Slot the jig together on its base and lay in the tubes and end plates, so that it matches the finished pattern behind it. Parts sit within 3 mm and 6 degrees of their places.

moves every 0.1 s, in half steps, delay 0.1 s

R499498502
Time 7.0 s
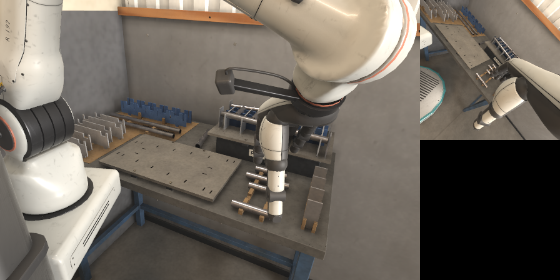C527 R529571349500600500505500600136t521485675i530648677m506649678r482650673l460647646e444474356

hold
Ri501500500m501500500r500485502l500497502
Ri503500500m502500500r501441491l502469509
Rm503500500r502417458l509424494
Ri502501500r503433425l510416454
Rr502472437l506450436
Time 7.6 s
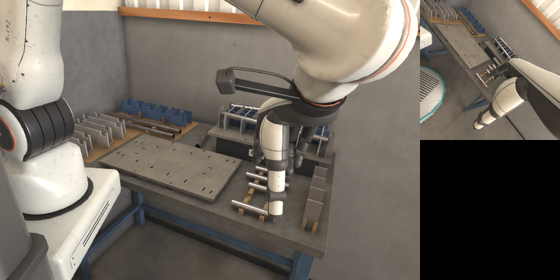C527 R529571348500600500505500600136t521485675i533648677m508649678r484570643l467584648e444474356

Rl501488453
Rr501500493l500502480
Rr500500497l501501494
Rl501500497 B498502494
Rl501500498 B493506480
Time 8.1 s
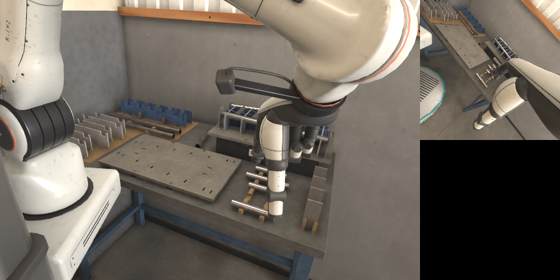C527 R529571348500600500505500600136t521484675i533648677m509649678r486557594l470555586e444474356

R496498500 B488512463
B483517449
B481519443
B481519442
B484516449
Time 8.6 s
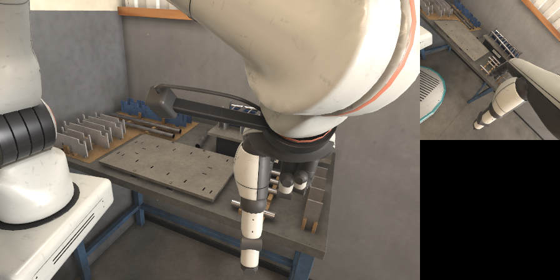C527 R517571322500600500522500598136t521484675i533648677m509649678r486557593l470555585e436474346

B489511463
B494506480
hold
hold
hold
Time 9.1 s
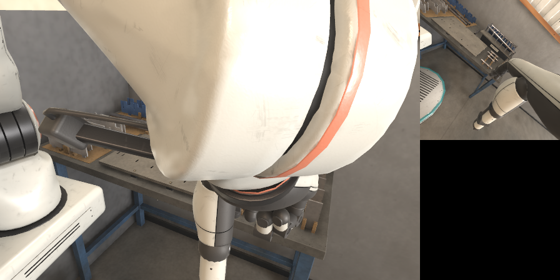C527 R510571308500600500531500595136t521484675i533648677m509649678r486557593l470555585e429474338

hold
R492490523497500501500t500501500i501499500m500499500
R485482549496500503500t500506502i501493501m500493500
R480490580494502503500t500511501i500489500m500488500
R477506599491502504500t500515501m500488500
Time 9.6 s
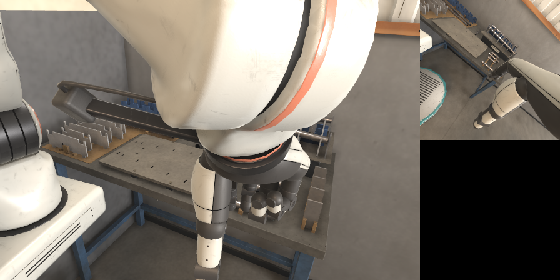C527 R508569315499600498531502595132t521488676i534638680m509644678r486557593l470555585e427473342

R473514606491502504500t500511500i500497498m500488500
R469514604493502505500t500510500i500494499m500488500
R467512605493502505500t500511500i500489500m500488500
R468510606493500505500t500511500i500489500m500488500
R469510608494500503500t500510500i500488500m500488500
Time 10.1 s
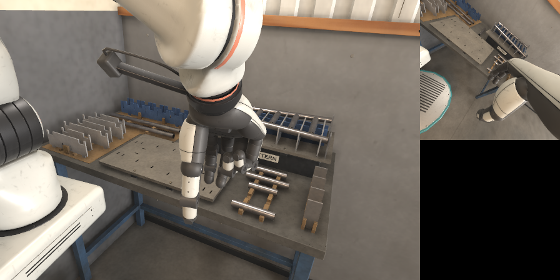C527 R500573343493599488532514594095t522509677i533626678m509624678r486557593l470555585e412469356

R471512609494502503500t500509500i500489500m500488500
R470514607495502504500t500509500i500489500m500488500
R469516608495502504500t500509500i500488500m500488500
R469514604495502504500t500509500i500488500m500488500
R470512602495502504500t500509500i500488500m500488500
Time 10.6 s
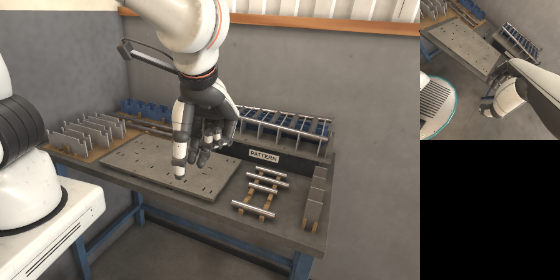C527 R491577372488597479533524591060t521523677i533607678m509604678r486557593l470555585e398468360

R473512601498502504500t500510500i500488500m500488500
R475514602498502504500t500511500i500487500m500488500
R474514604499502502500t500511500i500488500m500495500
R472512603501502503500t500512500i500494500m500496500
R472512603501502503500t500503499i500498499m500497499
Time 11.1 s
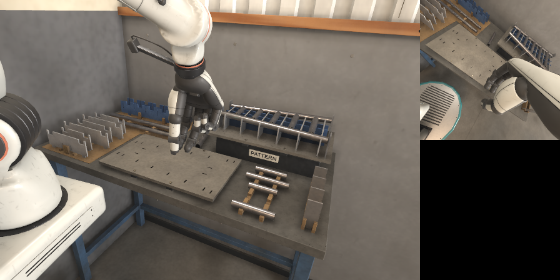C527 R483581399484595474533530589026t522540677i533587678m509588678r486557593l470555585e397468357

R477514601501502503500t501512496i499492497m500492497r500501498l500501497
R476516605t500504500i500499500m500499500r500501500l500501500
R474516604504502502500t500507499i500498500m500498500r500500499l500500499
R471516605t501514496i499495499m500494498r500501497l501500497
R474514604504502500500t499497501i500502501m500502501r500500501l501500501
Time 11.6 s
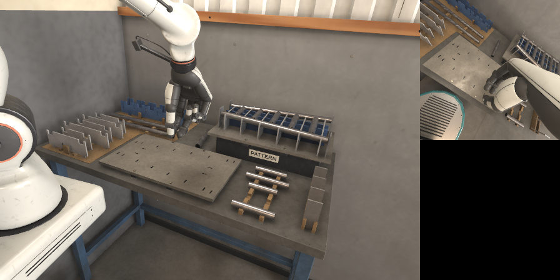C527 R475585430481594472533533588005t522554674i533581677m509580676r486557591l470556583e408468362

R474512604504504500500t499494502i501504501
R473512606
R470512607506502501500
R469512604509502500500
R471512600
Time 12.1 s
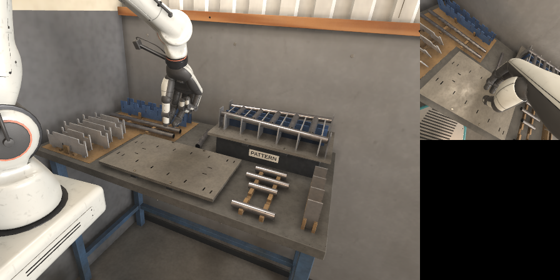C527 R468589456480594473535533588015t521549676i534585678m509585678r486557594l470556585e415470371

R474512595507502499500
R473512601510504498500
R471512605510504498500
R472512603510502498500
R474514599513502498500
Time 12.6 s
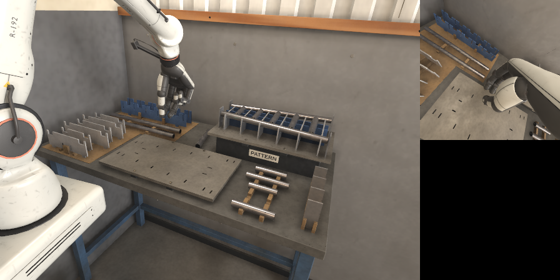C527 R460593487480596478537528589015t521548676i534585678m509585678r486557594l470556585e421475389

R473514601513502498500
R471514600513502498500
R470514598514502496500
R470514598514504496500
R470512598514504496500
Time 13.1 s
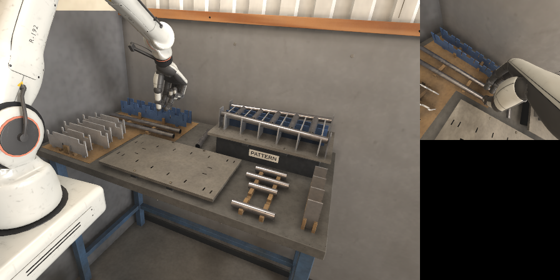C527 R452597512482597486538520590015t521548676i534585678m509585678r486557594l470556585e422481401

R470512602514502496500
R471512600514502496500
R473512597514502496500
R474512599515502497500
R476516600514502499500
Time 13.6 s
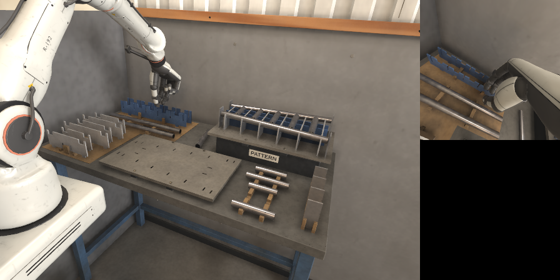C527 R444600540485599496540510591015t521548676i534585678m509585678r486557594l470556585e421491417

R478518597514502496500
R480520589514502496500
R485522562
R493524535507502499500
R500512513
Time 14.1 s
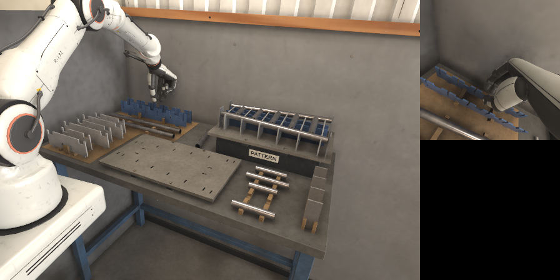C527 R438607563487599504542502591015t521548676i534585678m509585678r486557594l470556585e419508432

R504502502
hold
hold
hold
hold
hold
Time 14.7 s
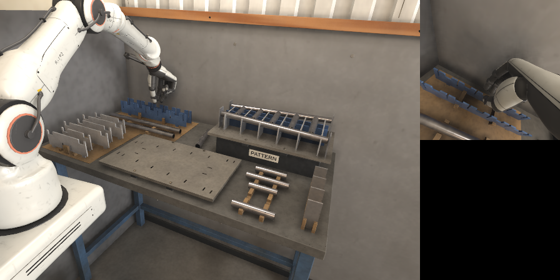C527 R438607564487599505542501591015t521548676i534585678m509585678r486557594l470556585e419508432

R504496497
hold
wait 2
R499512497501500498500
R499524497
R497534496
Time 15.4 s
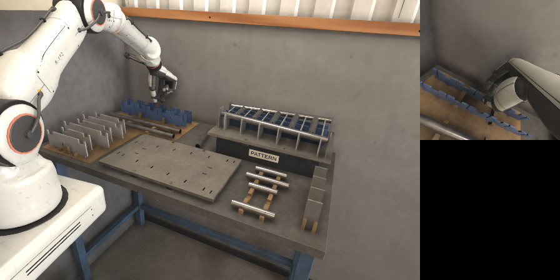C527 R439609564488599506542500591015t521548676i534585678m509585678r486557594l470556585e419509433

R499534497
R499532497
R501524498
R501512498
hold
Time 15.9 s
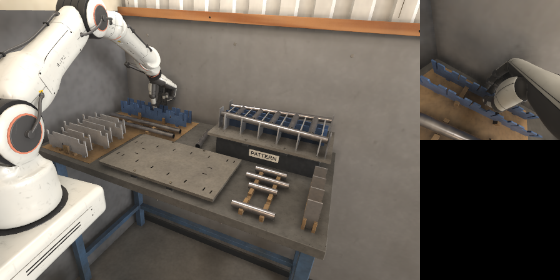C527 R438617564488599506542500591015t521548676i534585678m509585678r486557594l470556585e419512434

hold
hold
R499498497
Rt500504500i500496500m500495499
hold
Ri500495500m500495500
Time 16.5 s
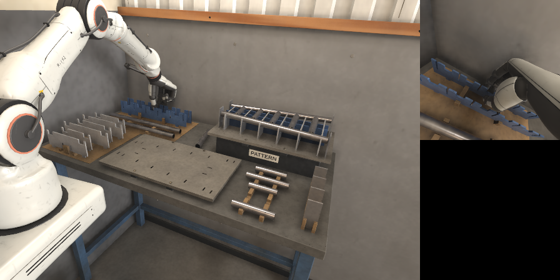C527 R438618564488599506542500591011t521550676i534583678m509582678r486557594l470556585e419512434

Rt500503500i500495500m500496500
R501498498i500495500m500496500
Rt500503500i500495500m500501500
Rt500503501i499500500
Rt500499500i499498499m500499500
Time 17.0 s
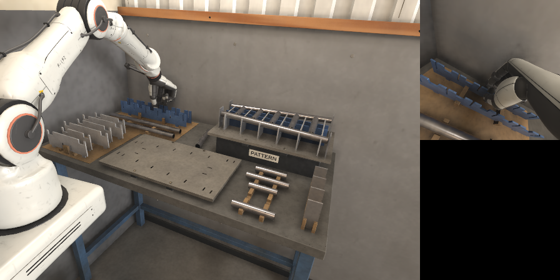C527 R438618564488599506542500591003t521554677i534578679m509579678r486557594l470556585e419512434

Rt501510496i498493497m500493497r500500498l500500498
Rt502522491i497486495m499487495r500500496l500500496
Rt503531487i496483493m499485492r500500496l501500496
Rt503529487r500500496l501501496
Rt504530487i497483493r500500496l501501496
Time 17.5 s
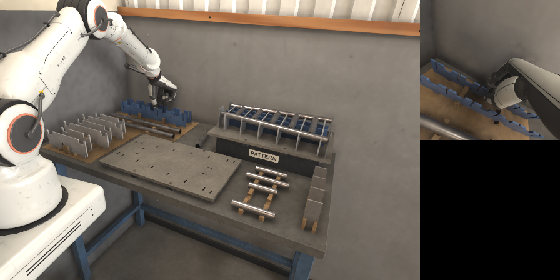C527 R438618564488599506542500591000t521557676i533576678m509576677r486557589l470556581e419512435

Rr500501496
Rt503529488m498486493r500501496l500501497
Rr500501496l500501497
hold
Rr500501498l502497501
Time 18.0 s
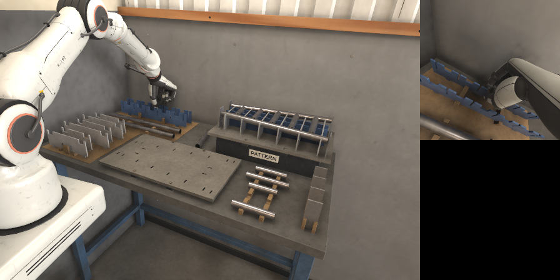C527 R438618564488599506542500591000t522557676i534576678m508576677r486559582l470556576e419512435

hold
hold
Rl501499501
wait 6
R499474497
R499452497
R498440499
R498444499
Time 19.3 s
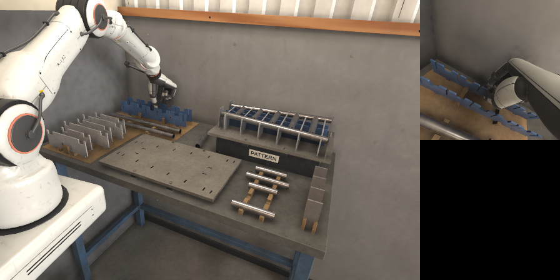C527 R438614564488599506542500591000t522557676i534576678m508576677r486559582l471554577e419510433

R500464500
hold
hold
hold
hold
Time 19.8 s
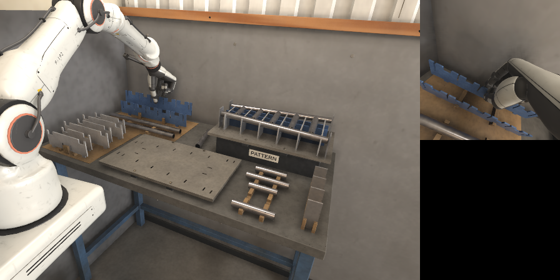C527 R438608564488599506542500591000t521557676i534575678m508576678r486559582l471554577e418508432

hold
R499492497
hold
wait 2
R501468489
R506442476
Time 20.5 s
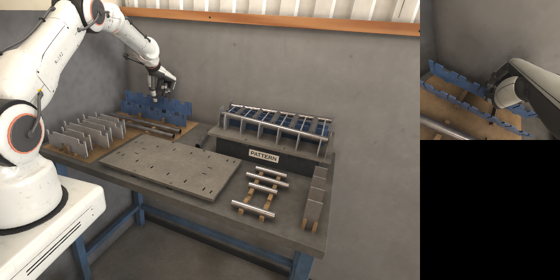C527 R438607564488599506542500591000t521557676i534575678m508576678r486559582l471554577e418508432

R515428447500502500500
R523440419497502501500
R529456404
R531468399495500502500
R532480394
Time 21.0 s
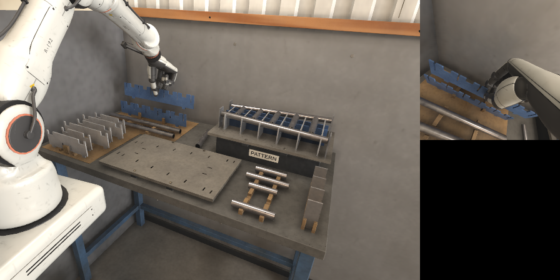C527 R442593548488599506543499590000t521557676i534575678m508576678r486559582l471554577e418492418

R533484393495500502500
R533490393493500501500
R533494393
R532500390495500502500
R531502392494500503500
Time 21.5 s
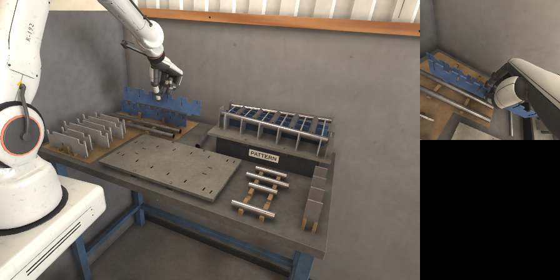C527 R451591519488599504544502590000t521557676i534575678m508576678r486559582l471554577e418478398

R529504391
R526504392493500501500
R526504392493502501500
R527504394
R527510394495500502500
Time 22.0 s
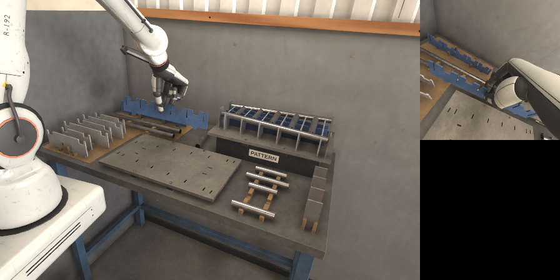C527 R458592490487599501545505589000t521557676i534575678m508576678r486559582l471554577e416471380

R527516394
R528524397495500502500
R528534401493500501500
R526550409495500502500
R522560425495500502500
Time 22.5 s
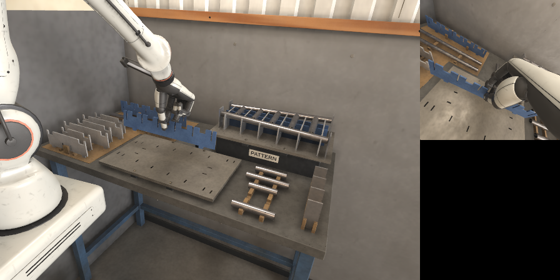C527 R465598462486599499545507589000t521557676i534575678m508576678r486559582l471554577e412469368

R514558453
R509542480
R504522493
R500506496
hold
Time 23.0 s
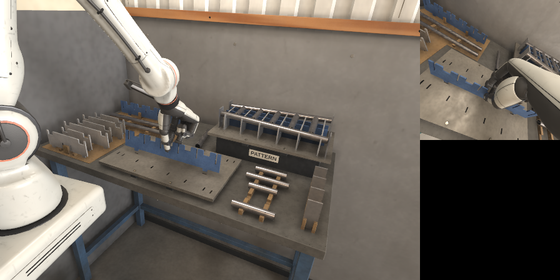C527 R469611451485599497545510589000t521557676i534575678m508576678r486559582l471554577e417470372

hold
hold
hold
R498496499
R498498499
hold
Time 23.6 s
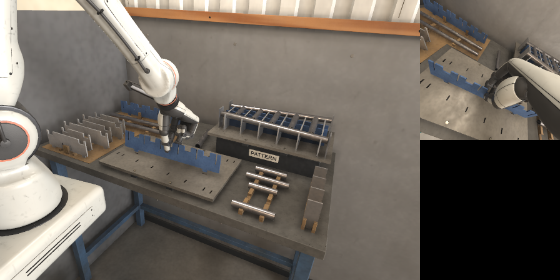C527 R469611451485599497545510589000t521557676i534575678m508576678r486559582l471554577e417470372

hold
hold
R498500499501502498500
R499506497
R497508496
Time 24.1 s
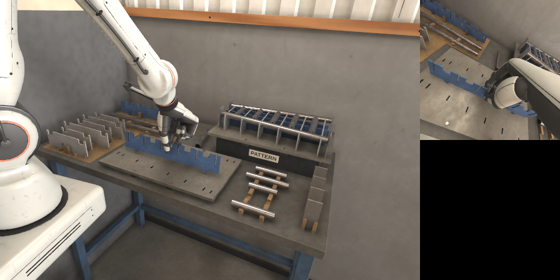C527 R469612451486599497546509588000t521557676i534575678m508576678r486559582l471554577e417470372

R499506497503500499500
R497502496508500498500
R497500494512500495500
R495500493514500494500
R495500493517500493500
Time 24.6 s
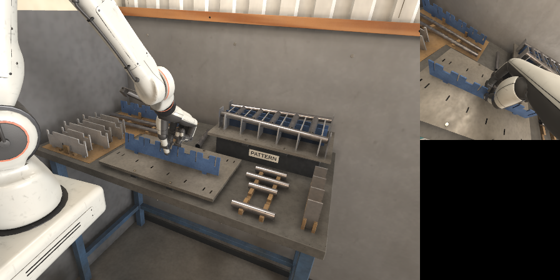C527 R468614451489599504546502589000t521557676i534575678m508576678r486559582l471554577e418470372

R496502491518500492500
R498502492513500493500
R499502497504500497500
R500498500496500503500
R498498499494500503500
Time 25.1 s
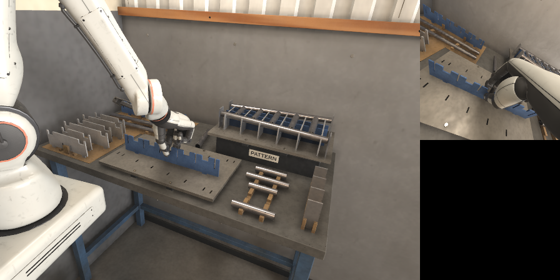C527 R468615450493599513546492588000t521557676i534575678m508576678r486559582l471554577e417470371

R498498499
R497502496
hold
hold
Rt503528489i496485494m500486493l500499501
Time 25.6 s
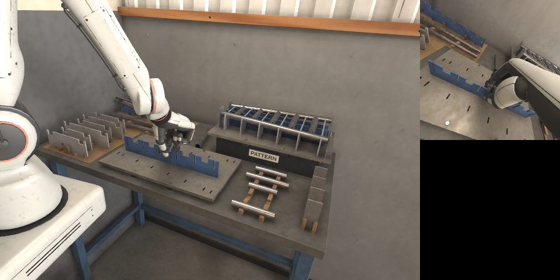C527 R468616449492599511546494588000t521557676i534575678m508576678r486559582l471554577e418470371

R498500499t501514495i498493497m500493497
R498498499t500500499i500501500m499500500l500501500
Rt500499500m499501500l501501500
R499494497t500499500i500502500m500502500
R501478498t500499500i500502500m500502500l501500500
R502460501t500498500i500503500m500503500
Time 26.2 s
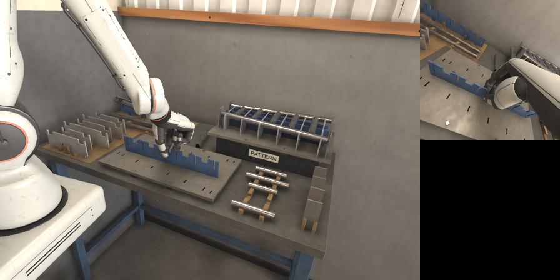C527 R468615449492599511546494588003t521554676i534577678m507578678r486559582l470554577e418470371

R501446512497500501500t501493500i500508500m500506500r500498504l500500502
R500436525t501494501m501506500r500496505l500501504
R504448552496500503500i499505500r500499508l500500504
R511470585494498503500
R516490606493498505500r499501505l501500503
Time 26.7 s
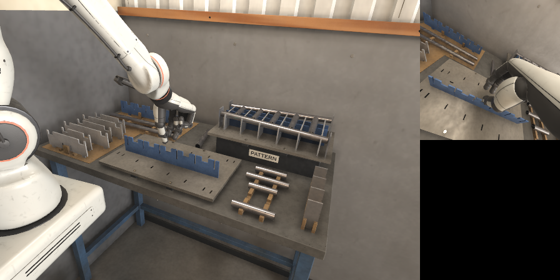C527 R468602455492599509546495588017t521547677i534586678m508585678r487556588l470555580e410469365

R514498610493500505500
R506498608495500504500r500500502
R494498608496498503500l500501502
R485498605r500500501
R477498606500500500500
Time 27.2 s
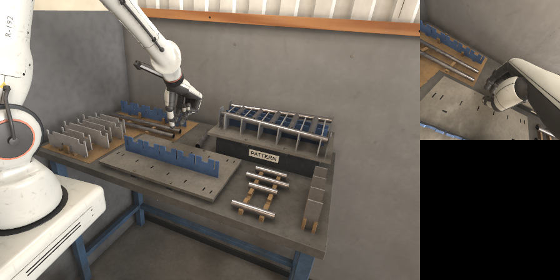C527 R470601484487599501545505589017t521547677i533586678m508586678r486557593l470555584e422473384

R472498603502500501500
R466498602502500501500
R460498596
R455500596504498500500
R448502593
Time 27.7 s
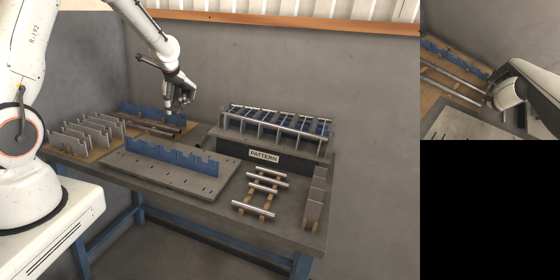C527 R461601516486599499544507590017t521547677i533586678m508586678r486557594l470556585e424483405

R441504593
R433502591507500499500
R429504587
R426504578507498499500
R428506570508498498500
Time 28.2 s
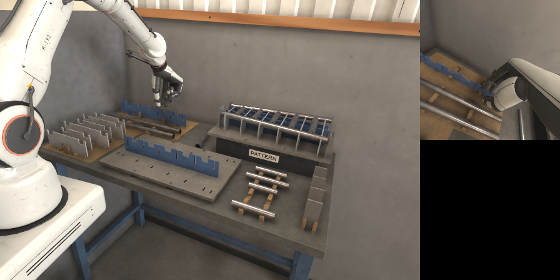C527 R446602539486599501543505590017t521547677i533586678m508586678r486557594l470556585e420491416

R442512553
R462522532504500500500
R484520514
R495510502
hold
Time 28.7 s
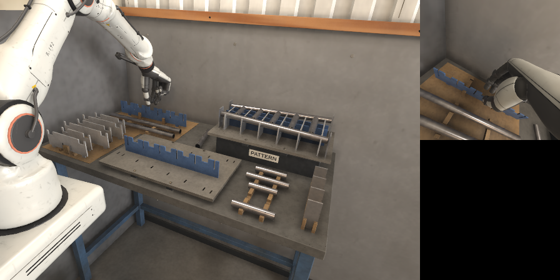C527 R433607552488599504542501591017t521547677i533586678m508586678r486557594l470556585e416498425

hold
R502500496502500501500
hold
R502502496t500501500i500499500m501499500
R503514499
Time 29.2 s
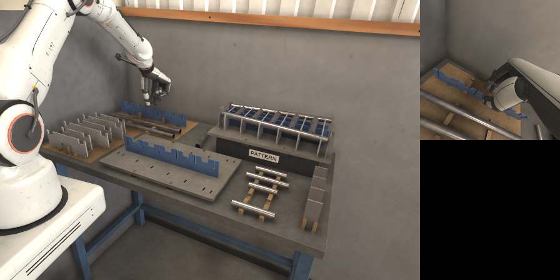C527 R433607552487599505542501591017t521547677i533586678m508586678r486557594l470556585e416498425

R503528499
R503536499503500499500
R501534498
R499530497
R496524498500500500500
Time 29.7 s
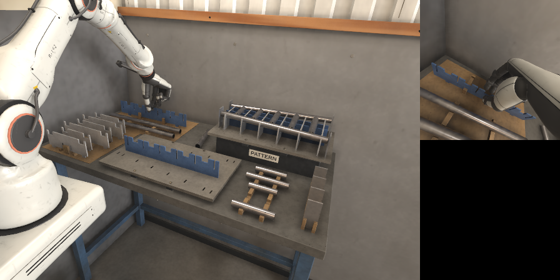C527 R433615552488599506542500591016t522548677i533585678m509585678r486557594l470556585e416502427

R499512497
hold
hold
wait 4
R501496498
hold
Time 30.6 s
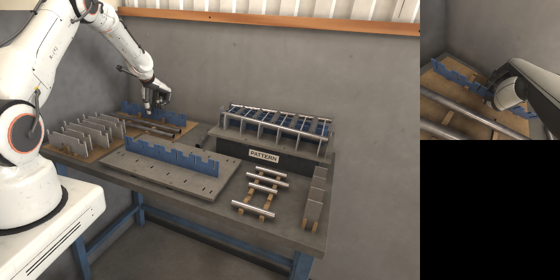C527 R433618552488599506542500591016t522548677i533585678m509585678r486557594l470556585e416502428

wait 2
Rt500504500i500497500m500496500
Rt500506500i500495500m500494500
Rt500506500i500495500m500494500
Rt500505500i500495500m500494500
Rt500505500i500495500m500494500
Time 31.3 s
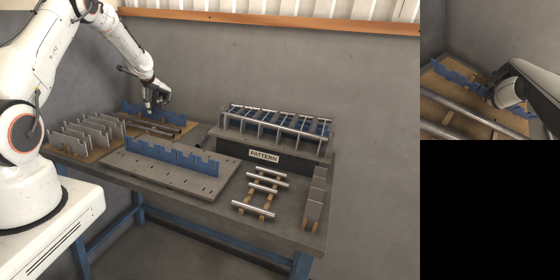C527 R433618552488599506542500591004t522554677i533580678m509579678r486557594l470556585e417502428

Rt500501500i500495500m499499500
Rt500503499i500499500m499498499
Rt501516494i499494497m499492495r500501498l500500498
Rt503528489i497489495m499486493r500500496l501500496
R502498496t504534485i496485493m499483491r500500496l501501496
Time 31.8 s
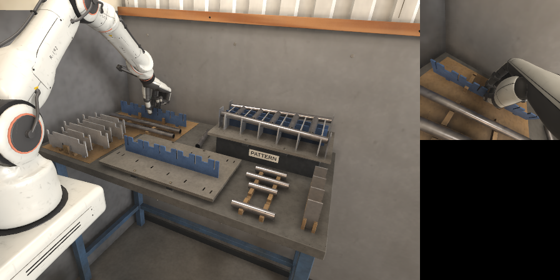C527 R433618552488599506542500591000t522556677i534577678m509577678r486557593l470556584e417502428

Rr500500496l501501496
Rt503532486m498483491r500500497l502498496
hold
Ri497485494
hold
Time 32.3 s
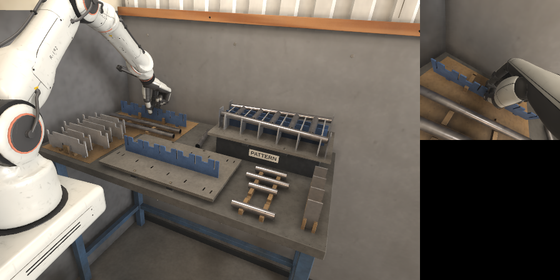C527 R433618552488599506542500591000t522558676i533577678m509577678r486557587l471554578e417502428

hold
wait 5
R502474496
R503450495
R502438496
R498446499
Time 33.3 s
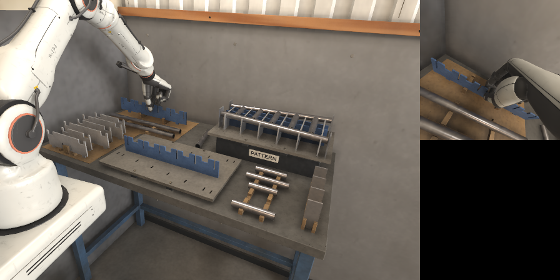C527 R434612552488599506542499591000t522558676i533577678m509577678r486557587l471554578e416500426

R500466500
hold
R501492498
hold
hold
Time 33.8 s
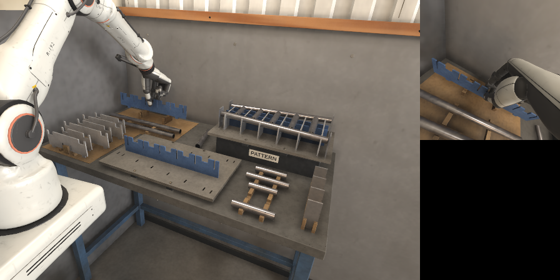C527 R433607552488599506542500591000t522558676i533577678m509576678r486557587l471554578e416498424

hold
R508478481
R516464461
R530458435499500502500
R538466416496500503500
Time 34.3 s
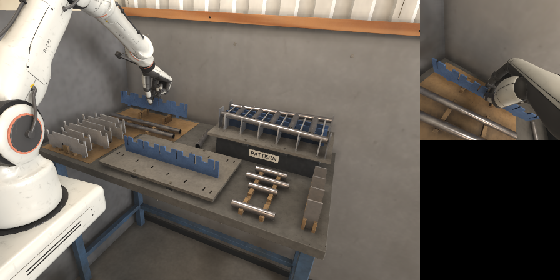C527 R436603547488599506542499591000t522558676i533577678m509576678r486557587l471554578e416494421

R543470407
R542474405495498502500
R542476405
R542476405495498502500
R542476405495500502500
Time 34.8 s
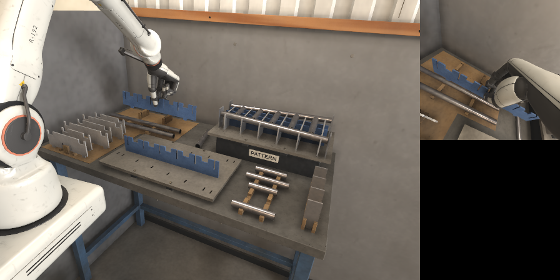C527 R447596522487599505542501591000t522558676i533577678m509576678r486557587l471554578e418481403

R544476401494500503500
R540480404
R540486404495498502500
R542492400495498502500
R545496399495498502500
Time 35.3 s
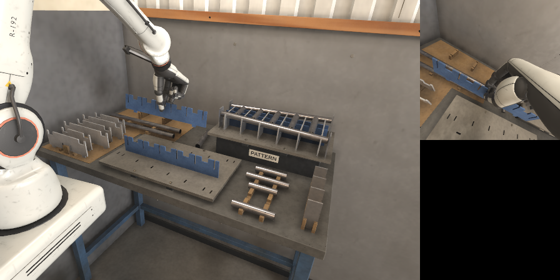C527 R458592496485599502541504591000t522558676i533577678m509576678r486557587l471554578e418473386

R542502400495498502500
R541510402495498502500
R540524408495500502500
R537540413495500502500
R529560429
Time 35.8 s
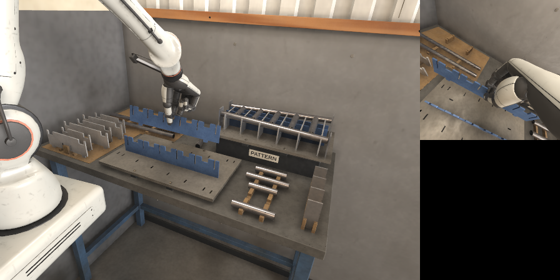C527 R469596470484599500541507591000t522558676i533577678m509576678r486557587l471554578e417470374

R518570449495498502500
R510562469
R506540485498500499500
R501516494
R499502497
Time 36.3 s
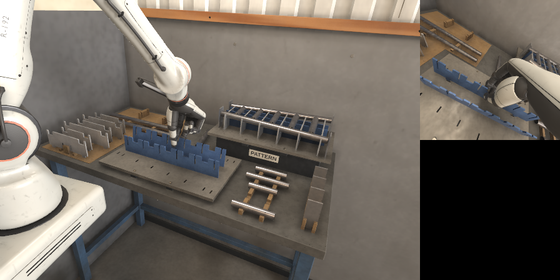C527 R473612460483599497540509591000t522558676i533577678m509576678r486557587l471554578e424472378

hold
hold
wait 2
R496496498
hold
hold
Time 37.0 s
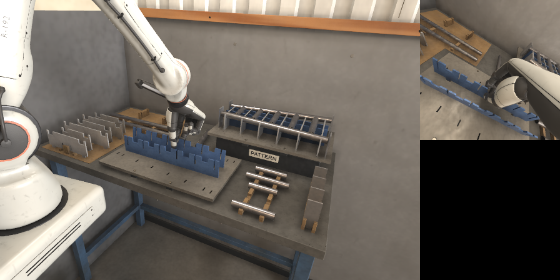C527 R473612460484599497540509591000t522558676i533577678m509576678r486557587l471554578e424472378

hold
R499500497
R499504497
R499506497
R499504497503500499500
R497500496509500496500
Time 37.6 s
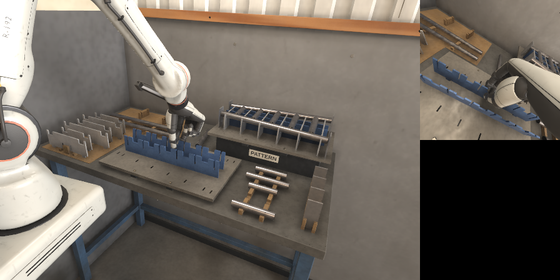C527 R473614460484599497540509591000t522558676i533577678m509576678r486557587l471554578e425473379

R497498494515500492500
R496498491520500493500
R496500491520500493500
R497500494515500492500
R498500495
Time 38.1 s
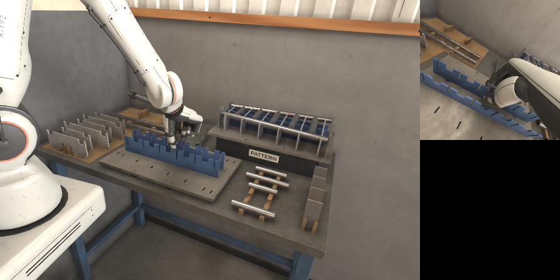C527 R473614459491599513540492591000t522558676i533577678m509576678r486557587l471554578e423472376

R497502496499500502500
R499502497494500503500
R499506497
R499508497497500501500
R498510495497500501500
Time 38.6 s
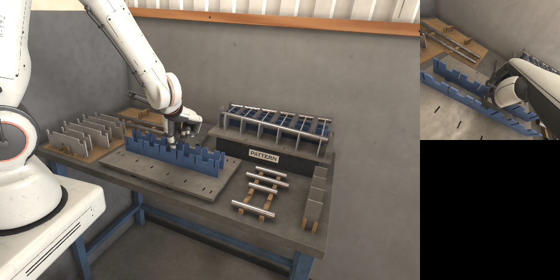C527 R472614459490599512540493591000t522558676i533577678m509576678r486557587l471554578e423472376

R498512495
hold
hold
R498504495
R498496495
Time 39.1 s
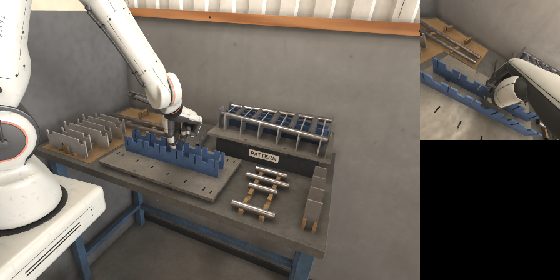C527 R472614459490599511540494591000t522558676i533577678m509577678r486557587l471554578e424472377

R499490497497500501500
R502486501496500503500
R502486505496500503500
R503488506496500503500
R502492505495500502500
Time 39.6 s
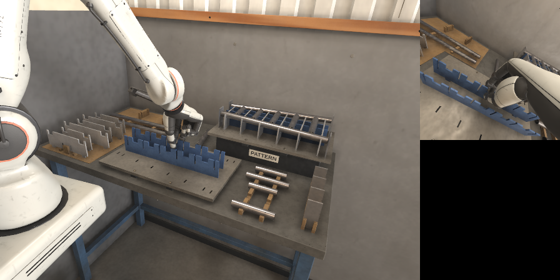C527 R472612459488599508540498592000t522558676i533577678m509576678r486557587l471554578e422472376

R503492504495500502500
hold
hold
hold
R498500499500500500500
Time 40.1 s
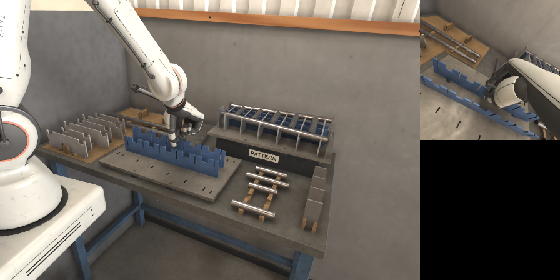C527 R473612460487599505540501592000t522558676i533577678m509576678r486557587l471554578e423472376

R499504502497500501500
R499504502
R500500500497500501500
R499500497
R499502497
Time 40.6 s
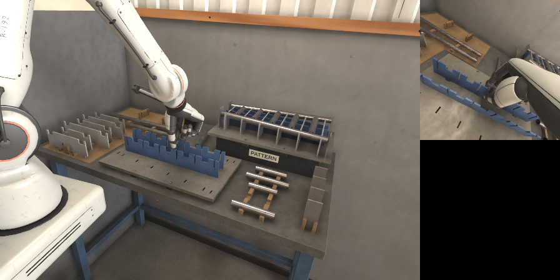C527 R473613460486599503540503592000t522558676i533577678m509576678r486557587l471554578e424472378

R496502495509500496500
R495500493517500493500
R494502490521500491500
R494502490521500491500
R496502491514500494500
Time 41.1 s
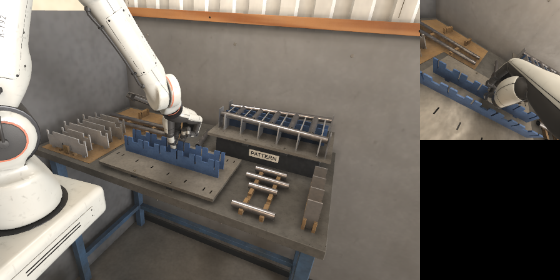C527 R473614460491599515540490591000t522558676i533577678m509576678r486557587l471554578e424472377

R497502496504500497500
R498502499497500501500
R498500499495500504500
R499500497496500503500
R499502497
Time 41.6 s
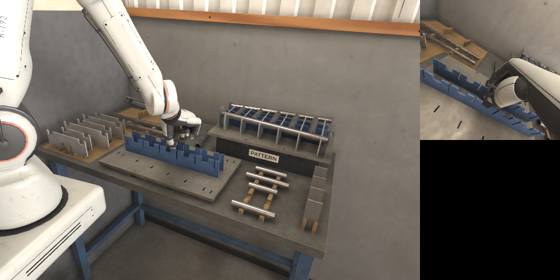C527 R472615459492598516540488591000t522558676i533577678m509576678r486557587l471554578e424472377

hold
R498498499
hold
hold
R496500498t502522491i498489496m499488494l499500500
Rt501507498i499497499m500496498l499500500
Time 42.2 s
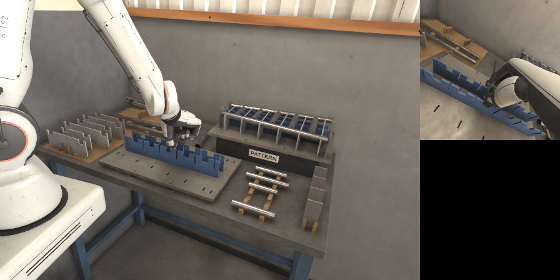C527 R472616459492598516540489591000t522558676i533577678m509576678r486557587l471554578e425472377

R498498499t500499500i500501500m500501500l501500500
R498494499t500499500i500501500l501500500
R498478499t500499500i500502500m500502500
R500460500t500499500i500502500m500502500
R500452500t500494500i500506500m500507500r500500501l501500501
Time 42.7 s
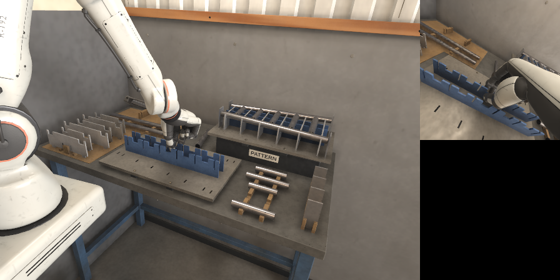C527 R472614459492598516540489591003t521555677i533579678m510579679r486557587l470554578e423472376

R500456500t500493500m499507500r500500503l501500502
R498476499t500494500r500501504l500500503
R500492500r500500503
Rr500500503l500500502
R501500498r499500503l500501502
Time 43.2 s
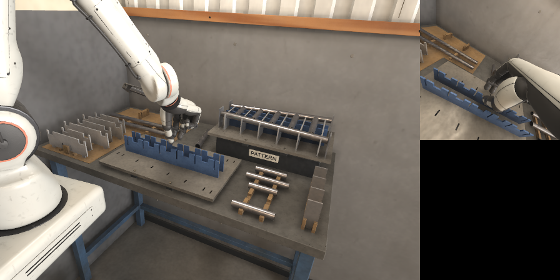C527 R472606459492598516540488591017t521548677i533585678m509586678r486557591l470554581e417470371

Rm500500499
Ri501500500l500501502
Ri501501500
Rt500492502i500511503m499494496
Rt499472504i498532504m498479477
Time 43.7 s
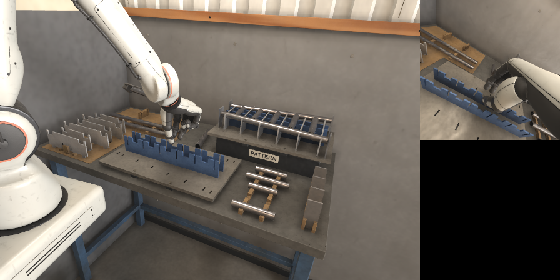C527 R472606459492598516540489591017t521548677i534586678m509586678r486557594l469555584e418470371

Rt500457502i495546501m499476452
Rt501454498i491546495m502483445
Rt501464495i493530494m502496460
Ri493514496
Rm500501494
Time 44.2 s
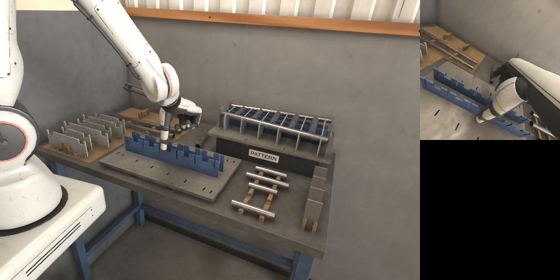C527 R472606459492598516540489591088t522492677i525645678m509559615r486557594l469555584e418470371

Rm500502496
R497494501497500501500t500507501i500497501
R492472507t500513501i500493501
R484456514495500502500t500515501i500488501
R473462520490500502500t500512500i500490500
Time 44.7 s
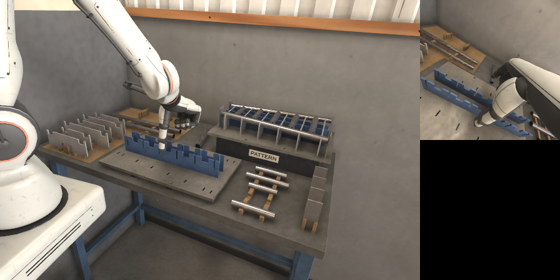C527 R472603459491599515540490591088t522492677i522643678m509562606r486557594l469555584e416469369

R467478528488500505500t500512500i500493499
R464484533486502504500t500513500i500492499
R463484535486502504500t500513500i500489500
R459490535486500504500t500511500i500489500
R454498535486500506500t500510500i500488500
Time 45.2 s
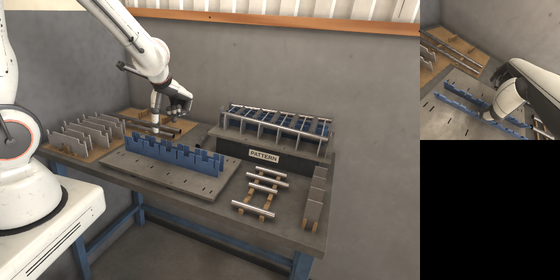C527 R461596467488599502541503591055t522516677i522623678m509562606r486557594l469555584e411469369

R451502537484502505500t500509500i500489500
R445502543484502505500t500508500i500488500
R434504551485502503500t500508500i500488500
R423506559486502501500t500509500i500488500
R415508566488502501500t500509500i500488500
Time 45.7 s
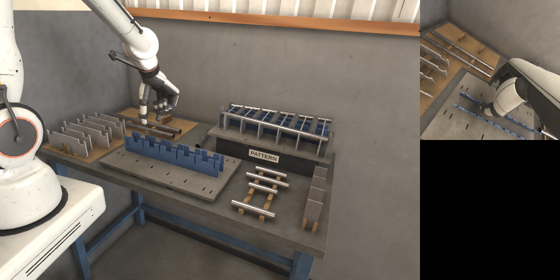C527 R445597479485598487542518589032t522529677i522604678m509562606r486557594l469555584e412471379

R414510567494502499500t500510500i500488500
R412508566499502497500t499510500i500487500
R411508564502502496500t500511500i500494500
R412506562506504494500t500501499i500497499
R412506562511504492500t501510497i502488496m500500497r500500498l501501499
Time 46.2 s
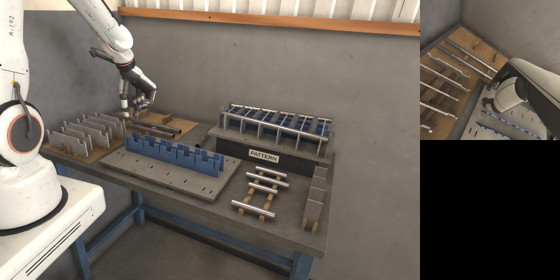C527 R424600496487597482544522587009t521544677i522587679m509562606r486557594l469555584e409474390

R411504561514502491500t500503500i500498500m500500499r501500500l501500501
R412504558515502490500t500507499i500495499m500500499r500500499l501500500
R415508557517502489500t501515495i502486495m500500496r500500496l500501497
R427514547519500490500t500497501i500503501m500500501r500500501l500500501
R453524529513500493500t500501500i500500501m499500500r500500499l501500500
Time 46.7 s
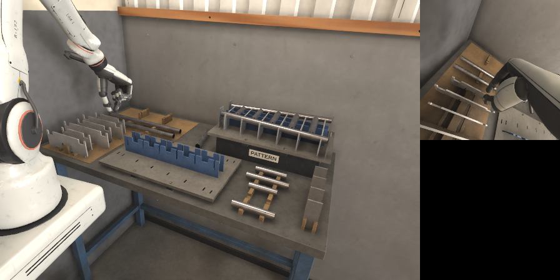C527 R400602513496600493548508587000t522555674i524576675m509562603r486557592l470556583e400478400

R477522513508500498500t499492503i498510503m499500503r500500503l500500502
R496512503l500500501
hold
hold
hold
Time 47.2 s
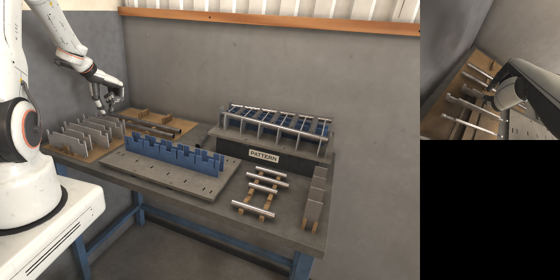C527 R393607518500600499548501588003t521548677i522584678m508562606r486557594l470555585e396481405

hold
hold
R505496496
hold
R504498497
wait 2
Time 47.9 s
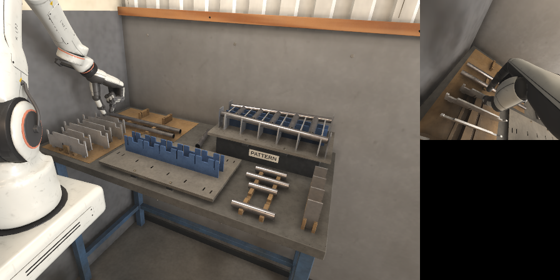C527 R394607518500600499548501588004t521548677i522584678m508562606r486557594l470555585e397481404

R501512494501502498500
R502528492
R501536494
R502530496
R502518496
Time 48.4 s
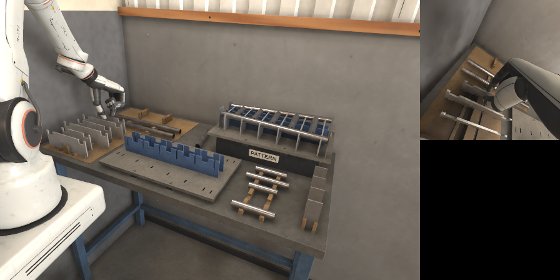C527 R394613518500600499549500587004t521548677i522584678m508562606r486557594l470555585e396483407

hold
hold
hold
Rt500506500i500496500
hold
Rt500506500i500496500
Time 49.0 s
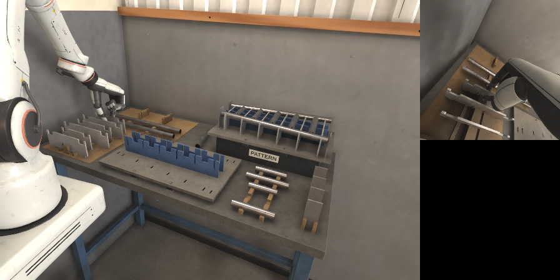C527 R394615518501600500549500587000t521551677i522582678m508562605r486557594l470555585e396483408

Rt500505500i500496500
Rt500505500i500496500
Rt500505500
Rt501508497i502491497m500500498r500500498l501500499
Rt502517493i503482493m501500495r500500496l501500496
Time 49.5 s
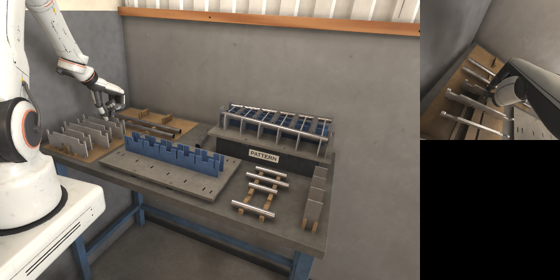C527 R394614518501600500549500587000t521557677i523579679m508562605r486557594l470555585e396483408

Rt503524489i505475489r500500496
Rm500500495r500500496l501501496
R502496496t502525490i503475489m500500496r500500496l501501496
R502494496t500524491m500500496r500500496
R502482496m500500496r500501496l500501497
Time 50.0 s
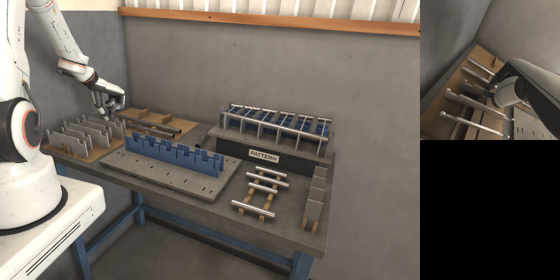C527 R394615518501600500549500587000t522558676i524577678m509562598r486557587l470556578e396483408

R501464498t503525490m500500496r500501496l500501497
R501450498m500500496r500501496l500501497
R501450498m500500496r499501496l500501497
R501462498
R503478499m500501497r499502498l500501498
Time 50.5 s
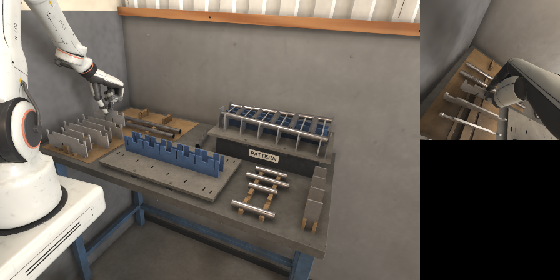C527 R394605517501600500549500587000t521558676i523577678m509562591r486558581l469558573e397480403

hold
R501496498
Rm500501499r500502499
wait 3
R501496498
hold
hold
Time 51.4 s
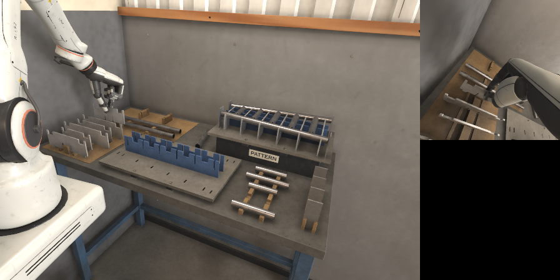C527 R394604518501600500549500587000t521558676i523577678m509564589r486561579l469559572e397480403

hold
R505472491500504500500
R512450486500510500500
R525444475502522501500
R536458463500532500500
R541470456500536500500
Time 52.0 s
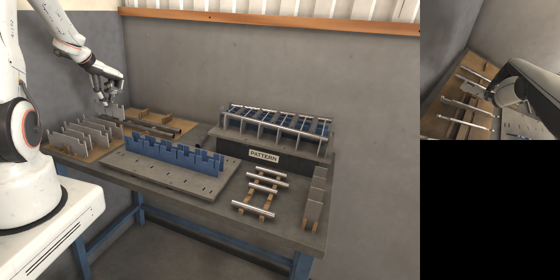C527 R397596515500600500556500583000t521558676i523577678m509564589r486561579l469559572e398477398

R543480457498536499500
R544488456499536497500
R544492456499536497500
R543494453498538499500t504525490
R542494455498536499500
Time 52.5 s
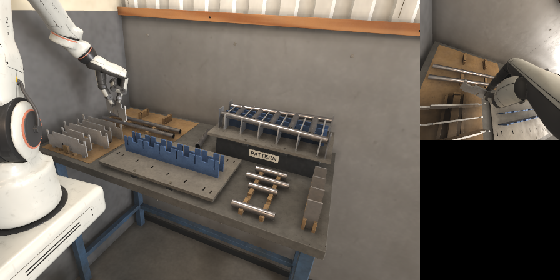C527 R409591503500600501583499556000t521558676i523577678m509564589r486561579l469559572e399474391

R542494455498536499500
R542494455498538499500
R542496455498538499500
R541496456497536496500
R542496455497538496500
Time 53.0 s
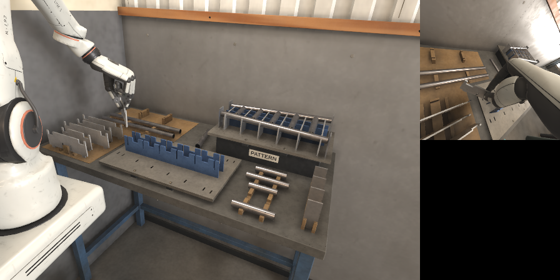C527 R419591492500600501596499528000t521558676i523577678m509564589r486561579l469559572e400473389

R542496455498536499500
R544496456498536499500
R542494455498538499500
R541492456498538499500
R542492455498536499500
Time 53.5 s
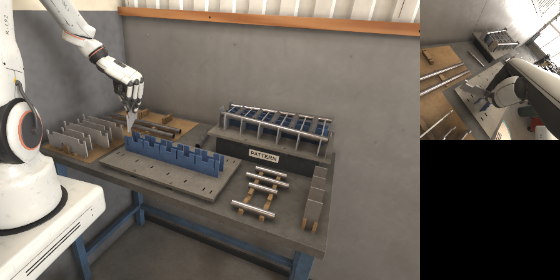C527 R432590479501600500599499489000t521558676i523577678m509564589r486561579l469559572e403473388

R542496455498536499500
R542500455498538499500
R541508456498536499500
R537516461498532499500
R527526471498522499500
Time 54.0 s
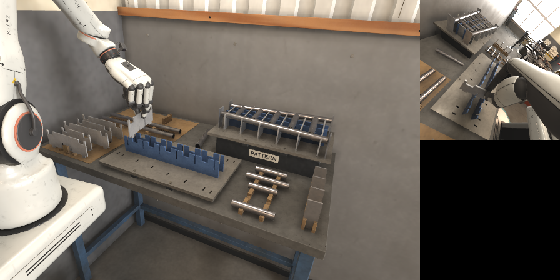C527 R442590468501600500591499459000t521558676i523577678m509564589r486561579l469559572e405473388

R516530483499512497500
R505518491
R502502496500502500500
R501496498
hold
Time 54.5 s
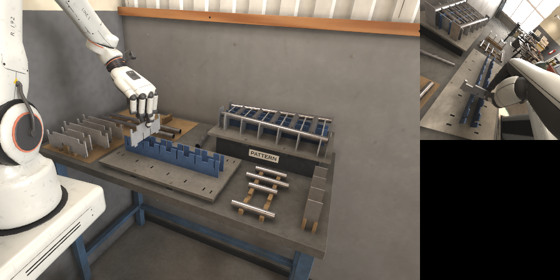C527 R446595465502600500586498449000t521558676i523577678m509564589r486561579l469559572e407474392

hold
hold
R498498499499500497500
Rt505525490i504476490
R498502499499500497500
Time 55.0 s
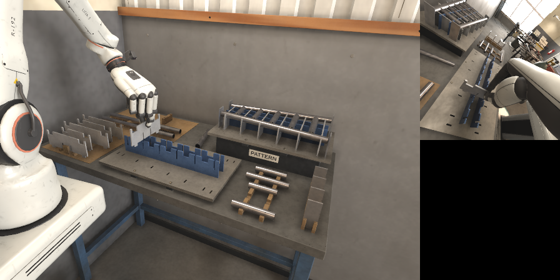C527 R446596465503600499586497449000t521558676i523577678m509564589r486561579l469559572e407474392

R501504498
R501504498
R501504498
R501510498
R500512496
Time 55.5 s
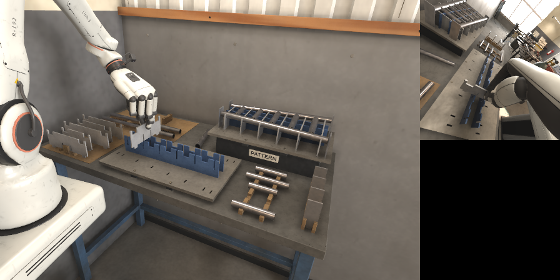C527 R446598465504600499586496449000t521558676i523577678m509564589r486561579l469559572e407475394

R500508496
hold
hold
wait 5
R498506499501498503500
R500516500
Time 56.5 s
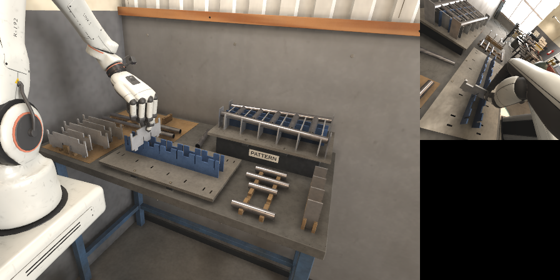C527 R446600465503600499586497449000t522558676i523577678m509564589r486561579l469559572e407476395

R501520498
R499520497
R499518497
R499516497
R500514500
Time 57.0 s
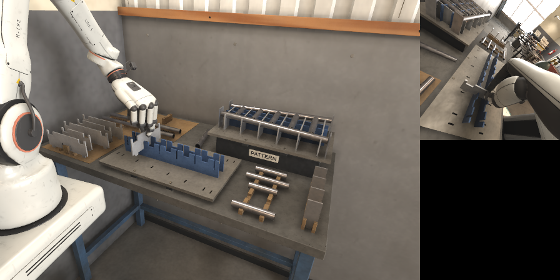C527 R445606465503600499586497450000t522558676i523577678m509564589r486561579l469559572e407477398

R500516500
R501516498
R501514498
R501512498
R499510497
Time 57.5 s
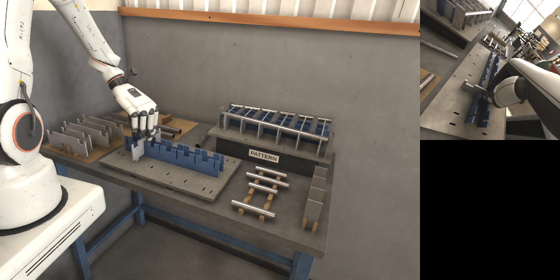C527 R446611465503600499586497450000t522558676i523577678m509564589r486561579l469559572e407479401

R499508497
R499504497
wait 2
Rt503512496i502487496
Rt499500500i500499500
R499498497t500499500i500501500
R499496497t500499500i500501500
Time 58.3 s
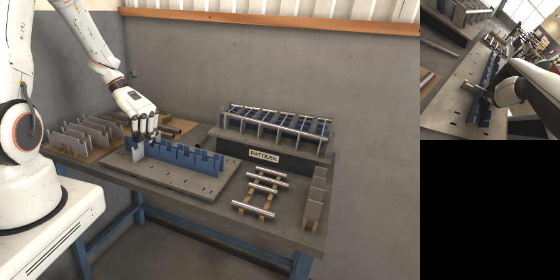C527 R445613465503600499586497450000t521557676i523579679m509564589r486561579l469559572e407479402

R500480496t500498499i500501499
R497460496500498500500t500498499i499502499
R485448508500486500500t500492500i499507499m500498506r500498505l501498505
R471448521500474500500m500499506l500498504
R462468529500468500500i499503501m500499511r500498509l501498508
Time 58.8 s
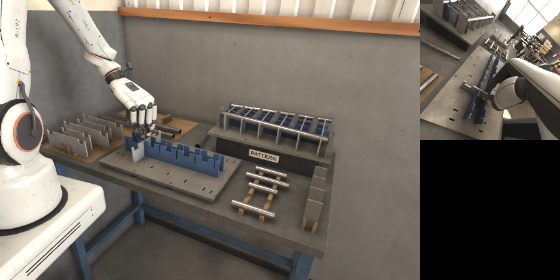C527 R442603467503600499591497459003t521550676i522585677m509563594r486559583l469557575e405476395

R454488535500464500500m500500506r500498507l501499505
R452498535500462500500i500499500m499501505r500500505
R453500534499462502500m499500503r500500503l500500502
R455500533501464503500m500500503r500500503l500500502
R454500535501464503500m500500503l500500503
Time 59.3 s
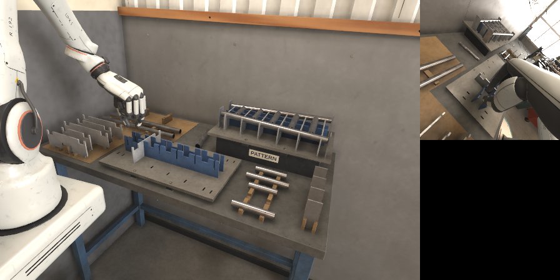C527 R431602476503600499599497489004t521548676i522585678m509563602r486558591l469556581e402475393

R454500535501462503500m500500503r500499502
R454500535502462501500l501500502
R454500535504462502500m500499501
R456500535501462503500
R457498534501464503500
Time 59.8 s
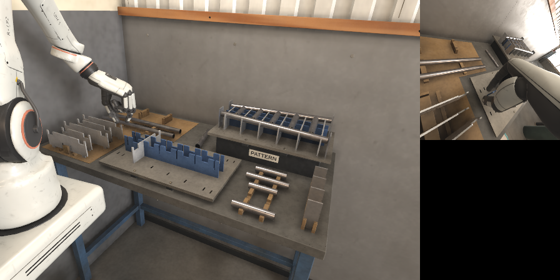C527 R416602487502600499596498529004t521548676i522585678m509562605r486557594l470556585e399475392

R455498533501464503500
R456498531501462503500
R456498531503462504500
R456498531503462504500
R455500533501462503500
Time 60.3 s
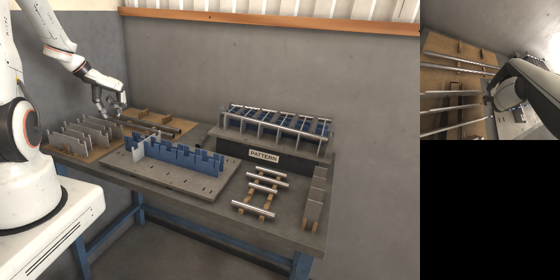C527 R405602495501600499582499558004t521548676i522585678m509562605r486557594l470556585e397475392

R454500535501464503500
R456500535503464504500
R457502534503464504500
R461506531501466503500
R473514522502476501500
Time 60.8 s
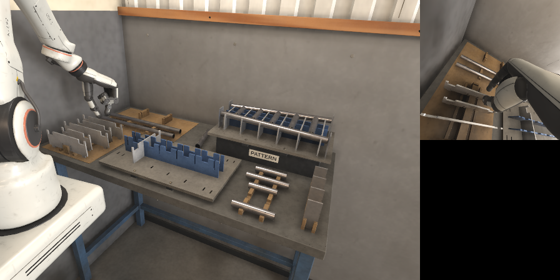C527 R392603505501600499557500582004t521548676i522585678m509562605r486557594l470556585e396476395

R486520513504484502500
R496516503
R503504499501498503500
hold
hold
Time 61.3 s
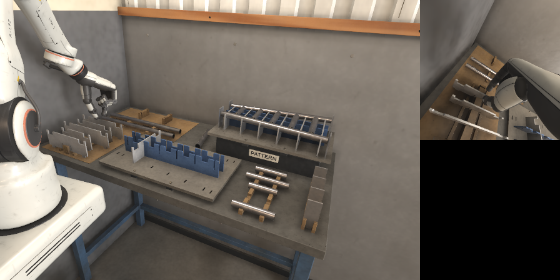C527 R389607508500600499548501588004t521548676i522585678m509562605r486557594l470556585e396477398

hold
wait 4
R504514497
R505532496
R505540496
R502532496
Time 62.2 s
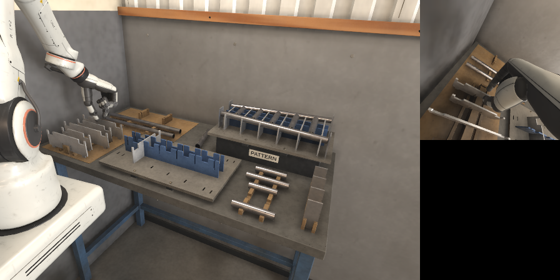C527 R390610508500600499548501588004t521548676i522585678m509562605r486557594l470556585e395478400

R501516498503502499500
hold
hold
hold
Rt500502500i500498500
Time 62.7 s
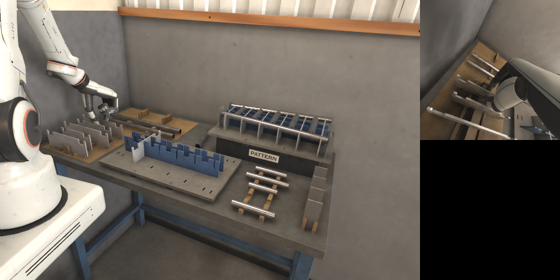C527 R390615508500600500549500587004t521548676i522585678m509562605r486557594l470556585e395480402

Rt500504500i500496500
Ri500496500
Rt500503500i501496500
Rt500503500i501496500
Rt500503500i501496500
Rt500503500i500495500
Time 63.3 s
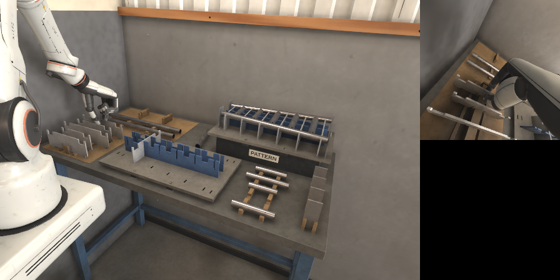C527 R390615508500600500549500587000t522553676i523580678m509562605r486557594l470556585e395480402

Rt500503500i500495500
Rt500503499i500496498
Rt501512496i502487495m500500497r500501497l500500497
Rt502522491i504478490m500500495r500500496
Rt502524490i504476489r500500496l501500496
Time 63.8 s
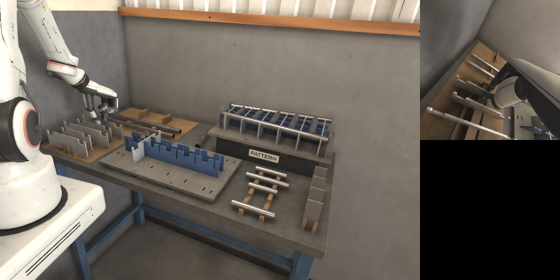C527 R390615508500600500549500587000t522556676i523576678m509562604r486557593l470556584e395480402

Ri504475489m500500495r500500496l501501496
R499494497m500500496r500500496
R499490497t501523491i502475489m500500496r500501496l501501497
R498474499t500523491m500500496r500501496l500501497
R498456499t501523491m500500496r499501496l500501497
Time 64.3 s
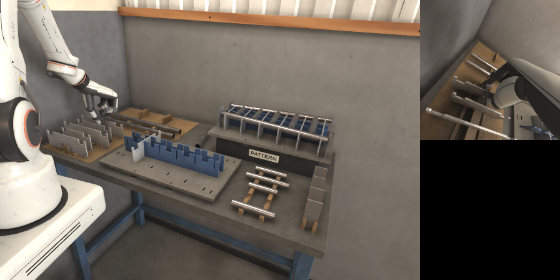C527 R390615508500600500549500587000t524557676i537574678m509562597r486557586l470557578e395480402

R499446497t507523491m500500496r499501496l500501497
R501446498499498502500m500501496r499501497l500501497
R501464498
Rt511522491m500502498r500502498
hold
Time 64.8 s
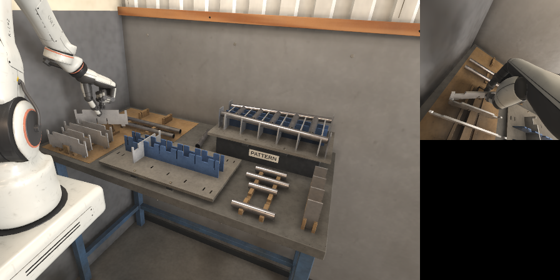C527 R389604508500600500549500587000t518558675i529574678m509563590r486559581l469559573e396477396

hold
R523488494500508500500t512522491r499502499
R551480489500516500500
R576472484501524498500t513522491
R592468481501532498500
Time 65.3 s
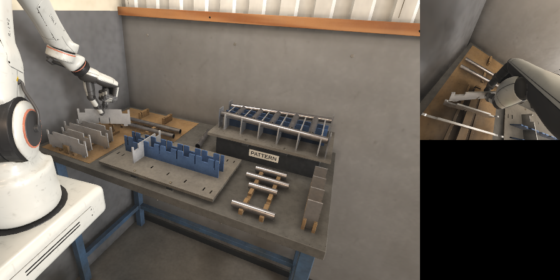C527 R394603507500600500554500584000t518559675i529574678m509564589r485561580l469559573e397476395

R597466479501534498500t514522492
R596468477501534498500
R597468472501536498500t515522491
R596468470501536498500
R594464469501536498500t516522491i499476489
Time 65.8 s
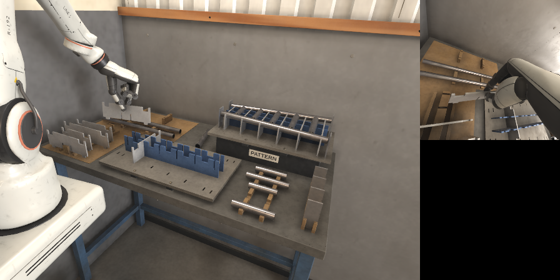C527 R420595502500600501577499563000t518559675i529574678m509564589r485561579l469559573e403474390

R595462467499536497500
R594464464500536496500
R594464460500538496500
R590466455499538497500
R585466452499536497500
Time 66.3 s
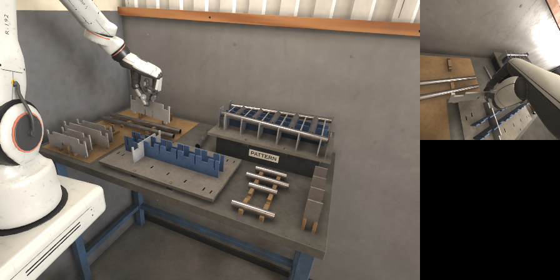C527 R446586493501600502594498534000t519559675i529574678m509564589r485561579l469559573e407472385

R580468448499536497500
R575470445501536498500
R572468438502536496500
R569464430500536496500
R562466422499536497500
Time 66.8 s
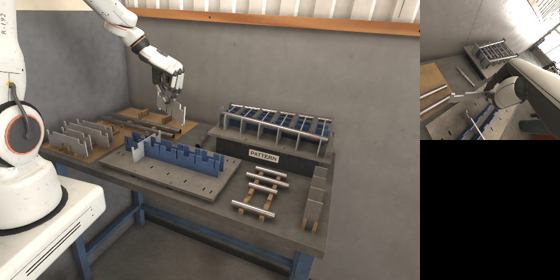C527 R469578477503600503600498497000t519559675i529574678m509564589r485561579l469559573e410471379

R558472418499536497500
R558480413499536497500
R558490413498536499500
R557510415498536499500
R554532425497532496500
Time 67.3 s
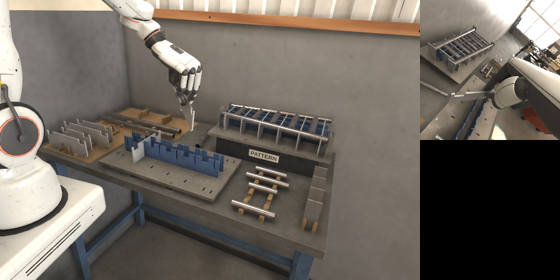C527 R484573456504600503594498467000t519559675i529574678m509564589r485561579l469559573e410469373

R543558441497524496500
R528572461498516499500
R513564480498510499500
R505542491
R499520497
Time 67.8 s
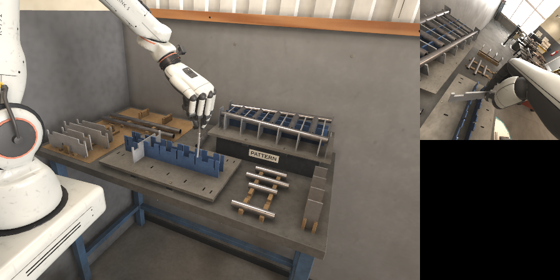C527 R494589443504600502586497449000t519559675i529574678m509564589r485561579l469559573e416471379

hold
hold
hold
R501496498
hold
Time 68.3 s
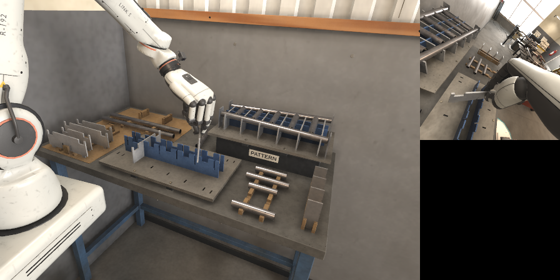C527 R494591443505600501586496449000t519559675i529574678m509564589r485561579l469559573e416471380

R499498497500502500500
R498500499501508498500
R497500501499512497500
R497500501499512497500
R498502499499512497500
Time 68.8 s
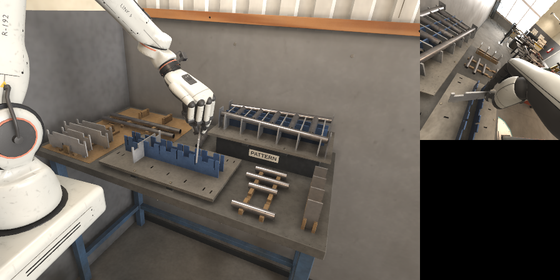C527 R494591443506600501583496444000t519559675i529574678m509564589r485561579l469559573e417472381

R498500499500512500500
R498500499500512500500
R499502497499512497500
R500502500499512497500
R500502500500512500500
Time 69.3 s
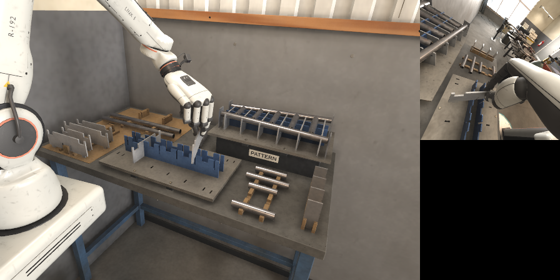C527 R494593443508600500575494434000t519559675i529574678m509564589r485561579l469559573e419474386

R498502499500512500500
R498502499499512497500
R498502499499512497500
R498502499501512498500
R499500497500512500500
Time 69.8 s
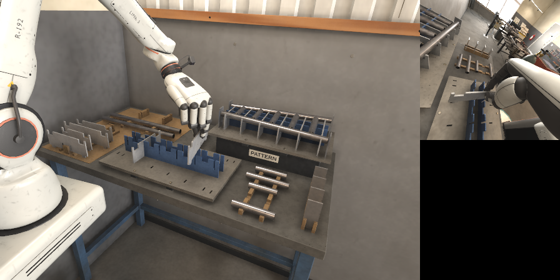C527 R494594443510600498567492426000t519559675i529574678m509564589r485561579l469559573e421475390

R499502497498512499500
R499502497499512497500
R498502499501512498500
R498502499500512500500
R500502500498510499500
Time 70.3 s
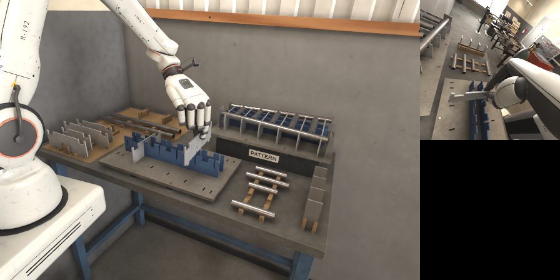C527 R493595443511599497558491419000t519559675i529574678m509564589r485561579l469559573e423477393

R500498500499508497500
hold
hold
hold
hold
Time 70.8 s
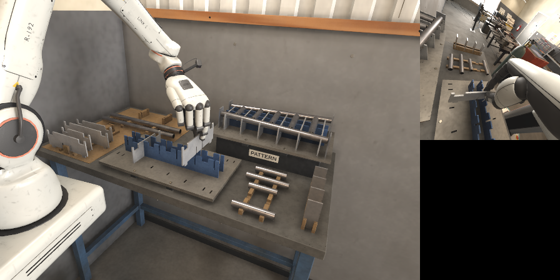C527 R494596443512599496553490416000t519559675i529574678m509564589r485561579l469559573e424478396

R497498496
hold
hold
hold
R498498499
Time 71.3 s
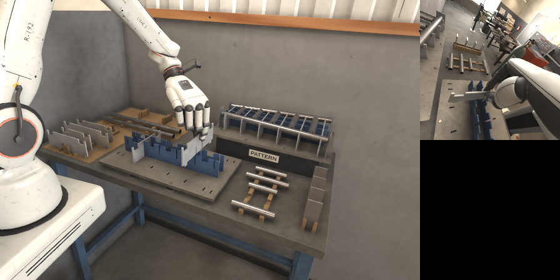C527 R493596443511599496553490416000t519559675i529574678m509564589r485561579l469559573e424478395

R498502499
R499506497
R499506497
R499508497
R498512499
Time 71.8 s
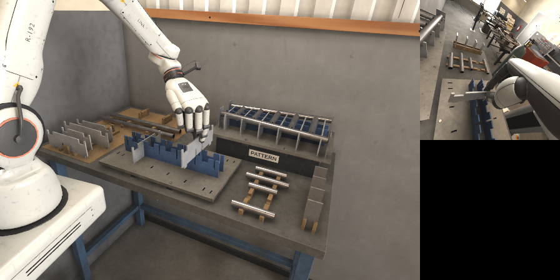C527 R493598443511599496553490416000t519559675i529574678m509564589r485561579l469559573e424479396

R498508499
R498500499500498500500
hold
hold
R501506498
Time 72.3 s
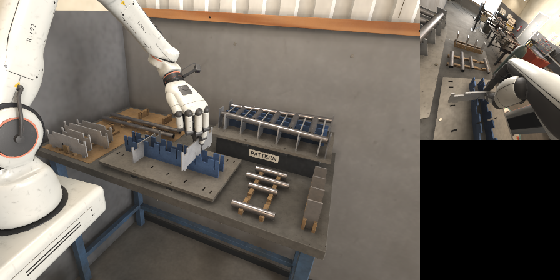C527 R493600443511599496554490416000t519559675i529574678m509564589r485561579l469559573e424479397

R501514498
R501520498
R498518499
R499518497
R499514497
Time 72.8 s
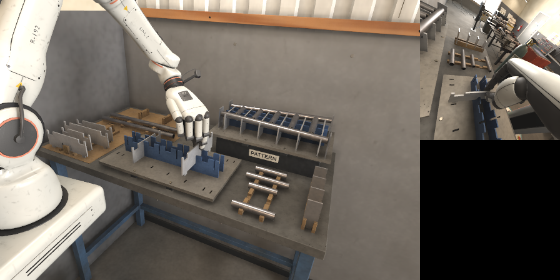C527 R493606443511599496554490416000t519559675i529574678m509564589r485561579l469559573e426481400

R499514497
R499514497
R499516497
R499514497
R501512498
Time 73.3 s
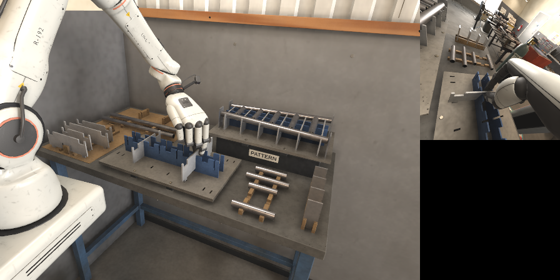C527 R493611443511599496554490416000t519559675i529574678m509564589r485561579l469559573e427482402

R501508498
R499504497
R499502497
hold
hold
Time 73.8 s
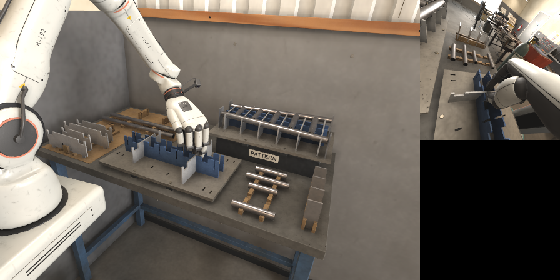C527 R493613443511599496554490416000t519559675i529574678m509564589r485561579l469559573e428484403

Rt512517494i498480491
Rt504506498i499494497
Rt501500500i501500500l500500501
R496494495t502499500i503501500l500500501
R496478498t502498500i501502500l501500500
R497460501500498500500t501498500l501500500
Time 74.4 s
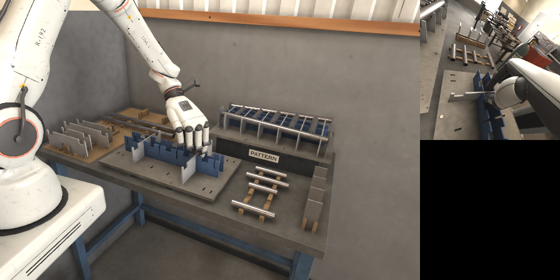C527 R493612443511599496554490416000t518556675i529576678m509564589r485561580l468559573e428483403

R487440507499492502500t501495500i499506500m500499502r500499502l501499501
R471434512499486502500t502494501i497508500m500499508r500500505l500499502
R453452520499476502500m500497511r500499506l501497507
R437478528497466501500t501497501i496503500m500498510r500499504l501499505
R433496532497464501500i496501500m500500507r501496506l501499503
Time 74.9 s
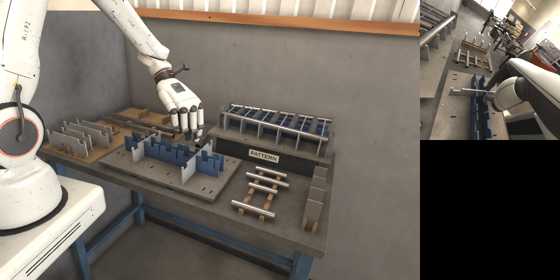C527 R484599448511599497568490428002t521549676i526585678m509561600r485560586l469556579e419477394

R432502534499464502500m500501505r501497505l501500502
R434502530500464504500r500498505l500500502
R432502529500464504500l500500502
R431502531498464504500r500500503l500500502
R432502534498462504500l501500502
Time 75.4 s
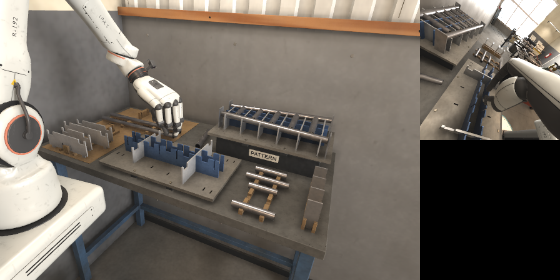C527 R467599456510599498587490453004t521548677i523585678m509562605r486557592l469556581e412474391

R433500532500462504500i499500500l501500502
R434502530500464504500
R434502530500464504500l500499501
R433502532500464504500l500499501
R433500532500464504500
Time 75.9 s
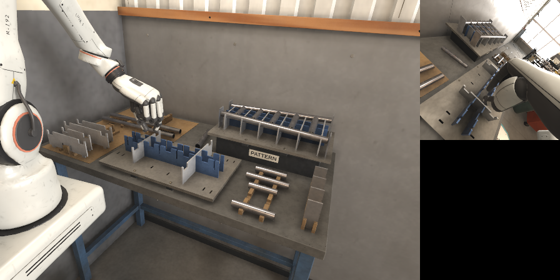C527 R448600466509600500599491486004t521548677i522586678m509562605r486557594l469556584e406473387

R432502534500462504500
R435502533500464504500
R436500534500464504500
R436500534500464504500
R435502533500464504500
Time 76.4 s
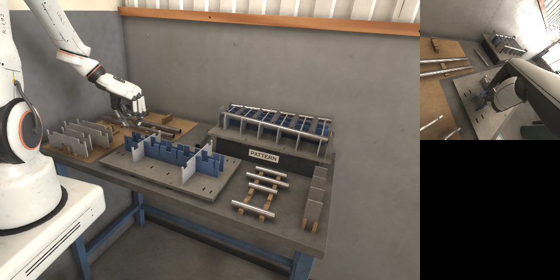C527 R428601476506600501597494524004t521548677i522586678m509562605r486557594l469555584e401472385

R436502531500464504500
R436500534500462504500
R436500534500462504500
R435500533500464504500
R435502533500464504500
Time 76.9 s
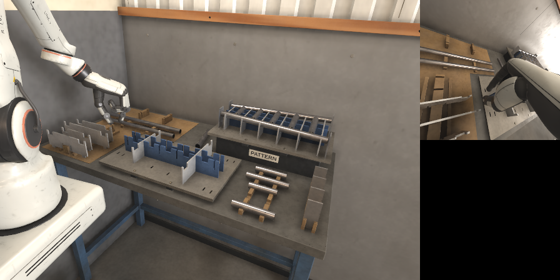C527 R411602485504600500585496553004t521548677i522586678m509562605r486557594l469555584e399472385

R436502534500464504500
R436502534499464506500
R439500533499464506500
R437502532500464504500
R441508530500466504500
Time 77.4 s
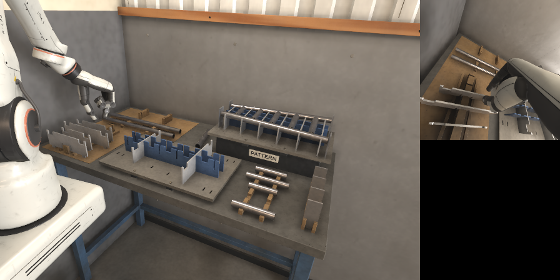C527 R391603495502600499559500581004t521548677i522586678m509562605r486557594l469555584e396473388

R459516521500476504500
R476518512503486504500
R491512504503494504500
hold
hold
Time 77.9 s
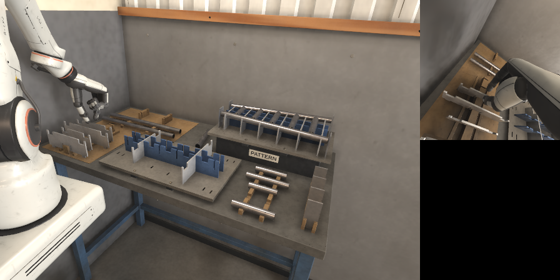C527 R384607498500600499548501588004t521548677i522586678m509562605r486557594l469555584e395475392

hold
hold
R501498498
R503498499
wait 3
R502496496500496500500
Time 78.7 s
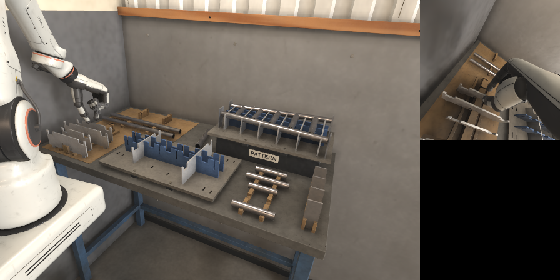C527 R384607498500600499548501588004t521548677i522586678m509562605r486557594l469555584e395475392

R502496496501492498500
R504498497503494499500
R504500497502496501500
hold
hold
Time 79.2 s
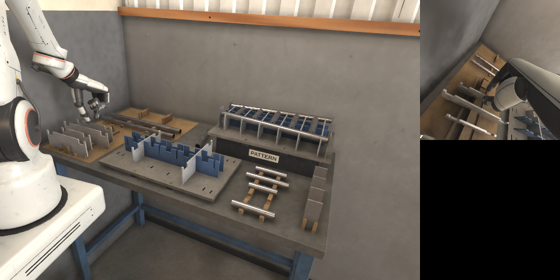C527 R385607498500600500544500590004t521548677i522586678m509562605r486557594l469555584e396474391

R502514496
R503530495
R503536495498502499500
R502528496
R499518497
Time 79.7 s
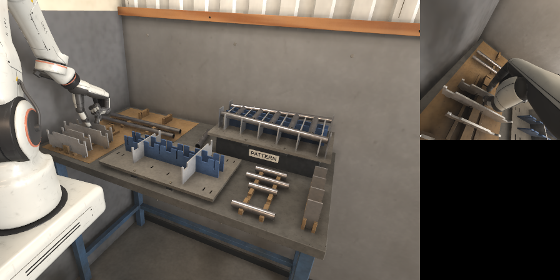C527 R385614498500600499545501589004t521548677i522586678m509562605r486557594l469555584e394476395

hold
hold
hold
Rt500505500i500495500
hold
Rt501505500i501495500
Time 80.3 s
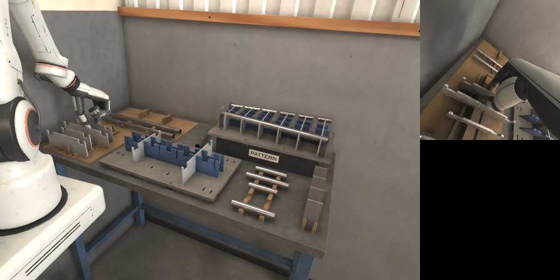C527 R385615498500600499545500589002t521549677i522584678m509562605r486557594l469555584e394477396

Rt500504500i500495500
Rt500504500i500499500
Rt500504500
Rt500500499i500497499
Rt501508497i502488497m500500498r500501498l501500499
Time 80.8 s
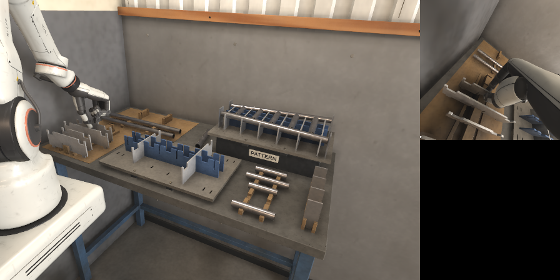C527 R385615498500600499545500589000t521557677i523580679m509562605r486557594l469555584e394477396

Rt502517493i504478492m500499495r500500496l501501496
Rt503525490i505474489r500500496
Rm500500495r500500496l501501496
R501494498m500500495r500500496l501501497
R499484497t500523491i500475489m500500496r500500496l501501497
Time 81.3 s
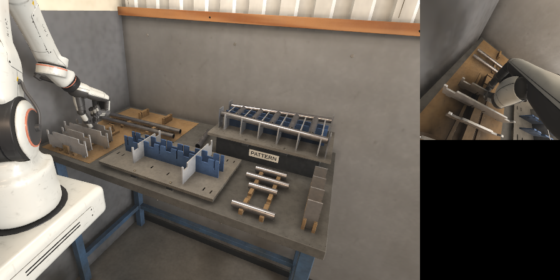C527 R385615498501600499545500589000t524558676i528577678m509562599r486557589l470556579e394477396

R499466497m500500496r499501496l500501497
R499450497m500500496r499501496l500501497
R500446500m500500496r500501496l500501497
R502458501i496475488m500501496r500501496l500501497
Rt502523491
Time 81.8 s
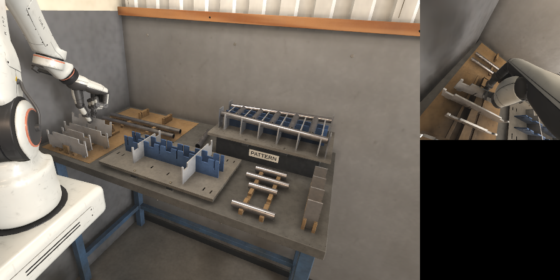C527 R385607498501600500545500589000t524559676i532576678m509561592r486558583l470558575e395474391

Rt505522491m500502498r499502498l500501498
hold
Rt508522491i500476489r499502499
R513490498500504500500
R530482498500512500500
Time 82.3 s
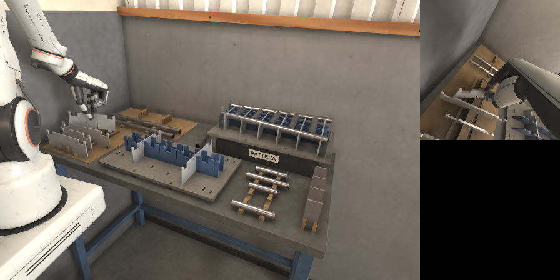C527 R385605498501600499545500589000t521559675i530576678m509564589r485560580l469560572e396474389

R550474500500522500500t505523491i494475488
R566464499499530497500
R574458501499534497500t508522491
R577456500499538497500t512523491i500476489
R576458498497538496500
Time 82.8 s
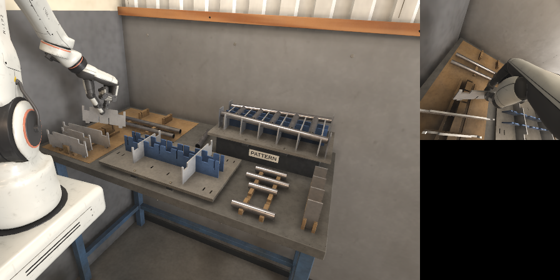C527 R401596498501600499566500575000t519559675i527576678m509564589r485560579l469560572e399473387

R574460497498536495500
R575460495498538495500t514524490i503477490
R573460491497538496500
R569458489499536497500
R569458485498536495500
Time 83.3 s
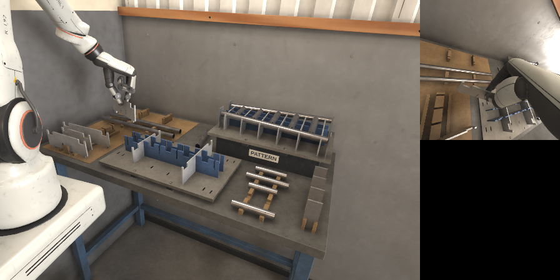C527 R419587497502600497586500550000t519559675i523577678m509564589r485560579l469560572e401473388

R565460480498536495500
R563462475498538495500t514524490i504478491
R562460470498538495500
R559460466497538496500
R554460459497538496500
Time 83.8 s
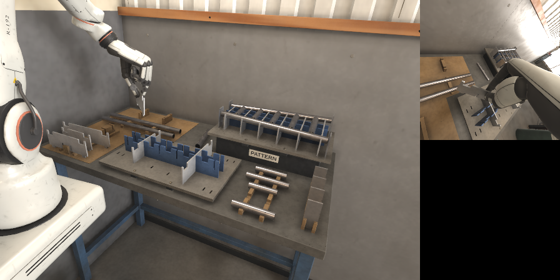C527 R439576491504600495599497514000t519559675i523577678m509564589r485560579l469560572e405473388

R549460447497538496500
R543462437497536496500
R540466433496536495500
R539476432496536495500
R540490429497538496500
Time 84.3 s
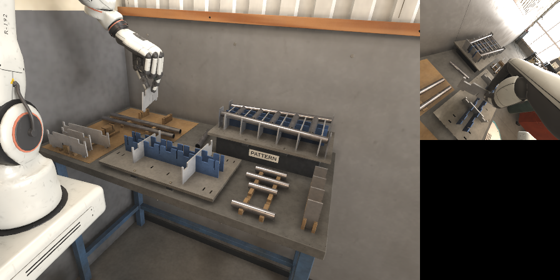C527 R450568477504600493598495482000t522558676i523577678m509564589r485560579l469560572e406472384

R539518428497538496500
R537546436496534495500
R529570450496526495500
R521586466496516498500
R511582479498510499500
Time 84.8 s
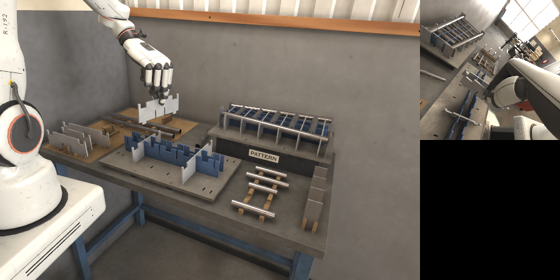C527 R460578459504599491587492451000t526558676i523577678m509564589r485560579l469560572e410473386

R505558491t505524490
R502532496
R502510496
Rt502523490i504477490
R499496497
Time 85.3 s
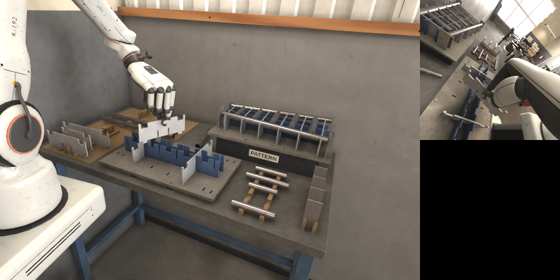C527 R461590458504599490586492449000t528558676i523577678m509564589r485560579l469560572e411474391

hold
hold
R501498498500496500500t501523491
R501500498500490500500
R499502497501488498500
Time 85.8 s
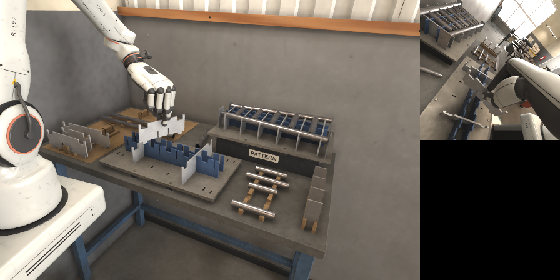C527 R461591458504599490587492451000t527558676i523577678m509564589r485560579l469560572e410474390

R500502496501490498500
R500500496501490498500t500523491
R499500497500488500500
R499502497500488500500
R499502497503488499500
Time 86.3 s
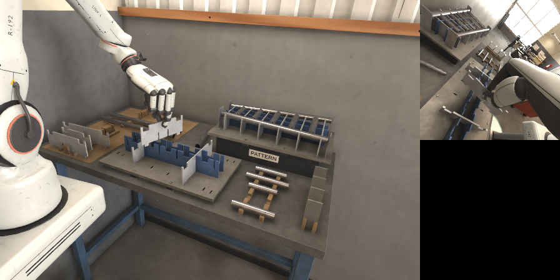C527 R461592457506599490592491462000t527558676i523577678m509564589r485560579l469560572e409473387

R500500496503490499500t499523491i504476490
R500500496501490498500
R499502497501488498500
R499502497501488498500
R499500497500490500500
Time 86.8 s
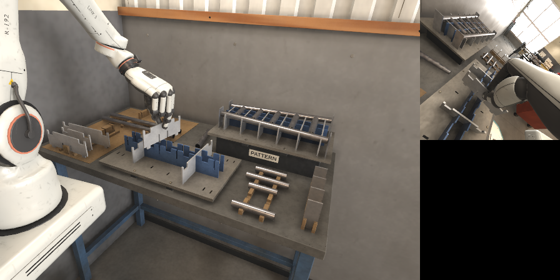C527 R461593457508599492595490471000t527558676i523577678m509564589r485560579l469560572e409472385

R500502496502490501500t498523491
R499502497503488499500
R499502497501488498500
R499500497501490498500
R500500496500490500500
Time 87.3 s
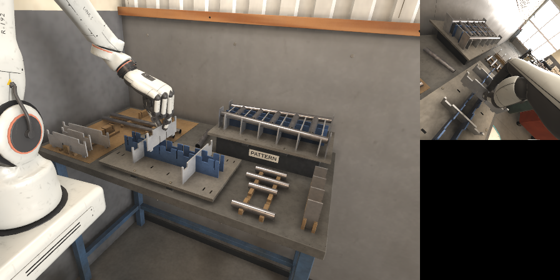C527 R461595457509599493598490481000t526559676i523577678m509564589r485560579l469560572e408471381

R502500496500490500500t498522491i505475489
R501500498503490499500
Rt496522491
hold
Rt504522491i494477489
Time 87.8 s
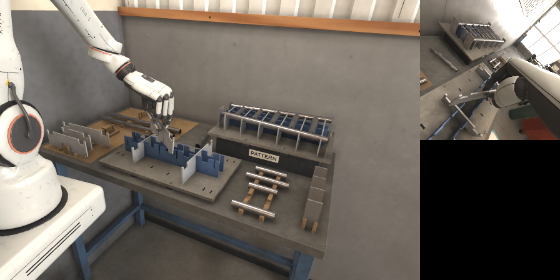C527 R461595457510599495599490488000t517562674i533573677m509564589r485560579l469560572e408470379

Rt509518493i495482491
R500498500500500500500i493486493
R501498498
Rt513510497i498486494
hold
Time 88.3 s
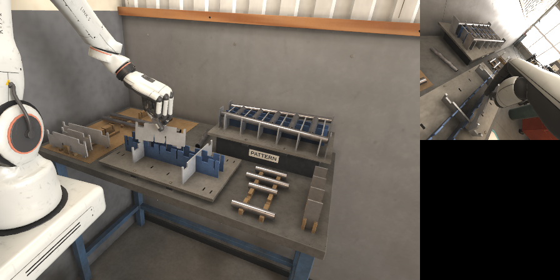C527 R461595457510599495599490488000t506569670i525567674m509564589r485560579l469560572e408470379

hold
Rt516513496i501486493
hold
hold
hold
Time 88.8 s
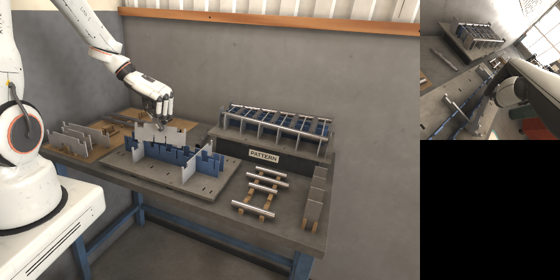C527 R461595457510599495599490488000t508569671i527565674m509564589r485560579l469560572e408470379

hold
hold
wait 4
R500480500500504500500
R500466500500510500500
R500472500501520498500
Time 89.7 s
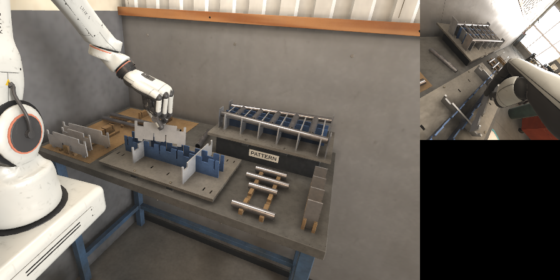C527 R461592457510599495598490485000t508569671i527565674m509564589r485560579l469560572e408470378

R501488498499528497500
R501496498499532497500
R500498500499534497500
R501498498501534498500
R501498498501532498500
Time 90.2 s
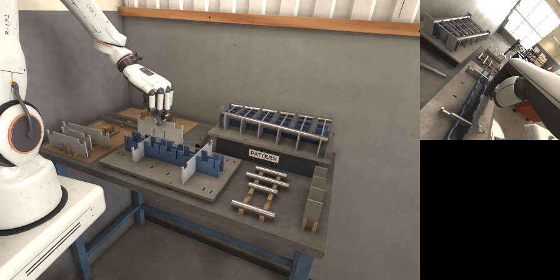C527 R461591457510599492589487456000t508569671i527565674m509564589r485560579l469560572e409473387

R501498498499532497500
R500496500499532497500
R500496500501532498500
R501498498502532496500
R502498496499532497500
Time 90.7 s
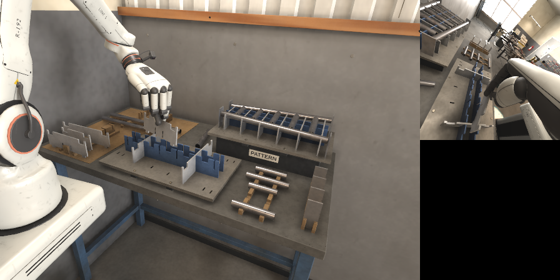C527 R461590457510599490573486433000t508569671i527564674m509564589r485560579l469560572e411476394

R503496499501532498500
R503496499501532498500
R501498498501534498500
R501498498501532498500
R501498498501532498500
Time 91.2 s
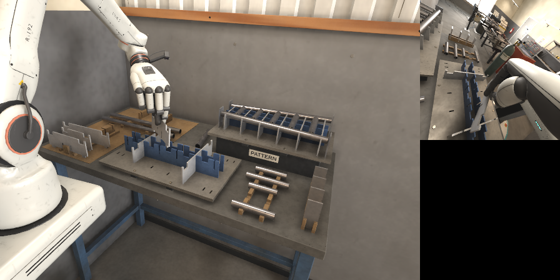C527 R462590457510599488546485412000t508569671i527564674m509564589r485560579l469560572e415481404

R501498498501532498500
R501498498502532496500
R501498498501532498500
R502498496501532498500
R502500496501532498500
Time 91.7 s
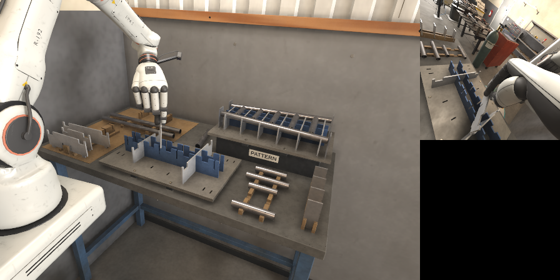C527 R462590457508599486516485402000t508569671i527564674m509564589r485560579l469560572e419485409

R501500498501532498500
R501498498501534498500
R501498498502532496500
R501498498502532496500
R501498498501532498500
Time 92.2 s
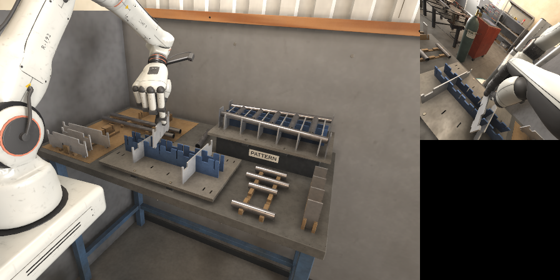C527 R462591457507598484484485402000t508569671i527564674m509564589r485560579l469560572e424489413

R504500497501532498500
R501504498501530498500
R499514497501520498500
R501522498503510499500
R499514497
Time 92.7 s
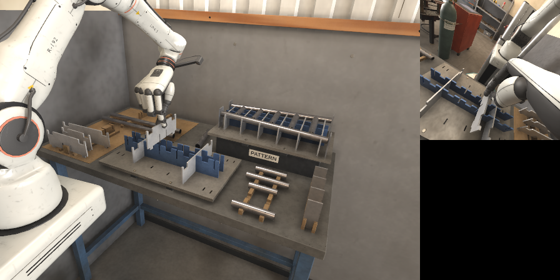C527 R462595457505598483462486408000t508569671i527564674m509564589r485560579l469560572e429492415

hold
R498496499
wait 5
R499498497
hold
R499496497
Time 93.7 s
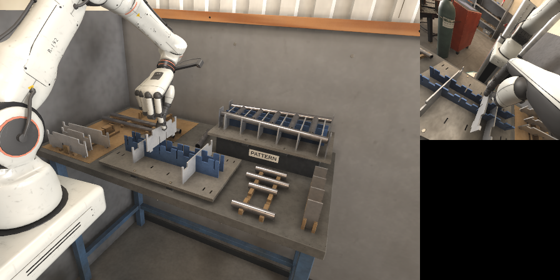C527 R462595457505599484462487408000t508569671i527564674m509564589r485560579l469560572e429492415

hold
hold
R502500496500502500500
R502502496502504501500
R502502496
R499502497
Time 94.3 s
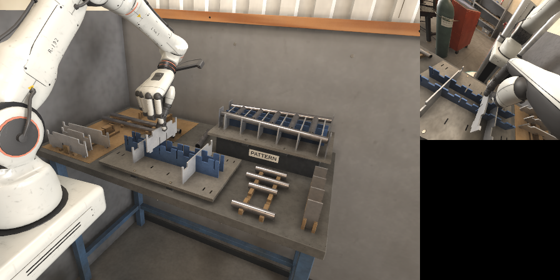C527 R462596457504599484461487409000t508569671i527564674m509564589r485560579l469560572e429492415

R498504499
R498508499
R499510497
R499508497
R499502497
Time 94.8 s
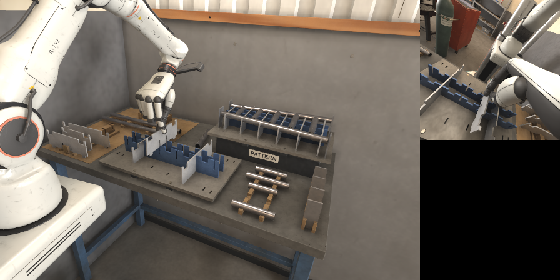C527 R462599457504599484461487409000t508569671i527564674m509564589r485560579l469560572e430493416

hold
hold
hold
R500506500498500499500
R500516500
R498522499
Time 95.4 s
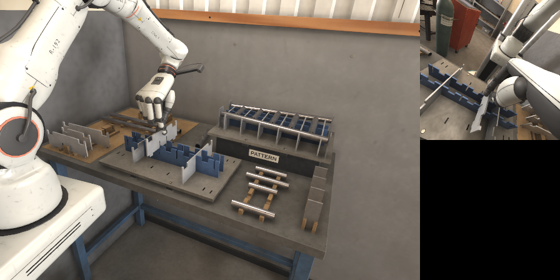C527 R462600457505599484461487409000t508569671i527564674m509564589r485560579l469560572e430494416

R499520497
R499514497
R501512498
R499510497
R499508497
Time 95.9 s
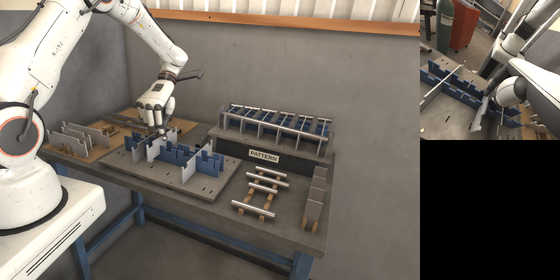C527 R462606457505598483461486409000t508569671i527564674m509564589r485560579l469560572e431496418

R499504497
hold
hold
hold
R498496499500494500500t516511497i501490495
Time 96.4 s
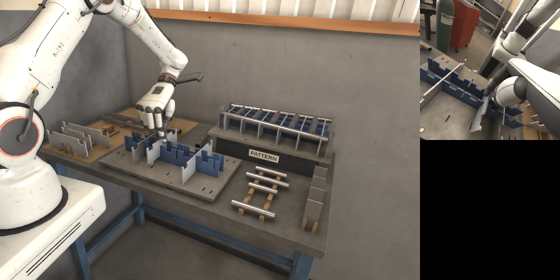C527 R462608457505598483461486409000t508569671i527563674m509564589r485560579l469560572e431496419

R500496500502488501500t515510498i500491496
R500496500502484501500t514508498i500494497
R500496500501480503500t512505499
R497496501501478503500t513505499i500497499
R497496501501478503500i500498499
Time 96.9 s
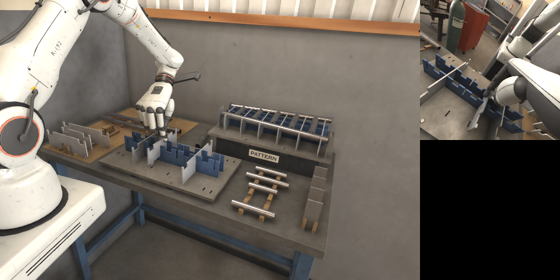C527 R463607457506599484473487405000t510571670i526560672m509564589r485561579l469560572e429496418

R496498500501476503500
R496498500501474503500
R494496499501472503500
R493496501501470503500
R493498501500468504500
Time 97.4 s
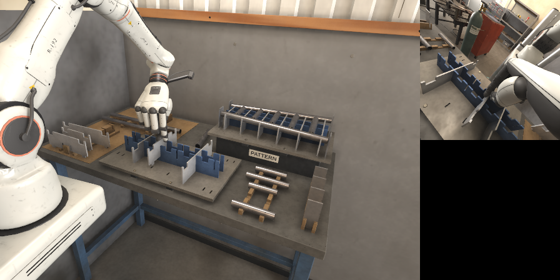C527 R463607457508599486495487401000t505569670i526560672m509564589r485561579l469560572e425493417

R491498500500466504500
R491498500501464503500
R491498500503466504500
R489498499502466505500
R489498499500464504500
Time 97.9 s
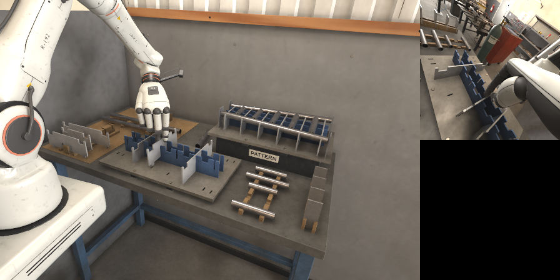C527 R463607457508599490524488404000t501566671i526563674m509564589r485561579l469560572e421489414

R488498498500464504500
R487498495501466503500
R487498495501466503500
R488498496500466504500
R490500497500466504500
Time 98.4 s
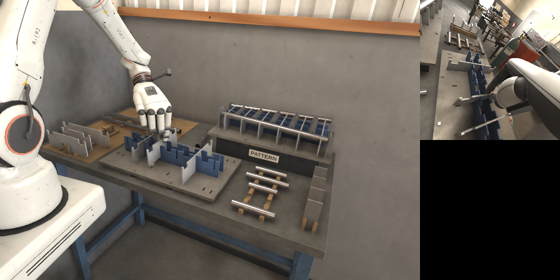C527 R462607457508599493552490415000t504562673i525570676m509564589r485561579l469560572e416484408

R493500496501470503500t516514497i502485494
R493500496501470503500
R493500496501472503500
R494498494501474503500t513516496
R496498495501476503500
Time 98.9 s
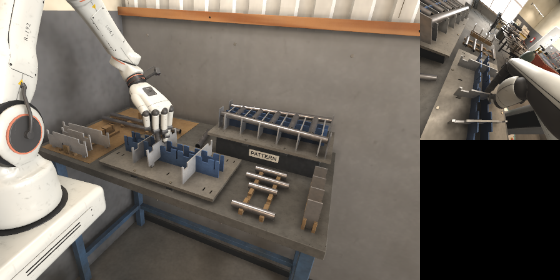C527 R462607457507600496573492432000t508559675i524573678m509564589r485561579l469560572e413479402

R495500497499478502500t510516495i503482492
R495498497499480502500
R496498495501482503500
R497498496501486503500t508517495i503480492
R497498496500492500500
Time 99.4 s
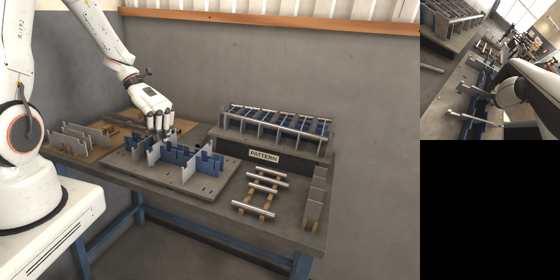C527 R461606457506600497584493446000t509558675i524575678m509564589r485561579l469560572e412477396

R496498498500496500500t506517495
R496498498
hold
Rt505516495
R497500501499498502500
R499504502496498503500
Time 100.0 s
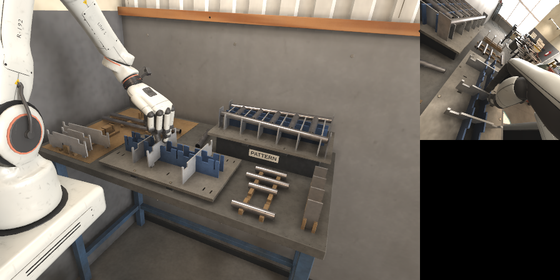C527 R461607457506600497585493448000t509558675i525575678m509564589r485561579l469560572e411476396

R500506504494498503500
R500508504
R499512502496500503500
R498516499
R498518499
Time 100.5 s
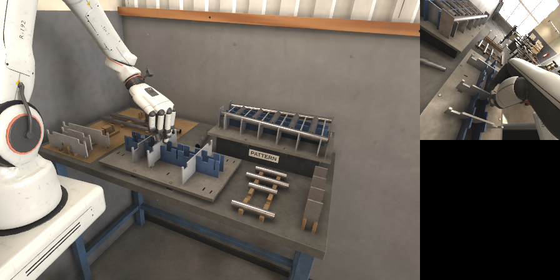C527 R462607457504600493585493449000t508558675i525575678m509564589r485561579l469560572e412478398

R497522496t515518495i502481492
R497524496
R497526496
R500526496
hold
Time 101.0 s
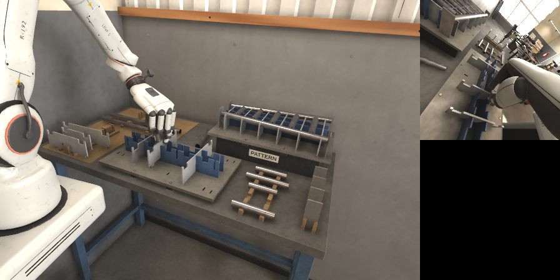C527 R462608458503600493585494448000t508560674i524577679m509564589r485561579l469560572e413478399

hold
R498516495
R498508495
R500502496
R500498496
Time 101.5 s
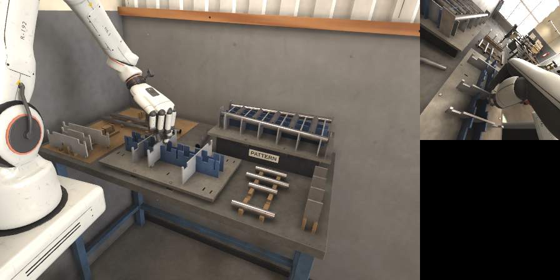C527 R462608458503600492586494449000t510559675i524576678m509564589r485561579l469560572e412478399

hold
hold
hold
R499502497t505509498i501490497
Rt499500500i500499500
Rt500499500i500501500
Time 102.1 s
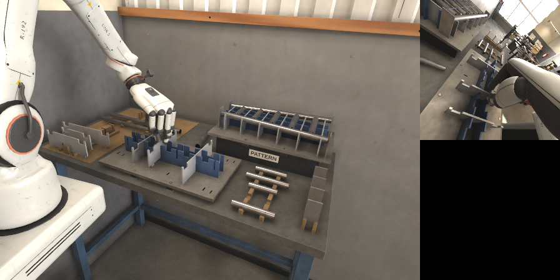C527 R462607457504600493586493449000t511559675i524577679m509564589r485561579l469560572e412478398

Rt501498500i500501500
Rt501497500i500501499
Rt501496500i500502499
R501500498t505489501i499508499m500498504r500498505l501498505
Rt509487502m500497506l500498504
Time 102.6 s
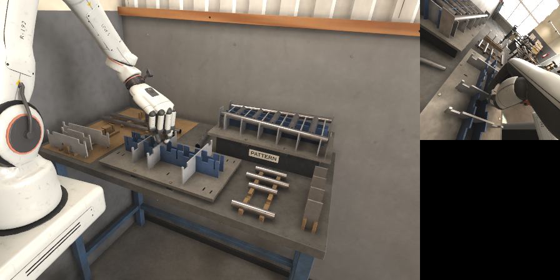C527 R462608457504600493586493449000t511557674i524580678m509564589r485561580l469559572e412478398

Rt511488502i499504500m500499511r501496506l501497508
Rt505498501m500500508r501498507l500499504
Rt501502500m500499505r500499506
Rm500500503r500501505l500500502
Rt500502500m500500503r500500503
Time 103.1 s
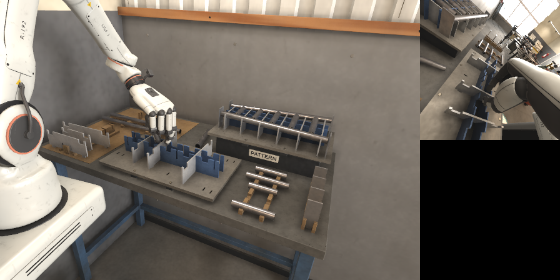C527 R462608457504600493586493449006t521546677i523586678m509561601r486557590l469556580e412478398

Rm500501503r500500503l501500502
Rm499501503l501500502
R501502498502498501500l501500502
R501506498505498503500
R502510496507498504500l500499502
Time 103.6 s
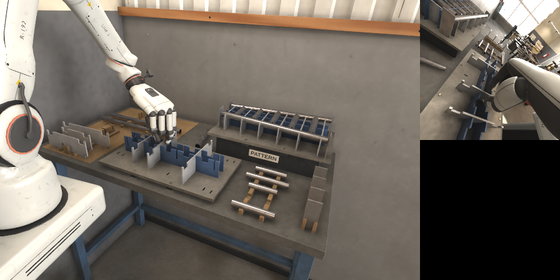C527 R462608457504600493586493450005t521548677i523586678m509562605r486557594l470556583e412478398

R500510496507498504500l500499501
R500510496507496504500
R499510497505496503500
R500508496504498502500
hold
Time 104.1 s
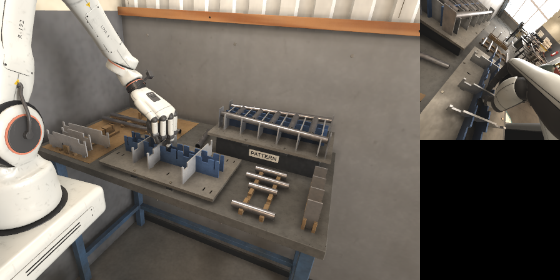C527 R462612457500600499588500452005t521548677i523586678m508562606r486557594l469555585e413476396

hold
hold
Rt500503500i499499500
Rt500505500i500496500
Rt500505500
Rt500505500i500496500
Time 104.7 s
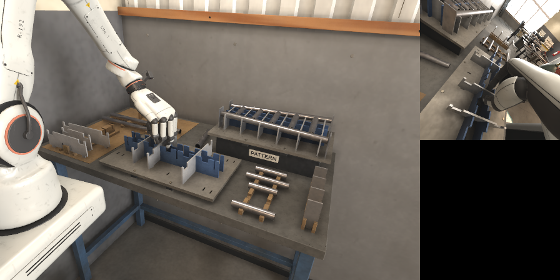C527 R462612457500600500588500452001t521550677i522584678m508562606r486557594l469555585e413476396

Rt500504500i500496500
Rt500504500i500496500
Rt500504500i501496500
Rt500500499i500499500
Rt501507497i501493497m500500498r500500498l501500499
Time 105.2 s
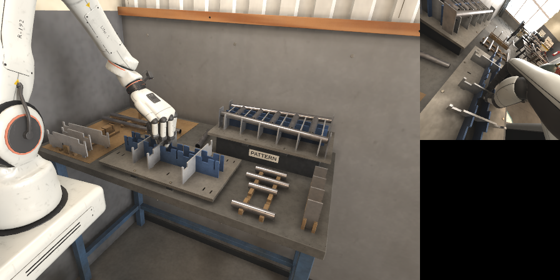C527 R462612457500600500588500452000t521556677i523579679m508562606r486557594l469555585e413476396

Rt501515494i502485494m501499495r500500496l501501496
Rt502521493i503480492r500500496
Rt502520493m500500495r500500496l501501496
Rm500500495r500500496l501501497
Rm500500496r500500496l501501497
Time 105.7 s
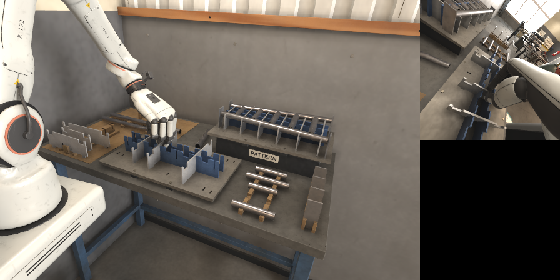C527 R462612457500600500588500452000t521558676i523577678m509562600r486557589l470556580e413476396

Rm500500496r500501496l500501497
Rm500500496r500501496l500501497
R501496498
Rm500500496r499501496l500501497
hold
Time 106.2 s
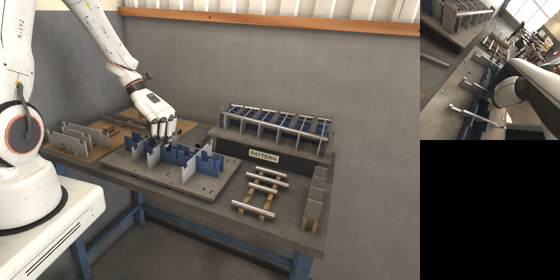C527 R462612457500600499588500452000t521558676i523577678m509562594r486558583l470558575e413476396

Rm500501497r499502498l500501498
hold
Rm500502498r500502499
R500494500501502498500
R499494502499506497500
R499494502497506496500
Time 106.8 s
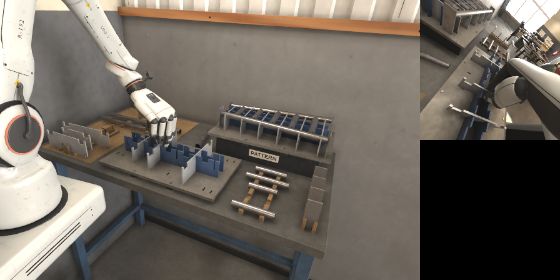C527 R462612457500600500587499451000t521558676i523577678m509564589r486560580l469559573e413476396

R497498501495504497500
R499500502496502500500
R501502503
R502504501498500504500
R501504498498498504500
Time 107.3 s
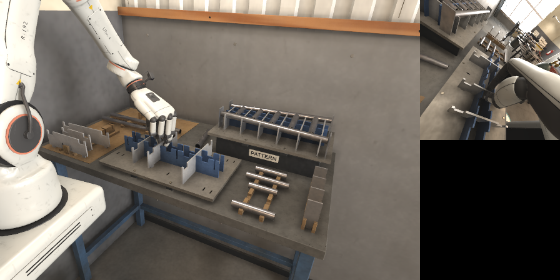C527 R462612458502600496586497448000t521558676i523577678m509565589r486560580l469559572e413478399

R501504498499496502500
R499504497499494502500
hold
hold
R501498498t502514495i502486494r500501499
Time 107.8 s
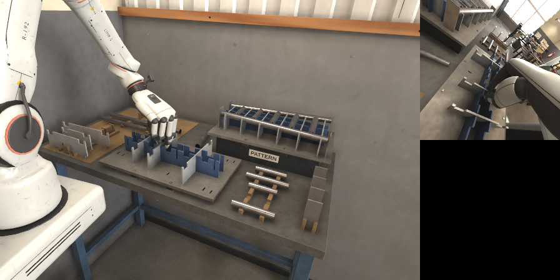C527 R462613458500600495587498451000t521558676i523577678m509565589r486560580l469559572e414478400

R501496498t501505498i501495498
Rt500499500i500501500r500499500
R500492500t500499500i500501500r500499500
R498476499t500499500i500502500
R494458499502498501500t500498500
R478448504502488501500t500494500i499505500m500499502r500500502l500499502
R458450511500476500500t500493500i499505500m500501505r500499502
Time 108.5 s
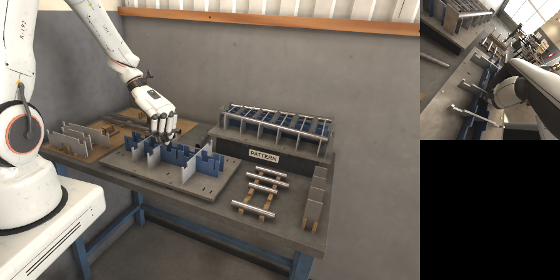C527 R461607458500600496588498453000t521555676i523580678m509565589r486560580l469559572e412475394

R440468518500468500500i499504500m500499507r500498508l501497507
R434488521500464500500m499498511r500498506l501498504
R431500522502464501500l501497505
R431502522501464503500m500500503r500500503l501498504
R433502523501462503500m500500503r500500503
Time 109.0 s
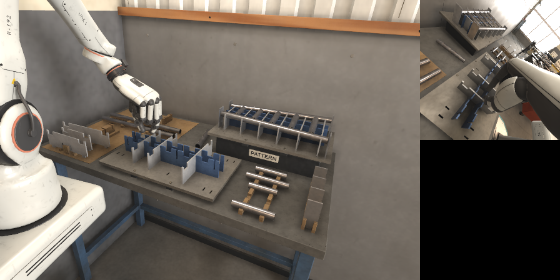C527 R444601464502600496598498483004t521549676i522585678m509562602r486557588l470555580e405472387

R436504522501462503500r500500503l501500502
R433502523503462504500r500500503l500501502
R434500521503464504500m500500502r499500503
R433498523503462504500l500501502
R435500524501462503500
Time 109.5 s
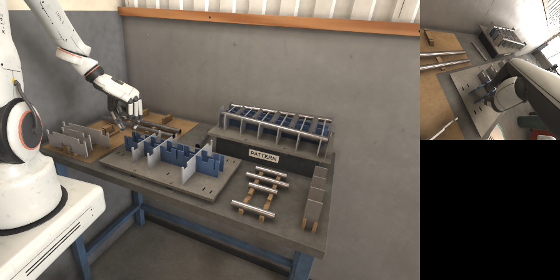C527 R427602470502600497599499515004t521549676i522585678m509562604r486557592l470555584e402472383

R435500524501462503500r500500501
R435498524503462504500
R435498524503464504500
R435502524503464504500
R435502524502462505500
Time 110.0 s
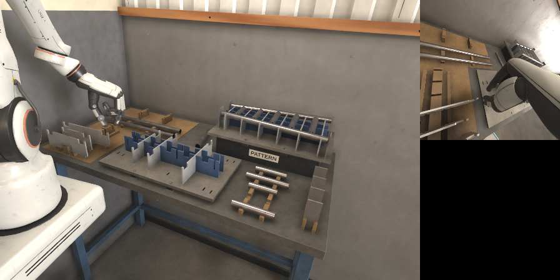C527 R409602477502600498587499549004t521549676i522585678m509562605r486557594l470556585e399471381

R434502521500462504500
R436502522501464503500
R435502524503464504500
R438504523503464504500
R441506521503466504500
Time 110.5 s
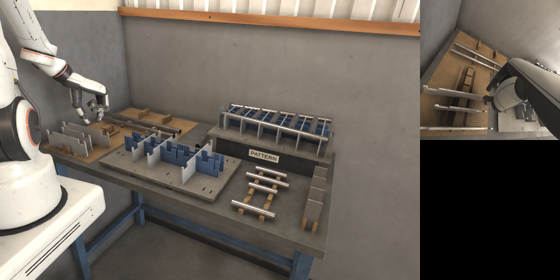C527 R390603484502600498565500576004t521549676i522585678m509562605r486557594l470556585e397471382

R457514513503474504500
R474520506501484503500
R490514502
hold
R503500499
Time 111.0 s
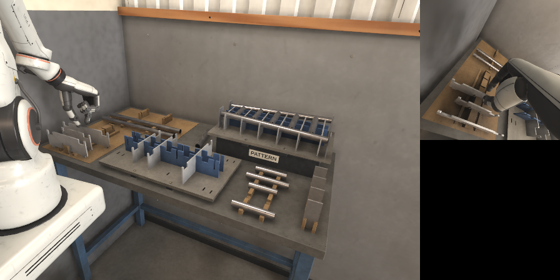C527 R380607487501600499548500588004t521549676i522585678m509562605r486557594l470556585e395472385

hold
hold
R503498499502496501500
R501498498502494501500
R502498496500494500500
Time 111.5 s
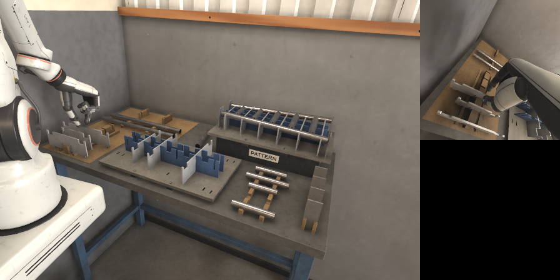C527 R380607488500600500547500588004t521549676i522585678m509562605r486557594l470556585e395472384

R501496498500494500500
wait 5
R503498499
hold
R503498499
hold
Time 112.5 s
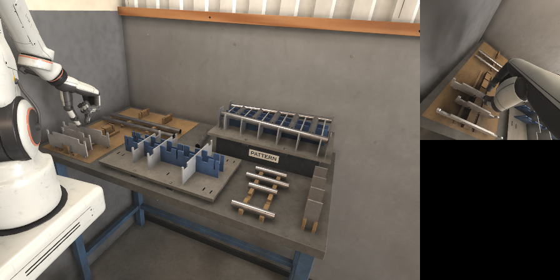C527 R380607488500600500544500590004t521549676i522585678m509562605r486557594l470556585e395472384

hold
R503516499
R503534499
R504540500
R504530500500502500500
R503516499
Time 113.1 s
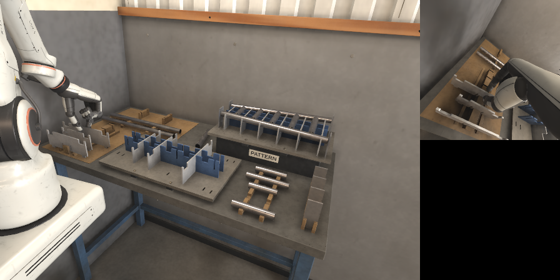C527 R380614488500600499544501590004t521549676i522585678m509562605r486557594l470556585e394474390

R501502498
hold
hold
Rt500501501i500499501
Rt500503501i500496501
Rt501504500i501495500
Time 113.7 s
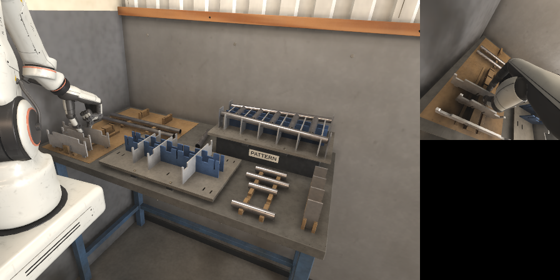C527 R380615488500600499545500589003t521549677i522585679m509562605r486557594l470556585e393474390

Rt500506500i501493500
Rt500505500i501493500
Rt500505500i501494500
Rt500505500i500497499
Rt501508497i502490496m500500499r500500499l501500499
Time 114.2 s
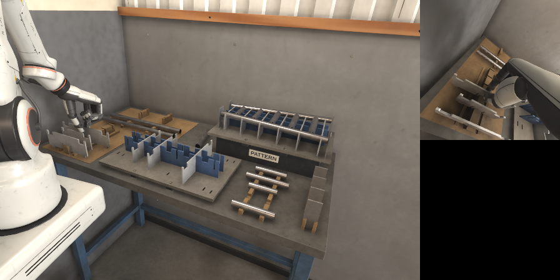C527 R380615488500600499545500589000t521555677i523578679m509562605r486557594l470556585e393474390

Rt502515494i503482493m500499495r500500496l501500496
Rt502521491i504475490
Ri504476491m500500495r500500496l501501496
R501496498i504477491m500500495r500500496l501501496
R501492498r500501496
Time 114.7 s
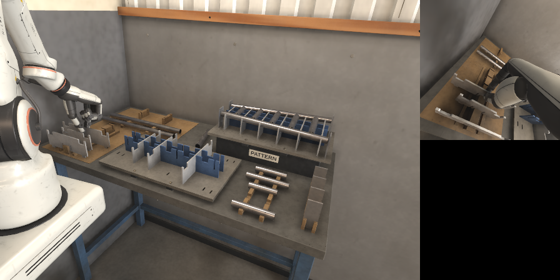C527 R380615488500600499545500589000t521556676i523575679m509561600r486557590l470556581e393474390

R499474497m500500496r500501496l500501497
R499454497i504478491m500500496r500501496l500501497
R499446497
R500448496m500501496r500501496l500501497
R499466497
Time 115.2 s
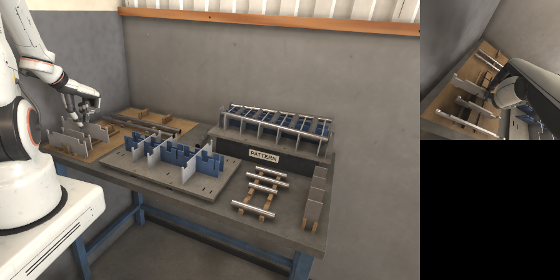C527 R380606488500600500545500589000t521556676i523575679m509562593r486558583l470558575e396472383

hold
Rt503521492m500502498r499502498l500501499
hold
R504492497
R513472493500502500500
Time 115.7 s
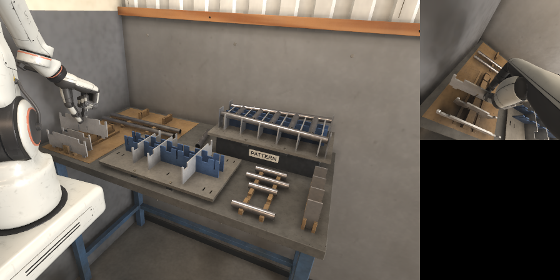C527 R380604488500600499545500589000t521556676i523575679m509564589r486560580l469559573e396472382

R526452489500508500500
R553448476501518498500
R578454465501528498500
R592464459501534498500
R597472459501534498500
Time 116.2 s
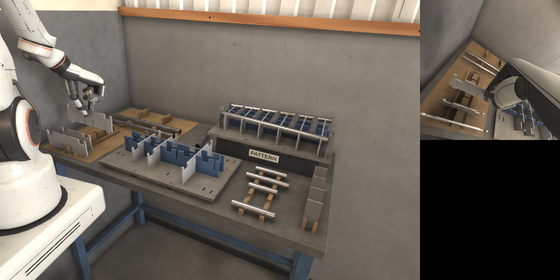C527 R393593482501600501558499581000t521556676i523575679m509565589r486560580l469560572e401469370

R599482460499536497500
R598488462499536497500
R599492460499538497500
R597494459500538496500
R595494458500536496500
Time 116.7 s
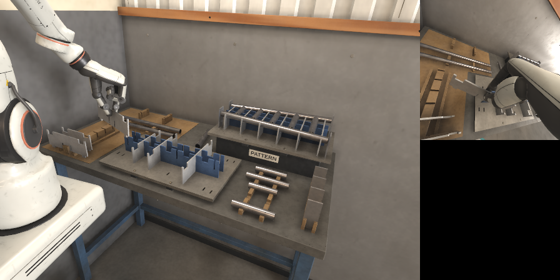C527 R420590472501600501582499557000t521556676i523575679m509565589r486560580l469560572e404468362

R600492458500536496500
R600490461498536495500
R598490462498536495500
R598490462500536496500
R600488458501538494500
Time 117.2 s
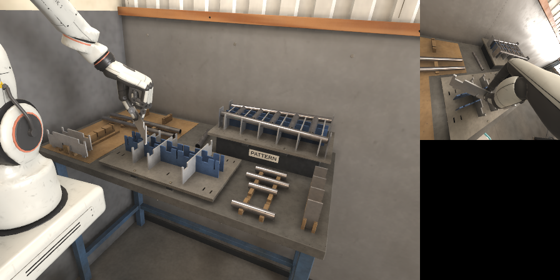C527 R444589462503600500595498530000t521556676i523575679m509565589r486560580l469560572e404468361

R599490460501538494500
R598492462498536495500
R599494460498536495500
R598492457500538496500
R600492458500538496500
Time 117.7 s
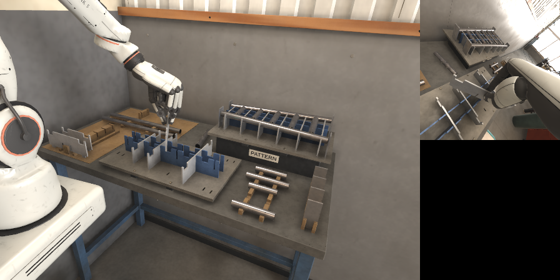C527 R470587451504600499600496496000t521556676i523575679m509565589r486560580l469560572e406468365

R602494457498536495500
R600500458498536495500
R598506457499536493500
R591520460499534493500
R579532467500528496500
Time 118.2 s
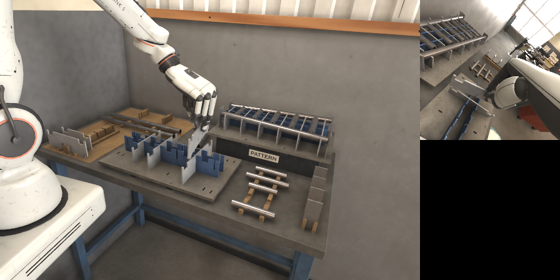C527 R498587440505600498593494463000t521556676i523575679m509565589r486560580l469560572e414470375

R553536478500518496500
R524530490500510496500
R506518497
R500502500499500497500
hold
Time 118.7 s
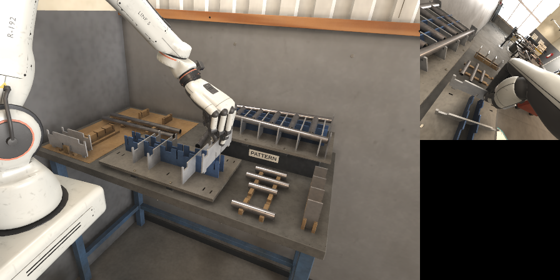C527 R510596435507600498586493449000t521556676i523575679m509565589r486560580l469560572e423473383

hold
hold
hold
R498498499
R496498498
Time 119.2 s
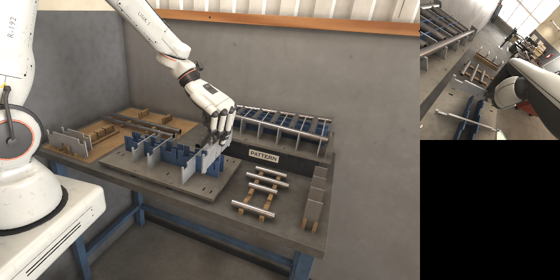C527 R510596435507600497586493449000t521556676i523575679m509565589r486560580l469560572e423473383

hold
hold
hold
R500496500499500497500
R499498502497502496500
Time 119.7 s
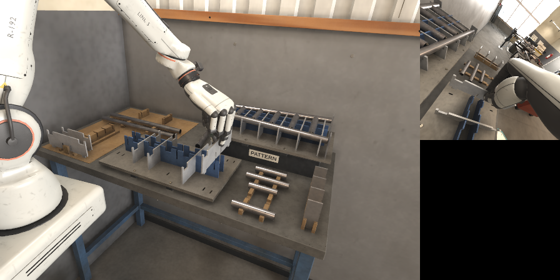C527 R510596435507600497586492449000t521556676i523575679m509565589r486560580l469560572e423473383

R497502501
R498502499
R499504497
R498504499
R498510499
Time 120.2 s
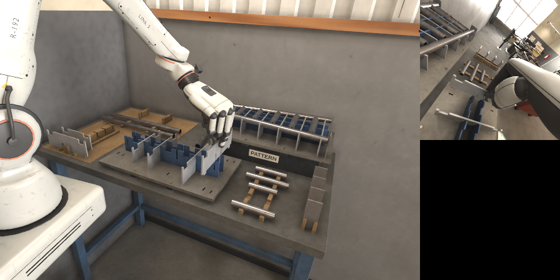C527 R509598435509600496585491448000t521556676i523575679m509565589r486560580l469560572e424474385

R498512499
R498508499
hold
hold
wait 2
R499504497
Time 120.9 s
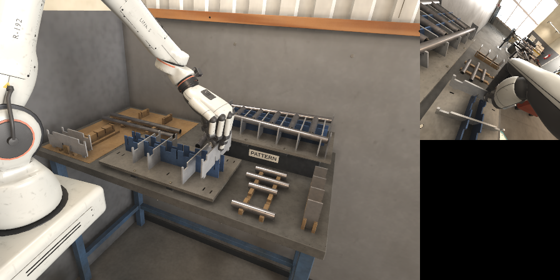C527 R509600435509600496585491448000t521556676i523575679m509565589r486560580l469560572e424475386

R499512497
R499520497
R501520498
R501518498
R499516497
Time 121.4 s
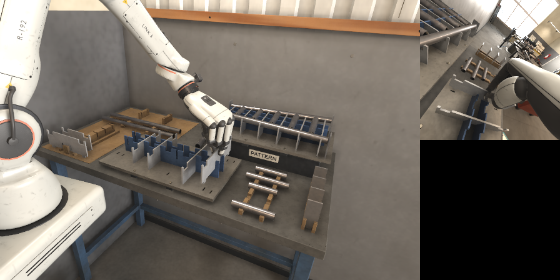C527 R510605435509600496585491448000t521556676i523575678m509565589r486560580l469560572e426476388

R499514497
R498516499501500498500
R498514499t504522492r500501500
R498514499
R500510500
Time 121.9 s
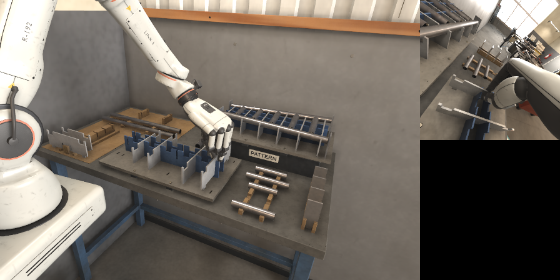C527 R510610435509600496585490448000t521556676i523575678m509565589r486560580l469560572e428477391

R499510497
R499506497
R499502497
R500498500
hold
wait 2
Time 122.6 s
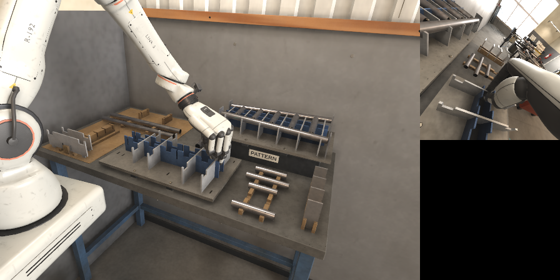C527 R510613435509600496585490448000t521556676i523575679m509565589r486561580l469560572e429479393

Rt502511496i502489496
Rt500499500i500499500
Ri500501500
R499496497t500499500i500501500
R498478499t501499500i500502500
R493458501500498500500t501498500i500503500
R474444506499492502500t501493500i499510499m500497505r500499502l501497503
R451444515499482502500t500494500i499508499m500499505r500497509l500498504
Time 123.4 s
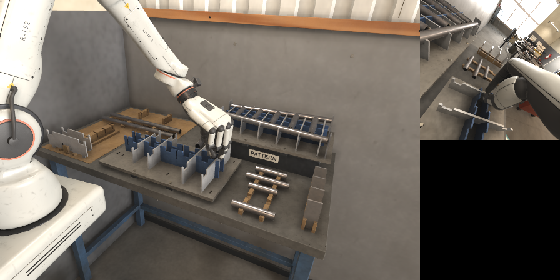C527 R507605436509600496586490451000t522551677i523580678m509564590r486560580l469559573e425475388

R423462525499472502500t500497500i499505500m500499510r500499507l501498508
R403484528498468504500m500500507r500499504l501499505
R395498530498466504500m500500504r500500503
R394504532500464504500m500500503l500500502
R393506531500464504500m500500503r500500503l500500502
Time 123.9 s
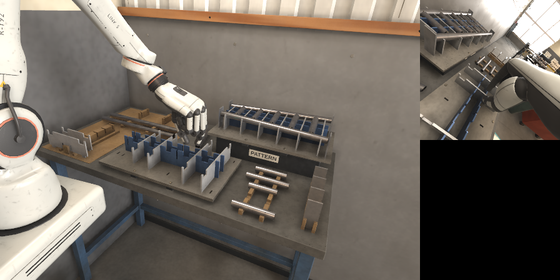C527 R485600443509600497596490475005t522548677i522586678m509563600r486558589l469556580e414471379

R393504531500464504500m499500503r500500503l500500502
R394502532499464506500m499500503r500500503l501500502
R398502529499464506500r500499502l501500502
R397502531499462506500m500500502r500499502
R400502530499464506500l500499501
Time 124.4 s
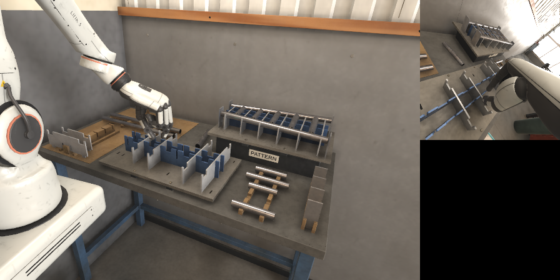C527 R456601452509600499599491509005t522548677i522586678m508562605r486558593l470556584e407469371

R396504533500464509500
R397504531500464509500
R399504532499462506500
R397504531499462506500l501500500
R399504532499464506500
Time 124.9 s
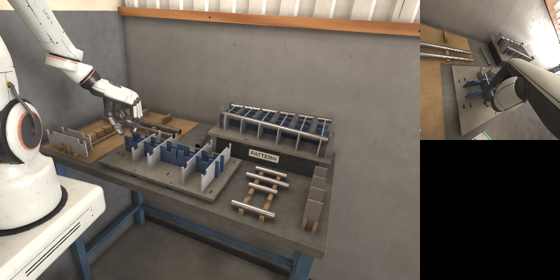C527 R425602462506600500589495545005t522548677i522586678m509562605r486557594l470555585e403469367

R397502536499464506500
R395502535499464506500
R395502530499464506500
R398500529499462506500
R398502529499462506500
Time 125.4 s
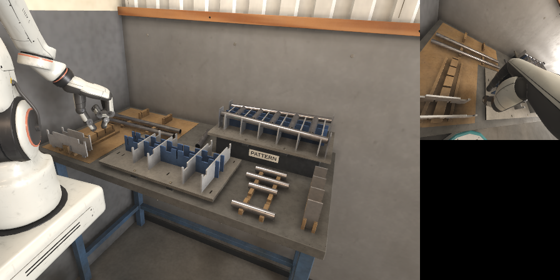C527 R400602470504600500571497570005t522548677i522586678m509562605r486557594l470555585e401469370

R401508529499464506500
R410512529499468506500
R433520523499476506500
R461524513500486504500
R486516506
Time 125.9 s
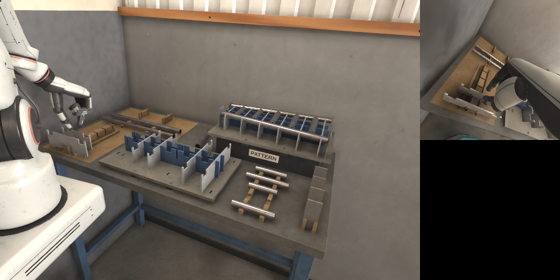C527 R377606477502600499550500587005t522548677i522586678m509562605r486557594l470555585e396470377

hold
hold
hold
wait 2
R503498499
R504498500
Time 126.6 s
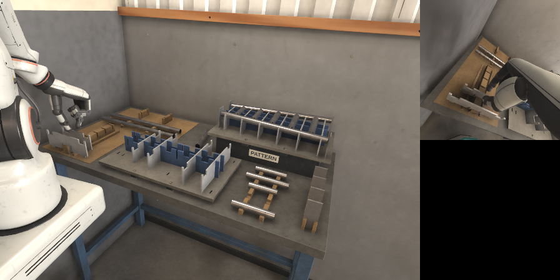C527 R376607477501600500549500587005t522548677i522586678m509562605r486557594l470555585e395471379

hold
hold
hold
R500514500
R498530499
R498534499502500501500
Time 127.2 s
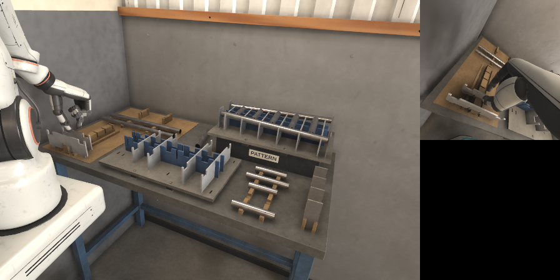C527 R376609478501600500548500587005t522548677i522586678m509562605r486557594l470555585e394472381

R500528500
R501518498
hold
hold
hold
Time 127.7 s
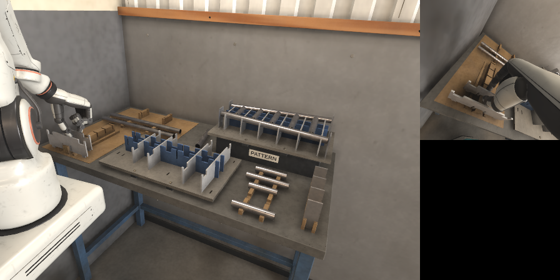C527 R375615478500600500549500587005t522548677i522586678m509562605r486557594l470555585e392473384

Rt500503500i500496500
Rt500505500i501494500
Ri501494500
Rt500504500i501494500
Rt499504500i500494500
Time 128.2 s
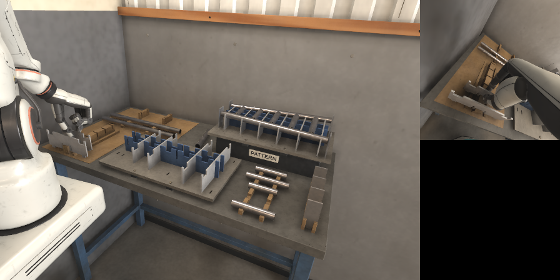C527 R375615478500600500549500587000t522553677i523580679m509562605r486557594l470555585e392473384

Rt499504500i500494500
Rt500505500i500499499
Rt501504498i502492497r500500499
Rt502513495i503485494m500500496r500500496l500501497
Rt502522491i503479491l501500496
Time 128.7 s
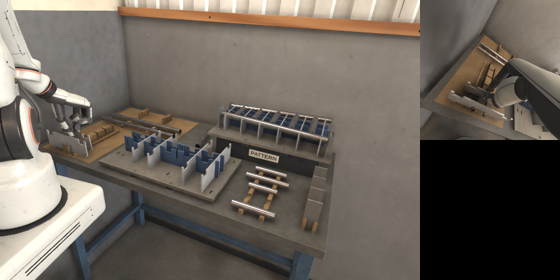C527 R376615478500600501549499587000t522554677i524574679m509562604r486557593l470556584e393473384

Rt502524491i503479491m500500495r500500496l501501496
R499498497m500500496r500500496l501501496
R501492498m500500496r500500496
R501476498t503522492m500500496r500501496l500501497
R499460497t503521492m500500496r500501496l500501497
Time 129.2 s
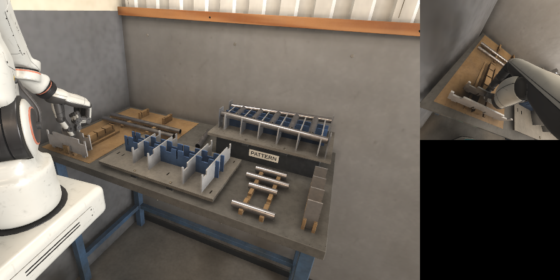C527 R375613478500600501549499587000t521556676i523575679m509562597r486557586l470557578e393472383

R499454497m500500496r500501496l500501497
R500456500m500500496r499501496l500501497
R501472498m501500496l500501497
Rm500501497r499502498l500501498
hold
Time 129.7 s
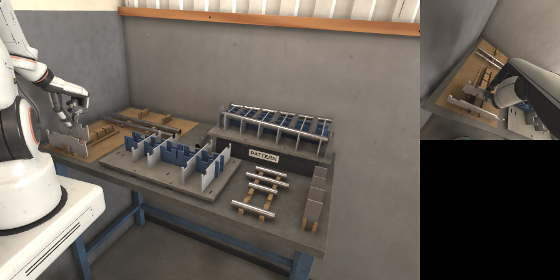C527 R375605478500600501549499587000t521556676i523575679m509563590r486559581l469559573e396470377

hold
R512484499499506502500m500501499r500502499
R522472498500514500500
R532472495501524498500
R538482493499532497500
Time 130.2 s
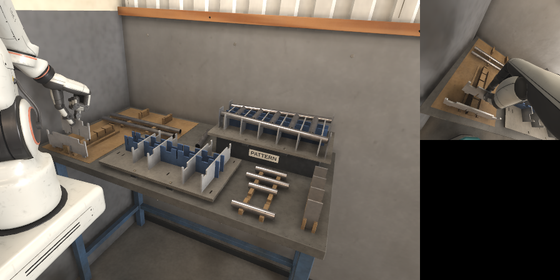C527 R379601478500600501557499582000t521556676i523575679m509564589r486561580l469559572e397470375

R541486495499536497500
R543488496499536497500
R544488494499536497500
R544488494499536497500
R546488495499536497500
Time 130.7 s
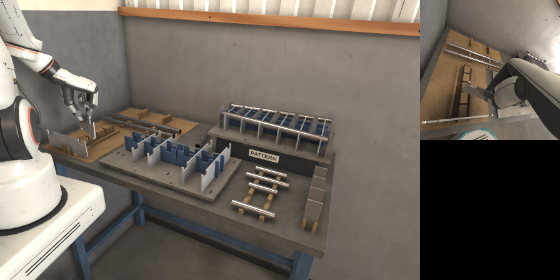C527 R389598476501600500580499561000t521556676i523575679m509564589r486561580l469559572e397470377

R546488495499536497500
R546488495499536497500
R545488497500536496500
R546488495500536496500
R544488494499536497500
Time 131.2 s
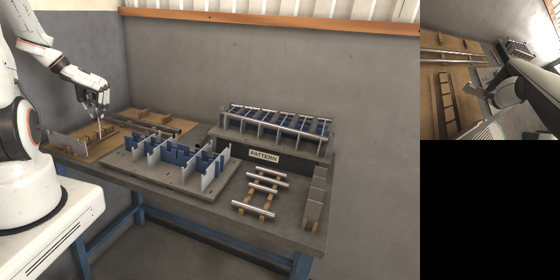C527 R402595475503600499596497527000t521556676i523575679m509564589r486561580l469559572e397471382

R544488494499536497500
R544490494499536497500
R545490492499536497500
R545490492499536497500
R544488494500534496500
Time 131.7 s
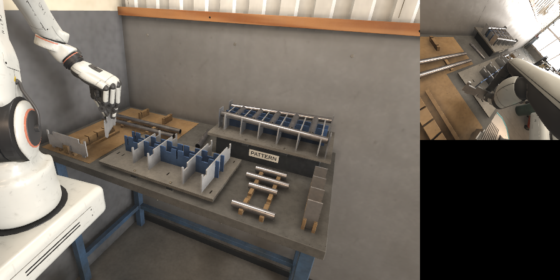C527 R413593474504600498600496496000t521556676i523575679m509564589r486561580l469559572e397473387

R543486496500534496500
R544488494499536497500
R542492493501536498500
R542502493501534498500
R541510495499532497500
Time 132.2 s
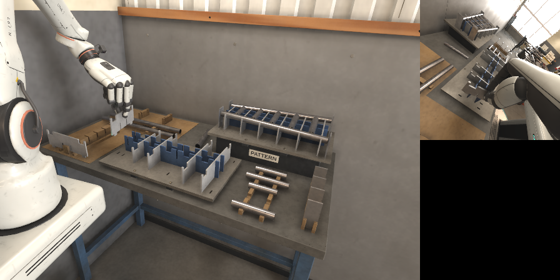C527 R425591473505600497593495463000t521556676i523575679m509564589r486561580l469559572e400475393

R530520495499522497500
R515526497498510499500
R506516497500504500500
hold
hold
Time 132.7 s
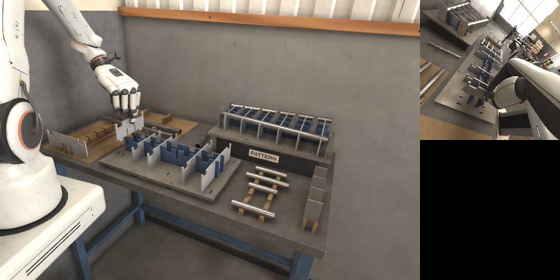C527 R430596472505600495586493450000t521556676i523575679m509564589r486561580l469559572e401478400

hold
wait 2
R500496496
hold
hold
R501498498
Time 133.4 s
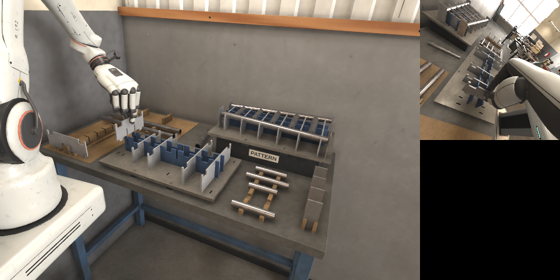C527 R430596472505600496586493450000t521556676i523575679m509564589r486561580l469559572e401478400

hold
R501498498501500498500
R501498498499502497500
R500500500
R502502501499500497500
R502504496
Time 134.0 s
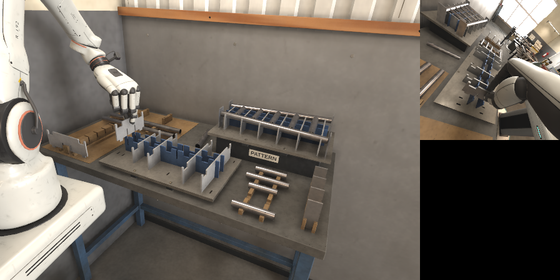C527 R430596472506600495586492449000t521556676i523575679m509564589r486561580l469559572e401479401

R502504496
R501508498
R501512498
R501510498
R501502498
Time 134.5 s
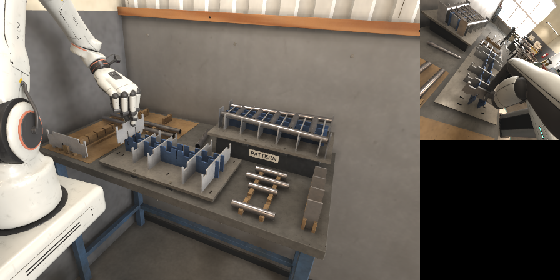C527 R430600472507600495586491450000t521556676i523575679m509564589r486561580l469559572e401480403

Rt504521493
hold
hold
R502506496501500503500
R500516496
R501522498
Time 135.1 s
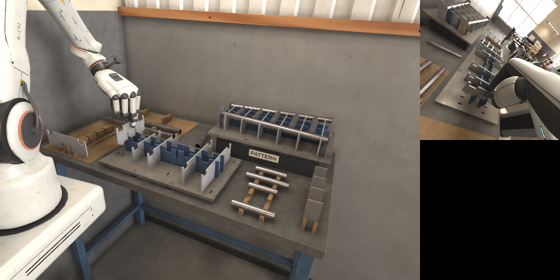C527 R430601472506600495586492449000t521556676i523575679m509564589r486561580l469559572e401480404

R500522500
R501518498
R502516496
R502514496
R501516498
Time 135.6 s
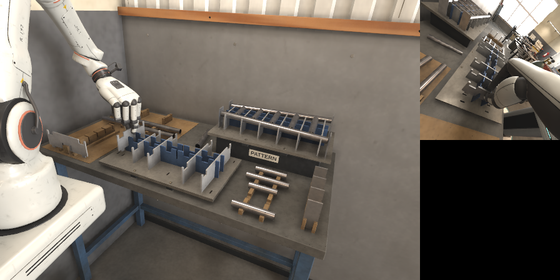C527 R430607472506600495586492450000t521556676i523575679m509564589r486561580l469559572e401482407

R501516498
R501514498
R501510498
R501510498
R499508497
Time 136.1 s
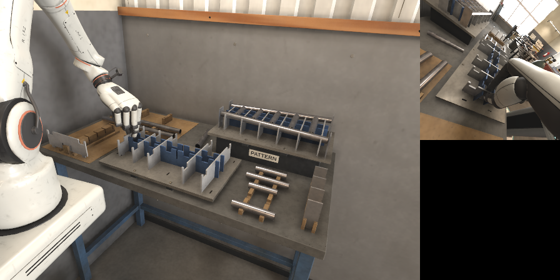C527 R430612472506600495586492450000t521556676i523575679m509564589r486561580l469559572e401484410

hold
R501500498
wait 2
Rt502510497i502488496
R499500497t500501500i500499500
Rt500499500i500501500
R500496496t500498500i500501500
R502478496i500501499
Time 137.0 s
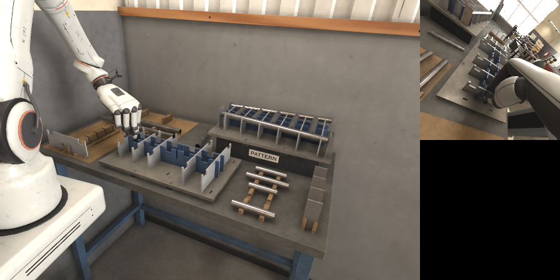C527 R430613472506600495586492450000t521555677i523578679m509564589r486561580l469559572e401484409

R499456497500498500500t500498499i500502499
R486442497500488500500t501493500i499510499m500497504r500497504l501498504
R471440496499478502500i499509499m500499505r500496505l500498504
R461462493499470502500t500496500i499505500m500499510r500498509l501497508
R455484494499466502500m500500507r500500506
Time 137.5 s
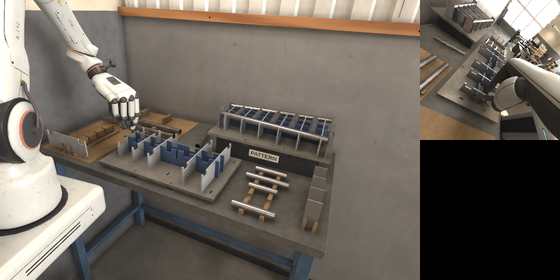C527 R427602472506600495590493458004t522549676i522585678m509562593r486558583l469557575e400479401

R451498494499462502500m500500504r500500503l500500504
R451502494501462503500i500499500m500500503r500500503l500500503
R452502492501464503500t500500501m500500503r500500503
R454500493501462503500m500500503r500500503l501500502
R453500495500462504500m500500503r500499502l501500502
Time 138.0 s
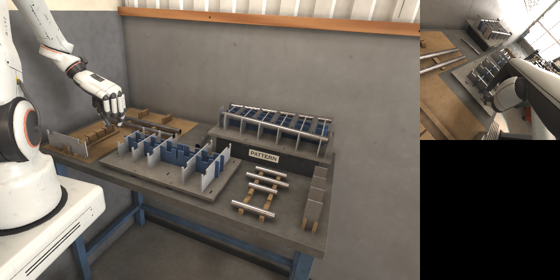C527 R414600471506600497599494491005t521548676i522586678m509562601r486558591l469556583e396475391

R455502494500464504500r500499502
R453502495501462503500m500500502
R451502494501462503500
R452500492500462504500
R456500493500462504500
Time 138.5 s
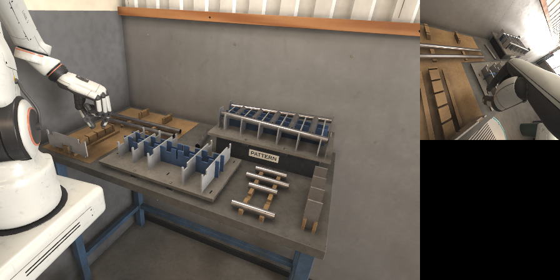C527 R400601470505600499596495528004t521548677i522585678m509562605r486557594l470556585e395472383

R454500493500462504500
R451502494500462504500
R453502495500464504500
R453502495500462504500
R454500496500462504500
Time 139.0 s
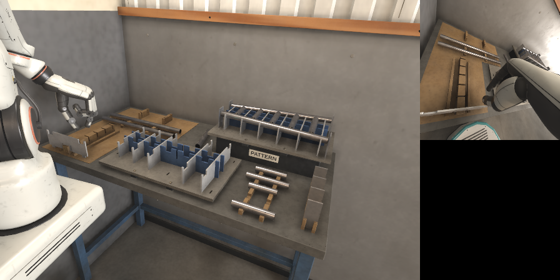C527 R386602469503600499580498560004t521548677i522585678m509562605r486557594l470556585e396470376

R454500493500464504500
R455504494500464504500
R459508496500466504500
R471514498501476503500
R483522498501486503500
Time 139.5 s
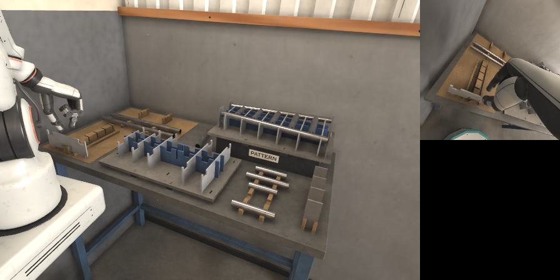C527 R373603468501600499554500584004t521548677i522585678m509562605r486557594l470556585e397469371

R495516497501494503500
R501504498501498503500
hold
hold
hold
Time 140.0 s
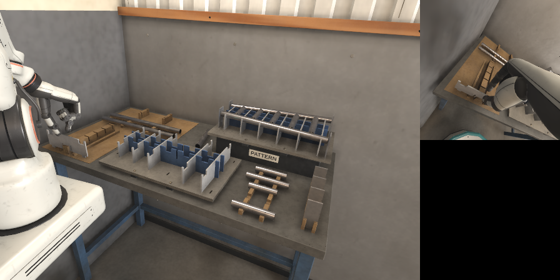C527 R371607468500600500548500588004t521548677i522585678m509562605r486557594l470556585e396470373

hold
R502498501
R504498502
hold
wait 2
R501518498
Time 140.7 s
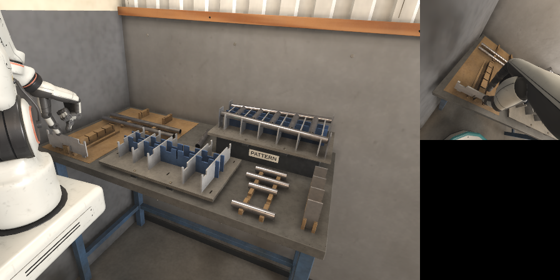C527 R371607468500600500548500588004t521548677i522585678m509562605r486557594l470556585e396470373

R501534498
R501538498
R503530499
R504516497
hold
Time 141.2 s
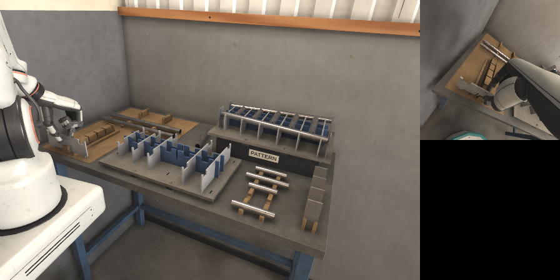C527 R371615468500600499548500588004t521548677i522585678m509562605r486557594l470556585e393471378

hold
hold
Rt500504500i500498500
Rt500506499i500496500
Rt500506499i500495500
Rt500505500i501495500
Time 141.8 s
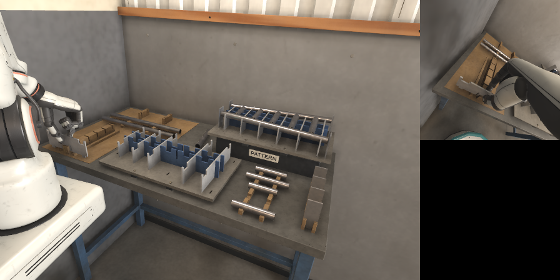C527 R371615468500600500548500588000t521553676i522583678m509562605r486557594l470556585e393471379

Ri501495500
Rt500503500i501495500
Rt500501500i500499500
R501500498t501508497i501492497m500500498r500501498l500500498
Rt502516494i503485494m500499495r500500496l501500496
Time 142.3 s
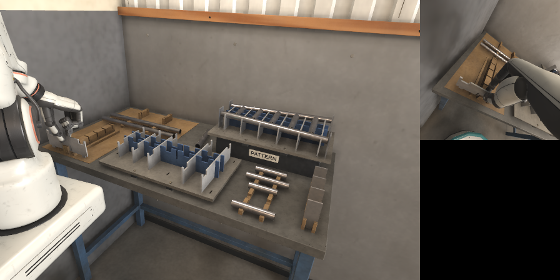C527 R371615468500600500548500588000t521555677i523578679m509562605r486557594l470556585e393471379

Rt502521491i503479491r500500496
Rt502520492m500500495r500500496l501501496
Rt502520493i504480492m500500495r500500496l501501496
R501492498r500500496
R501474498m500500496r500501496l500501497
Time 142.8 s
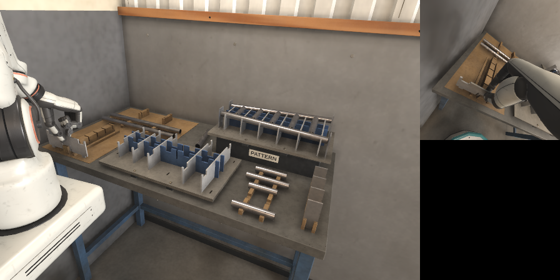C527 R371615468500600500548500588000t521557676i523577678m509562598r486557588l470557579e393471379

R501456498m500500496r500501496l500501497
R501448498
R503452499m500501496r499501497l500501497
R502470501
hold
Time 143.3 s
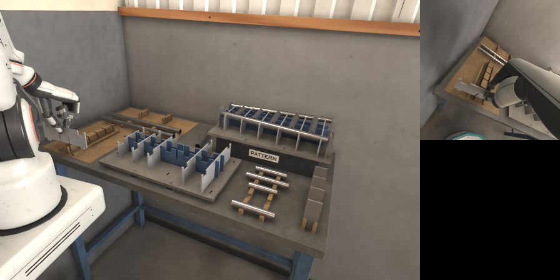C527 R371604468500600500548500588000t522558676i525577678m509562591r486558582l470558574e398469371

Rm500501499r500502498l500501499
hold
R503492499500502500500
R513474498501506498500
R524452497501510498500
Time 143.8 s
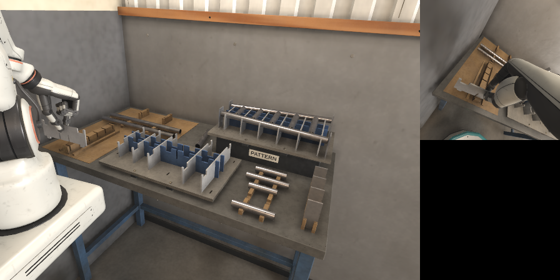C527 R371604468500600500549500587000t522558676i525577678m509564589r486560580l469559573e397469371

R549448492500520500500
R572456489500532500500
R584470486498536499500
R587482485499538497500
R587492485500538496500
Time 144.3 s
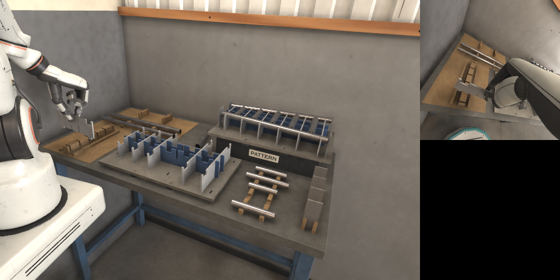C527 R386593466500600500567500574000t522558676i525577678m509564589r486560580l469560573e403468362

R588496484500538496500
R585496484500538496500t503520493r499501499
R583496485500538496500
R585494484500538496500
R586494483500538496500
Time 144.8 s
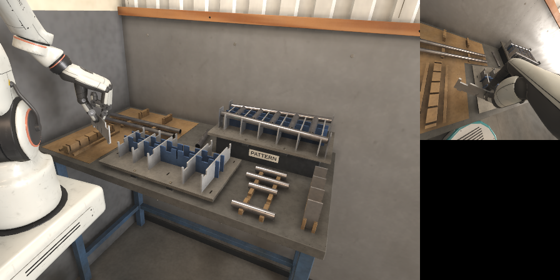C527 R409592462501600500589499546000t522558676i525577678m509564589r485560579l469560572e404468361

R586494483500538496500
R585494484500538496500
R585494484500538496500
R588494484500540496500
R590494485500540496500
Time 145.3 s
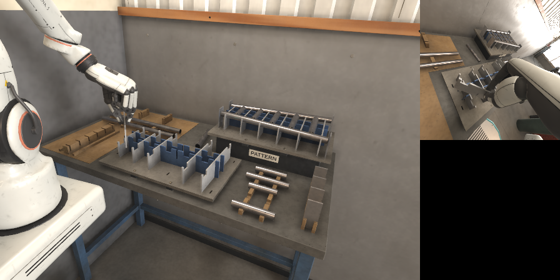C527 R434591458502600499600498508000t522558676i525577678m509564589r485560579l469560572e404468366

R587494485500538496500
R590494485498538495500
R587494485498538495500
R585496484500538496500
R588496484500538496500t504520492r500501500
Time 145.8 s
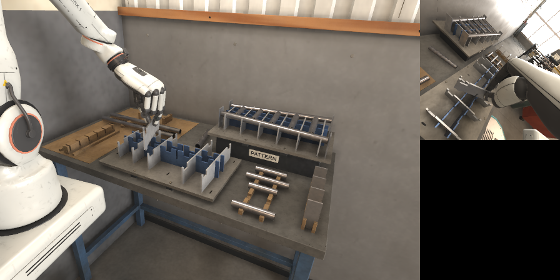C527 R456590454503600498597497476000t522558676i525577678m509564589r485560579l469560572e407469373

R583504485500536496500
R575516488500534496500
R555526491500524496500
R532530492499514497500
R512518495
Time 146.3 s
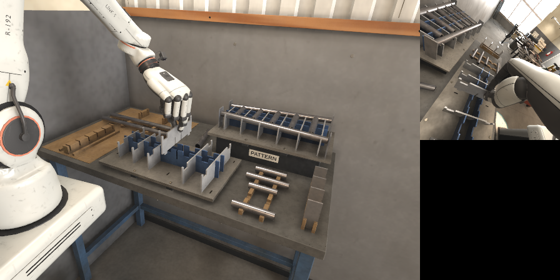C527 R476593451503600497585496447000t522558676i525577678m509564589r486561580l469560572e414472385

hold
hold
hold
hold
R499498497
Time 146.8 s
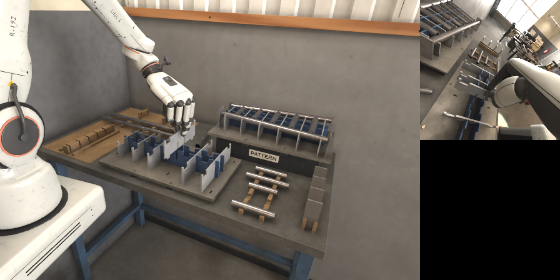C527 R478596450504600497584495445000t522558676i525577678m509564589r486561580l469560572e415473387

hold
hold
R499496497
hold
hold
R496496498499500497500t505520493
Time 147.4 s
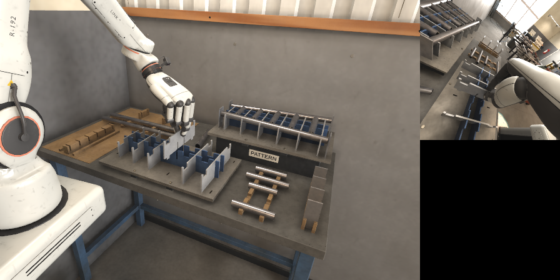C527 R478596450504600497584495445000t522558676i525577678m509564589r486561580l469560572e415473387

R496496498497500496500
R496500498
R498502499
R499506497
R501506498
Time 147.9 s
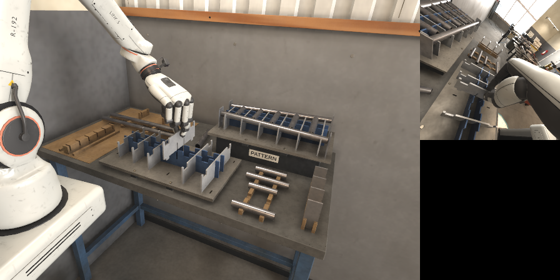C527 R477597450506600496583493445000t522558676i525577678m509564589r486561580l469560572e415474388

R501508498
R498510499
R498506499
hold
hold
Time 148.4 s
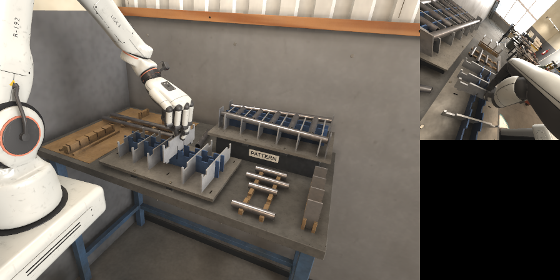C527 R477600450506600496583493445000t522558676i525577678m509564589r486561580l469560572e415474390

hold
R499506497500498500500
R501518498
R501524498502498501500
R499522497
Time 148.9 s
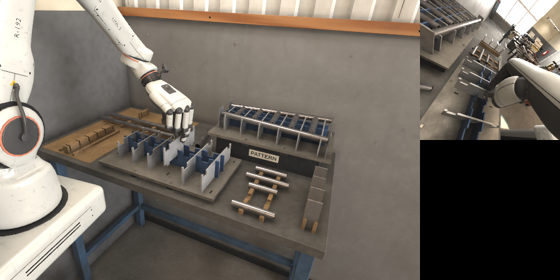C527 R477603450505600496584493446000t522558676i525577678m509564589r486561580l469560572e416475391

R497518496
R497514496
R499514497
R499516497
R498514499
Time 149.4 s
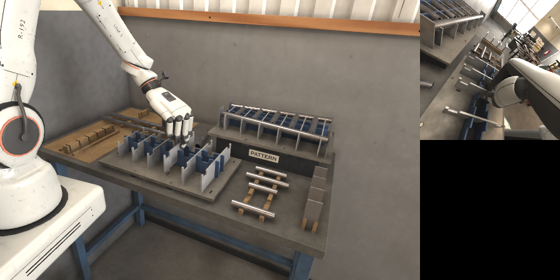C527 R477608450505600496584494446000t522558676i525577678m509564589r486561580l469560572e417476394

R498512499
R498510499
R498510499
R498506499
R498502499
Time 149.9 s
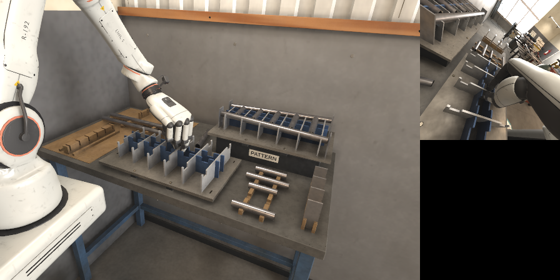C527 R477613450505600496584494447000t522558676i525577678m509564589r486561580l469560572e418478397

R498500499
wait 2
Rt503510496i501490496
R499498497t500499500i500499500
Ri500501500
R499494497t500499500i500501500
R501476498t500498500i500502500
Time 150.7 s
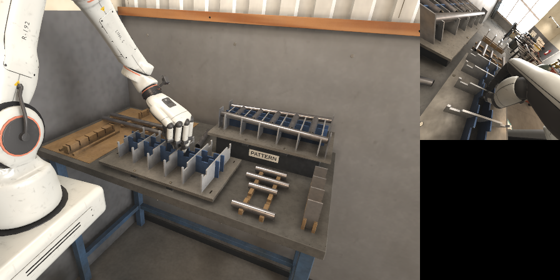C527 R477612450505600496584494447000t522556676i524580679m509564589r486561580l469560572e418478397

R501454503500498500500t500498500i500502500
R491436520500490500500t500493500i499506499m500498504r500497504l501497503
R479436539499480502500i498504500m500496506r501496505l500498504
R469456554498472504500t499495500m500501508r500500507l501498508
R464480563498466504500m500500505r500499505l501499505
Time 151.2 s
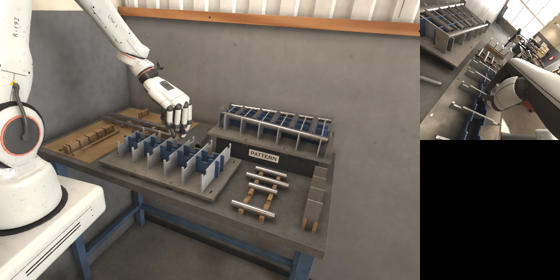C527 R473598458505600497591495459003t522549676i523585679m510561596r486558585l469557578e414474390

R462498566498462504500
R462506563500462504500t500499500m499500503r500500503l500500502
R461510565500462504500m499500503r500501504l500500502
R461512565500462504500m500500503r500500503l500500502
R460512567501462507500m500500503r500500503l501500502
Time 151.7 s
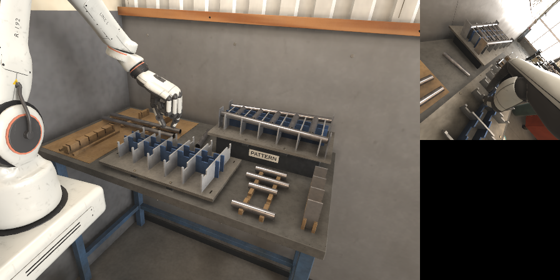C527 R462600476503600495600497493004t521548676i523585679m509561601r486558591l469556582e411476394

R460510567501462507500m500500503r500499502
R463510564502462505500m500500503l501499502
R465510565502462505500
R464512567502462505500
R462510566502462505500
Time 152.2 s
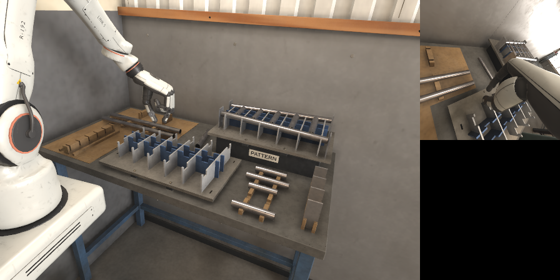C527 R452603495500600494596502529004t521548676i523585679m509561605r486557594l470555585e410479401

R461510565502462505500
R462510563502464505500
R463510564503464506500
R464510567503462506500
R463508569502462505500
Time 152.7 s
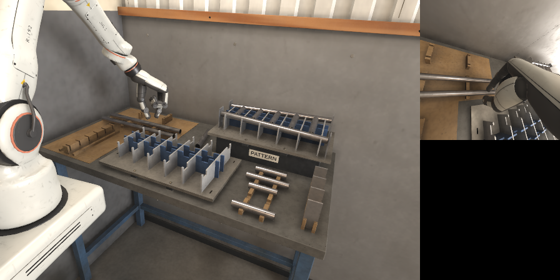C527 R441607514498600492579507561004t521548676i523585679m509561605r486557594l470555585e410483408

R463510569502462505500
R463512569502462505500
R463514564502464505500
R462522563503464506500
R464532558503466506500
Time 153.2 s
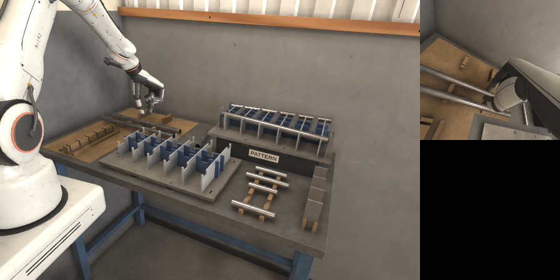C527 R431610531497599490556510583004t521548676i523585679m509561605r486557594l470555585e410489417

R478536541502476505500
R490534519503488504500
R497520505
R501506498504498502500
hold
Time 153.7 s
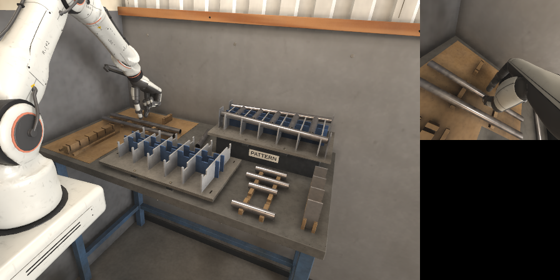C527 R426618539496599489542511590004t521548676i523585679m509561605r486557594l470555585e411497424

hold
hold
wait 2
R503498499
hold
hold
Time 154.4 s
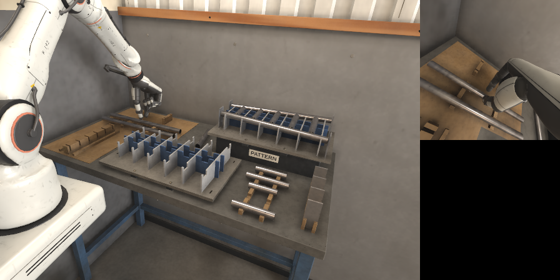C527 R427618539496599490541511590004t521548676i523585679m509561605r486557594l470555585e411497424

hold
R501514494t500495500i499505499
R500530491500502500500t500492500i499508499
R499536493
R499528497
R502516496
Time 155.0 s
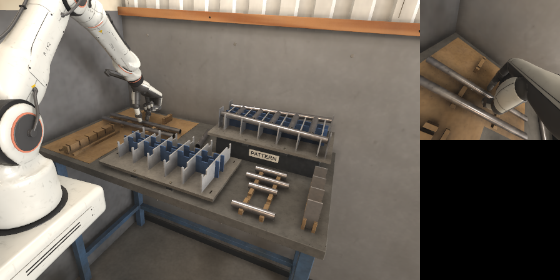C527 R426624538496599490542511590015t521541676i522592677m509562605r486557594l470555585e411499426

R502504496
hold
hold
Rt500505500i500497500
hold
Rt500505500
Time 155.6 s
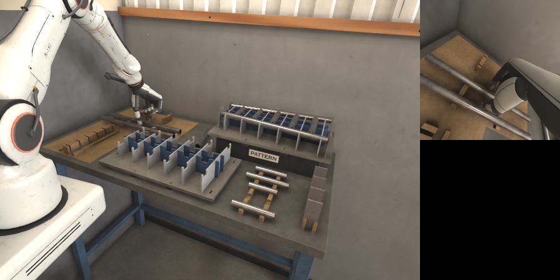C527 R427626538496599490542511590012t521543676i522591678m509562605r486557594l470555585e411500427

Rt500504500i500497500
hold
Rt500503500i500497500
Rt500499500i500501500
Rt500506498i500494498m500500499r500500499l500501499
Rt501513496i502487496m500500496r500500496l501500496
Rt502518494i503483494m500500495l501500496
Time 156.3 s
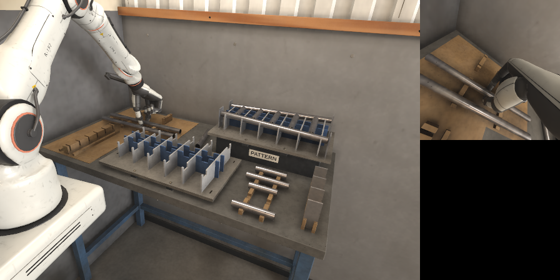C527 R427626538496599490542511590006t521547676i522588678m509562605r486557593l470555584e411500427

Ri503484495m500500495r500500496l501501496
Rm500500495r500500496l501501496
Rm500500496r500500496
Rt501516495i502484495m500500496r500501496l500501497
Rm500500496r499501496l500501497
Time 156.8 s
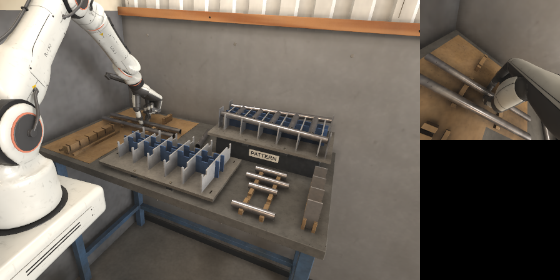C527 R427626538496599490542511590004t522549676i523587677m509562596r487557586l471557577e411500427

R501494498m500500496r499501496l500501497
R501486498m500500496r499501497l500501497
R501472498
R501464498m500501498r500502498l500501498
R501462498
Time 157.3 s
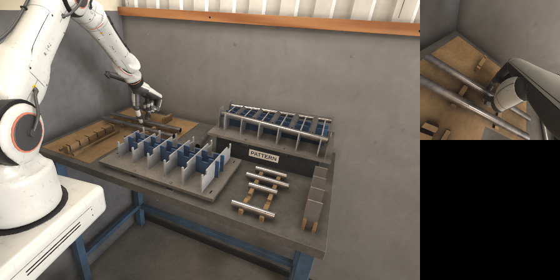C527 R427622538496599490542511590004t521549676i522587677m510562591r486558581l469558573e411498425

R501472498m500502499r500502499l500501499
hold
hold
R501496498
hold
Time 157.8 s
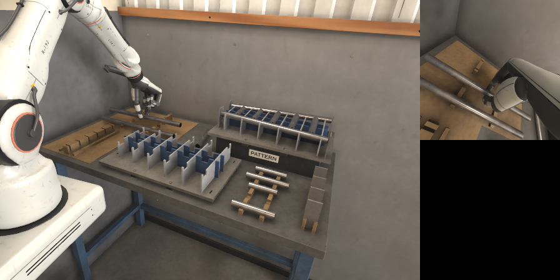C527 R427618538496599490542511590005t521549676i522587677m510564589r486560580l469560572e411496424

R501482494
R505462487
R513444468499500502500
R522440442497502501500
R529446420496504503500
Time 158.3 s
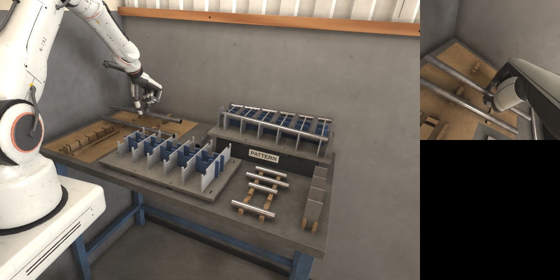C527 R428612535496599490542511590005t521549676i522587677m510564589r486560580l469560572e411492419

R530460410495504504500
R535474405494504503500
R537484402492504502500
R540486396492502502500
R542486396494502503500
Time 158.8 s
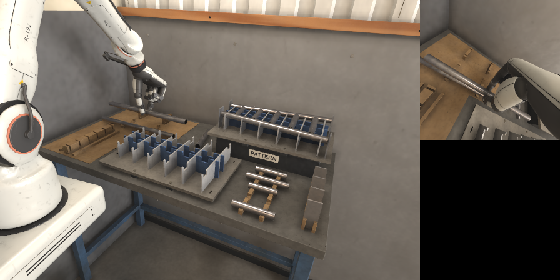C527 R437602508493599487546515588005t521549676i522587677m510564589r486560580l469560572e413477397

R542490396494504503500
R539494398492504502500
R537498397492504502500
R536500399492504502500
R536500399492502502500
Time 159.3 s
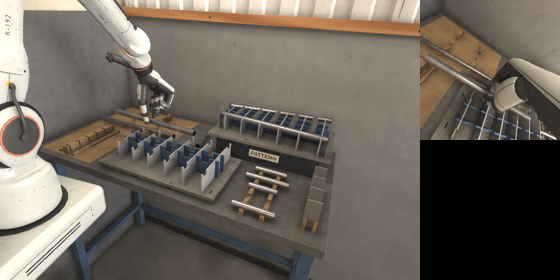C527 R448601480490598484548519585005t521549676i522587677m510564589r486560580l469560572e412471379

R538498400492502502500
R537500402492504502500
R535502401492504502500
R532504402493504501500
R531504403493504501500
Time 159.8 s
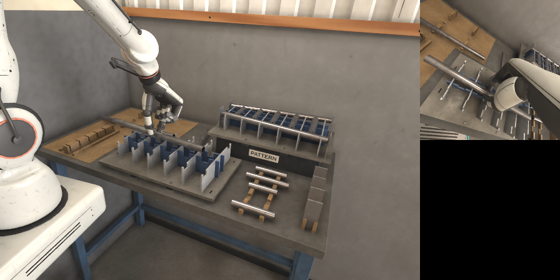C527 R458601453487597480551524583005t521549676i522587677m510564589r486560580l469560572e408468365

R526510421
R518518449495500502500
R510518473495500502500
hold
R501500498t503516495r499501499
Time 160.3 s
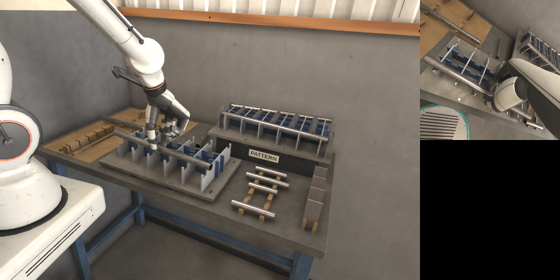C527 R462605438485596477552527581005t521549676i522587677m510564589r486560580l469560572e407468362

hold
hold
hold
hold
hold
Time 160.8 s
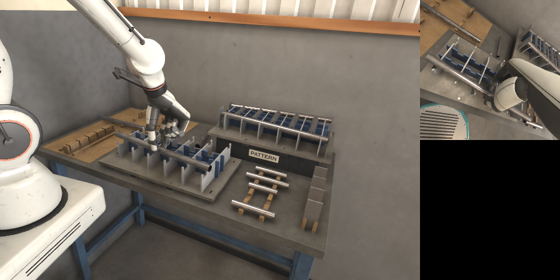C527 R463605438485596476552528581005t522549676i522587677m510564589r485561579l469560572e407468363

R498498499
hold
R500498500
hold
hold
R501504498
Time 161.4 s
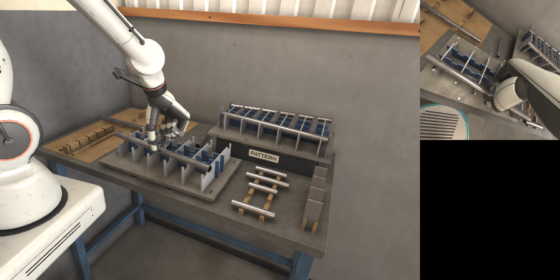C527 R462605438485596476552528581005t522549676i522587677m510564589r485561579l469560572e407468363

R504510497502498501500
R502516496
R501516498502500501500
R501516498
R502514496
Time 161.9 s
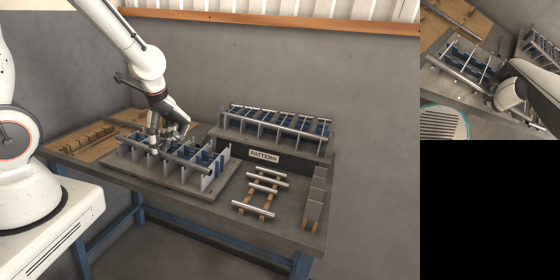C527 R463609437484596477551528582005t522549676i522586677m510564589r485561579l469560572e410469366

R501508498
hold
hold
Rt501512497i501487496
Rt500504499i500496499
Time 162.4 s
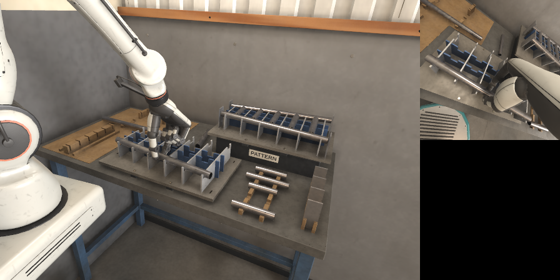C527 R463611437484596477551528582005t522549676i522586677m510564589r485561579l469560572e411469366

Rt500499500i500501500
R498494499t500499500i500501500
R498478499t500499500i500502500
R496460503t500499500i500502500
R484448526502498501500t500497500m500499502r500499501l500499501
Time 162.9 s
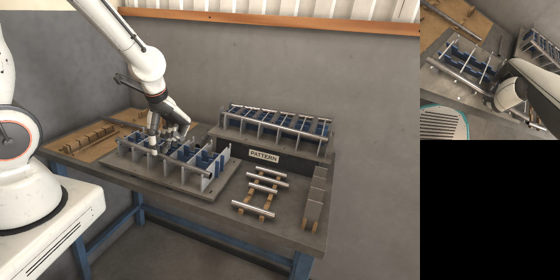C527 R463607437485596477551527582008t522547676i522589678m510564589r485561579l469560572e409468365

R470448552503498499500t500496500m500497505r500498506l501498505
R460464574505496496500t500496500m500496507r500498505l501498504
R455488585506496497500i499501500m499499509r500498509l501498507
R453498593508496498500l500500505
R452500594508496498500m499500505r500499506l500500504
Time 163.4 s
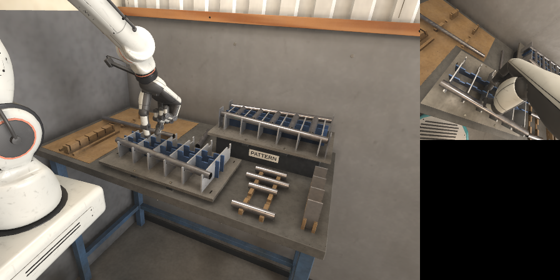C527 R453599458489598481549522584013t521542676i521592678m509561599r486557589l469557580e408468365

R450500593511496497500m500500503l501500502
R452502594511496497500m500500503r500500503l501500502
R453504593511496497500m500501503l501500502
R454506594511496497500l500499502
R453508593511496497500m500501502
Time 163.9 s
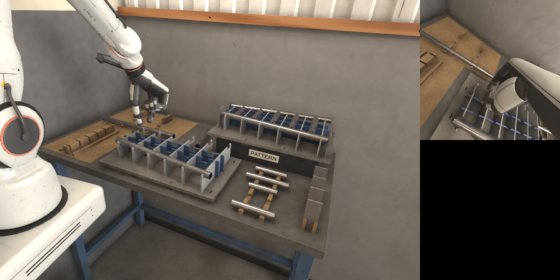C527 R440599484494599488547514587013t521542676i521592678m509561604r486557594l469557583e410471379

R453508597511496497500l501499501
R454512594511496497500
R456520595511496497500
R457528593509496496500
R459534589509496496500
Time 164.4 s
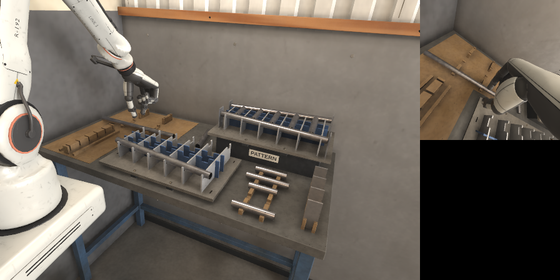C527 R429603508497600494544507590013t521542676i521592678m509561605r486557594l470556584e410476394

R462546579511498497500
R470556561510498498500
R480554537
R492540514
R499520502
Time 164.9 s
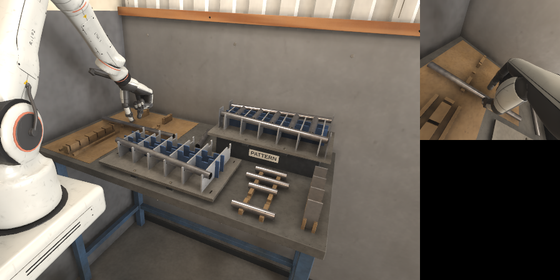C527 R420617525500600498542502591013t521542676i521592678m509561605r486557594l470556584e407487413

R503506499503500499500
hold
hold
hold
hold
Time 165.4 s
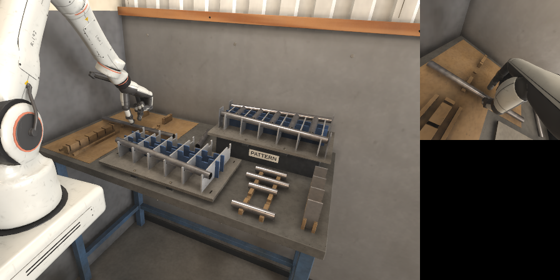C527 R420618525500600499542500591013t521542676i521592678m509561605r486557594l470556584e407487414

R502498496
R505498496
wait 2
R499498497
hold
R499506497t500498500i500501500
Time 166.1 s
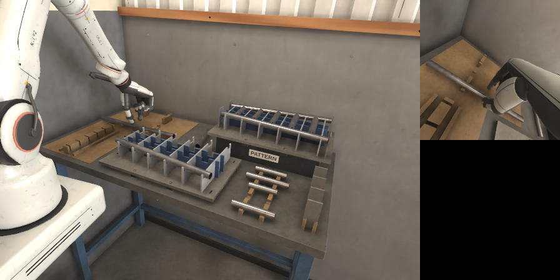C527 R421618525500600500542500591013t521542676i521592678m509561605r486557594l470556584e407487414

R499522497
R499534497
R499532497
R500522496
R501508498
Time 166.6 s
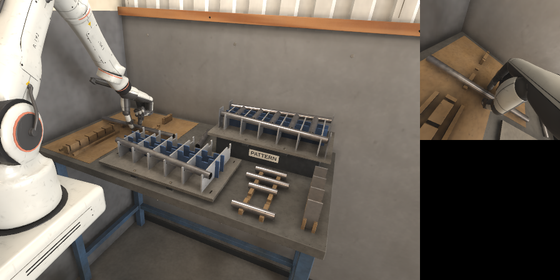C527 R420625525500600499542501591016t521540676i522593678m509562605r486557594l470556584e407490417

R501500498
hold
hold
Rt500504500i500496500
hold
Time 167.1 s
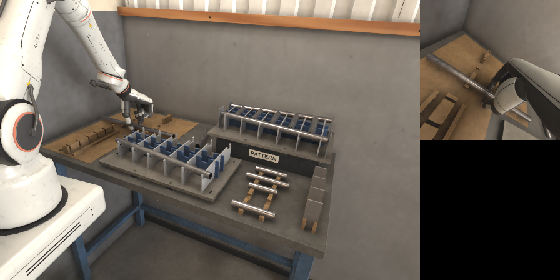C527 R420626525500600499542500591015t521541676i522592678m509562605r486557594l470556584e407490418

Ri500496500
Rt500503500i500496500
Ri500495500
Rt500502501i500501500
Rt500503501
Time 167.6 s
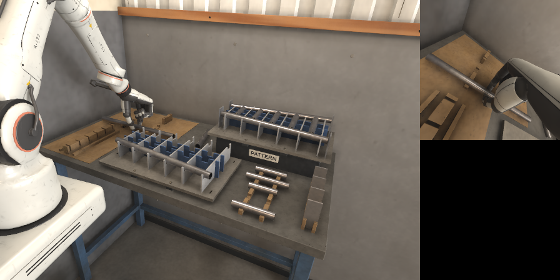C527 R420626525500600500542500591007t521546676i522587678m509562605r486557594l470556584e407490418

Rt500504500
Rt500506500
Rt500505499i500495499
Rt501511496i502488497m500500496r500500496l500500497
Rt502517493i503481494m500499495l501500496
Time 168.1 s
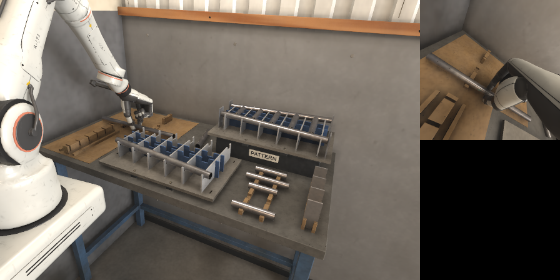C527 R420626525500600499542500591005t521549677i522589678m509562605r486557594l470556584e407490418

Rt502518494i503481494m500500495r500500496l501501496
R501494498m500500495r500500496l501501496
R501486498m500500496r500500496
R501472498m500500496r500501496l500501497
R499464497m500500496r500501496l500501497
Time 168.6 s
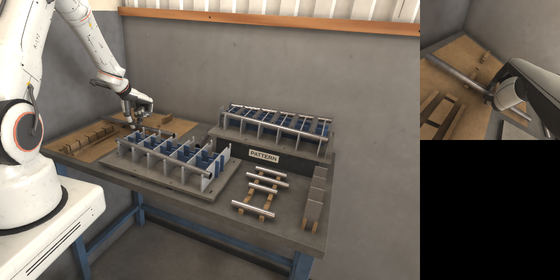C527 R420625525500600499542500591003t522550676i522587678m509562597r486557587l470557578e407490417

R499462497m500500496r500501496l500501497
R500472496m500500496r500501496l500501497
hold
R501496498m500501497r499502498l500501498
hold
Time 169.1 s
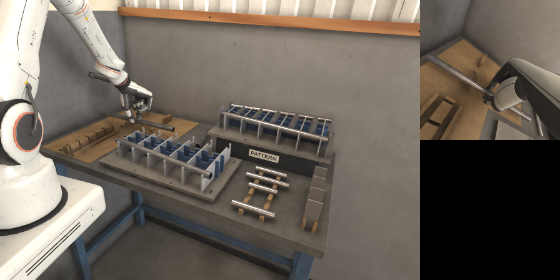C527 R420618525500600500542500591003t522550676i522587678m510562591r486558581l469559573e407487414

hold
R506470494m500501499r500502499
R513444489
R532430470496498503500
R552440449493496505500
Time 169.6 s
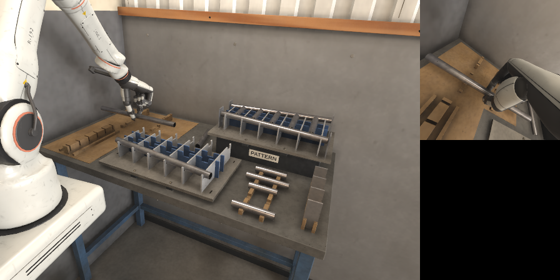C527 R422611523500600499542500591004t522550676i522587678m510564589r486561580l469559572e407484410

R571452436493496505500
R577470428491496504500
R578480426491496504500
R578480426494496503500
R579482429497496501500
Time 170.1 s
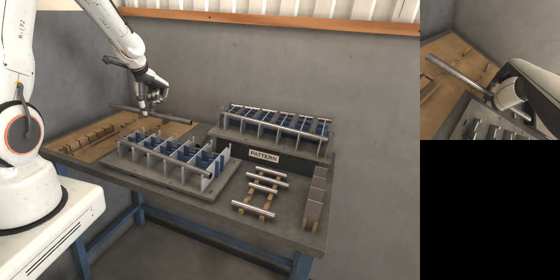C527 R443601503496600493538508592004t522550676i522587678m510564589r486561580l469559572e414476393

R580482427498496499500
R583482422500496500500
R578480422503496499500
R580480423504496497500
R575486427505496496500
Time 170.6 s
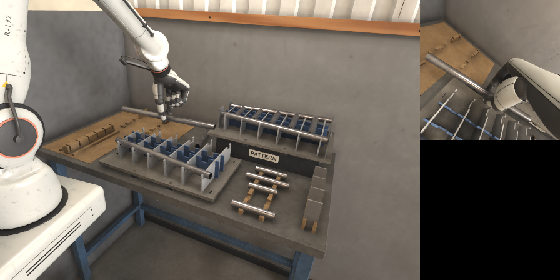C527 R463597485497600495535506594004t522550676i522587678m510564589r486561580l469559572e417472383

R567508434506496497500
R558530443506496497500
R539540462
R518538480500498496500
R502526492
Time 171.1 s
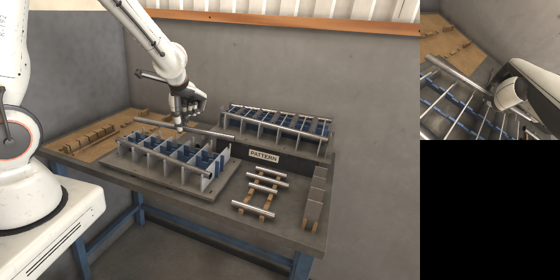C527 R478604471500600500532500595004t522550676i522587678m510564589r486561580l469559572e422472379

R499510497
hold
hold
hold
hold
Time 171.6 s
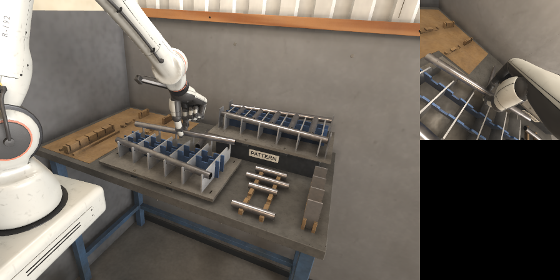C527 R478605471500600499531500595004t522550676i522587678m510564589r486561580l469559572e422472379

R496496498
R496496500
R496498500
hold
hold
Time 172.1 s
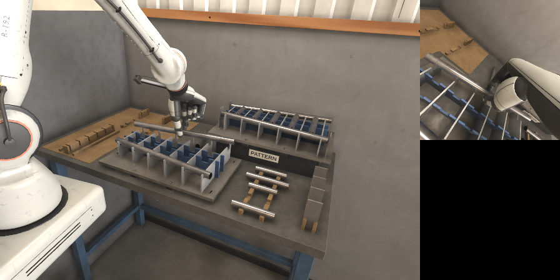C527 R478605471501600499531500595004t522550676i522587678m510564589r486561580l469559572e422472379

hold
R499502497
R500510496
R500516496
R499516497500502500500
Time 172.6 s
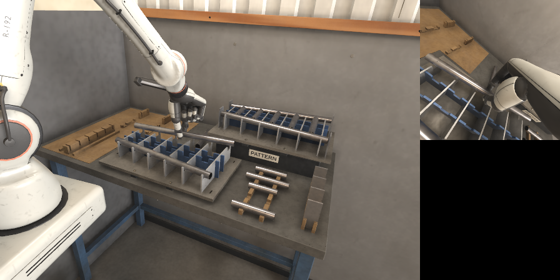C527 R478608471500600499531500595004t522550676i522587678m510564589r486561580l469559572e423473381

R499514497
R499512497
R499508497
hold
hold
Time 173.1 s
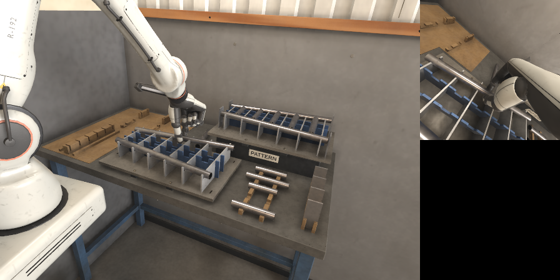C527 R478611471500600499532501595004t522550676i522587678m510564589r486561580l469559572e424474382

Rt502513496i502486496
Rt501504499i501495499
R499496497t500499500i500501500
R499492497t500499500
R501476498t500498500i500501500
R500456500t500498500i500502500
R498432499t500495500i500503500m500499502r500499501l500499501
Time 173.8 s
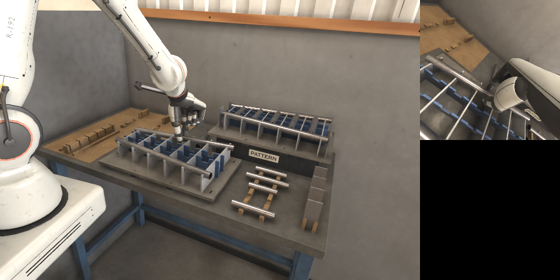C527 R478609471500600499532500595007t522548676i522589678m510564589r486561580l469559572e423473381

R499418497t500495500i499501500m500499507r500496504l501498505
R502408501497504501500t500496500m500499506r500496506
R506400506496510500500m499499510r500498508l501498507
R508410511493516501500m499500506l500499505
R510426519491522500500m499501505r500499504l500500504
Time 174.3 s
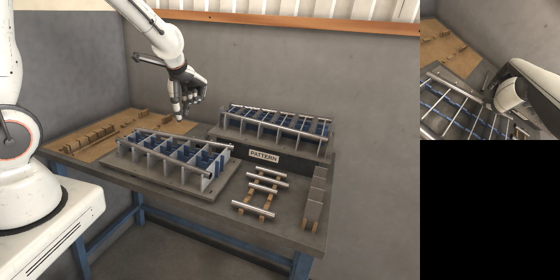C527 R479584471501600498537501593013t521542676i522592678m509561599r486557588l469556579e413469369

R510446524489524499500m500500503r500500503l501500502
R512468529488530498500m500500503r500500503l501500502
R513492530488534498500m500500503r500500503l501500502
R514514533488534498500m500500503r500500502l500499502
R513526532488532498500
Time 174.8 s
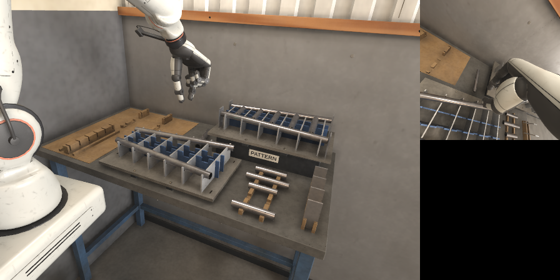C527 R481574477499599489559509580013t521542676i522591678m509562603r486557592l470556583e414470373

R513536532488534496500
R516540529491534495500
R516544529495534493500l501500500
R514546528498534492500
R511546526502534492500
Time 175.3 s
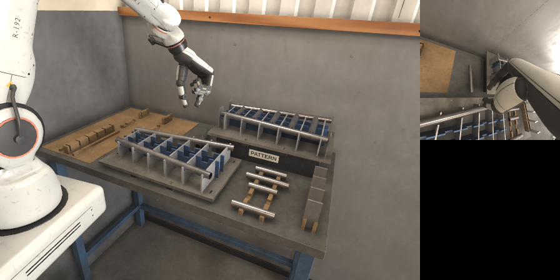C527 R486585486497598481584513553013t521542676i522591678m509562605r486557593l470555584e421476393

R510546524503534490500
R510544524505534491500
R511544526505534491500
R511542526506534489500
R508542527508534489500
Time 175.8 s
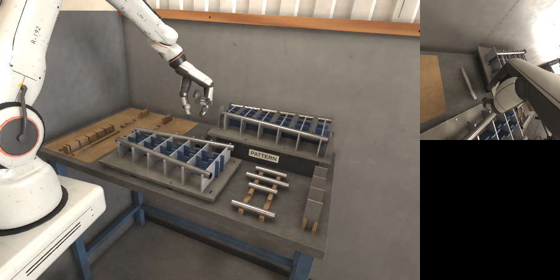C527 R490597494498599486597505523013t521542676i522591678m509562605r486557593l470555584e424485407

R509542525508532489500
R510540524507532490500
R509540525507532490500
R512542524508532489500
R513542523508530489500
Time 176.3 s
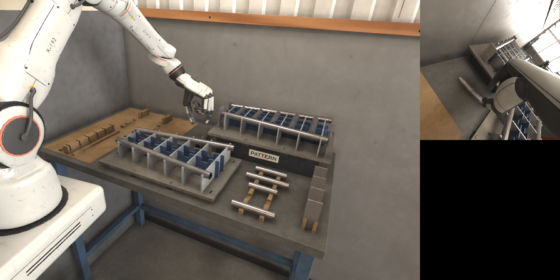C527 R492608501503600492600496494013t521542676i522591678m509562605r486557593l470555584e426494418

R510540519507526490500
R507536513506518494500
R504530505502510496500
R503514499501504498500
R501502498
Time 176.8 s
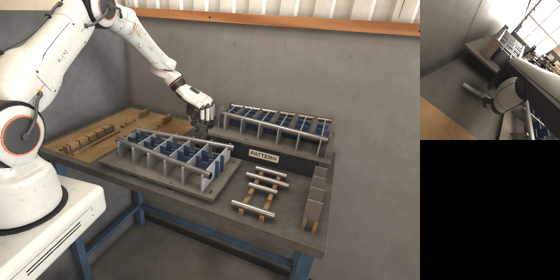C527 R495618506509599496596490472013t521542676i522591678m509562605r486557593l470555584e427505428

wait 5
R501498498
hold
hold
R502516496t500499500i500501500
R502532496
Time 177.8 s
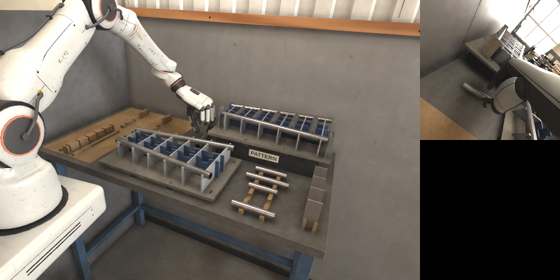C527 R496619506510599497595490472013t521542676i522591678m509562605r486557593l470555584e428506428

R502538496500502500500
R501530498
R499518497
hold
hold
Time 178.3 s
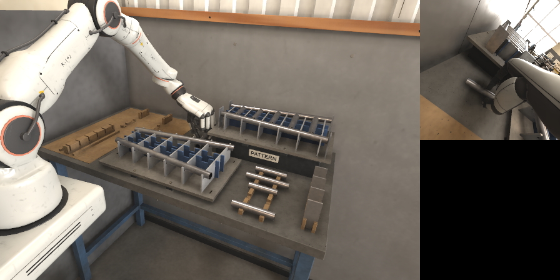C527 R496626506510599497595490471014t521542676i522592678m509562605r486557593l470555584e429509430

Rt500498501
Rt500501501i500496500
Rt500504501i500494500
Rt500505500i500494500
Rt501506500i500499500
R502502496t501506500
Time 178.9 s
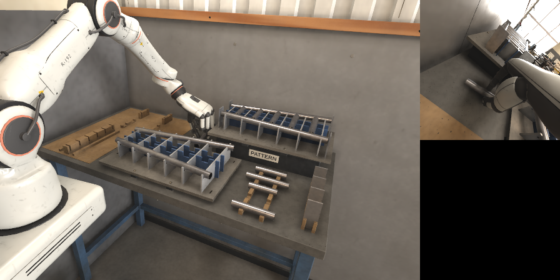C527 R496626506509600497595490471007t521546677i522587679m509562605r486557593l470555584e429509430

Rt500502499i500497499
Rt500506498i501490498m500500498r500501499l500500499
Rt501512496i502484496m500499495r500500496l501500496
Rt502517495i503483495r500500496
R499502497m500500495r500500496l501501496
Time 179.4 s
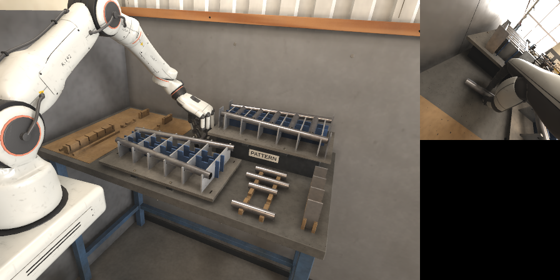C527 R496626506510599497595490471004t521547677i522585678m509561602r486557591l470555582e429509430

Rt502517495i503484495m500500495r500500496l501501496
Rm500500496r500500496
Ri502483494m500500496r500501496l500501497
R499500497m500500496r500501496l500501497
R499498497m500500496r499501496l500501497
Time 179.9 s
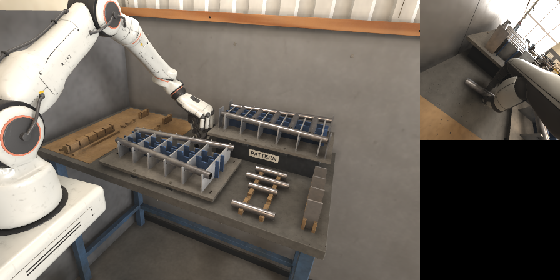C527 R496626506510599496595490471004t521548677i522584678m509562595r487557584l470557576e429509430

R499488497m500500496r499501497l500501497
R499474497
R499456497m500501497r500502498l500501498
R499448497
R499456497m500502499r500502499
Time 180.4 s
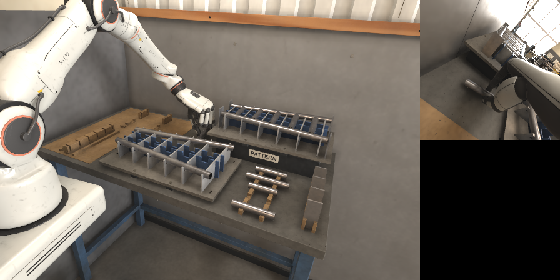C527 R496620505510599497595490471004t521548677i522584678m510562590r486559580l469559572e428507428

R500468500
R501484498
R499494497
R499498497
hold
R499492497
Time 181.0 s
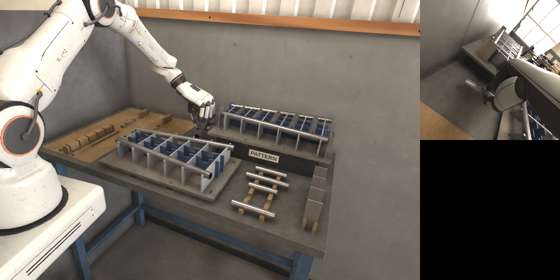C527 R496615505510599496595490471005t521548677i522584678m510564589r486560580l469559572e427504426

R500472496
R497446489
R492426468502502501500
R485422444501504503500
R478444418500504504500
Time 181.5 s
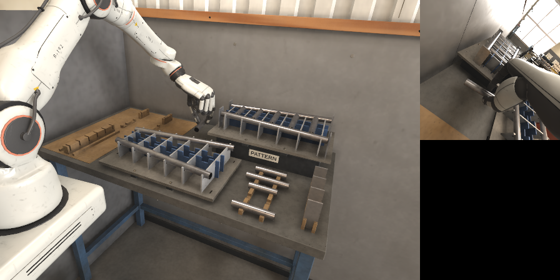C527 R495603501509600497595490470005t521548677i522584678m510564589r486560580l469559572e425493418

R478474402500506504500
R485494392500508504500
R494500392500508504500
R507502386499508506500
R517500389499506506500
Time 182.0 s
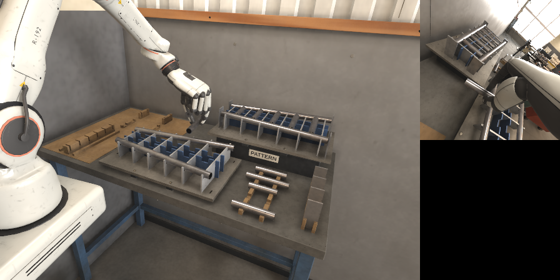C527 R491598477506600498594494465005t521548677i522584678m510564589r486560580l469559572e421481402

R526500392499506506500
R531502392500508504500
R535502396500508504500
R535502410498506504500
R526512439497506501500
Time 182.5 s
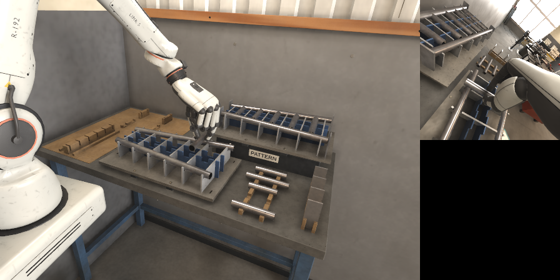C527 R499599445500600500591500459005t521548677i522584678m510564589r486560580l469559572e421473383

R515522467
R507516488498502499500
hold
hold
hold
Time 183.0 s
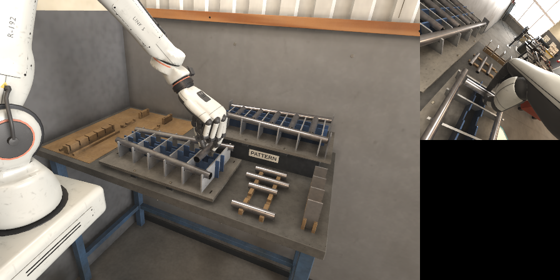C527 R502602438499600499590500457005t521548677i522584678m510564589r486560580l469559572e422473383

R499506502500498500500
R501514503503498499500
R502520501
R500522500
R500522500
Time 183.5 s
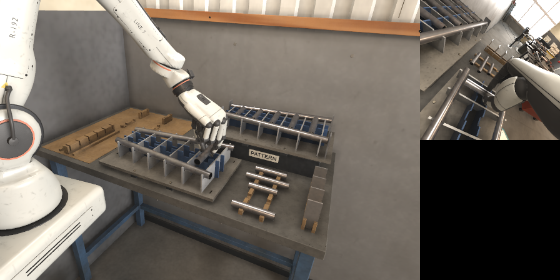C527 R502605439500600500591500458005t521548677i522584678m510564589r486560580l469559572e423474385

R500520500
hold
hold
R499498497
hold
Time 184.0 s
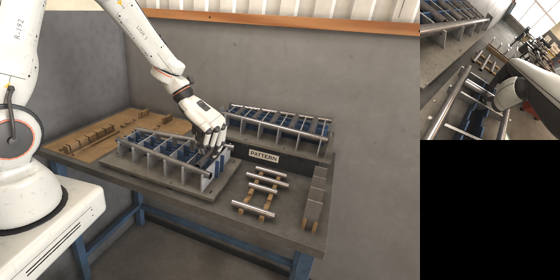C527 R502610439500600500591500458005t521548677i522584678m510564589r486560580l469559572e425475387

Rt501513496i502488496r499501500
R500496500t500504499i500496499r500501500
Rt500499500i500501500r500499500
Rt500499500i500501500r500499500
R498494499t500498500i500502500
R498478499t500498500i499502500
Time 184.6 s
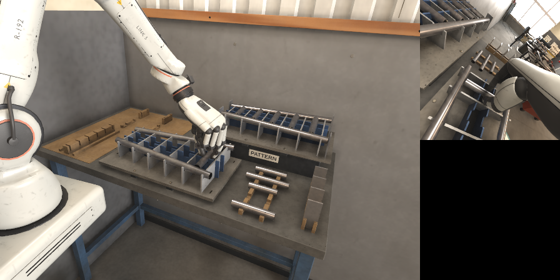C527 R502609439500600500591500458008t521546677i522585678m510564589r486560580l469559572e425475387

R501460498500498500500t500495500i499505500m500499502r500500502l500499502
R511452497496488503500t500497500i499505500m499501505r500499503
R523454494494478506500m499500507r500498508l500499506
R533474493494472508500m500496508r500499506l501499504
R537494495493468510500m500498509r500499504l501498507
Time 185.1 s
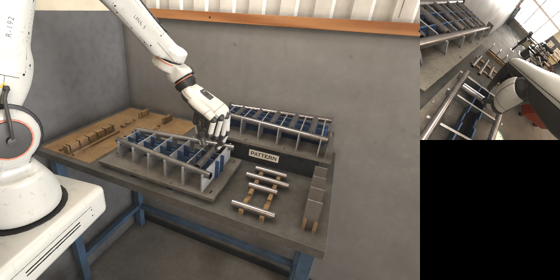C527 R505599438497600497595502469014t521542677i521592678m509563595r486558586l469557577e422473381

R539506496494466508500m500500507r500500503l501499505
R539506496494466506500m499502505r500500503l501499506
R538504493494466506500m500500503r500500503l500500503
R536506492495466504500m500500502r500500503l500500502
R538506493498466504500r500500503
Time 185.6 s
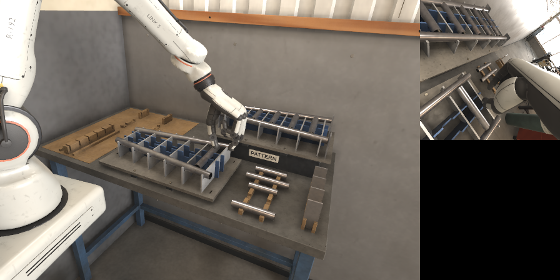C527 R516601437491599488600509501014t521542677i521592678m509562605r486558591l469556584e428474381

R538506493498464504500
R539506491500464504500
R539506491501464503500
R539504491504466502500
R535506489504466500500
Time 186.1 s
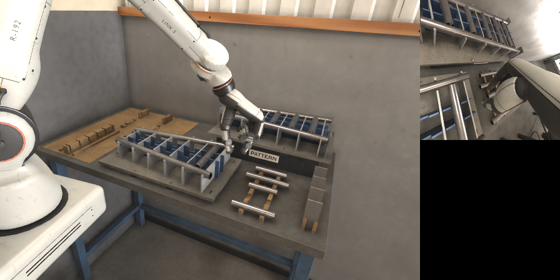C527 R526602435492598483594513531014t521542677i521592678m509562605r486558594l469556585e433475380

R534504491506468501500
R532504492506470501500
R530502491507472499500
R527504492507474499500
R526504494509476500500
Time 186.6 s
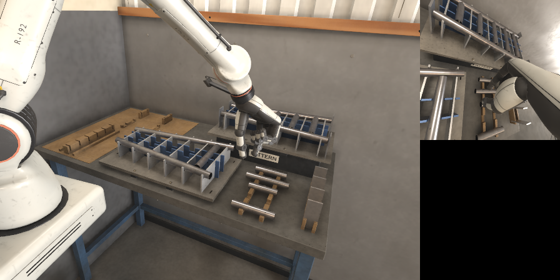C527 R536604433496599484580513559014t521542677i521592678m509562605r486558594l469556585e440478378

R526504494509474500500
R529502493509472500500
R529508493511472501500
R532512492513470500500
R534524491514468499500
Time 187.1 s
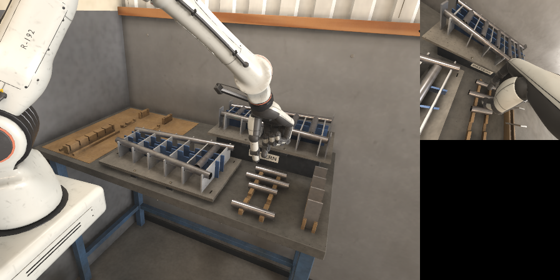C527 R544605432499599490562509578014t521542677i521592678m509562605r486558594l469556585e448482377

R533542493514470499500
R523550494511478501500
R511546497506488501500
R501530498
R496514498
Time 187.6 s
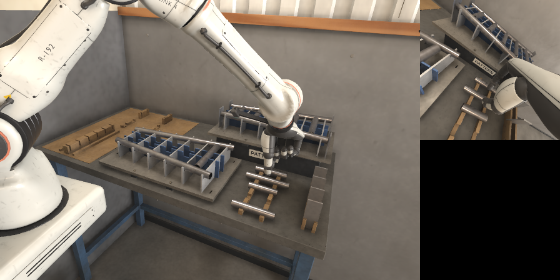C527 R552616430500600499542501591014t521542677i521592678m509562605r486558594l469556585e462491375

hold
hold
hold
hold
R495498502
hold
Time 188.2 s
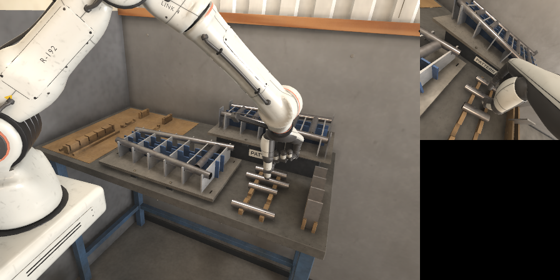C527 R552618430500600499542500591014t521542677i521592678m509562605r486558594l469556585e462492376

hold
hold
R497512496t500499500i500501500
R498528492
R498534492
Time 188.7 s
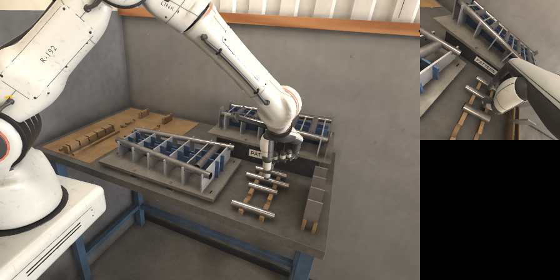C527 R552619430500600499542500591014t521542677i521592678m509562605r486558594l469556585e463492376

R497528496
R498514499
hold
R498498499
hold
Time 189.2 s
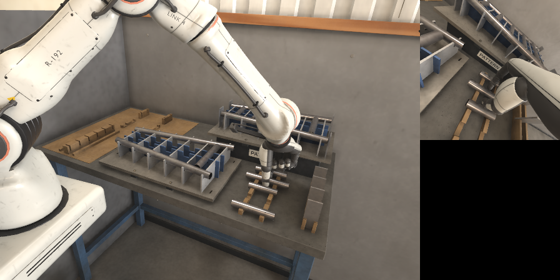C527 R552625429500600499542500591015t521541677i522593678m509562605r486558594l469556585e466495376

Rt500503500i500496500
Rt500506500i500494500
Ri500494500
Rt500505500i500499500
Rt500505500
Rt500505500
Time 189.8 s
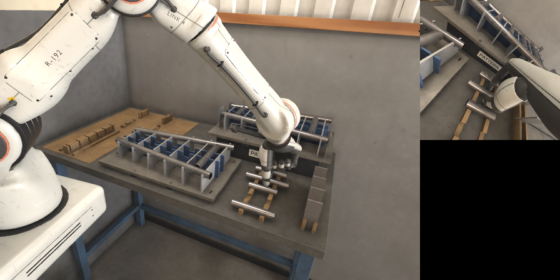C527 R552625429500600499542500591007t521547677i522588679m509562605r486558594l469556585e466495376

Rt501503499i501493499m500500499
Rt501508497i502486496m500500496r500500496l501500497
Rt502514495i503481494m500499495l501501496
Rt502515495i503482494m500500495r500500496
Rm500500495r499500496l501501496
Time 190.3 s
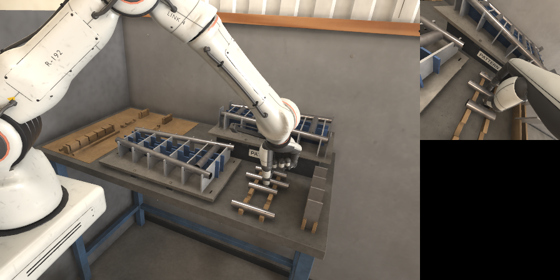C527 R552625429500600499542500591004t521549676i522586678m509562602r486558591l470556582e466495376

Rt501515495m500500496r499500496
Rm500500496r500501496l500501497
Rm500500496r500501496l500501497
Rm500500496r500501496l500501497
Rm500500496r500501496l500501497
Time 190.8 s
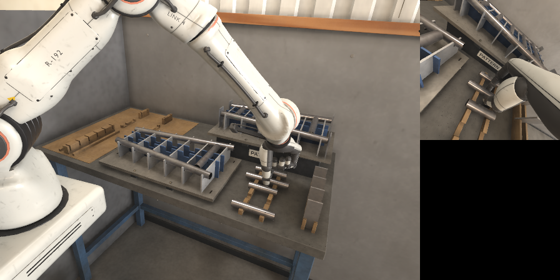C527 R552625429500600499542500591004t522549676i522586678m509562594r486558584l469558576e466495376

R496492500m500501496l500501497
R496480500r499502498
R498468499
R498464499
R498466499
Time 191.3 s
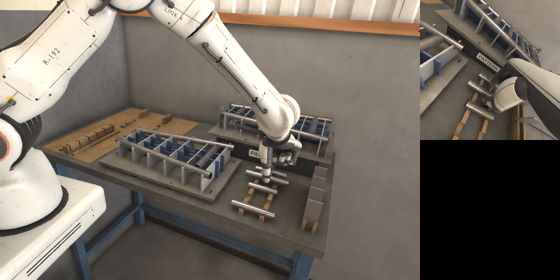C527 R551622429500600499542500591005t521549676i522586678m510563590r486560580l469559573e464493376

R498478499
hold
hold
R496474500500502500500
R491446500498504499500
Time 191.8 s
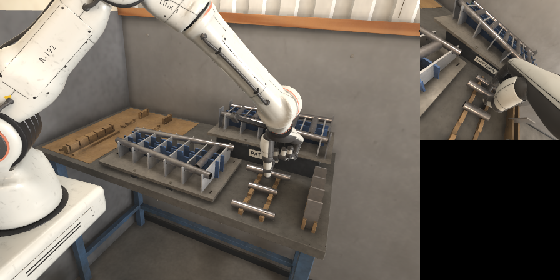C527 R551618429500600499542500591005t521549676i522586678m510563590r485560580l469559573e462491375

R479428505496514500500
R467430512492522502500
R458446516488528501500
R453466516487530500500
R453480516488530501500
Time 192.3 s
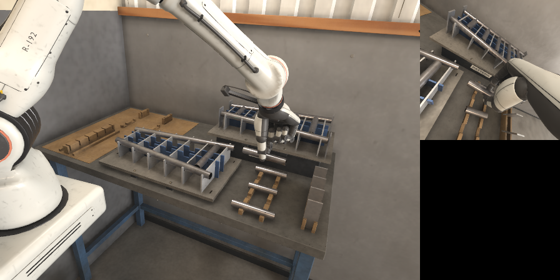C527 R545602431500600494556505583005t521549676i522586678m510563590r485560580l469559573e449482375

R457488513488528501500
R459494512488526501500
R457496513490526502500
R458496511491526500500
R457496513492528498500
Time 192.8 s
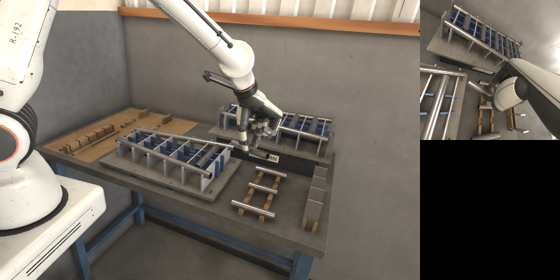C527 R532599434495599485578513561005t521549676i522586678m510563590r485560580l469559573e435476377

R454494514494530499500
R451496515494532499500
R450496514496532498500
R446496512497534496500
R447496510497536496500
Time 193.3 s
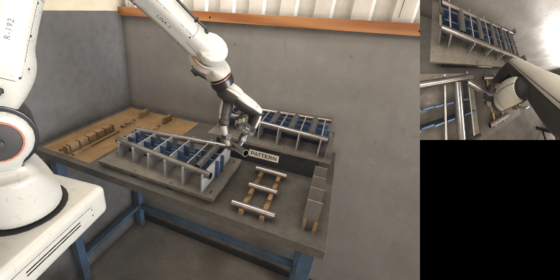C527 R521598438493598484591513538005t521549676i522586678m510563590r485560580l469559573e429474378

R449498511499534497500
R449498511502534496500t502515496m500501499r500501499
R448498508502534496500
R448496508502534496500
R447496510503534495500
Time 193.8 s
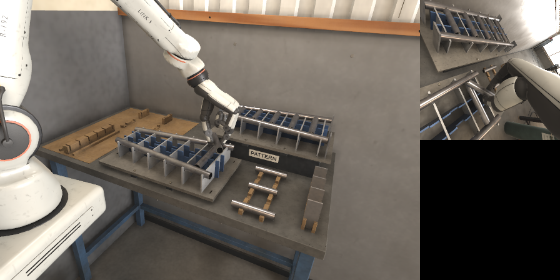C527 R506597441492599489600508502005t521549676i522586678m510564589r486561580l469559573e421472378

R449496511506534494500
R450496509506534494500
R450498509505532496500
R450506509505532496500
R452516509505532496500
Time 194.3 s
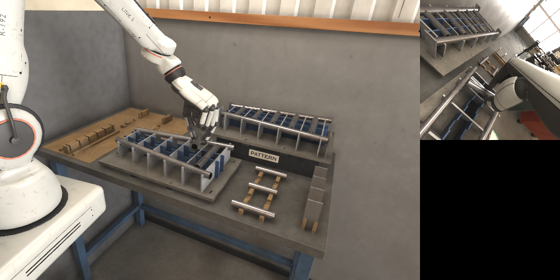C527 R493596444497600496596502474005t521549676i522586678m510564589r486561580l469559573e417471379

R463526505504524497500
R478534502503512499500
R489526499
R494512499
R498500499
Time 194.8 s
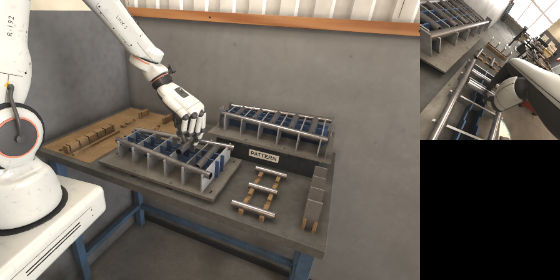C527 R485603446501600500590499457005t521548676i522586678m510564589r486561580l469559573e417473385

hold
Rt503516495i502484495
hold
hold
R501498498
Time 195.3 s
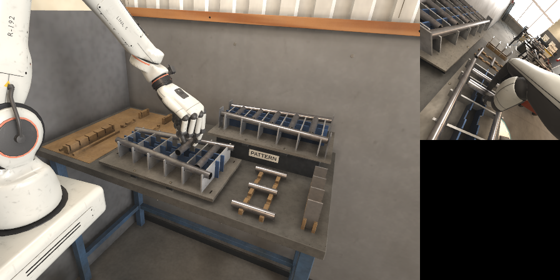C527 R485603446500600500590500457005t522549676i522586678m510564589r486561580l469559573e417473385

hold
hold
R501500498
R501504498
R499508497500498500500
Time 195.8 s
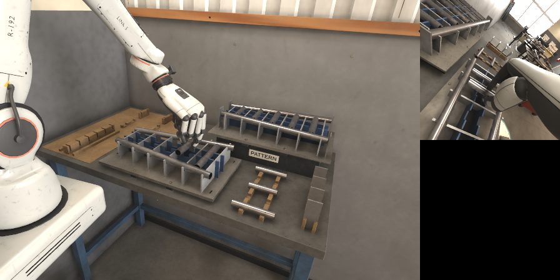C527 R486604446500600500590500457005t522549676i522586678m510564589r486561580l469559573e418473385

R498512499502496501500
R498514499502496501500
R499516497
R500518500
R500518500
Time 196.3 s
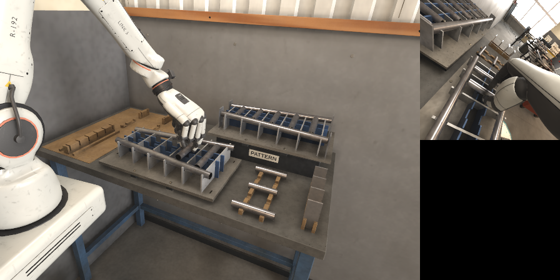C527 R485609446499600500591501459005t522549676i522586678m510564589r486561580l469559573e419474387

R499514497
R499508497
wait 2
Rt501512497i502488497
Rt500504499i500496499
R499498497t500499500i500501500
R499494497t500499500
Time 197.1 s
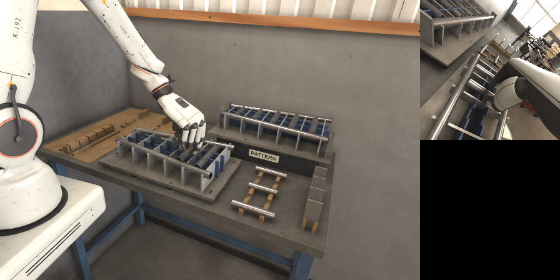C527 R485610446499600500591501459006t522548677i522587678m510564589r486561580l469559573e419474388

R499480497t500498500i500501500
R502462496500498500500t500497500i499502500
R515452485495488502500t500495500i499504500m500499502r500499502l500499502
R530454469489478508500m499501505r500496505l500500504
R542464459487472511500m499500507r500497509l500499505
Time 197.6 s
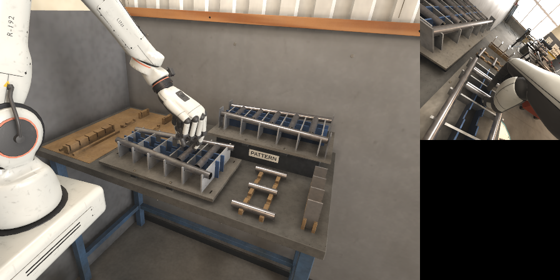C527 R487602444498600497594501465013t522543677i521591678m510564590r486560581l468559574e417472381

R545476458488470510500m500496508r500499506l502496506
R547480459486468509500m500498509r500500503l502497505
R547480459487468507500m500500507r500500503l501498504
R549478460487468507500m499502505r500500503
R548478462490468506500m500500503r500500503l500500503
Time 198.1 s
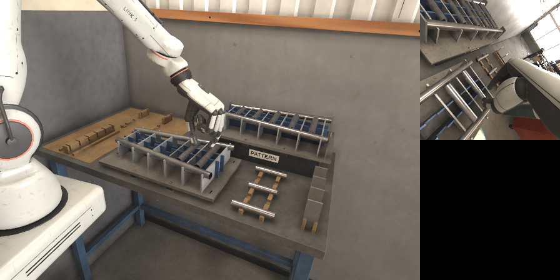C527 R499597433491598485599507491014t522542677i521593679m509562602r486557589l470555581e417471375

R549478463491466504500m500500502r500500503
R550478466494464503500
R550478470495464502500
R549476472497466501500
R549476476500466500500
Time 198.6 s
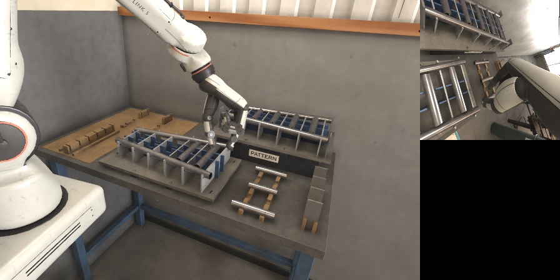C527 R513591423493596474596513523014t522542677i521592679m509562605r486557593l470555584e418470371

R548476483505464498500
R545478492511466497500
R547478498514468494500
R538482505515476492500
R531486510517480493500
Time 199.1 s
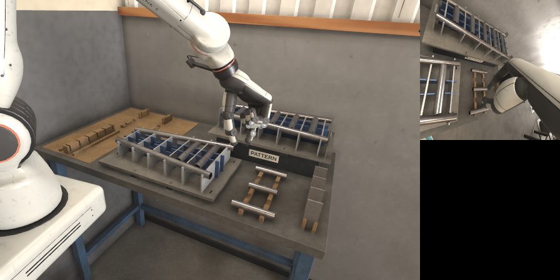C527 R528585420503598480583509556014t522542677i521592679m509562605r486557593l470555584e420470367

R526490511519482494500
R526492511519484494500
R525496513516484495500
R524498515516484495500
R524498515519484494500
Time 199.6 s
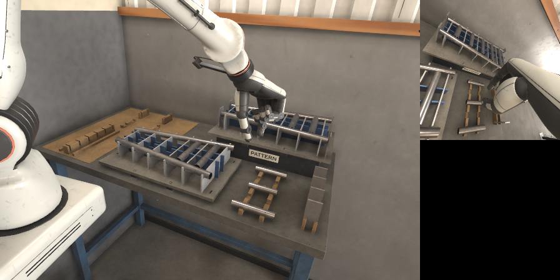C527 R536583424510599494573497568014t522542677i521592679m509562605r486557593l470555584e424471367

R525502513519482494500
R526506514519480494500
R531516519521478495500
R536528522523476494500
R539546525524474493500
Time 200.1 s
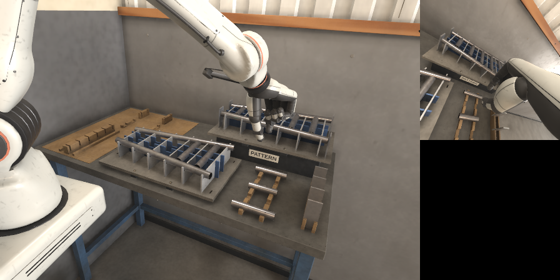C527 R544584429515598512559482579014t522542677i521592679m509562605r486557593l470555584e434474367

R539566525524476493500
R531584523519480494500
R519596519515486497500
R510598515511492497500
R506592510
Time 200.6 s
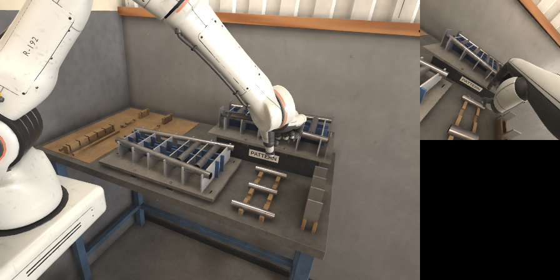C527 R554602436515594531541465584014t522542677i521592679m509562605r486557593l470555584e458487370

R502564510
R499540511
R498516508
hold
R496498500
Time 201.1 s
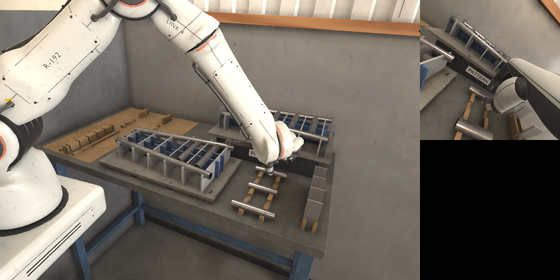C527 R556618438516593533539463584014t522542677i521592679m509562605r486557593l470555584e468496372

hold
hold
hold
R496498500
hold
hold
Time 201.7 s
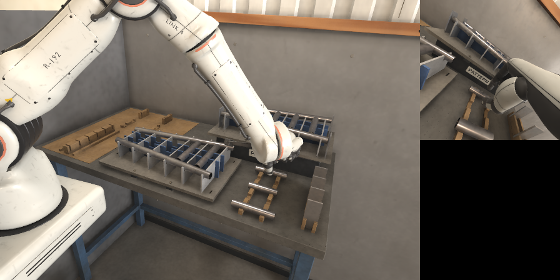C527 R555618438516593533539463584014t522542677i521592679m509562605r486557593l470555584e467496372

R500514509500498500500
R503530515t499499500
R505534516
R503526511t500499500
R499514506
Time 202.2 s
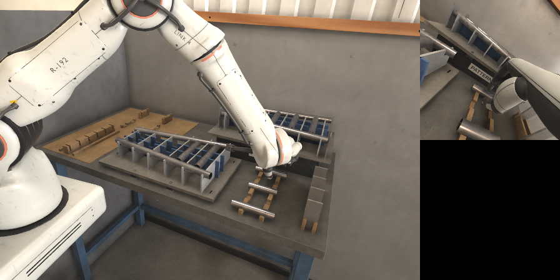C527 R557624441515593533539463585015t521541677i521592679m509562605r486557593l470555584e471500374

hold
Rt500497501
R497504501
Rt500500501i501495500
Rt500503500i501493499
Rt500504500i501493499
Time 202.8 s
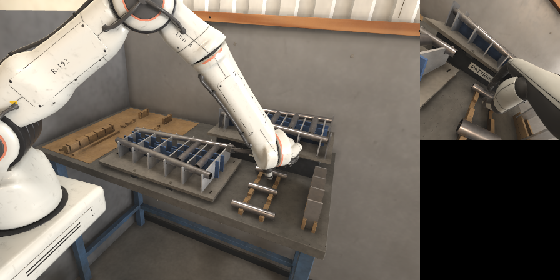C527 R557625441516593533539463585011t522544677i522589679m509562605r486557593l470555584e471501374

Rt500504500i501494500
Rt500499500i500499500
Rt500504499i500494498m500500499r500500499l501500499
Rt501511497i502489496m500499495r500500496l501501496
Rt501515496i502486495
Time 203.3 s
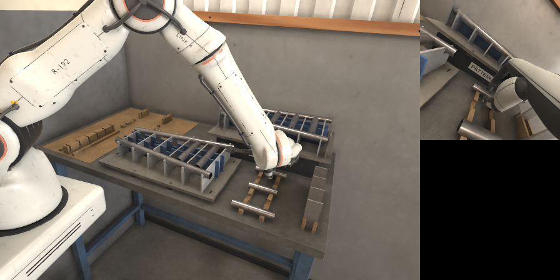C527 R557625441516593533539463584006t521546676i522585678m509562604r486557593l470555584e472501374

Rm500500495r500500496l501501496
Rt501515495i502485495m500500495r500500496l501501497
Rr500501496l501501497
Rm500500496r500501496l500501497
Rm500500496r500501496l500501497
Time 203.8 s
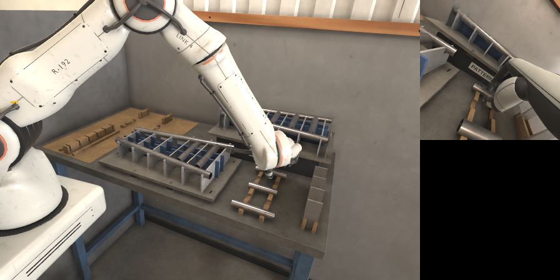C527 R557625441516593534539463584004t521547676i522584678m509562596r486558586l470557577e472501374

R496500500
R494496499m500500496r499501496l500501497
R494486494
R492472489t502515496m500501497r499502498l500501498
R493466487
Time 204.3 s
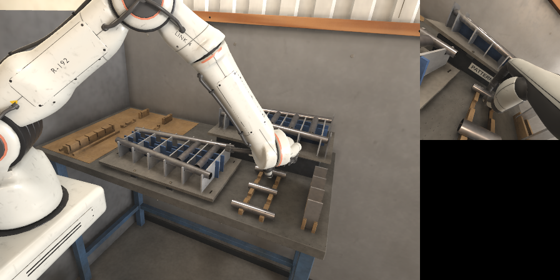C527 R556624441516593534539463584004t521548676i522584678m510562591r486559580l469559573e471500374

R494470490
R495482493m500501499r500502499
hold
hold
hold
R497472501
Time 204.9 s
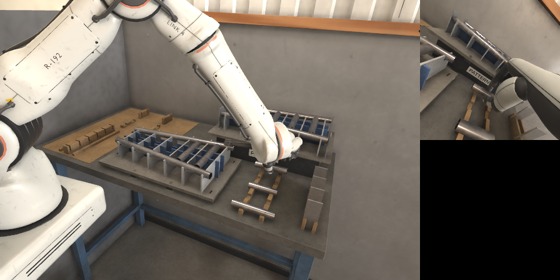C527 R555619439516593534539463584005t521547676i522584678m510564589r486561579l469559572e468496372

R495444502500502500500
R489414503497504501500
R481400506494506503500
R469392511489512503500
R458400514484516505500
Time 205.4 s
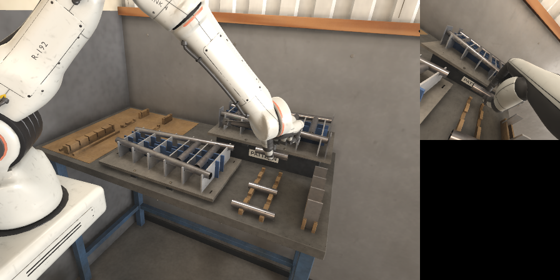C527 R553600440516594530543466584005t521548676i522584678m510564589r486561579l469559572e452483371

R454426514481518506500
R456448515480520507500
R456462515481520506500
R464474512484516505500
R468486510486514504500
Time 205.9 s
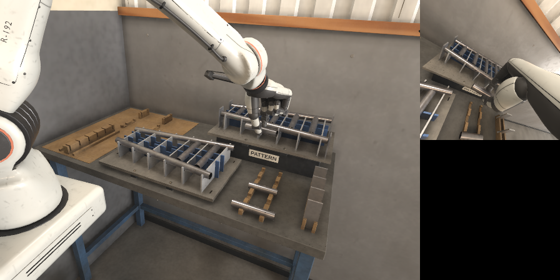C527 R541584442515598512559482579005t521548676i522584678m510564589r486561579l469559572e433474371

R470490509486514504500
R469490511487512502500
R469494511487512502500
R470498509486512504500
R470498509488512505500
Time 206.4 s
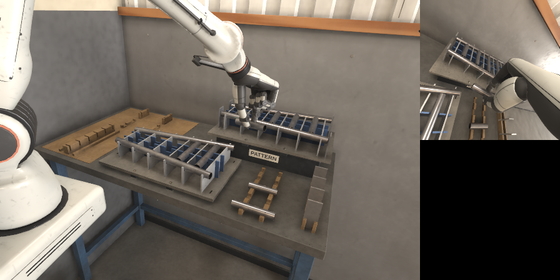C527 R533582444512599498569493572005t522548676i522584678m510564589r486561579l469559572e427472372

R470498509488514505500
R466502509485516503500
R463504510482518504500
R459506510483520507500
R446512512483524507500
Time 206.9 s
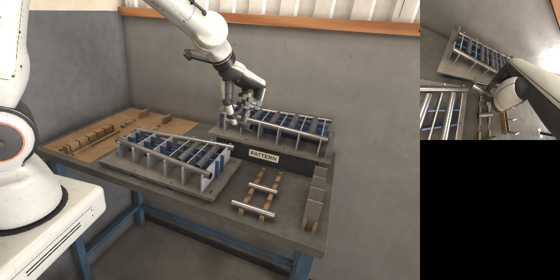C527 R525583446507599486578503563005t522548676i522584678m510564589r486561579l469559572e424472374

R433520514481530506500
R425520517486534504500
R421520517492536502500
R415518516496536500500
R416518516500536500500
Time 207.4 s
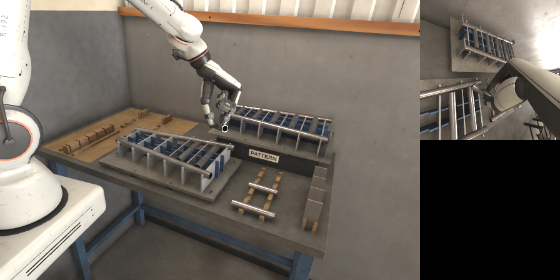C527 R507587450498597474592512536005t522548676i522584678m510564589r486561579l469559572e421472379

R418518517503536499500
R417520515505536498500
R418520513508534498500
R421518512509534496500
R419518511509534496500
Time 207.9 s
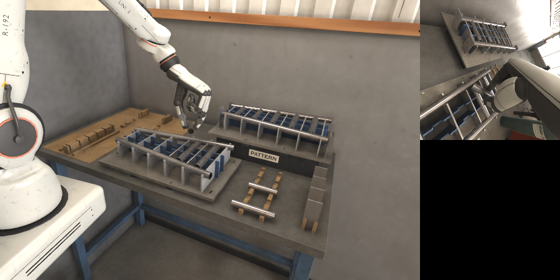C527 R483592455494598482600506501005t522548676i522584678m510564589r486561579l469559572e415472382

R420520509509534496500
R426520506511534497500
R426520506512534495500
R430520508512532495500
R436522509511528497500
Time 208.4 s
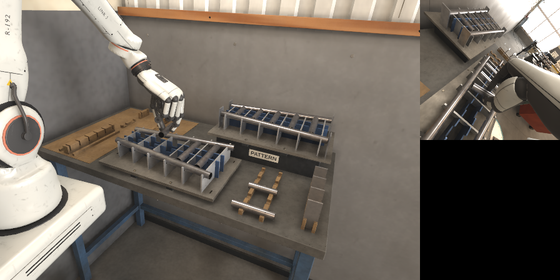C527 R463597459498600496595500470005t522548676i522584677m510564589r486561579l469559572e410472386

R452526504507522499500
R472528501503512499500
R488518498501506503500
hold
hold
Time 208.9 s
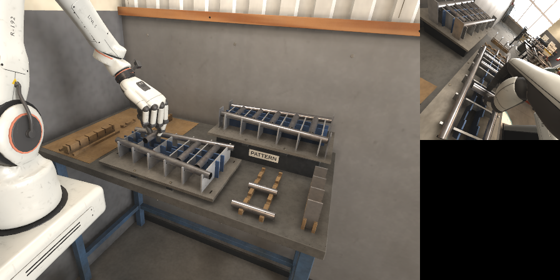C527 R454603461501600501590499457005t522548676i522584677m510564589r486561579l469559572e409474390

hold
hold
hold
R501500498
R504500497
hold
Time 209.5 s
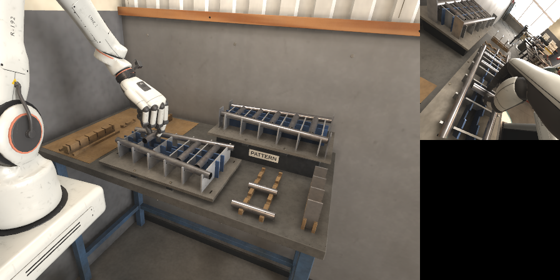C527 R454603461500600501590500457005t522548676i522584677m510564589r486561579l469559572e409474390

hold
hold
R500506500
R500514500501500498500
R500520500
R500520500
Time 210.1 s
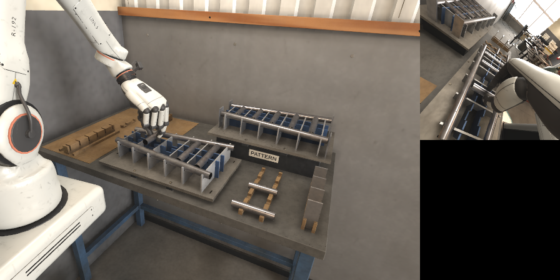C527 R454605461500600501590500457005t522548676i522584677m510564589r486561579l469559572e409474391

R501520498
R501518498
hold
hold
hold
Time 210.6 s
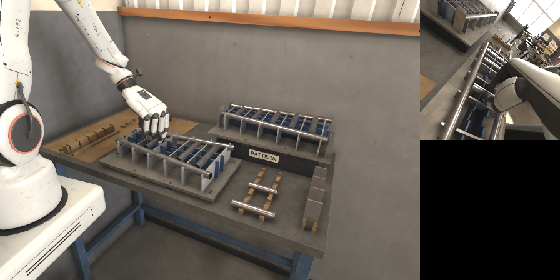C527 R454610461501600501590500457005t521548676i522584678m510564589r486561579l469559572e410476395

Rt501511497i502489497
R501496498t500504499i500496499
Rt500499500i500501500
R499492497t500499500
R499478497t500498500i500502500
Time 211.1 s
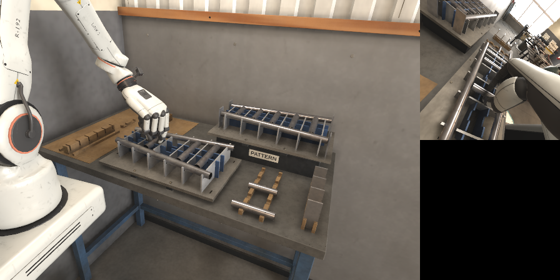C527 R454610461501600501590500457007t521546676i522585678m510564589r486561579l469559572e410476395

R502462496499498502500t500498500i499502500
R524458488494488506500t500496500i499505500m500500503r500499502l500499502
R549466476490478510500m499498510r500500505l500499505
R565480471489472512500m499499507r500498506l500498505
R569490469489468512500i500501500m500497507r500495506l502496505
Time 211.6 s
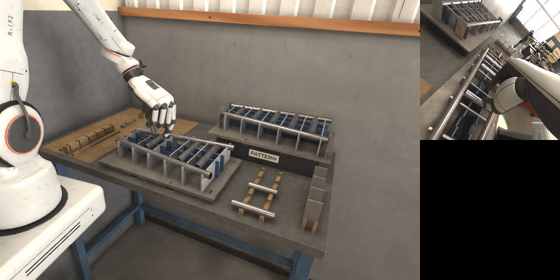C527 R463601457494600494596504471013t521542676i522591678m509562596r486560584l469558577e412473386

R569494469490468510500m500498506r500497506l501497505
R572494468490468510500r500498505l501498504
R572492468491468509500m500500503
R568492471492466507500m500501502r500500503l501500502
R571492470492466507500m500501502
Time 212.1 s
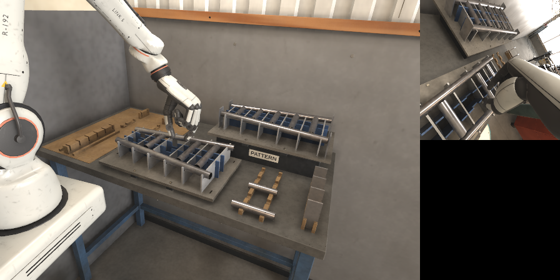C527 R480599449486598483599513498012t521542676i522591678m509560602r486556591l470554582e415472381

R571490470494466506500m499501502r500501502l500501502
R572490468496464507500m499501502
R571492465497466505500
R574492463501466503500i499500500m500501501
R572492464504466502500
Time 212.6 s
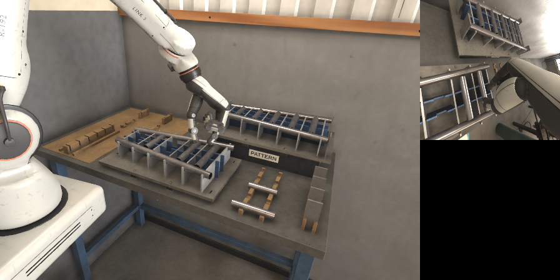C527 R500597440486595473593522529013t521542676i522591678m509561605r486557594l469555585e421472378

R572490464505464503500
R571490465508466502500
R565490467512468499500
R559492470513472498500
R551494473514476499500
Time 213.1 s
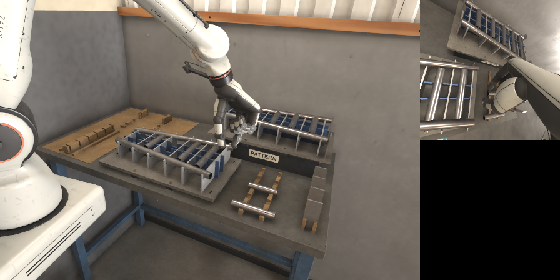C527 R519595431492597475578521559013t521542676i521592678m509561605r486557594l469555585e427472374

R548496474514476499500
R545498472514478499500
R545504472514478499500
R545510472514478499500
R546520473517476498500
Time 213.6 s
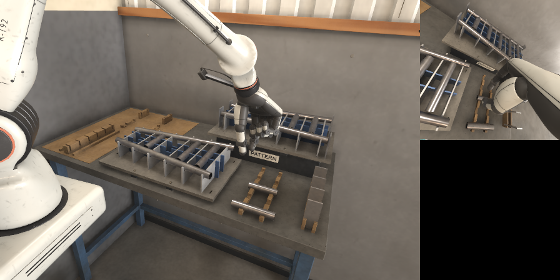C527 R533596424497599486562513577013t521542676i521592678m509561605r486557594l469555585e434474372

R549534472517474498500
R549552472514476499500
R537574477512480499500
R524584485509486500500
R509570491
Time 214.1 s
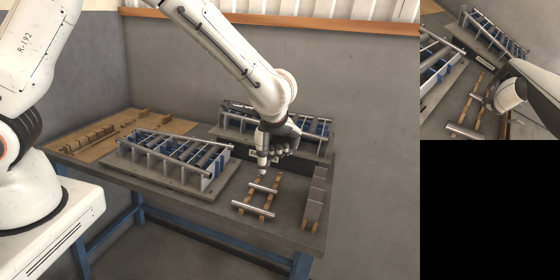C527 R546612418500600499543502590013t521542676i521592678m509561605r486557594l469555585e456485370

R501544498503498499500
R495518502
R496504500
hold
hold
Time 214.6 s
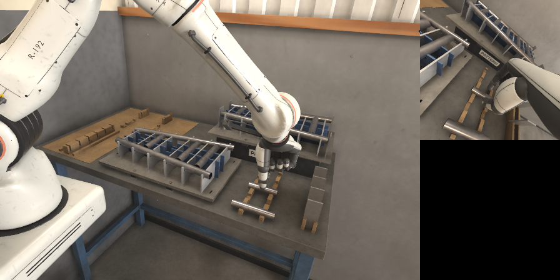C527 R546618417500600500542500591013t521542676i521592678m509561605r486557594l469555585e459488370

R497498501
hold
R496498503
R496496503
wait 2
R497502501t500498500i500501500
R497516501
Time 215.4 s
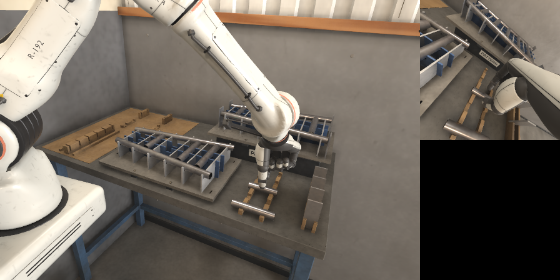C527 R546618418500600500542500591013t521542676i521592678m509561605r486557594l469555585e459488370

R497528501
R499532502
R500528500
R500516500
R498504499
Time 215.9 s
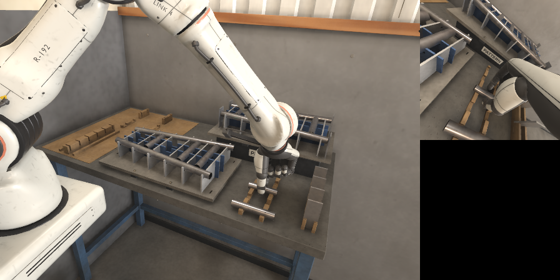C527 R546625418499600499542501591015t521540676i522593678m509562605r486557594l469555585e463491371

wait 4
R498498499
hold
hold
R498498499t500504500i500495500
hold
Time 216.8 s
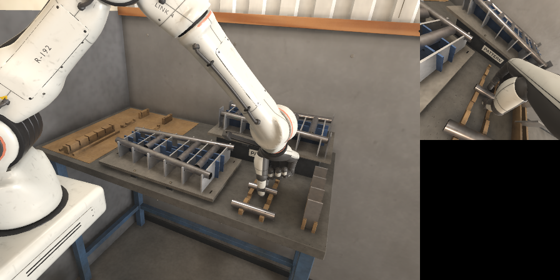C527 R546625418500600500542500591015t521540676i522592678m509562605r486557594l469555585e463491371

Ri500495500
Rt500503500i500495500
Ri500495500
Rt500503501i501494500
Rt501501500i501496499
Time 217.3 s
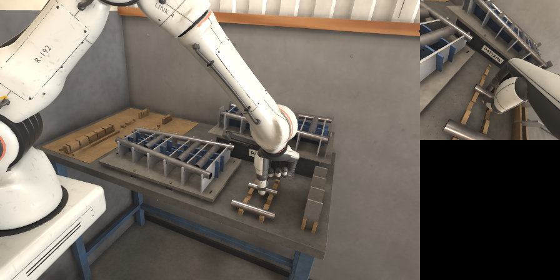C527 R546625418500600500542500591007t521545677i522585679m509562605r486557594l469555585e463491371

Rt501508498i502491497m500500497r500500497l501501497
Rt501514495i502485494m500499495r500500496l501501496
Rt501515495i502484494m500500495r500500496
Rt501516496i502483495m500500495r500500496l501501496
Rm500500496r500500496
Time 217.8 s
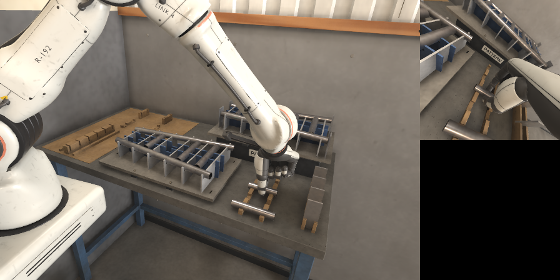C527 R546626418500600500542500591005t521546676i522584678m509562600r486557589l470556581e463491371

Rm500500496r500501496l501501497
Ri503483494m500500496r500501496l500501497
Rm500500496r500501496l500501497
R498496499m500500496r499501496l500501497
R498488499m500500496r499501497l500501497
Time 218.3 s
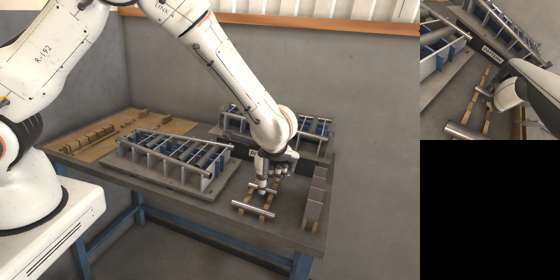C527 R546625418500600500542500591005t521547677i522584678m509562593r486558582l470558574e463491371

R496474500
R496464500m500501497r500502498l500501499
R496464498
R498474499
hold
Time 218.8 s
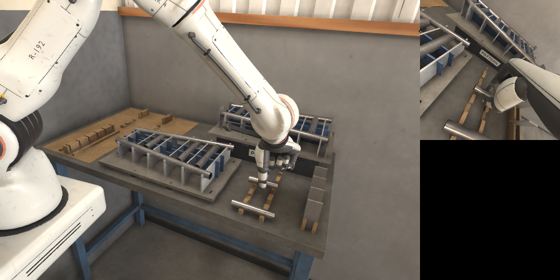C527 R546618418500600500542500591006t521546677i523583678m509563589r486560580l469560572e459488370

hold
hold
R496470500
R491442504498504499500
R475418514494510499500
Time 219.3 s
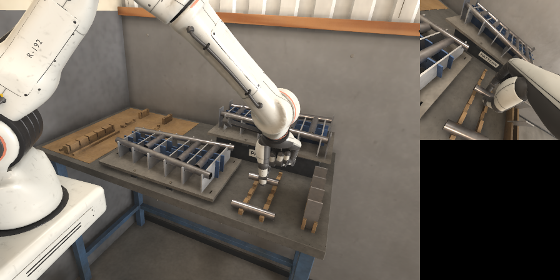C527 R546612418500600499543500590006t521546677i523583678m509563589r486560580l469560572e455485370

R458412523488516501500
R449428527487520500500
R443454531486522501500
R440470531486524501500
R443480531486524501500
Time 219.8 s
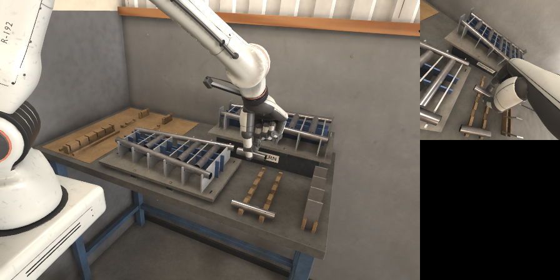C527 R534597424499599490558509581006t521546677i523583678m509563589r486560580l469560572e439476371

R446488528486522501500t502516495i502484495m500501500r499501499
R446494528486520501500
R446498528486520501500
R446500528487522500500
R441502530487524500500
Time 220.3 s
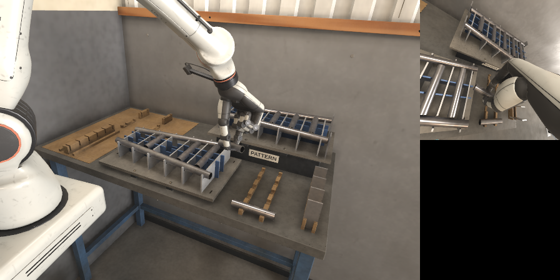C527 R517595432494597477575519563006t521547676i522584678m509564589r485561579l469560572e425472373

R435504533488526501500
R427506536489530499500
R420504539493534496500
R417502542496536495500
R410504540499536497500
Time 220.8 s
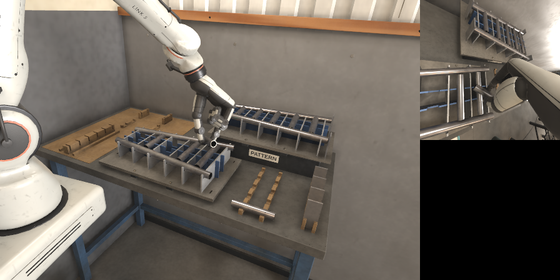C527 R499596440490596473589521540006t521547676i522584679m509564589r485561579l469560572e420471375

R409504540502536496500
R410502536503536495500
R410504536506536494500
R413504535506536494500
R413504535507536495500
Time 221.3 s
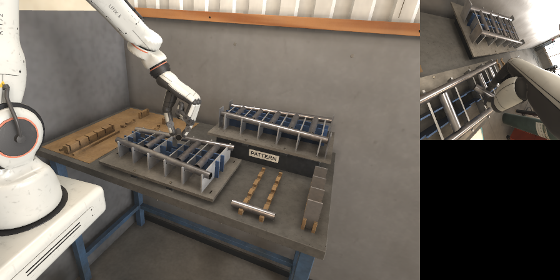C527 R475597451489597481599513507006t521547676i522584679m509564589r485561579l469560572e414471378

R414504533508534493500
R415506532511534492500
R419508532511534492500
R421510533510532494500
R420512530510532494500
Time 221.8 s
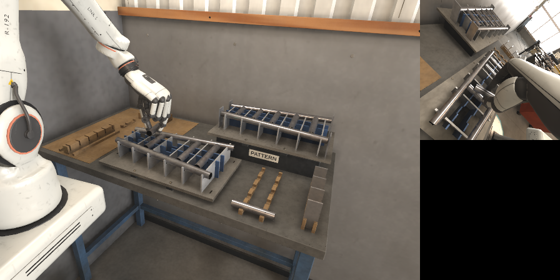C527 R450598463496600495596503473006t521547676i522584679m509564589r485561579l469560572e408473387

R425512526510530494500
R447518519507522495500
R469524511503512499500
R487518502501506503500
R496506498
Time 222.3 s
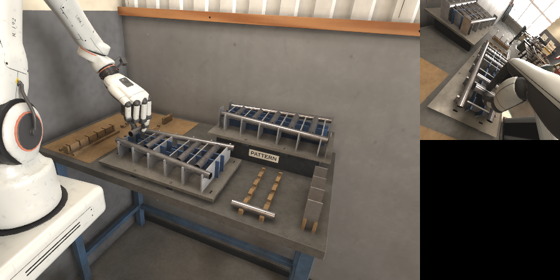C527 R438603468501600501590499456006t521547676i522584678m509564589r485561579l469560572e405476395

hold
hold
hold
hold
R502500496
hold
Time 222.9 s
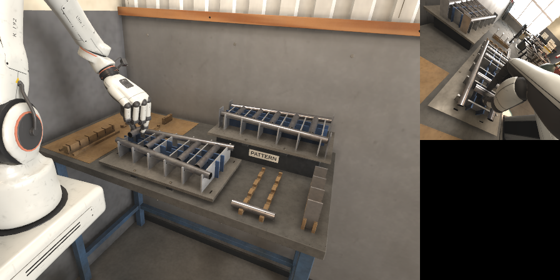C527 R438603468500600501590500456006t521547676i522584678m509564589r485561579l469560572e405476395

hold
R501498498
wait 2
R501506498500498500500
R500514500
R500520500500498500500
R500522500
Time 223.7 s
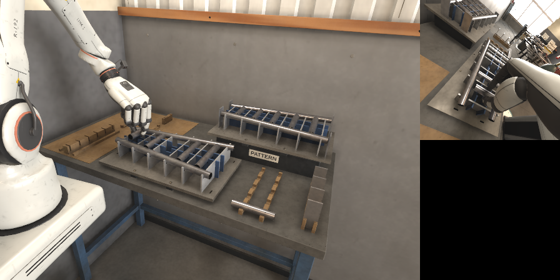C527 R438606468500600501590500457006t521547676i522584678m509564589r485561579l469560572e405477397

R501520498
R501518498
hold
R499502497
hold
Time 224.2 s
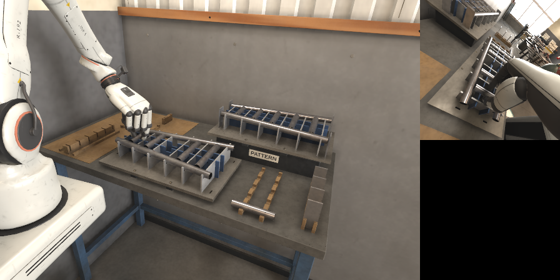C527 R438610468500600501590500457006t521547676i522584678m509564589r485561579l469560572e405478399

R501498498
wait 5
R501496498t501508498i501492498
Rt500501500i500499500
R501496498t500499500i500501500
R502492496t500498500i500501500
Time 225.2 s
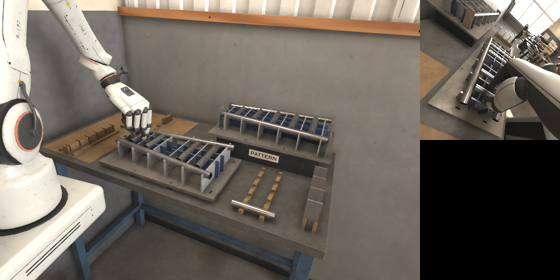C527 R438610468500600501590500457008t521545677i522586679m509564589r485561579l469560572e405478399

R502476496t500498499i500501499
R506460494500498500500t500497500i499502500
R525456479497488505500t500496500i499506499m500497505r500498506l501497504
R548464462491480509500t500498501m500499505r500498505l500498504
R561478453489474512500t500499500m500499510r500498509l500499506
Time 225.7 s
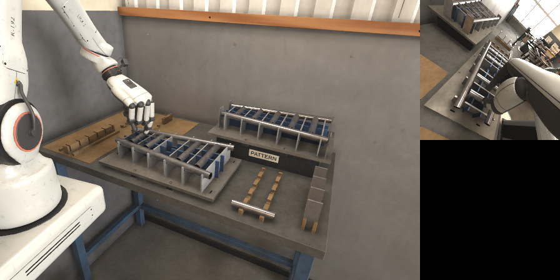C527 R442602465498600499593502463013t521541677i522589678m509562592r485559583l469558575e406475393

R568490450488468514500m500500506l500499503
R573496448487466511500r500500505l501500502
R576494448488468510500m499500503r500500503l501500502
R574490447491468509500r500500503l501500502
R574490447492466507500m499500503l500500502
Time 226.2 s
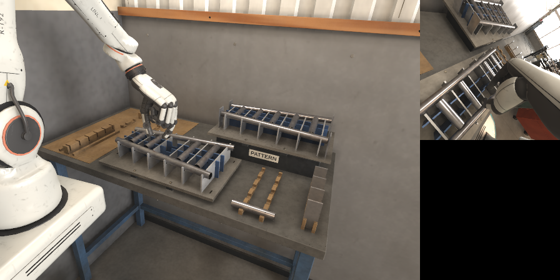C527 R463599449487598484599513494014t521541676i521592678m509562601r486558592l469557581e411470377

R575492445492466507500i500499500m500500503r500499502l500500502
R574494442494466508500m500500503l500500502
R576494439494464506500m500500503
R579494438498464504500l501499501
R578494440501464503500l501499501
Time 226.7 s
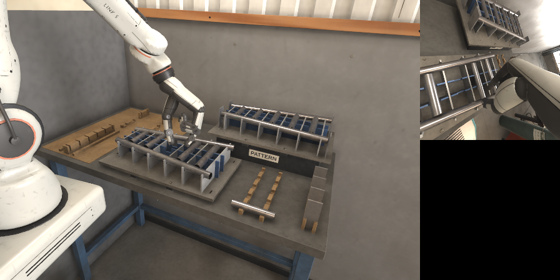C527 R481598435485596474595521523014t521541676i522592678m509561604r486557594l469557583e412469370

R576492439502464501500
R568492446504468500500l501499501
R564492448506472501500
R559492452507474499500
R552492458508478498500
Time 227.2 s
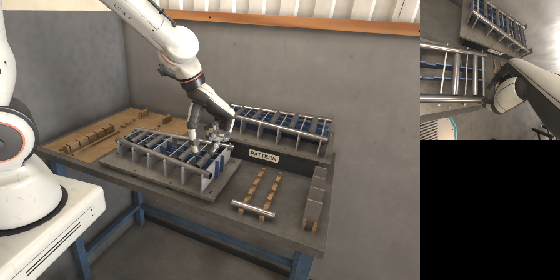C527 R502596419491596475581522554014t521541676i522592678m509561605r486557594l470555584e413469365

R545494463508480498500
R542494464508480498500
R542496464510480498500
R541498465512480499500
R541500465512480499500
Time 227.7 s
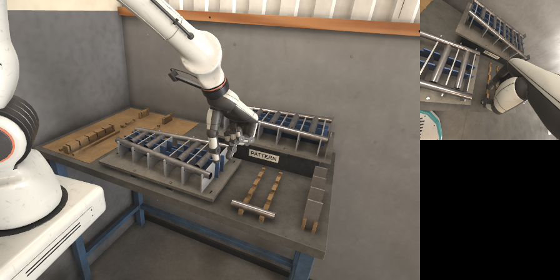C527 R514595410495598481570517569014t521541676i522592678m509561605r486557594l470555584e416469364

R542506464513480498500
R545508463513478498500
R547518459513476498500
R554536454514474499500
R554556454514476499500
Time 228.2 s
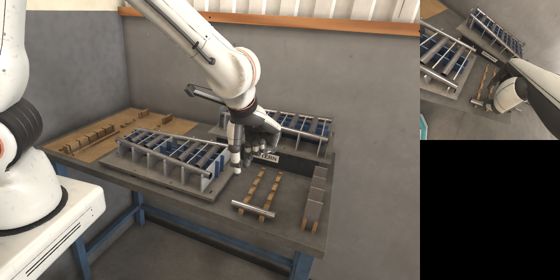C527 R527598401499600492554507584014t521541676i522592678m509561605r486557594l470555584e428471363

R544574465512480499500
R528580477507486499500
R513568489
R500542496
R496518500499500497500
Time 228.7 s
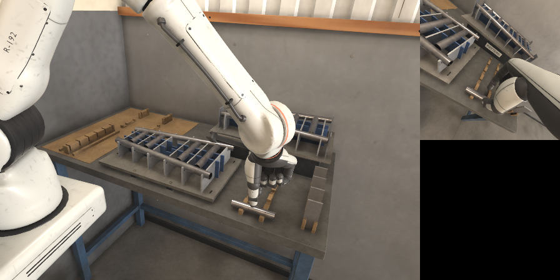C527 R536617394499600500542501591014t521541676i522592678m509561605r486557594l470555584e451481360

hold
hold
hold
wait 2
R495498502
hold
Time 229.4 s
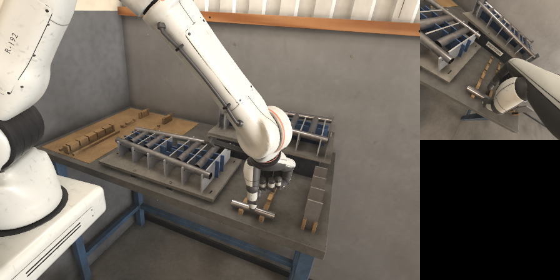C527 R536618394500600500542500591014t521541676i522592678m509561605r486557594l470555584e452482360

hold
R497514496i499500500
R496528495
R497534496
R500528500
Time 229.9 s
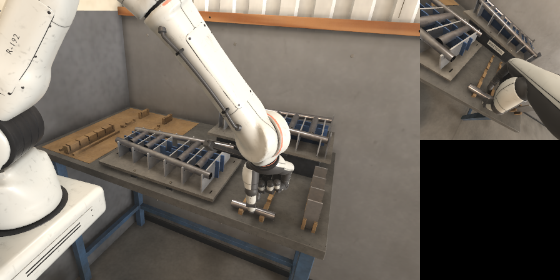C527 R535621394500600500542501591014t521541676i521592678m509561605r486557594l470555584e454483360

R497516501
hold
R498498499
hold
hold
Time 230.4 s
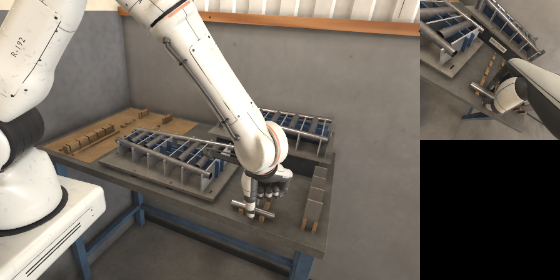C527 R535625394500600500542500591014t521541676i521592678m509561605r486557594l470555584e456485360

hold
Rt500505500i500495500
R497498501
Ri500495500
Rt500504500i501495500
Ri501494500
Rt501500500i500498500
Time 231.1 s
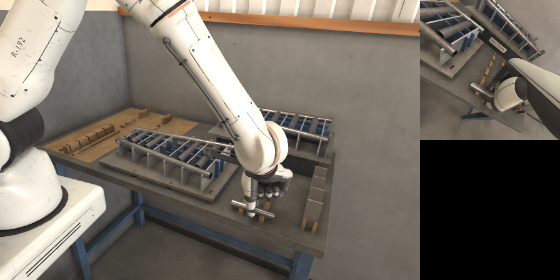C527 R535625394500600500542500591007t521546677i522587678m509561605r486557594l470555584e456485360

Rt501506498i501493497m500500498r500501498l500500499
Rt501512496i502487495m500500495r500500496l501500496
Rt501516495i502484494r500500496
Ri502485495m500500495r500500496l501501496
Rm500500496r500500496l501501496
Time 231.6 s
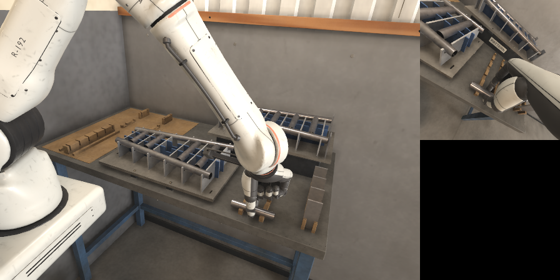C527 R535625394500600500542500591004t522548676i522585678m509562601r486557590l470556581e456485360

Rm500500496r500501496
Rm500500496r500501496l500501497
Rm500500496r500501496l500501497
Rm500500496r500501496l500501497
R498496499m500500496r500501497l500501497
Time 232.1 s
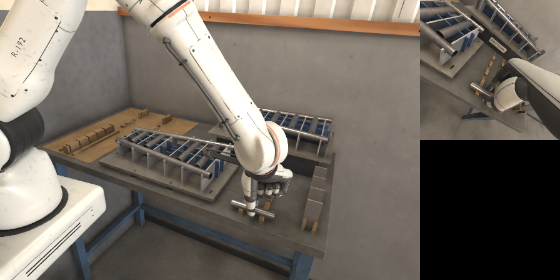C527 R535625394500600500542500591004t522548676i522585678m509562595r486558584l470558576e456485360

R498488499
R498474499m500501497r499502498l500501498
R498466499
R497464501
R497474501m500501499r500502499
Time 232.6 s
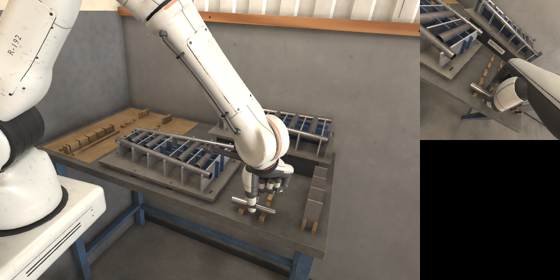C527 R535620393500600500542500591005t521548676i522585678m509563589r486560580l469559572e452482360

R497486501
hold
hold
R497472501
R494442506497502501500
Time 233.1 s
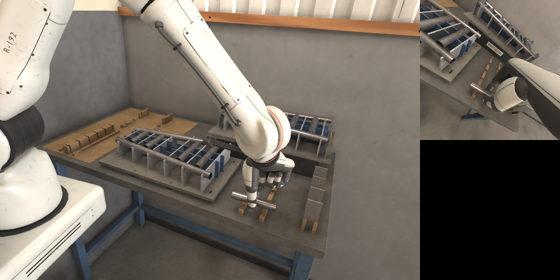C527 R535618394500600500542500591005t521548676i522585678m509564589r486561579l469559572e451482360

R484416517493510501500
R471410528490518502500
R465428536486524501500
R462448541484526500500
R462470541484524500500
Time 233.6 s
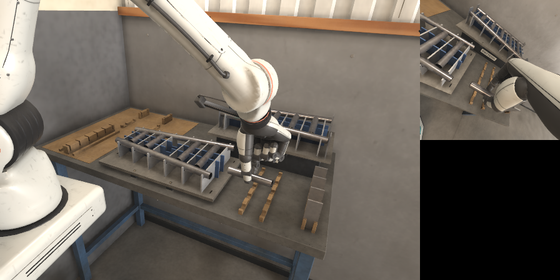C527 R529598399498600491555508583005t521548676i522585678m509564589r486561579l469559572e429472363

R462482537484524500500
R464490533486524501500
R466496534487522500500
R466500534487522500500
R465502536488522501500
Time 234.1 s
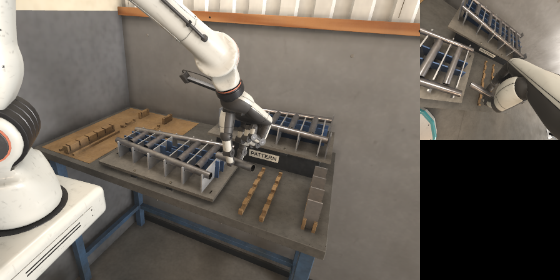C527 R519594408495597478572519567005t521548676i522585678m509564589r486561579l469559572e420470365

R464502537490524502500
R461502538491526500500
R459504539492528498500
R453506545495532497500
R451508549497536494500
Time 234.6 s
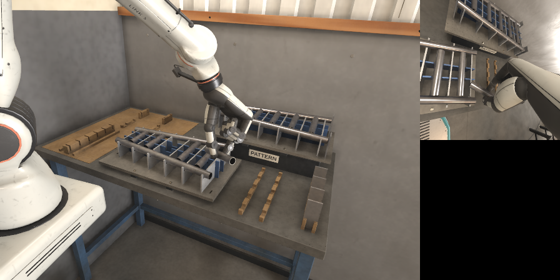C527 R508595418489595472586523545005t521548676i522585678m509564589r486561579l469559572e417470368

R449508550499538493500
R449506550503536495500
R451504549506536494500
R449504548506536492500
R450502543506534492500
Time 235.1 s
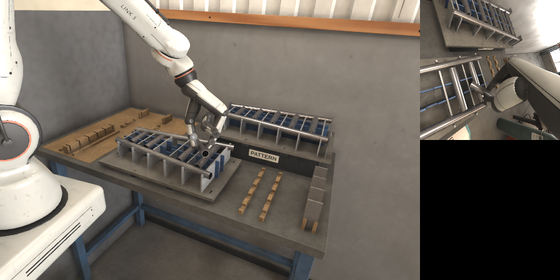C527 R494597432487597478598516512005t521548676i522585678m509564589r486561579l469559572e415470373

R448502542509534491500
R448504542509534491500
R450504539509532491500
R450504539512532490500
R450506539512532490500
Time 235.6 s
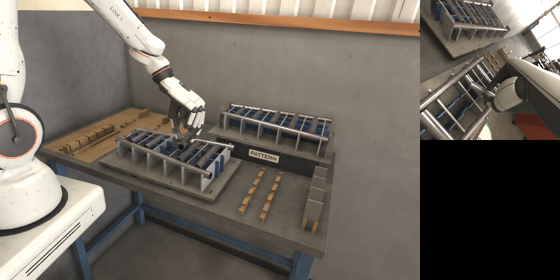C527 R482598443492599489599507484005t521548676i522585678m509564589r486561579l469559572e414471377

R453508536512532490500
R461512531509528491500
R473520522506518497500
R483522511503510499500
R494512503
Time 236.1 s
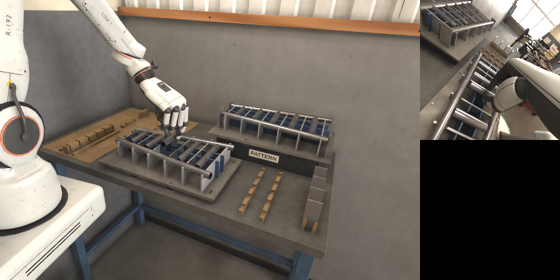C527 R470602453500600500591500459005t521548676i522585678m509564589r486561579l469559572e413473386

R498502499
hold
hold
R501498498
hold
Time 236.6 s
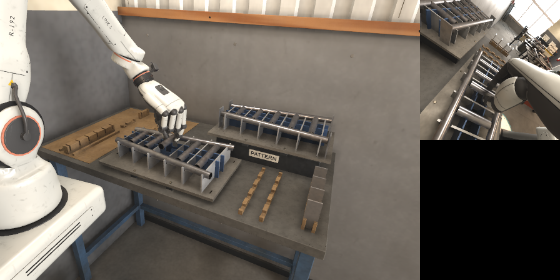C527 R470603454500600500591500457005t521548676i522585678m509564589r486561579l469559572e413473387

R504498497
hold
hold
hold
R499506497
R499514497503502499500
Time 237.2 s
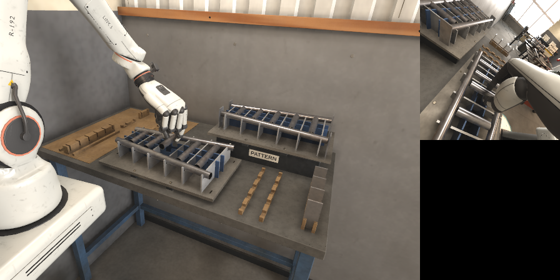C527 R470604454500600500591500458005t521548676i522585678m509564589r486561579l469559572e413473388

R501520498
R501522498
R499520497
R498518499
R499510497
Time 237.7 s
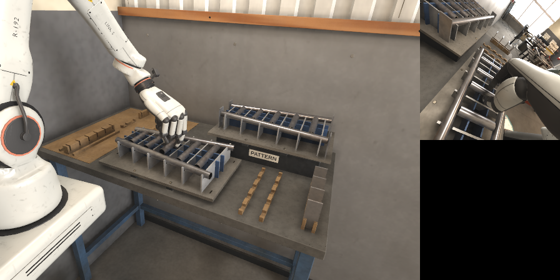C527 R470609454500600501590500457005t521548676i522585678m509564589r486561579l469559572e414474390

hold
hold
hold
Rt502511497i502489497
Rt501504499i501496499
Rt500499500i500501500
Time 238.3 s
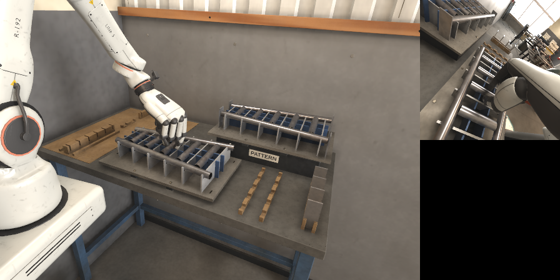C527 R470610454500600501590500457006t521548676i522585678m509564589r486561579l469559572e415475391

R500494500t500499500
R501482498t500498500i499502500
R499468497t500498500i499502500
R499462497t500497500i499503500m500500503r500499502l500499502
R498468499t500497500i500503500m500498507r500498506l500499504
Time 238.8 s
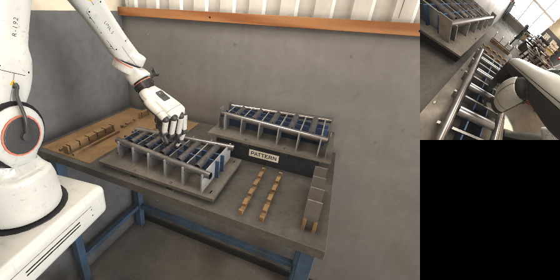C527 R470607454500600501590500457010t521545676i522588678m509564589r486561579l469559572e414474389

R498482499m500496508r500495507l501497508
Ri500501500m499500507r500498508l501499506
Rt500499500m499501506l501500502
Rm500501506r500501505l500500502
Ri499500500m500498504r500499502l500500502
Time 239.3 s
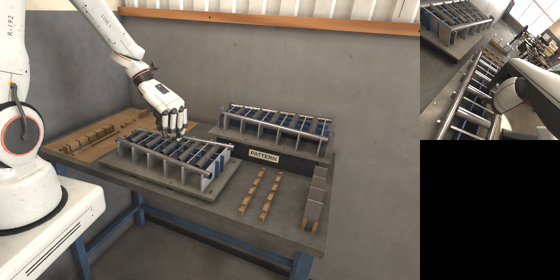C527 R470602454500600501590500457014t521542676i522592678m509562600r486558590l469557579e413473386

Rt500494502i500508502m500498508r500499501
Rt500477504i501522503m498503530l501499502
Rt501463502i505536502m497533560r500500501
Rt501453497i509542498m499577563r500500502l501500502
Ri507528497m500572539l501500502
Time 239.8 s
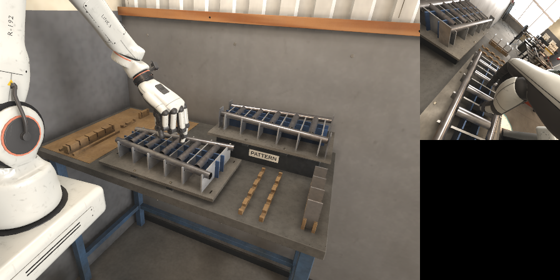C527 R470603454500600501590500457052t521519680i523616681m507567640r486557592l469556582e413473386

Rt500482496i507517496m503550510
Rm502521500
hold
hold
hold
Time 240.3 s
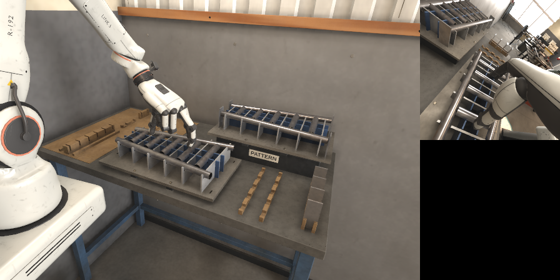C527 R470603454500600501590500457136t522485675i533645678m509648678r486557594l470556584e413473386

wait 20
R516486491495494504500t500508502i500499500m500497500
R534478482494488508500t500514502i500493500m500491500
R553482476489480512500t500515501i500491500m500489500
R567492472485474515500t500511500m500489500
R576496468485472515500t499509499i501492499m500488500
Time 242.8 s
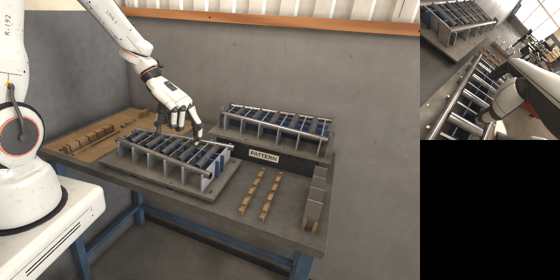C527 R478599450493600494594505468116t522500677i533635679m509639678r486557594l470556584e416472383

R582498465486470513500t499511500i500491500m500488500
R584498466489470512500t500512500i500491500m500488500
R587498469490470510500t500511500i500490500m500488500
R588498468491468509500t500509500i500491500m500488500
R589498466493466510500t500509500i500490500m500488500
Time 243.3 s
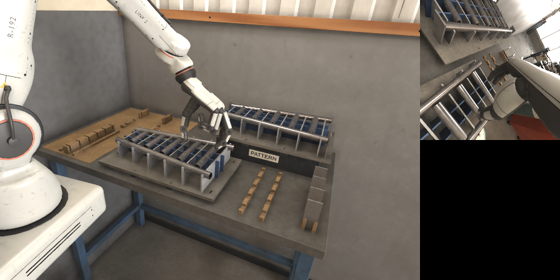C527 R498599441483597480598515492085t521515677i533623679m509621678r486557594l470556584e423474383

R592496468496466507500t500509500i500489500m500488500
R593496470497466505500t500509500i500489500m500488500
R595498471500464504500t500509500i500487500m500488500
R597498471503464504500t500509500i500486500m500487500
R597498472506464501500t500510500i500486500m500487500
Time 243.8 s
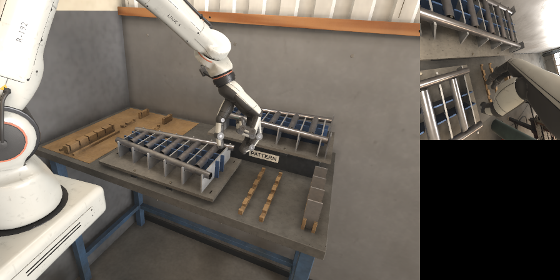C527 R524599433483594469594525523052t521529677i534604679m509601678r486557594l470556584e435477384

R591498478507466499500t500510500m500494500
R590496480510466498500t500510500i500493500m500495500
R591496483513466500500t500503499i500496499m500496499
R592494481516466500500t500501500m500498500
R586496483517470498500t500501499i500498499m500499499
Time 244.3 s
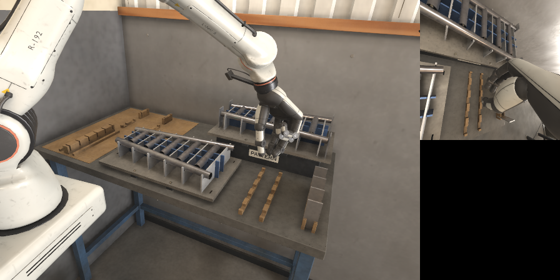C527 R550598427490595471580525555023t521544677i534588678m509587678r486557594l470556584e449484381

R585496482518470496500t501508498i500496499m500497498r500501498l500500499
R584498484520470497500t500502500i500500501m500501500r500501500l500500501
R581496484522470498500t500501500i500501500m500500501l500499500
R577496487523472499500t500505499i499498499m500498500r500500497l500500497
R574500490523474499500t500499501i500501500m500501500r500500501l501500500
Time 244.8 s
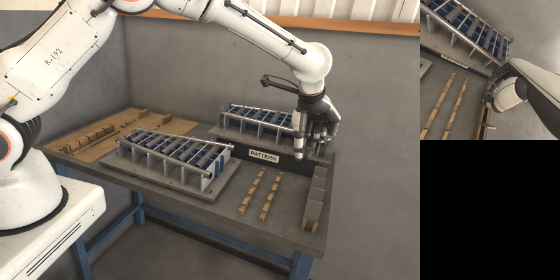C527 R576598423498599485557513581018t522547676i533586678m509586678r486558593l470555584e470499376

R567506493522476498500l500500501
R550514495517482498500l500500502
R530520498512490499500
R511514501
hold
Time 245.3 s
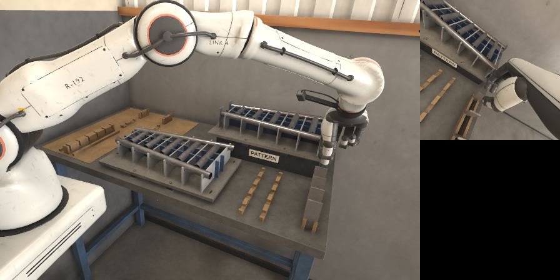C527 R591601422499600499542501591020t521546677i533587678m509587678r486557594l470555585e482516373

R497496501501500498500
hold
R498502499
R495510497
R492522498
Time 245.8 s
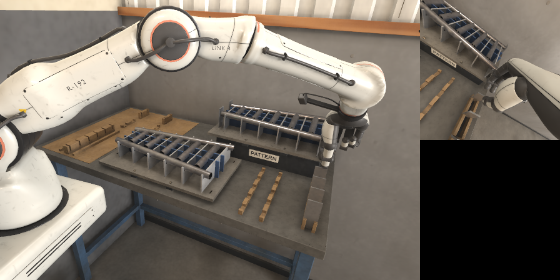C527 R591601422500600500542500591020t521546677i533587678m509587678r486557594l470555585e482515373

R492528498
R496528500
R497516501
hold
hold
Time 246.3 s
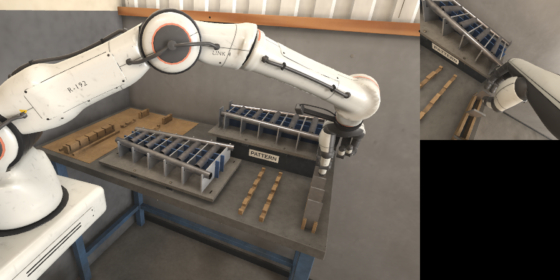C527 R590608422500600500543500590020t521546677i533587678m509587678r486557594l470555585e482516373

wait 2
Rt500506500i500495500m500496500
hold
Rt500506500i500495500m500496500
Rt500505500i500495500m500496500
Rt500505500i500495500m500496500
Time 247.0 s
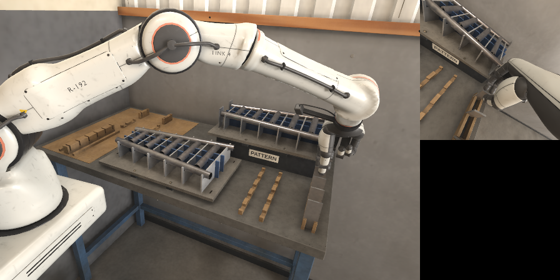C527 R590608422500600500542500591009t522552677i534582678m509583678r486557594l470555585e482516373

Rt500505500i500495500m500496500
Rt500505500i500494500m500496500
Rt500500499i500500499m500495500
R496500498t500506498i499496499m500498499r500500499
Rt501518494i498492497m500495497r500500496l501500497
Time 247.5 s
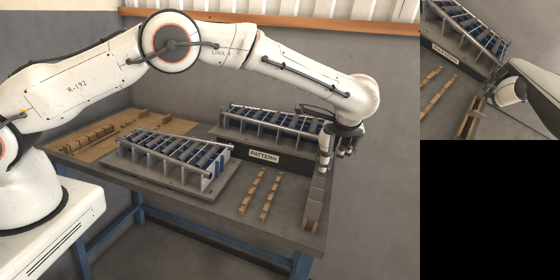C527 R590608422500600500542500591001t522554677i534577678m509577678r486557594l470555585e482516373

R498498499t503528489i497487495m499491494l501501496
Rt503530488i497485494m499488494r500500496
Rm499488494r499500496l501501496
Rr499500496
R496490500r500501496l500501497
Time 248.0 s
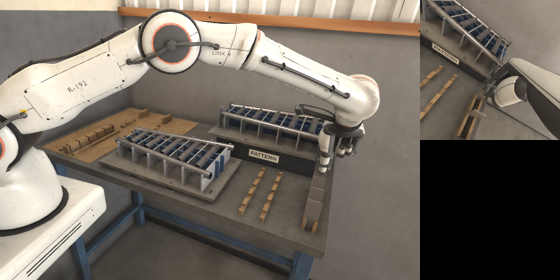C527 R590608422500600500542500591000t522558677i535576678m509578677r486557588l470557579e482516373

R496478498r500501496l500501497
R498464499
R498454499r500501496l500501497
R498454499
R498464499r500501497l500501497
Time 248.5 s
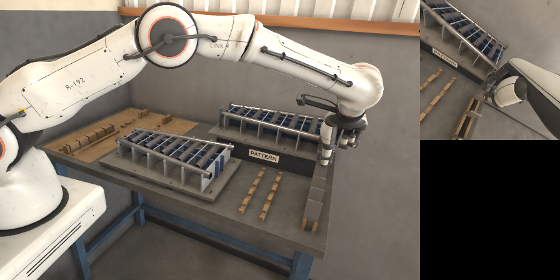C527 R590601422500600500543500590000t521558677i535576678m509578677r486559582l469558574e481514372

R498476499r499502498
hold
hold
hold
hold
hold
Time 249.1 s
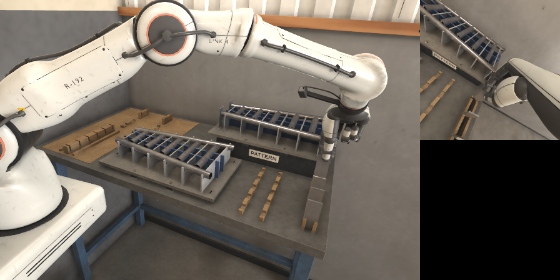C527 R590597422500600500542500591000t521558677i535576678m509578677r486560580l469559572e480513372

R496496500
R494496499
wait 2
R498496499
R496496500
R484494496498508499500
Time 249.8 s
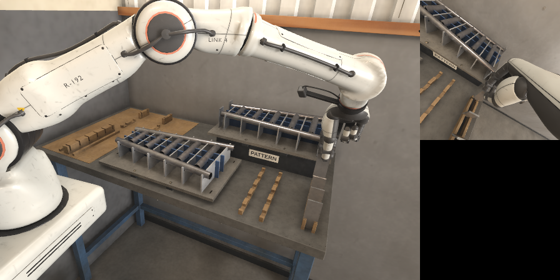C527 R589597422500600500542500591000t521558677i535576678m509578677r486560580l469559572e480512372

R468492492496518500500
R450486491494528503500
R441486491494534503500t504528489i495485494r500501499
R438486489494536503500
R440486488493536505500
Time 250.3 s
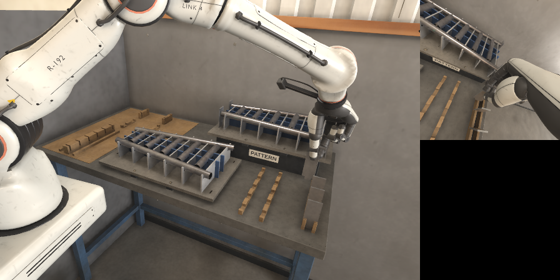C527 R578595420497600496562505578000t521558677i533577678m509578677r486561579l469559572e469498373

R441486487493536505500
R439484488493536505500
R435484486493536505500
R434484487493536505500
R436486488495536504500
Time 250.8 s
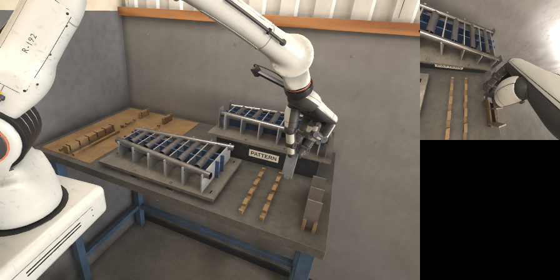C527 R560591416490599494587512548000t521558677i533577678m509578677r486561579l469559572e449481372

R438486489495536504500
R437484487494536506500
R438482485494536506500
R440484484495536504500
R440484486495536504500
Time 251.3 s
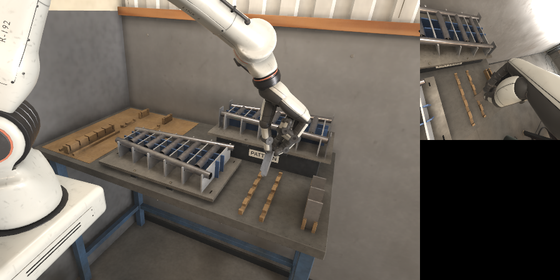C527 R544588412486599496597515518000t521558677i533577678m509578677r486561579l469559572e436475371

R440484486497538505500
R440484486498538504500
R440486486498536504500
R436488484498538504500
R436488484498538504500
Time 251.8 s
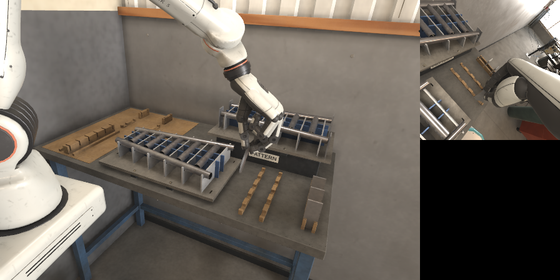C527 R526584408483599503596517479000t521558677i533577678m509578677r486561579l469559572e420470367

R440490486500536504500
R445506489501532503500
R456524490501524503500
R468542496500514504500
R484552500499506506500
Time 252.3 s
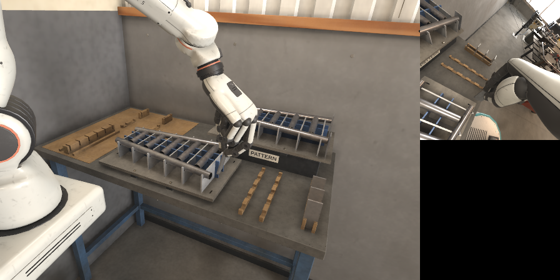C527 R512588406484598509588518455000t521558677i533577678m509578677r486561579l469559572e413469364

R491558504499500506500
R493554505500498504500
R491548504501500503500
R491538504
R495520502502500501500
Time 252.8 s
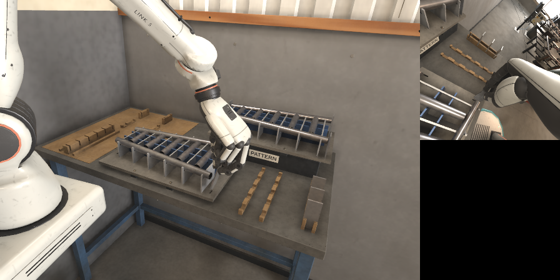C527 R510602407480598509587522455000t521558677i533577678m509578677r486561579l469559572e420470368

hold
R498498499
hold
R498498499501500498500
R497500501
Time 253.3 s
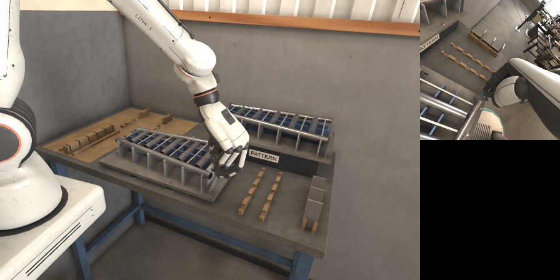C527 R510603407480598510587522455000t521558677i533577678m509578677r486561579l469559572e421470369

R496500503502500496500
R496500503m499487493
R497500501501500498500
R498502499
R498504499499500497500
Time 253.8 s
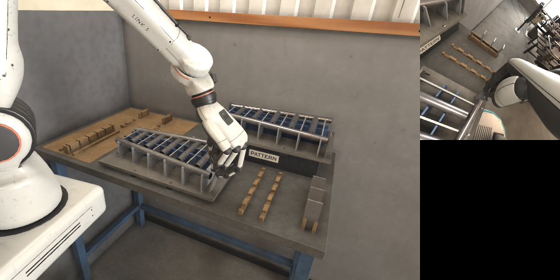C527 R509604408482598510587521456000t521558677i533577678m508577677r486561579l469559572e420470369

R495502502495500488500
R491498504490500481500
R488496505490500476500
R488498505490500476500
R485500508491500479500
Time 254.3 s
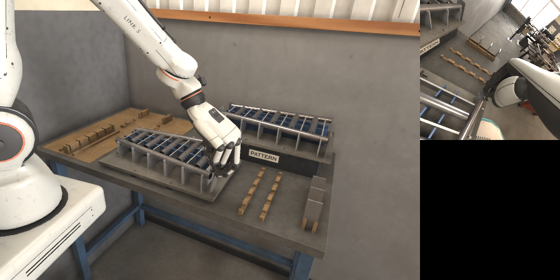C527 R508604408496600504589505455000t521558676i533577679m508577677r486561579l469559572e418470369

R482500508492500485500
R482500508
R485500508501500503500
R491502504
hold
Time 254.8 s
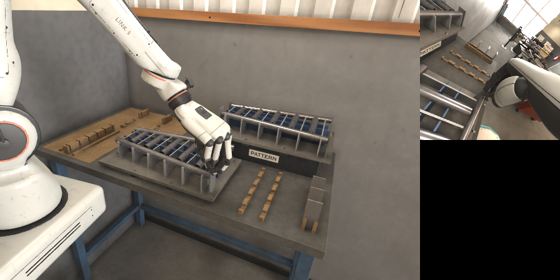C527 R505604410505600500589496455000t521558677i533577679m508577677r486561579l469559572e415469370

hold
R498502499
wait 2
R501496498
R501490498501500503500
R504490497502500505500
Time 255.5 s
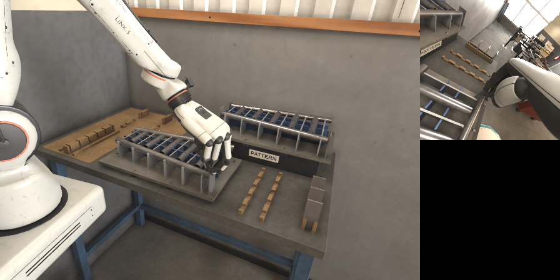C527 R505604410504600500589497455000t521558677i533577679m508577677r486561579l469559572e415469369

R505494496503500506500
R505498496503500506500
R506498497503500506500
R506498497503500506500
R506498497503500506500
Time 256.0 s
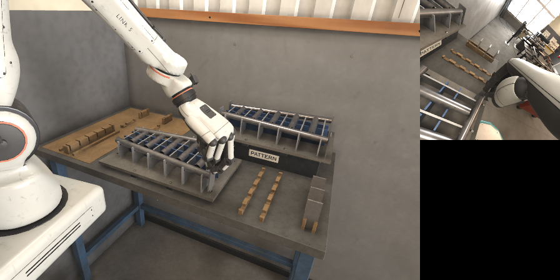C527 R506603409498600503589504455000t521558677i533577679m508577677r486561579l469559572e415469368

R505500496503500506500
R506500494503498506500
R507498495503498506500t503527489m500488494
R507496495503500506500
R506498497503500506500
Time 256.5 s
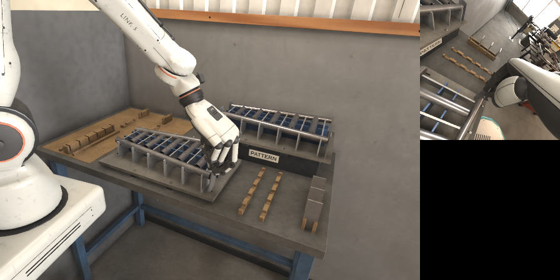C527 R507603409492599506589510456000t521558677i533577679m509577677r486561579l469559572e416469368

R505500496503500506500
R505500496503500506500
R506498497503500506500
R506498497503500506500
R505500496503500506500
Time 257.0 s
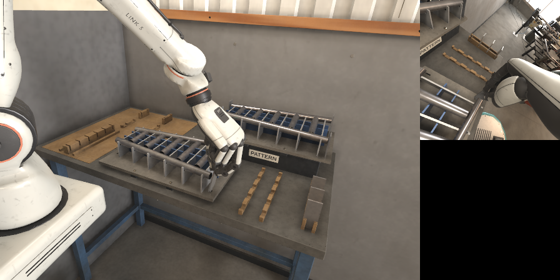C527 R509603408485598510588518456000t521558677i533577679m510577677r486561579l469559572e419470368

R505500496503500506500
R505498496504502505500
hold
R500498500500500500500
hold
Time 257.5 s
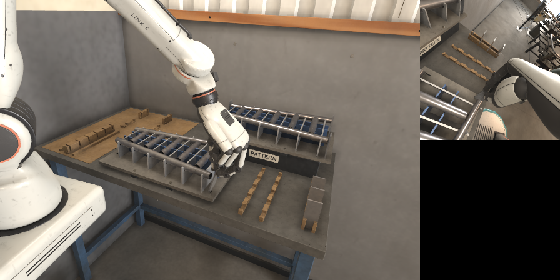C527 R510603407481597513587523456000t521558677i533577679m510577677r486561579l469559572e420470368

hold
hold
hold
R498500499
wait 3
R500502500
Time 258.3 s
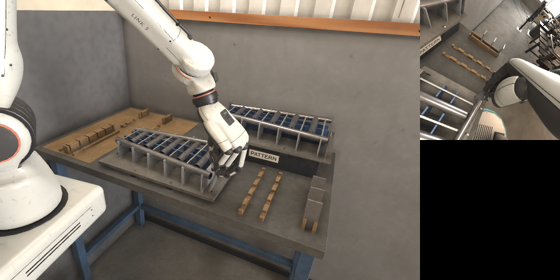C527 R510603407481597512587523456000t521558677i533577679m510577677r486561579l469559572e420470368

R499504502
R496504503499500497500
hold
R497502501
R498504499498498499500
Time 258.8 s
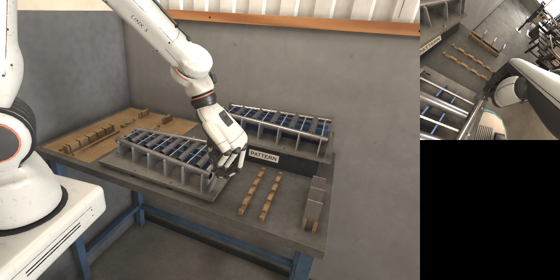C527 R509604408482598512587521456000t521558677i533577679m510577677r486561579l469559572e420470369

R496502500494498490500
R489500503491500479500
R486500504488500476500
R487500507488500476500
R486500509491500479500
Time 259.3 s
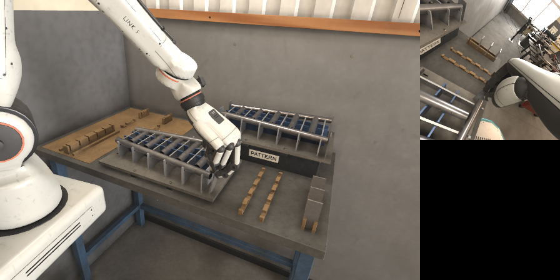C527 R508605408496600504590505456000t521558676i533577679m510578677r486561579l469559572e418470369

R482500508494500486500
R482498508
R485498508502500501500
hold
R496500500501500503500
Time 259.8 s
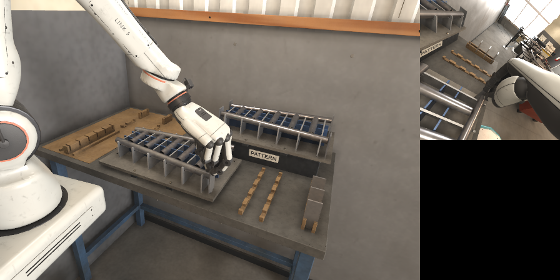C527 R505605410505600502590497456000t521558677i533577679m510577677r486561579l469559572e415469369

hold
hold
hold
R500498500t502513496i499492497m499493497
Rt500501500i500499500m500499500
R500496500t500499500i500501500m500501500
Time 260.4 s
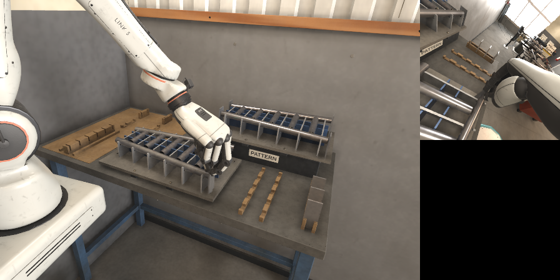C527 R504605410504600502590497456000t521556677i533577679m509578678r486561579l469559572e415469369

R500494500t500499500i499502500m500502500
R500478500t500499499i499502499m500502499
R505464498497496501500t500498500i500503500m500503500
R526460498493486505500t500493500i501506500m500506500r500498505l501498505
R546466499489476512500t500494500m500504501
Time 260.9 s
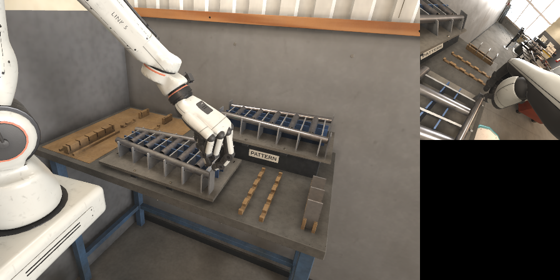C527 R506599410503600500591497458006t521554677i533581678m510581677r486561579l469559572e413469367

R555482502488472514500r500498510l501498508
R558494502488470514500r500498507
R558500502489468512500m499500500r500500505l500500504
R557500503490466510500r500500503l500500502
R556500501492466507500i500499500r500500503l500500502
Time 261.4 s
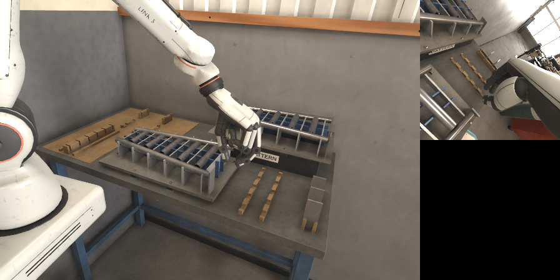C527 R521596410491599488599507485015t521549677i533585678m509585678r486558591l469557581e421470370

R559500500494466506500
R560500498496466507500r500499502l501499502
R563500497497464505500
R560500498498464504500
R557500499501464503500
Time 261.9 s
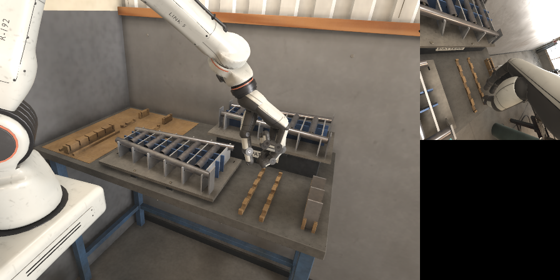C527 R537596409489597479597515518014t521549677i533584678m509585678r486557594l470555584e433474373

R560500498504464502500
R563500497505464503500
R563502497506466501500
R558502497509466500500
R554500497512466499500
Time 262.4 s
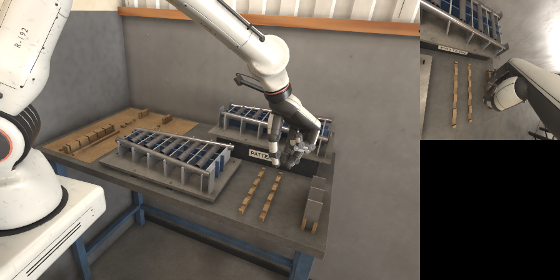C527 R555597409493597477585518550014t521549677i533584678m509585678r486557594l470555584e446480374

R556498496512466499500
R556500496513466500500
R555502495516466500500
R552500496516466500500
R549500497516468500500
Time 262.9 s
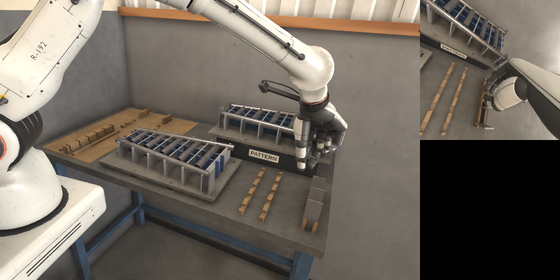C527 R571597409498599486563512576014t521549677i533584678m509585678r486557594l470555584e460489371

R547504498518470500500
R543508496518472500500
R531516496513480500500
R517522498509488500500
R504516500
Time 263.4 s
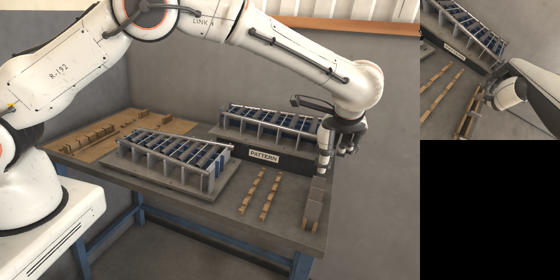C527 R583601409500600499542501591014t521549677i533584678m509585678r486557594l470555584e476505367

hold
R497498501
hold
R497502501t500498500i500503500m500502500
R497512501t500497500m500503500
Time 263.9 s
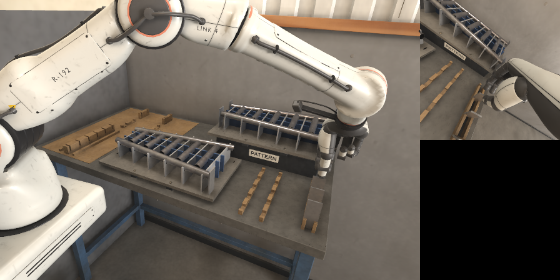C527 R583602409500600500542501591015t521548677i533585678m509585678r486557594l470555584e476505367

R496524500
R496526498
R496524498499500497500
R498512499
hold
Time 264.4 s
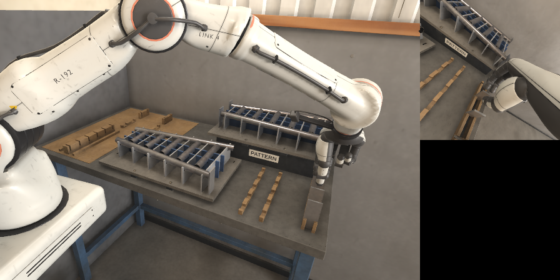C527 R583608409500600499542501591020t521546677i533587678m509588678r486557594l470555584e477507367

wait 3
Rt500504500i500496500m500497500
Rt500506500i500494500m500495500
Rt500506500i500494500m500495500
Rt500505500i500493500m500495500
Rt500505500i500494500m500495500
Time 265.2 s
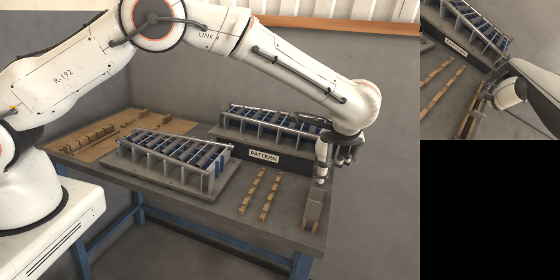C527 R583608409501600499542501591008t521552677i533581679m509582678r486557594l470555584e477507367

Rt500505500i500493500m500495500
Rt500500499i500498499m500494500
Rt500502499i500496498m500499499
Rt501513496i498493497m500496497r500501498l500500498
Rt502525492i497489496m500493495r500500496l501500496
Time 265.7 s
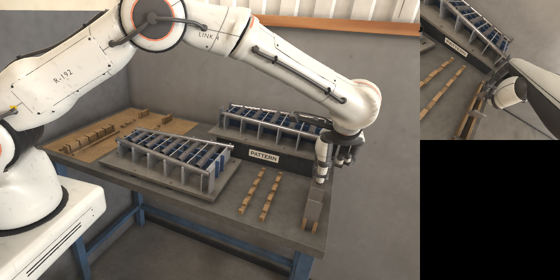C527 R583608409501600499542501591002t521553677i534576678m509576678r486557594l470555584e477507367

Rt503530488i496485494m499488494r500500496l501501496
Ri496484494r500500496l501501496
R496494498r500500496l501501496
R496484498r500500496
R498472499r500501496l500501497
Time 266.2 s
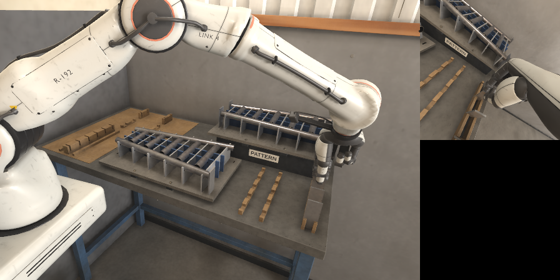C527 R583608409501600499542500591000t521557676i533576679m509577677r486557588l470557578e477507367

R500460500r500501496l500501497
R498454499
R497458501t504527489i497484493r499501497l500501497
R497470501
R497484501r499502498l500501498
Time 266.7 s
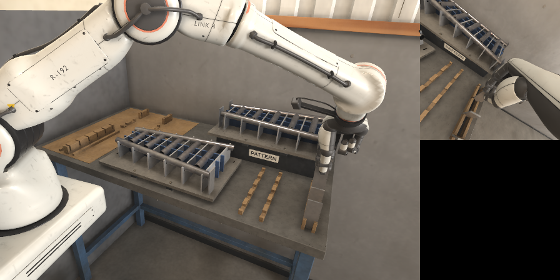C527 R583599409501600499542500591000t521557676i533575679m509577677r486558582l470558574e475504366

hold
hold
R489494508499510502500i496485494r500502498
R477490517496520503500
R468486526495528502500
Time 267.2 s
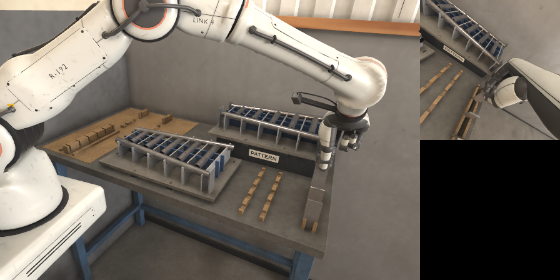C527 R583597409500600499545501590000t521557676i534575678m509577678r486560580l469559572e474502367

R464486533492534502500
R461484536492536502500
R459484535494536503500
R460484533495536502500
R461484534495536502500
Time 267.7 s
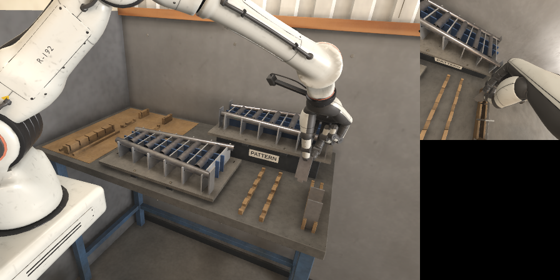C527 R572593418495600494573508568000t521557676i534575678m509577678r486561579l469559572e459489373

R459484535494538503500
R459486535494538503500
R460486533495536502500
R460486533495536502500
R459484535495536502500
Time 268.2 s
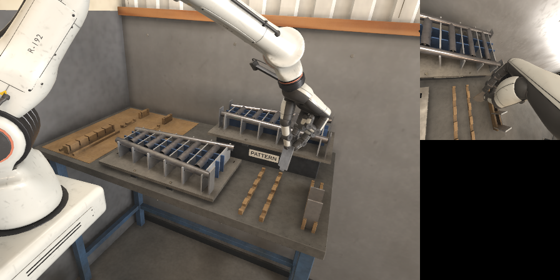C527 R562591427490599493590512541000t521557676i534575678m509577678r486561579l469559572e451484377

R457486534496538503500
R459484535496538503500
R460486533496538503500
R461484534496538503500
R461484536499538502500
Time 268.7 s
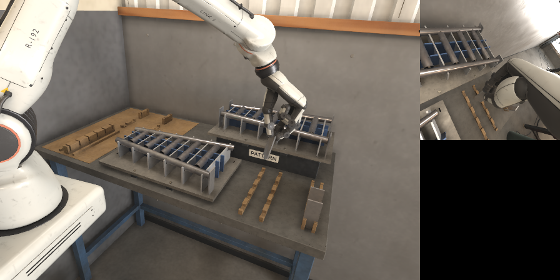C527 R551587436486599496599514506000t521557676i534575678m509577678r486561579l469559572e444481383

R461486536499536502500
R460488533499536502500
R458488532499538502500
R457488529501538503500
R463502528501532503500
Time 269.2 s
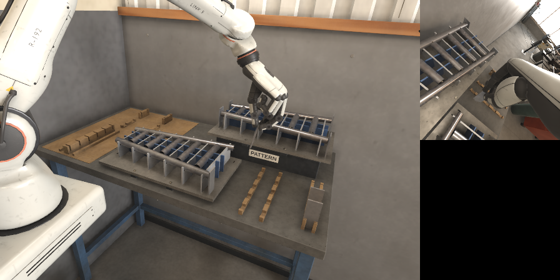C527 R541584446486599502595514471000t521557676i534575678m509577678r486561579l469559572e440481388

R467520523501526503500
R476542515501516503500
R483554507
R487556502500500504500
R490552502
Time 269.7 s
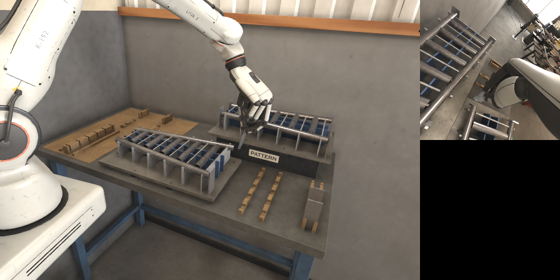C527 R533593452485599506586516452000t521557676i534575678m509577678r486561579l469559572e442485394

R491546500503500504500
R489538499
R494518499
R498502499
Rt505527489i496484493
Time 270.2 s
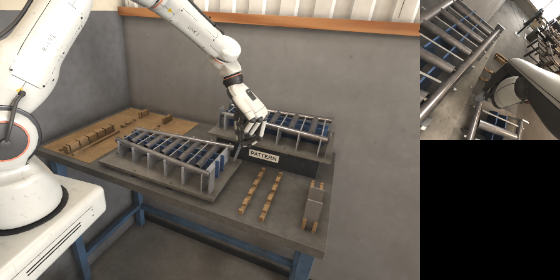C527 R531603453483598507586518452000t521557676i534575678m509577678r486561579l469559572e444486396

hold
hold
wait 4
R496498498
R496502498499500502500
R496504498
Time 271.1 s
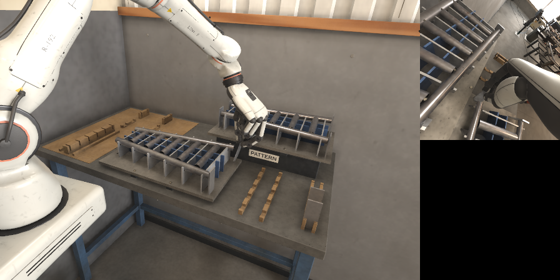C527 R531603453483598507586518452000t521557676i535574678m509577678r486561579l469559572e444486396

R496504498498500499500
R493500501495500488500
R489498503491500479500
R486496504488500476500
R486496504490500476500
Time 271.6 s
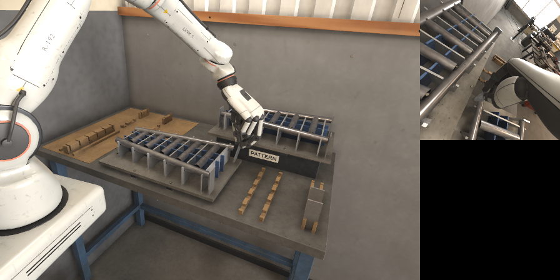C527 R530604453492600502587508452000t521557676i535574678m509577678r486561579l469559572e442486398

R484496505491500479500
R481496506492500485500
R480496507497500494500
R483498507
R490500502501500503500
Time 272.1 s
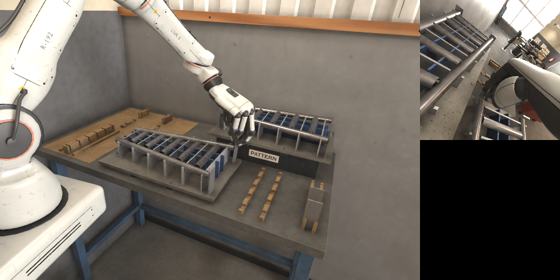C527 R526604455505600496587493452000t521557676i535574678m509577678r486561579l469559572e437486401

hold
R497500496
hold
R498498499
hold
Rt504521492i496488495m499490495
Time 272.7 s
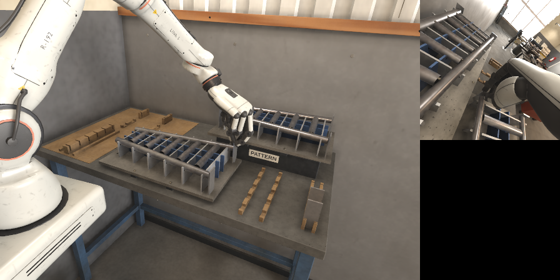C527 R526604455504600496587494452000t521557676i535574678m509577678r486561579l469559572e437486401

Rt501507498i498496499m500497499
Rt500499500i500501500m500501500
R498496499t500499500
R498492499t500499500i501502500m500502500
R501476498t500499500i500502500m500502500
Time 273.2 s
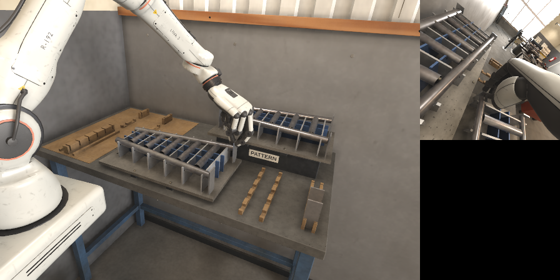C527 R525604455504600496587494452002t521554677i535576678m509579678r486561579l469559572e437485401

R506460497499498502500t500495500i500507500m500505500r500499502l500499502
R528458490497486505500i499507500l501496504
R551464484494474508500r500497508l500499506
R564480482493468510500r500498506l501499504
R567494481493466510500r500496506l501499508
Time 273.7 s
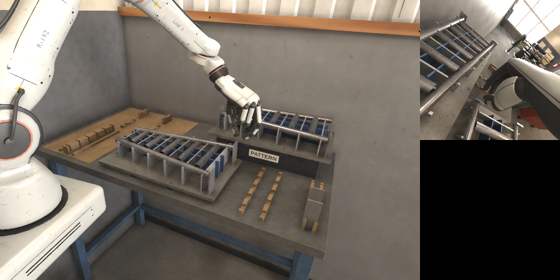C527 R531596453501600494592496461013t521549677i534584678m509584678r486559583l469556576e438484397

R566502479494466508500r500498505l501499506
R562502474496466507500l500500505
R556502471497464505500r500500502
R553500469498464504500r500501502
R550500466500466504500r500501502
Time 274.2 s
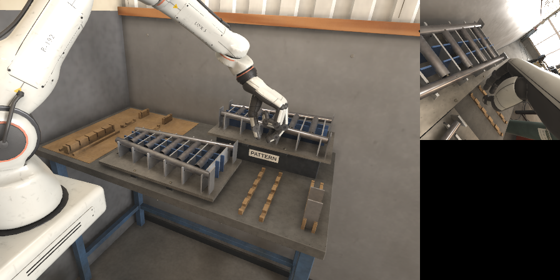C527 R550596447495599486600504496014t521549677i534584679m509584678r486556592l469556584e447487392

R549500460500466504500r500501502
R543500457501464503500
R540500455503464504500
R537500452505464503500
R534502450505466503500
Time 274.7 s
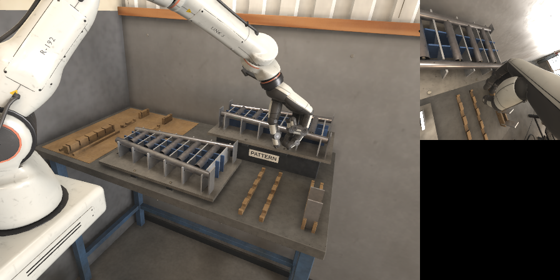C527 R562596437495598483596509527014t521549677i534584679m509584678r486557594l469556584e452487387

R527502449506468501500
R524502451506468501500
R521502448506468501500
R519502447508468502500
R519502440508468502500
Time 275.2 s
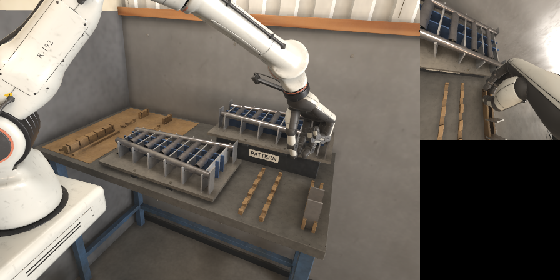C527 R570597424498599486582510556014t521549677i534584679m509584678r486557594l469556584e458489378

R516500436510468503500
R512500431511466501500
R510500430511464501500
R507502431512466502500
R504504434512470504500
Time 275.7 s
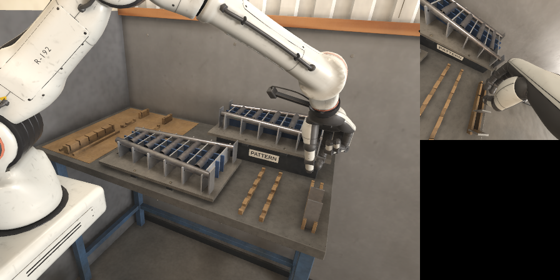C527 R575598407501600492559505580014t521549677i534584679m509584678r486557594l469556584e465492368

R502512445510476503500
R500522466507484504500
R498522483503492504500
hold
R496498498500500500500
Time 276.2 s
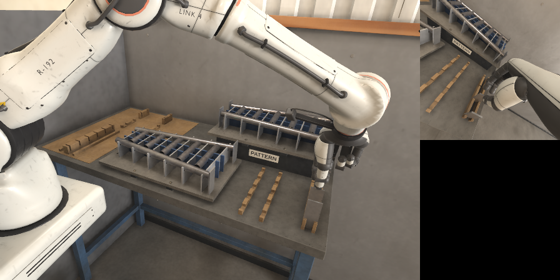C527 R577602395500600500542500591014t521549677i534584679m509584678r486557594l469556584e471499361

hold
hold
R498508499t500497500i499503500m500503500
R500522500
R500530500498502499500
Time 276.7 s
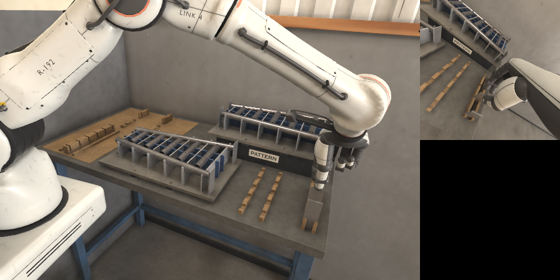C527 R577602395500600500542500591015t521548677i534585678m509585678r486557594l469556584e472499360

R500526500
R497516501
R497506501
hold
hold
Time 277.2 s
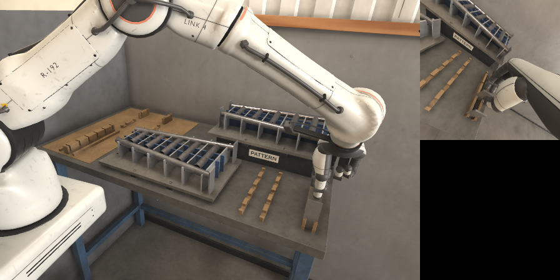C527 R577608395500600499543501590020t521546677i533587679m509587678r486557594l469556584e473501361

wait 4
Rt500505500i500495500m500496500
Rt500506500i500494500m500494500
Rt500506500i500493500m500494500
Rt500505500i500493500m500494500
Rt500505500i500493500m500494500
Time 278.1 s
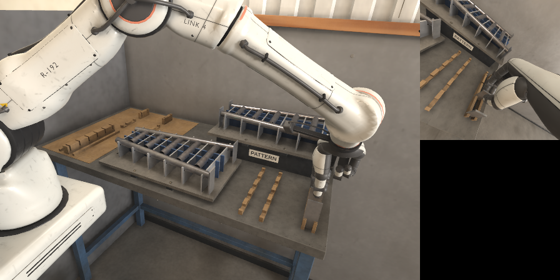C527 R577608395500600499543501590005t521553677i533579679m509580678r486557594l469556584e473501361

Rt500505500i500494499m500494499
R497500501t500502499i500497499m500499499
R497500501t501513495i499493497m500495497r500500498l501500498
Rt503523490i497489495m499491494r500500496l501501496
Rt504529488i496486494m499487493r500500496
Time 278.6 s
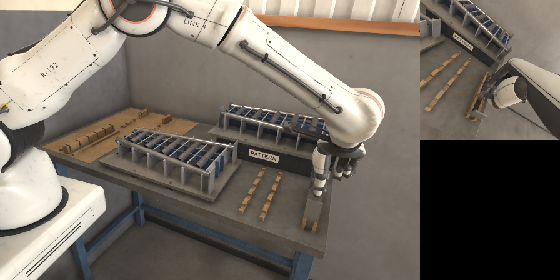C527 R577609395500600499543501590000t521555676i534575678m509576678r486557592l470556583e473501361

Rr500500496l501501496
R498494499t503527489m499488494r500500496l501501497
R498490499r500501496l500501497
R500482500r500501496l500501497
R499472502
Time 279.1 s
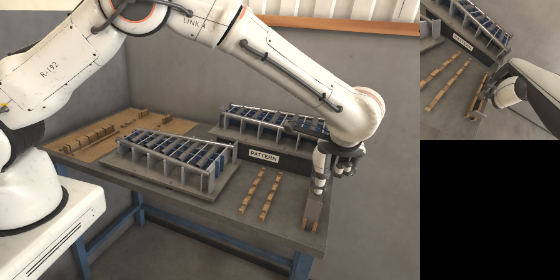C527 R577608395500600499543500590000t521556676i533575678m509576677r486557586l470558577e473501361

R497460501r499501496l500501497
R497452501
R498458499r499501497l500501497
R498472499
Rr500502499
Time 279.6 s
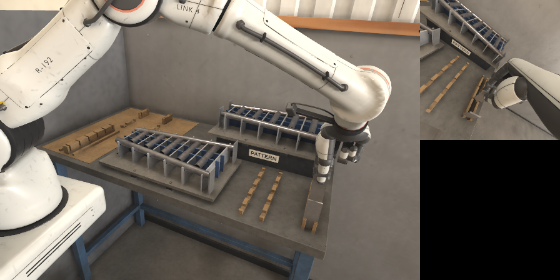C527 R577598395501600499543500590000t521556676i533575678m509576677r486558581l469559573e470497361

hold
R497498501
Rr500502499
R497490501
R492470502
R480448507496504500500
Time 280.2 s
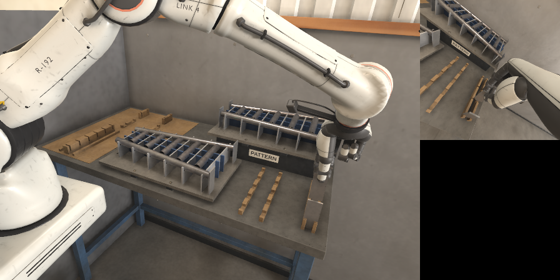C527 R577597396500600499543501590000t521556676i533575678m509576677r486561579l469560572e470497361

R455434521489512499500
R429432535485518499500
R411448543480522499500
R405468547479524500500
R402484547477526501500
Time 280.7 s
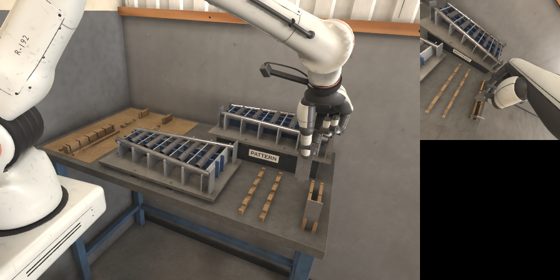C527 R563582402501599489554509584000t521556676i533575678m509576677r486561579l469560572e452482365

R400490546477526501500
R398496547478526499500
R398498547479526500500
R398498547482526500500
R398496547485526499500
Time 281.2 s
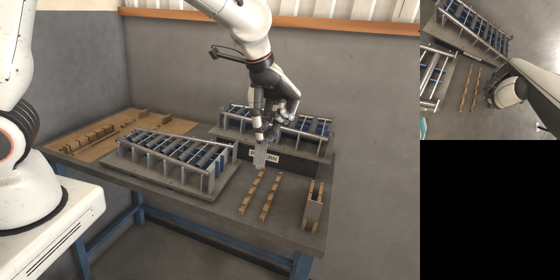C527 R536580413496596471573523564000t521556676i533575678m509576677r486561579l469560572e429472369

R399500545488526498500
R394504545490526497500
R396504546493526496500
R400502546496528498500
R399504545497528496500
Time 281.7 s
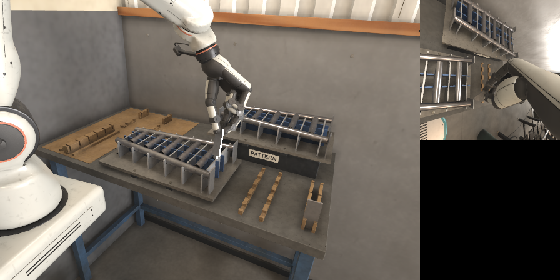C527 R505580426491593464589524539000t521556676i533575678m509576677r486561579l469560572e413469368

R396506542500528496500
R395504544503526495500
R396502546503526495500
R394502545504528493500
R398502543506528492500
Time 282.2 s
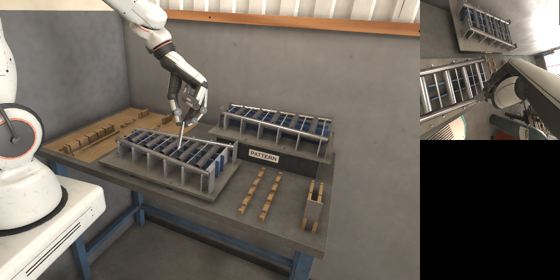C527 R476581439490595469598515515000t521556676i533575678m509576677r486561579l469560572e408469367

R400502539508528493500
R401502537509528491500
R398502538509528491500
R397502540510528490500
R397502540513528489500
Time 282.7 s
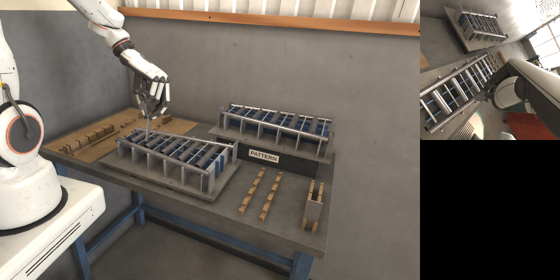C527 R449581451495598481599503489000t521556676i533575678m509576677r486561579l469560572e406469371

R395502539513528489500
R395500539513528489500
R393502543513528489500
R409518535512524490500
R424536527510520490500t504526490i497485494m499489495
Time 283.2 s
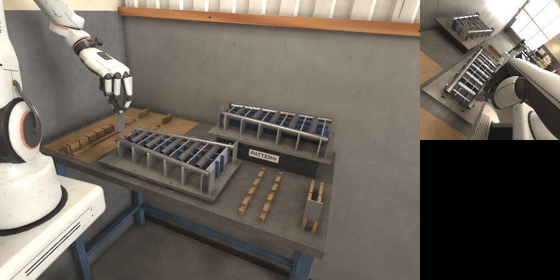C527 R423581461506600493594492466000t521556676i533575678m509576677r486561579l469560572e401471382

R458550516502512488500
R488558505495504488500
R500562500492500489500
R499556497493500487500
R497550496495500488500
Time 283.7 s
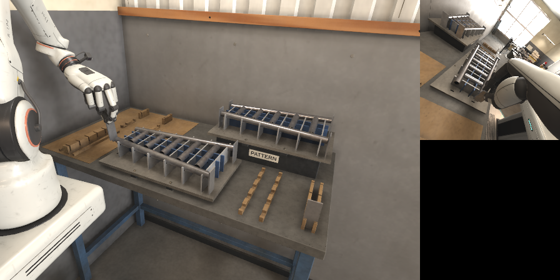C527 R414595466519598493588480457000t521557676i534575678m509577678r486561579l469560572e393478399

R497542496496500491500
R501520498498498495500
R502504496
hold
hold
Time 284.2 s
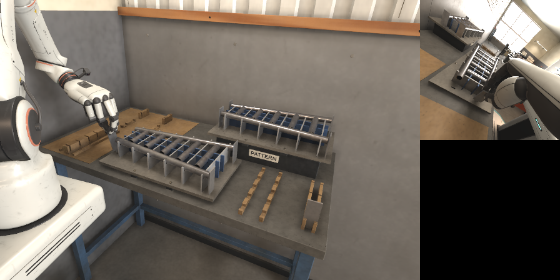C527 R414604465526596490587472459000t521557676i534575678m509577678r486561579l469560572e389483407

hold
hold
R503498499
R505498498
hold
hold
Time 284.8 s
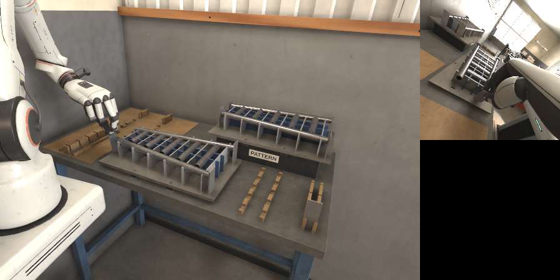C527 R414604465526596490587472459000t521557676i534575678m509577678r486561579l469560572e389483407

hold
R502500496498504499500
R504502497
R503504499499504497500
hold
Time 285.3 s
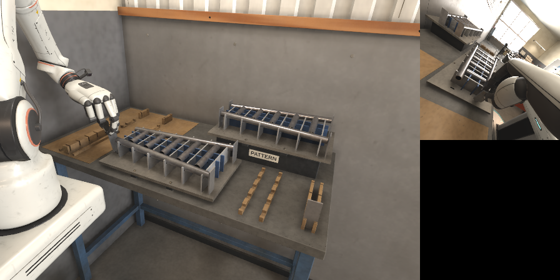C527 R414604465527596488585471457000t521557676i534575678m509577678r486561579l469560572e389485408

R501502498
R502502496501500503500
R505500496505500512500
R510500494509500521500
R512498490512500524500t505526490m499488494
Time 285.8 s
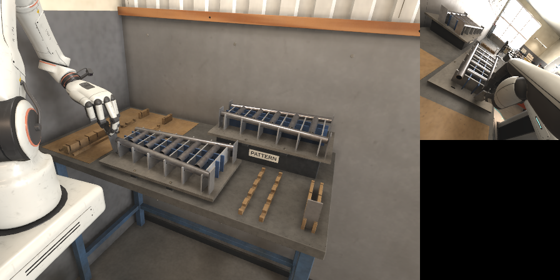C527 R415605465520598492587479455000t521556676i534575678m509577678r486561579l469560572e392482405

R511500492512500524500
R514500491509500521500
R517500489506500514500
R519500490
R519502490500500500500
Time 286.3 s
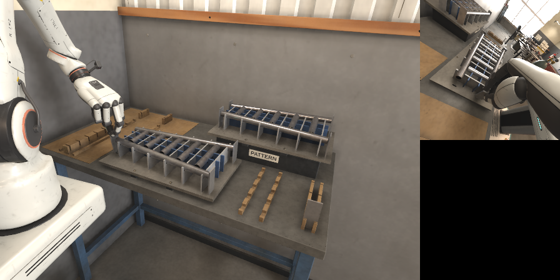C527 R417605464505600499589495454000t521556676i534575678m509576677r486561579l469560572e397477397

R511504492
R505504496
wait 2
R501500498498500499500
R499494497497500496500
R496494500497500494500
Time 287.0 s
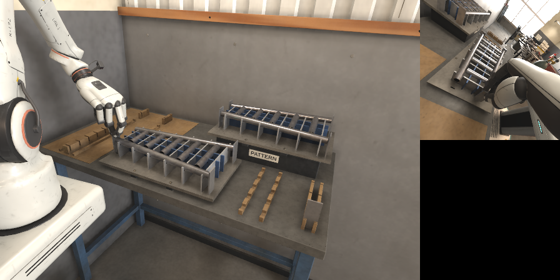C527 R419604463505600498589495454000t521556676i534575678m509576677r486561579l469560572e398476396

R494496503497500494500
R495498502497500494500
R496498500497500494500
R493498501497502494500
R493500501498502492500
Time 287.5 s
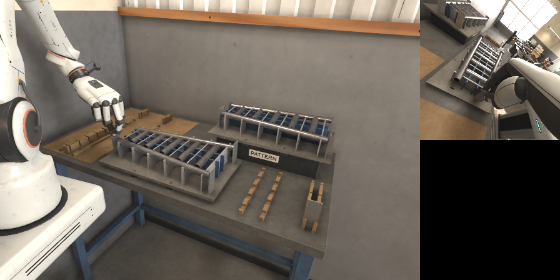C527 R418604463511599495588488455000t521556676i534575678m509576678r486561579l469560572e396478399

R495498502498500492500
R495498502497500494500
R495498502497500494500
R495500502497500494500
R493500501498500495500
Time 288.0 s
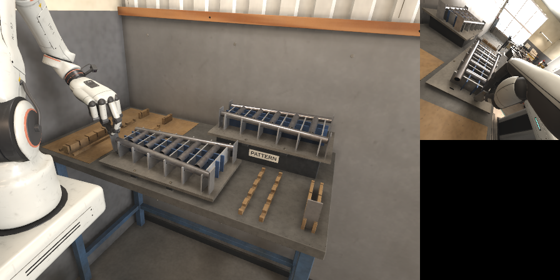C527 R416604464518598492587480454000t521556676i534575678m509576678r486561579l469560572e393481403

R495498502498500495500
R496498500497500494500
R495500502497500494500
R495500502497500494500
R496498500498500495500
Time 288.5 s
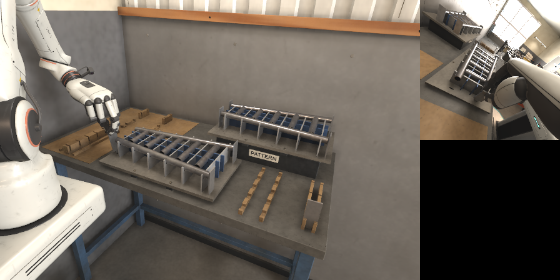C527 R414604465524596489585473455000t521556676i534575678m509576678r486561579l469560572e390484407

R498498499499500497500
hold
hold
R504504500
R506506501498502499500
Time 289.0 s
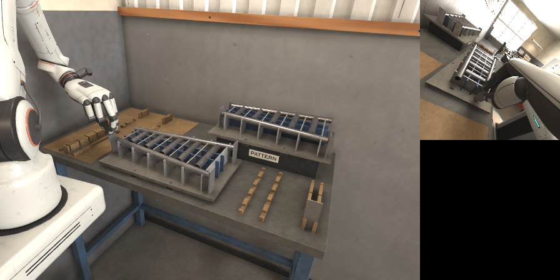C527 R414604465526596488585471455000t521556676i534575678m509576678r486561579l469560572e389485408

R505506498
R504504497502500501500
R506502494506500510500
R508498493509500521500
R511498492512500524500
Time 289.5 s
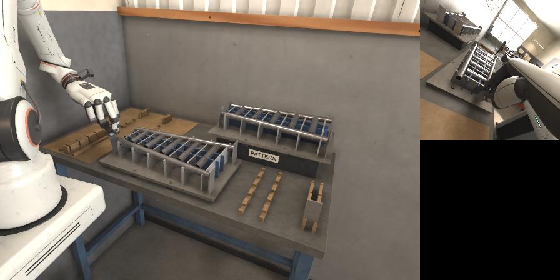C527 R415605465524596488585473454000t521556676i534575678m509576677r486561579l469560572e390484408

R513498493512500524500
R514494491509500521500
R517494489506500514500
R517496489
R516496491500500500500
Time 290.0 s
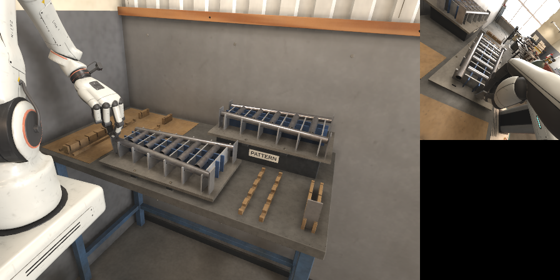C527 R417605464505600497588494453000t521556676i534575678m509576677r486561579l469560572e397478398

R510498494
hold
R501500498
hold
hold
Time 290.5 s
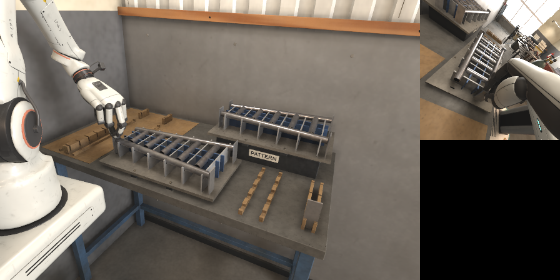C527 R419605463505600497588494453000t521556676i534575678m509576678r486561579l469560572e398477397

hold
Rt503514495i498493497m500494497
Rt499500500i500499500m500499500
Rt500499500i500501500m500501500
R501494498t500499500i500501500m500502500
R504476497t500499499i500502499m500502499
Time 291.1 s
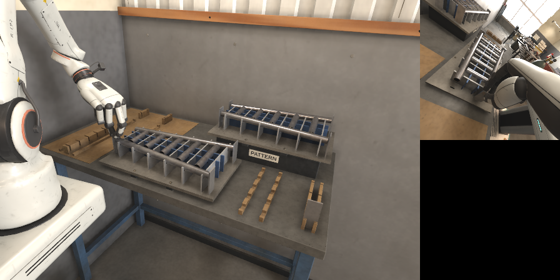C527 R419605463505600497588494453002t521554677i534576678m509578678r486561579l469560572e398477398

R510460494499498502500t500498500i500503500m500503500
R540460481494488508500t500495500i500508500m500505500r500497504l501498504
R575470465488480514500r500496505l500498504
R595480453486476518500i500504500m500503500r500497509l501497508
R596488452485474515500r500499507l500499505
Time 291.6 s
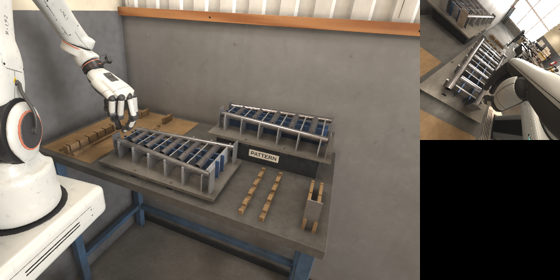C527 R430597458498600491593499463013t521549676i534584678m509583678r486558584l469557576e402473389

R596490452486472513500r500499505l500500504
R597492450486470513500r500500503l500500502
R595492449489472512500r500500503l501500502
R598490448490472510500r500500503l501500502
R596490447491472509500l501500502
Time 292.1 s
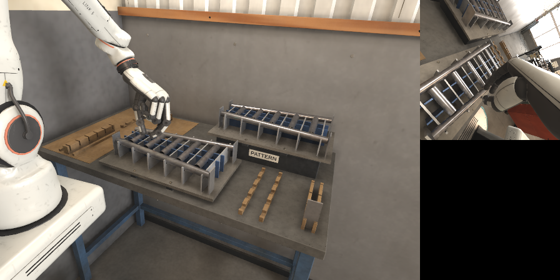C527 R458594442486596475599512491014t521549676i534584678m509584678r486557593l470556583e409470374

R594490448491472509500l500499502
R595492449494472508500
R596492452494472506500
R593492452497472505500
R594492451498472504500
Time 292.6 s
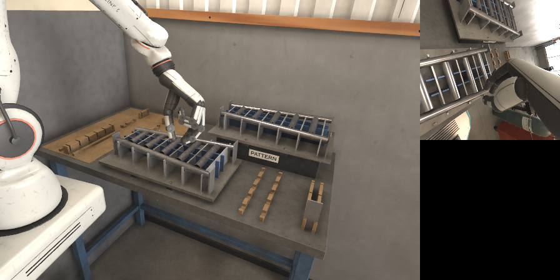C527 R485592428484592465596523516014t521549676i534584678m509584678r486557594l469555585e412469369

R594490451501472503500
R593490450503472504500
R595490446504470502500
R594490444506470501500
R591492444509472500500
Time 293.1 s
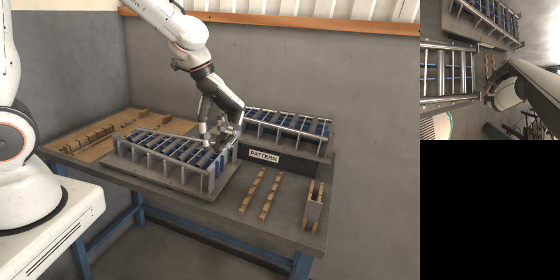C527 R508590415488592463587528540014t521549676i534584678m509584678r486557594l469555585e416469368

R590494446512474499500
R588494450512474499500
R583494451513476498500
R576492455514478499500
R575490456517478498500
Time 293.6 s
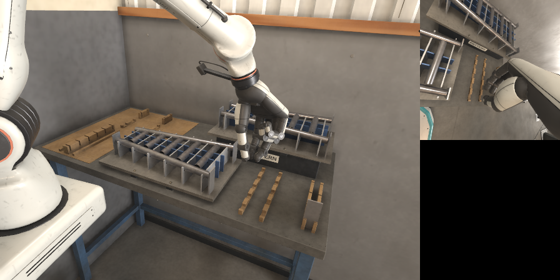C527 R534588401494596472573523564014t521549676i534584678m509584678r486557594l469555585e428472367

R576488455519478499500
R578494451521478500500
R585500448522474498500
R587508444522474498500
R583518447521474500500
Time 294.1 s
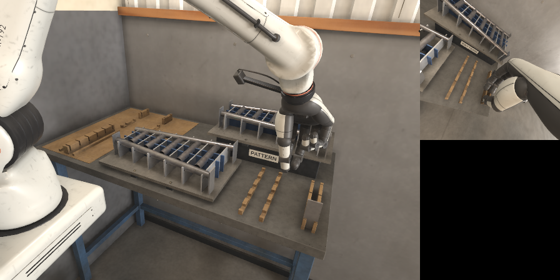C527 R554587390499599487557511581014t521549676i534584678m509584678r486557594l469555585e443477363

R575542454520476501500
R562562465516482500500
R537560481510490498500
R514544494
R501524503
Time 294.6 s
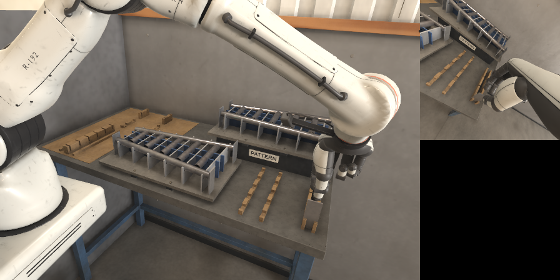C527 R570600381500600500542500591014t521549676i534584678m509584678r486557594l469555585e466493355

hold
hold
hold
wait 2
R496498500
R495498502
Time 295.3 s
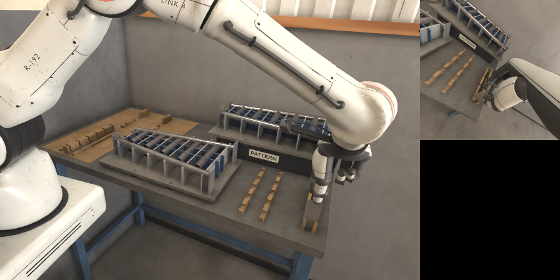C527 R570602381500600500543500590014t521549676i534584678m509584678r486557594l469555585e467494355

hold
hold
hold
R499516502t500497500i500503500m500503500
R501530503
R499534502
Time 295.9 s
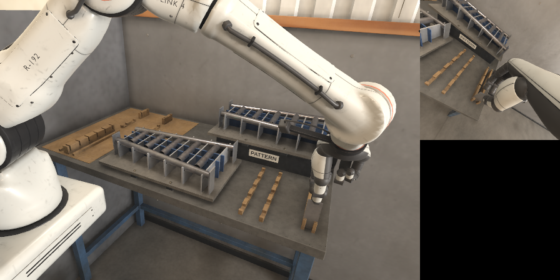C527 R570604382500600500543500590017t521547676i534586678m509586678r486557594l469555585e468495355

R500522500
R497512501
hold
hold
hold
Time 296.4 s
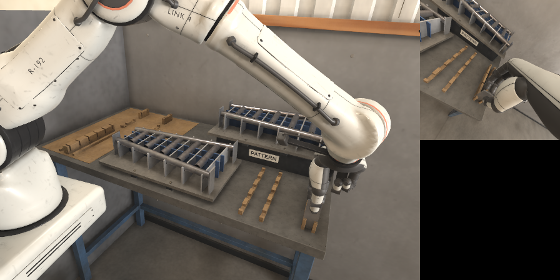C527 R570609382500600500543500590020t521546676i534587678m509587678r486557594l469555585e469497355

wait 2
Rt501504500i500495500m500495500
hold
Rt500504500i500495500m500495500
Rt500503500i500495500m500495500
Rt500503500i500495500m500495500
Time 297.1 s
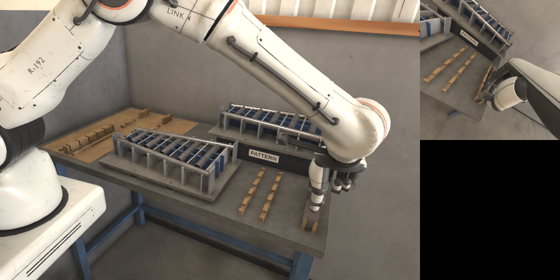C527 R570609382500600500543500590010t521550676i534582678m509582678r486557594l469555585e469497355

Rt500503501i500494500m500495500
Rt500503501i500494500m500495500
Rt500504500m500496500
Rt500506498i499497499m499498499
Rt502517494i498493497m499494496r500501497l501501497
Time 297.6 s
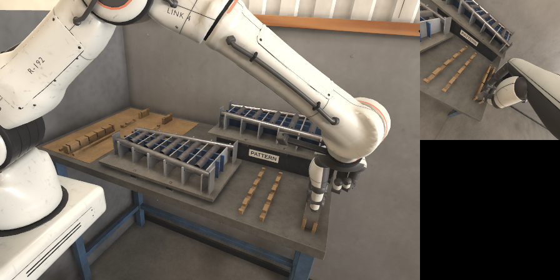C527 R570609382500600500543500590001t521553677i534575679m509575678r486557594l469555585e469497355

Rt503527489i496488494m499489493r500500496l501501496
Rt503528489i496487494m499488493r500500496
Rt503528489i496485494m499487494r500500496l501501496
R497496501r500500496
R499488502r499500496l500501497
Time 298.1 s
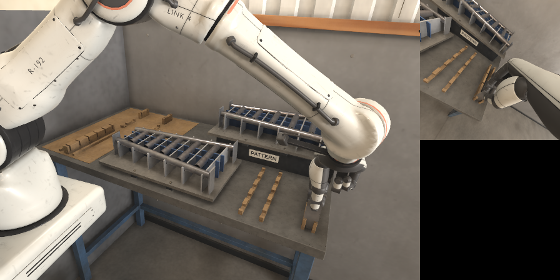C527 R570609382500600500543500590000t521556676i533575678m509575678r486557588l470557579e469497355

R500478500r499501496l500501497
R500466500
R500458500r500501496l500501497
R500456500
R497466501m498487493r500501497l500501497
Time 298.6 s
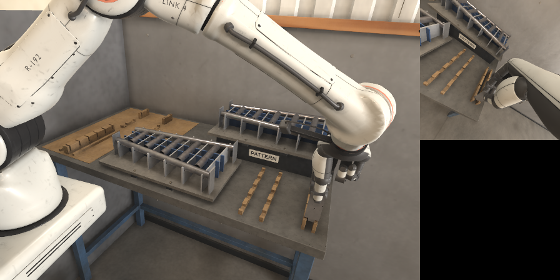C527 R571601382501600500543500590000t521555676i533575678m509575678r486558582l469559574e467495355

R497478501
Rr500502499
hold
Rr499502499
hold
R495484502
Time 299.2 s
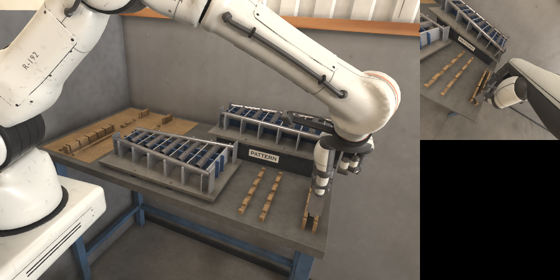C527 R571598382500600500543500590000t521555676i533575678m508575678r486560580l469560572e466493355

R490462506498502499500
R473442520494506499500
R452436538488512501500
R434442551484518500500
R420458560481522501500
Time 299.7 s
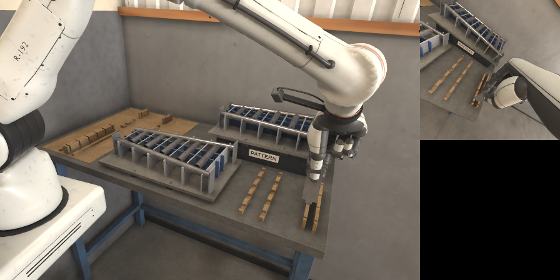C527 R564586387500600494549505587000t521555676i533575678m508575678r485560579l469560572e452482360

R416474564479524500500
R414484567478524499500
R414490567478524499500
R416494564479522500500
R417498567482522500500
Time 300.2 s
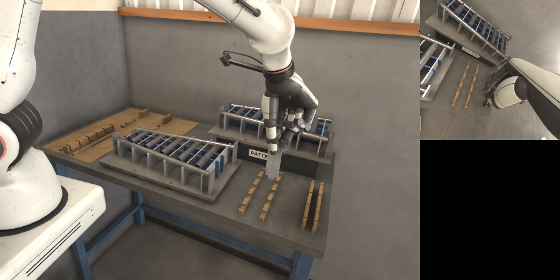C527 R540581404497597475568520571000t521555676i533575678m508575678r485560579l469560572e429472367

R418500568485524499500
R416500568487526500500
R416498568489526499500
R417498567490524497500
R414502563492524498500
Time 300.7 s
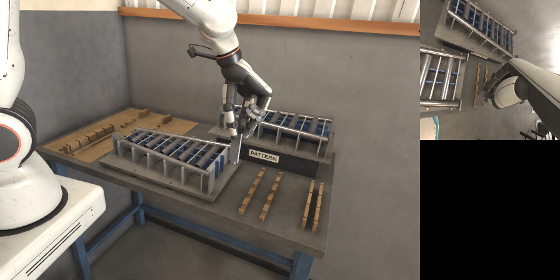C527 R520580420493593465581526552000t521555676i533575678m508575678r485560579l469560572e420470369

R413502560495526497500
R414502558499526497500
R412502562500526496500
R413502560500526496500
R412504559503526495500
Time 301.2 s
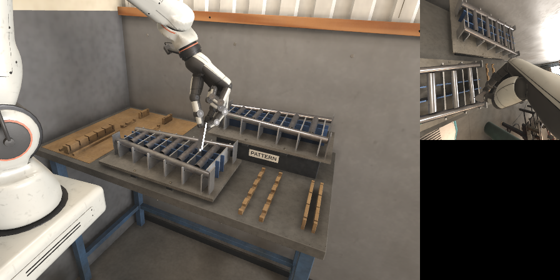C527 R496581437489593464593522530000t521555676i533575678m508575678r485560579l469560572e414470372

R413504560505526496500t502527489r500501500
R414502558506526494500
R416500559506526492500
R417498558508524493500
R414500558508526493500
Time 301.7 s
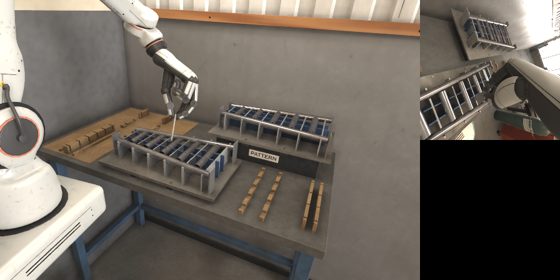C527 R473581454490596472599512507000t520555676i533574678m508575678r486561579l469560572e412470377

R415500557509526491500
R416500559512526490500
R414500558512526490500
R411502561512526490500
R410502563513526489500
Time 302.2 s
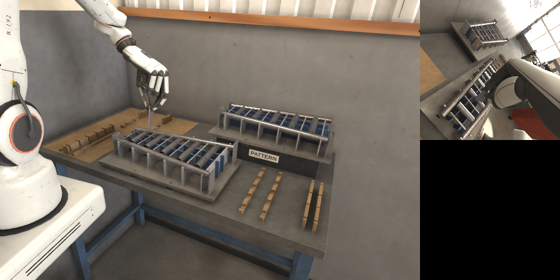C527 R449581471497599484599501483000t520555676i533574678m508575678r486561579l469560572e407473388

R410504563514526487500
R418514556514524487500
R432532543510520490500
R456546527505514491500
R479554509498506490500
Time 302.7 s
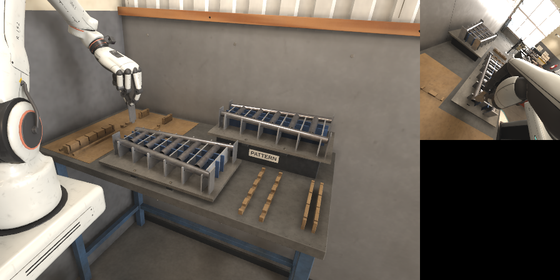C527 R426586488510599496591489460000t520555676i533574678m508575678r486561579l469560572e398483408

R493556501495502488500
R499556497493500487500
R499552497493498487500
R497542496494500490500
R499528497498500492500
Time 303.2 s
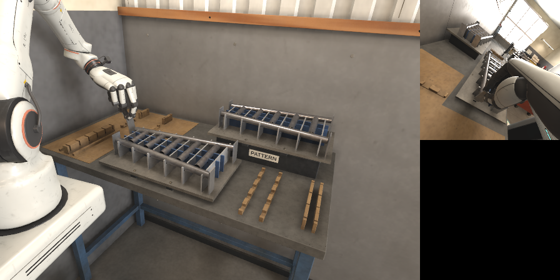C527 R424600489522597491588476460000t520555676i533574678m508575678r486561579l469560572e394490417

R501514498
hold
hold
hold
hold
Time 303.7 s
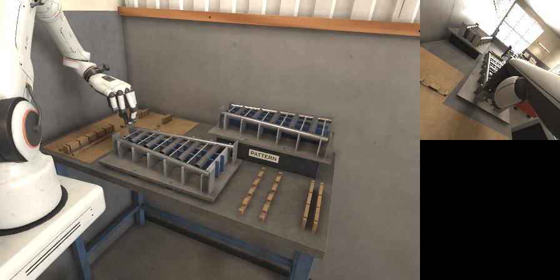C527 R424604489525596490587473460000t520555676i533574678m508575678r486561579l469560572e393493420

R502496496
R506496494
hold
hold
hold
R501502498498502499500
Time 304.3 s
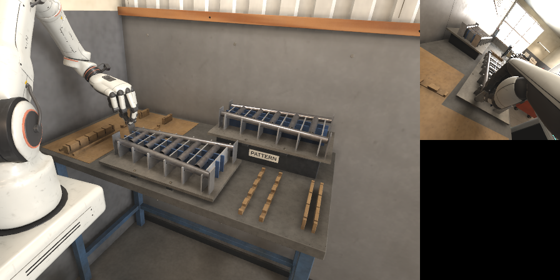C527 R425604488525596490588473460000t520555676i533574678m508575678r486561579l469560572e393493419

R503504499497504496500
R504504502
R503502499498502499500
R502502496
R501502498502500501500
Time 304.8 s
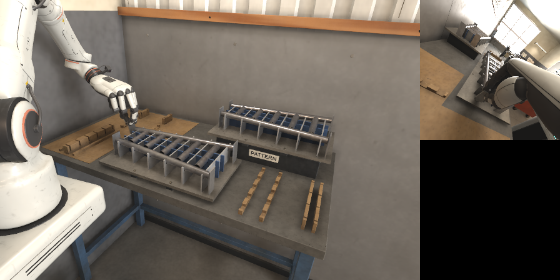C527 R425605489527596487586470458000t520555676i533574678m508575678r486561579l469560572e393495422

R505500496506500510500
R510496494509500521500
R513494493512500524500
R511496492512500524500
R514496491509500521500
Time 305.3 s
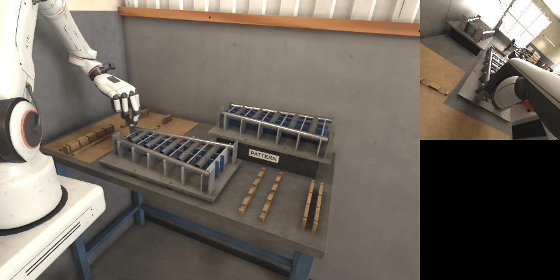C527 R426606488513599494589486457000t520555676i533574678m508575678r486561579l469560572e398489415

R516494491508500515500
R517494489503500506500
R516496491500500500500
R512498495
R505500496
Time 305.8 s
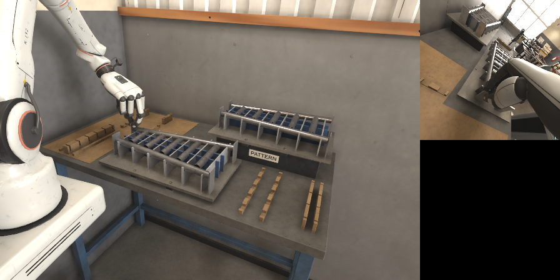C527 R430605487505600498590495457000t520555676i533574678m508575678r486561579l469560572e401486412

R502500496
hold
hold
hold
Rt501514495i499492497m500493497
R501496498t501500500i500499500m500499500
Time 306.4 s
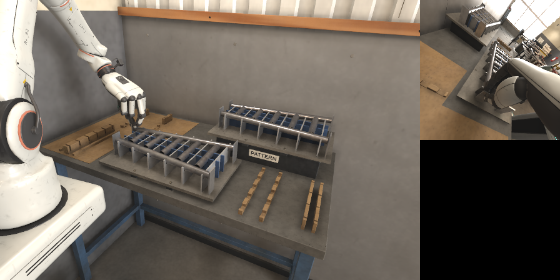C527 R430606487505600498590495457000t520555676i533574678m508575678r486561579l469560572e401486412

Rt500499500i500501500m500501500
R501492498t500499500i499502500m500502500
R501480498t500499499i499502499m500502499
R502462496t500498500i500503500m500503500
R497442494t500495500i500508500m500507500r500497504l501498504
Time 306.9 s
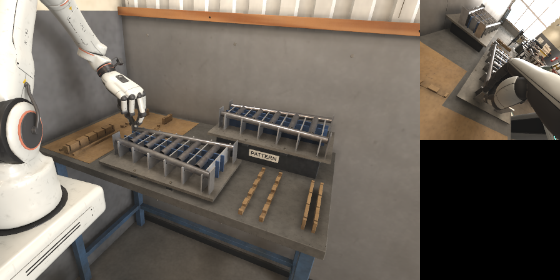C527 R430603487505600498590495457003t521552676i532577678m508577677r486561579l469560572e401484410

R490426490t500497500i501507500r500496505l500498504
R472422480t501498500m501504500r500500507l501497508
R456426472r500499505l500499505
R446436465l500500504
R444444461r500500503l501500502
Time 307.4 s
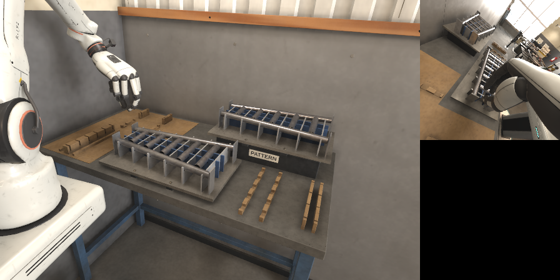C527 R425585483505600498590495457014t521549676i534584678m509584678r486559587l469556580e400479401

R456460467r500500503l501500502
R475474480r500500503l501500502
R490488490r500500503l500500502
Rr500500503
Rl501499501
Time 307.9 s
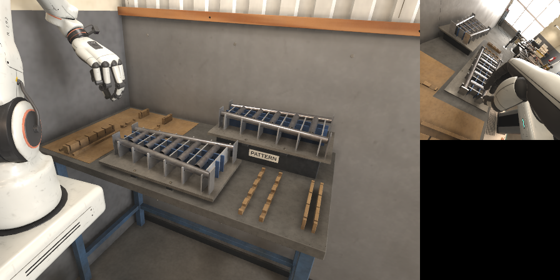C527 R415575477505600498590495457014t521548676i534584678m509584678r486558592l469556583e398475393

Rl501499501
hold
hold
hold
hold
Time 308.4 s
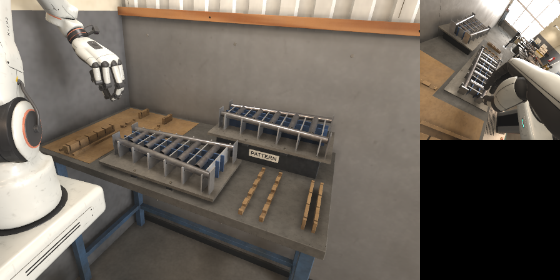C527 R414576477505600498590495457014t521548676i534584678m509584678r486557594l470555585e398475393

hold
hold
hold
hold
hold
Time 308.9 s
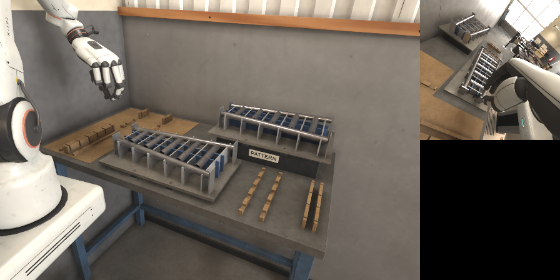C527 R414576477505600498590495457014t521548676i534584678m509584678r486557594l470555585e398475393

done
